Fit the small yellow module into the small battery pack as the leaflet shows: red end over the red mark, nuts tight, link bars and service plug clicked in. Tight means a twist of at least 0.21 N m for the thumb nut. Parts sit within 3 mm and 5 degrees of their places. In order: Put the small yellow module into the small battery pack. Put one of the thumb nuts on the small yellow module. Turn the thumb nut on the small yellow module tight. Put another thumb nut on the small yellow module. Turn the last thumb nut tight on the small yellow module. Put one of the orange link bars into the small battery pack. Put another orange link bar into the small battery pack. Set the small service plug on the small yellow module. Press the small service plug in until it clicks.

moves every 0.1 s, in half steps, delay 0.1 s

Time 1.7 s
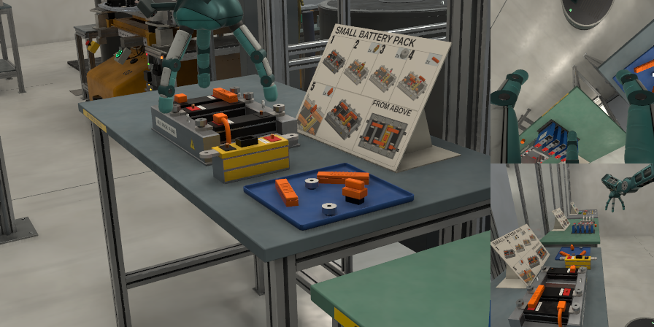C519 R486557499500600500573500568148t500416653i573542653m427542653e445515546

hold
B503500496
B512500485
B524499469
R503500503 B536499454
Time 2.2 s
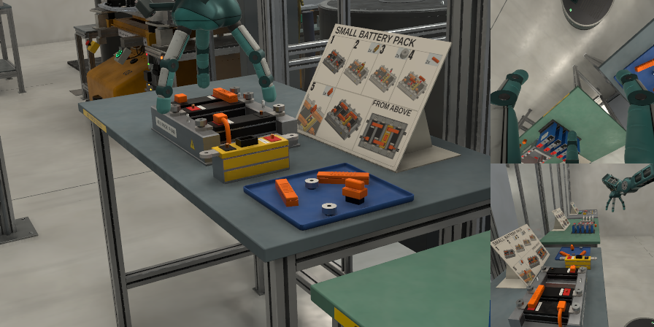C519 R486557497500600500575500566148t500416653i573542653m427542653e446515546

R507502505 B546498442
R508502503 B554497432
B558496424
B560496423
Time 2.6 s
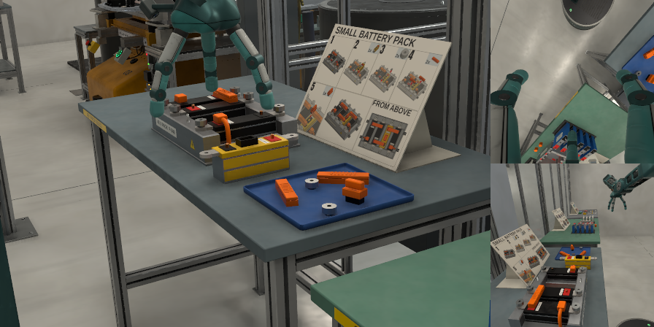C519 R486557490500600500585500552148t500416653i573542653m427542653e454515544

R497502497 B560496425
B557496429
B550497436
B542497447
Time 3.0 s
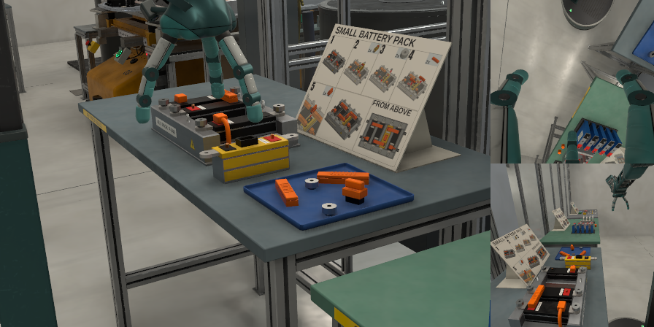C519 R484557480500600500594500533148t500416653i573542653m427542653e464515540

R498498499 B531498461
R496498499 B520499477
B507499493
R496498501
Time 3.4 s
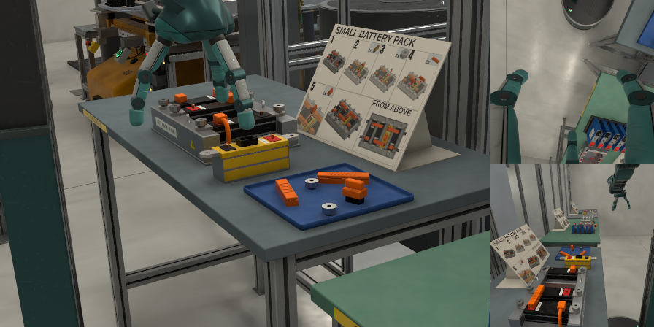C519 R484558475500600500597500524148t500416653i573542653m427542653e470515536

hold
hold
hold
hold
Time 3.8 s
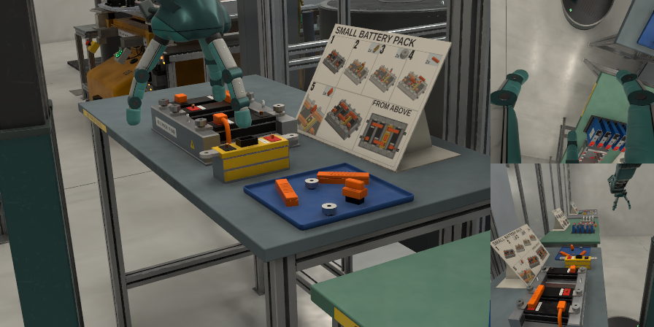C519 R483557475500600500597500524148t500416653i573542653m427542653e470514537

R525502507494494498500t500504500i497498500m503498500 B500500500
R546502514489486496500t500509500i492495500m508495500
R567506526476476489500t500512500i490494500m510494500
R582508538469470487500t500510500i491495500m509495500
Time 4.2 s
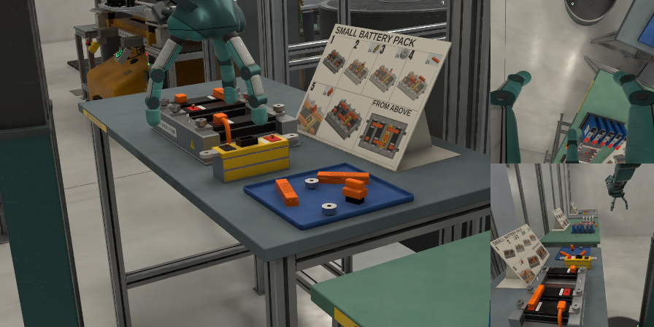C519 R489558477502600495595499530138t500422653i567539653m433539653e472517539

R597514556477462492500t500507500i491495500m509495500
R606518566493454502500t500505500i497498500m503498500
R605522574512446513500t500505500i497498500m503498500
R595524583523444519500t500498500i496498500m504498500
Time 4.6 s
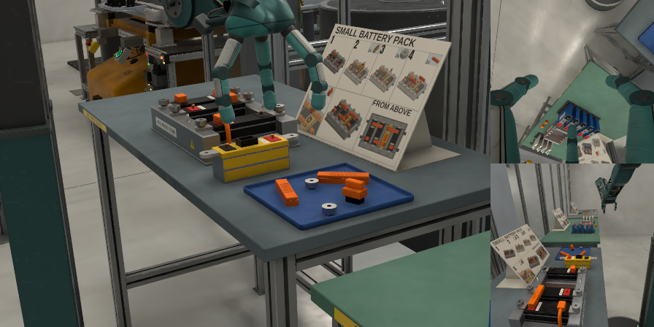C519 R509561488509598485583501556118t500432653i558534653m442534653e478530551

R581526595521440518500t500509501i480489500m520489500
R562530605512438513500t500501500i499499500m502499500
R538532618506434506500t500508500i493496500m507496500
R518532626504434501500t500498499i509505499m491505499
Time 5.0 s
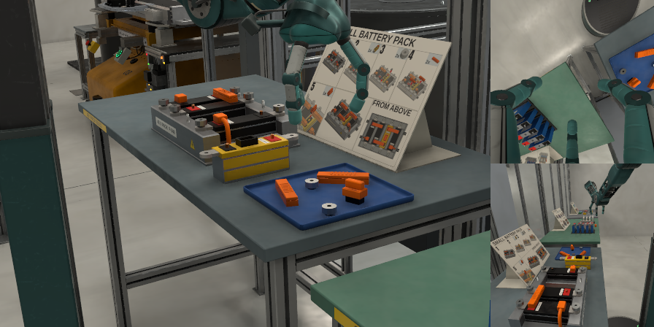C519 R525566508500600499552501586101t500437653i549528653m451528653e487532561

R500534630502432501500
R490534628500430500500
R477534628500430500500
R468534629503430499500
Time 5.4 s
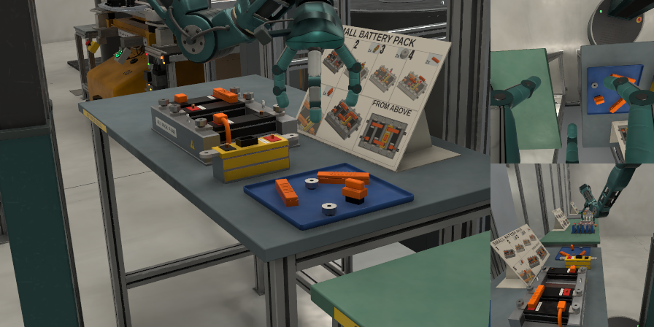C519 R525573534500600499505501600111t500436653i555532652m445532652e480550578

R462534624502430501500
R461534620502430501500
R463532621502430501500
R465528621502432501500
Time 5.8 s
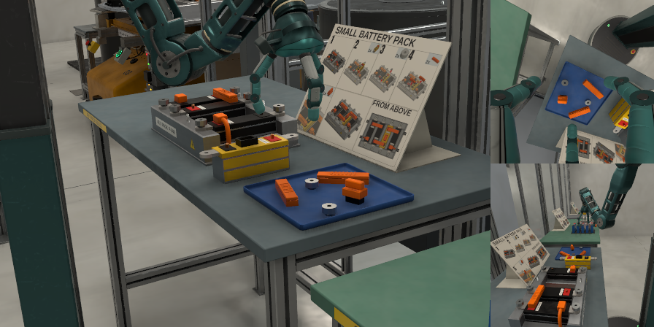C519 R518580559500600499457501590112t500436653i556532652m444532652e465563594

R462532622502434501500
R458536621504436501500
R460536622504438499500
R465530621503440499500
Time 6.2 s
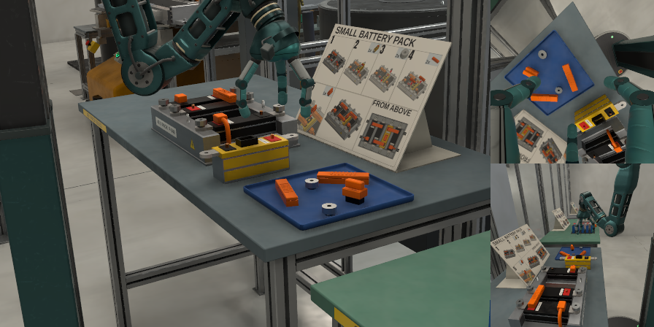C519 R510586584500600499421501561112t500436653i556532652m444532652e448569604

R467532620502446501500
R467538614502450501500
R471542604504456501500
R475542593504462501500
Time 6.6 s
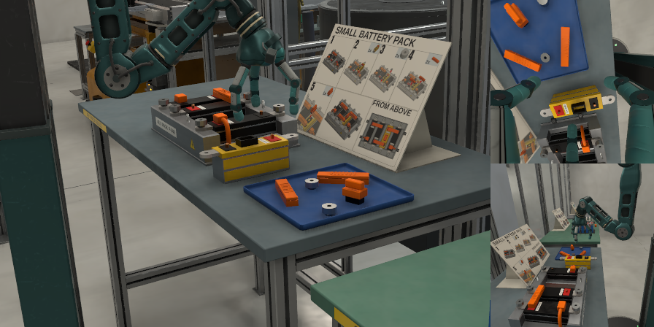C519 R504593608500600498403501526112t500436653i556532652m444532652e433571608

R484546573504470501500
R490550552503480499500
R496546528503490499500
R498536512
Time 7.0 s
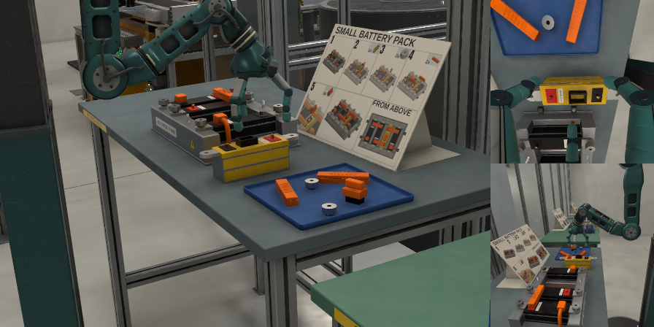C519 R501602622501600499400501507112t500436653i556532652m444532652e425570606

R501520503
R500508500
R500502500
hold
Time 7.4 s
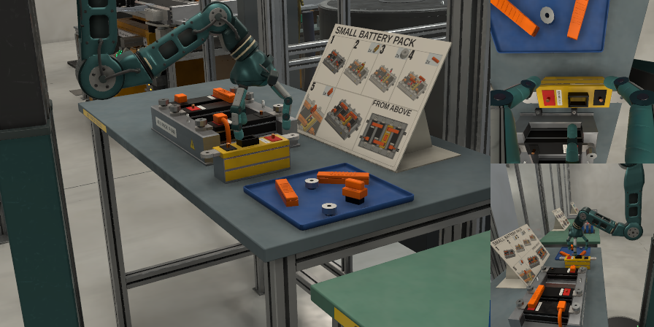C519 R500606623500600500400500506112t500436653i556532652m444532652e423570605

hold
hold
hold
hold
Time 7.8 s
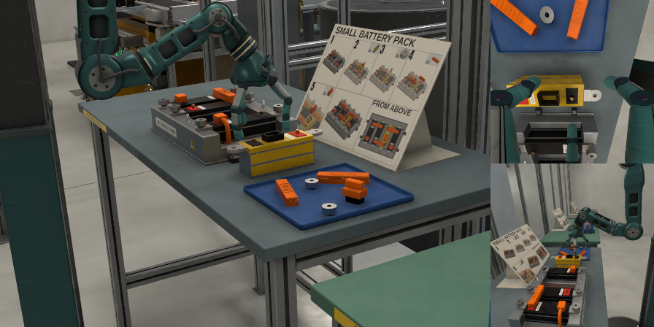C519 R500606623501600500400501507112t500436653i556532652m444532652e423570605

hold
R494506506
R488514510499498502500
R487526512
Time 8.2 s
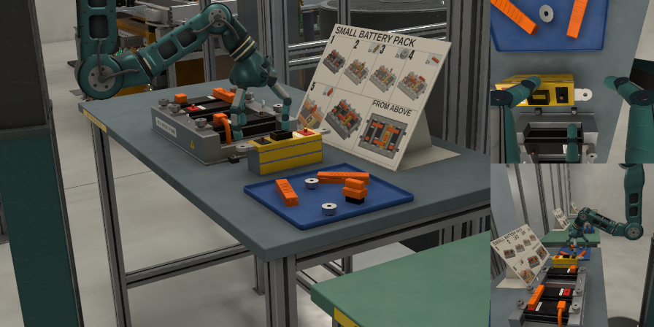C519 R500607623500600500400500507112t500436653i556532652m444532652e423570605

R490534511
R495540507
R499542504
R499536502
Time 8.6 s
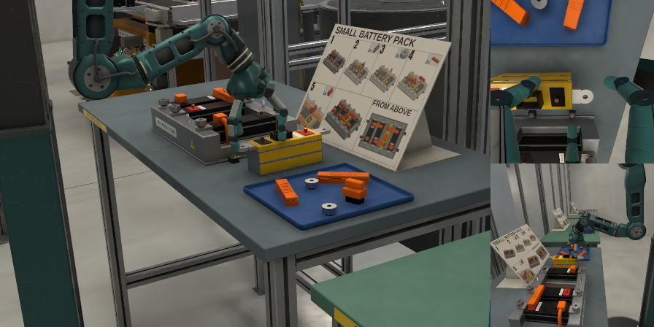C519 R498614625500600500400500506112t500436653i556532652m444532652e421570603

R499528502
R499520502
R499512502
R499506502
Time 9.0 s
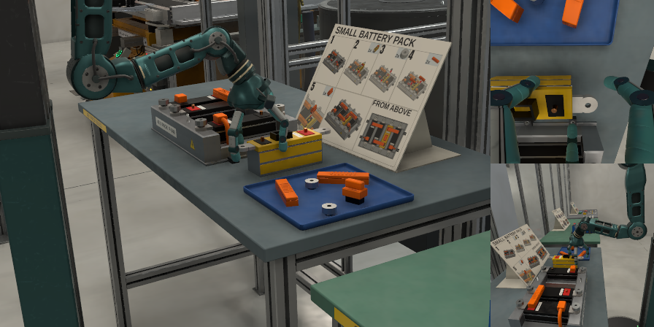C519 R498619625500600500400500506112t500435652i556532652m444532652e420570603

Rt500502500
hold
Rt500505500i497498500m503498500
Rt500502500i492496500m508496500
Rt500501500i489494500m511494500
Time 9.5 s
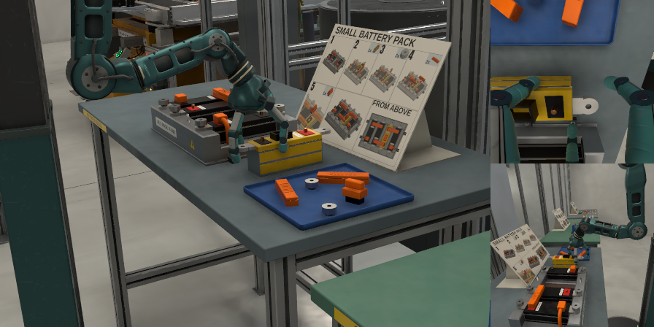C519 R498620625500600500400500506112t500435652i555532652m445532652e419570603

Ri489494500m511494500
Ri489494500m511494500
Ri489494500m511494500
Ri490494500m510494500
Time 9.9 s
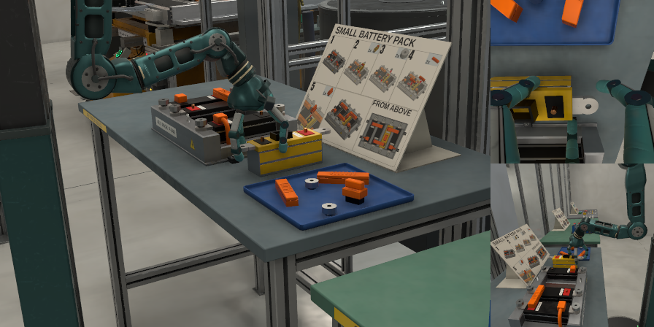C519 R498620625500600500400500506093t500435652i543525652m457525652e419570603

Ri490494500m510494500
Ri490494500m510494500
Ri490494500m510494500
Ri490494500m499500500
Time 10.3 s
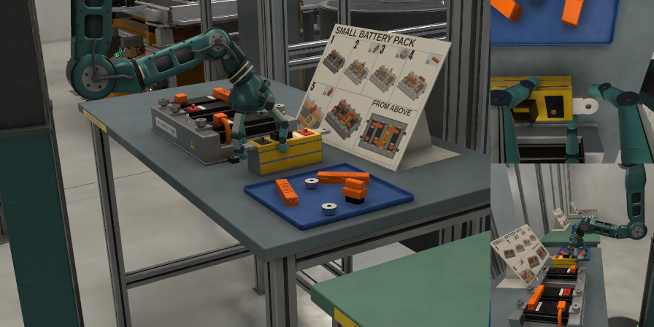C519 R498620625500600500400500506075t500435652i531518652m468518653e419570603

Rt500513500i494496497m508495497
Rt500528499i480488490m524486489
Rt500539494i468482479m538478477
R499498502500498500500t500538493i466481477m542475473
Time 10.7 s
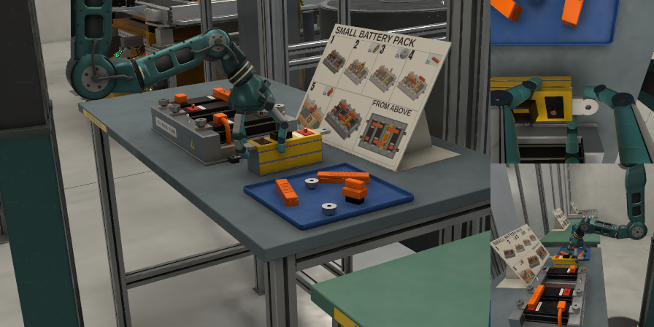C519 R498620625500600500400500506067t500440652i525515652m468518653e419570603

Rt500530494i470483480m545474471
Rt500525495i479489487m542476475
Ri482492490
Ri483494490
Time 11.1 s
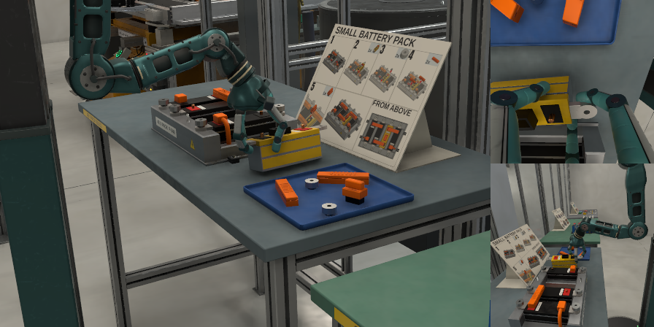C519 R498620625501600501400501507051t500451651i513508646m467519652e419569602

Ri482494490m542475475
Ri481495490m542475475
R497500501i481496490m542475475
Rt499525495i480497490
R497496501t499525495i480498490
R497476501t499524495i480498490m542475474
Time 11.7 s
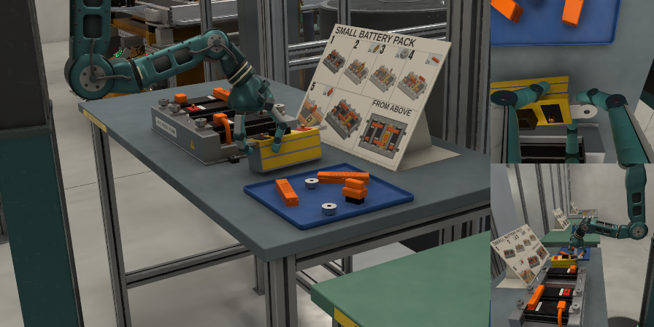C519 R498620625501600501400501507052t500452651i514508648m467519653e419569602

R496450501t499524495i480499490m542475474
R492418505t499524495i482501492m541475474
R488396515t499524495i488505496m541475474
R481388529499496502500t499523495i494509501m542474471
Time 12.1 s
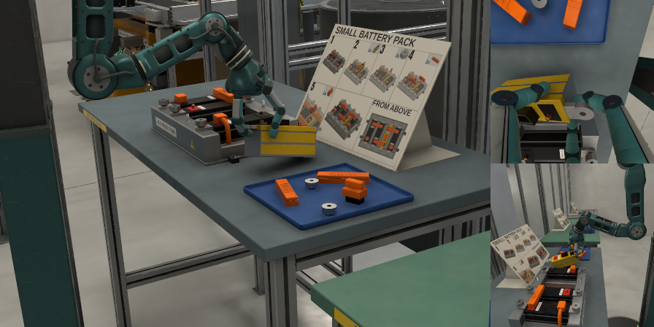C519 R497609626500600500400500506042t500452652i506503643m472516651e420570603

R472398543t499526493i500512504m538476471
R462414563t499532492i491495492m530484480
R456430582502498501500t499535492m525486484
R449448594504496499500t499535492i495495495m524485483
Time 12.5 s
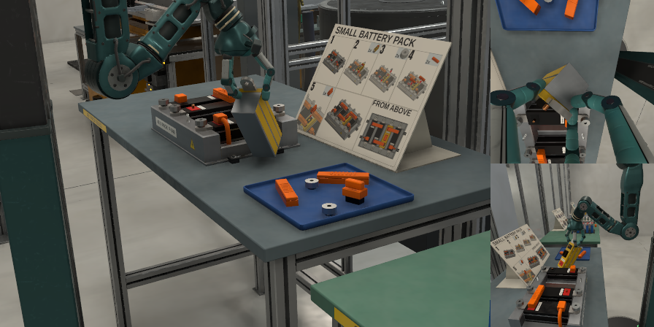C519 R491590636499600499400499505034t500445652i502501641m483510647e429571605

R447462600508496496500t499534492i498499499m525486483
R444476601511498493500t499534492i501500502m529484479
R443486599515498493500t499533492i499500500m530483477
R442492600517496495500t499530493m528484479
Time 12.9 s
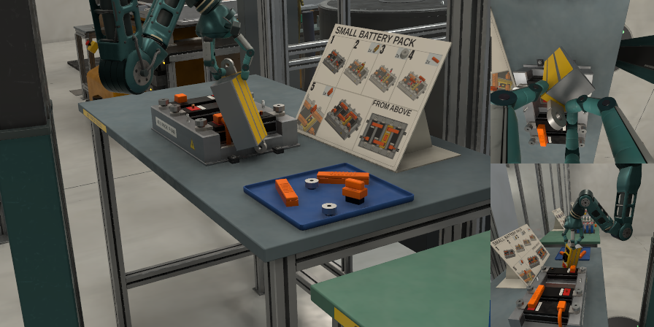C519 R481585656503600503400503504034t500450651i498499638m479512652e435571612

R441494604515496501500
R444510597507496505500t500522493i491495497m525485483
R455536584500498506500t500513496i491495497m526485482
R503500497500500500500t500487508i522513516m491505507
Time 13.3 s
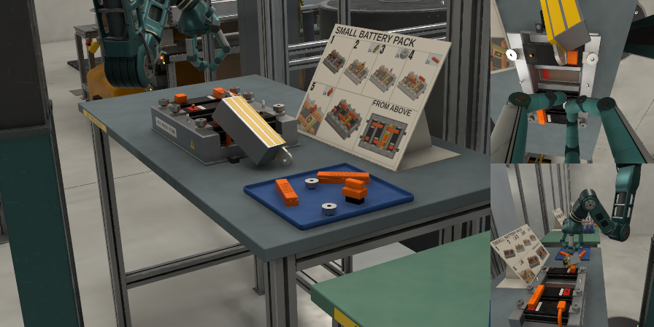C519 R470585677504599510400504501005t500484643i494497635m491505646e436570620

Rt500487510
Rt500491508i532519520m482510507
Rt500493500i516509504m495503497
R500500500t500506494i489494489m513492488
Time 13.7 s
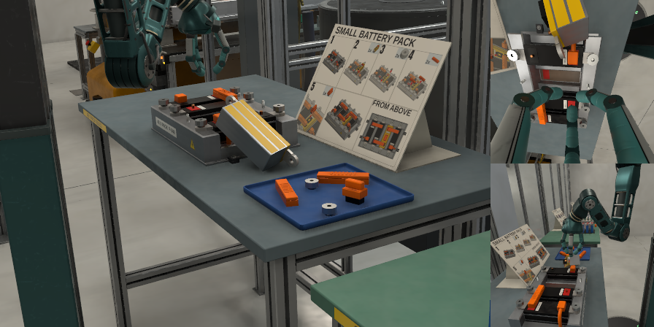C519 R471584674504599511400504502027t500474653i517510651m482511652e436570620

Rt500514489i477487480m523487481
R500502506504504501500t500512493i482490487m517490488
R502506511511514506500t500485507i512507509m487507509
R501508520522524510500t500447513i543525517m457525516
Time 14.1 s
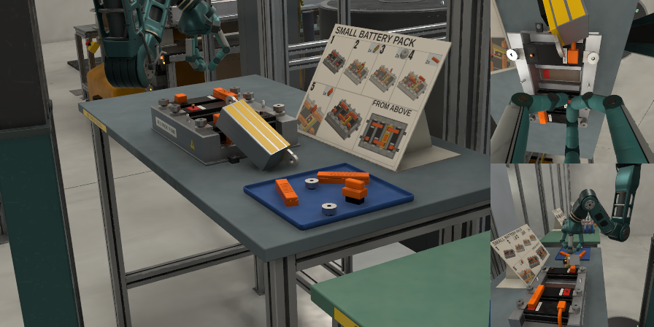C519 R471584675504599512400503504003t500484644i505503641m494504641e436570620

R502508530533536516500t500438507i560535513m440534512
R504508537540546519500i551530503m450529503
R509506539543552522500t500478495i533519495m468518495
R514504537543556522500
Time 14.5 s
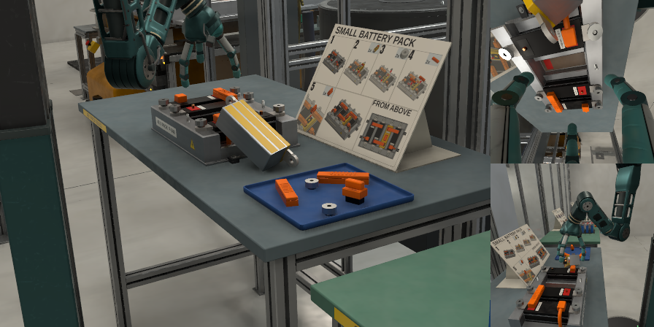C519 R472586682500594535405489530133t500421654i563536656m437537656e437570619

R518500532542558524500
R524496528542558524500t500498500i502501499
R530492524541558523500t500499500
R534490519539558522500
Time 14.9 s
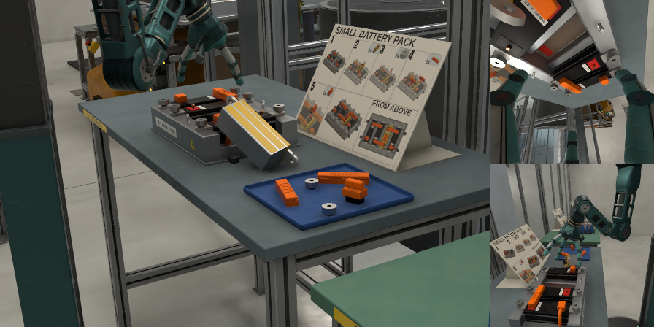C519 R476585689505579561427461557148t500415652i573542653m427542653e436570616

R535488515539560522500t500501500
R537488509539560522500
R542486502536560524500
R543486494536560524500
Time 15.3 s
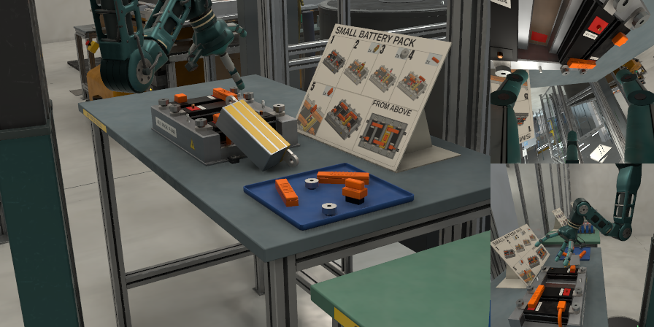C519 R484583692523563575462435566148t500416652i573542653m427542652e436571613

R545486488534562523500
R545486482534562525500
R544484480534560525500
R542486473534560525500
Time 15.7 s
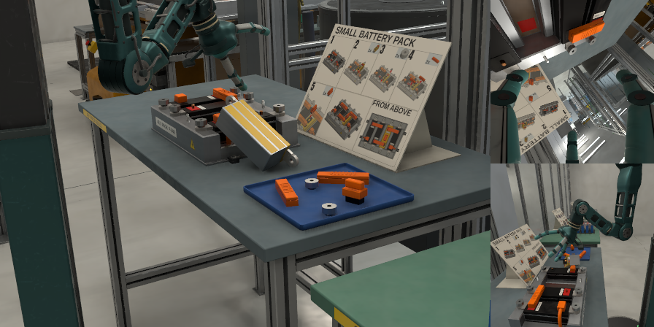C519 R494579689546550574502417555148t500416652i573542653m427542652e435571611

R539490467533562527500
R535492462533562527500
R529490460533562527500
R525488460533560527500
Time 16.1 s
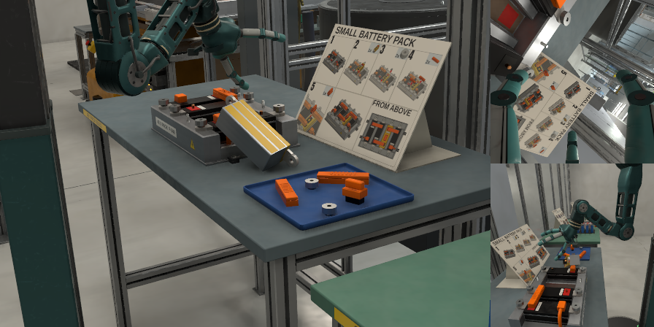C519 R502577682567544560536410526148t500416652i573542653m427542652e434571610

R522486461533560527500
R521488459533560527500
R518494456532560529500
R512500460528550527500
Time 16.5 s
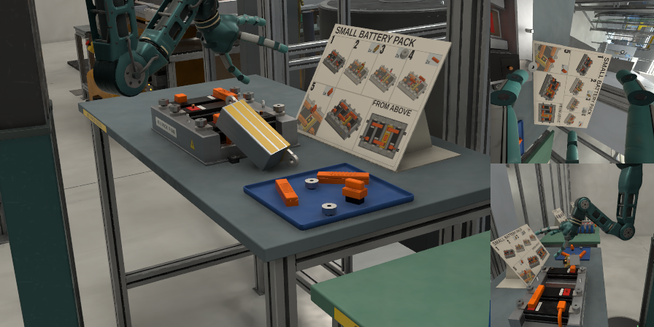C519 R507575673579547539555418485148t500416652i573542653m427542652e433571609

R506502477515528516500
R502500490505510504500
R500500500
hold
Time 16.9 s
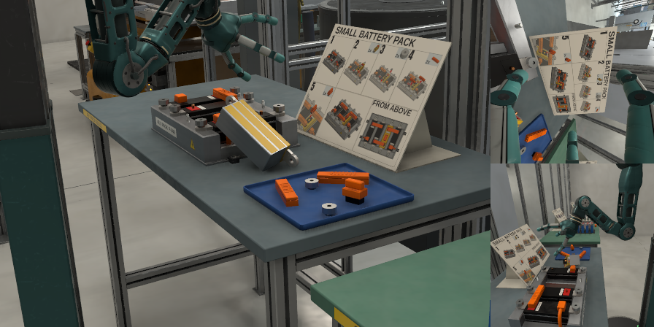C519 R508575668581551529558426467148t500416652i573542653m427542652e433571608

hold
R504508478510522514500
R506516455521546529500
R506526447526558539500
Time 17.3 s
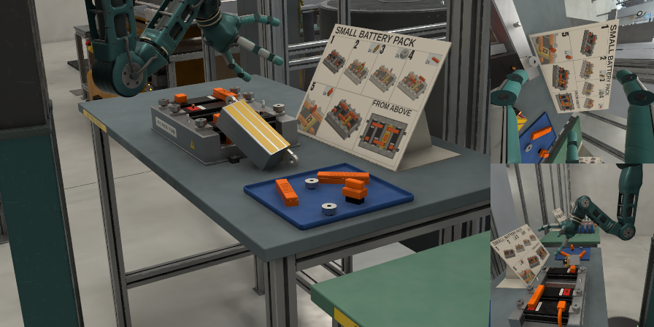C519 R508576666580554524559431458148t500416652i573542653m427542652e433571608

R507530451524558540500
R507534456522558540500
R507536456521558542500
R503538456521558542500
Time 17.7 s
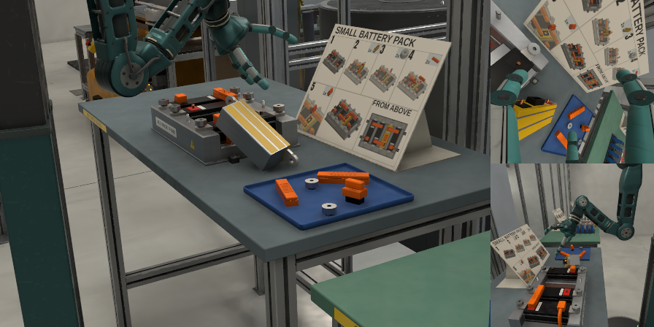C519 R509583655568573504550457425148t500416652i573542653m427542652e434571609

R499540455521558542500
R492542457520556544500
R490540458520554545500
R488536462520554545500
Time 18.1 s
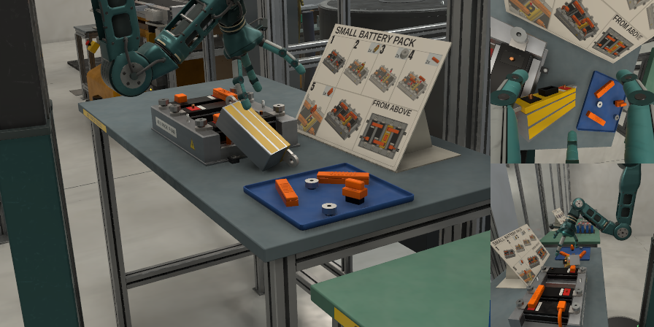C519 R508592646542591494524482405148t500416652i573542653m427542652e436571609

R489532466520556545500
R489528471522556544500
R488526474522554544500
R487522476522552546500
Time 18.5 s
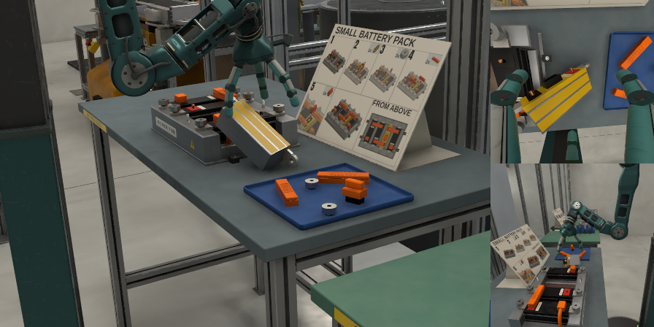C519 R504599640509600499488500401148t500416652i573542653m427542652e439571609

R489518477522552546500
R493512478522548544500
R496508482522544540500
R498502487518538532500
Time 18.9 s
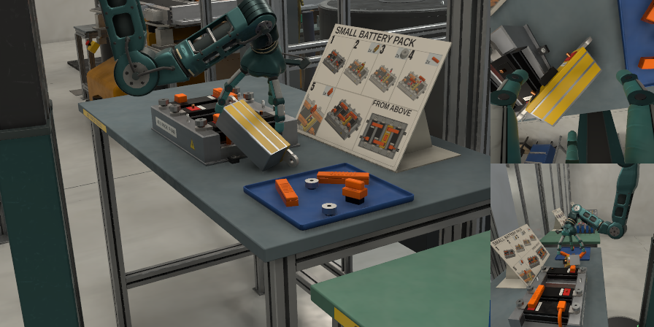C519 R501602636480596518453506412148t500416652i573542653m427542652e442570608

R500498489514532526500
R499496491512522521500
R501498492508516513500
R501498496504508508500
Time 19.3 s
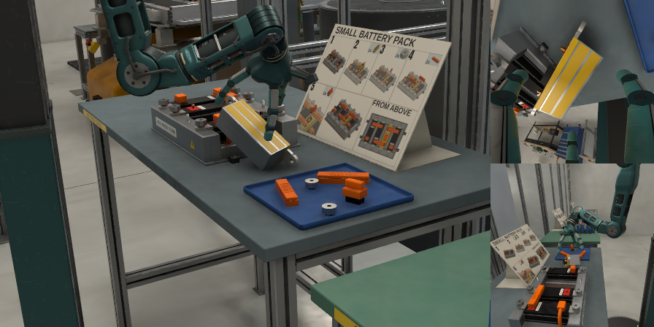C519 R501601634468589533435505424148t500416652i573542653m427542652e445570607

hold
R500500500500500500500
hold
R500500500
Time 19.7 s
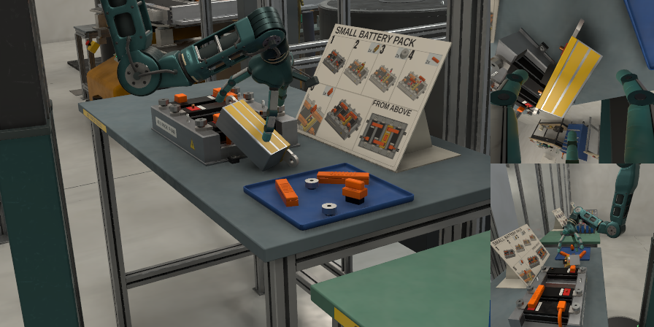C519 R501601634467588535433504426148t500416652i573542653m427542652e445570607

hold
hold
R495516509503502499500
R488532517503502497500
R480544520
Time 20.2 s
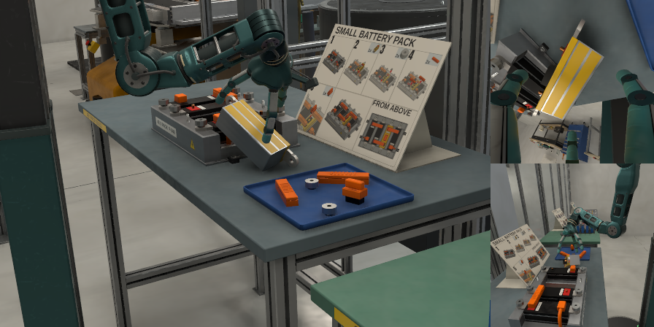C519 R500603635468588536432505426148t500416652i573542653m427542652e444570607

R480544520
R482542519
R486538516
R491530512
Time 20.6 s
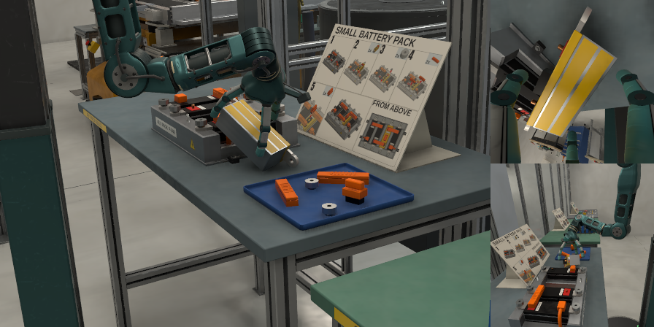C519 R497612639469588536433506426148t500416652i573542653m427542652e438571607

R495522507
R498514506
R496508505
hold
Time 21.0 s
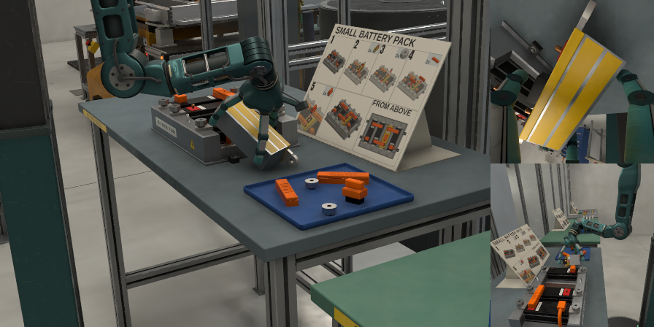C519 R496616640469588536433506426148t500416652i573542653m427542652e436571608

hold
R500500500
Rt500506500i495497500m505497500
Rt500512500i490494500m510494500
Rt500512500i490494500m510494500
Rt500509500i491495500m510495500
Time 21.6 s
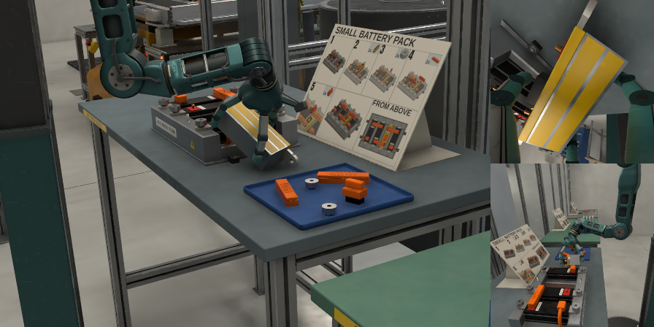C519 R495616641469588536433506426134t500425653i565538653m435538653e436571608

Rt500506500i491495500m510494500
Rt500504500i491495500m510494500
Rt500505500i491495500m510494500
Rt500502500i491495500m510494500
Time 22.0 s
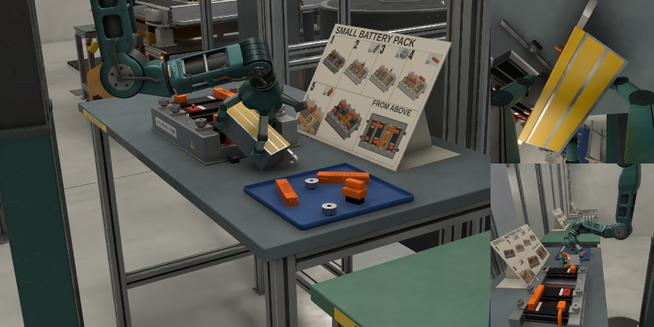C519 R495616641469588536433506426111t500432653i555532653m447531653e436571608

Rt500494500i491495500m510494500
Ri490495500m498501500
Ri490494500
Ri490494500
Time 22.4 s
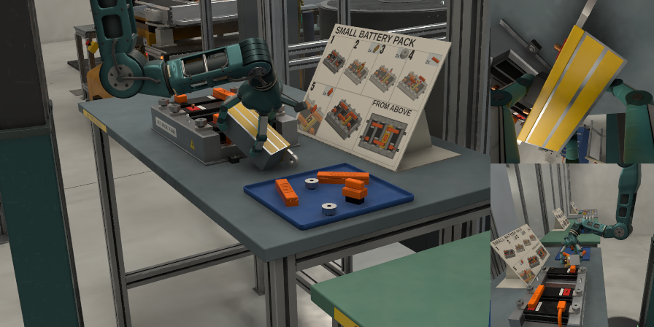C519 R495616640469588536433506426106t500427653i547527653m451528653e436571608

Ri490494500
Rt500503500i499499499
Rt500523500i486492497m517490499
Rt500537498i470483491m534481494
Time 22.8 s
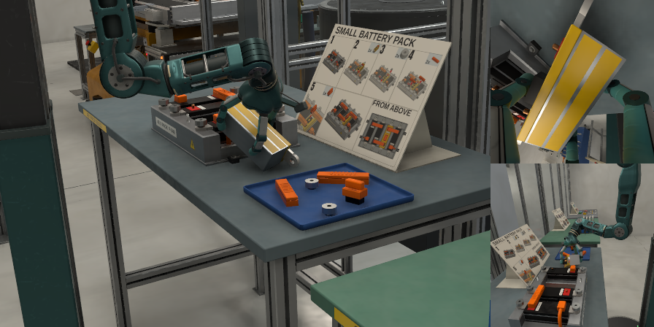C519 R495616640469588536432506427106t500427652i545526653m448530653e436571608

Rt500545494i457475482m543475486
Rt500543495m539478487
Ri462477484m533481489
R502492501i466479485m527484490
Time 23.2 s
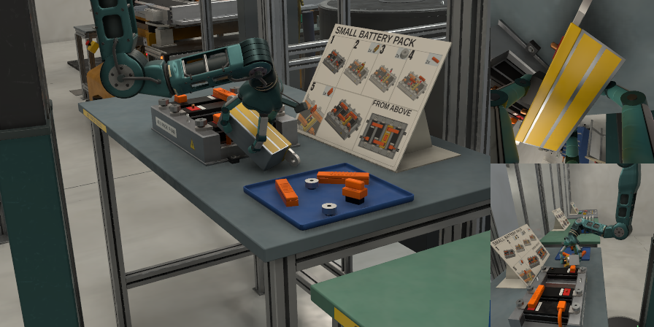C519 R495617640468588535432505426090t500428651i538522652m461522652e436571608

R504484499i467479485
R506478496i467478485m527483490
R505474493i469478486m526483491
R503472491i471478486m526483491
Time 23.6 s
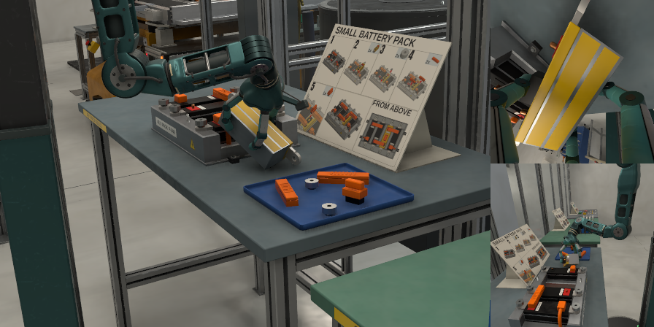C519 R496615640468588535432505426089t500427650i536521652m462522652e436571608

R507466488i471477486m525482491
R509466488501496496500i471477486m525482490
R510472489501490492500i472476486m525481490
R510478491501486492500i472475486m525481490
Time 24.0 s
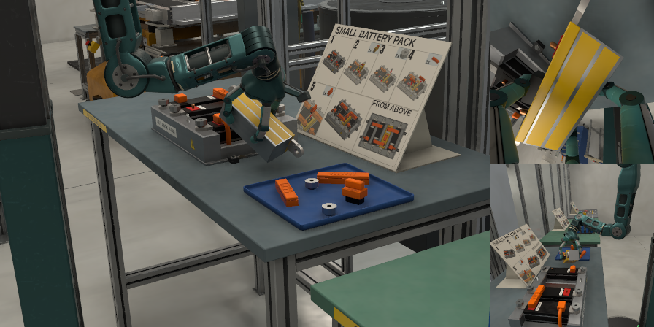C519 R497610638469588535434506425089t500427650i536521652m462522653e438571608

R509480488499484491500i473474486m524480490
R510480489500484489500i473474485m524480490
R510480489500482487500i473474485m523480490
R510482491500480487500i474473485m522480490
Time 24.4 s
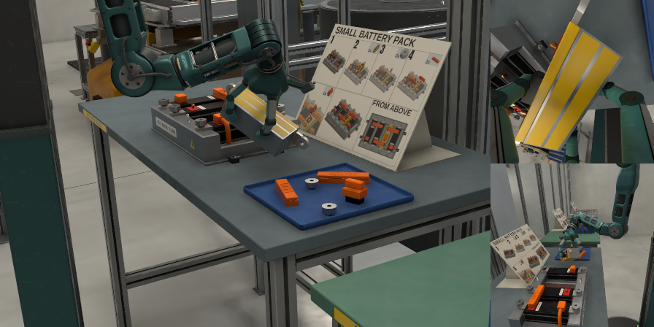C519 R499607636471591530443509418089t500427650i536521652m462522653e441570607

R512486491500478487500i474473486m522480491
R513488492500478487500i474473486m521480491
R514490490498478487500i474472485m521480491
R513494492498476487500i475472485m520480491
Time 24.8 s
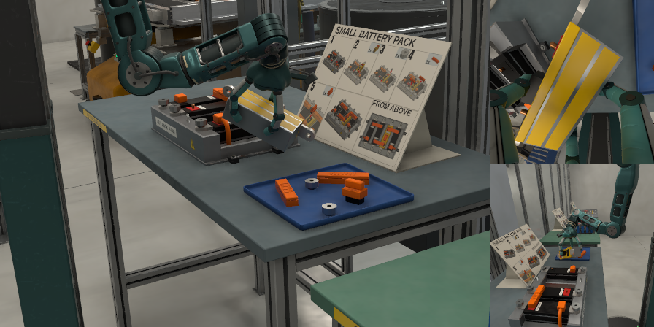C519 R502606634474593525457512410089t500427650i536521652m462522653e445570607

R513496494500476487500i475472485m520480491
R513496494501476485500i475471485m519480491
R513498494499476485500i476471486m519480492
R513500494499476485500i476471486m518480492
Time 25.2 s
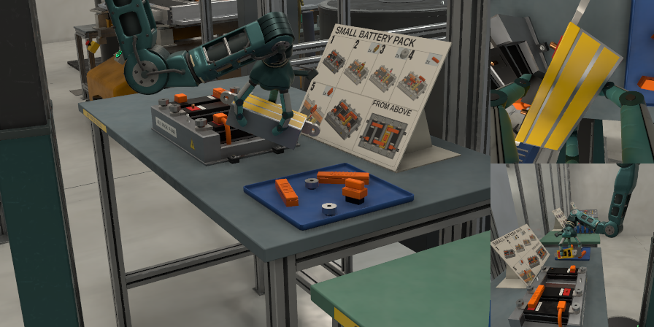C519 R505607633479596519475514404089t500427650i536521652m462522653e448569607

R512502496499474485500i476471486m517479492
R511504498501474485500t500548496i476470485m517479492
R511504500501476485500i477470485m516479492
R509506499498476487500i477470485m516479492
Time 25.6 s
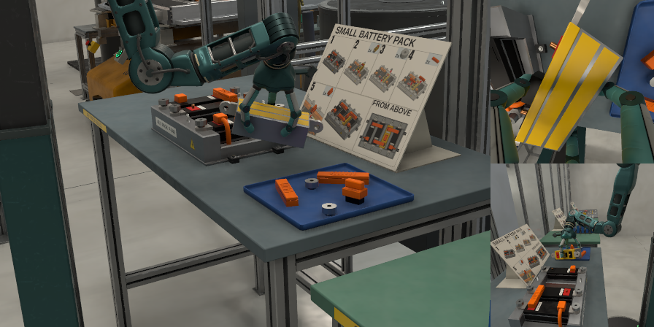C519 R508609632485598515494514401089t500427650i536521652m462522653e450569607

R508508501498476487500i477469485m515479492
R509510503498476487500i478469486m515479493
R509510503500476487500i478469486m515479493
R508508503500478487500i478469486m514478493
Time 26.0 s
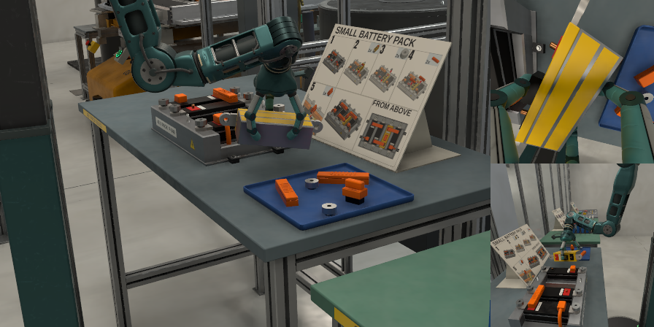C519 R510613632492599510512511401089t500427650i536521652m462522652e451569608

R505506504500478487500i478469486m514478493
R502506505500480487500i478470486m514478493
R502508505500480489500i478470486m513477493
R502508505500482489500i478470486m513477492
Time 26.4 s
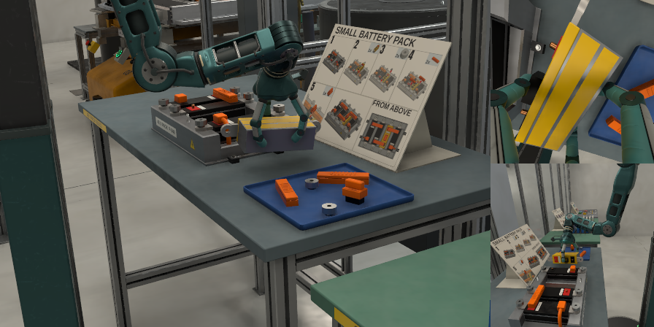C519 R512616633499600508528508404089t500427650i536521652m462522652e451569609

R502508507500482489500i478470486m513477492
R500508506501484492500i478470486m512476492
R498508506500486494500i478470486m512476493
R500506506501490496500t501548496i478471486m512476493
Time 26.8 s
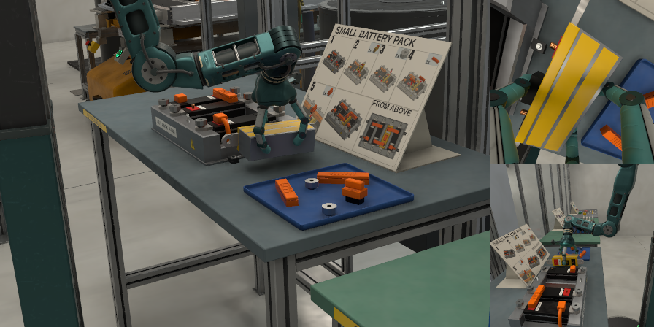C519 R512620635505600507540505408089t500427650i536521652m462522652e451569609

R498502506501496496500t501548496i478471486m511475493
R499496504t501548496i478471486m511475493
Rt501548496i478471487m511475493
Rt501548496i478471487m510474493
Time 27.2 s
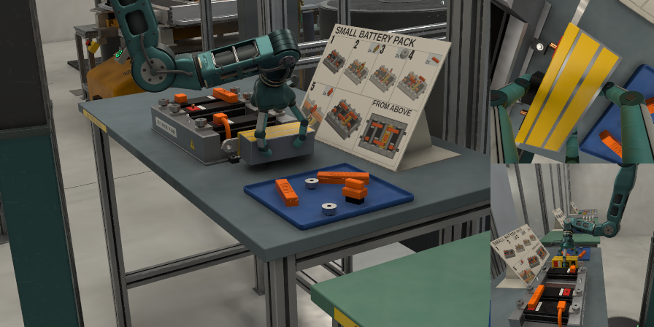C519 R512621636507600507543503410089t500427650i536521652m462522652e450569609

Rt501548496i478471487m510474493
Rt501548496i478471486m510474493
R500492500502498501500t501548496i478471486m510474493
Rt501548496i478471486m510474493
R498492499502500501500t501548496i478471486m510474493
Rt501548496i478471486m510474493
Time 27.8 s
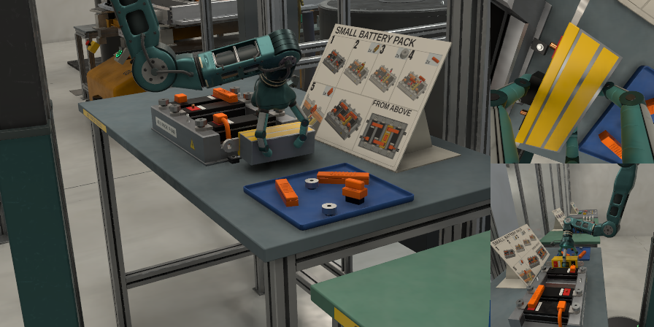C519 R513622636507600507544503410089t500427650i536521652m461522651e451569610

R496496499501500498500t501548496i478471486m510474493
R496500501497500497500t501548496i478471486m510474493
R496502501496502494500i478471487m509474494
R496500501496502494500i478471487m509474494
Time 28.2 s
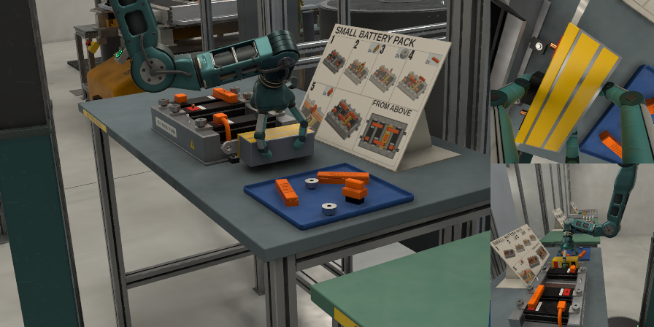C519 R512623636508600505543501410089t500427650i536521652m461522651e450569610

R496502501498502495500t501548496i477471486m509474494
R496502501497500497500t501548496i477471486m509474494
R497504501499500497500t501548496i477472486m509474494
R497502501t501548496i477472486m509474494
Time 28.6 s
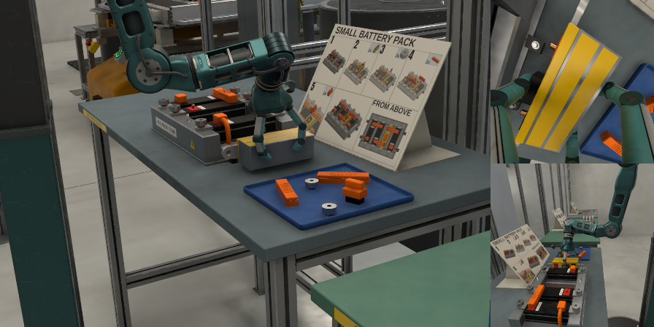C519 R512625636511599501542496409089t500427650i536521652m461522651e447570610

R498504499t501548496i477472486m509474494
R500504500t501548496i477472486m509474494
R498504499t501548496i477472486m509474494
R498504499t501548496i477472486m508474494
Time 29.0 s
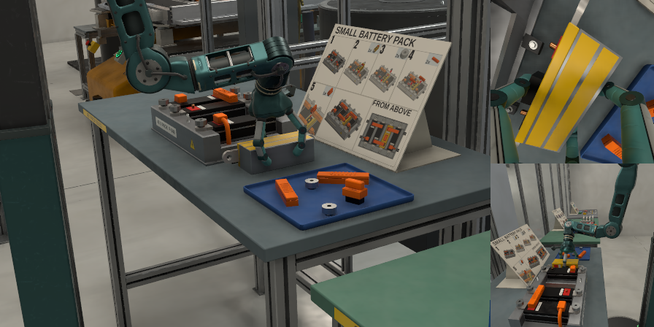C519 R512627636512599501542496409089t500427650i536521652m461522651e447570610

R496508499t501549496i477472486m508474494
R498492499502500501500t501549496i477472486m508474494
Rt501549497i477472487m508474495
Rt501549497i477472487m508474495
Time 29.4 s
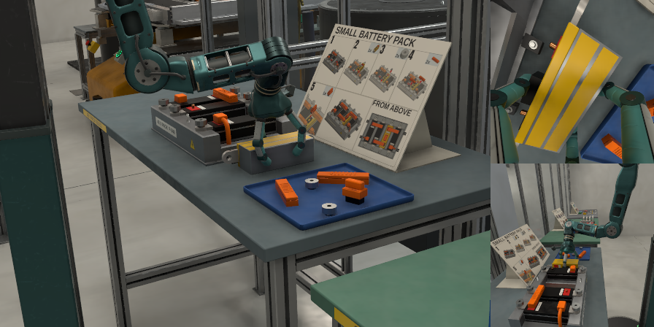C519 R512627636512599500542495409089t500427650i535520651m461522651e447570610

Rt501549497i477472487m508474495
Rt501549497i477472487m508474495
Rt501549496i477472486m508474494
Rt501549496i477472486m507474494
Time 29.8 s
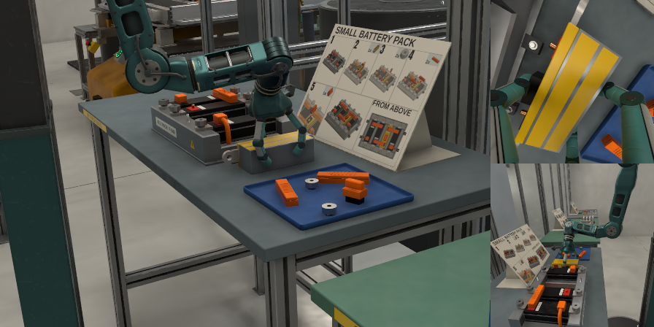C519 R512627636512599501542496409089t500427650i536521651m461522651e447570610

R498496499t501549496i477472486m507474495
R499508497500500500500t501539500i479478490m507480497
Rt501515502i492492498m503494500
Rt500499500i501500500m499500500
Ri501501500m499501500
Rt500499500i502501500m498501500
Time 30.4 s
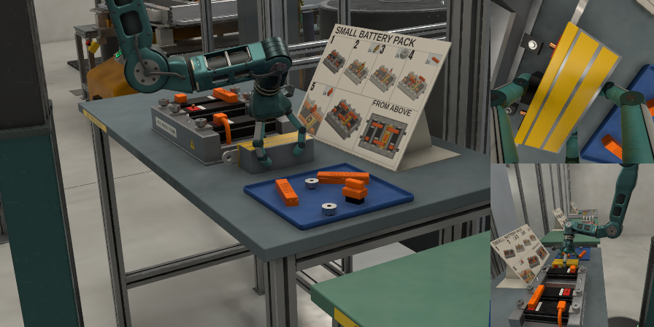C519 R512627636513599500542495409091t500425650i536521652m461522651e447569610

Ri502501500m498501500
Rt500499500i505503500m494503500
Rt500499502i517510501m483510501
Rt500496502i527516499m476514500
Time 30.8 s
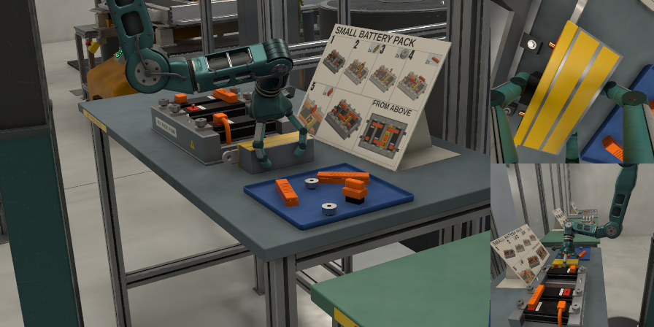C519 R512628636512599501542496409097t500422649i539522651m458524651e447570610

Rt500491502i524514500m479512501
Rt500496502i518511499m484509500
Ri510506500
Rt500501501
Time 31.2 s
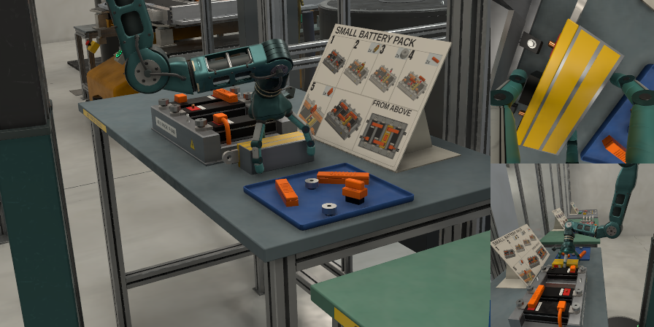C519 R512628636512599501542496409144t500413652i567538652m433539652e447570610

Rt500501500
hold
hold
hold
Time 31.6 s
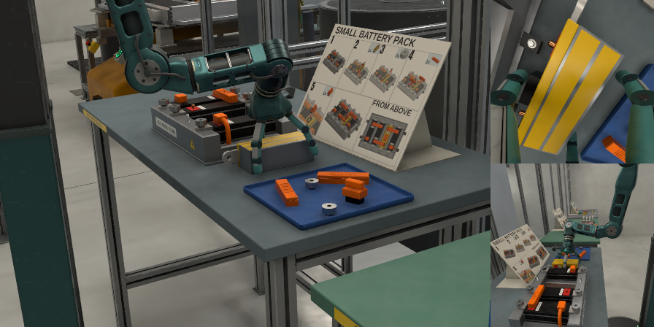C519 R512628636512599501542496409148t500416652i572541652m429541652e447570610

R499496502t500502500
R499488504499500502500
R498474506499500504500
R501460504499498508500
R501452504498498512500
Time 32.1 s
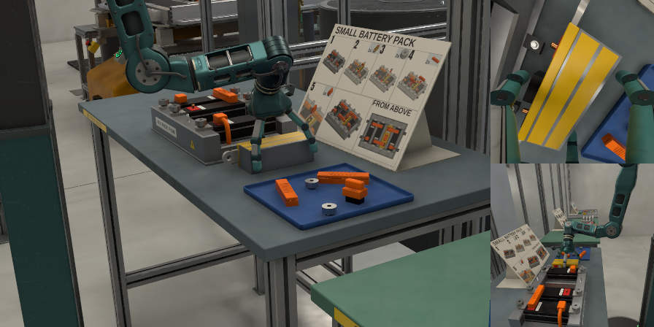C519 R511626636511599500542496409148t500418652i572541652m429541652e447569610

R502450505500498513500t500502500i497498500m503498500
R498460518500498513500t500505500i495497500m505497500
R494470530498498512500t500505500i495497500m505497500
R491486531t500504500i495497500m505497500
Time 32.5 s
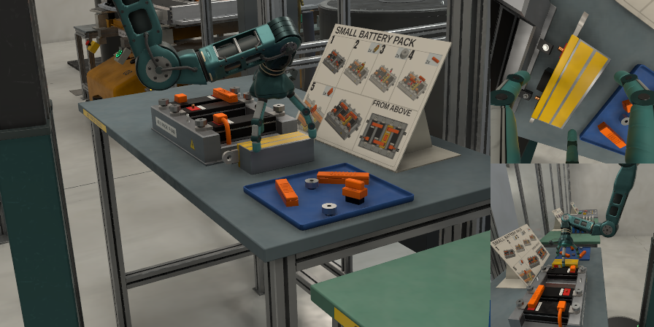C519 R511616638503600500544499410142t500420652i569540652m432539652e453568611

R491496524t500503500i496497500
R493502512
Rt500503500
R500502500502500501500t500500501i497498501m503498501
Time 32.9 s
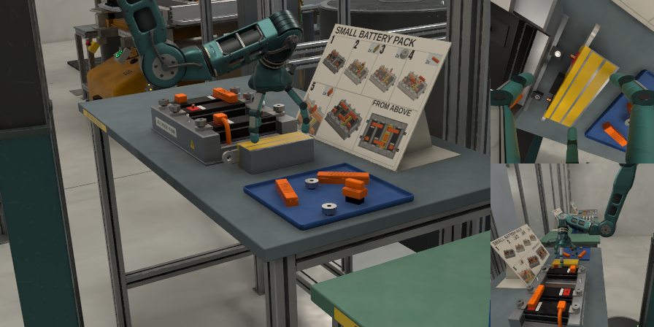C519 R510614643500600499544499410130t500425653i563536652m437536652e454568613

Rt500507502i489493502m512493502
Rt500501500i499500500m501499500
Rt500501499i503502499m497502499
hold
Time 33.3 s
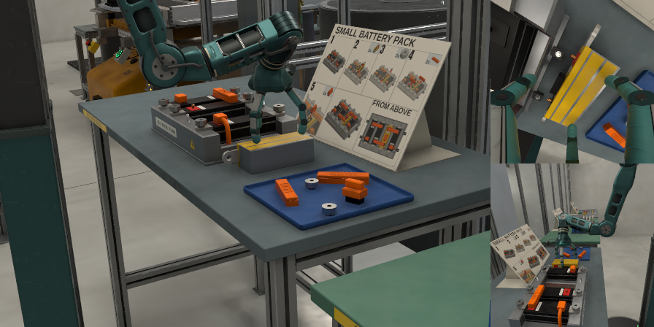C519 R510615643500600500544500410117t500430654i557533654m444532654e454568613

hold
R501506496
R504514495
R504520495
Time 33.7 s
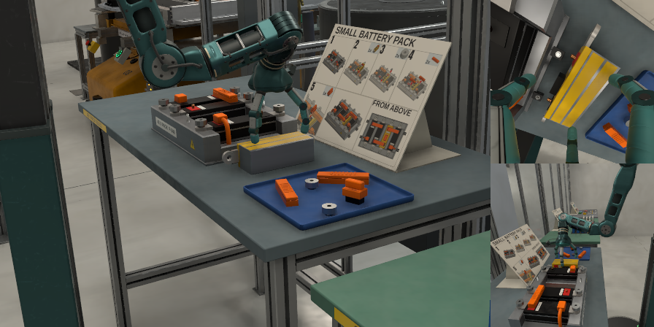C519 R510615643500600500544500410127t500428653i562536652m438536652e454568613

R501520496
R499516497
R499516497
R500516494500500500500i500500501
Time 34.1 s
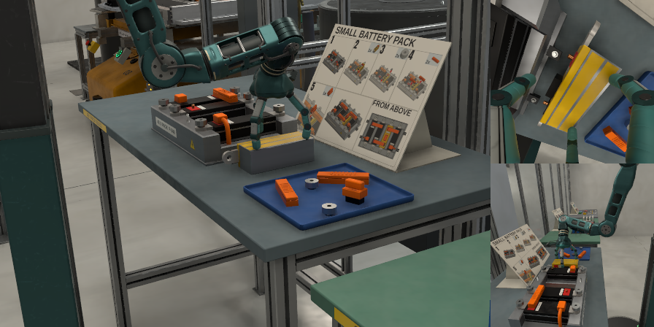C519 R510618642500600500544500410127t500428653i563536652m438536652e454568613

R503516491m500500501
R505514487
R505514485
R506514483
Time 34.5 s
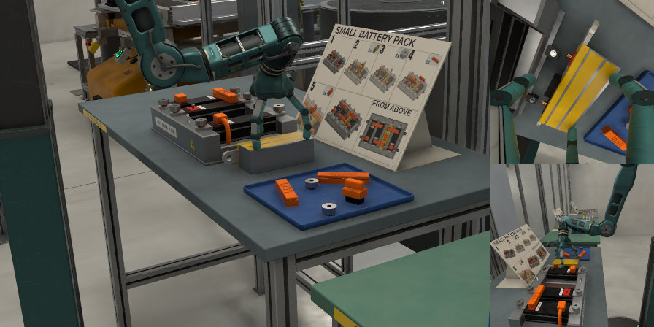C519 R511618642501600499544498410128t500428652i563536652m437536652e454568613

R508512484
R507502488
R504498489
R503498491
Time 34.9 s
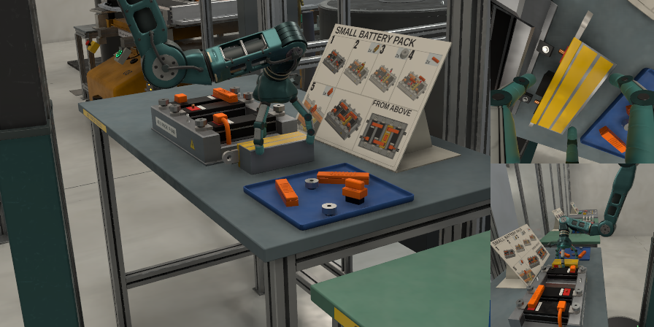C519 R512620638500600499544499410128t500428652i563536653m437536653e455568612

R505496493
R504498495
hold
hold
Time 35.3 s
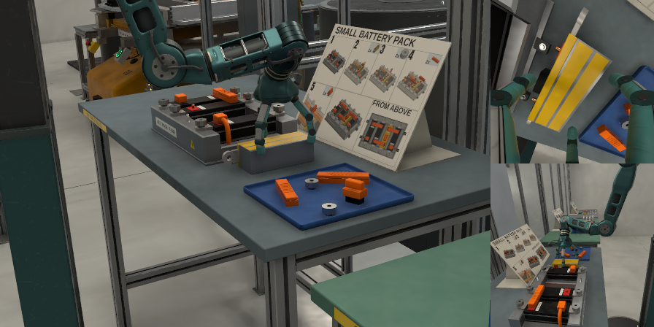C519 R513619637500600500544500410128t500428652i563536653m437536653e455568611

hold
R484488514493500495500t500503500i499499500m502499500
R472476524484500492500t500505500i494496500m507496500
R475478521474500489500i492495500m504498500
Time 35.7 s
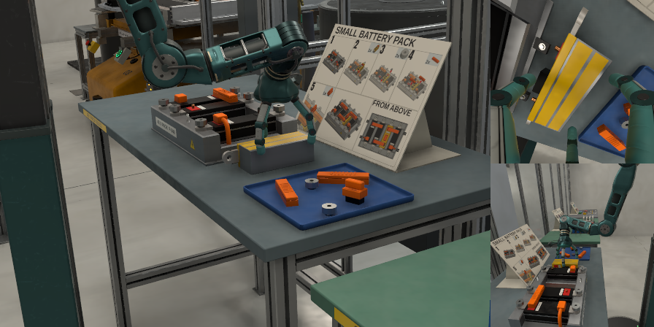C519 R512619638501600498544498410127t500428652i563536653m438536653e455568612

R487488512471500485500t500503500i497498500m504498500
R495500509467500484500i497498500m504498500
R497506509467500484500t500502500
R497510509469500485500t500503500
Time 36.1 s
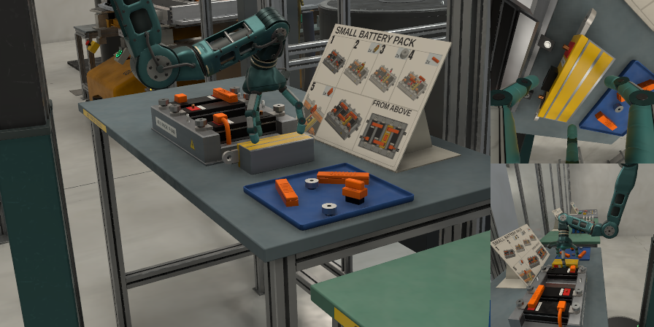C519 R509616640510597478543476413115t500433652i557533653m443533653e450569614

R497514508476500485500t500502500i501500500m500500499
R499516502483500489500t500506500i491495500m509495500
R501516498488500493500t500501500i499500500m501500500
R505510493t500505500i494496500m506496500
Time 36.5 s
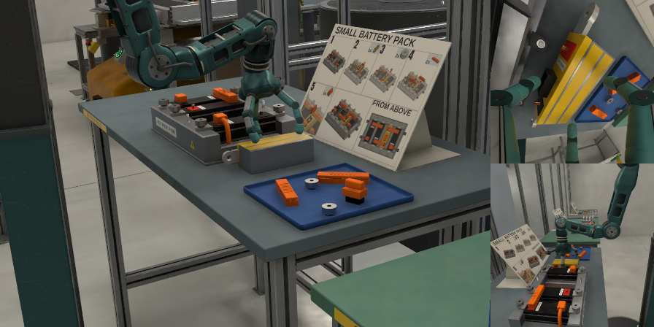C519 R509618641519590461540457419108t500437652i554531653m447531652e448569617

R506506489t500499500i503502500m496502500
R506500489
R506496489
R505492491
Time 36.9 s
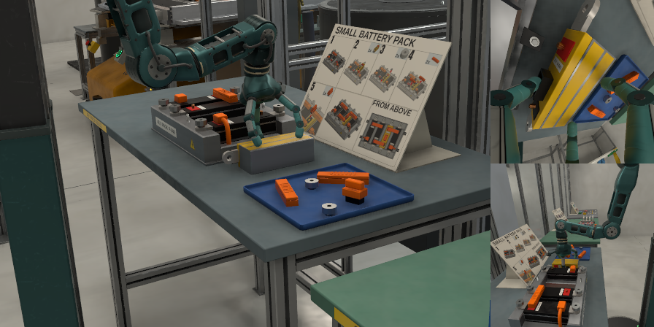C519 R509620640520589459539454420106t500437652i552530653m448530653e448569617

R505488493
R505484491501500498500
R506480489501500496500t500505501
R505478485504500495500t500507501
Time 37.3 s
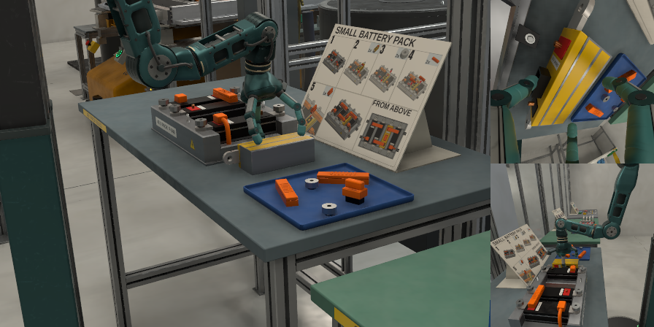C519 R510618638521589459539454420111t500432652i554531653m446531653e448569616

R505476485505500493500t500508501
R504480482505500493500t500509500
R502484484504500495500t500507500
R502488488504500495500t500500499
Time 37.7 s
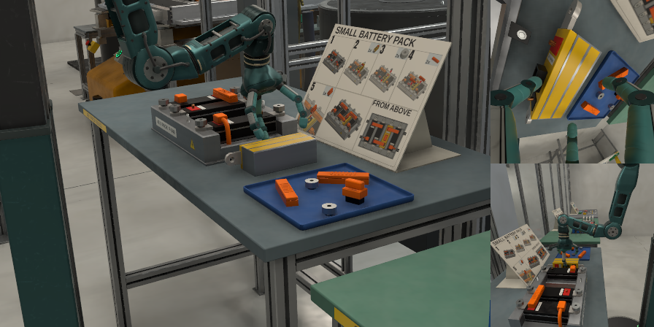C519 R511613636524589461537455419107t500439653i554531653m446531653e446569615

R501490492502500494500t500498500
hold
Rt500498500
Rt500499500
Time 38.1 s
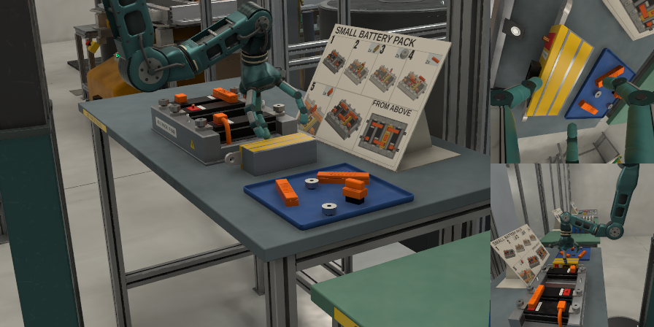C519 R511611634527589463536455418107t500438652i554531653m446531653e444570613

hold
R502500501t500497500i503502499m497501500
R503500503506500506500t500491500i507504500m493504500
R502502505514498514500t500485500i512507500m488507500
R504506506519496519500t500484500i514508500m485508500
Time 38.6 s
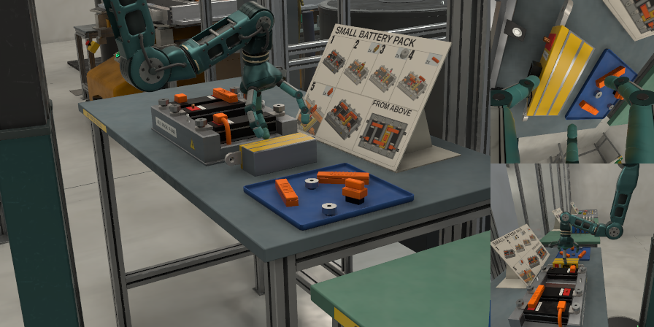C519 R512612634525591466537458417118t500432652i558534653m442534653e445570614

R505512504520496522500i513507500m487507500
R505516504520496520500t500493500
R504520501517498517500t500496500i503502500
R504524499511498510500t500498500
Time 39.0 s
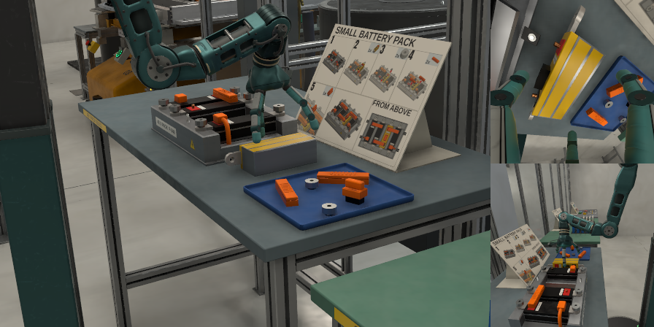C519 R512614636513597479544476414148t500417652i573542653m427542653e451569614

R503526499506500506500
R501528498
R501528498
R501524496
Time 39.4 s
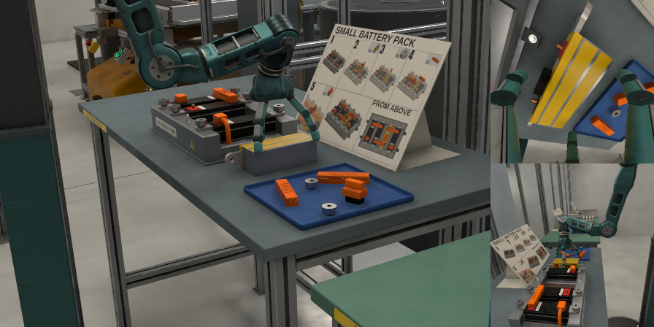C519 R512620635508598483545481413148t500415652i573542653m427542653e452568613

R501516496
R501510496
R501506496
hold
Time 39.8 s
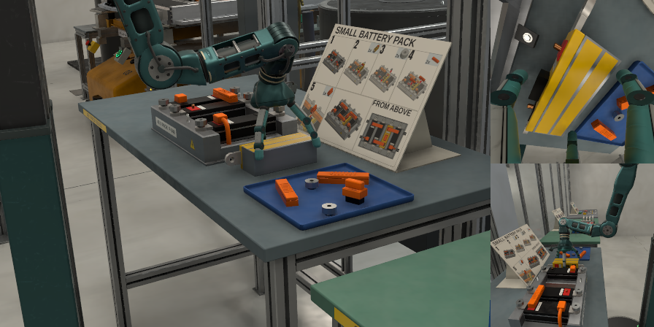C519 R513623635509598483545481413148t500415652i573542653m427542653e452568613

hold
Rt500504500i498499500m503498500
Rt500509500i493496500m507496500
Rt500512500i490494500m510494500
Rt500510500i491495499m509495499
Rt500507500i491495499m509495499
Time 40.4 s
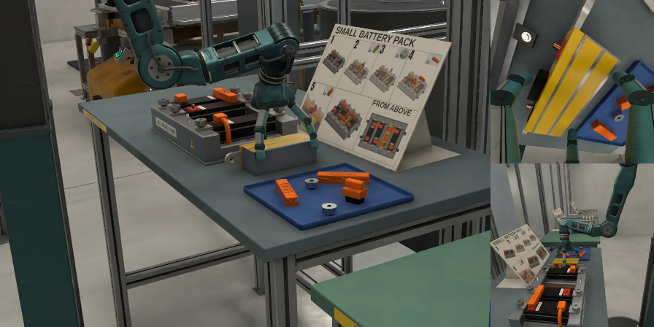C519 R513623635509598483545481413135t500424653i566538653m434538653e452568613

Rt500505500i491495500m509495500
Rt500505500i490494500m510494500
Rt500493500i489494500m511494500
Ri490494500m510494500
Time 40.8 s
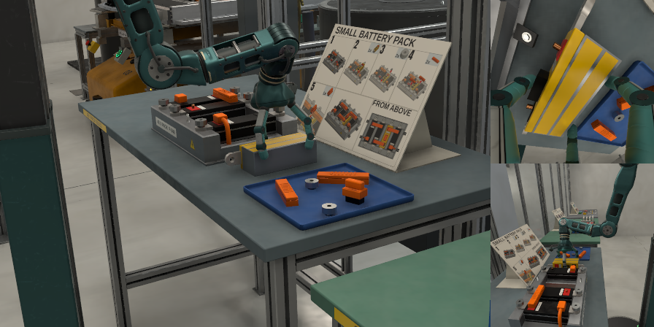C519 R513623635509598483545481413114t500431652i555532653m445532653e452568613

Ri490494500m510494500
Ri490494500m510494500
Ri490494500m510494500
Ri491495500m510494500
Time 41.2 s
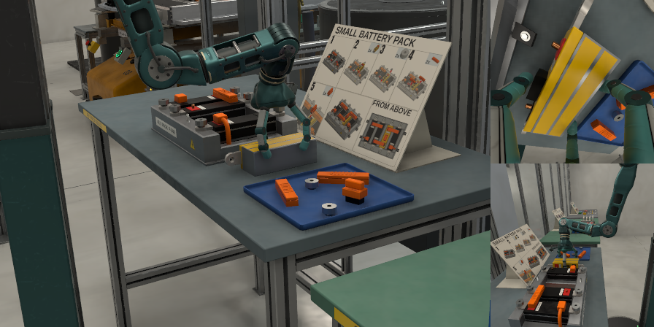C519 R513623634509598483545481413103t500423653i544526653m455526653e452568613

Rt500523500i485491497m515491497
Rt500539499i471483490m529483490
Rt500549495i460477480m540477481
Rm539478482
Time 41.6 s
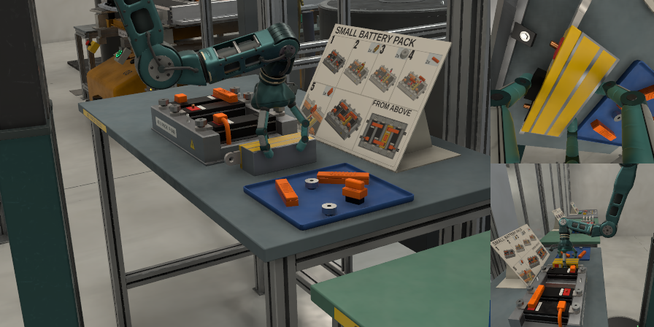C519 R513623634509598483545481413092t500426652i538522652m461522652e452568613

Rt500548496i464479482
R500496500504500501500i467481483m531482484
R503492499509502503500
R503490497512504507500
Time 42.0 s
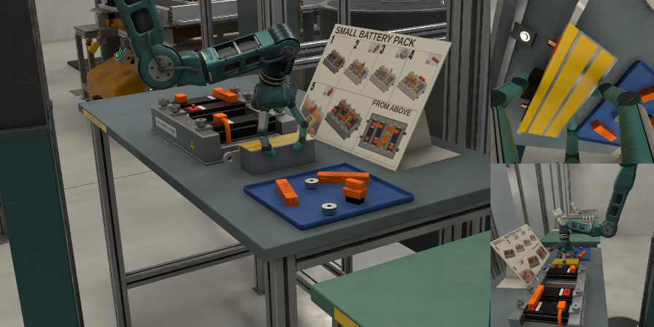C519 R513624634508598484545482413083t500423650i532518651m469518651e452568613

R504490495514504507500
R505488493516506508500
R505486493519508507500
R506486494521510507500
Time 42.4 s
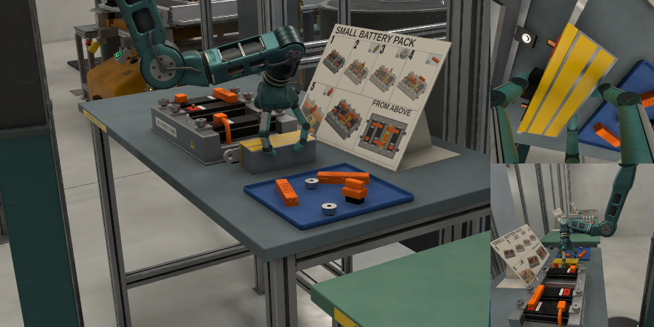C519 R513623634503600492543492410082t500423650i531518651m469518651e454568611

R506488496522510510500
R506490496522512510500
R504482495524514509500
R504482495527514508500
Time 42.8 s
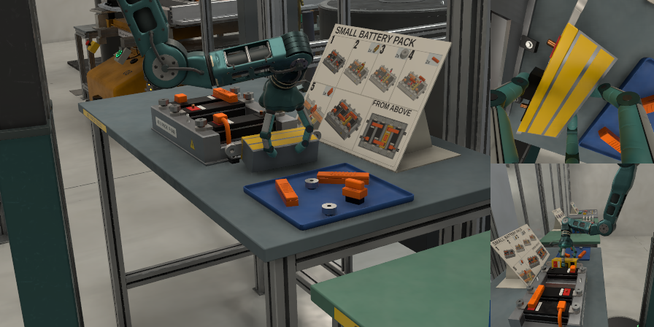C519 R515623633497600506536507407082t500423650i531518651m469518651e457567609

R504488495527514508500
R502494494527514508500
R502494494527516508500
R501494496528516506500
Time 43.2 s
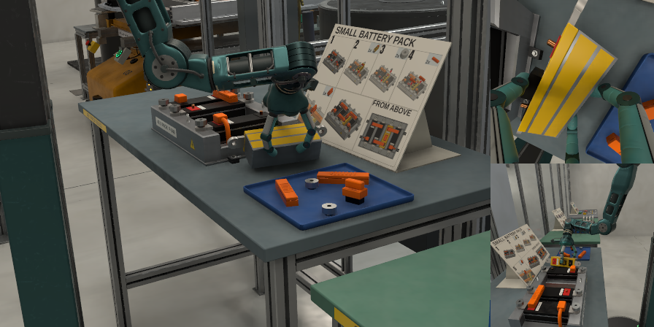C519 R515621633493597524526525407082t500423650i531518651m469518651e458567606

R499494496528516506500
R498496495528516506500
R498496495528516504500
R498496495529516502500
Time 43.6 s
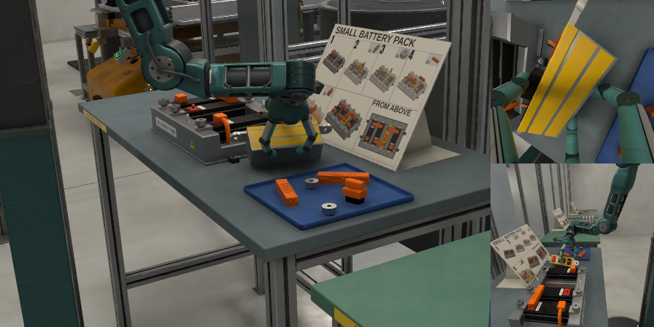C519 R516622633493591541514542410082t500423650i531518651m469518651e458567604

R497498497527516501500
R495498496527514501500
R494498498527514501500
R495498496525514501500
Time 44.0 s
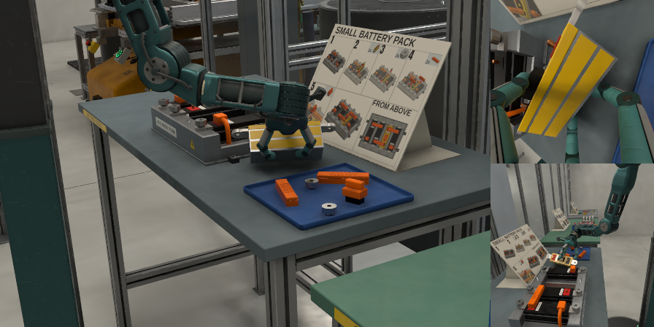C519 R516623633497582557504558418082t500423650i531518651m469518651e456567601

R495500496523514500500
R494498498523514500500
R494498498522512497500
R494498498520512497500
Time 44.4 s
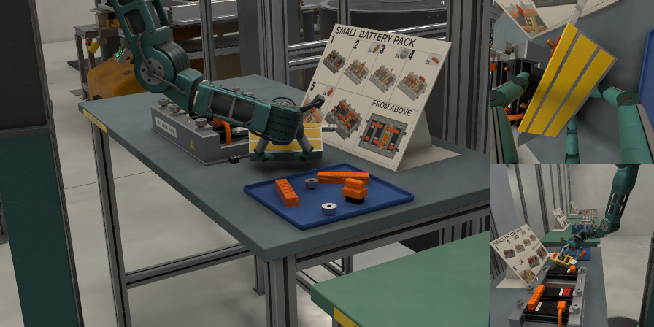C519 R515624633504572569496570428082t500423650i531518651m469518651e455567600

R494498498520510499500
R494500500518510498500
R494498498516508497500
hold
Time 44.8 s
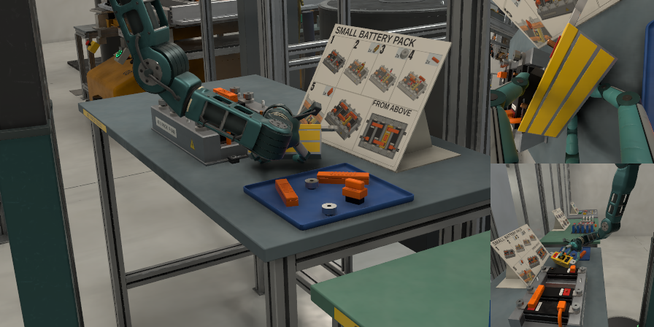C519 R515624633510563577491578438082t500423650i531518651m469518651e455567599

R499494497
hold
R498494499
hold
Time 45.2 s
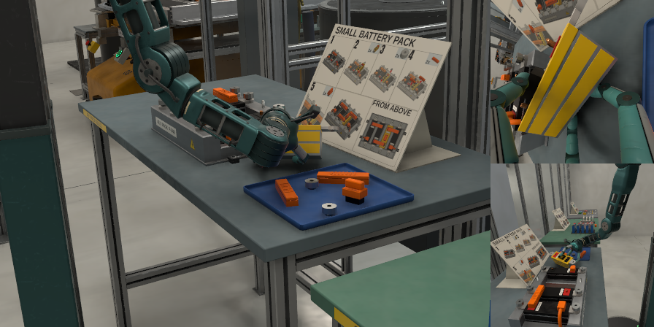C519 R514625633512560579491580440082t500423650i531518651m469518651e455567598

hold
hold
hold
R496492499
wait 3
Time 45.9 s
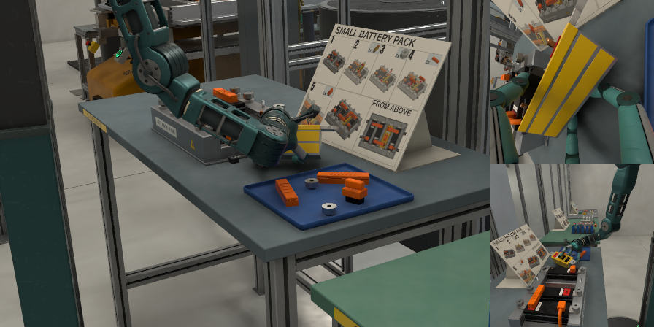C519 R514625633512560579491580440082t500423650i531518651m469518651e455567598

R498498495507500498500
R498504495510500497500
R498508495511500498500
R497510497509500499500t500546499i470483485m529483486
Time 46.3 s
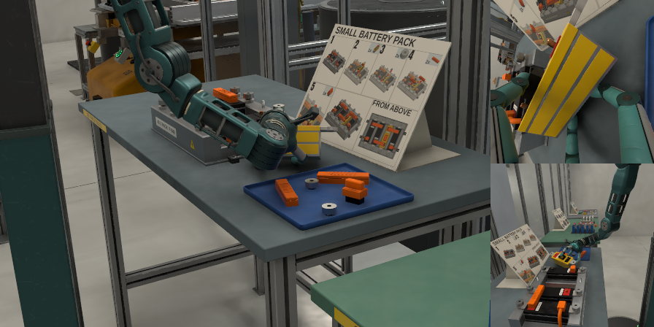C519 R514626633512558580491581442082t500423650i531518651m469518651e457567597

R497508497509500499500t500540502i482490494m517490495
R496502499507500498500t500520504i509505503m490506503
R498494499t500506503i529517502m471517502
R499490504504500499500t500504503i533519500m467519500
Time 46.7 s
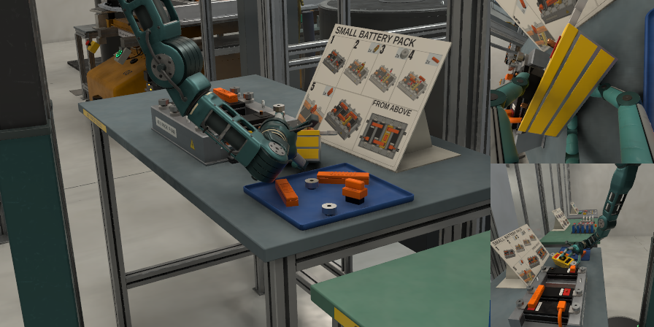C519 R514628633513554583492584447084t500423650i532519652m468518652e463564594

R500492506502500501500t500502502i530517496m470517496
R499498508i524514494m475515494
R499502508t500501500i519511495m479512494
R497502508i514508495m483510494
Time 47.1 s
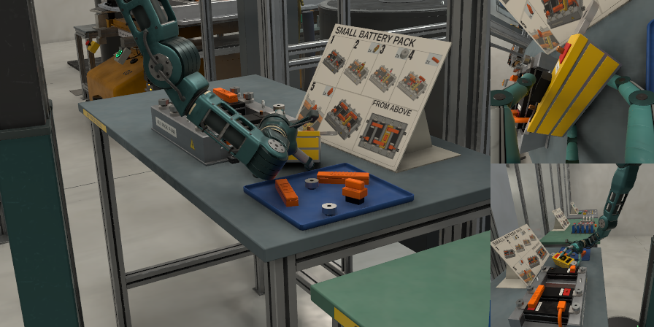C519 R514625633513552584493585449125t500428653i562536653m440534653e461565595

R497502508t500500499
R497502508i507504497
R497502503i503502499m494504498
R496502499i500500501m497502499
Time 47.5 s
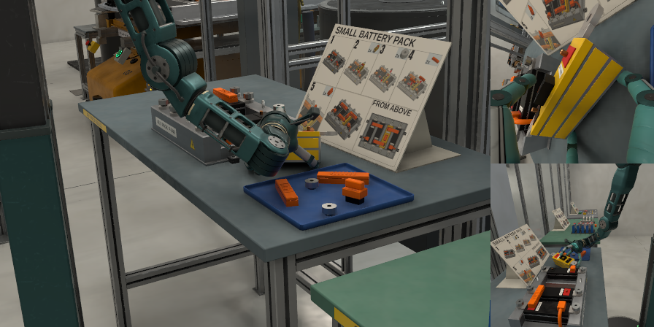C519 R515624634513552584492585448141t500428652i572542649m429541649e460566596

R496504494i498499501m500500501
R495504492i496497502m503498502
R496504488i494497502m504497502
R497504486i493496502m505497502
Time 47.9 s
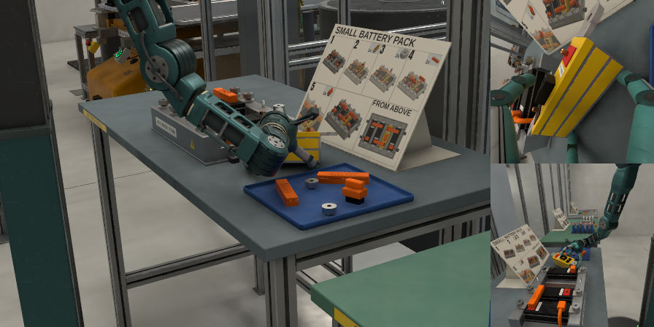C519 R514624633513552584492585448141t500428652i571541650m428541650e459566596

R498502487i493496502m506497502
R498502489i493496502m506497502
R499500491i496498501m505497501
R497500490
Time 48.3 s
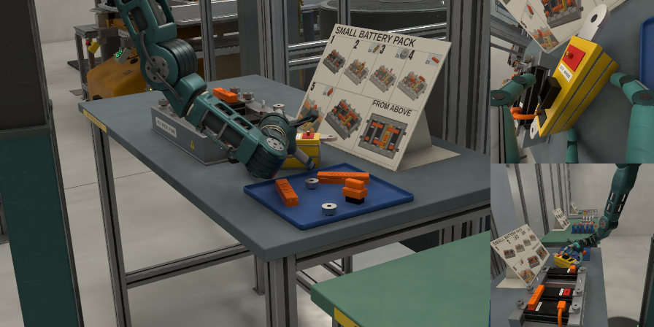C519 R514624631513552584492585448131t500428652i564537652m434538652e460565595

R497500490
R497500490
R497498490i501501500
R497494490
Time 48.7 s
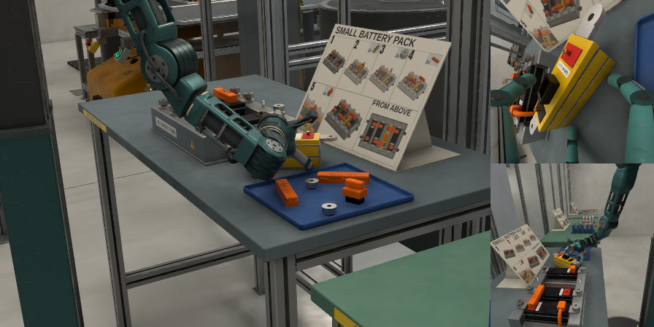C519 R513624629513553584492585448126t500428652i561535653m437536652e460565594

R498490493
R501486498
R500490500
hold
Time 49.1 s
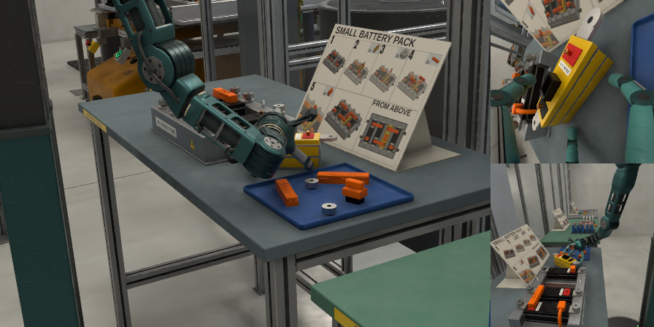C519 R513622627513553584492585448127t500428652i563536653m437536652e458566594

hold
hold
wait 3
R502502501
hold
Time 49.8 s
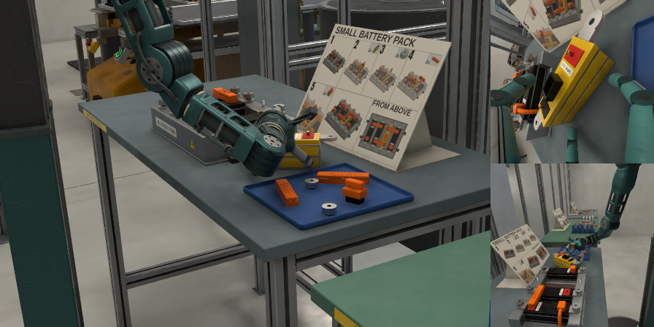C519 R513622627513553584492585448127t500428652i563536653m437536652e458566594

hold
hold
R500486500t500505500i496498500m504498500
R500472500498500499500
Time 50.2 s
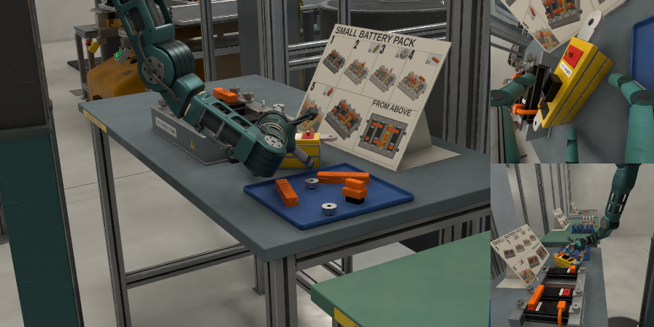C519 R513622627513553584492585448127t500428652i563536653m438536652e458566594

R499466502487500502500m504498500
R499468504475500504500t500502500i496498500m504498500
R501468504462498505500i496498500
R502468505451498506500t500502500
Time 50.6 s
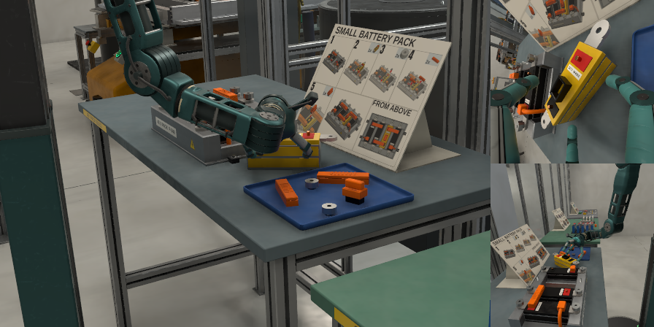C519 R513616628512563577490578438116t500433652i558533653m443533652e451568599

R503468510442500507500t500501501i497498501m504497501
R502468513438500507500t500511501i486492500m516491500
R503468516437500509500t500501500i499499500m502499500
R507468517438500507500i503502499m496502499
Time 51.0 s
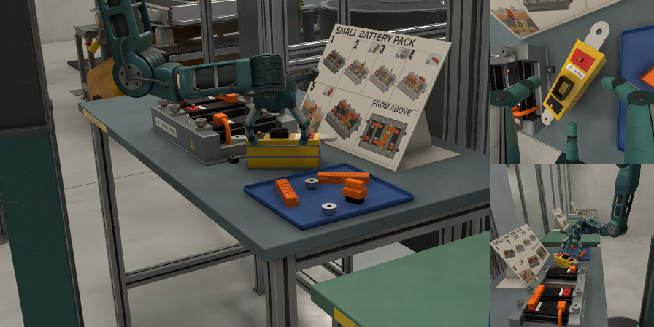C519 R513610629506589545487545412099t500440653i549529653m452528653e444570604

R508470520444500507500
R509472522451500506500
R509476522463500504500m498501500
R509482522474500501500
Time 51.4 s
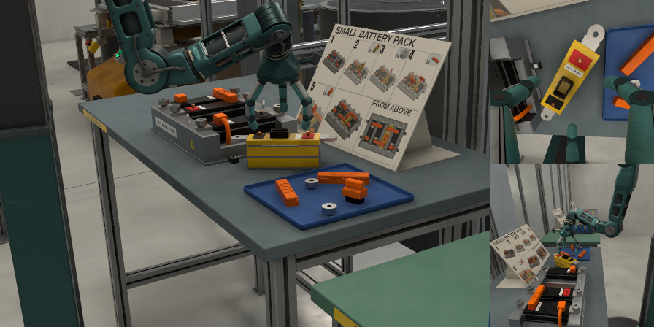C519 R515605632501600508486508401111t500436652i555532652m445532652e448569608

R505498517487500502500
R503510510
R501512503
hold
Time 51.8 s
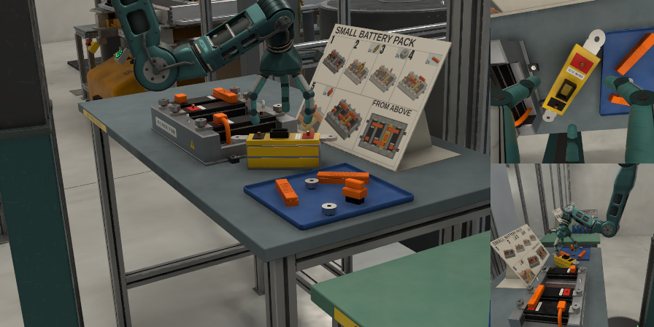C519 R516604634500600499486499401112t500436652i555532652m444532652e451569610

hold
hold
hold
R497516501
R497534501
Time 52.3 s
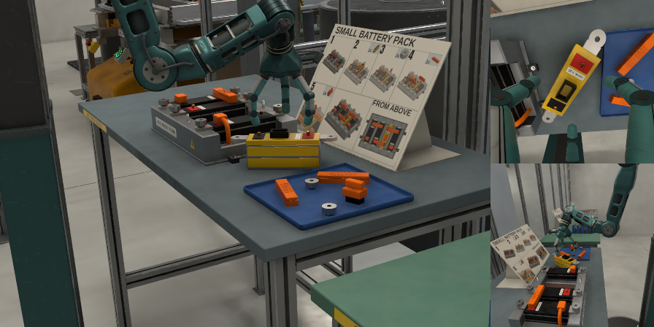C519 R516605634500600500486500401112t500436652i555532652m444532652e451569610

R497548501
R500552500
R500550500
R500544500
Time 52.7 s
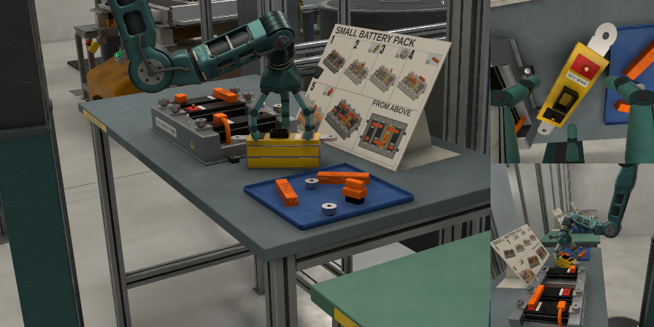C519 R515615635500600500486500401112t500436652i555532652m444532652e449569610

R498530499
R497518501
hold
R500502500
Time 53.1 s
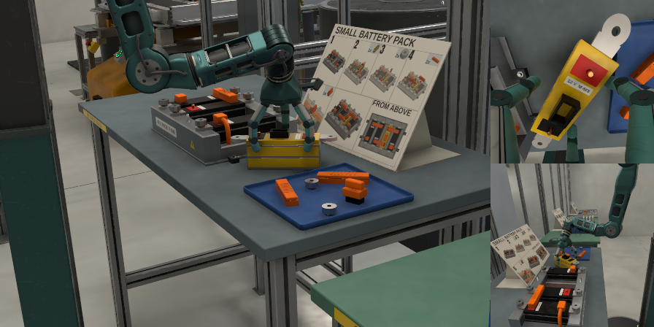C519 R515620635500600500486500401112t500436652i555532652m444532652e447569610

hold
Rt500507500i495497500m505497500
Rt500512500i490494500m510494500
Rt500512500i489494500m511494500
Ri489494500m511494500
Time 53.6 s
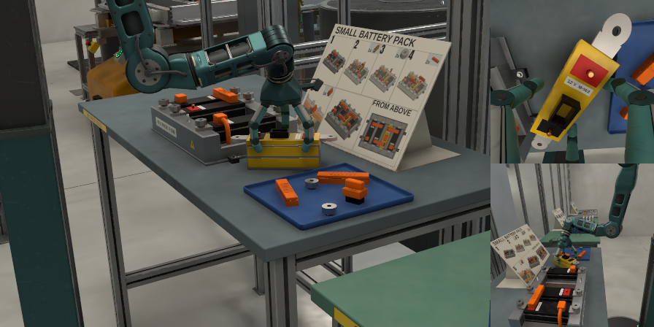C519 R515620635500600500486500401096t500444652i549528652m450529652e447569610

Rt500504500i489494500m511494500
Rt500503500i490494500m500500501
R499500502502500501500t500506500i490494500m498501500
Rt500511500i489494500
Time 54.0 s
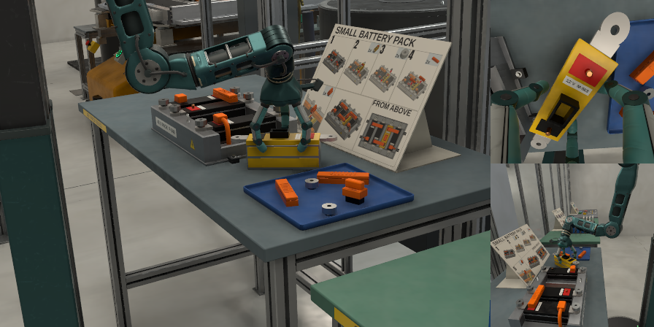C519 R515620634500600500485500401081t500450652i541524653m457525653e447569609

Rt500512500i489494500
R499500504500500500500t500505499i493496498m507496499
Rt500517496i476486492m524486495
Rt500529490i462478482m538478486
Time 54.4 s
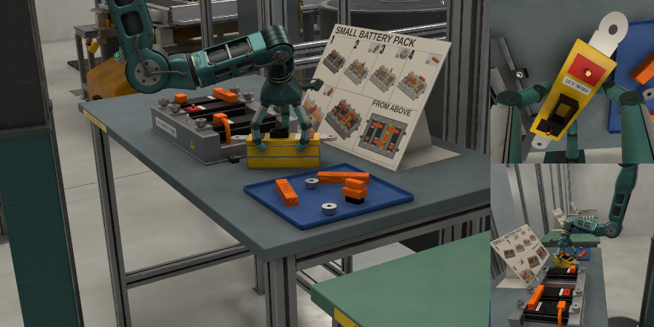C519 R515620634500600500485500401076t500455653i539522653m458524652e447569609

Rt500535487i460477479m537478484
R501500504t500538486i467481483m529483488
Rt500539488i476484488m518488493
Ri479484489m515489494
Ri479483488m515488493
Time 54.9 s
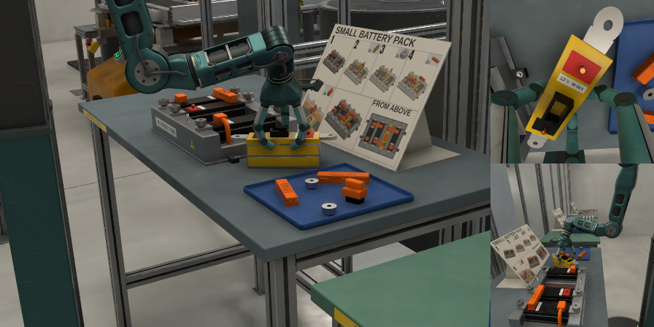C519 R515620634500600501485501401057t500449652i526515650m473515649e447570609

Ri480482488m514487493
Ri481481488m514486493
Ri481480488m513485493
Ri482478488m513484493
R499486502i483478488m512483493
R497464501i483477488m511483494
R501430504501496498500i484477488m510483494
R504398508502492494500t500540487i484476488m510483493
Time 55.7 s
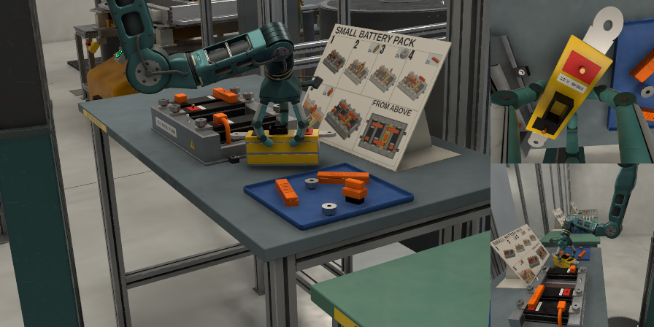C519 R515617635499600500485500401057t500449652i526515650m473515650e447570609

R503374514505488491500i485476488m509482493
R500372523507484486500i486475488m508482494
R500384542508480484500i486475488m507482494
R496402564507480488500i487474488m506482494
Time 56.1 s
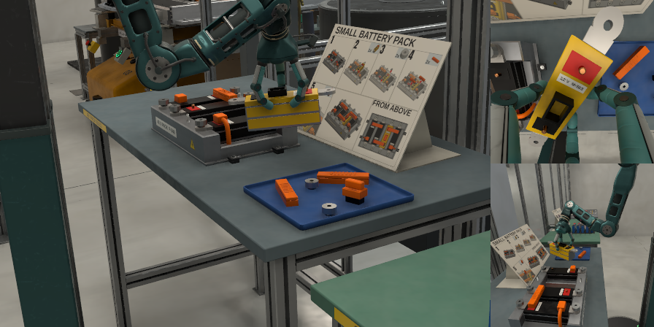C519 R515595638507600502495503400057t500449652i526515650m473516650e452569610

R493418585507480492500i487474488m505482494
R490434598508478495500i488474489m505481495
R480448601508476495500i488474489m504480495
R467454597509476493500i488475489m503480495
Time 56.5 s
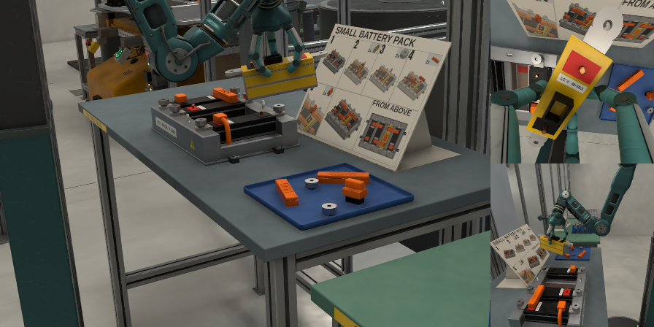C519 R515581656512599507510506401057t500449652i526515650m473516650e460566616

R450456586509476493500i488475489m503479495
R434454576510478495500i488475490m502479495
R421456567509478499500i488475490m502478495
R411464559508478501500i488475490m502478495
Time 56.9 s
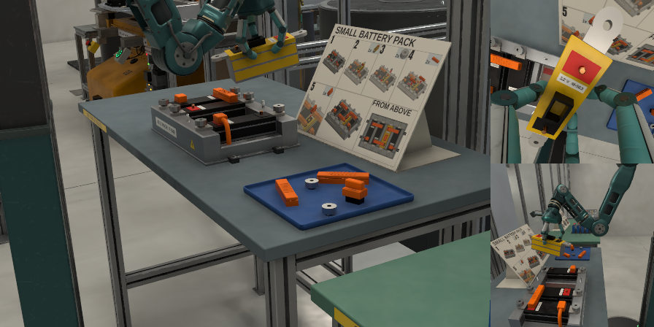C519 R504573674514598514527510404057t500449652i526515650m473516650e461564624

R412492549504478501500i488475490m502478495
R420530539501480504500i488475490m502478495
R441562528493484508500i488475490m501478495
R467580516486486514500i488475490m501478495
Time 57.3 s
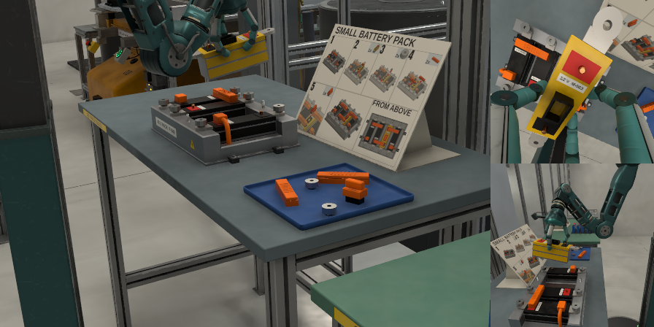C519 R488576684510598516540510409057t500449652i526515650m473516649e455566627

R487580508482490515500i488475490m501478496
R497574503484494514500i488475490m501478496
R501554503490498509500i488475490m501478496
R501538498i488475490m501478496
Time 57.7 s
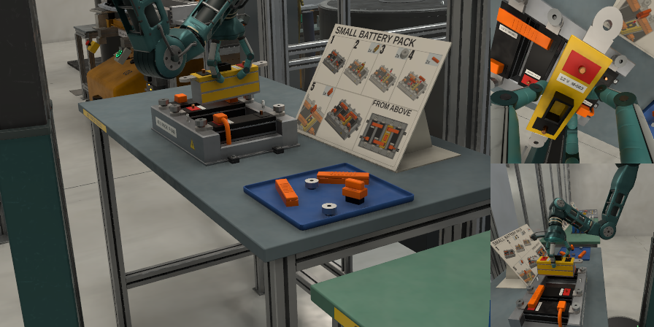C519 R485593686500600504545503411058t500449652i526515650m473516649e451567627

R499518497500500500500i488475490m501478496
Ri488475490m501479496
Ri487476490m501479496
Ri487476490m500479496
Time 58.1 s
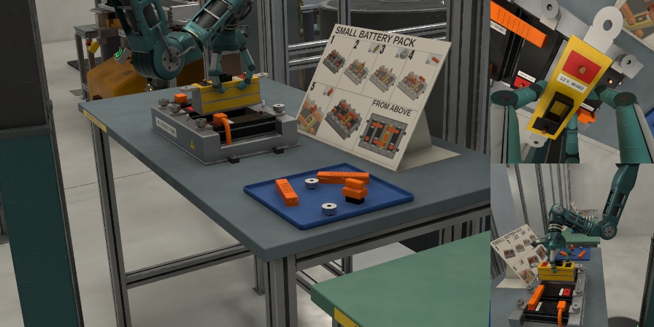C519 R485598686500600502545502411058t500449652i526515650m473516649e450567626

Ri487476490m500479496
Ri487476490m500479496
Ri487476490m500479496
Ri487476489m500479496
Ri487476489m500479496
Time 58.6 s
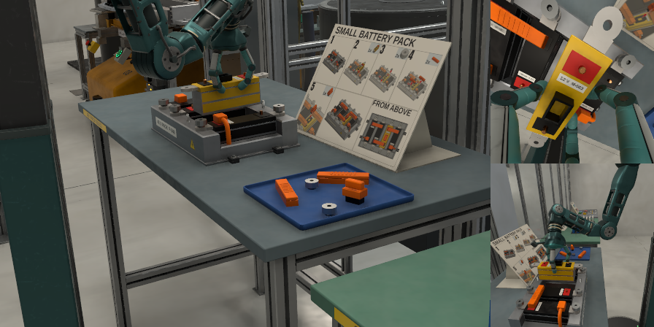C519 R485598686500600502545502411058t500449652i526515650m473516649e450567626

Ri487476489m500479496
R499490497504500501500i487476489m499479496
Ri487476489m499479496
R497490497i487476489m499479496
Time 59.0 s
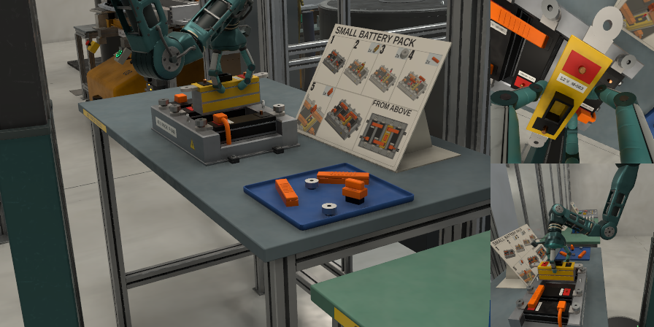C519 R485598686499600503546503411058t500449652i526515650m473516649e450567626

Ri487476489m499479496
Ri487476489m499479496
Ri487476490m499479497
Ri487476490m499479497
R496496499497502501500t500540486i486476489m499479497
R493502495494504500500i486476489m499479496
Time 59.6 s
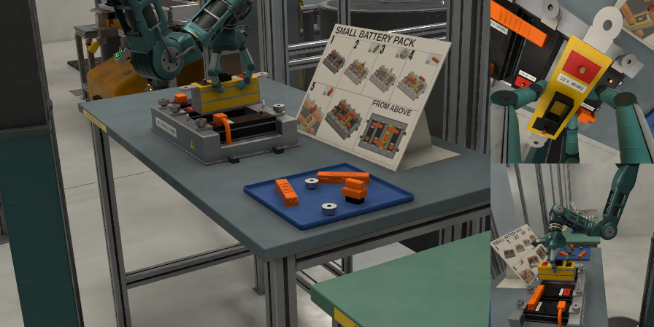C519 R484598686499600503545503411058t500449652i526515650m473516649e450567626

R493506495496504501500i486476489m499479496
R497508497i486476490m499479497
R499504497i487476490m499479497
R499500497i487476490m499479497
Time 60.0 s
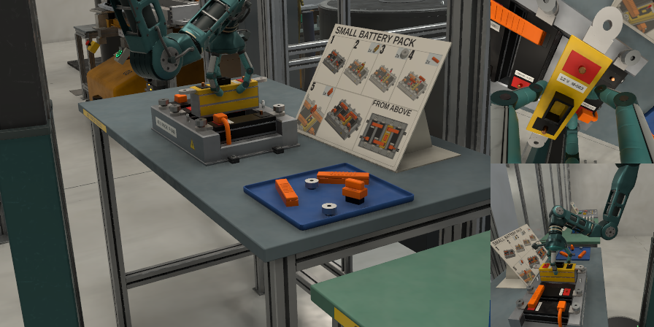C519 R483600686499600499543499410058t500449652i526515650m473516649e449567626

Ri486476489m499479496
Ri486476489m499479496
Ri486476489m499479496
Ri486476490m499479497
Ri486476490m499479497
Ri486476490m499479497
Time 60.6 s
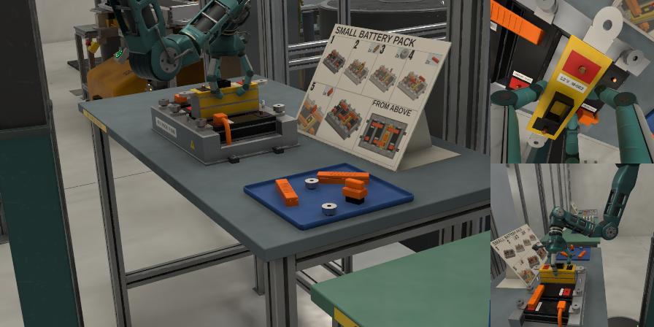C519 R483601686499600499543500410058t500450652i526515650m472516649e449567625

Ri486476489m499479496
R500494500i486476489m499479496
R501498503i486476489m499479496
R501502503i486476489m499479497
R500504500i486476489m499479497
R499504497i486476489m499479497
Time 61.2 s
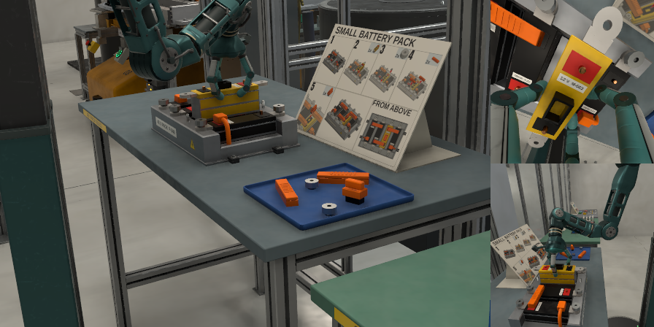C519 R484603686499600499544500410058t500450652i526515650m473516649e449567625

R499504497i486476489m499479496
R498502499i486476489m499479496
R500504500i486476489m499479496
R500502500i486476489m499479497
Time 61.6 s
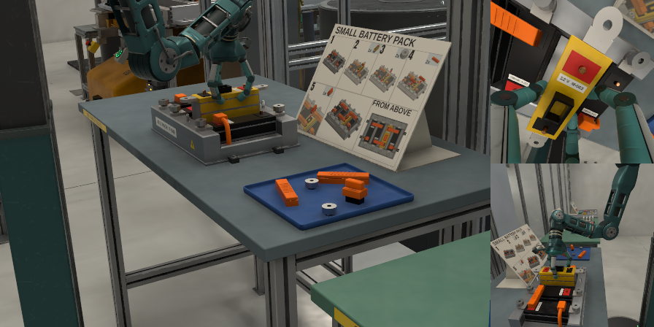C519 R484605686499600499543500410058t500450652i526515650m473516649e449568625

R501502498i486476489m499479497
R501502498i486476489m499479497
R499504497i486476489m499479496
R498504499i486476489m499479496
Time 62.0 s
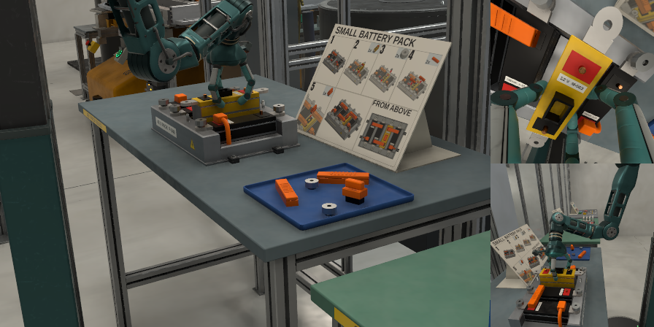C519 R484608686499600499543500410058t500450652i526515650m472516649e448568624

R498504499i486476489m499479496
R500502500i486476489m499479497
R499502497i486476489m499479497
R499502497i486476489m499479497
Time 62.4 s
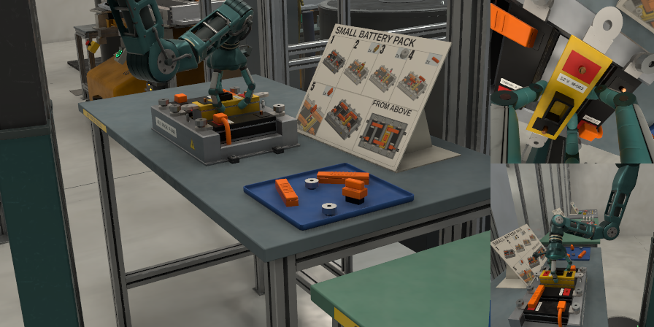C519 R484610686499600499543500410058t500450652i526515650m473516649e448568624

R499504497i486476489m499479496
R499504497i486476489m499479496
R499504497i486476489m499479496
R499504497i486476489m499479497
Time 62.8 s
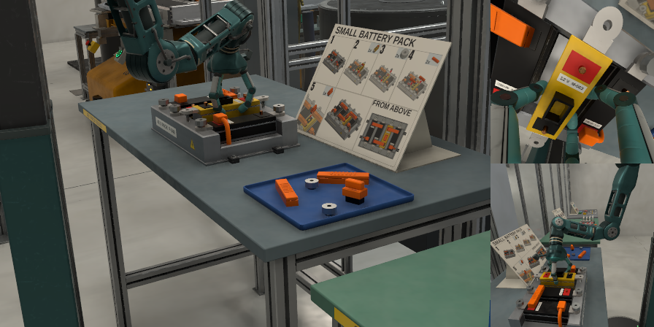C519 R484613686499600499543500410058t500450652i526515650m473516649e447568624

R498504499i486476489m499479497
R498504499i486476489m499479497
R498502499i486476489m499479496
R499502497i486476489m499479496
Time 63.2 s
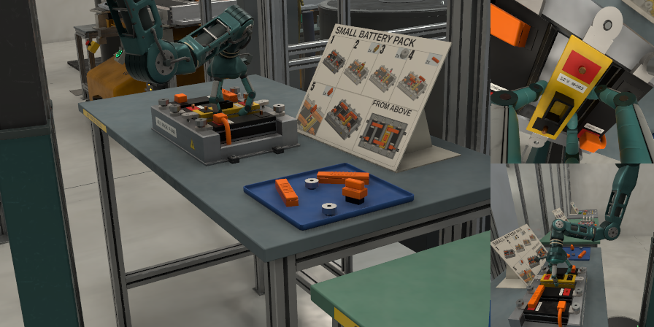C519 R484615686499600499543500410058t500450652i526515650m472516649e447568623

R499502497i486476489m499479496
R496502499i486476489m499479497
R496500499i486476489m499479497
R496502499i486476489m499479497
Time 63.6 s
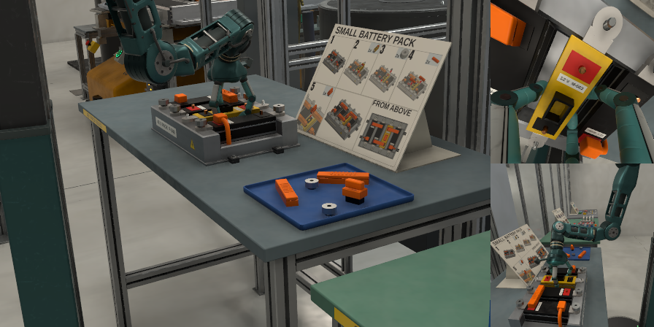C519 R484618686499600499543500410058t500450652i526515650m473516649e447568623

R498504499i486476489m499479497
R498492499i486476490m499479497
Ri487476490m499479497
Ri486476489m499479497
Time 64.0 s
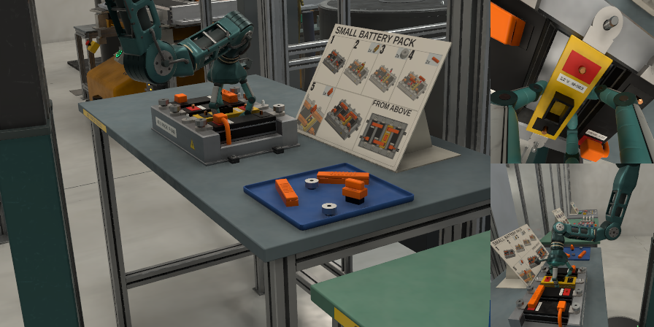C519 R484618686499600500544500410058t500450652i526515650m472516649e447568623

R498492499i486476489m499479497
Ri486476489m499479497
Ri486476489m499479497
R498500499500500500500t500536489i485480490m501483497
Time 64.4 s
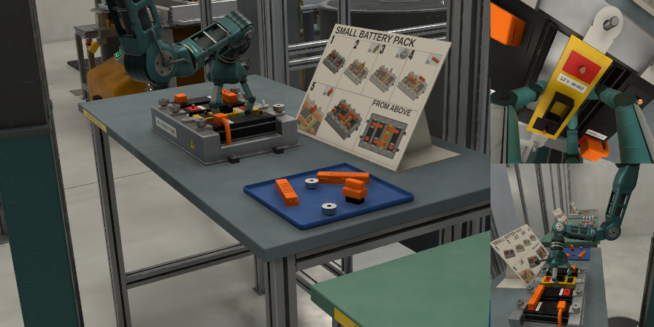C519 R484618686499600499544500410058t500450652i526515650m472516649e447568623

Rt500517497i494490497m502495500
Rt500499500i500500501m499500500
R498498499500500500500i501501500
Rt500499500i502501500m498501500
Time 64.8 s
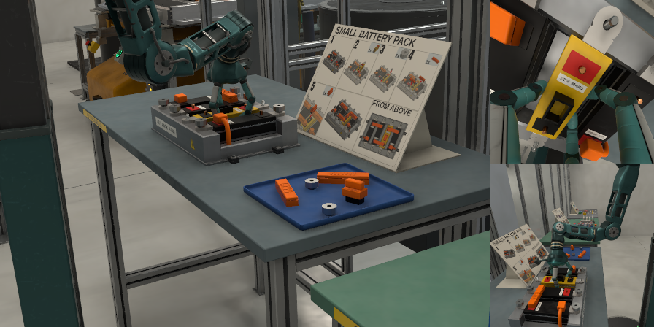C519 R484618686500600500544500410059t500448652i526515650m472516650e447568623

Rt500499500i502501500m498501500
Rt500497500i503502500m497502500
Rt500491500i516509501m483510501
R498502499t500493500i522513501m480512502
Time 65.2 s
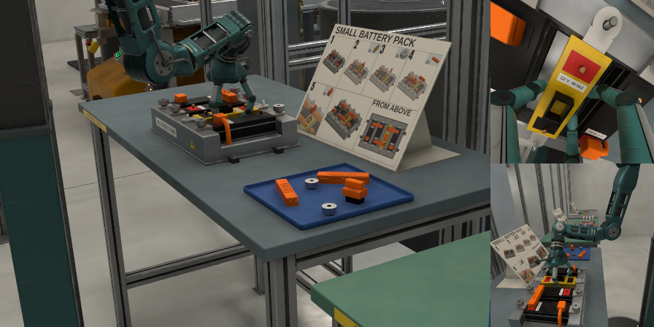C519 R484618686500600500544500410065t500445652i529517651m470518650e447568623

Rt500497501
Rt500502501i508504501m494503501
R500500500t500504500i503502500m501500500
R499496502t500505500
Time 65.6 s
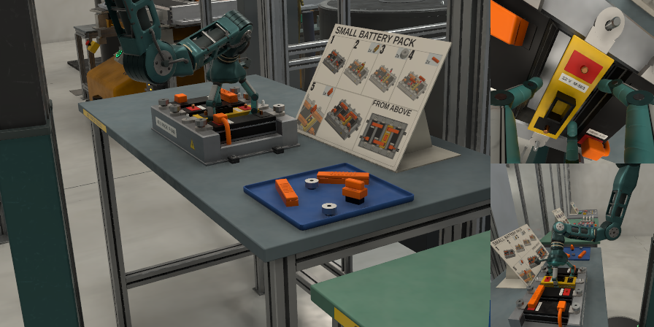C519 R483618686500600500544500410097t500440653i547527652m451528652e447568623

R501478503t500505499i501501500
R502456501t500503500
R502436488500506500500i499500500
R504424472500516500500t500501500m501499500
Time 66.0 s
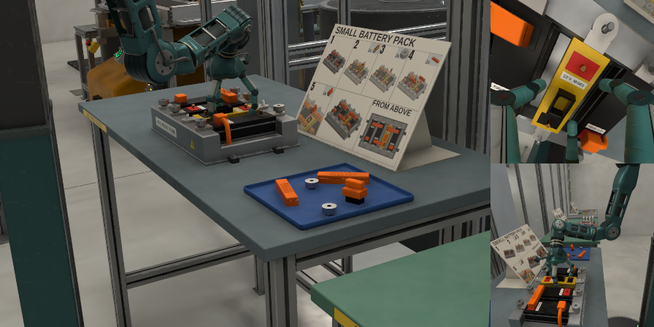C519 R483614687500600500544500410093t500445652i548528652m453527652e447568623

R509434435500526500500t500507500i494496500m506496500
R513456400500536500500t500512500i489494500m511494500
R515482376499544502500t500512500i489494500m511494500
R517494370497548501500t500512500i490494500m510494500
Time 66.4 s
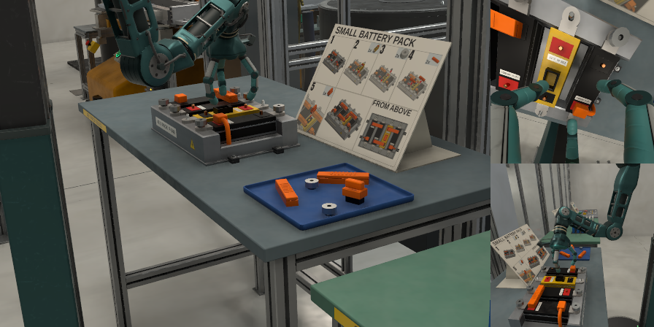C519 R485601675500600500528500404081t500452652i543525652m458524652e444569618

R517504370497550501500t500512500i490494500m510494500
R517510370498554499500t500512500i490494500m510494500
R521510371498558499500t500505500i490494500m509495500
R529508372496558499500t500505500i496498500m504498500
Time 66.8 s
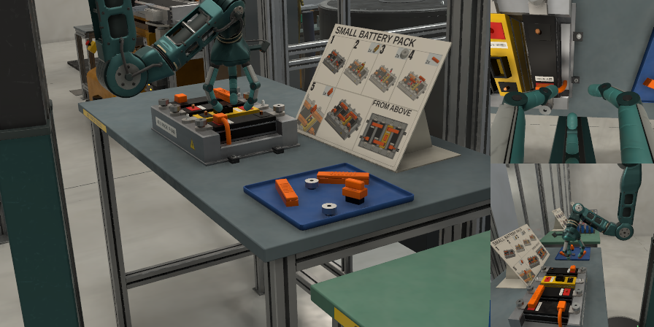C519 R488601649499600501493501400052t500467652i531518652m470517652e432571608

R537506375496560499500t500501500m501500500
R542508377498560499500t500509498i491495497m509495497
R548508379498562499500t500501500i499500500m501500500
R555506382498562499500t500507498i491495497m508495497
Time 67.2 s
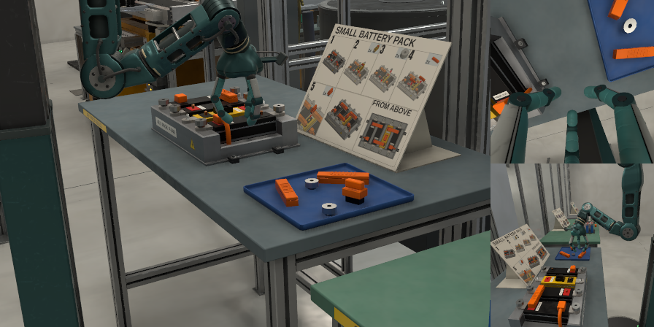C519 R494602623500600501453501412040t500472652i525515652m475514652e426571608

R560506386496560501500t500497501i502501502m497502502
R565506385496558501500
R572510390498558499500
R579514394498556499500i502501500
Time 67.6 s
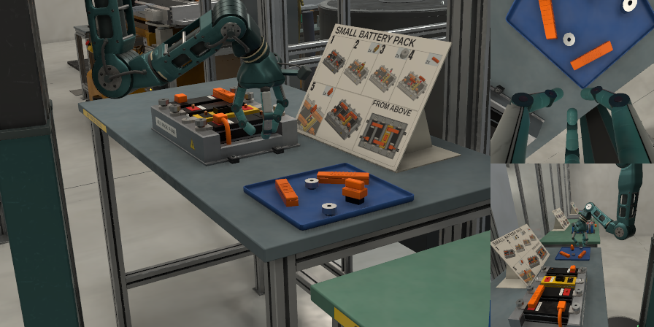C519 R506603600499600501421500439035t500474652i522513652m477513652e434571607

R579518399498552499500
R574518401496548499500
R570520406496544499500
R565520413496538499500
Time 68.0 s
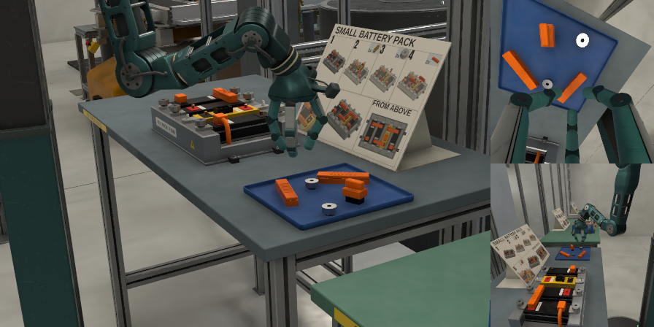C519 R521606579499600501404500472039t500472652i524514652m476514653e448569600

R554530428498528499500
R539540446498520499500
R522542470498512499500
R509536486
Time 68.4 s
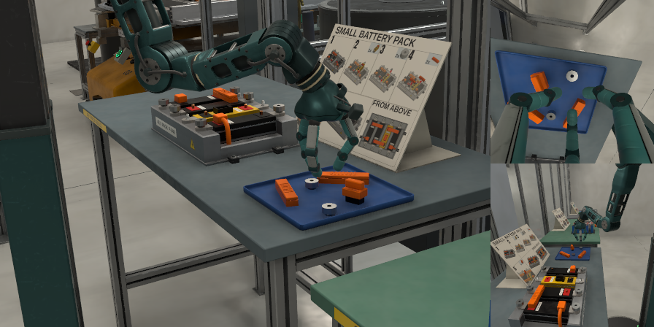C519 R531612564499600501400499493039t500472652i524514652m476514653e457566594

R501524496
hold
hold
hold
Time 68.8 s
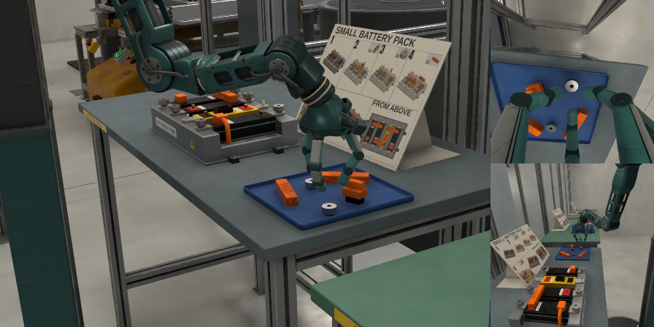C519 R532617562499600500400499495039t500472652i524514652m476514653e458566593

hold
hold
hold
R499502502
hold
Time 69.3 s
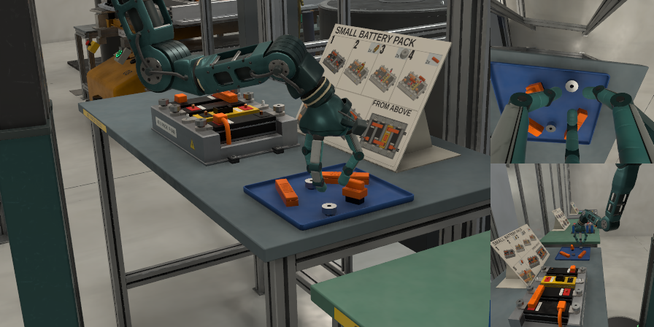C519 R532617562500600500400500495039t500472652i524514652m476514653e458566594

hold
R502500501
hold
hold
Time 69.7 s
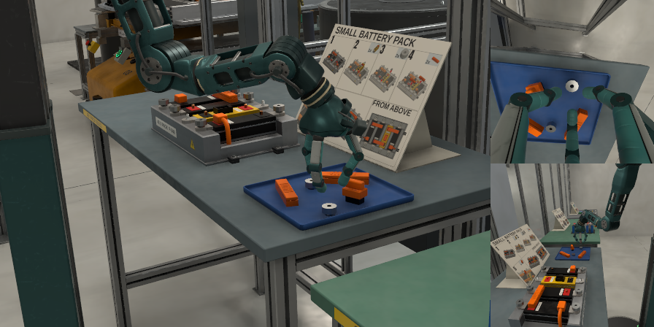C519 R533617562500600500400500495039t500472652i524514652m476514653e458566594

R500508500
R502522501501500498500
R501536503
R501544503
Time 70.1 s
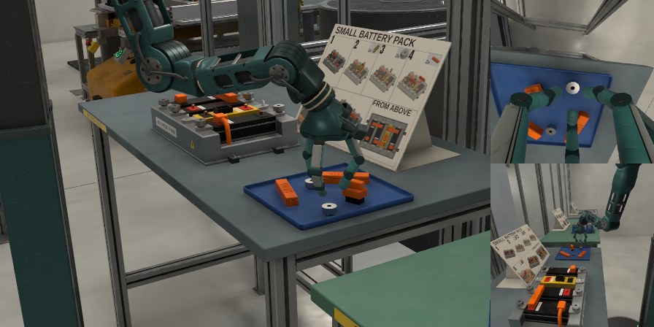C519 R533620562500600500400500495039t500472652i524514652m476514653e458566594

R499544502
R500538500
R501528498
R501516498
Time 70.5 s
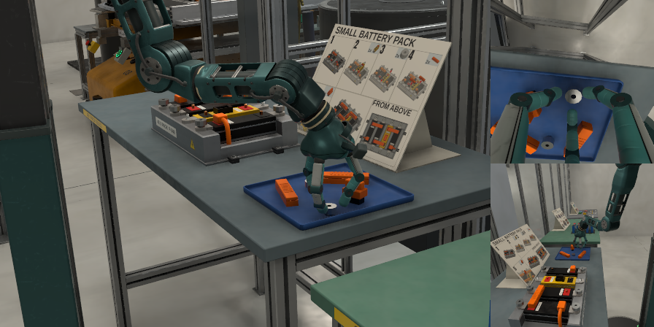C519 R533629563500600500400500495039t500472652i524514652m476514653e458566594

R501508498
hold
hold
Rt500501500m501499500
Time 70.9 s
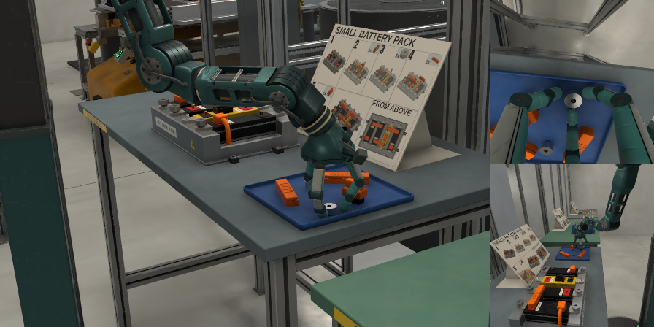C519 R533630562500600500400500495039t500472652i524514652m476514653e458566594

Rt500505500i496498500m505497500
hold
Rt500505500m505497500
Rt500505500i496498500m505497500
Rt500505500i496498500m505497500
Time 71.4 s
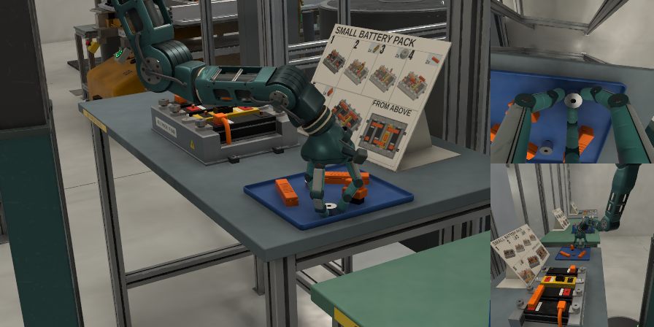C519 R533630562500600500400500495029t500478652i521512652m481511653e458566594

Rt500502500i499499500m505497500
Rt500499500i501500500m505497500
Rt500504498i495497498m505497497
Rt500509496i489493495m509495494
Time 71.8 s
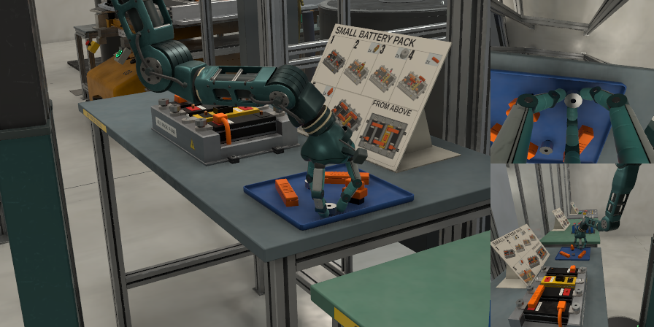C519 R533630562500600500400500495025t500479653i521512653m485509654e458566594

Ri488493495
Rt500510496i487492494m509495495
Ri487492494
Ri487492494
Ri487492494
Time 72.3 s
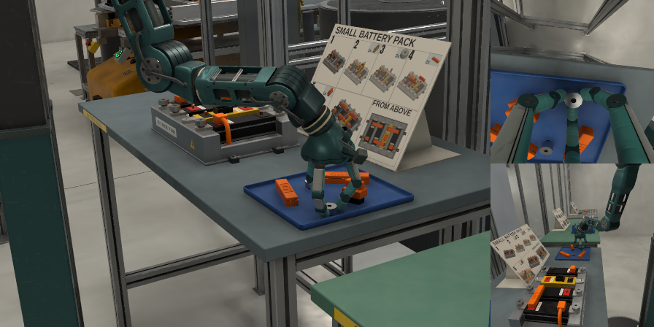C519 R533630562500600500400500495022t500481652i520511653m486508651e458566594

Ri487491494
R499482502
R498458506500498500500
R487438523500488500500
R471430545500474500500i487491494
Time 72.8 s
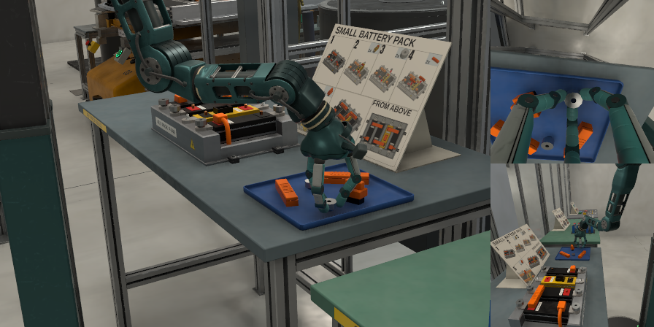C519 R533626563500600500400500494022t500481652i519511653m486508651e457566594

R449438571500460500500i487491493m509495496
R432450588499452502500t500511496i485490492m511494495
R425464601501446503500t500512495i483489491m513493494
R427472603501442503500t500513494i483488490m514493492
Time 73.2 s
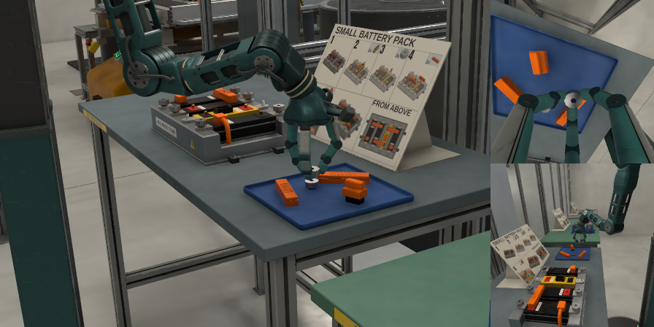C519 R524614575501600499405501470021t500481652i519511652m486508652e449569600

R431476603502438501500i483488491m514493493
R434476601502436501500i483488491m513493493
R430476605501432503500i483488491m513493493
R425478609501430503500i483488491m513493493
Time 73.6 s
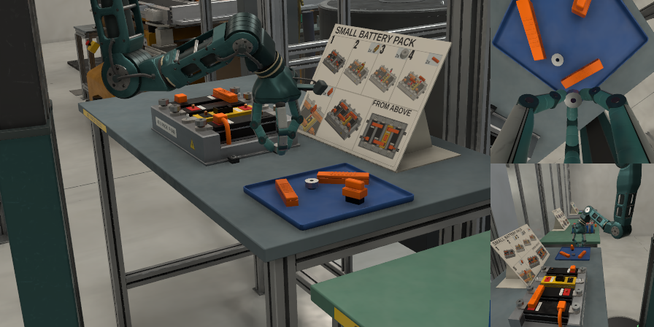C519 R510608596501600499425500434021t500481652i519511652m486508652e437571606

R426478611501430503500i483488491m513493493
R432480612502430501500i483488491m513493493
R433478610503428499500i483488491m513494493
R427478608503428497500t501513494i484488491m513494493
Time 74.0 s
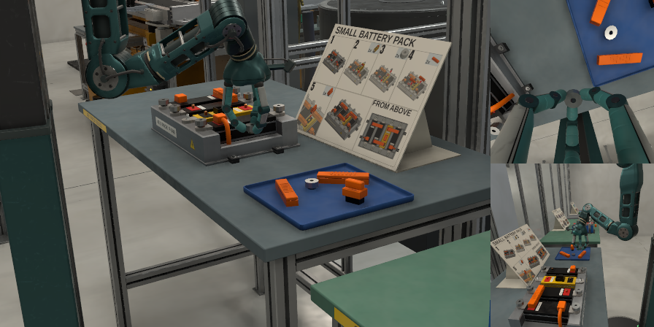C519 R496603619501600499465499406021t500481652i519511652m487508652e428571608

R423476606506430496500t501513494i484487491m513494493
R425474609506432494500t501513494i484487490m513494493
R429472608508434496500t501513494i484487490m513494493
R432470605507436498500t501513494i484487490m513494493
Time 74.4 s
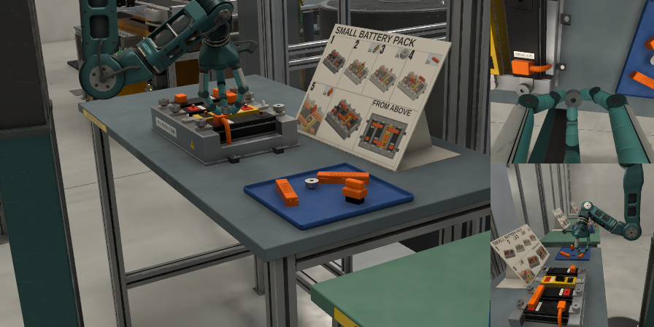C519 R481599640505600502513501401021t500481652i519511652m487508652e424570605

R434474606504440499500t501513494i484487491m513494493
R432478607502446501500t501513494i484487491m513494494
R433488603499452504500t501513494i484487491m513494494
R434502593495460507500t501513494i484487491m513494494
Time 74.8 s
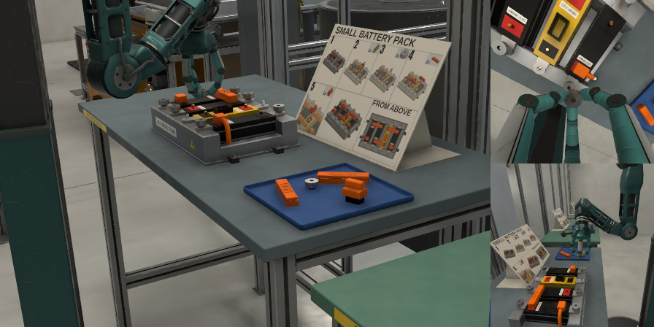C519 R468593662505600505552502415021t500481652i519511652m487508652e432571607

R451526570494472506500t501513494i484487491m512494494
R474548542494482506500i484487490m512494493
R493554519496492505500i484487490m512494493
R500544506t501513494i484487491m512494494
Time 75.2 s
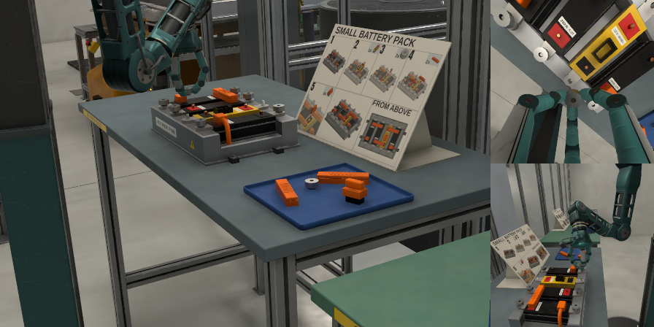C519 R458598676501600501569500428021t500481652i519511652m487508652e437570614

R500528500499500502500t501513494i484486491m512495494
R500512500500500500500t501513494i484486491m512495494
Rt501514494i484486491m512495494
Rt501514493i484486490m512495494
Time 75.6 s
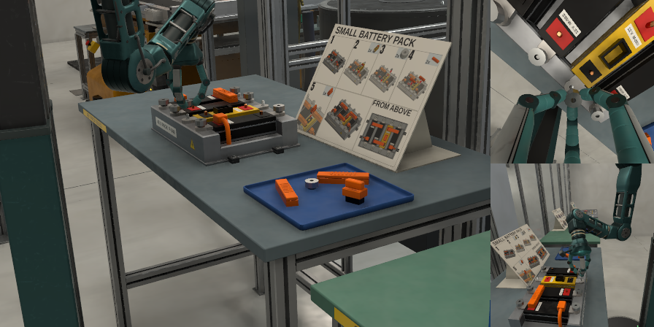C519 R458604677500600500570500429021t500481652i519511652m487508652e436571614

Rt501514493i484486490m512495494
Rt501513494i484486490m511495494
Rt501513494i484486490m511495494
Rt501513494i484486490m511495494
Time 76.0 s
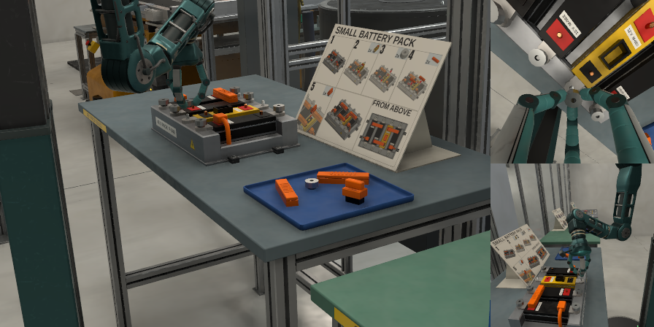C519 R458604677500600500570500429021t500481652i519511652m487508652e436571614

Ri483490491m515492491
R498502499
R496508499
R496514499t500510496i486492494m511494494
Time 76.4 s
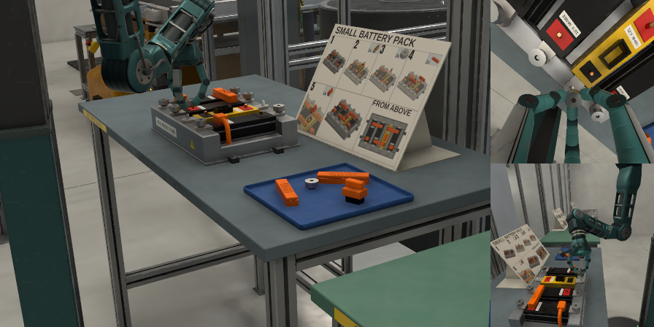C519 R458604677500600500570500429021t500481652i519511652m487508651e436571613

R498520499t500509496i488493494m509495495
R500520500500498500500
R500516500
R500512500
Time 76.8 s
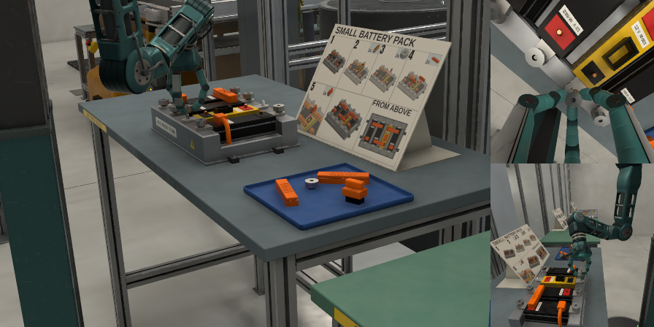C519 R458608677500600500571500429021t500481652i519511652m487508651e435571612

R500510500
R500510500
R500508500
hold
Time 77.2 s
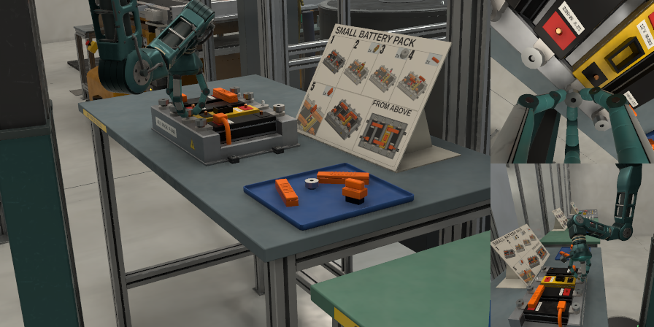C519 R458610677500600500571500429021t500481652i519511652m487508651e435571612

hold
R500502500500546500500
R500504500500592500500t500507497i491495496m507496496
R500502500500614500500t500502499i497498499m503498499
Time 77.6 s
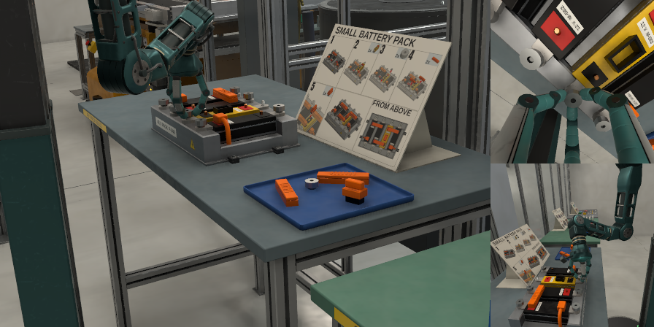C519 R457611677500600500563500423021t500481652i519511652m486508652e434571610

R501502498500602500500t500499500i501500500m499500500
R503502499500538500500i501501500m499501500
R503502497500468500500t500499500i502501500m498501500
R503502499500428500500t500499500i502501500m497501500
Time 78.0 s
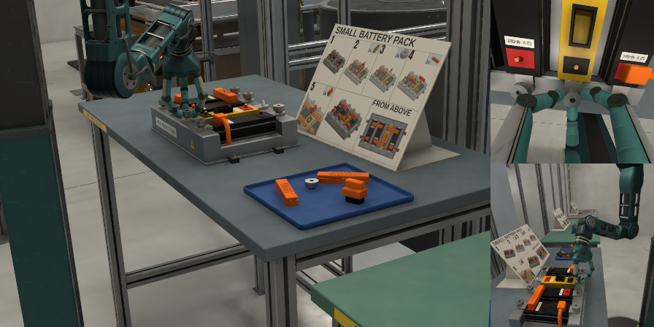C519 R457611677500600500509500400024t500478653i520512652m486508652e430571603

R500502500500418500500t500495499i505503500m493504500
R500498500500416500500t500489499i509505500m488507500
R499498502500422500500t500485499i513508500m484509500
R493500502500450500500t500485500i514508500m484509501
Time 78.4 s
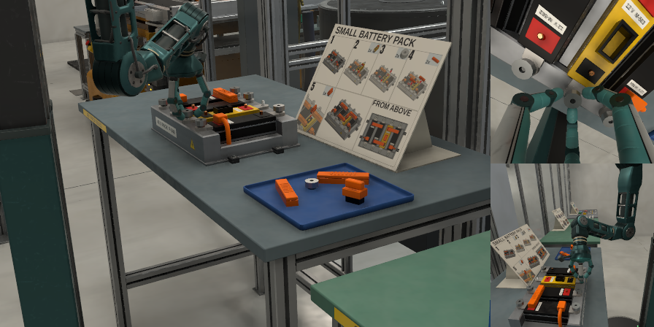C519 R457611677500600500559500419036t500473652i525514652m479512652e433571609

R485502501i508505500
R482502498i503502500
R486500497
hold
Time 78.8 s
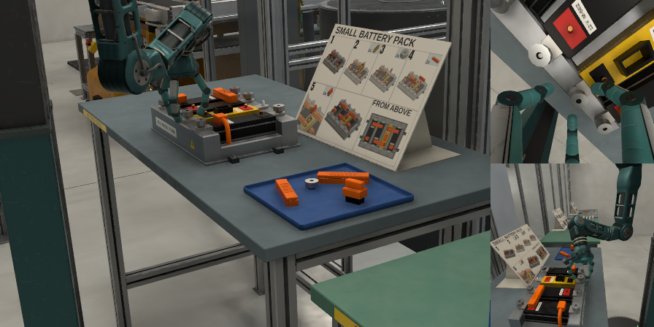C519 R455611677500600500575500434067t500458652i537521652m464521653e435571611

R498500499
hold
hold
hold
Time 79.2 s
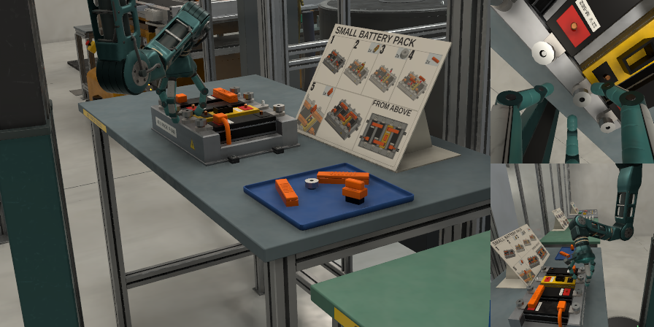C519 R454611677500600500575500434067t500458652i537521652m464521653e434571611

hold
R488502474500498500500
R476504453
R472504454
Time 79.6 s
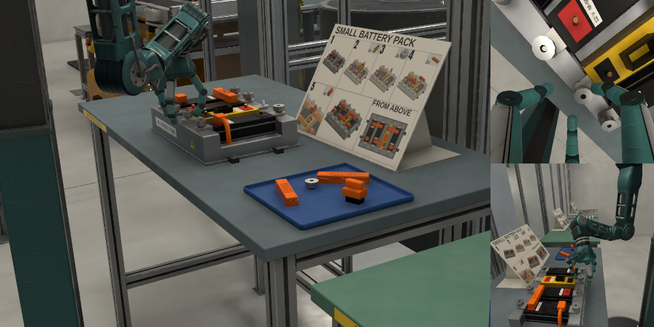C519 R453611674500600500575500434068t500458652i538522653m464521653e434571609

R472502473
R470500495i496498500
R469500514i498499500
R473500533
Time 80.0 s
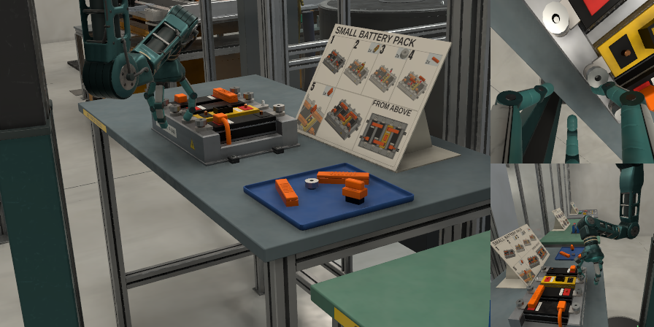C519 R447612669500600500575499434068t500458652i538522653m464521653e429571602

R480500548
R486500563i495497500
R492500574
R505500574506486502500i496497499
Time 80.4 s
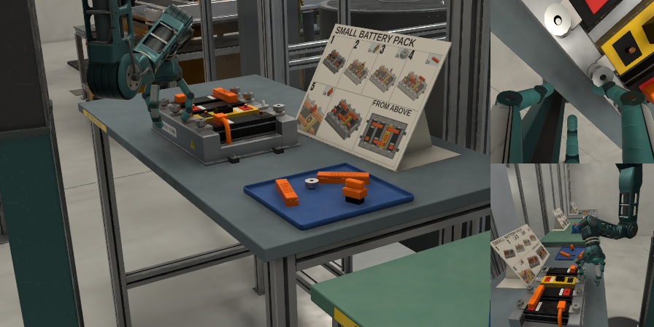C519 R446612670501600498571498429068t500458652i538522653m464521653e431571603

R518502568
R528510534i510506502
R534512495i515509504
R530508458i519511506
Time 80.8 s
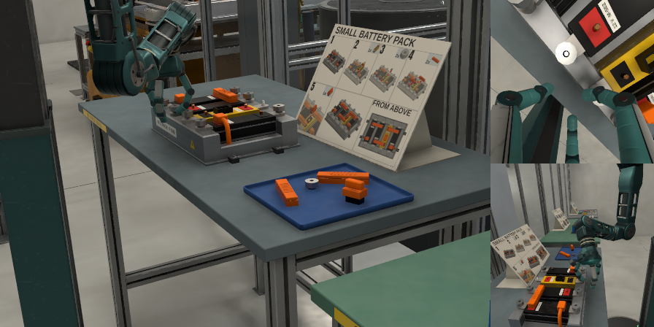C519 R447611679501600501575500434056t500458652i522513648m464521653e433571609

R522504433i520512505
R506504425i517510503
R488502440i503502500
R474498478i496498500
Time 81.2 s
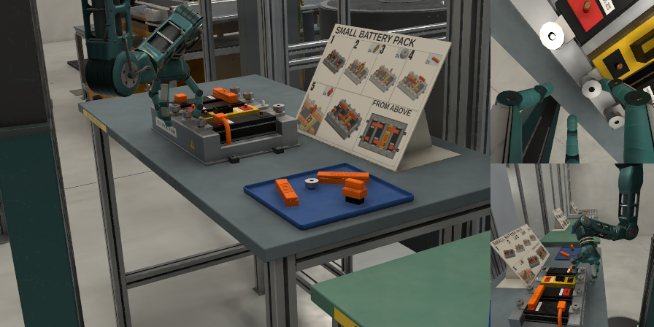C519 R450612671500600501576500435076t500458652i548528654m464521653e430571604

R467498520i492496499
R470502549i491495499
R481504559i492495499
R493500566i496498500
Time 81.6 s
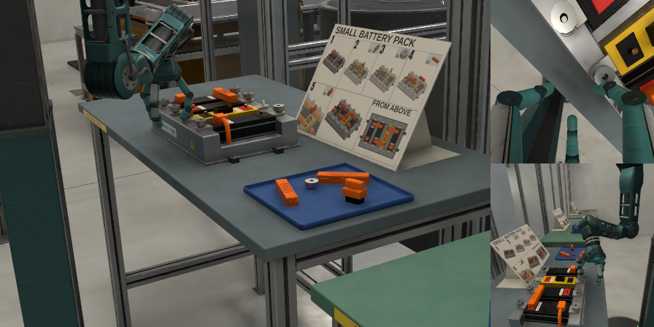C519 R444611671500600499574499432065t500458652i534520652m464521653e430571602

R508504548i506503502
R523502523i506504502
R531498503
R530498483i501501500
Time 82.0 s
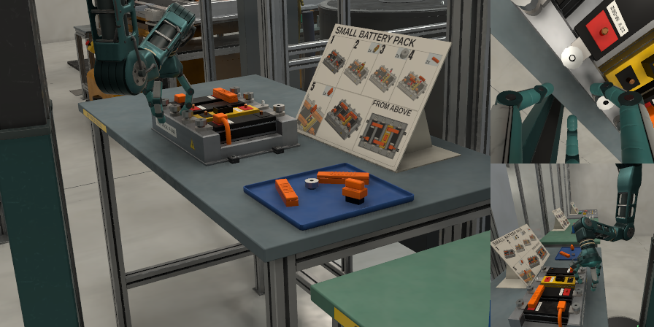C519 R446611680500600500575500434067t500458652i536521653m464521653e433571609

R525498471
R516500457
R503500450i496498499
R489502454i493496499
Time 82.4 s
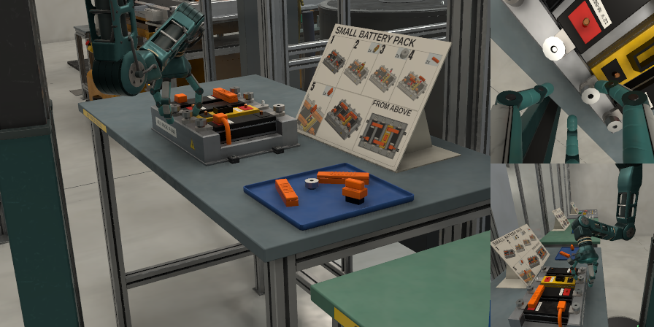C519 R451611675500600501576501435073t500458652i544525653m464521653e433571608

R480502467i489494498
R470502489i488493498
R466502511i488493498
R469502532
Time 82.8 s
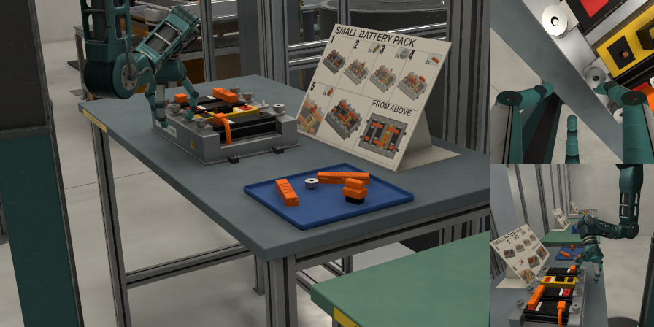C519 R447611669500600500575500434068t500458652i538522652m464521653e430571603

R479500548i494497499
R496504547i501501501
R511504540i505503502
R524504521i507504502
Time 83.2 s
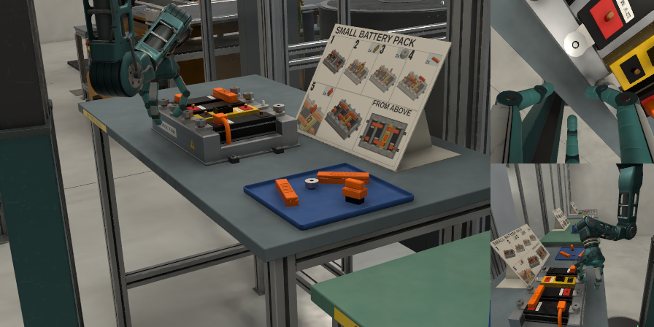C519 R444612677500600500575500434060t500458652i527516650m464521653e432571606

R530502505i508505502
R529500485i505503501
R527498473i506503501
R532500477i505503501
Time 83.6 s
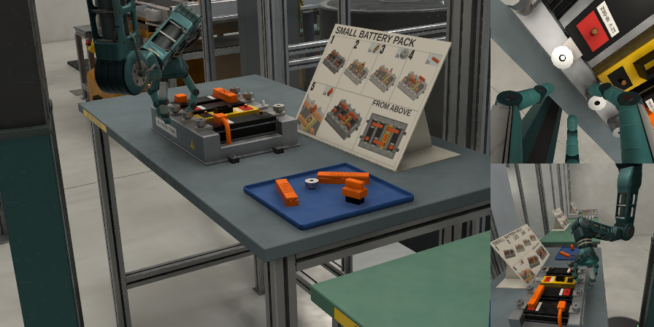C519 R449612679500600502576501435067t500458652i536521653m464521653e434571610

R534502489
R524500498i498499499
hold
Ri499499500
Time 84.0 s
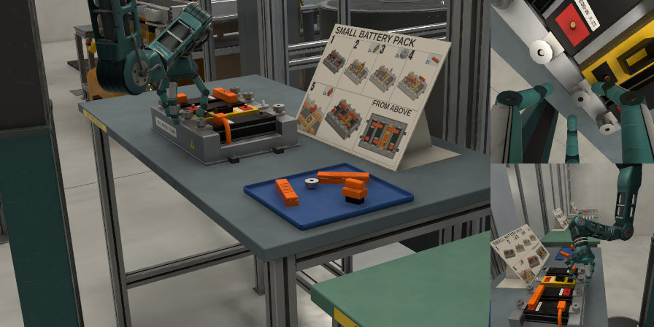C519 R455612676499600501576501435068t500458652i538522653m464521653e434571611

hold
hold
hold
hold
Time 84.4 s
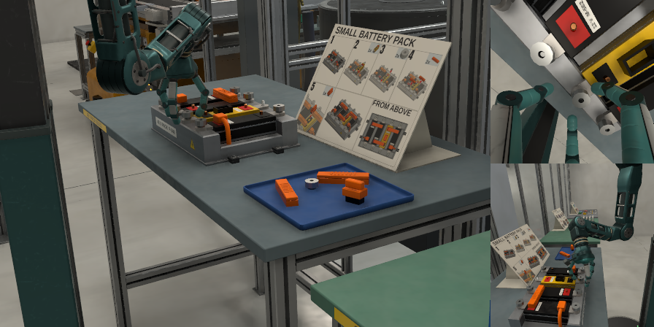C519 R455612677500600500575500434068t500458652i537521653m464521653e434571611

hold
R485498477
R469496457
R466496454
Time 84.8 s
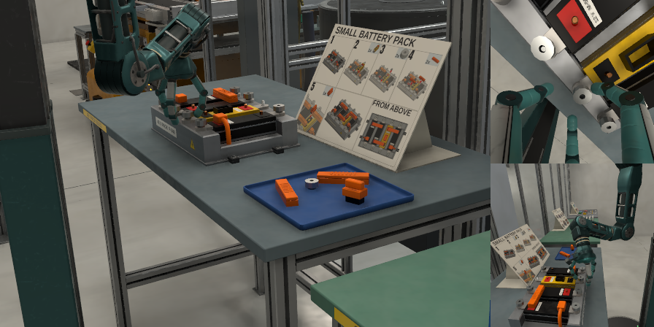C519 R453612674500600500575500434069t500458652i538522653m464521653e434571609

R469498468i496498499
R469498491i493496499
R469500514
R475498534i499499500
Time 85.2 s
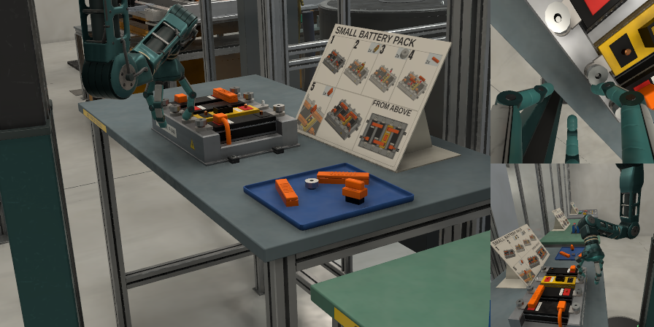C519 R447611669500600500575500434068t500458652i537521652m464521653e429571602

R485498548
R499498551
R510502542i507504501
R523502525i509505502
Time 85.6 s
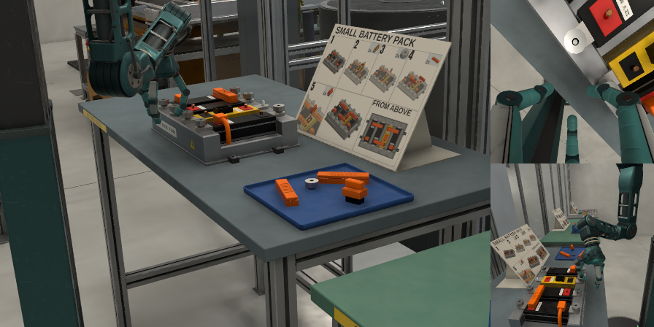C519 R444610677500600500575500434063t500458652i531518651m464521653e432571606

R531502507499500502500i508505501
R534500487i508505501
R530500470
R521500452i505503500
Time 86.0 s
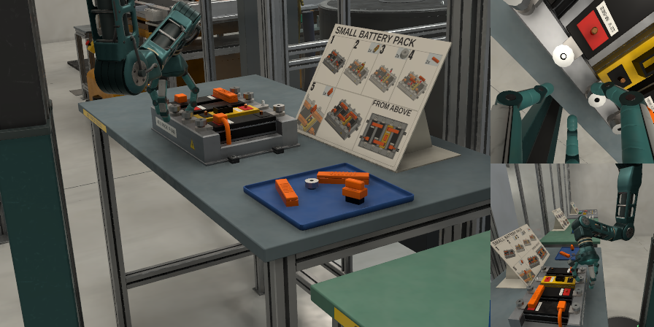C519 R449611678500600501576501435070t500458652i540523653m464521653e434571610

R506500447i499499500
R490498456i495497500
R480498474i494496500
R474500497i495497500
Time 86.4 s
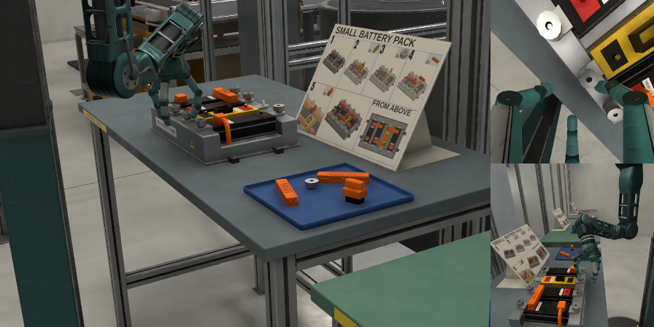C519 R450610669499600501575501434071t500458652i541524653m464521653e430571604

R471504515
R476504532i497499500
R481502546i499499500
R494502553
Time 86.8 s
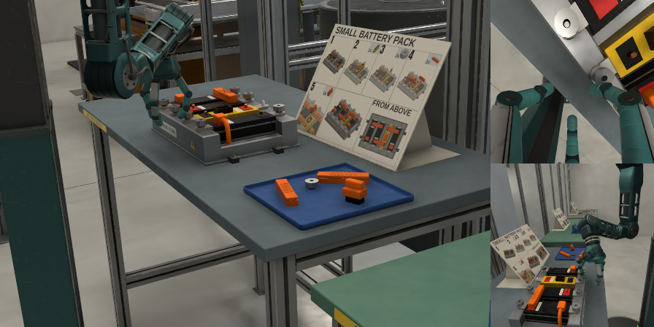C519 R444610672500600500575500433064t500458652i532519652m464521653e430571603

R506502547i506504501
R521504529i508504501
R531504507i506504501
R532500482i502501500
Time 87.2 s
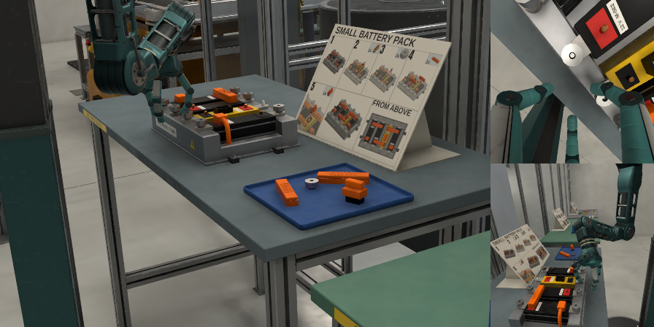C519 R446611679500600500575500434067t500458652i537521652m464521653e433571609

R527498465
R517500453i499499500
R505500451i494496499
R490502458i491495499
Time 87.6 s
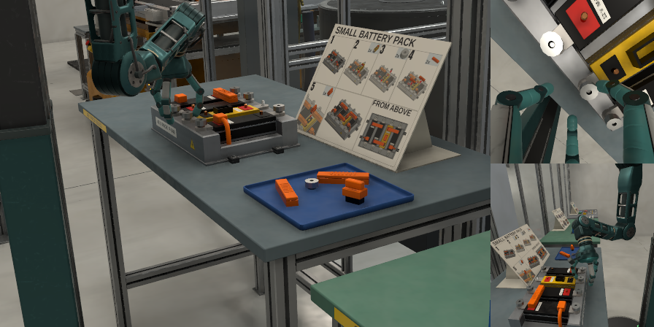C519 R451611674500600501576501435073t500458652i544525653m464521653e432571608

R480502474i490494499
R472498496i492496499
R472496513i498499500
R476496530i501501500
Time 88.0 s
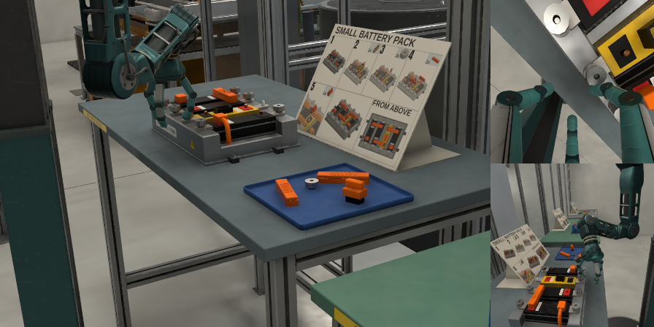C519 R447611669500600500575500434066t500458652i534520652m464521653e429571602

R483496543i503502501
R496498547i506503501
R508504541i508505502
R520504526i509505502
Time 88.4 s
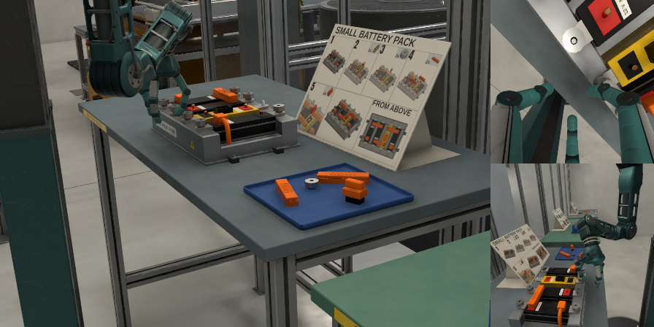C519 R444610676500600500575500434063t500458652i531518651m464521653e432571606

R530502506i510506502
R535500485i510506501
R535502472i510506501
R539504474
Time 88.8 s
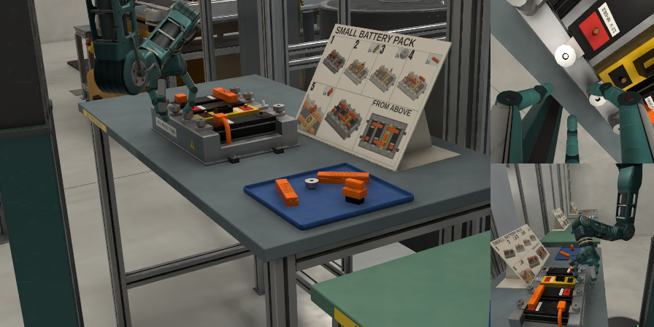C519 R449610679500600501576501435069t500458652i538522653m464521653e433571610

R536504488
R525500501i497498500
Ri494497499
R499502504i494497499
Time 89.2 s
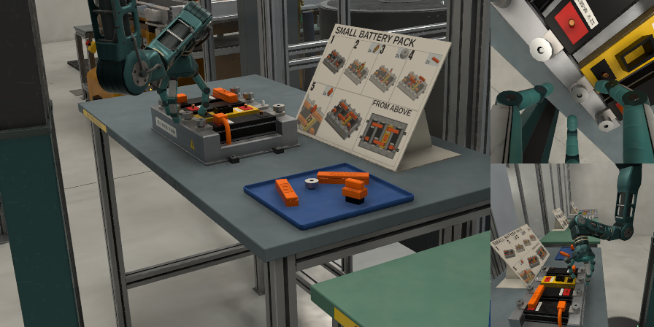C519 R455611676499600500575501434072t500458652i542524653m464521653e434571611

hold
Ri498499500
hold
hold
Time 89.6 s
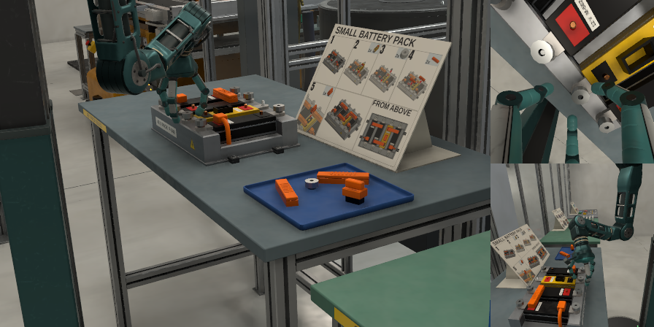C519 R455611676500600500575500434068t500458652i537522652m464521653e434571611

hold
R485502482
R471504462
R466502458
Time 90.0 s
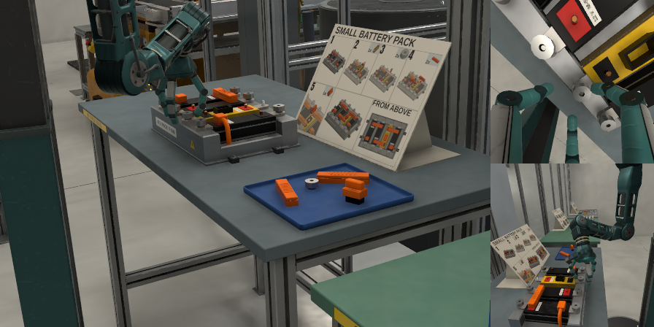C519 R453611674500600500575500434068t500458652i538522653m464521653e434571609

R470498470
R470496494i495497499
R469498514i495497499
R475500534i498499500
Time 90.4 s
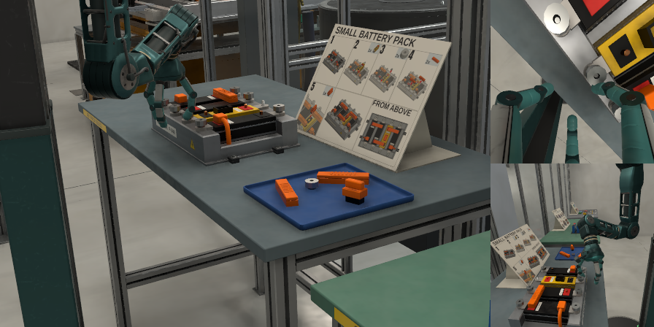C519 R447611669500600500575500434068t500458652i538522652m464521653e429571602

R486500546
R498498552
R509502546i506504502
R523502530500498500500i509505502
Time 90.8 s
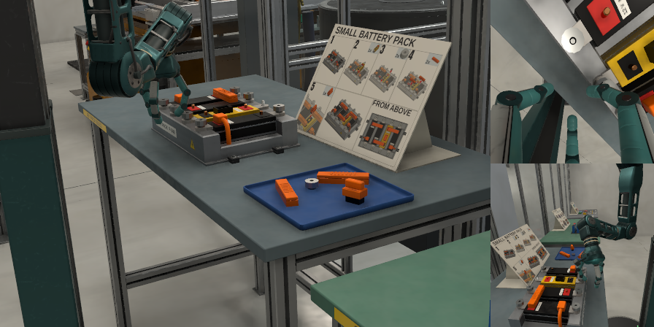C519 R444610676500600500575500434062t500458652i530517651m464521653e432571606

R533502510i509505502
R531500484i507504501
R525500466i505503500
R517502453
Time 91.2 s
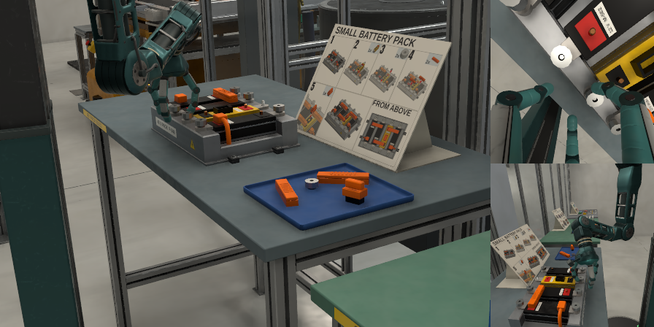C519 R450611678500600501576500435071t500458652i541523653m464521653e434571610

R505502451i497498499
R491502461i495497499
R482502474i494497499
R474500495498500499500i496497500
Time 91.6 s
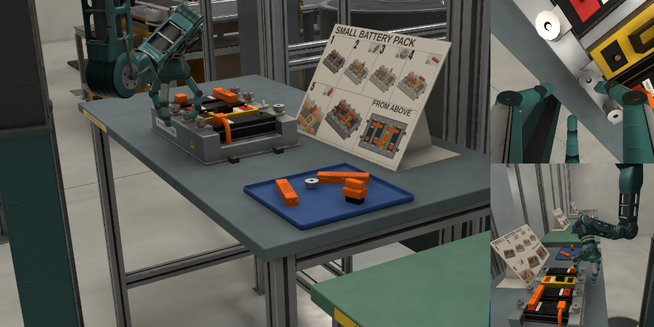C519 R450611670500600501575500434070t500458652i540523652m464521653e430571604

R472500513
R476498530
R482498544i498499500
R489498560i496498500
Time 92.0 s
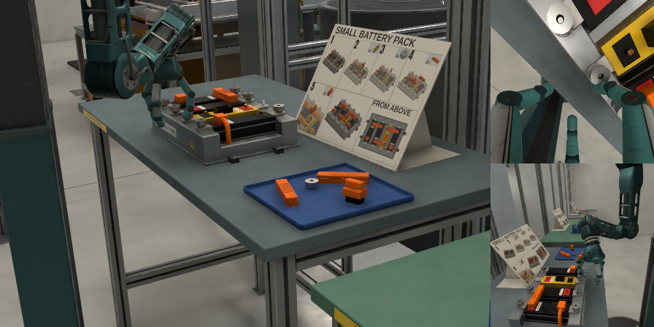C519 R446611670501600498574498432070t500458652i540523653m464521653e430571603

R496498569i495497500
R505498570
R513500564
R520500552
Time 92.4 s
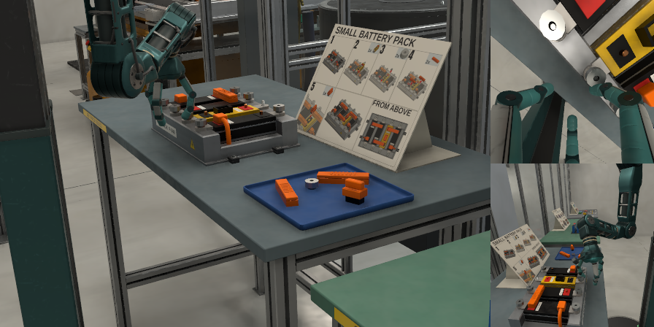C519 R448611671500600497571497429064t500458652i533519652m464521653e432571607

R524500539i505503501
R534500542i509505501
R542500547i515509502
R537498545i522513504
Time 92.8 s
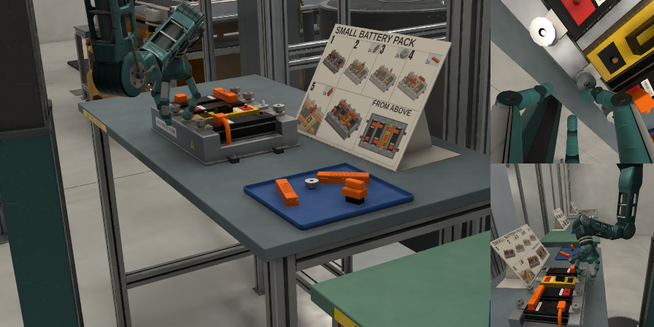C519 R452611672500600496573498432053t500458652i518510647m464521653e433571609

Ri531518507
Ri538522508
Ri543525508
Ri547527506
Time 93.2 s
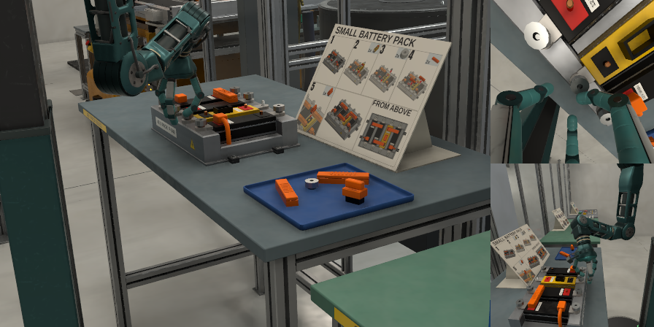C519 R454611672499600497574499433050t500458652i514508645m464521653e434571610

Ri552530505
Ri556533503
Ri559534502
hold
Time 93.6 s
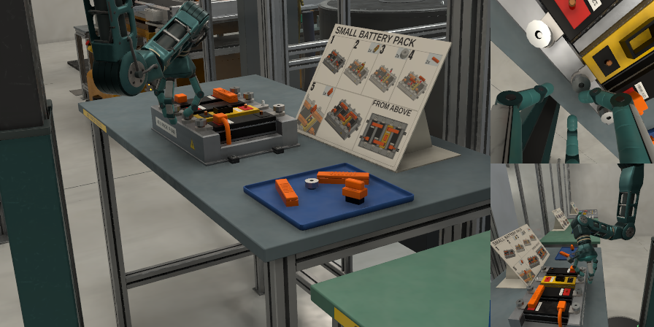C519 R454610672500600497574498433055t500458652i520512647m464521653e434571610

R507504528502496501500i524514499
R495478507504496499500i480488502
R497468503507496498500i471483502
R510476519
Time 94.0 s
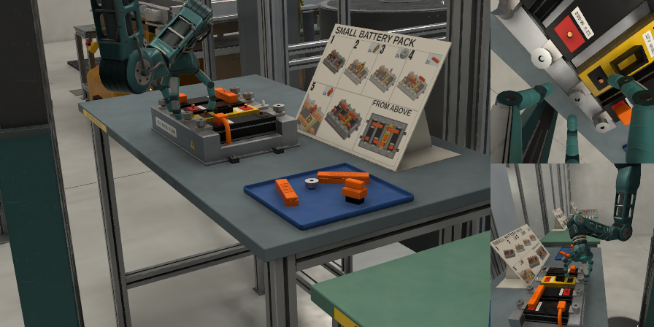C519 R456608678501600501576500435082t500458652i555532653m464521653e435571611

R521500531
R516524527
R506534513
R497522501
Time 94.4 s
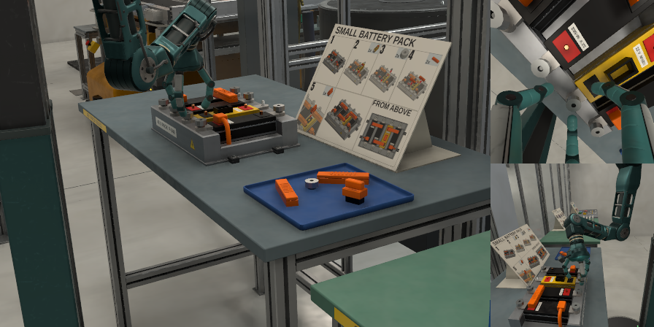C519 R458609682501600503576501435068t500458652i537522653m464521653e438570616

R496508494
hold
hold
R501502498500500500500i499499500
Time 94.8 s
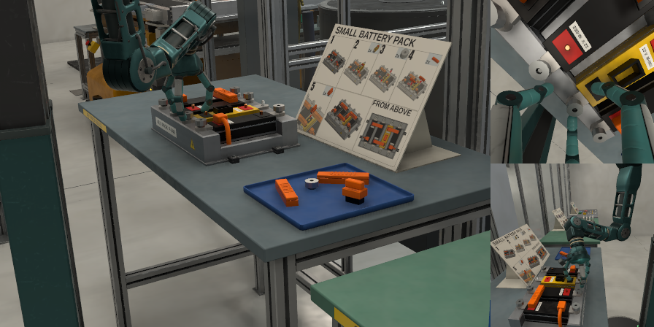C519 R458611682501600503576501436068t500458652i538522653m464521653e437570615

hold
hold
hold
R492500493t500502500i497498500m503498500
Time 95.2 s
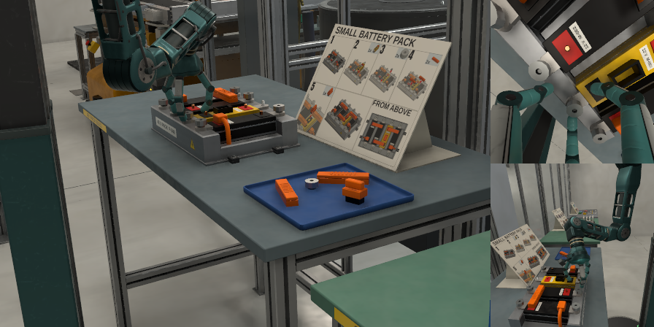C519 R458611682501600503577501436067t500458652i536521652m464521653e437570615

R488500487t500504500i496497500m505497500
R496500482t500504500
R509500482t500504500i497498500
Rt500503500i495497499m505497499
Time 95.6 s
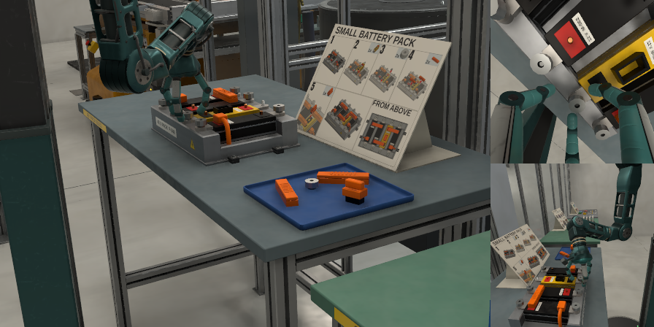C519 R457611680501600503576501436059t500461652i533519652m468518653e436571613

R504500495t500501500i499499500m501500500
Rt500501500
Rm498501500
Rt500502500i498499500m502499500
R504502501t500502500i496498499m504498499
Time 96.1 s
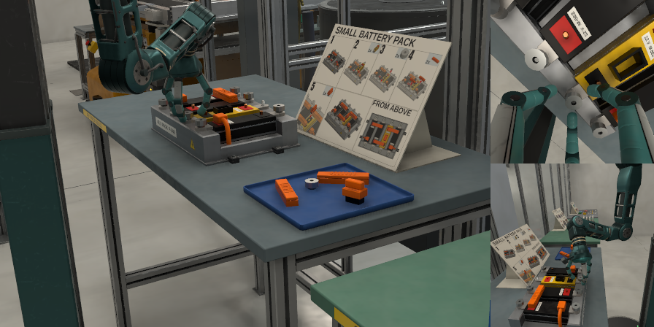C519 R458611678501600503576501435055t500464652i531518652m469518652e435571612

R508504503500496500500t500510498i487492496m514492496
R508504503497472501500t500504500i497498500m503498500
R504502501493448502500t500504500i498499501m502499501
R502500501495458502500t500502501i500500502m500500502
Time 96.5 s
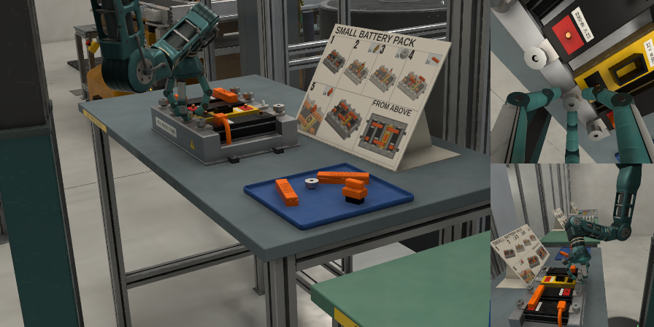C519 R459612679500600502584501445039t500470651i523513651m477513651e437570614

R500498500497482501500t500503501
Rt500501500i499500500m501500500
Rt500509497i489493495m512493495
Rt500502500i499499500m502499500
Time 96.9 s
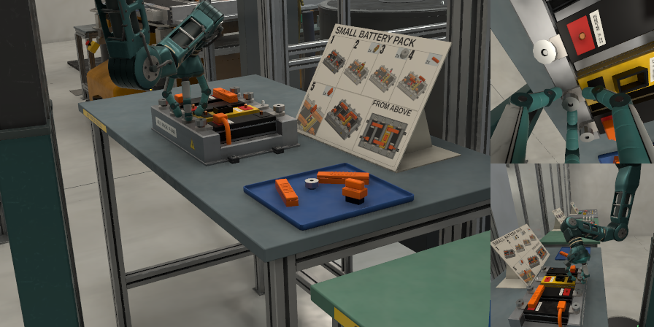C519 R459612679500600500590500457036t500473652i523513652m478513652e439570618

Rt500506501i496497501m502499501
Rt500508502i494497503m497502502
Rt500509500i494496501m501500500
Rt500507495i490494493m514492493
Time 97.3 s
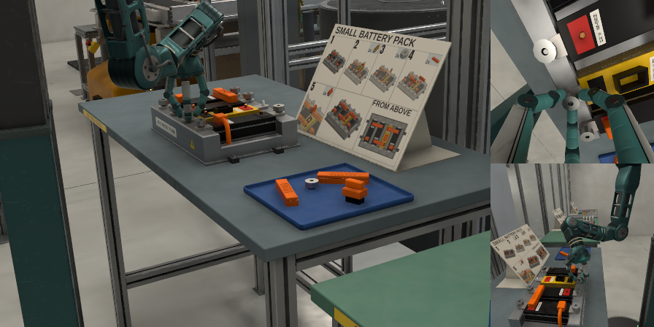C519 R459612679500600500590500457025t500480653i516509653m479512653e439570618

Rt500515489i481489484m527484483
Rt500523484i472484476m535480474
Ri473485479m533481476
R499498502500500500500i475486481m532482477
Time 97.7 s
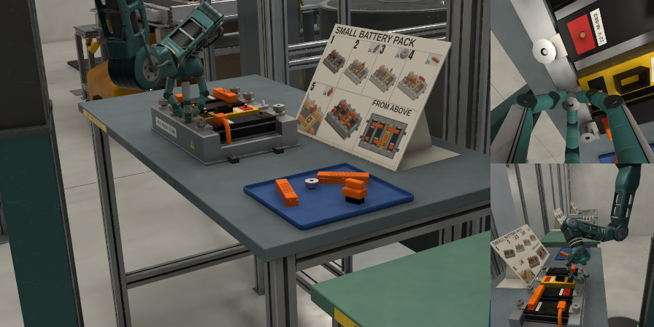C519 R459612679500600500590500457020t500481651i513508650m482510651e439570618

Ri475486481
Rt500522487
hold
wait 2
R500498500500516500500
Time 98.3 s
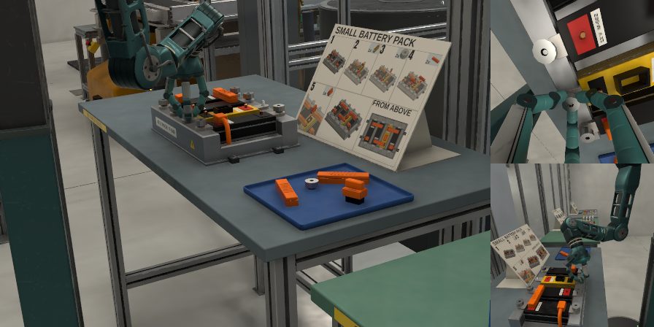C519 R459612679500600500590500457020t500481650i513508650m482511651e439570618

R500498500501532498500
R500498500501542498500i475487482
R500498500501542498500
R500498500500542500500
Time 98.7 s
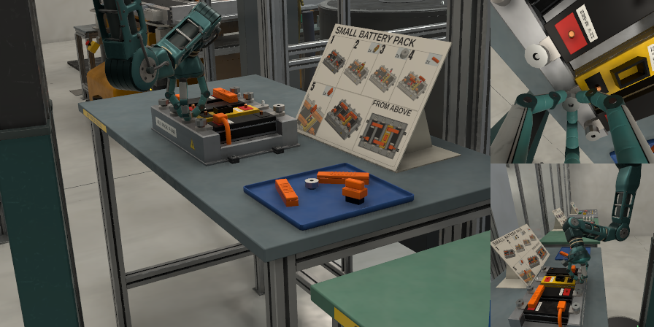C519 R459612679500600500582500442020t500481650i513508650m482511651e438570615

R499498502500542500500
R497498501502544501500
R497498501503542499500
R497498501501532498500
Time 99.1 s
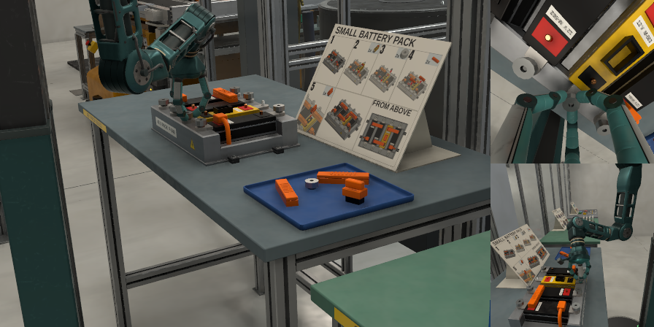C519 R459612678500600499561500421020t500482650i514508650m482511651e435571611

R499498502500522500500i474486482m533481476
R499498502500516500500i473486481
R500498500500516500500t500520489i472486481
R500498500500516500500t500519489i472486480
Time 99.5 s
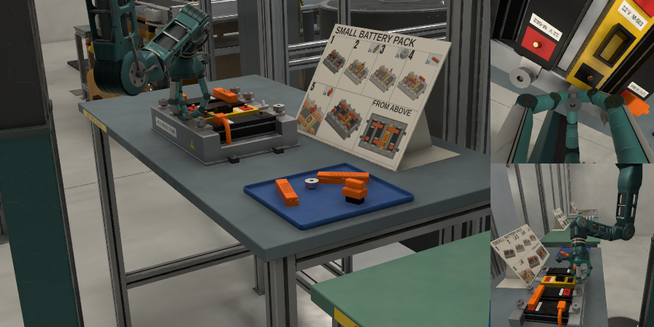C519 R458612679500600499547500412020t500483649i515509650m482511651e433571609

R500498500502516501500i472486480
R500498500503516499500i472486480m533482475
R500500500500500500500i472486480m533482475
Ri471486480m533482475
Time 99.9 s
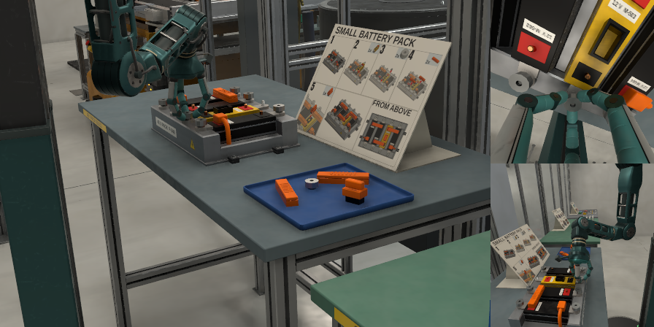C519 R458612679500600500538500407020t500483649i515509650m482511651e432571607

Ri471486480m533482475
Ri471486480m534482475
Ri471487480m534482475
Rt500516491i475488484m530485480
Rt500507497i489495495m514493494
R500500500500500500500t500499500i500500501m500500501
Rt500499500i501500500m499500500
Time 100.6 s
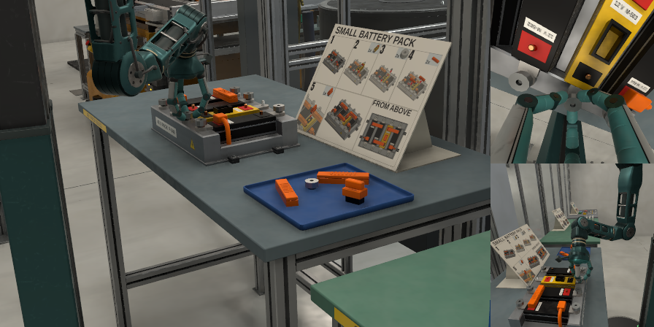C519 R458612679500600499541500409020t500483650i516509651m482511651e433571608

Rt500499500i501501500m499501500
Rt500498500i501501499m499501499
Rt500495500i504502500m497502499
Rt500491501i508505501m494503500
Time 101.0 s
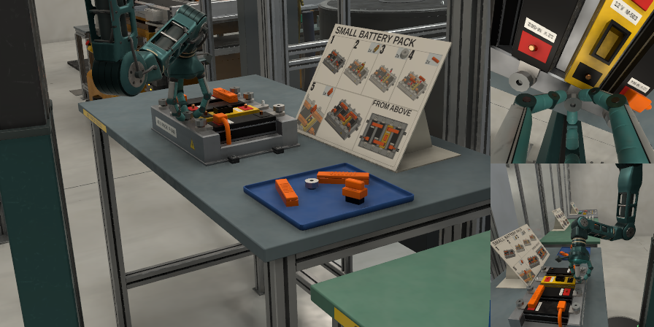C519 R458612679500600499541500409026t500480650i518510651m479512652e433571608

Rt500492502
Rt500494502m497502501
Ri504503501
R500496500t500498501i504502502
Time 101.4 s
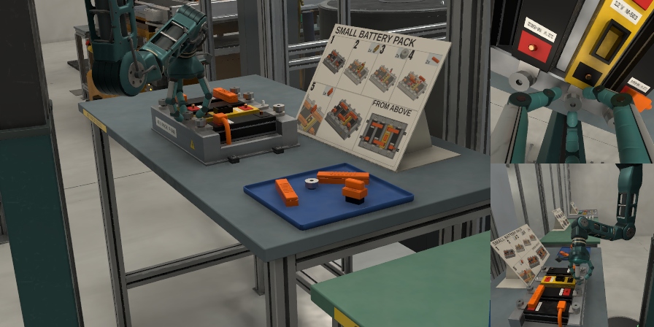C519 R458612679500600499541500409041t500471652i524514652m474515652e433571608

R501488498i504502501
R500472500500502500500
R501456498500504500500i499500500
R516444478500514500500
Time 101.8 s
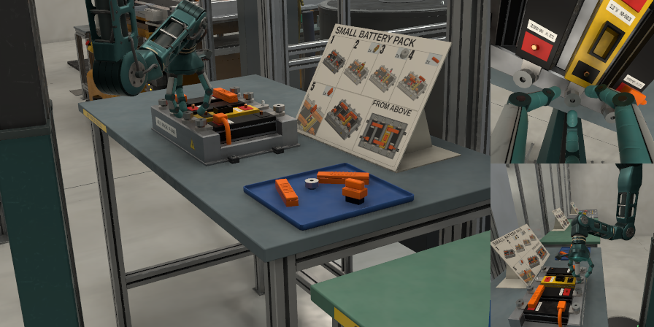C519 R458608679500600500540500408045t500470653i528516653m474515652e433571608

R542442449500526500500t500502500i498499500m501499500
R565456426500538500500t500502499i497498499m502499500
R578476413500546500500t500509497i489494496m510494497
R583492407498552499500t500501500i498499500m502499500
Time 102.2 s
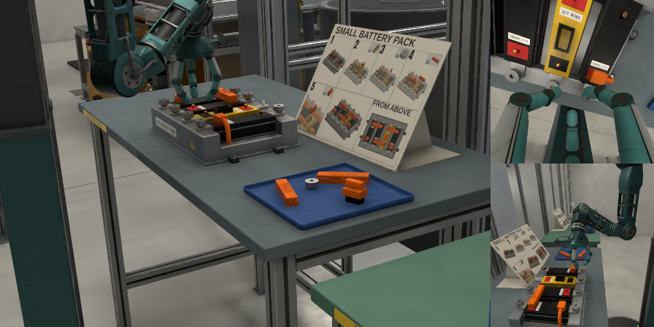C519 R467598668500600500521500402040t500472652i525514652m475514652e432571607

R581500404498556499500t500506498i493496497m507496497
R582504402498560499500t500497502i503502502m497502502
R584504403498562499500
R585504405498564499500
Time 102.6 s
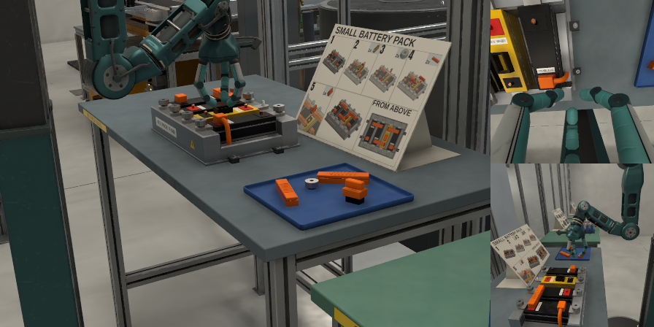C519 R484598648499600501481501402031t500475652i521512651m479512651e428571605

R585504407498566499500
R583504407498566499500t500499500
R583502405496564499500
R584504403496562499500
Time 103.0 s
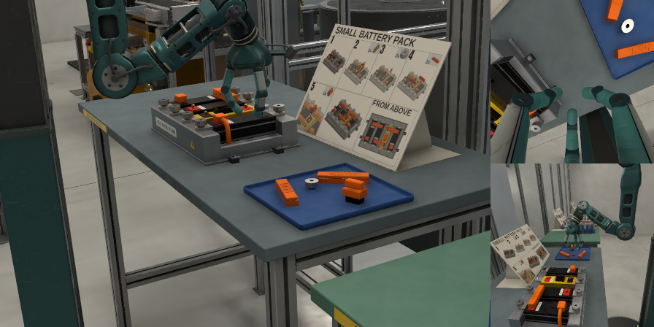C519 R500599629499600501440500420037t500473653i523513653m477513653e431571608

R586504403497562497500
R583512405499558497500
R581522406498554499500
R571538415498546499500
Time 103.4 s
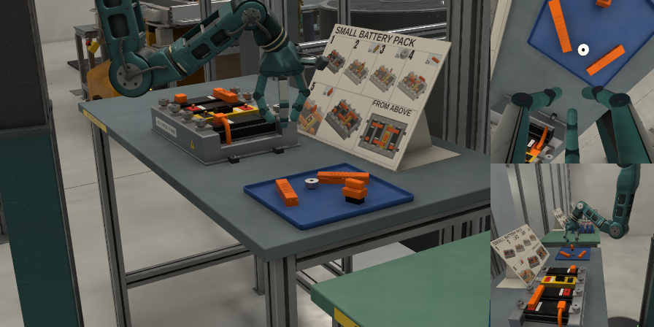C519 R517600609499600501412500452037t500472653i523513653m477513653e441570607

R559550432496538499500
R540558455497528497500
R524558475499520497500
R510550489499512497500
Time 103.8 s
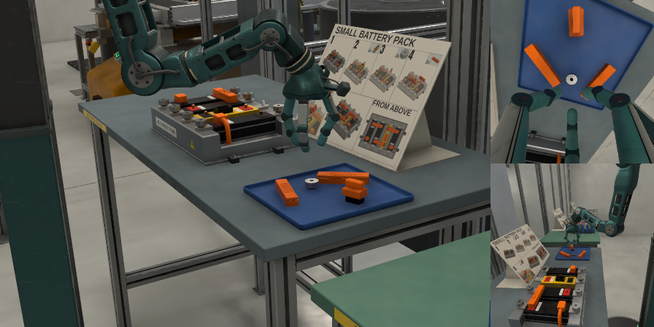C519 R527610597499600501403500475037t500472653i523513653m477513653e448569605

R503540497
R500524500
hold
hold
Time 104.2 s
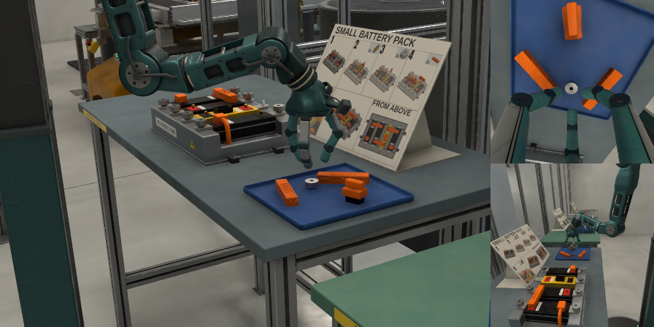C519 R528617596500600500402500478037t500472653i523513653m477513653e447570605

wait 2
R501514503t500497500i503502500m497502500
R501528504
R501540504
R499544502
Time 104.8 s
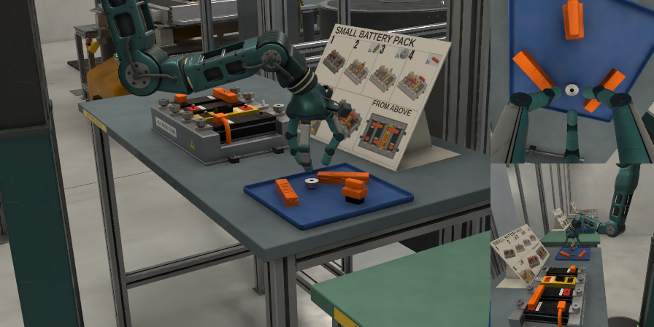C519 R528620596500600500402500478042t500470653i525514653m475515653e446570605

R499542502
R499534502
R499524502
R500516500
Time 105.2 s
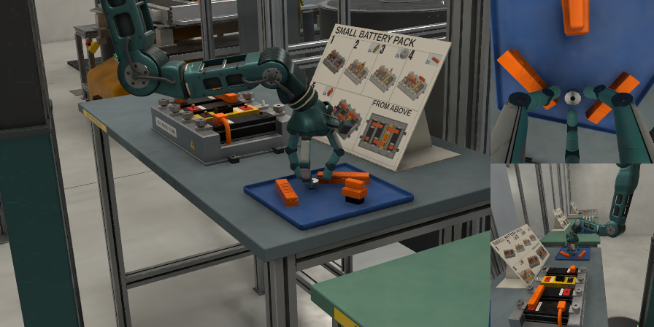C519 R528628597500600500402500478044t500469653i526515653m474515653e446570605

hold
hold
hold
Rt500506500i495497500m505497500
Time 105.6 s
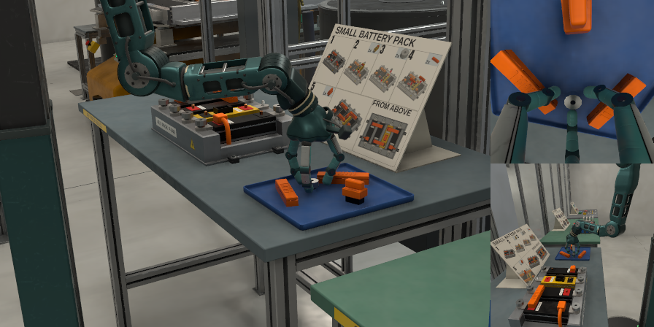C519 R528630597500600500402500478044t500469653i526515653m474515653e446570605

hold
Rt500506500i495497500m505497500
Rt500506500i495497500m505497500
Rt500506500i495497500m505497500
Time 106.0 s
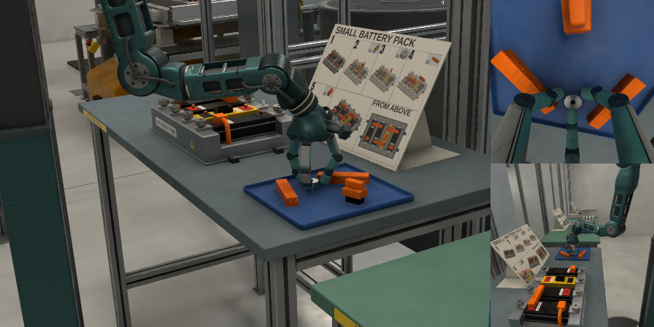C519 R528630597500600500402500478032t500476653i521512653m479512653e446570605

Rt500506500i495497500m505497500
Rt500506500i495497500m505497500
Rt500504498i496497498m504497498
Rt500508496i489494494m511494494
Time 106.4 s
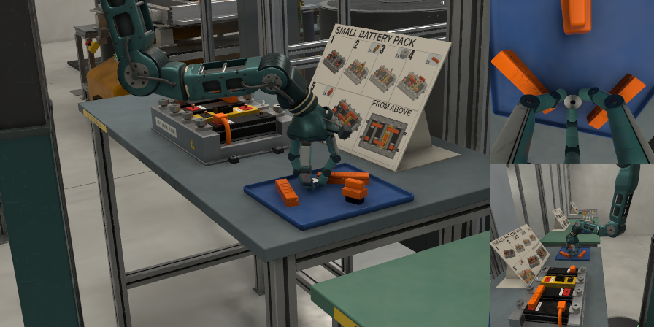C519 R528630597500600500402500478024t500481654i518511654m482510654e446570605

Rt500513493i483490490m516491490
Rt500514493i483490490m517490490
Rm516491491
hold
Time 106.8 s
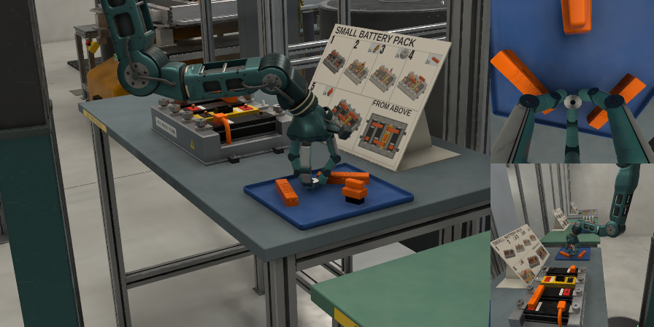C519 R528630597500600500402500478021t500482652i517510653m484509652e446570605

Rt500513494
hold
R501486498499498502500
R499462497
R497434508500488500500
R491412531500472500500
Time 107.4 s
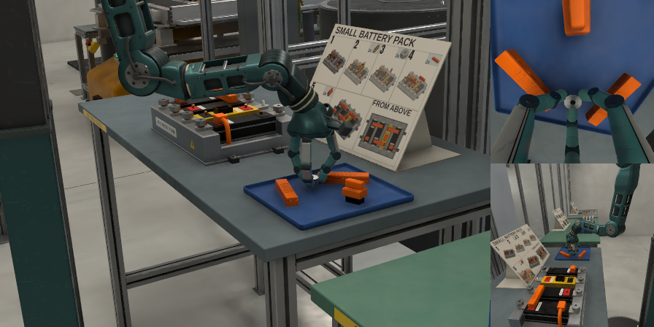C519 R528627596500600500403500477021t500482652i517510653m484509652e446570605

R487410559500456500500
R482422585500444500500
R477442606499436502500
R472456620499430502500
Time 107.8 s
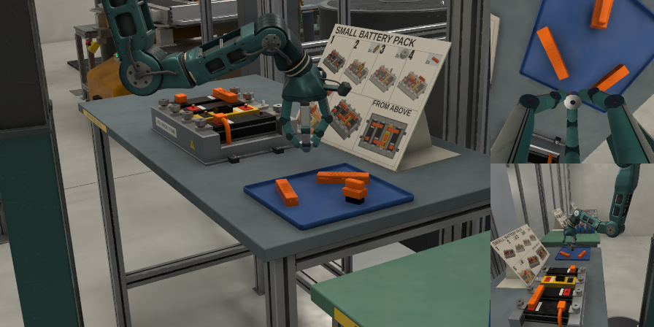C519 R526610607501600499412500452021t500482652i517510653m484509652e447570606

R470466625501428503500
R470470623502426501500
R476472621502424501500
R479478622501424503500
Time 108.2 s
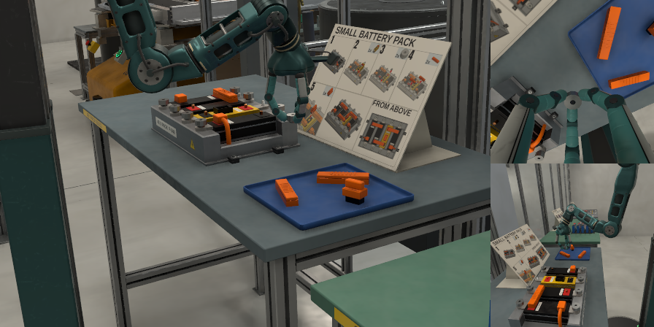C519 R520602631501600499446499416021t500482652i517510653m484509652e449569610

R480480625501426503500
R475480629502426501500
R472480630502424501500
R472480630501426503500
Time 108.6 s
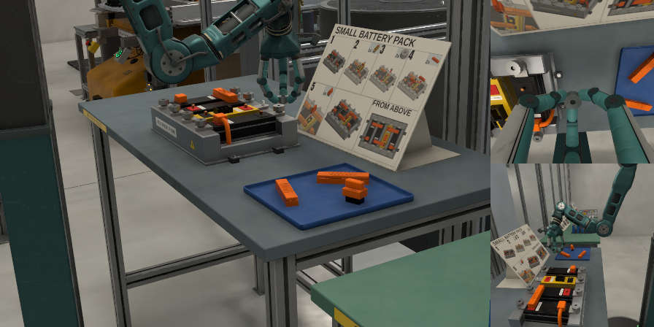C519 R516598656501600498495498400021t500482652i517510653m484509652e458566617

R471478632501428503500
R467478633502432501500
R468488629502440501500
R471504621502450501500i483489490m515492492
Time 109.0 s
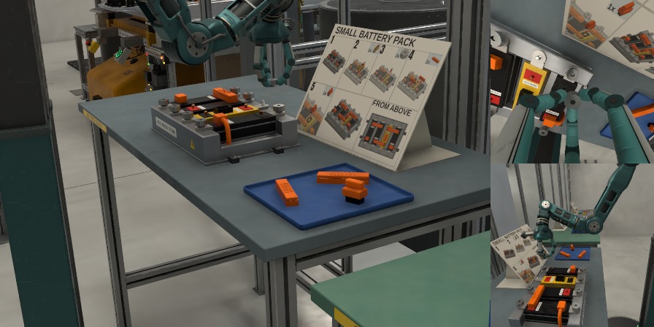C519 R510593682501600499544498410021t500482652i517510653m484509652e467560632

R479526594502464501500
R488544557502478501500
R494552521502490501500
R501544504502496501500
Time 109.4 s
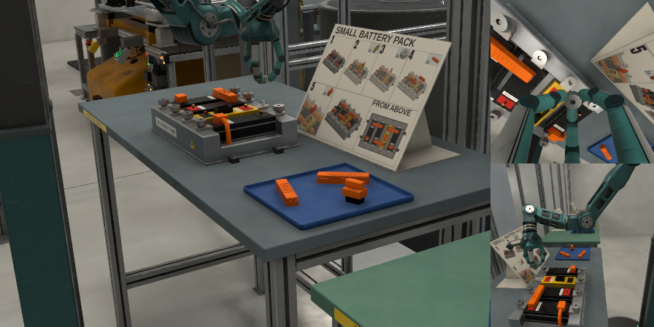C519 R506598702501600499567499426021t500482652i517510653m484509652e471553644

R501530498i483489490m515492492
Ri483489490m515492492
R501504498i483489490m515492492
Ri483489490m515492492
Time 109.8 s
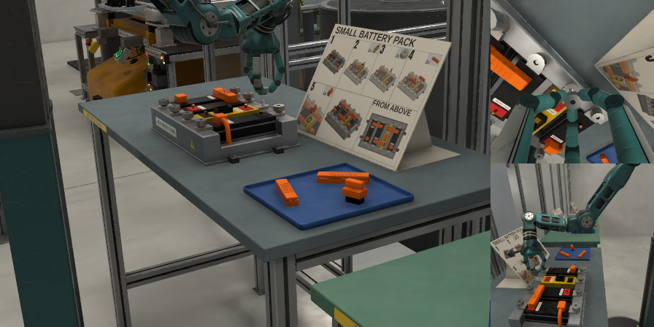C519 R506604702500600499568499427021t500482652i517510653m484509652e470553644

Ri483489490m515492492
Ri483489490m515492492
Ri483489490m515492492
Ri483489490m515492492
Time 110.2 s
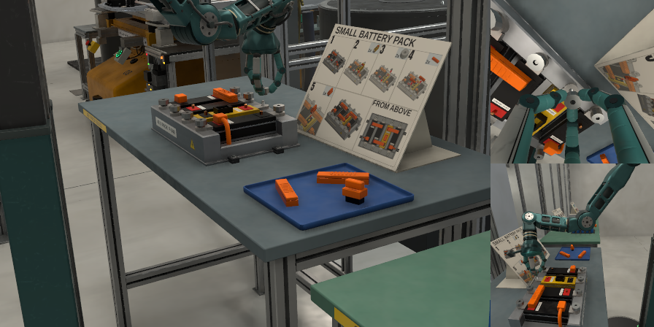C519 R506604702500600500568499427021t500482652i517510653m484509652e470553644

Ri484489490m515492492
R498502499i483490491m516491492
R495506496502500501500
R493512495
R497514497
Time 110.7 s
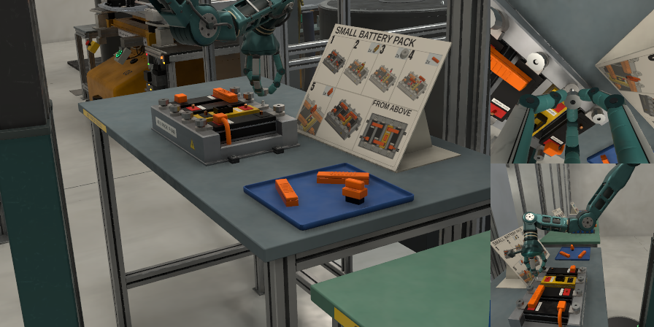C519 R505605702500600500568500427021t500482652i517510652m484509652e470553644

R498516499
R500514500
R500512500
R500512500
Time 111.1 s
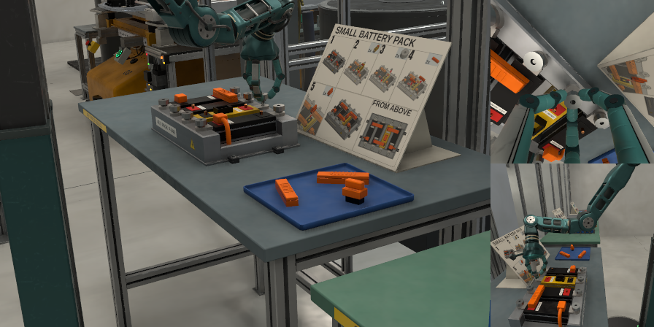C519 R505608702500600500568500427021t500482652i517510653m484509652e469554643

R500510500
R500508500
R500504500
hold
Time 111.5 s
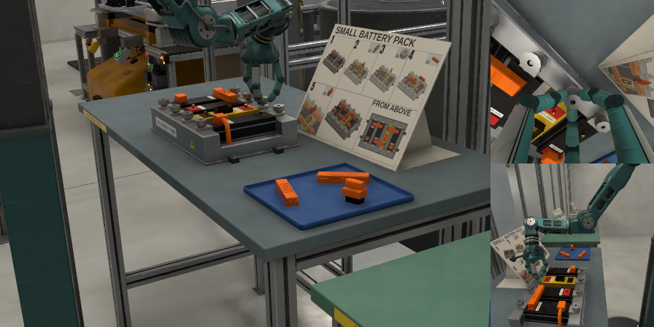C519 R505610702500600500568500427021t500482652i517510652m484509652e469554643

hold
R500502500500546500500
R500504500498590499500t500510496i487492494m512493494
R499502497498614499500t500503498i496497498m504498498
R499502497500608500500t500499500i501500500m499500500
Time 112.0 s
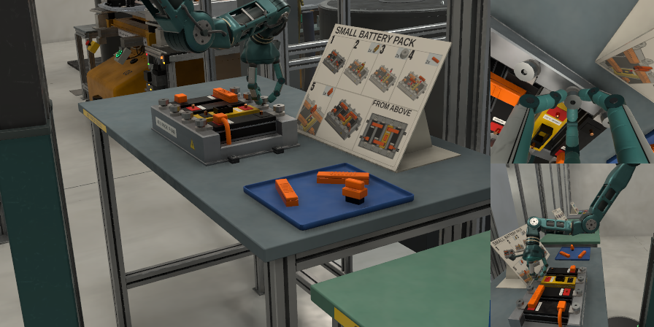C519 R505610702500600500544500410021t500482652i517510653m484509652e466557640

R500504500502572501500t500499500i501501500m499501500
R504504501t500499500i501501500m498501500
R511502504t500498500i502501500m498501500
R519500505t500495500i504503500m495503500
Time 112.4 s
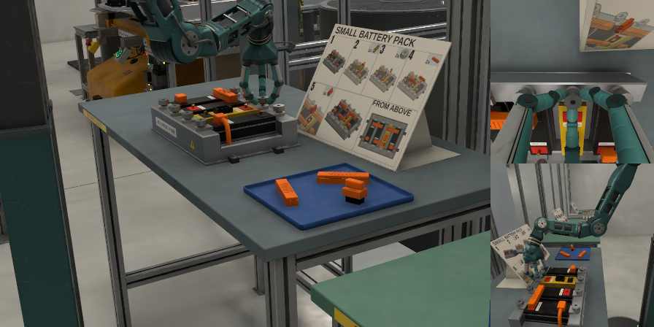C519 R505611702500600500494500400026t500479653i519511653m482510653e460561637

R521500507t500489500i509505500m490506500
R519500507t500485500i512507500m486508499
R513500505t500484500i514508500m484509498
R506500502m486508497
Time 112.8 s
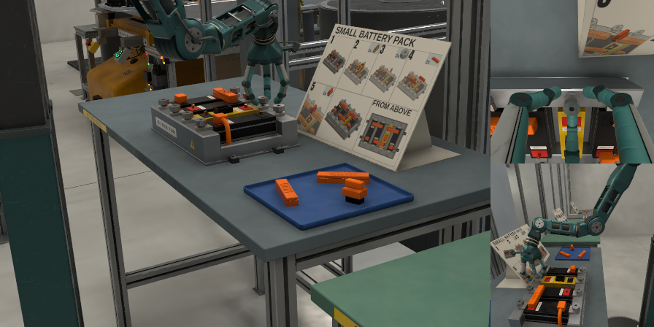C519 R509611703500600500494500400048t500468653i527516653m470517653e462560638

Rm495503499
Rm502499501
hold
hold
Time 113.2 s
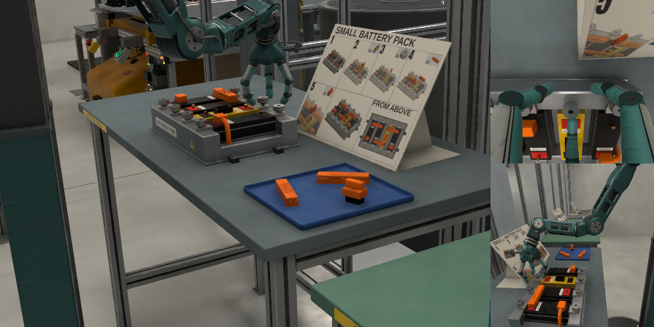C519 R509611703500600500494500400070t500458653i537521653m460523652e463559639

hold
hold
R508500526
R515502548
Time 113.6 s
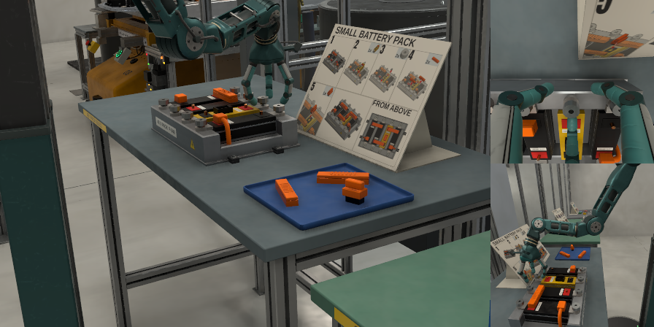C519 R509611703500600500494500400068t500458653i537521653m463521653e463559639

R520500550
R525500532m503498499
R529498513
R532496493
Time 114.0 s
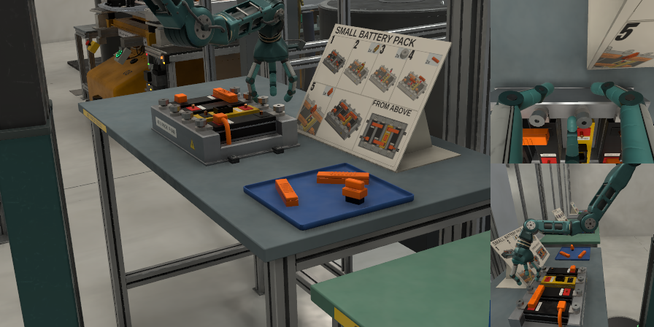C519 R513611712500600500494500400069t500458653i537521653m462522653e467554646

R531498473
R526504458
R511506451m497502501
R495506454m493504502
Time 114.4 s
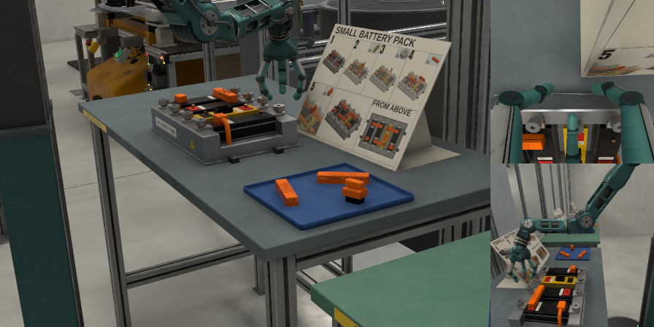C519 R519610709500600500494500400064t500458653i537521653m469518651e471552645

R478506467m491505503
R467506486m490506502
R461506507m490506502
R461506524
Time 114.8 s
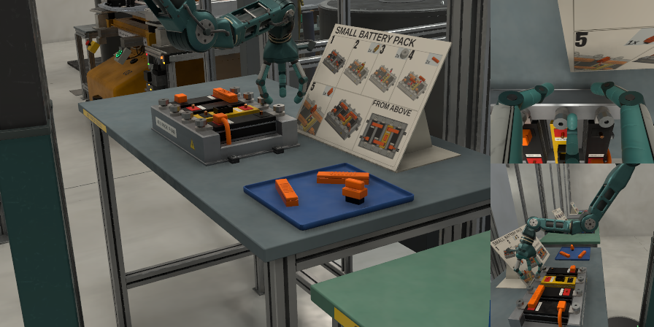C519 R517611702500600500494500400066t500458653i537521653m466519653e468556640

R467504543m493504501
R480500555
R501500545m504497499
R518500528m506497499
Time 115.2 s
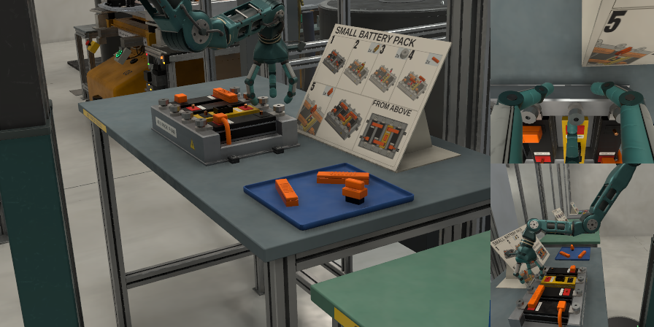C519 R512611709500600500495500400074t500458653i537521653m455526654e466556643

R528498504m506497499
R533496486
R529498472m503498500
R528502457
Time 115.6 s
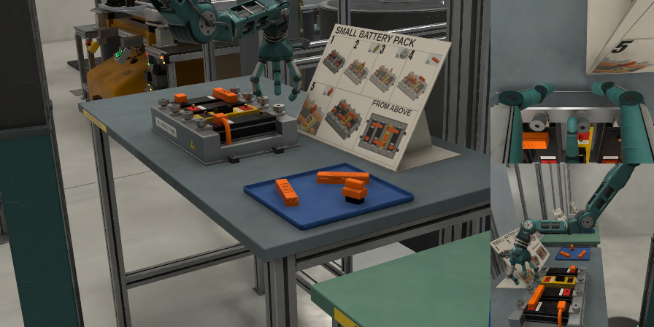C519 R516611712499600500494500400070t500458653i537521653m460523653e469552646

R518506443m501499500
R501508443m496502501
R484508462m493504501
R470502489m494504501
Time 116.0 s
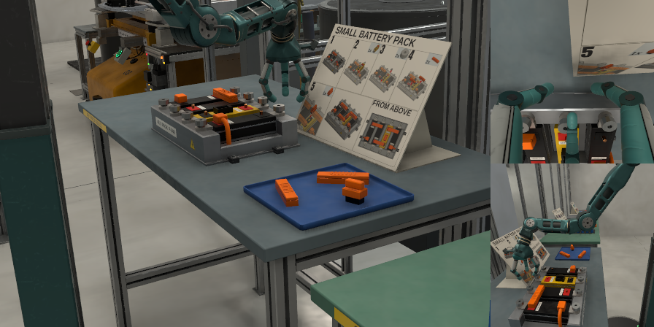C519 R520611704500600500493500400064t500458653i537521653m468518652e470554642

R462498516m498501500
R464500529
R469500544
R483498553
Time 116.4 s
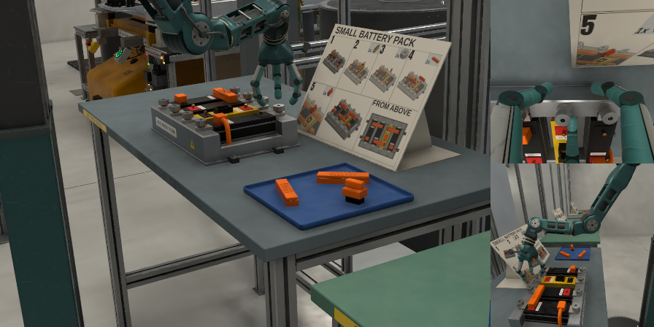C519 R514611703500600499495499400071t500458653i537521653m459524653e466557640

R503500544m508495499
R519500530m509495499
R531500507m506496499
R534498489m501499500
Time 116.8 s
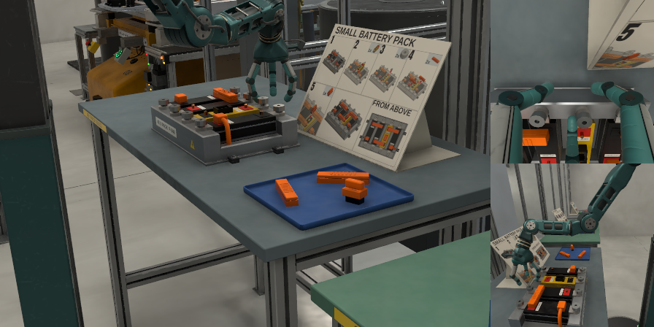C519 R513611712500600499495499400068t500458653i537521653m463521652e467554646

R530498475m499501500
R526502458
R511504451m494503501
R499506451m492505502
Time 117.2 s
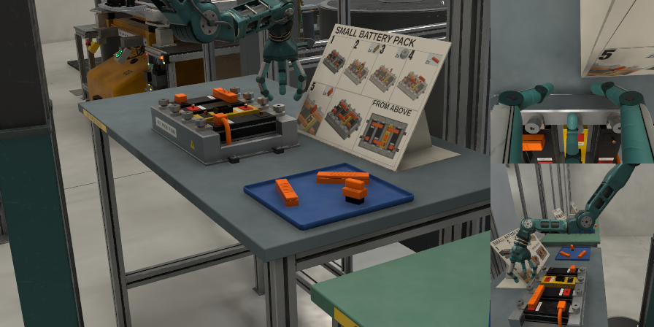C519 R519610709500600500494500400063t500458653i537521653m470518651e471552645

R480506467m491505502
R467504486m491505502
R464500511m498501500
R464500523
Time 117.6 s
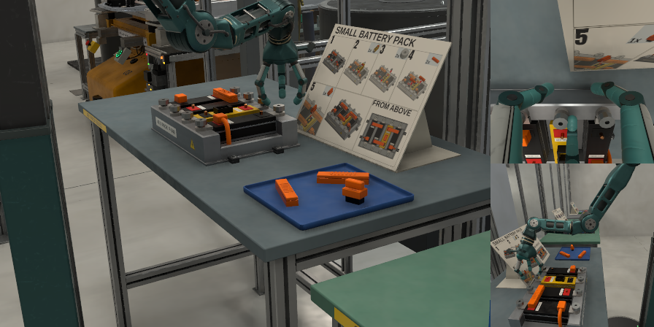C519 R517611702500600500494500400068t500458653i537521653m463521653e467557640

R464500517
R467498503m504497499
R477500494m505497499
hold
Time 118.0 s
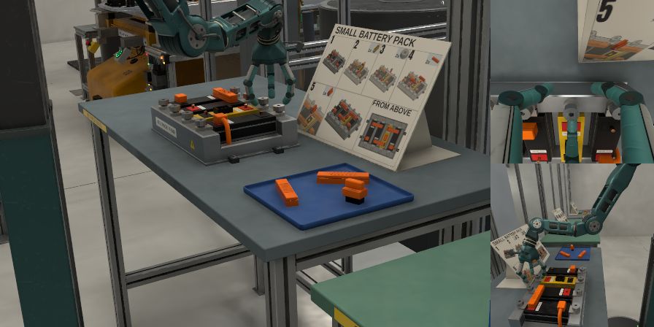C519 R510611704500600500495500400070t500458653i537521653m461523653e463559639

hold
hold
hold
hold
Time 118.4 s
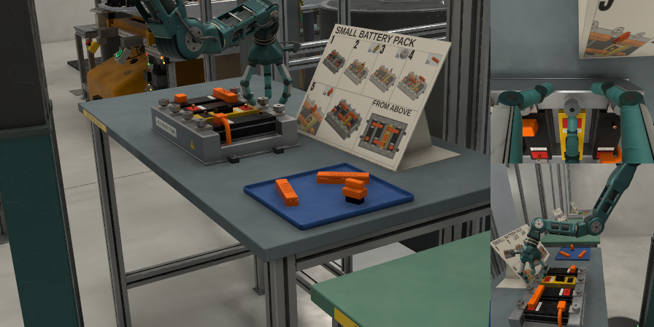C519 R509611703500600500494500400068t500458653i537521653m463521652e462559639

hold
hold
R513500524
R524500545
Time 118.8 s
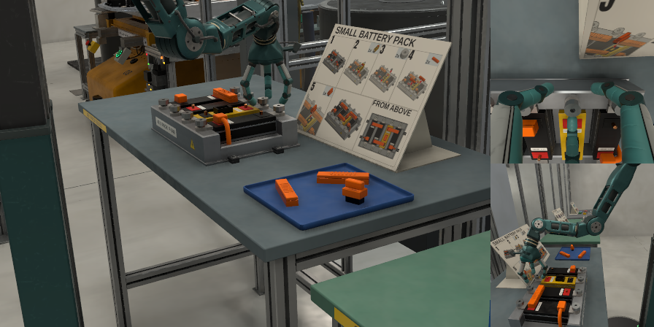C519 R509611704500600500494500400068t500458653i537521653m463521652e462559639

R528498546
R527498531
R531500509m505497500
R532500488m505497500
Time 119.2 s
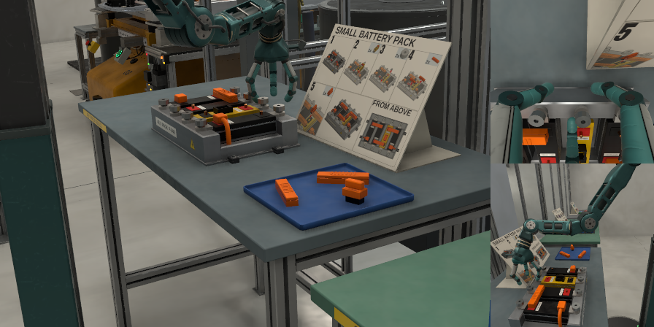C519 R513611712500600500494500400071t500458653i537521653m460523652e468554646

R530500470m504498500
R527502454501498498500
R513506447
R498508453m495503501
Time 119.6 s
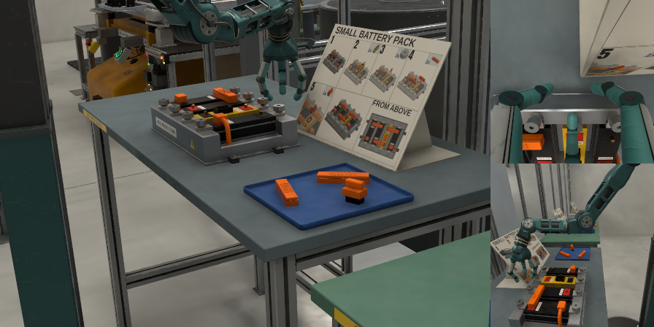C519 R519610709500600500494500400063t500458653i537521653m470518651e470553644

R481506470m493504502
R472500490
R466500511m498501500
R469500527
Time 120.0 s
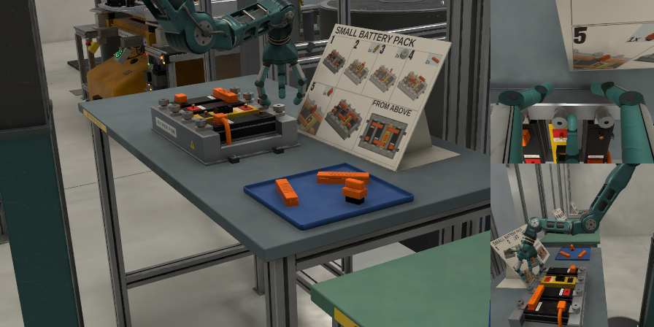C519 R517611702500600501494501400068t500458653i537521653m464521653e467557639

R474500542
R483500553
R501500549m507496499
R517500536m509495499
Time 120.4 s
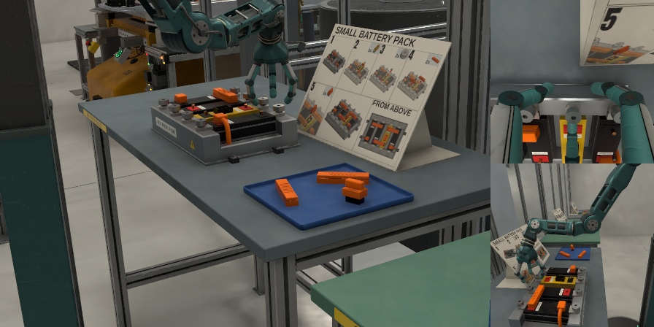C519 R512611707500600500495500400073t500458653i537521653m456525653e465556642

R529500508m507496499
R533496486m502499500
R530494470m499500500
R526496456
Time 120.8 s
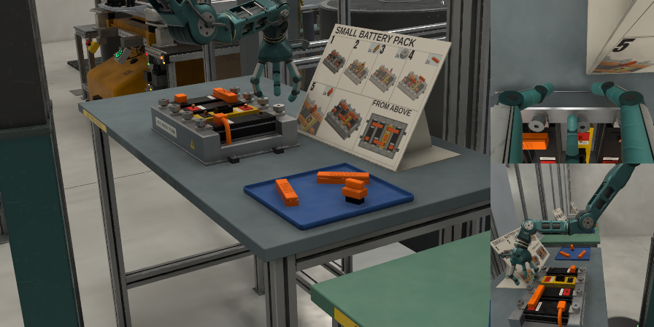C519 R516611712500600501494501400066t500458653i537521653m466520652e469553646

R511502451m495503501
R499504455m492504502
R485506471m491505502
R474504489m493504501
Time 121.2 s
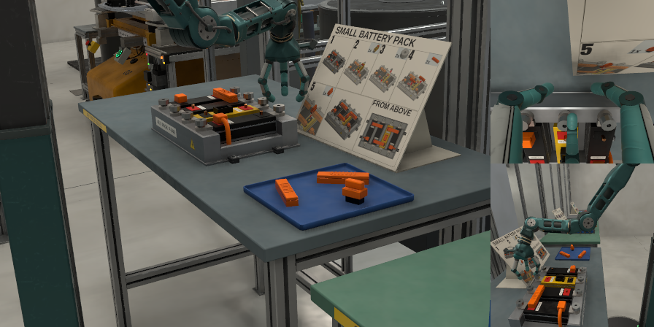C519 R519610704500600501494501400066t500458653i537521653m467519652e469555641

R467502509m499501500
R468502525m501499500
R475500540
R486498550m506497499
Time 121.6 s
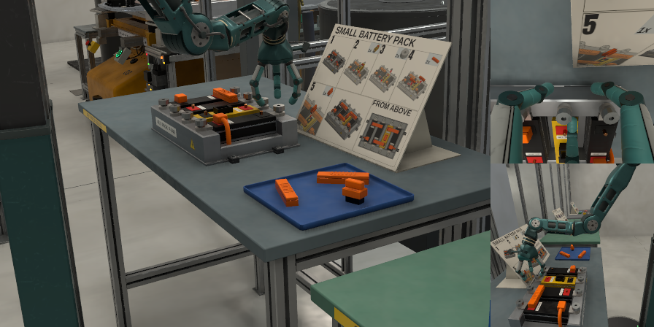C519 R514611703500600500495500400072t500458653i537521653m458524653e466557640

R504496548m508495499
R519498535m510494498
R531500509m508495499
R533498486m503498500
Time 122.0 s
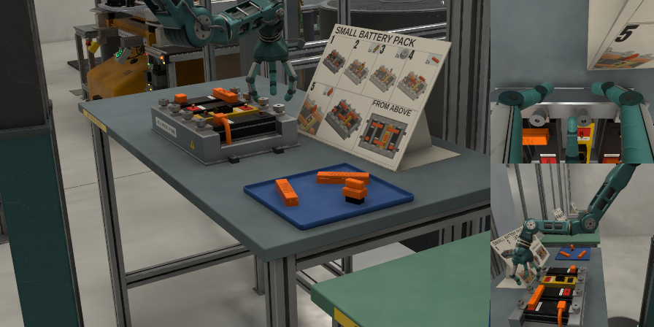C519 R513611712500600500495500400069t500458653i537521653m463522652e467554645

R530496470m499500501
R523502455
R509506452m495503501
R496508458m493504501
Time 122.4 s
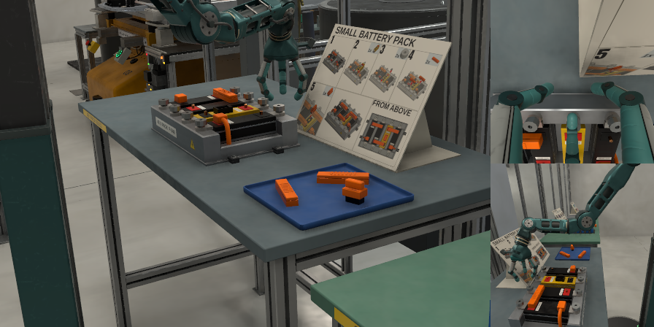C519 R519610708501600501494501400064t500458653i537521653m469518652e470553644

R482506474m492505501
R472502494
R468500512m499501500
R468500523
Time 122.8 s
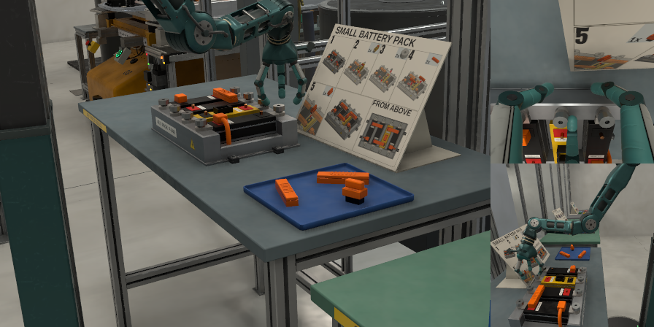C519 R517611702500600501495501400069t500458653i537521653m462522653e467557640

R464498517m501499500
R466498507
R477500498m506497499
R493500495m503498500
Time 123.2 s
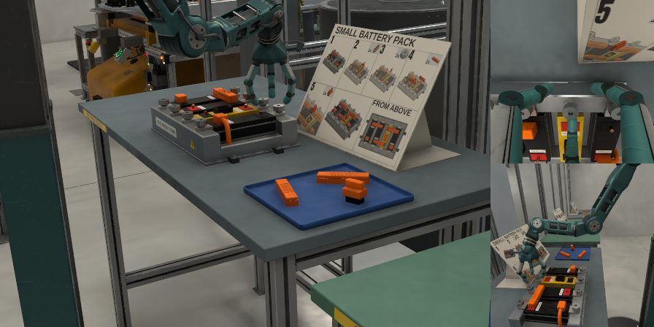C519 R510611704501600501495501400070t500458653i537521653m461522653e463559639

Rm501499500
hold
hold
hold
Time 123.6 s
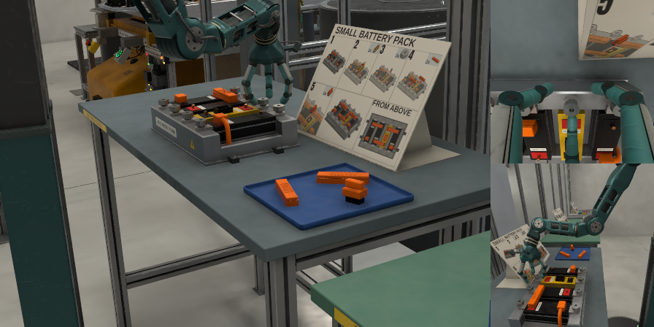C519 R509611703500600501495501400068t500458653i537521653m464521652e462559639

hold
R506500525
R515500546
R522498546
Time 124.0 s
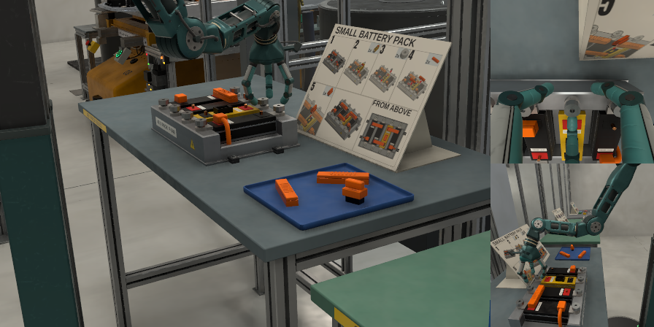C519 R510611705500600500495500400068t500458653i537521653m464521652e463559640

R525500530500500500500
R528500510
R531500490m503498500
R530498470500500500500
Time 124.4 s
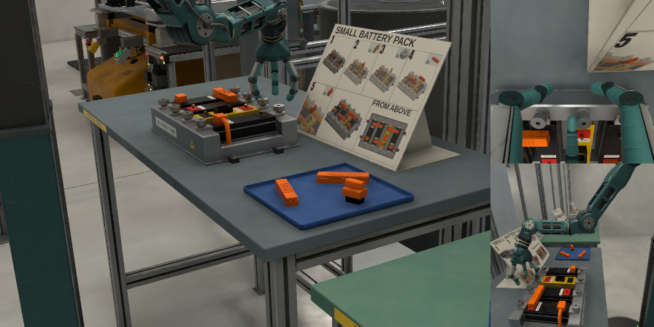C519 R514611712500600500495500400069t500458653i537521653m462522653e468553646

R526502452m502499500
R513506447m498501500
R498508453m494503501
R481506470m493504501
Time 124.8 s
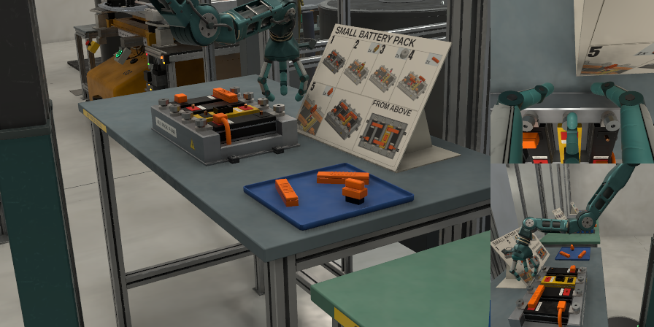C519 R519610706500600500494500400063t500458653i537521653m470518651e470554643

R471504492
R466502513
R467500522
R460498515
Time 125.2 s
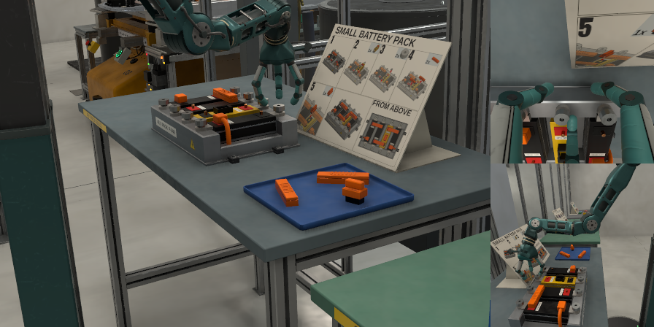C519 R515611702500600499495499400068t500458653i537521653m463521652e466557640

R461500503m504498500
R472502494
hold
hold
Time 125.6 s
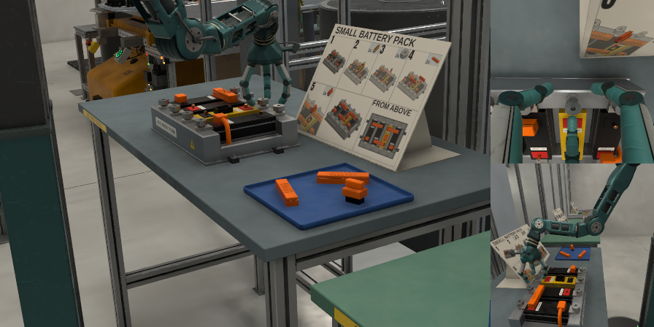C519 R508611704500600500495500400068t500458653i537521653m463521653e462560638

hold
hold
R500500500
hold
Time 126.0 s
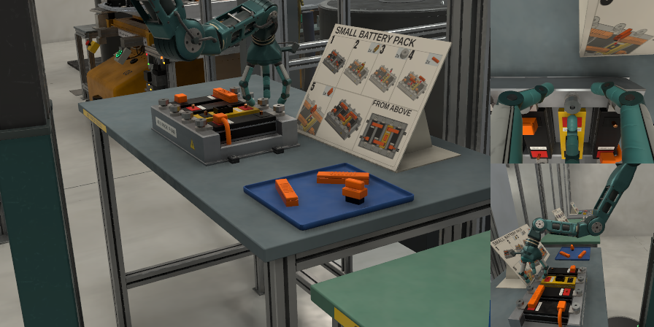C519 R508611703500600500495500400068t500458653i537521653m464521653e461560638

hold
R492500493t500504500i497498500m503498500
R485502488500494500500t500509500i492496500m507496500
R487502489500468500500t500513500i489494500m511494500
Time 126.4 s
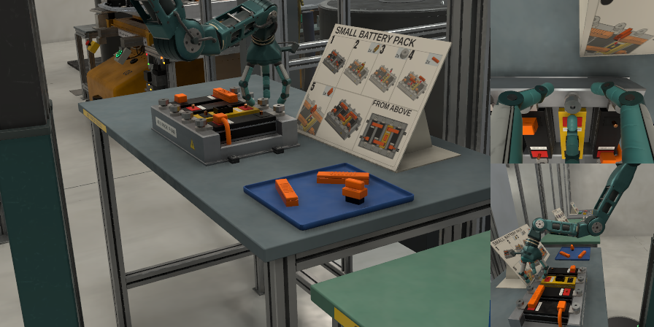C519 R507611703500600500495500400067t500458653i537521653m464521653e461560638

R495500496500438500500t500513500i489493500m511494500
R500498500500422500500t500505498i494497498m505497498
R501500503500418500500t500514495i483490493m517490493
R500500500500418500500t500501500i498499500m501499500
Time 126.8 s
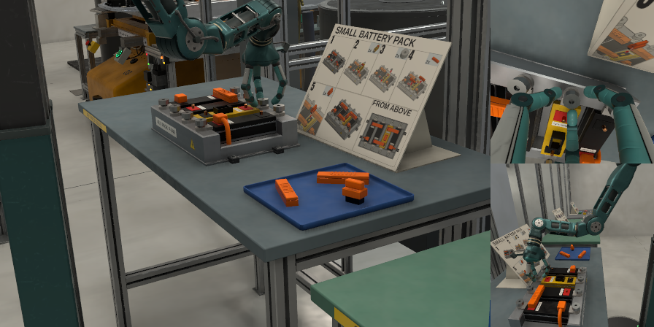C519 R505611701500600500530500405040t500473653i525515653m475514652e464559638

R500500500500424500500t500509497i489494496m511494496
R498498499499450502500t500509497i489494495m509495496
Rt500497502i504502502m496502503
Rt500494503m493504504
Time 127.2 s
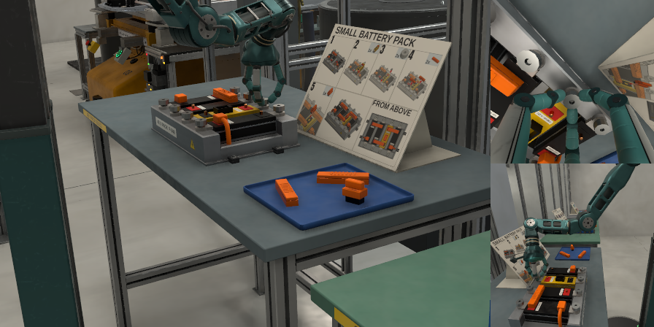C519 R505612702501600500572500430023t500479650i517510650m483510649e470553644

Rt500499501i499500501m500500501
Rt500513494i484491492m516491492
Rt500524488i471483482m529483482
Rt500498501i501500501m498501502
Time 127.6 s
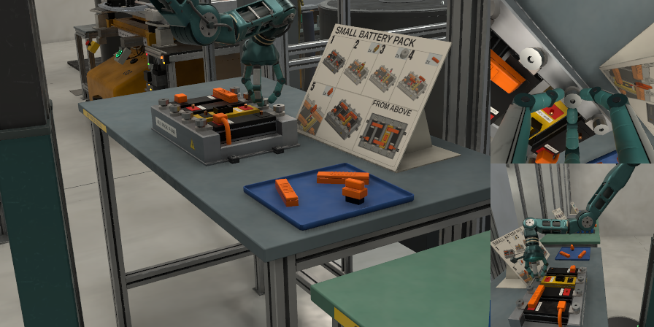C519 R505611701500600500573500431024t500479651i518511651m483510651e470553644

Rt500507498i488493495m509495496
Rt500517492i476486486m521488487
Rt500521489i473485482m525486483
Rt500518491i476486485m522487486
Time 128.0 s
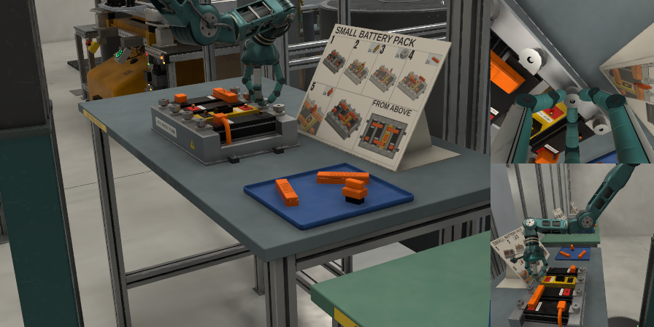C519 R505611702500600500573500431021t500481651i517510651m484509651e470553644

hold
Rt500516492i478487486m520488487
hold
R500500500502502501500
R500500500502516501500
R502500501500530500500
R502500501501538498500
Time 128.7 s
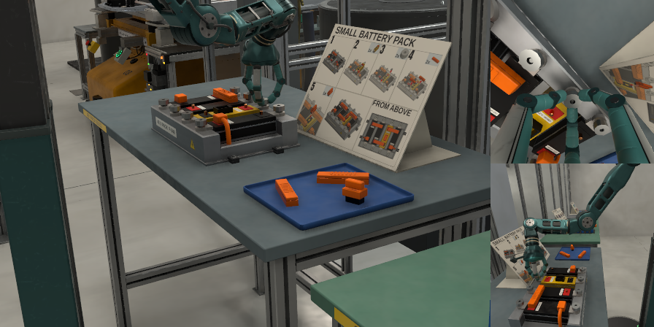C519 R505611702500600501570501428021t500481651i517510651m484509650e470554643

R500500500501542498500
R500500500500542500500t500517491i476486485m522488486
R502500501500540500500t500516492i478487486m521489487
R502500501500540500500
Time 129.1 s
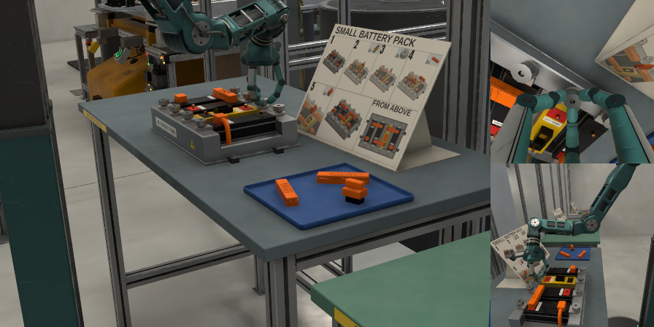C519 R505611702500600500547500412021t500481651i517510651m484509650e466557640

R503500499501542498500
R503500499501542498500
R503498499500540500500
R503498499500540500500
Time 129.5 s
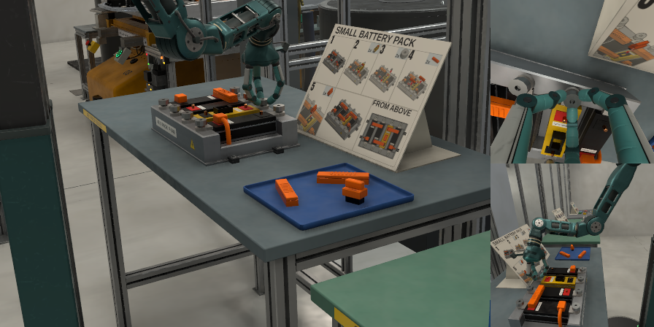C519 R505611702501600500520500402021t500481651i517510651m484509650e462560638

R500498500500540500500t500519490i475486483m524487484
R500498500501540498500t500521488i472484480m527485481
R500498500501542498500t500520489i473485481m526486482
R501498498500542500500t500515492i478488486m521489487
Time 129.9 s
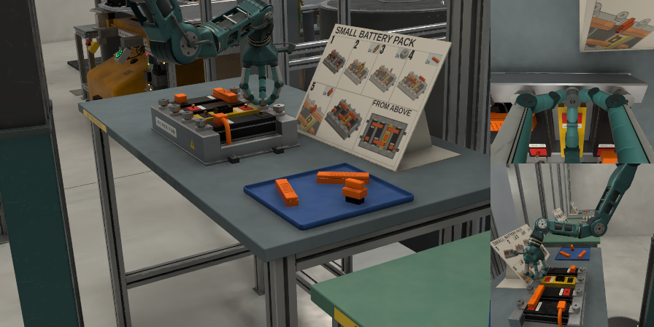C519 R505611702500600500491500400021t500481651i517510651m484509650e459562636

R501498498500540500500
R501498498500540500500
R501498498500538500500
R501498498500524500500
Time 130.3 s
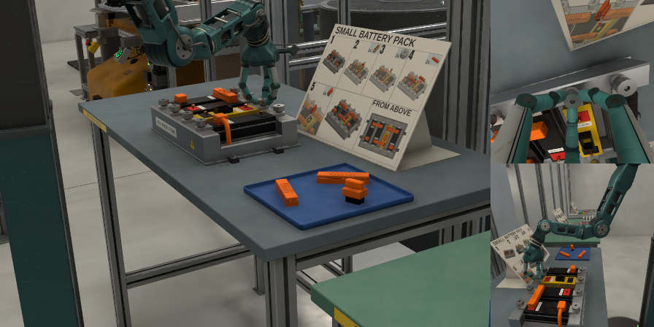C519 R505611702500600500463500407021t500481651i517510651m484509650e456563635

R501498498501510498500t500518490i475486483m524487484
Rt500517492i476487485m523488486
Rt500519490i473485482m525486483
Rt500516492i478488486m521488487
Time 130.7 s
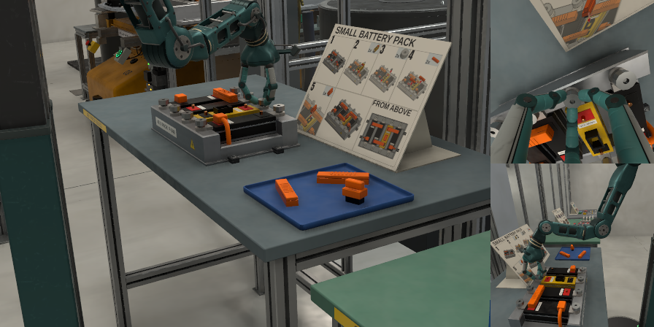C519 R505611702501600501453501412021t500481651i517510651m484509650e455563635

Rt500506497i492496496m508496496
R501500498t500499500i501500500m499500500
Rt500499500
R501500498t500498500i501501500m499501500
Rt500498500i502501500m499501500
Rt500495500i505503500m495503500
Rt500494501i505503501m493504501
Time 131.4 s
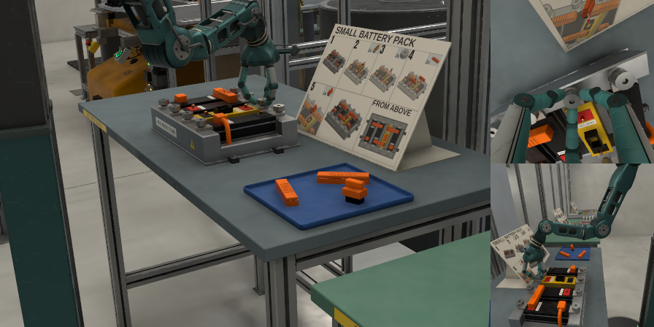C519 R505611702501600501453501412027t500477651i519511651m481511651e455563635

Ri505503501
Rt500497501
hold
hold
Rt500499500
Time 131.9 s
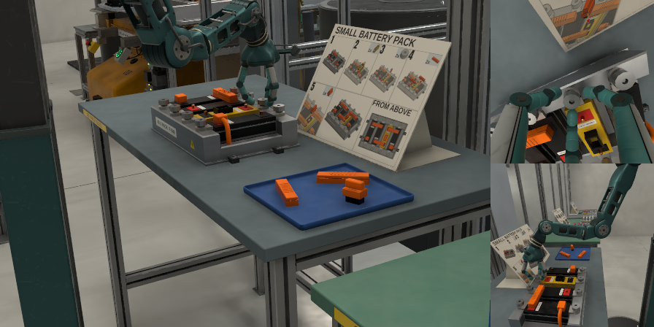C519 R505611702501600501453501412041t500471652i525514652m475514652e455563635

hold
R500500500499494502500
R500500500497464501500
R502500501497430501500
R502498501500412500500
R500500500500408500500
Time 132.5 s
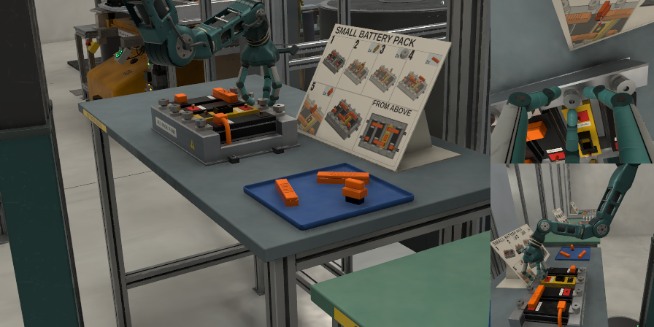C519 R505611702500600499475499403041t500471652i525514652m475514652e457562636

R500500500500406500500
R502500501499408502500
R502498501499408502500
R502498501500414500500
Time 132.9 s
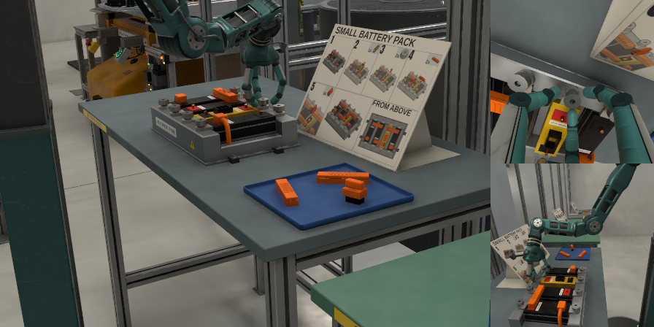C519 R505612702501600499539499408041t500471652i525514652m475514652e465558640

R500498500502444501500
R500498500501478503500
R500498500499496502500
Rt500502500i498499500m501499500
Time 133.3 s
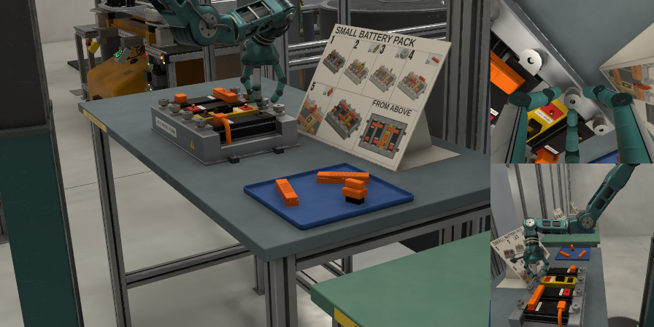C519 R505611702500600500573500432041t500471652i525514652m475514652e470553644

R500500500t500508500i493496500m506496500
Rt500511500i490494500m509495500
Rt500512500i490494500m510494500
Rt500505500i499499500m505497500
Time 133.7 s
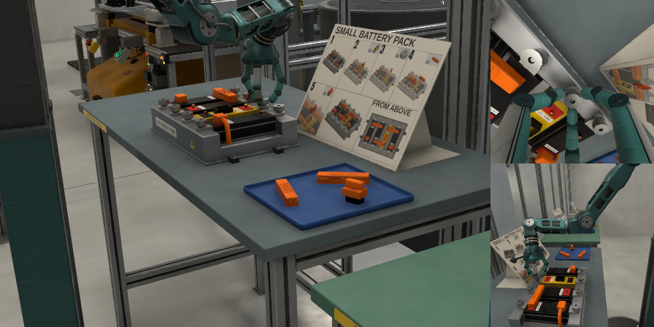C519 R505611702500600500573500432029t500478652i520511653m479512652e470553644

Rt500508496i489493494m510494495
Rt500517489i477487484m521488485
Rt500519489i474485483m523487484
Rt500518490i476486484
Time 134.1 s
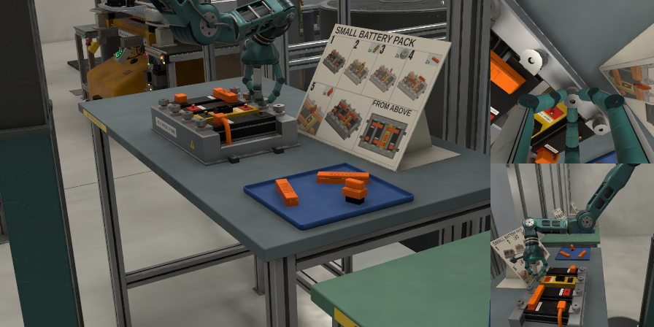C519 R505611702500600500573500432022t500481652i517510652m483510652e470553644

Rt500517491i477487485m522488486
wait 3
R501498498
hold
R501496498
hold
hold
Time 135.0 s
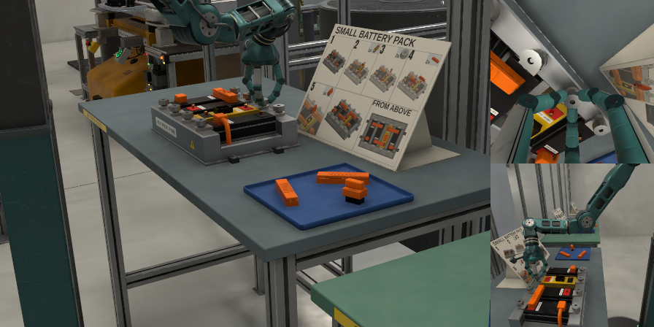C519 R505611702500600500573500432021t500482651i517510652m483510651e470553644

R501498496501516498500
R501498496501532498500
R501498498500542500500t500520489i474485483m525486484
R501498498500542500500t500523487i471483480m527484481
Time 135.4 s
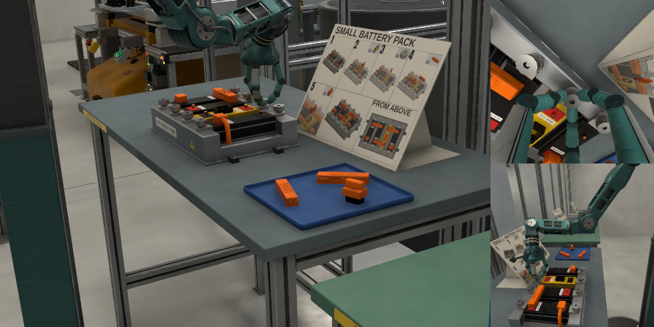C519 R505611702501600500563499422021t500481651i516509652m484510651e469554643

R501498498500542500500t500525485i469482476m530483477
R501498498500542500500
R499498497500542500500
R499498497501542498500
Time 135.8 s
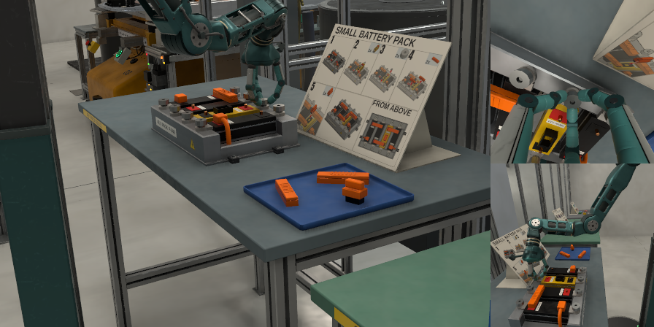C519 R505611702500600499538500407020t500482651i516509651m484509651e465557640

R499496496501542498500
R499496496500542500500
R501498496500542500500
R499498496500542500500
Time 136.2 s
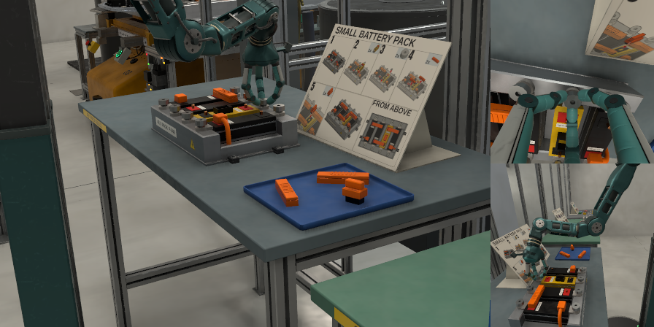C519 R505611702500600499510499400020t500482651i516509651m484509651e461560637

R499498496500542500500
R501498496500542500500
R499496496500544500500
R499496496500542500500
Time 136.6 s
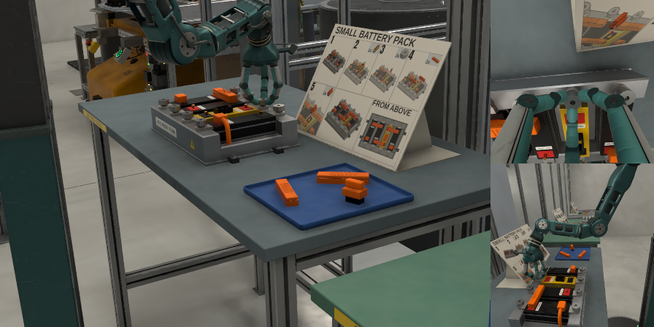C519 R506611702500600500481500402020t500483651i516509651m483510651e459562636

R498496495500532500500
R498496495500522500500
R498496495500518500500
R498496495500518500500
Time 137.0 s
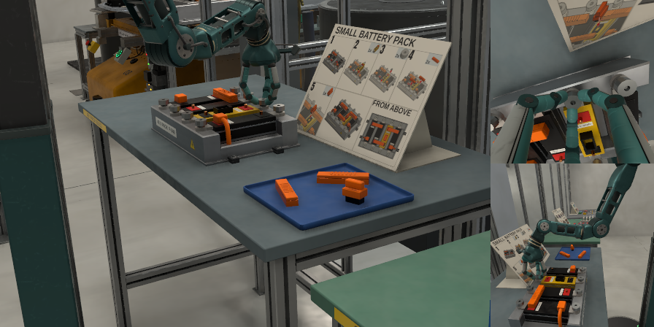C519 R506611702500600500463500407020t500483650i516509651m483510651e457562636

R499498497500498500500
Rt500522487m531483477
hold
hold
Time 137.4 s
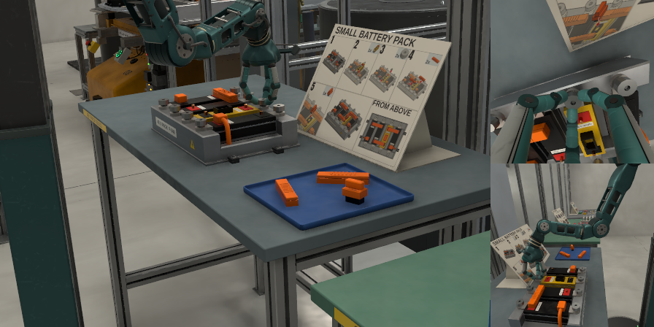C519 R506611702500600500463500407020t500483650i516509651m483510651e457562636

hold
Rt500517491i475486483m525487484
Rt500506498i491495496m509495496
Rt500499500i501500500m500500501
Rt500499500m499500500
Rt500499499i501501499m499501499
Rt500499499i501501499m499501499
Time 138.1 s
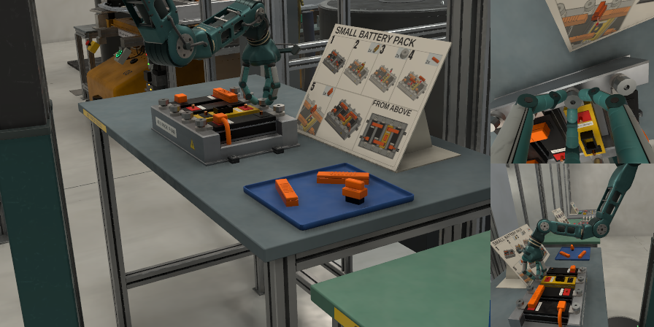C519 R506611702500600500463500407024t500481651i518511652m481511652e457562636

Rt500495500i505503500m495503500
Rt500490501i507504501m493504501
hold
hold
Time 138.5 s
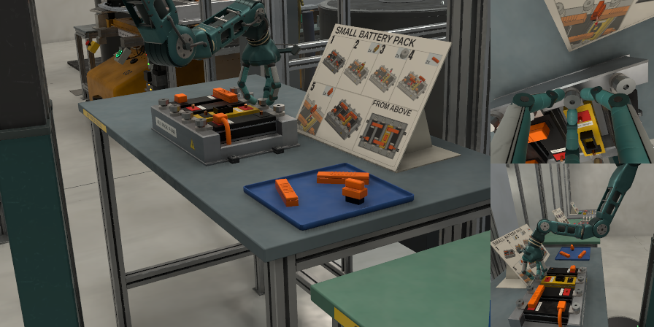C519 R506611702500600500462500407034t500475651i522513652m477513652e457562636

hold
R500494500
R500484500
R501464498
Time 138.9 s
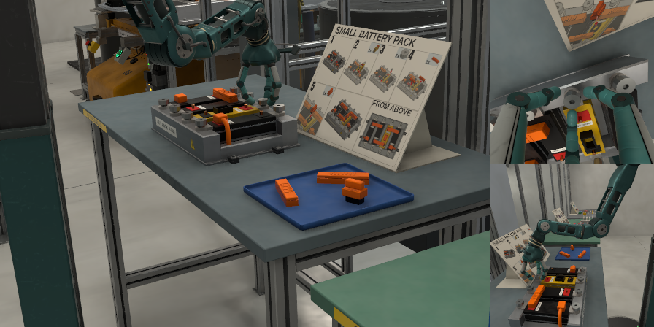C519 R506611702500600500462500407043t500470652i525515652m474515652e457562636

R505448491
R515444463500508500500
R529452432500516500500t500496500i504502500m497502500
R537472409500522500500t500494500i506503500m495503500
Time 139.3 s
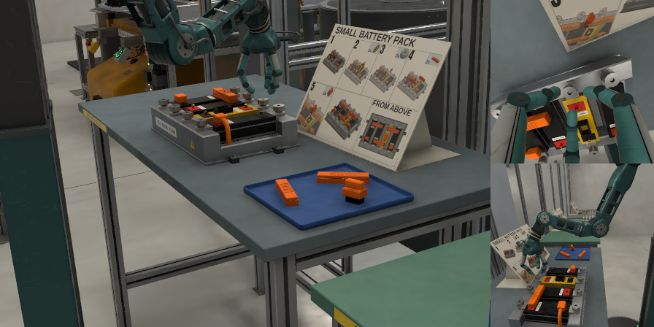C519 R507602699500600500461500408043t500470652i525515652m474515652e457562635

R540492402500524500500m495503500
R540504400497528501500
R540506400497528501500
R543508399498530499500
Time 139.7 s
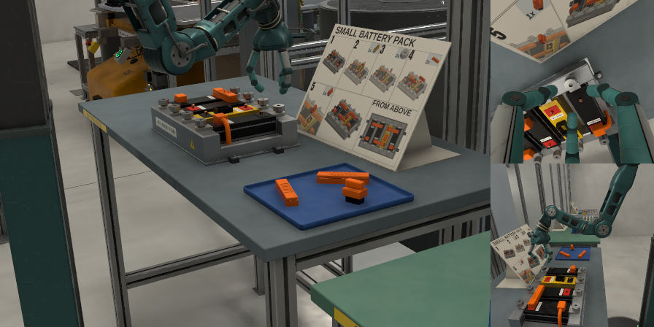C519 R514599680500600501446501416055t500464652i531518652m469518652e456565627

R544512397498530499500
R545510399500530500500
R542508400500530500500
R545508399498532499500
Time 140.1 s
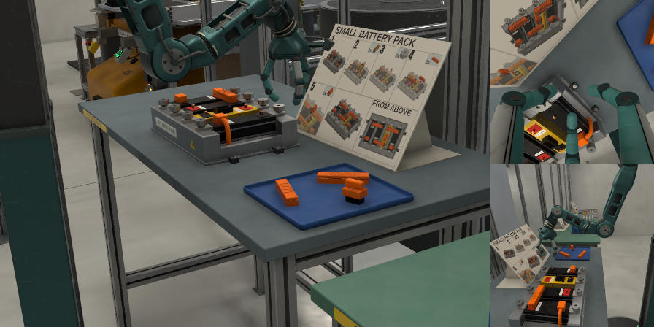C519 R523601659500600500429500429055t500464652i531518652m469518652e455567619

R546510395498532499500
R546512395498530499500
R546512395498530499500
R544512397498528499500
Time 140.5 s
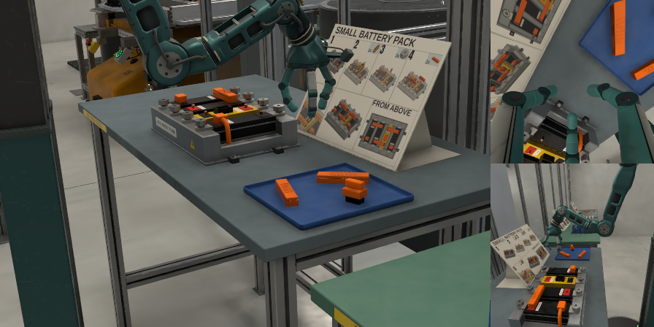C519 R532603638500600501416500447055t500464652i531518652m469518652e457567613

R542514396498526499500
R540518400498524499500
R539524410498520499500
R532532429498516499500
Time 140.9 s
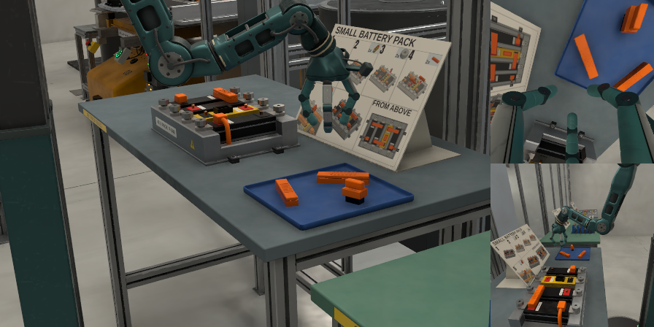C519 R540606616500600500407500463055t500464652i531518652m469518652e461566608

R522540451498510499500
R510540474
R502532490
R498518499
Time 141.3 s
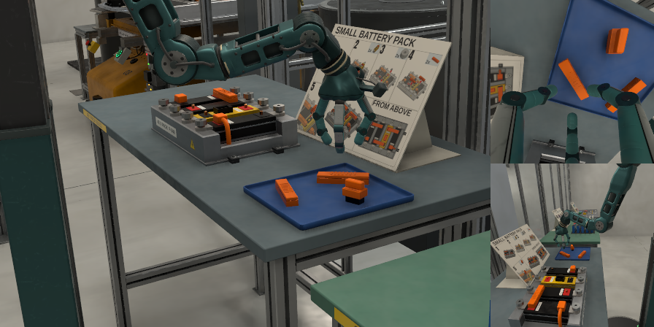C519 R545613605499600500404499471055t500464652i531518652m469518652e463565605

hold
hold
hold
hold
hold
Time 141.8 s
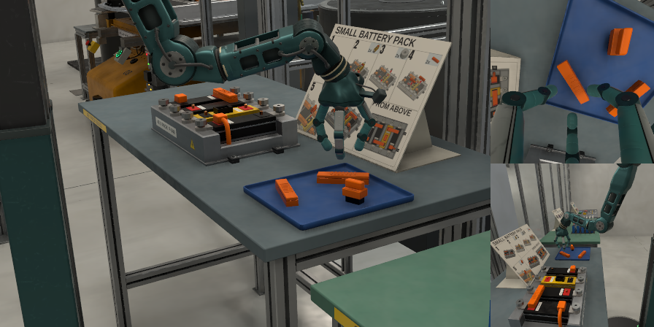C519 R545615605500600499404500471055t500464652i531518652m469518652e463565605

hold
R499502502
hold
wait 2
R502514501501502498500
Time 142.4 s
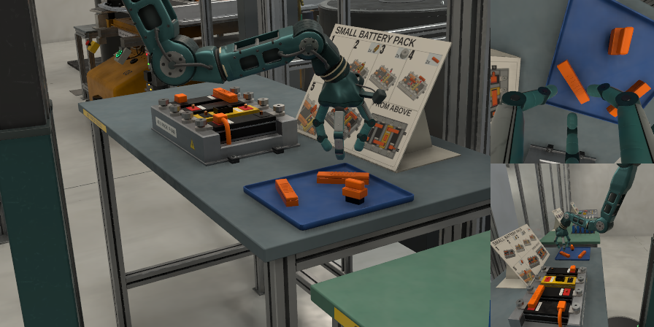C519 R545616605500600499404500471055t500464652i531518652m469518652e463565605

R504530501
R502544501
R502548501
R502546501
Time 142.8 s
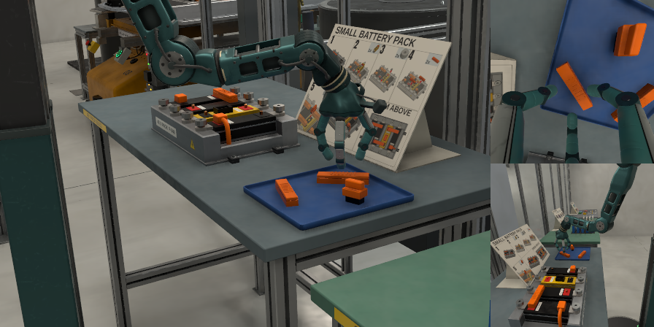C519 R545622605500600500404500472055t500464652i531518652m469518652e462565605

R502540501
R502526501
R500516500
R500506500
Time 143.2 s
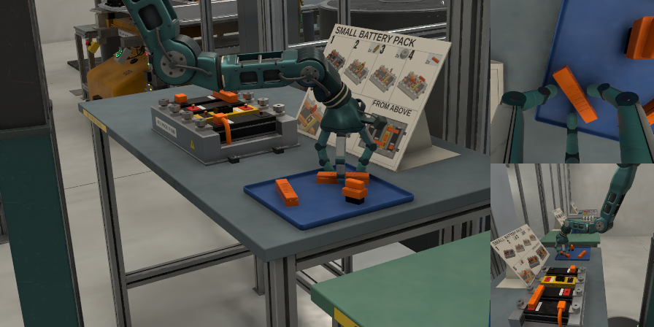C519 R546629605500600500404500472055t500464652i531518652m469518652e463565605

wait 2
Rt500501500i498499500m502499500
Rt500504500i496498500m504498500
hold
Rt500504500i496498500m504498500
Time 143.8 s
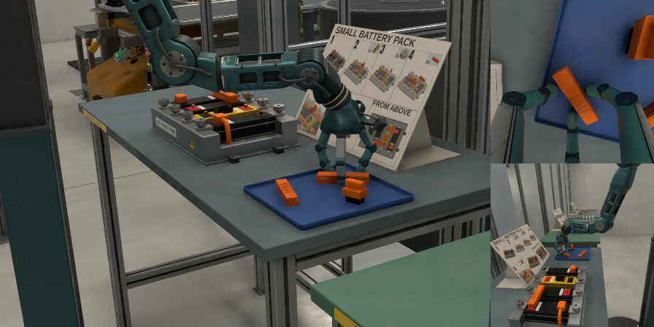C519 R546630605501600500404501472052t500465652i530517652m470517652e463565605

Rt500504500i496498500m504498500
Ri496498500m504498500
Rt500503500i496498500m504498500
Rt500503501i496498500m504498500
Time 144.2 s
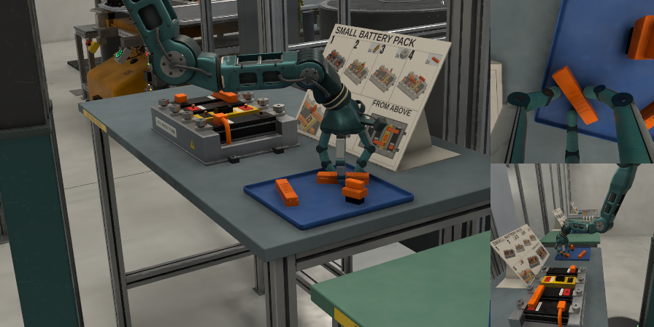C519 R546630605501600500404501472042t500470652i525515652m475515652e463565605

Rt500503501i496498500m504498500
Rt500504500i496497500m504498500
Rt500505500i499500500m504498500
Rt500506500m499500500
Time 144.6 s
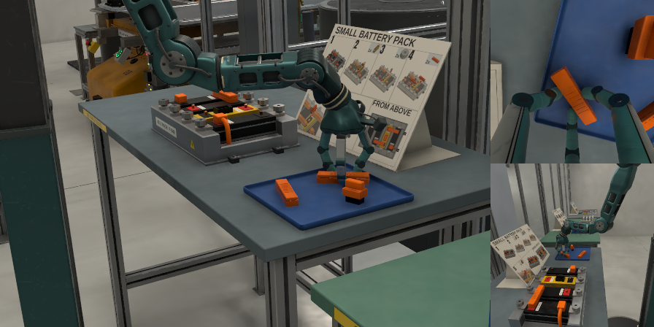C519 R546630605501600500404501472035t500474653i522513653m478513652e463565605

hold
Rt500506500
Rt500504498i494497498m505497498
Rt500508496i487493495m512493496
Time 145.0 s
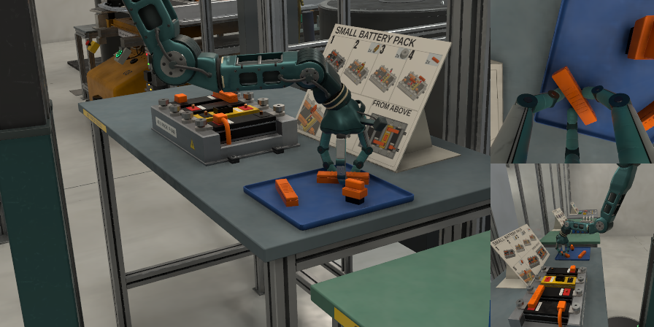C519 R546630605501600500404501472033t500478653i523514653m478513653e463565605

Rt500512494i481489491m517490492
R500496500t500513493i479488489m516491492
R498476499500498500500i478487489
R497450501500494500500t500511495i479488490m513493493
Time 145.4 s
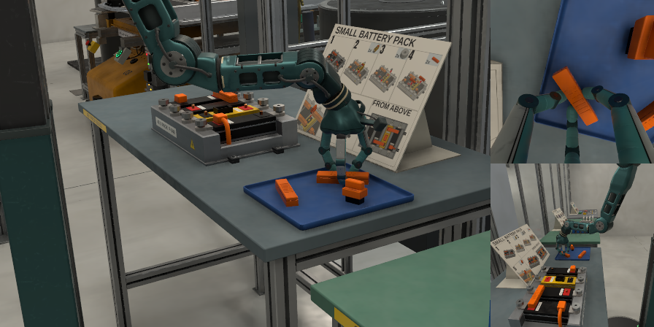C519 R546630605501600500404500472024t500483651i523513653m485509650e463565605

R486424514500480500500
R471410534499466502500
R448416556499452502500
R429430572497444501500
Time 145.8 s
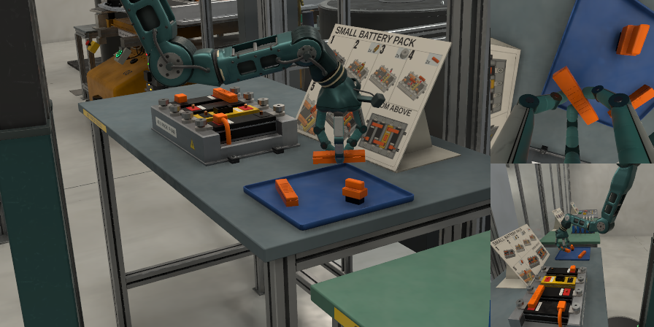C519 R543616608501600500408501460022t500484650i524514653m486508650e461566606

R413452583497438501500
R406466589497432501500
R405476593499428502500
R407478594499426502500
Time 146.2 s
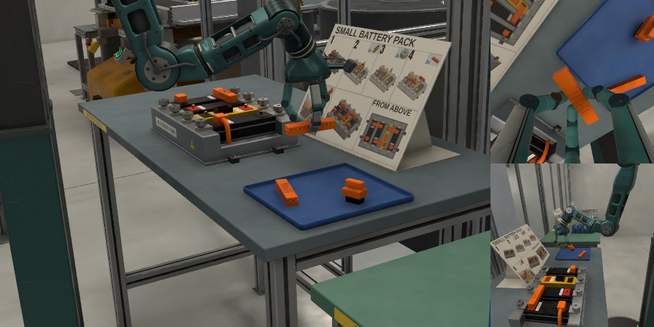C519 R527605624502600498433499426022t500484650i524514653m487508650e452569609

R411478593499426502500
R411476593498426499500
R416476591498426499500
R419476590501426498500
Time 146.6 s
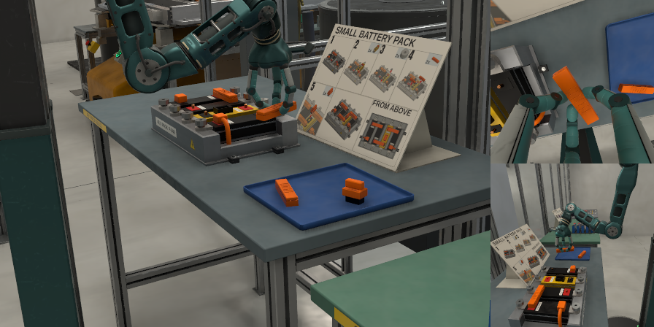C519 R509600643503600497478498402022t500484650i524514653m487508650e445570611

R418478587503426497500
R412482585505426493500
R406484583507428492500
R403482586507430492500
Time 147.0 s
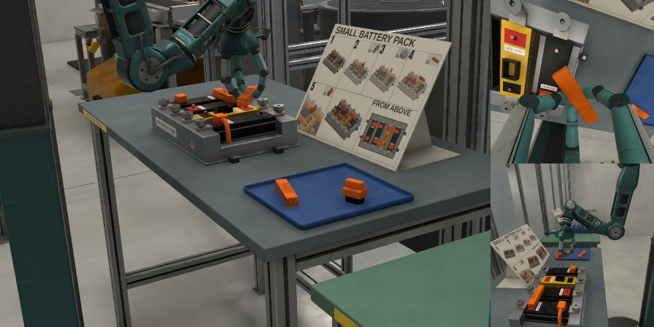C519 R492596661508600500529498404022t500484650i524514653m487508650e443570614

R401484592506434496500
R403488597503438499500
R411500593497448501500
R423516583495458502500
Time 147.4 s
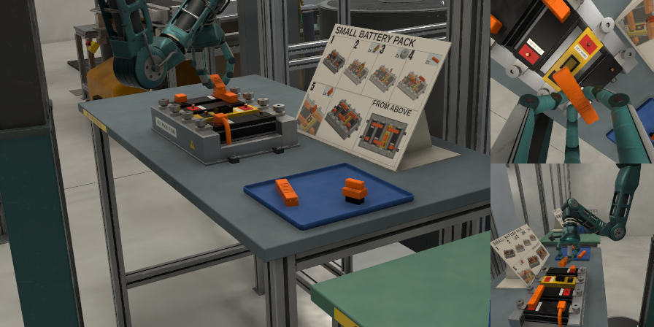C519 R473593679511599508569498428022t500484650i524514653m487508650e442569619

R450540556492470504500
R476554530492482505500
R492550510
R498536499497498503500
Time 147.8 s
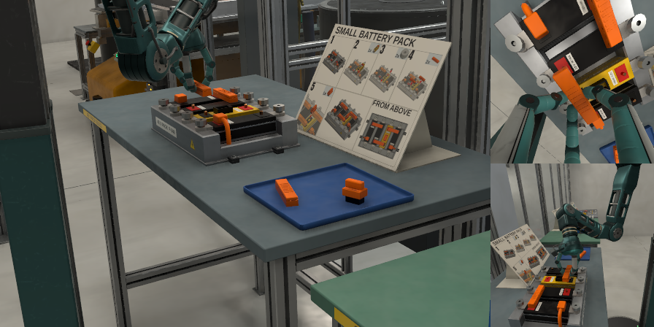C519 R462599692508600504583496445022t500484650i524514653m487508650e443568627

R499520497
hold
hold
R500500500
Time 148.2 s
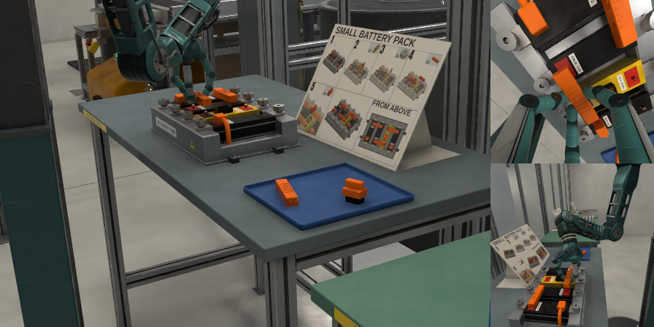C519 R462604692507600503584496446022t500485650i524514653m487508650e443568626

hold
hold
hold
R500504500503504497500t500511495i477486488m513493493
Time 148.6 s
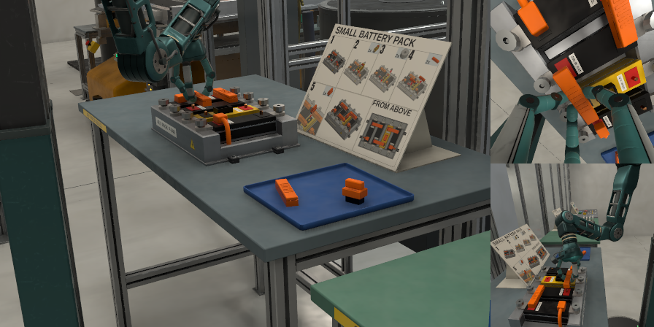C519 R462604692507600503584496446022t500485650i524514653m487508650e443568626

R499510502504506495500m513492492
R499514502i476486487
R500516500501502498500
R499518497
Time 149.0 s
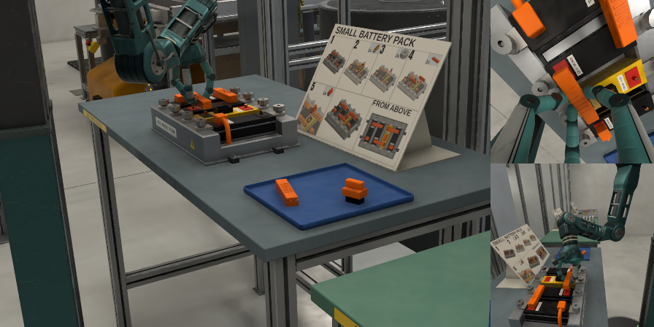C519 R462607692509600504582495444021t500485650i524514653m487507649e442569624

R499518497
R501516498
R500516500
R500516500
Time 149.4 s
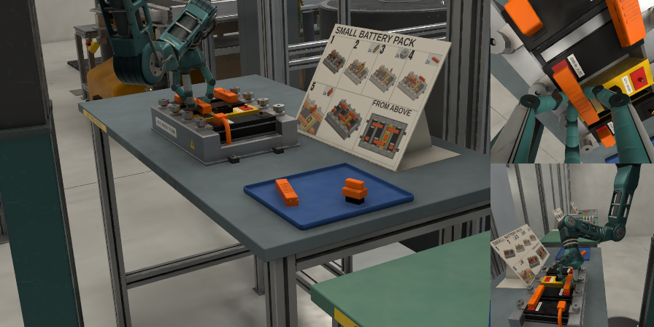C519 R462610692509599504582495443021t500486650i524514653m488507649e441569623

R502516501
R502512501
R502512501
R502512501
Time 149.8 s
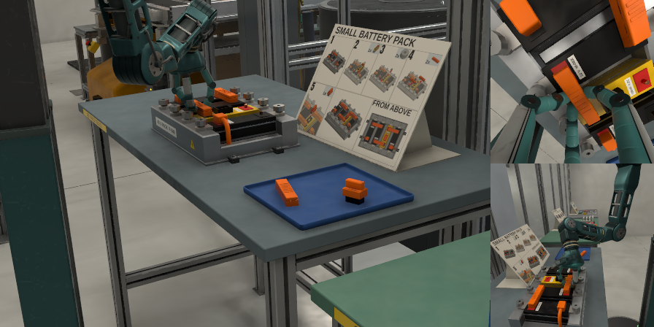C519 R462611692509599505582495443019t500487649i525514653m489506648e441569623

hold
hold
R502504501
R502498501
R502494501
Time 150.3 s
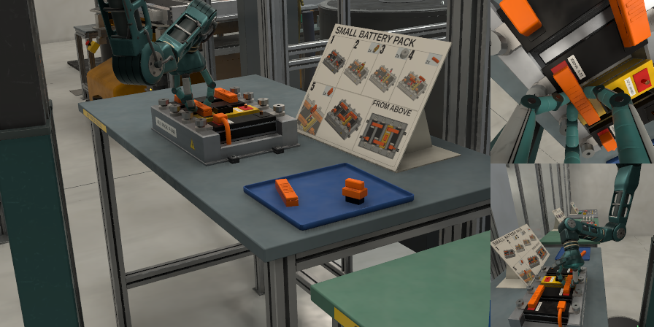C519 R462611692509599505582495443019t500488649i525514653m489506648e441569623

R504490499
hold
hold
hold
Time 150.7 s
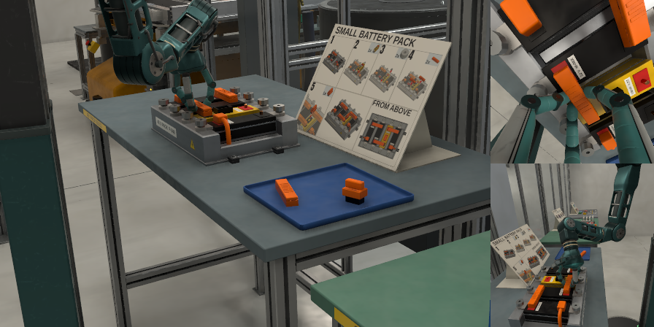C519 R462611692509600504582495443019t500487650i525514653m489506649e441569623

R503494499t500506496i477487489m509495494
Rt500496500i488493495m499501500
R503490499t500484502i500500498m487508503
R504482499t500481503i504502499m483510504
R503466499500502500500t500482502i505503499m482510503
R503448497502504501500t500492501m490506501
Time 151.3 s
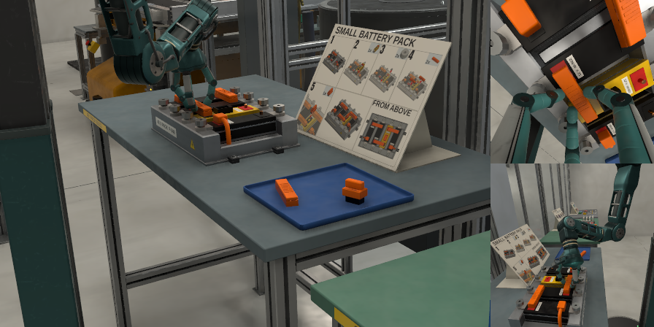C519 R462610692509600504582495443036t500474651i525515652m479512651e441569624

R510432484507510498500t500498500i502501500m497502500
R519424464511518498500t500498500i503502500m498501500
R530440434511526498500i502501500
R540462412510528497500
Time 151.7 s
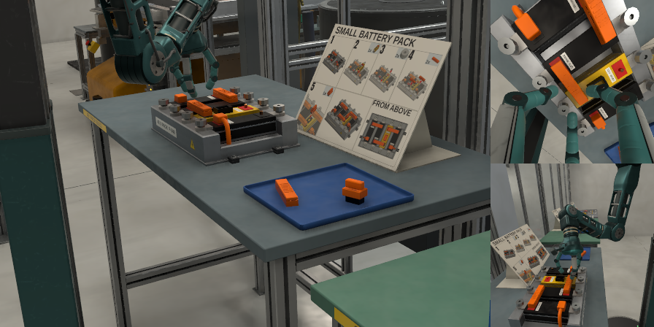C519 R464597689510599508578497437052t500466652i530517652m470517652e442569623

R547486400505530498500
R551500399503534499500
R550512403500536500500
R549516405500536500500
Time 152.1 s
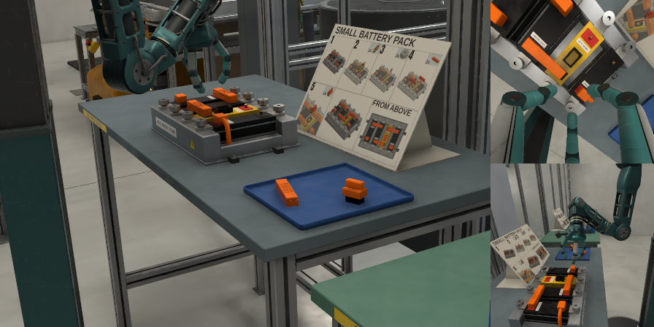C519 R473592670513598511563500422055t500464652i531518652m469518652e436571611

R549516405500538500500
R551516406500538500500
R554516405499538497500
R556516403499538496500
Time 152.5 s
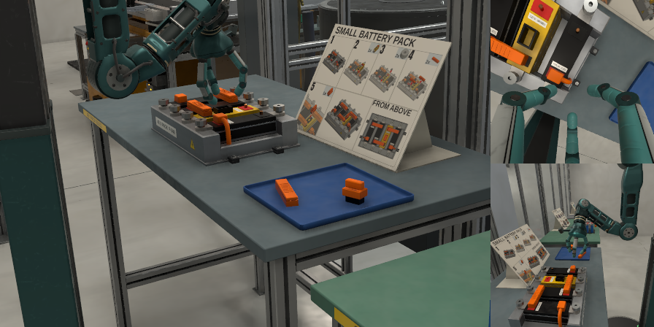C519 R483595651515598509541502409055t500464652i531518652m469518652e429571606

R555514405499538497500
R555510405498538499500
R554512403497540501500
R553516400497538501500
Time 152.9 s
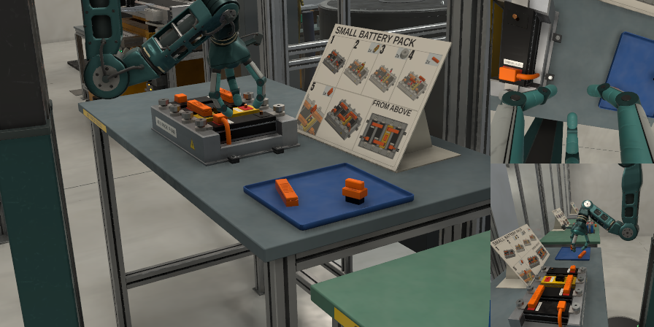C519 R494597631518598505515502401055t500464652i531518652m469518652e428571607

R553518400497536501500
R555518401499536502500
R556520399499534504500
R556524399497532508500
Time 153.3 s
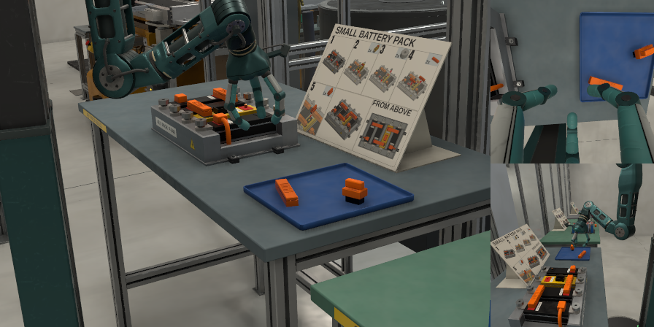C519 R504600611517598501489502401055t500464652i531518652m469518652e434571607

R553528406500528513500
R548532420502522518500
R536540441502516518500
R523546459503512516500
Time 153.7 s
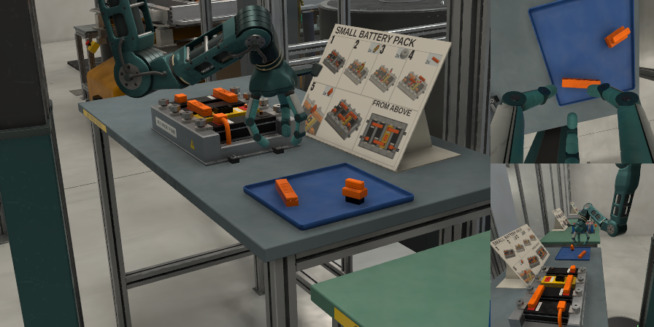C519 R514606592509600499470502405055t500464652i531518652m469518652e447569601

R509542480500508511500
R502532494
R499518502
hold
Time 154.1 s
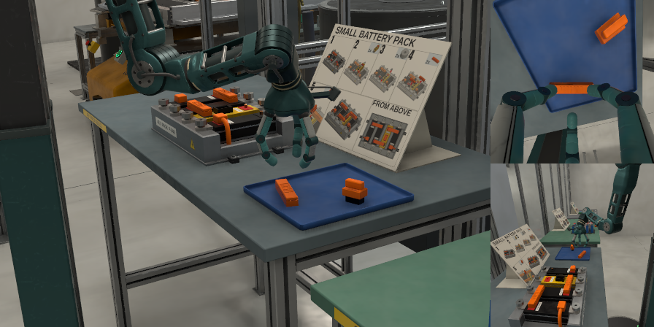C519 R517614587500600500464500407055t500464652i531518652m469518652e452568598

hold
hold
hold
R497516501
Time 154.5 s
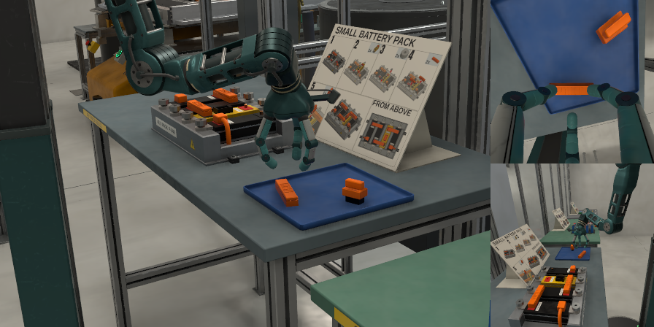C519 R517615587500600500464500407055t500464652i531518652m469518652e452568598

R493534502502498501500
R495548502
R502550501
R504548501
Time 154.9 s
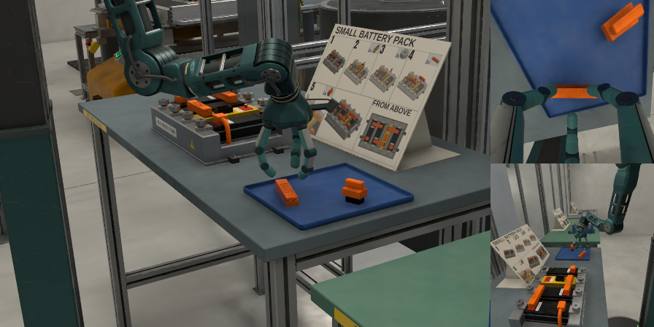C519 R516620587500600501465500406055t500464652i531518652m469518652e451568599

R501542503
R499530502
R498518499
hold
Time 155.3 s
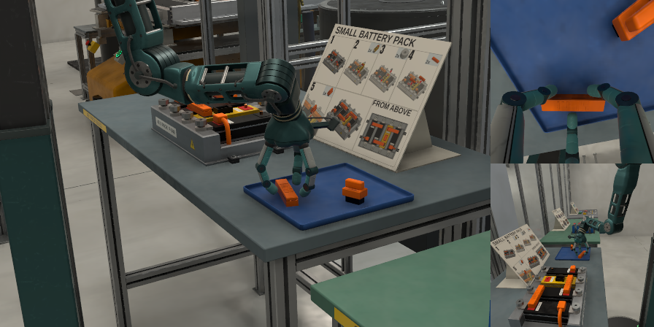C519 R517629587500600501465500406055t500464652i531518652m469518652e451568599

R500502500
hold
Rt500504500i496498500m504498500
hold
Rt500504500i496498500m504498500
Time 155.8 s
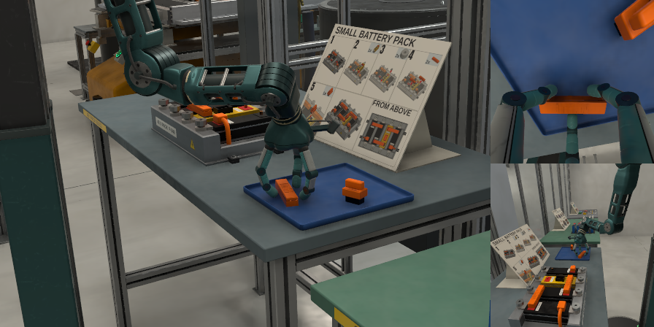C519 R517630587500600500465500406054t500464652i531518652m469518652e451568599

Rt500504500i496498500m504498500
Rt500504500i496498500m504498500
Rt500504500i496498500m504498500
Rt500504500i496498500m504498500
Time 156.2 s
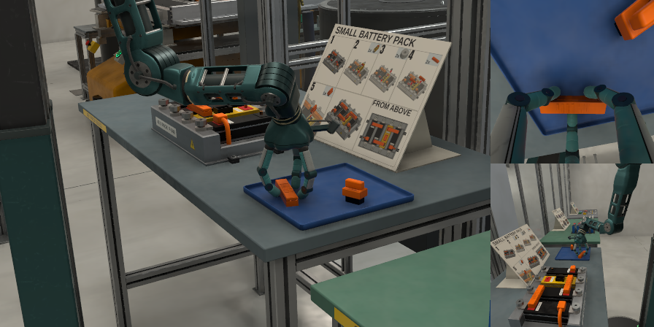C519 R517630587500600500465500406043t500470652i526515652m474515652e451568599

Rt500504500i496498500m504498500
Rt500504500i496498500m504497500
Rt500504500i496498500m501500500
Rt500505500i501500500
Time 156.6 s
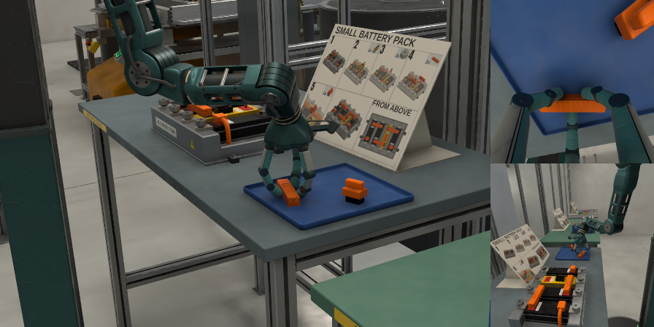C519 R516630587500600500465500406034t500475652i521512653m478513653e451568599

Rt500505500i501500500
Rt500501500i498499500m502499499
Rt500504498i491495497m510494496
Rt500509495i485491493m517491492
R500488500t500514494i482490491m520488490
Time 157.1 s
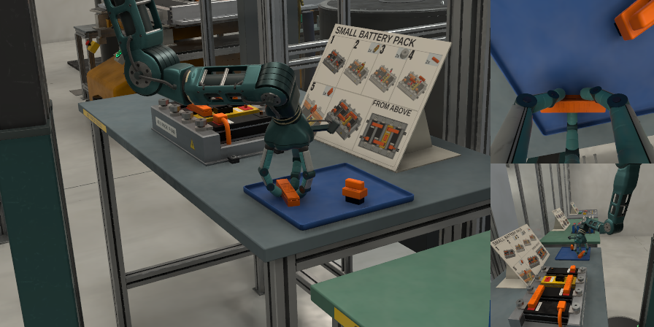C519 R517630587500600500465500406031t500478653i520511652m477513653e451568599

R500464500t500512494
R499436508
R499416521500498500500t500509496
R495414543499494502500i488493493
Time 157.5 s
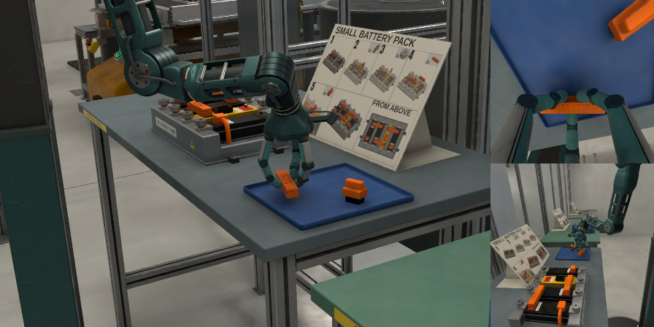C519 R517623588500600500465500406024t500483650i514508650m477513653e451568599

R491424567499492502500
R485440588499492504500
R481456599501492504500
R482466604501492503500
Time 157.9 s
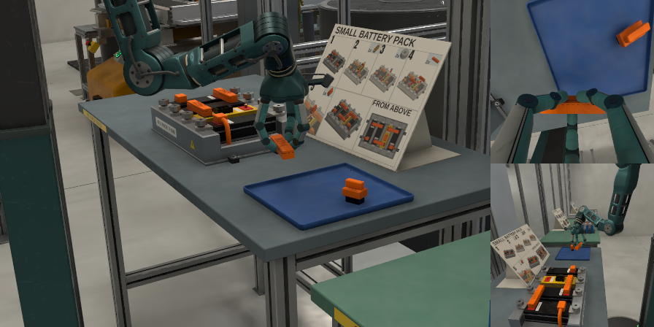C519 R515608600499600499470499405023t500483650i514508650m477513653e450569602

R478472607501490503500
R480476608501490503500
R483478606501490503500
R483478606501490503500
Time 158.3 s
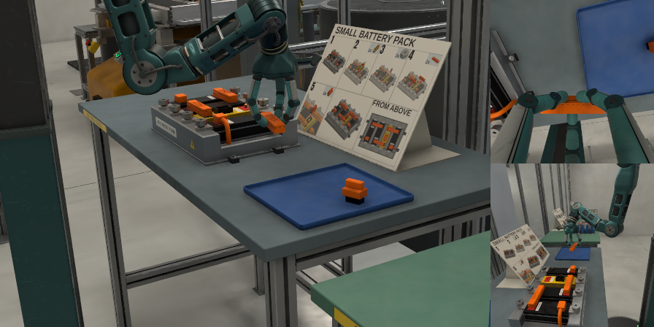C519 R511602622498600499476498403023t500483650i514508650m477513653e448569607

R481476606501490503500
R480478608499490502500
R480482610499490502500
R481482610501492503500
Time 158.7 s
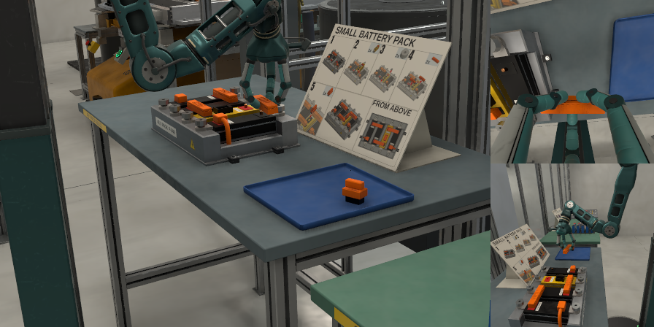C519 R507597643496600498483497401023t500483650i514508650m477513653e450569612

R482478608501492503500
R483478606501492503500
R482484608501492503500
R483494606501492503500
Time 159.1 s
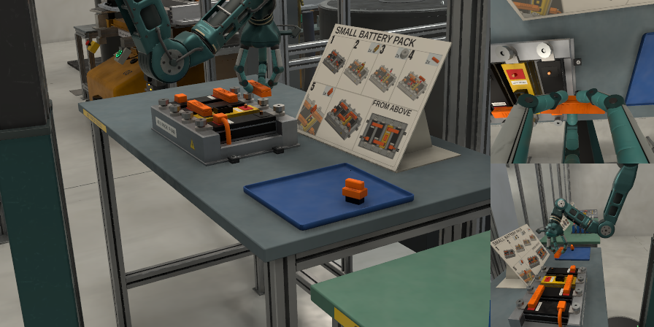C519 R504593666494600497489496401023t500483650i514508650m477513653e455567621

R484504603500494500500
R488524581500496500500
R493546544
R499554515502498501500
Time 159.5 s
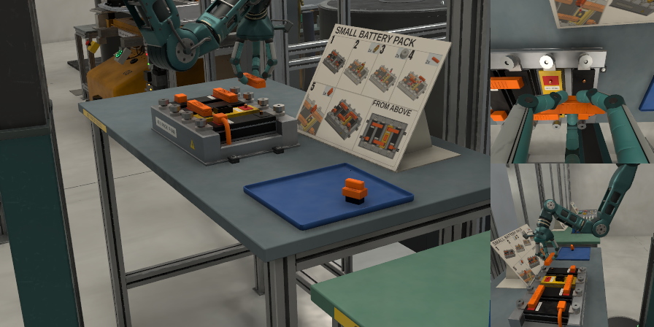C519 R501594686494600496494495400023t500483650i514508650m477513653e459563631

R502546501
R503528499
hold
hold
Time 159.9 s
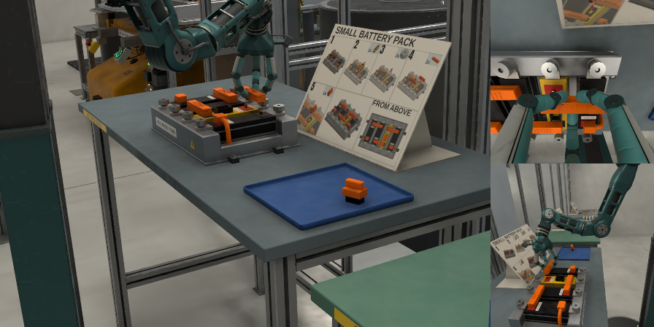C519 R501603688493600496494496400023t500483650i514508650m477513653e457564630

R500500500
hold
hold
hold
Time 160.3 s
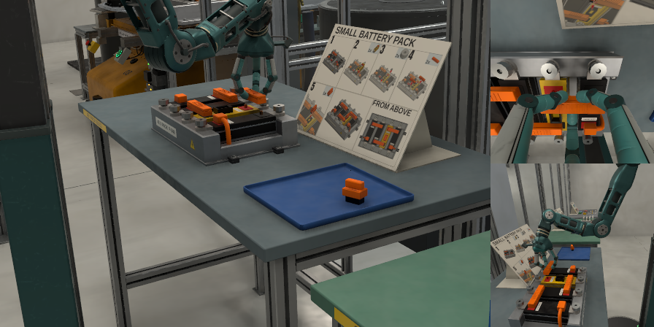C519 R501604688493600496494496400023t500483650i514508650m477513653e457564630

R504504499500498500500t500509495i486492492m522487489
R507510498
R507518498501498498500t500510495m523487488
R503524499
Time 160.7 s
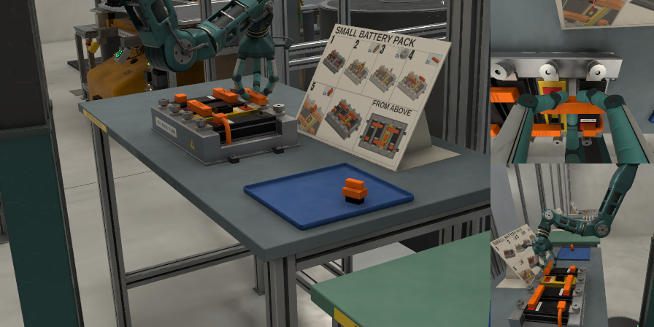C519 R501605688493600496495496400023t500484650i514508650m477513653e457564630

R501524498
R498520499
R498516499
R498516499
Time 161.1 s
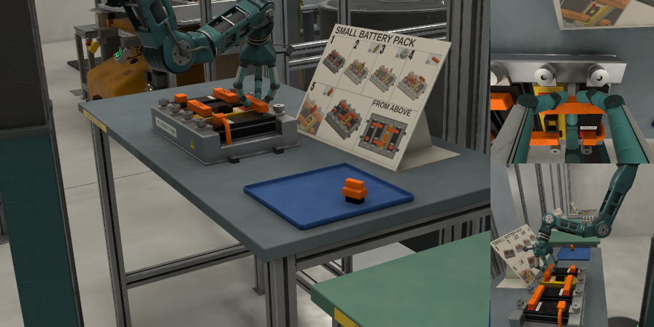C519 R502609688494600497496496400022t500484650i514508650m477514653e456565629

R498518499
R498522499
R500516500
R500514500
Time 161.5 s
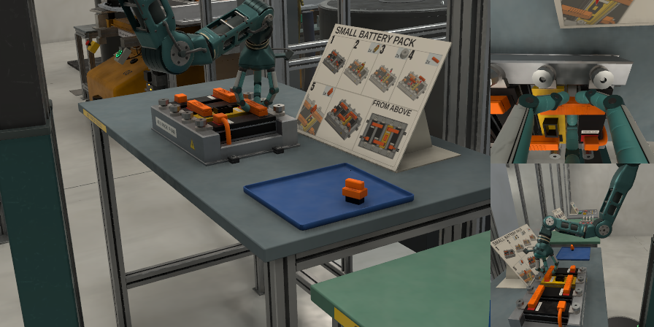C519 R501612688494600497496497400021t500486649i512507649m476514653e456565629

hold
hold
R501506498
R501500498
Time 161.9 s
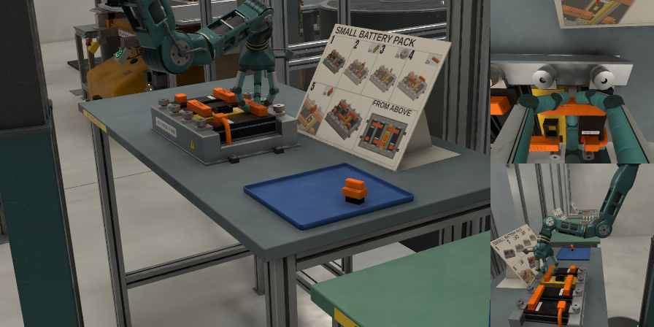C519 R501612688494600497496497400021t500486649i512507649m476514652e456565629

R501496498
R501494498
hold
hold
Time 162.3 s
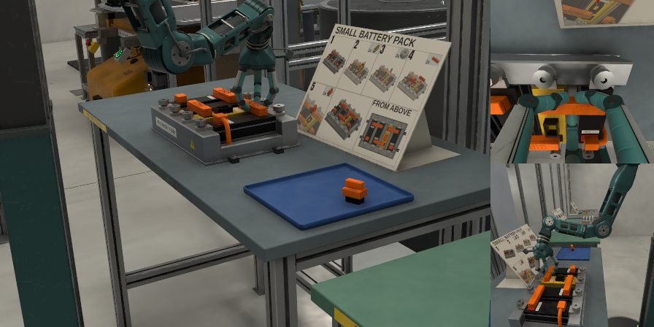C519 R501612688494600496496496400021t500486649i512507649m476514652e456565629

R501492498
hold
R501492498
R501492498502500501500
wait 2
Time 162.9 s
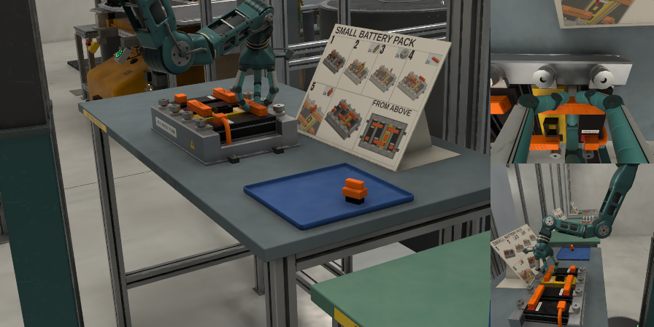C519 R501611688494600497496496400021t500486649i512507650m476514653e456565629

R501494498500500500500t500507497
Rt500501499i495497496m517490492
R499490497t500490502i507504501m505497498
R499480497t500482503i516509503m497502500
R499462496t500482503i517510503m495503500
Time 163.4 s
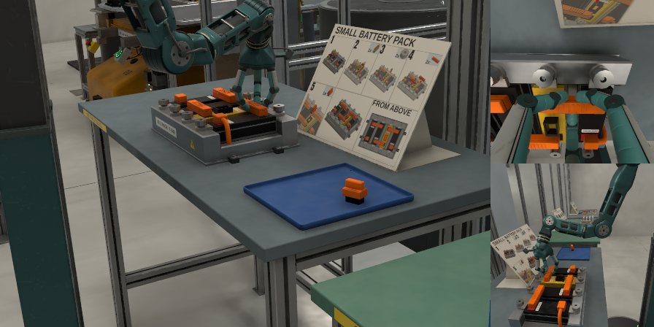C519 R501611688494600497496497400027t500480650i515509650m476514653e456565629

R503448491500504500500i513508502m494503500
R514448462500512500500t500496501i505503501m497502500
R529454432500520500500t500503500i497498500m503498500
R538470405500526500500t500504499i496498499m505497499
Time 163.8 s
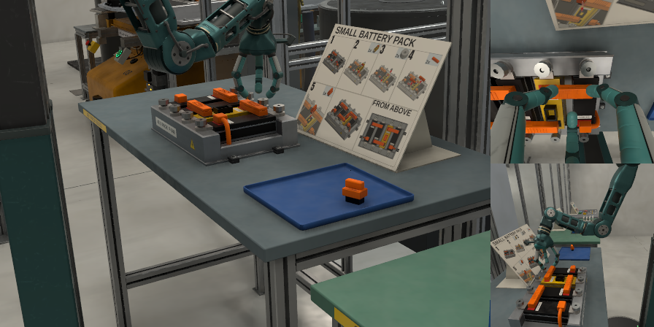C519 R503601683494600498490497400051t500466653i530517653m471517653e457565628

R542482396500528500500t500509497i489494496m512493496
R541496392498530499500t500501500i499499500m502499500
R543502392499532497500t500506499i493496498m507496498
R545504393499536497500t500498502i503502502m496503502
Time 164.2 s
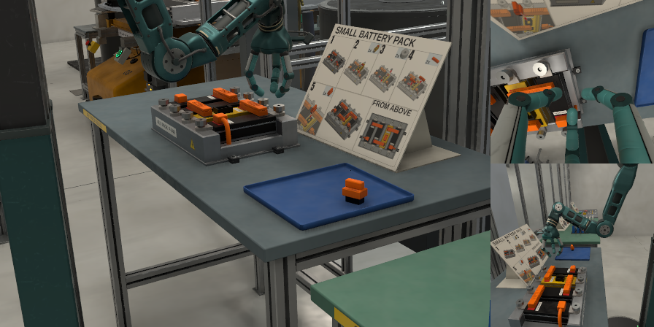C519 R511598662494600500470498405036t500472651i523513651m478512651e456567620

R545502393499538497500
R543500392499538497500t500497501
R544502390499538497500
R545504393497538497500
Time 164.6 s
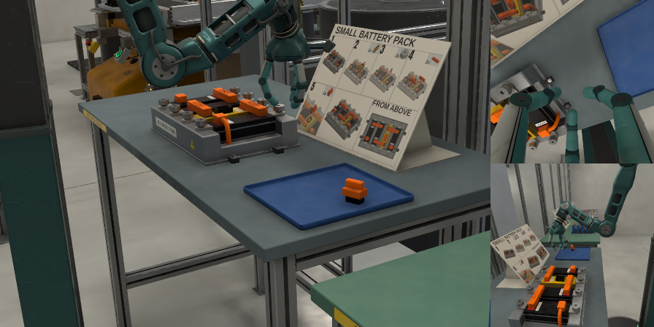C519 R520598640496600501446499416041t500471653i525514652m475514652e454568613

R546508397497538497500
R546508397497538497500
R544508395499538497500
R545504393498536499500
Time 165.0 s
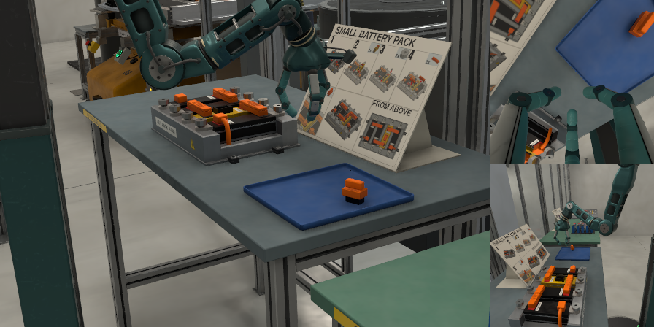C519 R529599618498600501425499433041t500471653i525514652m475514653e456568608

R545504393496536499500
R544502395497534497500
R542504396497532497500
R539510399499528497500
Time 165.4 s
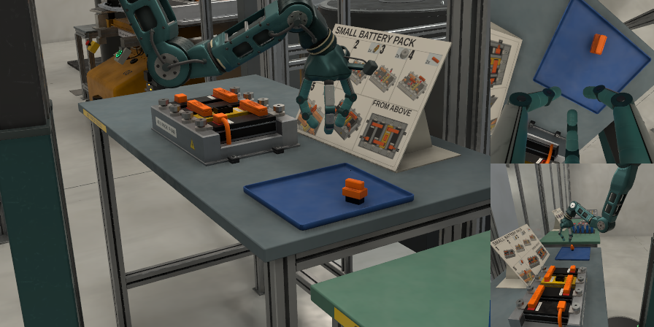C519 R538600596499600501411500454041t500471653i525514652m475514653e461566602

R536518407498524499500
R527530425498520499500
R520538445496514499500
R510542472
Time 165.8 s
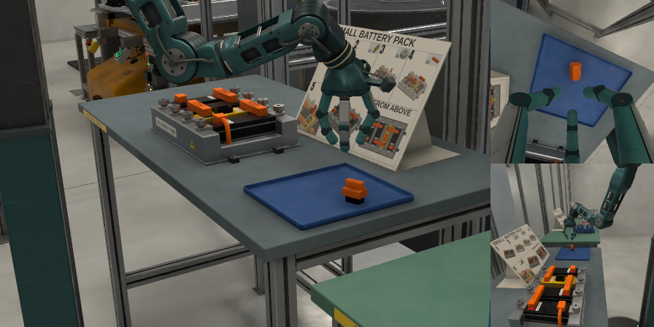C519 R544605579499600501405500469041t500471653i525514652m475514653e467562595

R505534491499502497500
R502520501
hold
hold
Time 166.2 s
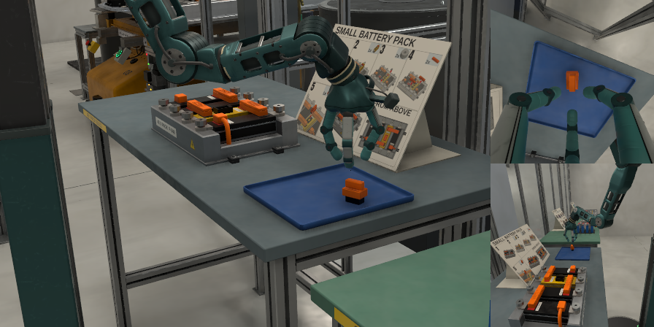C519 R545611576500600500404500471041t500471653i525514652m475514653e467562594

hold
hold
R498514499
R497526501
R497538501499500502500
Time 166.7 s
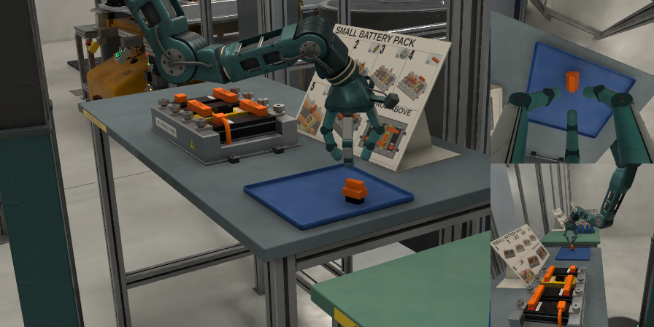C519 R545611576501600500404501471041t500471653i525514652m475514653e467562594

R502540501
R503540499
R500534500
R500524500
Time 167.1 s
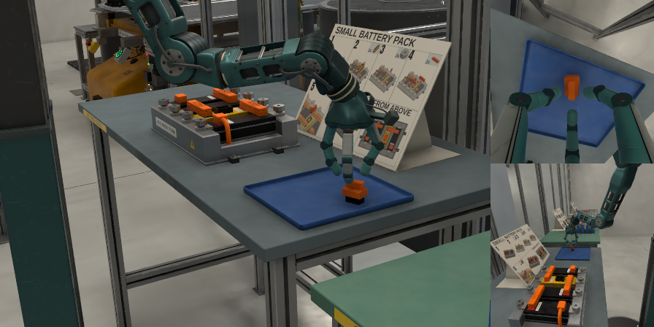C519 R545619576499600500404499471041t500471653i525514652m475514653e467562595

R497516501
R500508500
hold
hold
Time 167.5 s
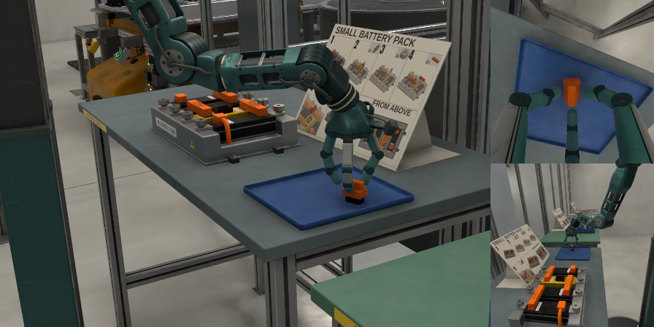C519 R545623576500600500404500471041t500471653i525514652m475514653e467563595

Rt500503500i498499500m503499500
Rt500505500i496498500m504497500
Rt500505500
Rt500505500i496498500m505497500
Rt500505500i496498500m505497500
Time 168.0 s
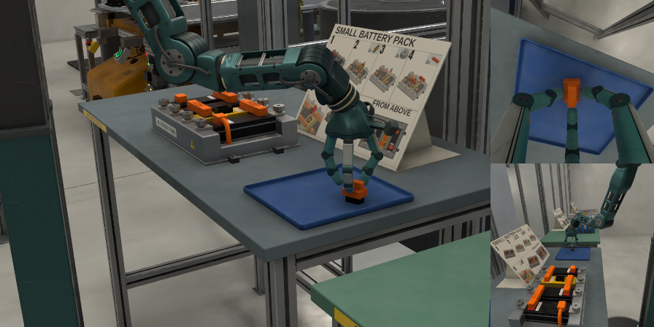C519 R545623576500600500404500471034t500475653i522513652m478513653e467563595

Rt500505500i496498500
Rt500505500i496498500m505497500
Rt500505500i496498500m505497500
Rt500505500i496498500m505497500
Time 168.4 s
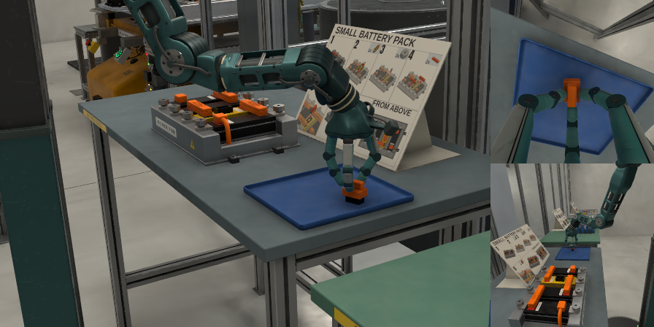C519 R545623576500600500404500471023t500481653i518510652m483510653e467563595

Rt500501500i499500500m505497500
Rt500504498i495497498m505497498
Rt500509495i488493494m511494493
Rt500511495i486492493m512493492
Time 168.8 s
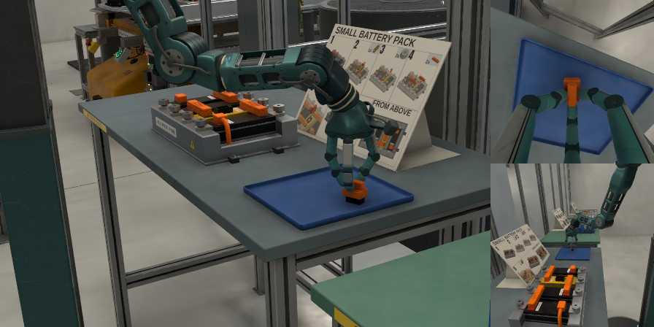C519 R545623576500600500404500471018t500482653i517510653m487507653e467563595

Rt500511495
Ri486492492
Rt500513494i484491491m512493493
Rt500514493i482490490m513492492
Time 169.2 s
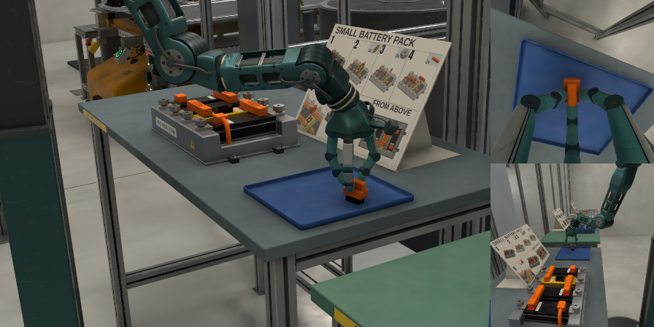C519 R545623576500600500404500471016t500482653i517510653m489506651e467563595

R497498501t500516493i481489489m515492491
R499476502
R500452506500496500500
R489434530500490500500t500514493i482490490
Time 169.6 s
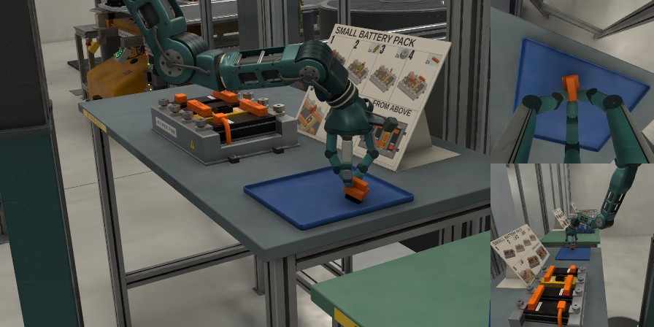C519 R545620576500600500404500470005t500486652i514508651m496502647e466563595

R469432557500482500500t500508496i489494495m502499499
R454442579500478500500t500510495i488493493m504498498
R446456591500474500500t500511494i486492492m506497497
R439468599500472500500t500513493i484491491m508495495
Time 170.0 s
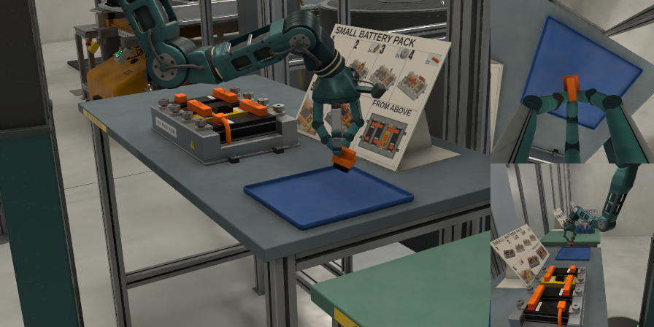C519 R539608588501600499409500459006t500486652i514508651m496502648e462565599

R434474600500470500500m507496495
R432476599500468500500
R435476598502466501500
R435478598502466501500
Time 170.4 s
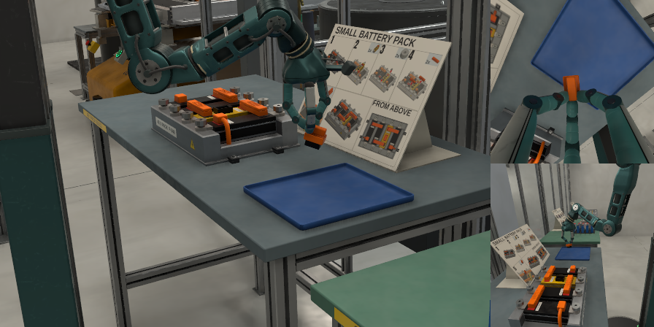C519 R526602609502600498420500440005t500486652i514508651m497502647e451569605

R435478598502466501500
R434478600500464500500
R435474602500464500500
R437474598502464501500
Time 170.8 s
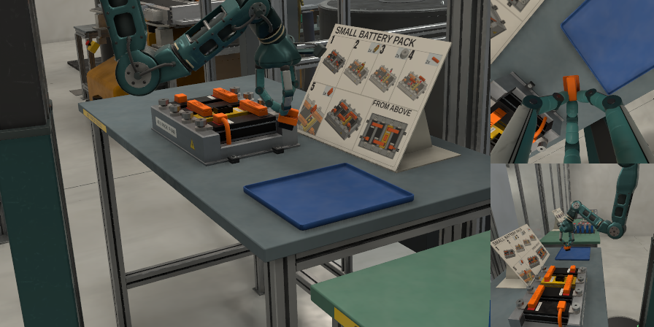C519 R513597629502600499437500422005t500486652i514508651m497502647e443570609

R438474595502464501500
R438476597502464501500
R436476600503466499500
R438476601503468499500
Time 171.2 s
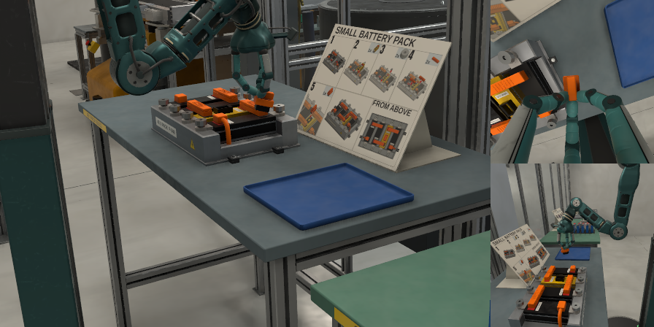C519 R500592649503600499458501409005t500486652i514508651m497502647e440570611

R438476601502468501500
R440474602502470501500
R441478600502472501500
R441488598502474501500
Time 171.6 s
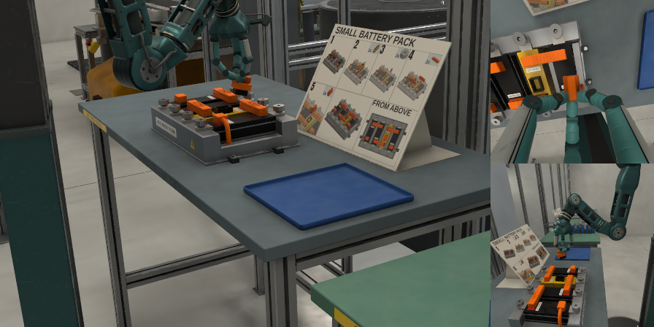C519 R488587669504600500479501402005t500487652i514508651m497502647e442570616

R445504593502476501500
R457526572502484501500
R472544549502490501500i485490491m506496496
R487546525i485490491
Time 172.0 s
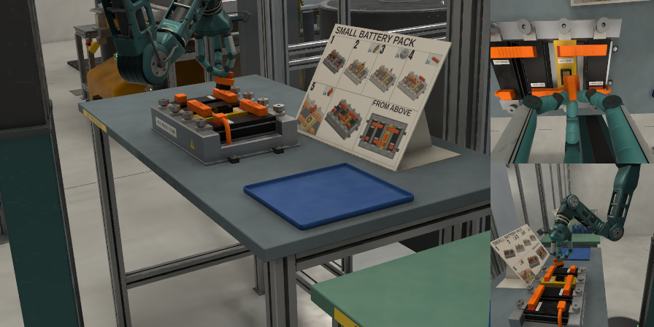C519 R478590685504600500493501400005t500487652i514508651m497502647e443569623

R497538509i485490491m506496496
R502522501i485490491m505496496
R501510498t500509496i490492495m501499500
Ri490492495m500499500
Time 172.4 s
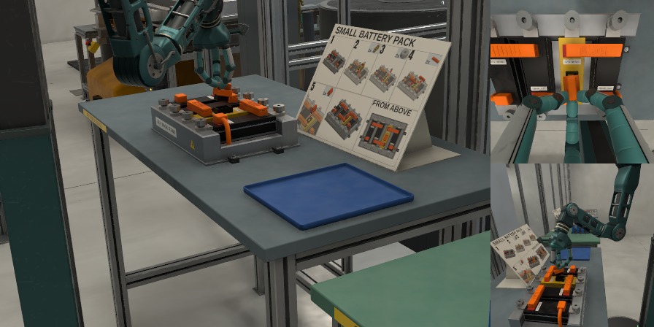C519 R477596688504600501494501400005t500487652i514508651m497502647e441569621

Ri490492495m501499500
Rt500509495i490492494m501498499
Ri490492494m502498499
Ri490492494m502498499
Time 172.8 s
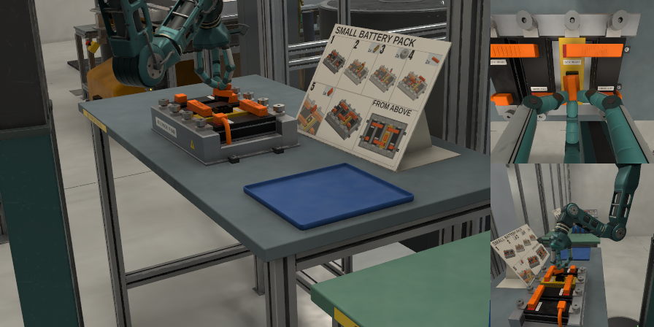C519 R477596688504600501494502400006t500486652i514508652m496502648e441569620

Ri490492494m501498499
R500500500503500499500i490492494m501498499
R496502499505502491500i490492494m501498499
R492504497510506484500i490492494m501498499
R489506496513510481500i490492494m501498499
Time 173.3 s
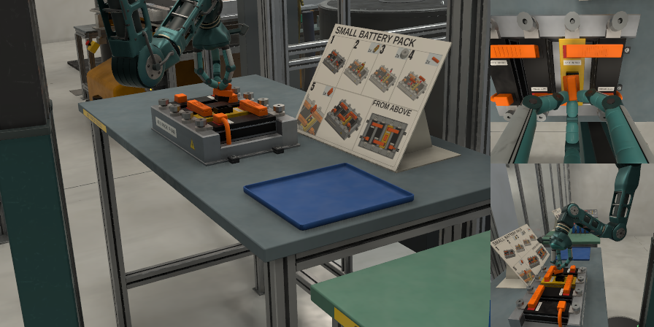C519 R477597688506600503494504400006t500486652i514508652m496502648e440570619

R489508494514510479500i490492494m501498499
R491510495511508483500i490492494m501498499
R494512498508504490500i490492494m501498499
R498510499504502495500i490492494m501498499
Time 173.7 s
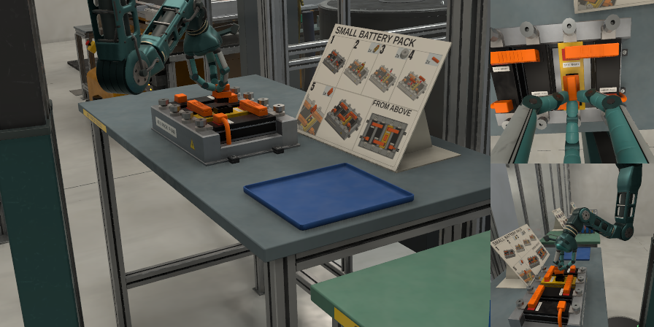C519 R475598687519598510488513401006t500486652i514508652m496502648e434571610

R502508501i491492494m501498499
Ri491492494m501498499
R500500500i491492494m501498499
Ri491491494m501498499
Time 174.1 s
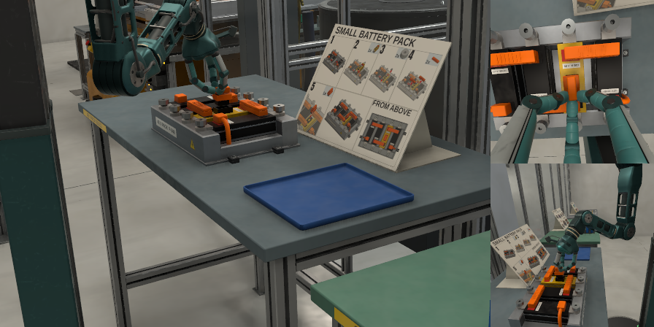C519 R475600687522597512488515402006t500486652i514508652m496502648e433571608

Ri491491494m501498499
R500500500i491491494m501498499
Ri491491494m501498499
Ri491491494m501498499
R500502500i491491494m501498499
R499504497i491491494m501498499
R499506497i491491494m501498499
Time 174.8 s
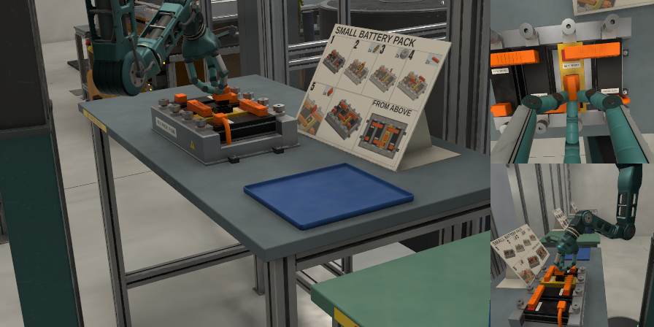C519 R475600687522597512488515402006t500486652i514508652m496502648e433571608

R500508500i491491494m501498499
R502510501i491491494m501498499
R502510501i491491494m501498499
R500510500i491491494m501498499
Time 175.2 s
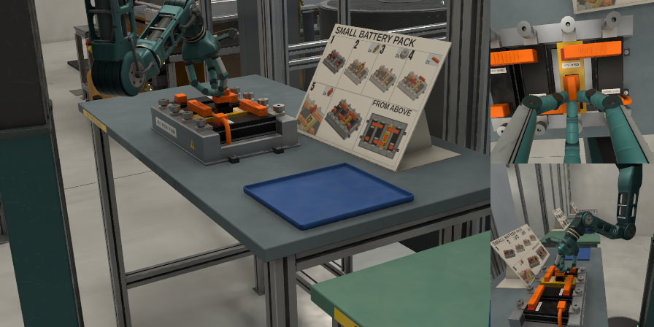C519 R475601687522597512488515402006t500486652i514508652m496502648e432571607

R500500500i491491494m501497498
R500498500t500510495i489490494m503496498
Ri489490494m503496498
Ri490490494m502497499
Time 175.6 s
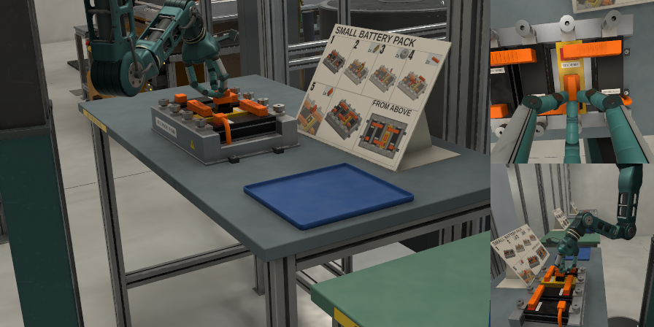C519 R475602687522597512488515402006t500486652i514508651m496502648e432571607

Ri490490493m502497498
Rt500511495i490490493m502497498
Rt500509495i491491494m501497499
R499502502i491491494m500498499
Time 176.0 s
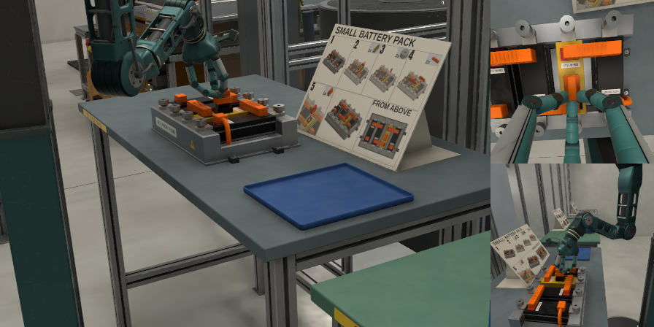C519 R475602687522597512488515402005t500486652i513508651m496502648e432571607

R499504502i491491494m500498499
R500506500i491491494m500497499
R500506500t500511495i490490494m502496498
R499508502t500512494i489489493m504495497
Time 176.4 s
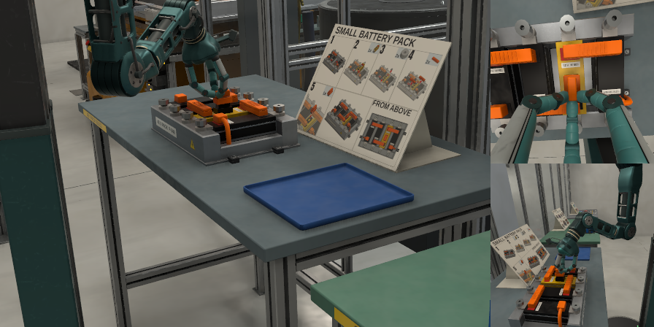C519 R475602687522597512488515402006t500486651i514508651m496502648e432571607

R499510502t500513494i487488492m506494496
Rt500513493i487488491m505494496
Ri487488491m505494496
Ri487488491m505494496
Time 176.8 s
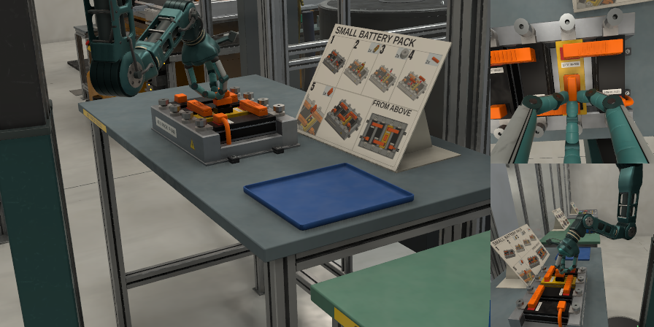C519 R475603687522597512488515402005t500487651i513508651m497502648e432571607

Ri487488491m505494496
R500500500i487488491m505494496
Ri487488491m505494496
Ri487488491m505494496
Ri487488491m505495496
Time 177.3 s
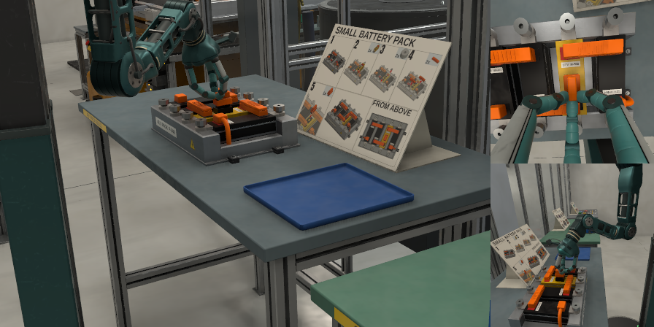C519 R475603687522597512488515402005t500487651i513508651m497502648e432571607

Ri487488492m505495496
Rt500507497i493494496m502497498
Rt500501500i499500500m501500500
Rt500499500i501500500m499500500
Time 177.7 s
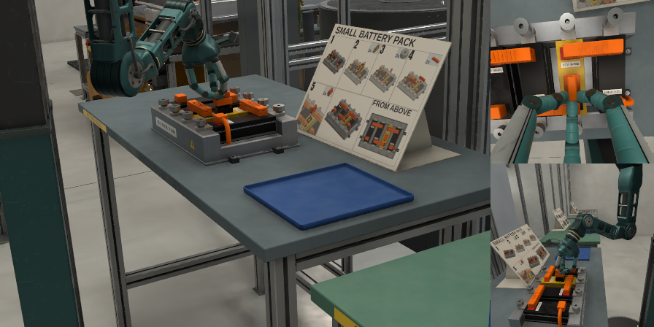C519 R475603687522597512488515402005t500486652i514508651m497502648e432571607

Rt500498500i501501500m498501500
Rt500498499i501501499m498501500
Rt500498499i502501499m497502500
Rt500493500i507504500m489507502
Ri508504501m487507503
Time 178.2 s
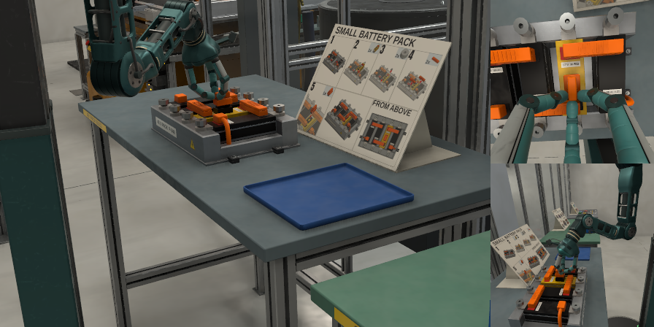C519 R475603687522597512488515402012t500483651i516509651m494504648e432571607

Rt500494501i505503502m488507504
Ri501500501
R499500502m496502502
R499502502m498501501
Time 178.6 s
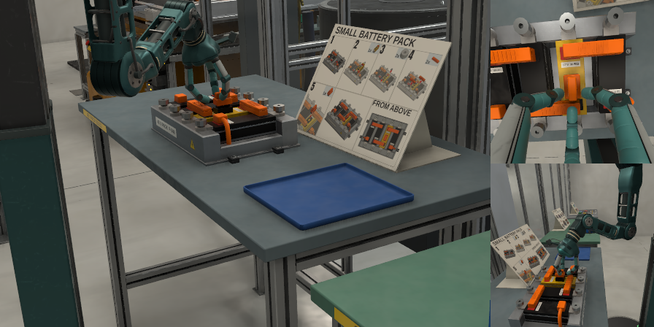C519 R475603687522597512488515402031t500476652i522513652m481511652e432571607

R503502503495498507500
R511500506489494517500m499501500
R518498509484490526500
R520498509481488529500
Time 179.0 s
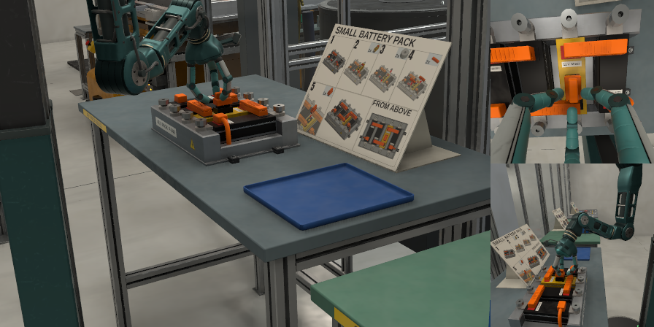C519 R476603687514599508490510401032t500476652i521512652m480512652e434571610

R514500507485492524500
R508500503491496514500
hold
R496500499
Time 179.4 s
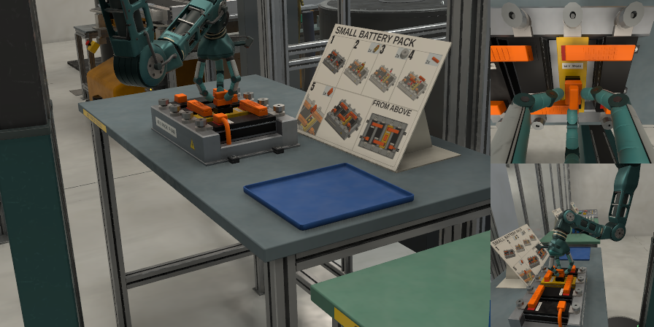C519 R478603688500600499494499400032t500476652i521512652m479512652e441569620

hold
hold
hold
hold
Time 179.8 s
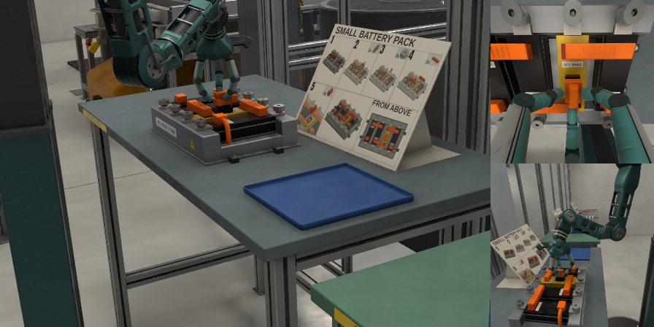C519 R478604688500600499494499400032t500476652i521512652m479512652e441569620

hold
hold
R501494498
R499490496503498499500
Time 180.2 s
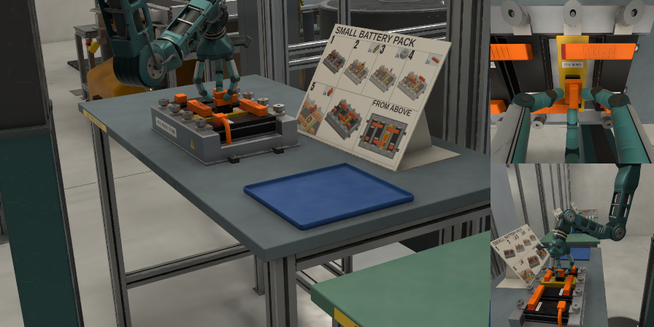C519 R478603688500600499494499400032t500476652i521512652m479512652e441569620

R501490496
hold
hold
hold
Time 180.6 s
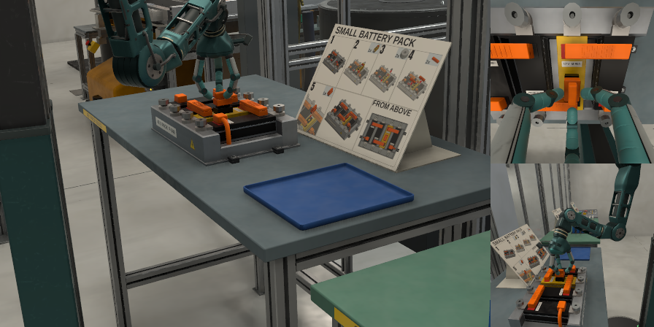C519 R478602688500600501495501400032t500476652i521512652m479512652e441569620

Rt500505500i496498500m504498500
hold
Rt500505500i496498500m504498500
Rt500505500i496498500m504498500
Rt500505500i496498500m504498500
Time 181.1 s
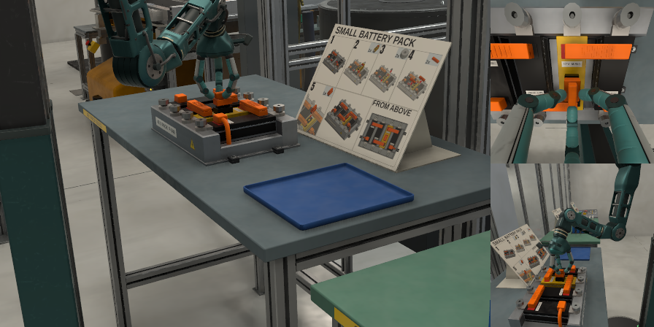C519 R478602688500600501495501400023t500481652i518510652m483510652e441569620

Rt500505500i496498500m504498500
Rt500501500i496498500m504498500
Rt500501500i499500500m501500500
Rt500506497i493496496m507496496
Rt500512494i487492492m513492492
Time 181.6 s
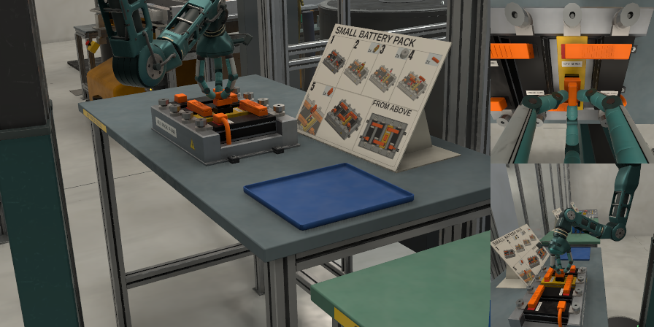C519 R478602688500600501495501400016t500484653i515508653m486508653e441569620

Rt500515492i483490489m517490489
Rm516491490
Rm515491491
hold
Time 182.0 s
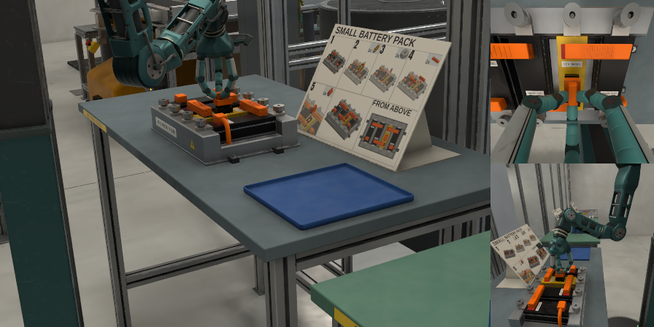C519 R478602688500600501495501400012t500486652i513508651m488507651e441570620

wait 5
R501504498t500519490i478487485m521488486
R501510498t500520489i477486484m522487485
R501516498i477486483m522487484
R500520500i477485484m522487485
R500522500
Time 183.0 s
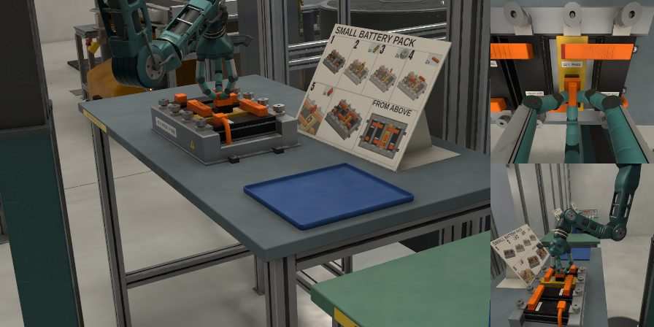C519 R478603688500600501495501400011t500486652i513507651m488507651e441570620

R502522501
R503522499
hold
hold
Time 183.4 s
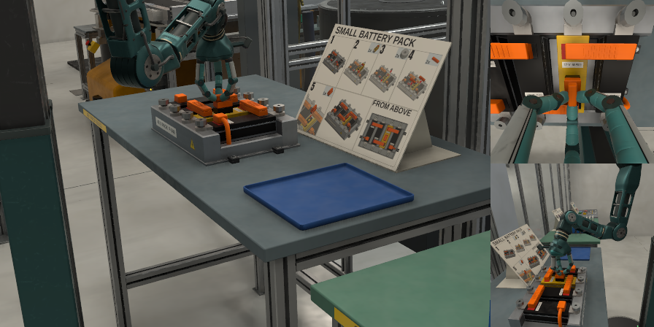C519 R477604688501600502495502400011t500487652i513507651m489507651e441570619

hold
R503504499t500520488i477485484
R501496498i477485484
R501492498i478485484
R499490497i478485484m522487485
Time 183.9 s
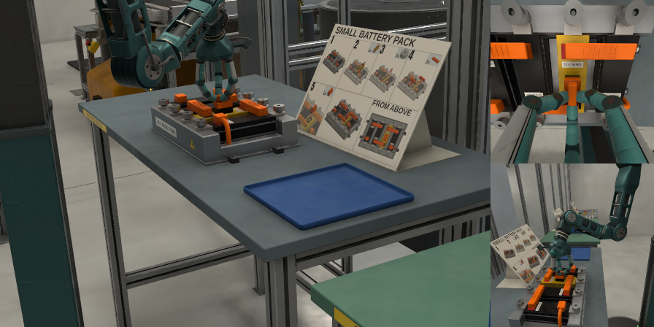C519 R477604688500600501495501400011t500486652i513507651m489507651e441570619

Ri477485484
Ri477485484m522487485
Ri477485484m521487485
Ri477485484m521487485
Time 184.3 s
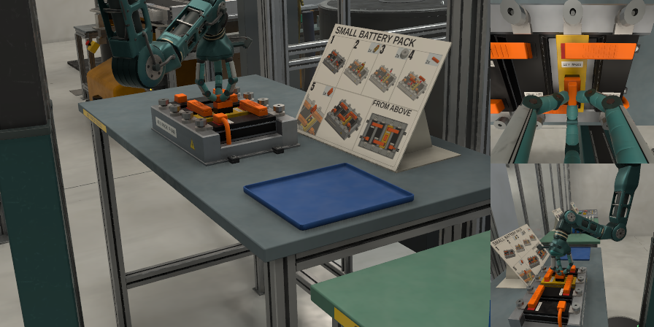C519 R477604688500600500495500400011t500486652i513507651m489507651e441570619

Ri477485484m521487485
R499488497i477485484m521487485
R499486497i477484484m521487485
Ri477484483m521487485
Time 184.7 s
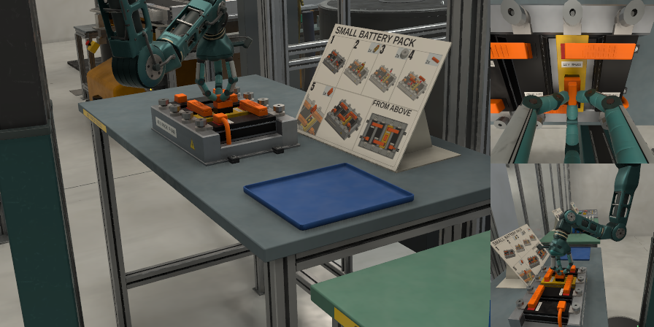C519 R478604688500600500495500400011t500486652i513507652m489506651e441570619

R499490497i477484483m521487485
Ri477484483m521487485
Ri477484483m521487485
R499490497i477484483m520487485
Ri477484482m520487485
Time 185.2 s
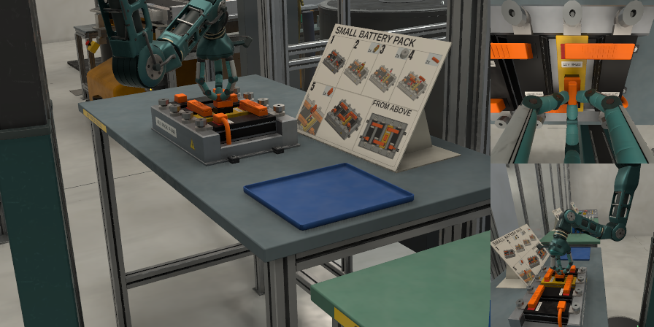C519 R478603688500600500495500400010t500486652i513507652m489506651e441570619

R499490497i477484483m520487486
R499490497i477483483m520487486
Ri477483483m520487486
Ri477483482m520487485
Ri478483482m520487485
Ri478483482m520487485
R499490497i478483483m520487486
R499490496i478483483m520487486
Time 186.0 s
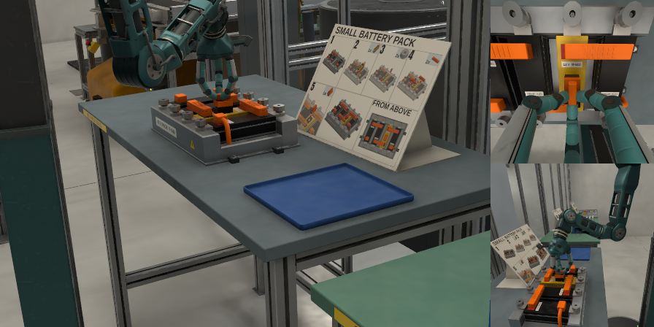C519 R478603688500600500495500400010t500486652i513507652m489506651e441570620

Ri478483483m520487486
Ri478483482m520487486
Ri478482482m520487486
R501498498i478482482m520487486
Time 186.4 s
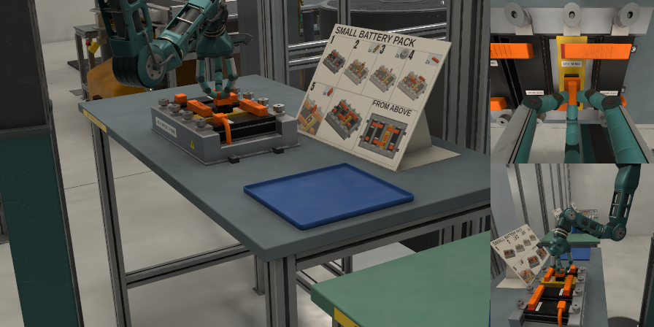C519 R478602687500600501495501400010t500486652i513507651m489506651e441569620

Ri478482483m520487486
R501494498t501518490i480483485m517488488
R499486497t501517491i482484487m516489490
R499478497t501516491i483485487m514490490
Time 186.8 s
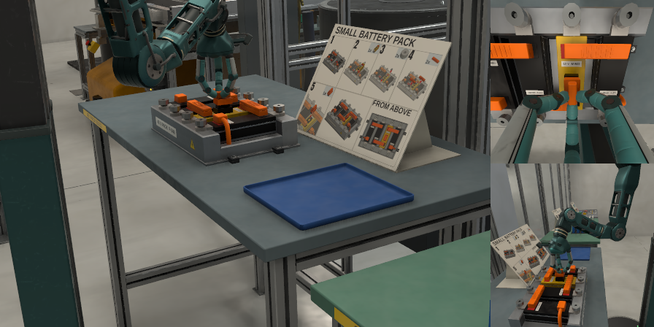C519 R478601687500600501495501400010t500486652i513507652m489506651e441570620

R497476497t501515492i484485488m513490491
R498480499t501515492i485485489m513491492
R498484499t501515492i485486489m512491492
R499488502t501514493i486486489m511491493
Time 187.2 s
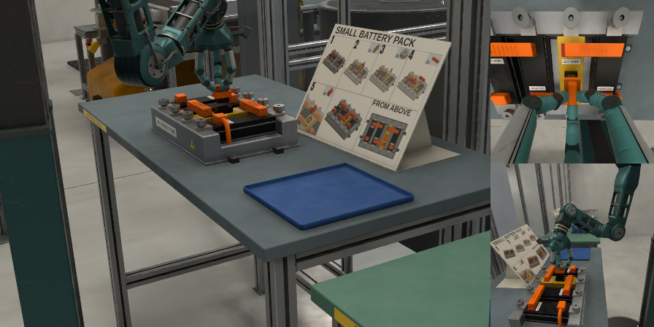C519 R477597687500600501495501400011t500486652i513507652m489506651e442569621

Rt501514493i486486489m511492493
Rt501514493i486486489m511492493
Rt501515492i486486489m511492493
Rt501515492i486486489m511492493
Ri486486490m510492494
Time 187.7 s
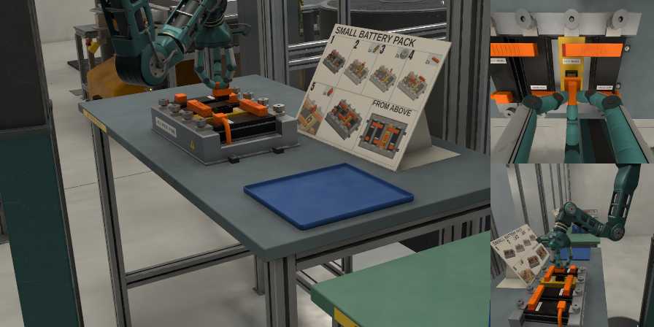C519 R477596687500600501495501400011t500486652i513507651m489506651e442569622

Rt501514493i486486490m510492494
Rt501514493i486486490m510492494
Ri487486490m509493494
R500502500501500498500t501515492i487486490m510492494
R499508504502500494500t501516491i486485489m511491493
R499514504502498494500t501516491i485485489m511491493
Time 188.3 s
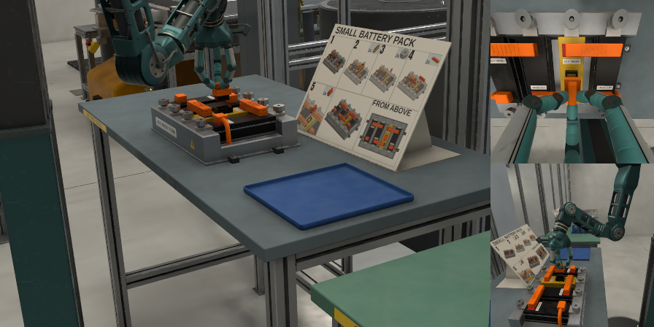C519 R477596687501600501495501400011t500486652i513507651m489507651e442569622

R499518504501498496500t501516491i485485489m511491493
R499520502t501516491i485485489m511491493
R500518500t501516491i485485489m511491493
R501514498t501516491i485485489m511491493
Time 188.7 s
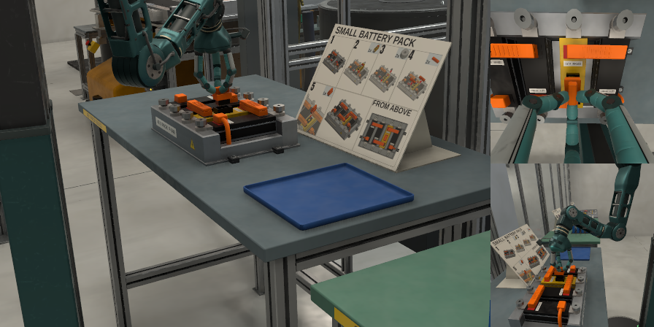C519 R477599688504600502496502400011t500486652i513507651m489507651e441570620

R501510498t501516491i485485489m511491493
R501508498t501516491i485485489m511491493
Rt501517491i484484488m512491492
Rt501519489i482482486m515489490
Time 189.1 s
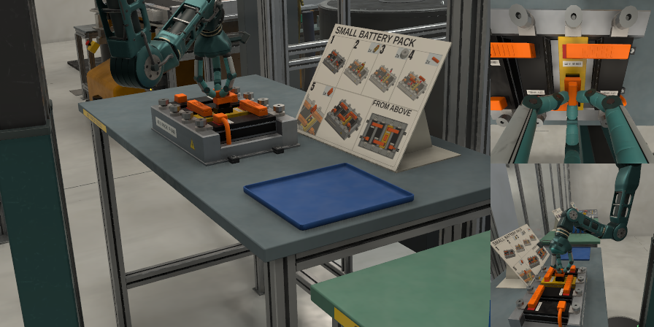C519 R477601688504600502496502400011t500486652i513507651m489507651e440570619

Rt501521488i479481484m517488488
Rt501522487i478481482m518487487
R504508501t501521487i478481482m518487487
R504514501t501520488i478481483m518487488
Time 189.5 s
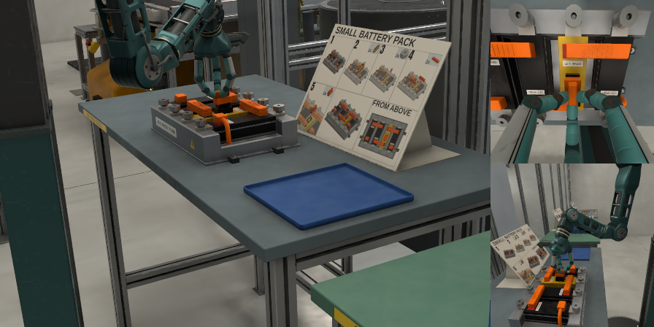C519 R477602688504600502496502400010t500487652i513507651m489506651e440570619

R504520501t501520488i479481483m518488488
R504524501t501520489i479481484m518488488
R505526504t500519489m523487483
R509528505
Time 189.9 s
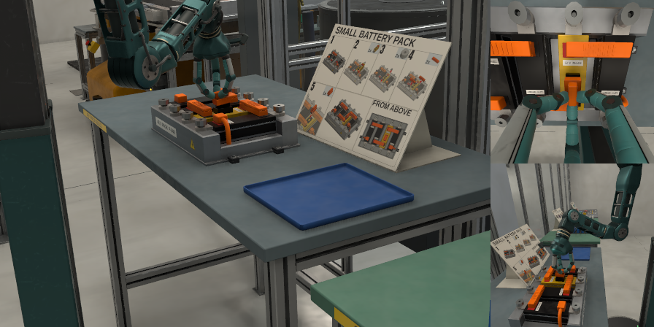C519 R476602687504600503496503400010t500487651i512507650m489506651e440570618

hold
hold
hold
R504504501
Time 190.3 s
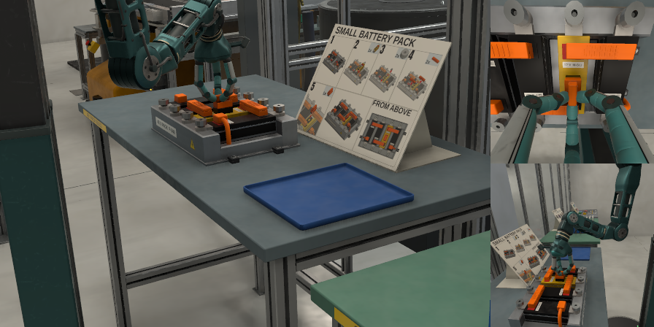C519 R477604688504600502496502400010t500487651i513507651m490506650e439570618

R504496501
R504492501
R504490501
R504490501
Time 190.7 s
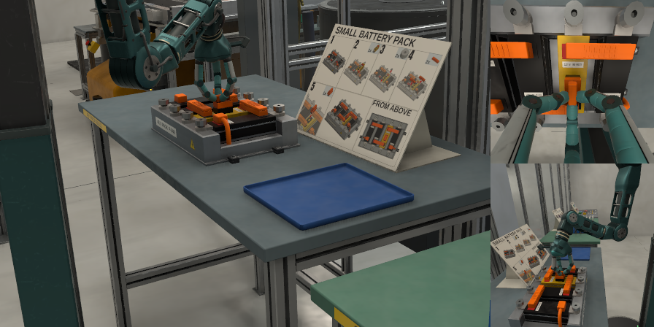C519 R477604688503600501496501400010t500487651i513507651m490506650e440570618

hold
hold
R501492503t500520489m521488485
hold
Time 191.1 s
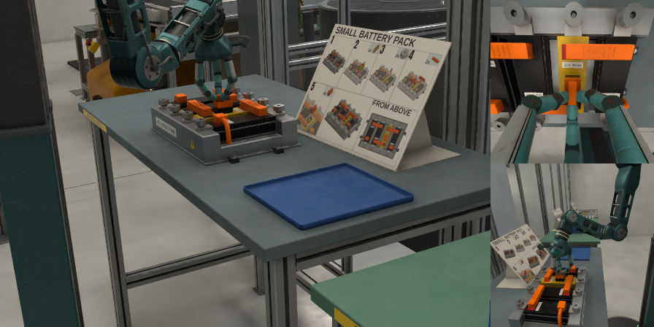C519 R477604688503600501496501400010t500486651i513507651m490506650e440570619

hold
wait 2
R500496500t500510495i487492493m511493494
Rt500499500i499500500m501500500
R499494497i501500500m499500500
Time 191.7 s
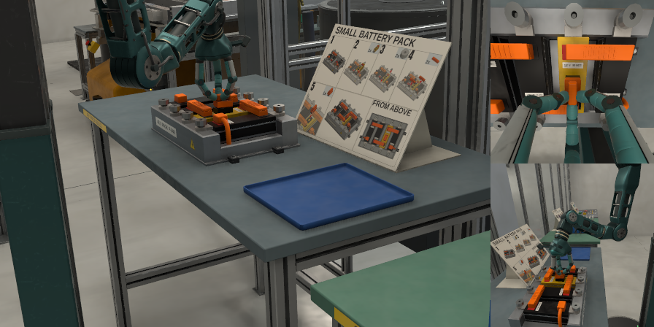C519 R478603688503600502496502400011t500486652i513508652m489506651e440570619

R499486497t500499499i501501499m499501499
R497468497t500499499i501501499m499501499
R496450492t500498500i502501500m498501500
R487434476t500491500i508504500m492505501
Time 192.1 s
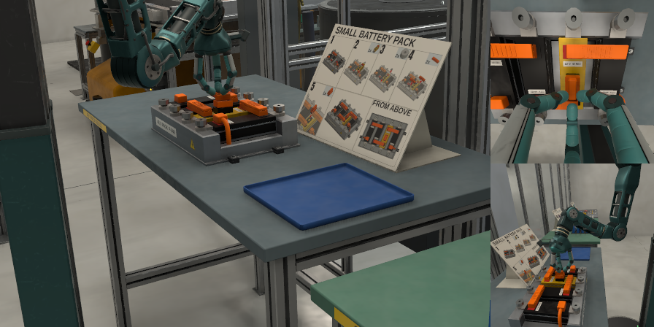C519 R477599688504600502496502400015t500484651i515509651m488507650e440570619

R481428459t500496501i503502501m495503502
R476434455t500492501i507504501m491505502
R476446460t500489501i510506501m489506501
R481462470t500484500i514508500m485508500
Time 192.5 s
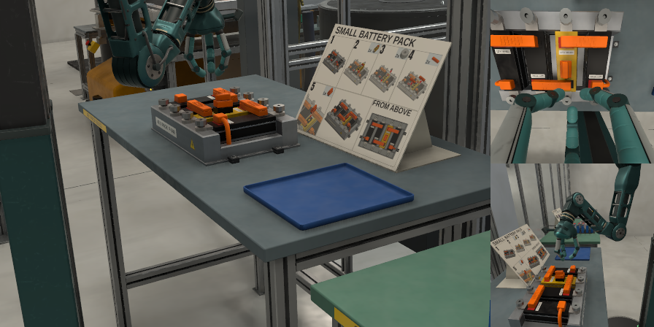C519 R473585681504600503496503400031t500476653i521512652m480512652e441570620

R490476480t500483500i516509500m484509500
R495490490t500482500i516509500m483510500
Rt500482500i516509500m483510500
Rm488507500
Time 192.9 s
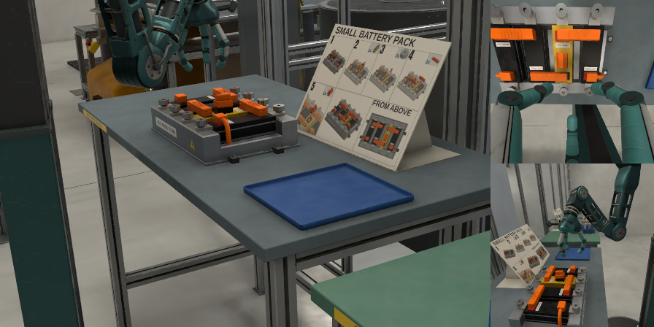C519 R471581677504600502496502400074t500454653i539523653m461522653e441570620

hold
hold
hold
hold
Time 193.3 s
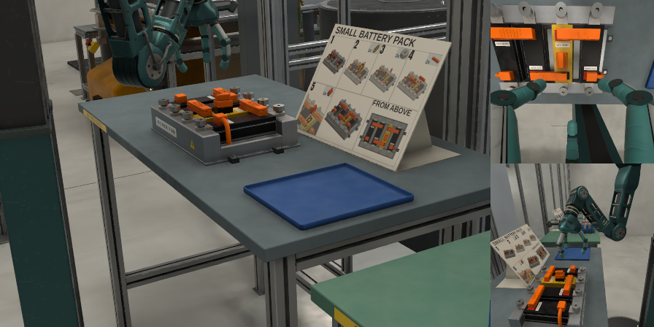C519 R471581677504600502496502400093t500445653i548527652m452527653e441570620

hold
hold
hold
hold
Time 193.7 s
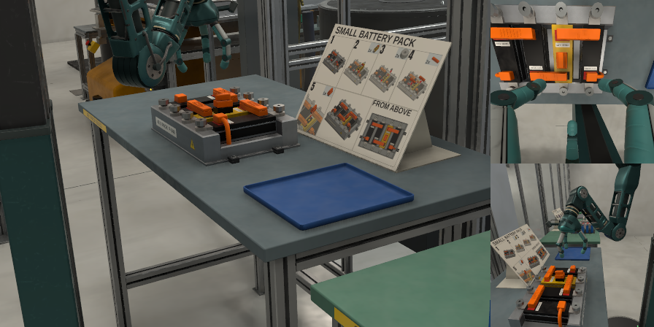C519 R471581677504600502496502400093t500445653i548528652m452528652e441570620

hold
hold
hold
hold
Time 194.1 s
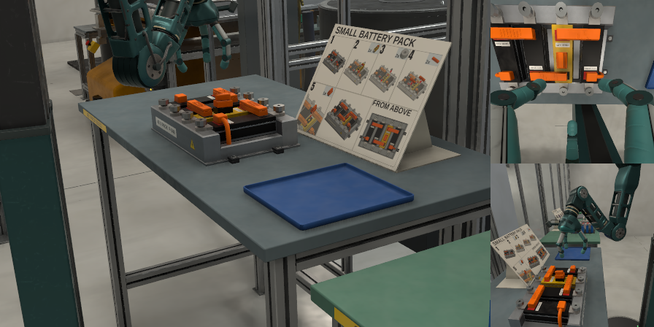C519 R471581677504600502496502400093t500445653i548528652m452528652e441570620

done
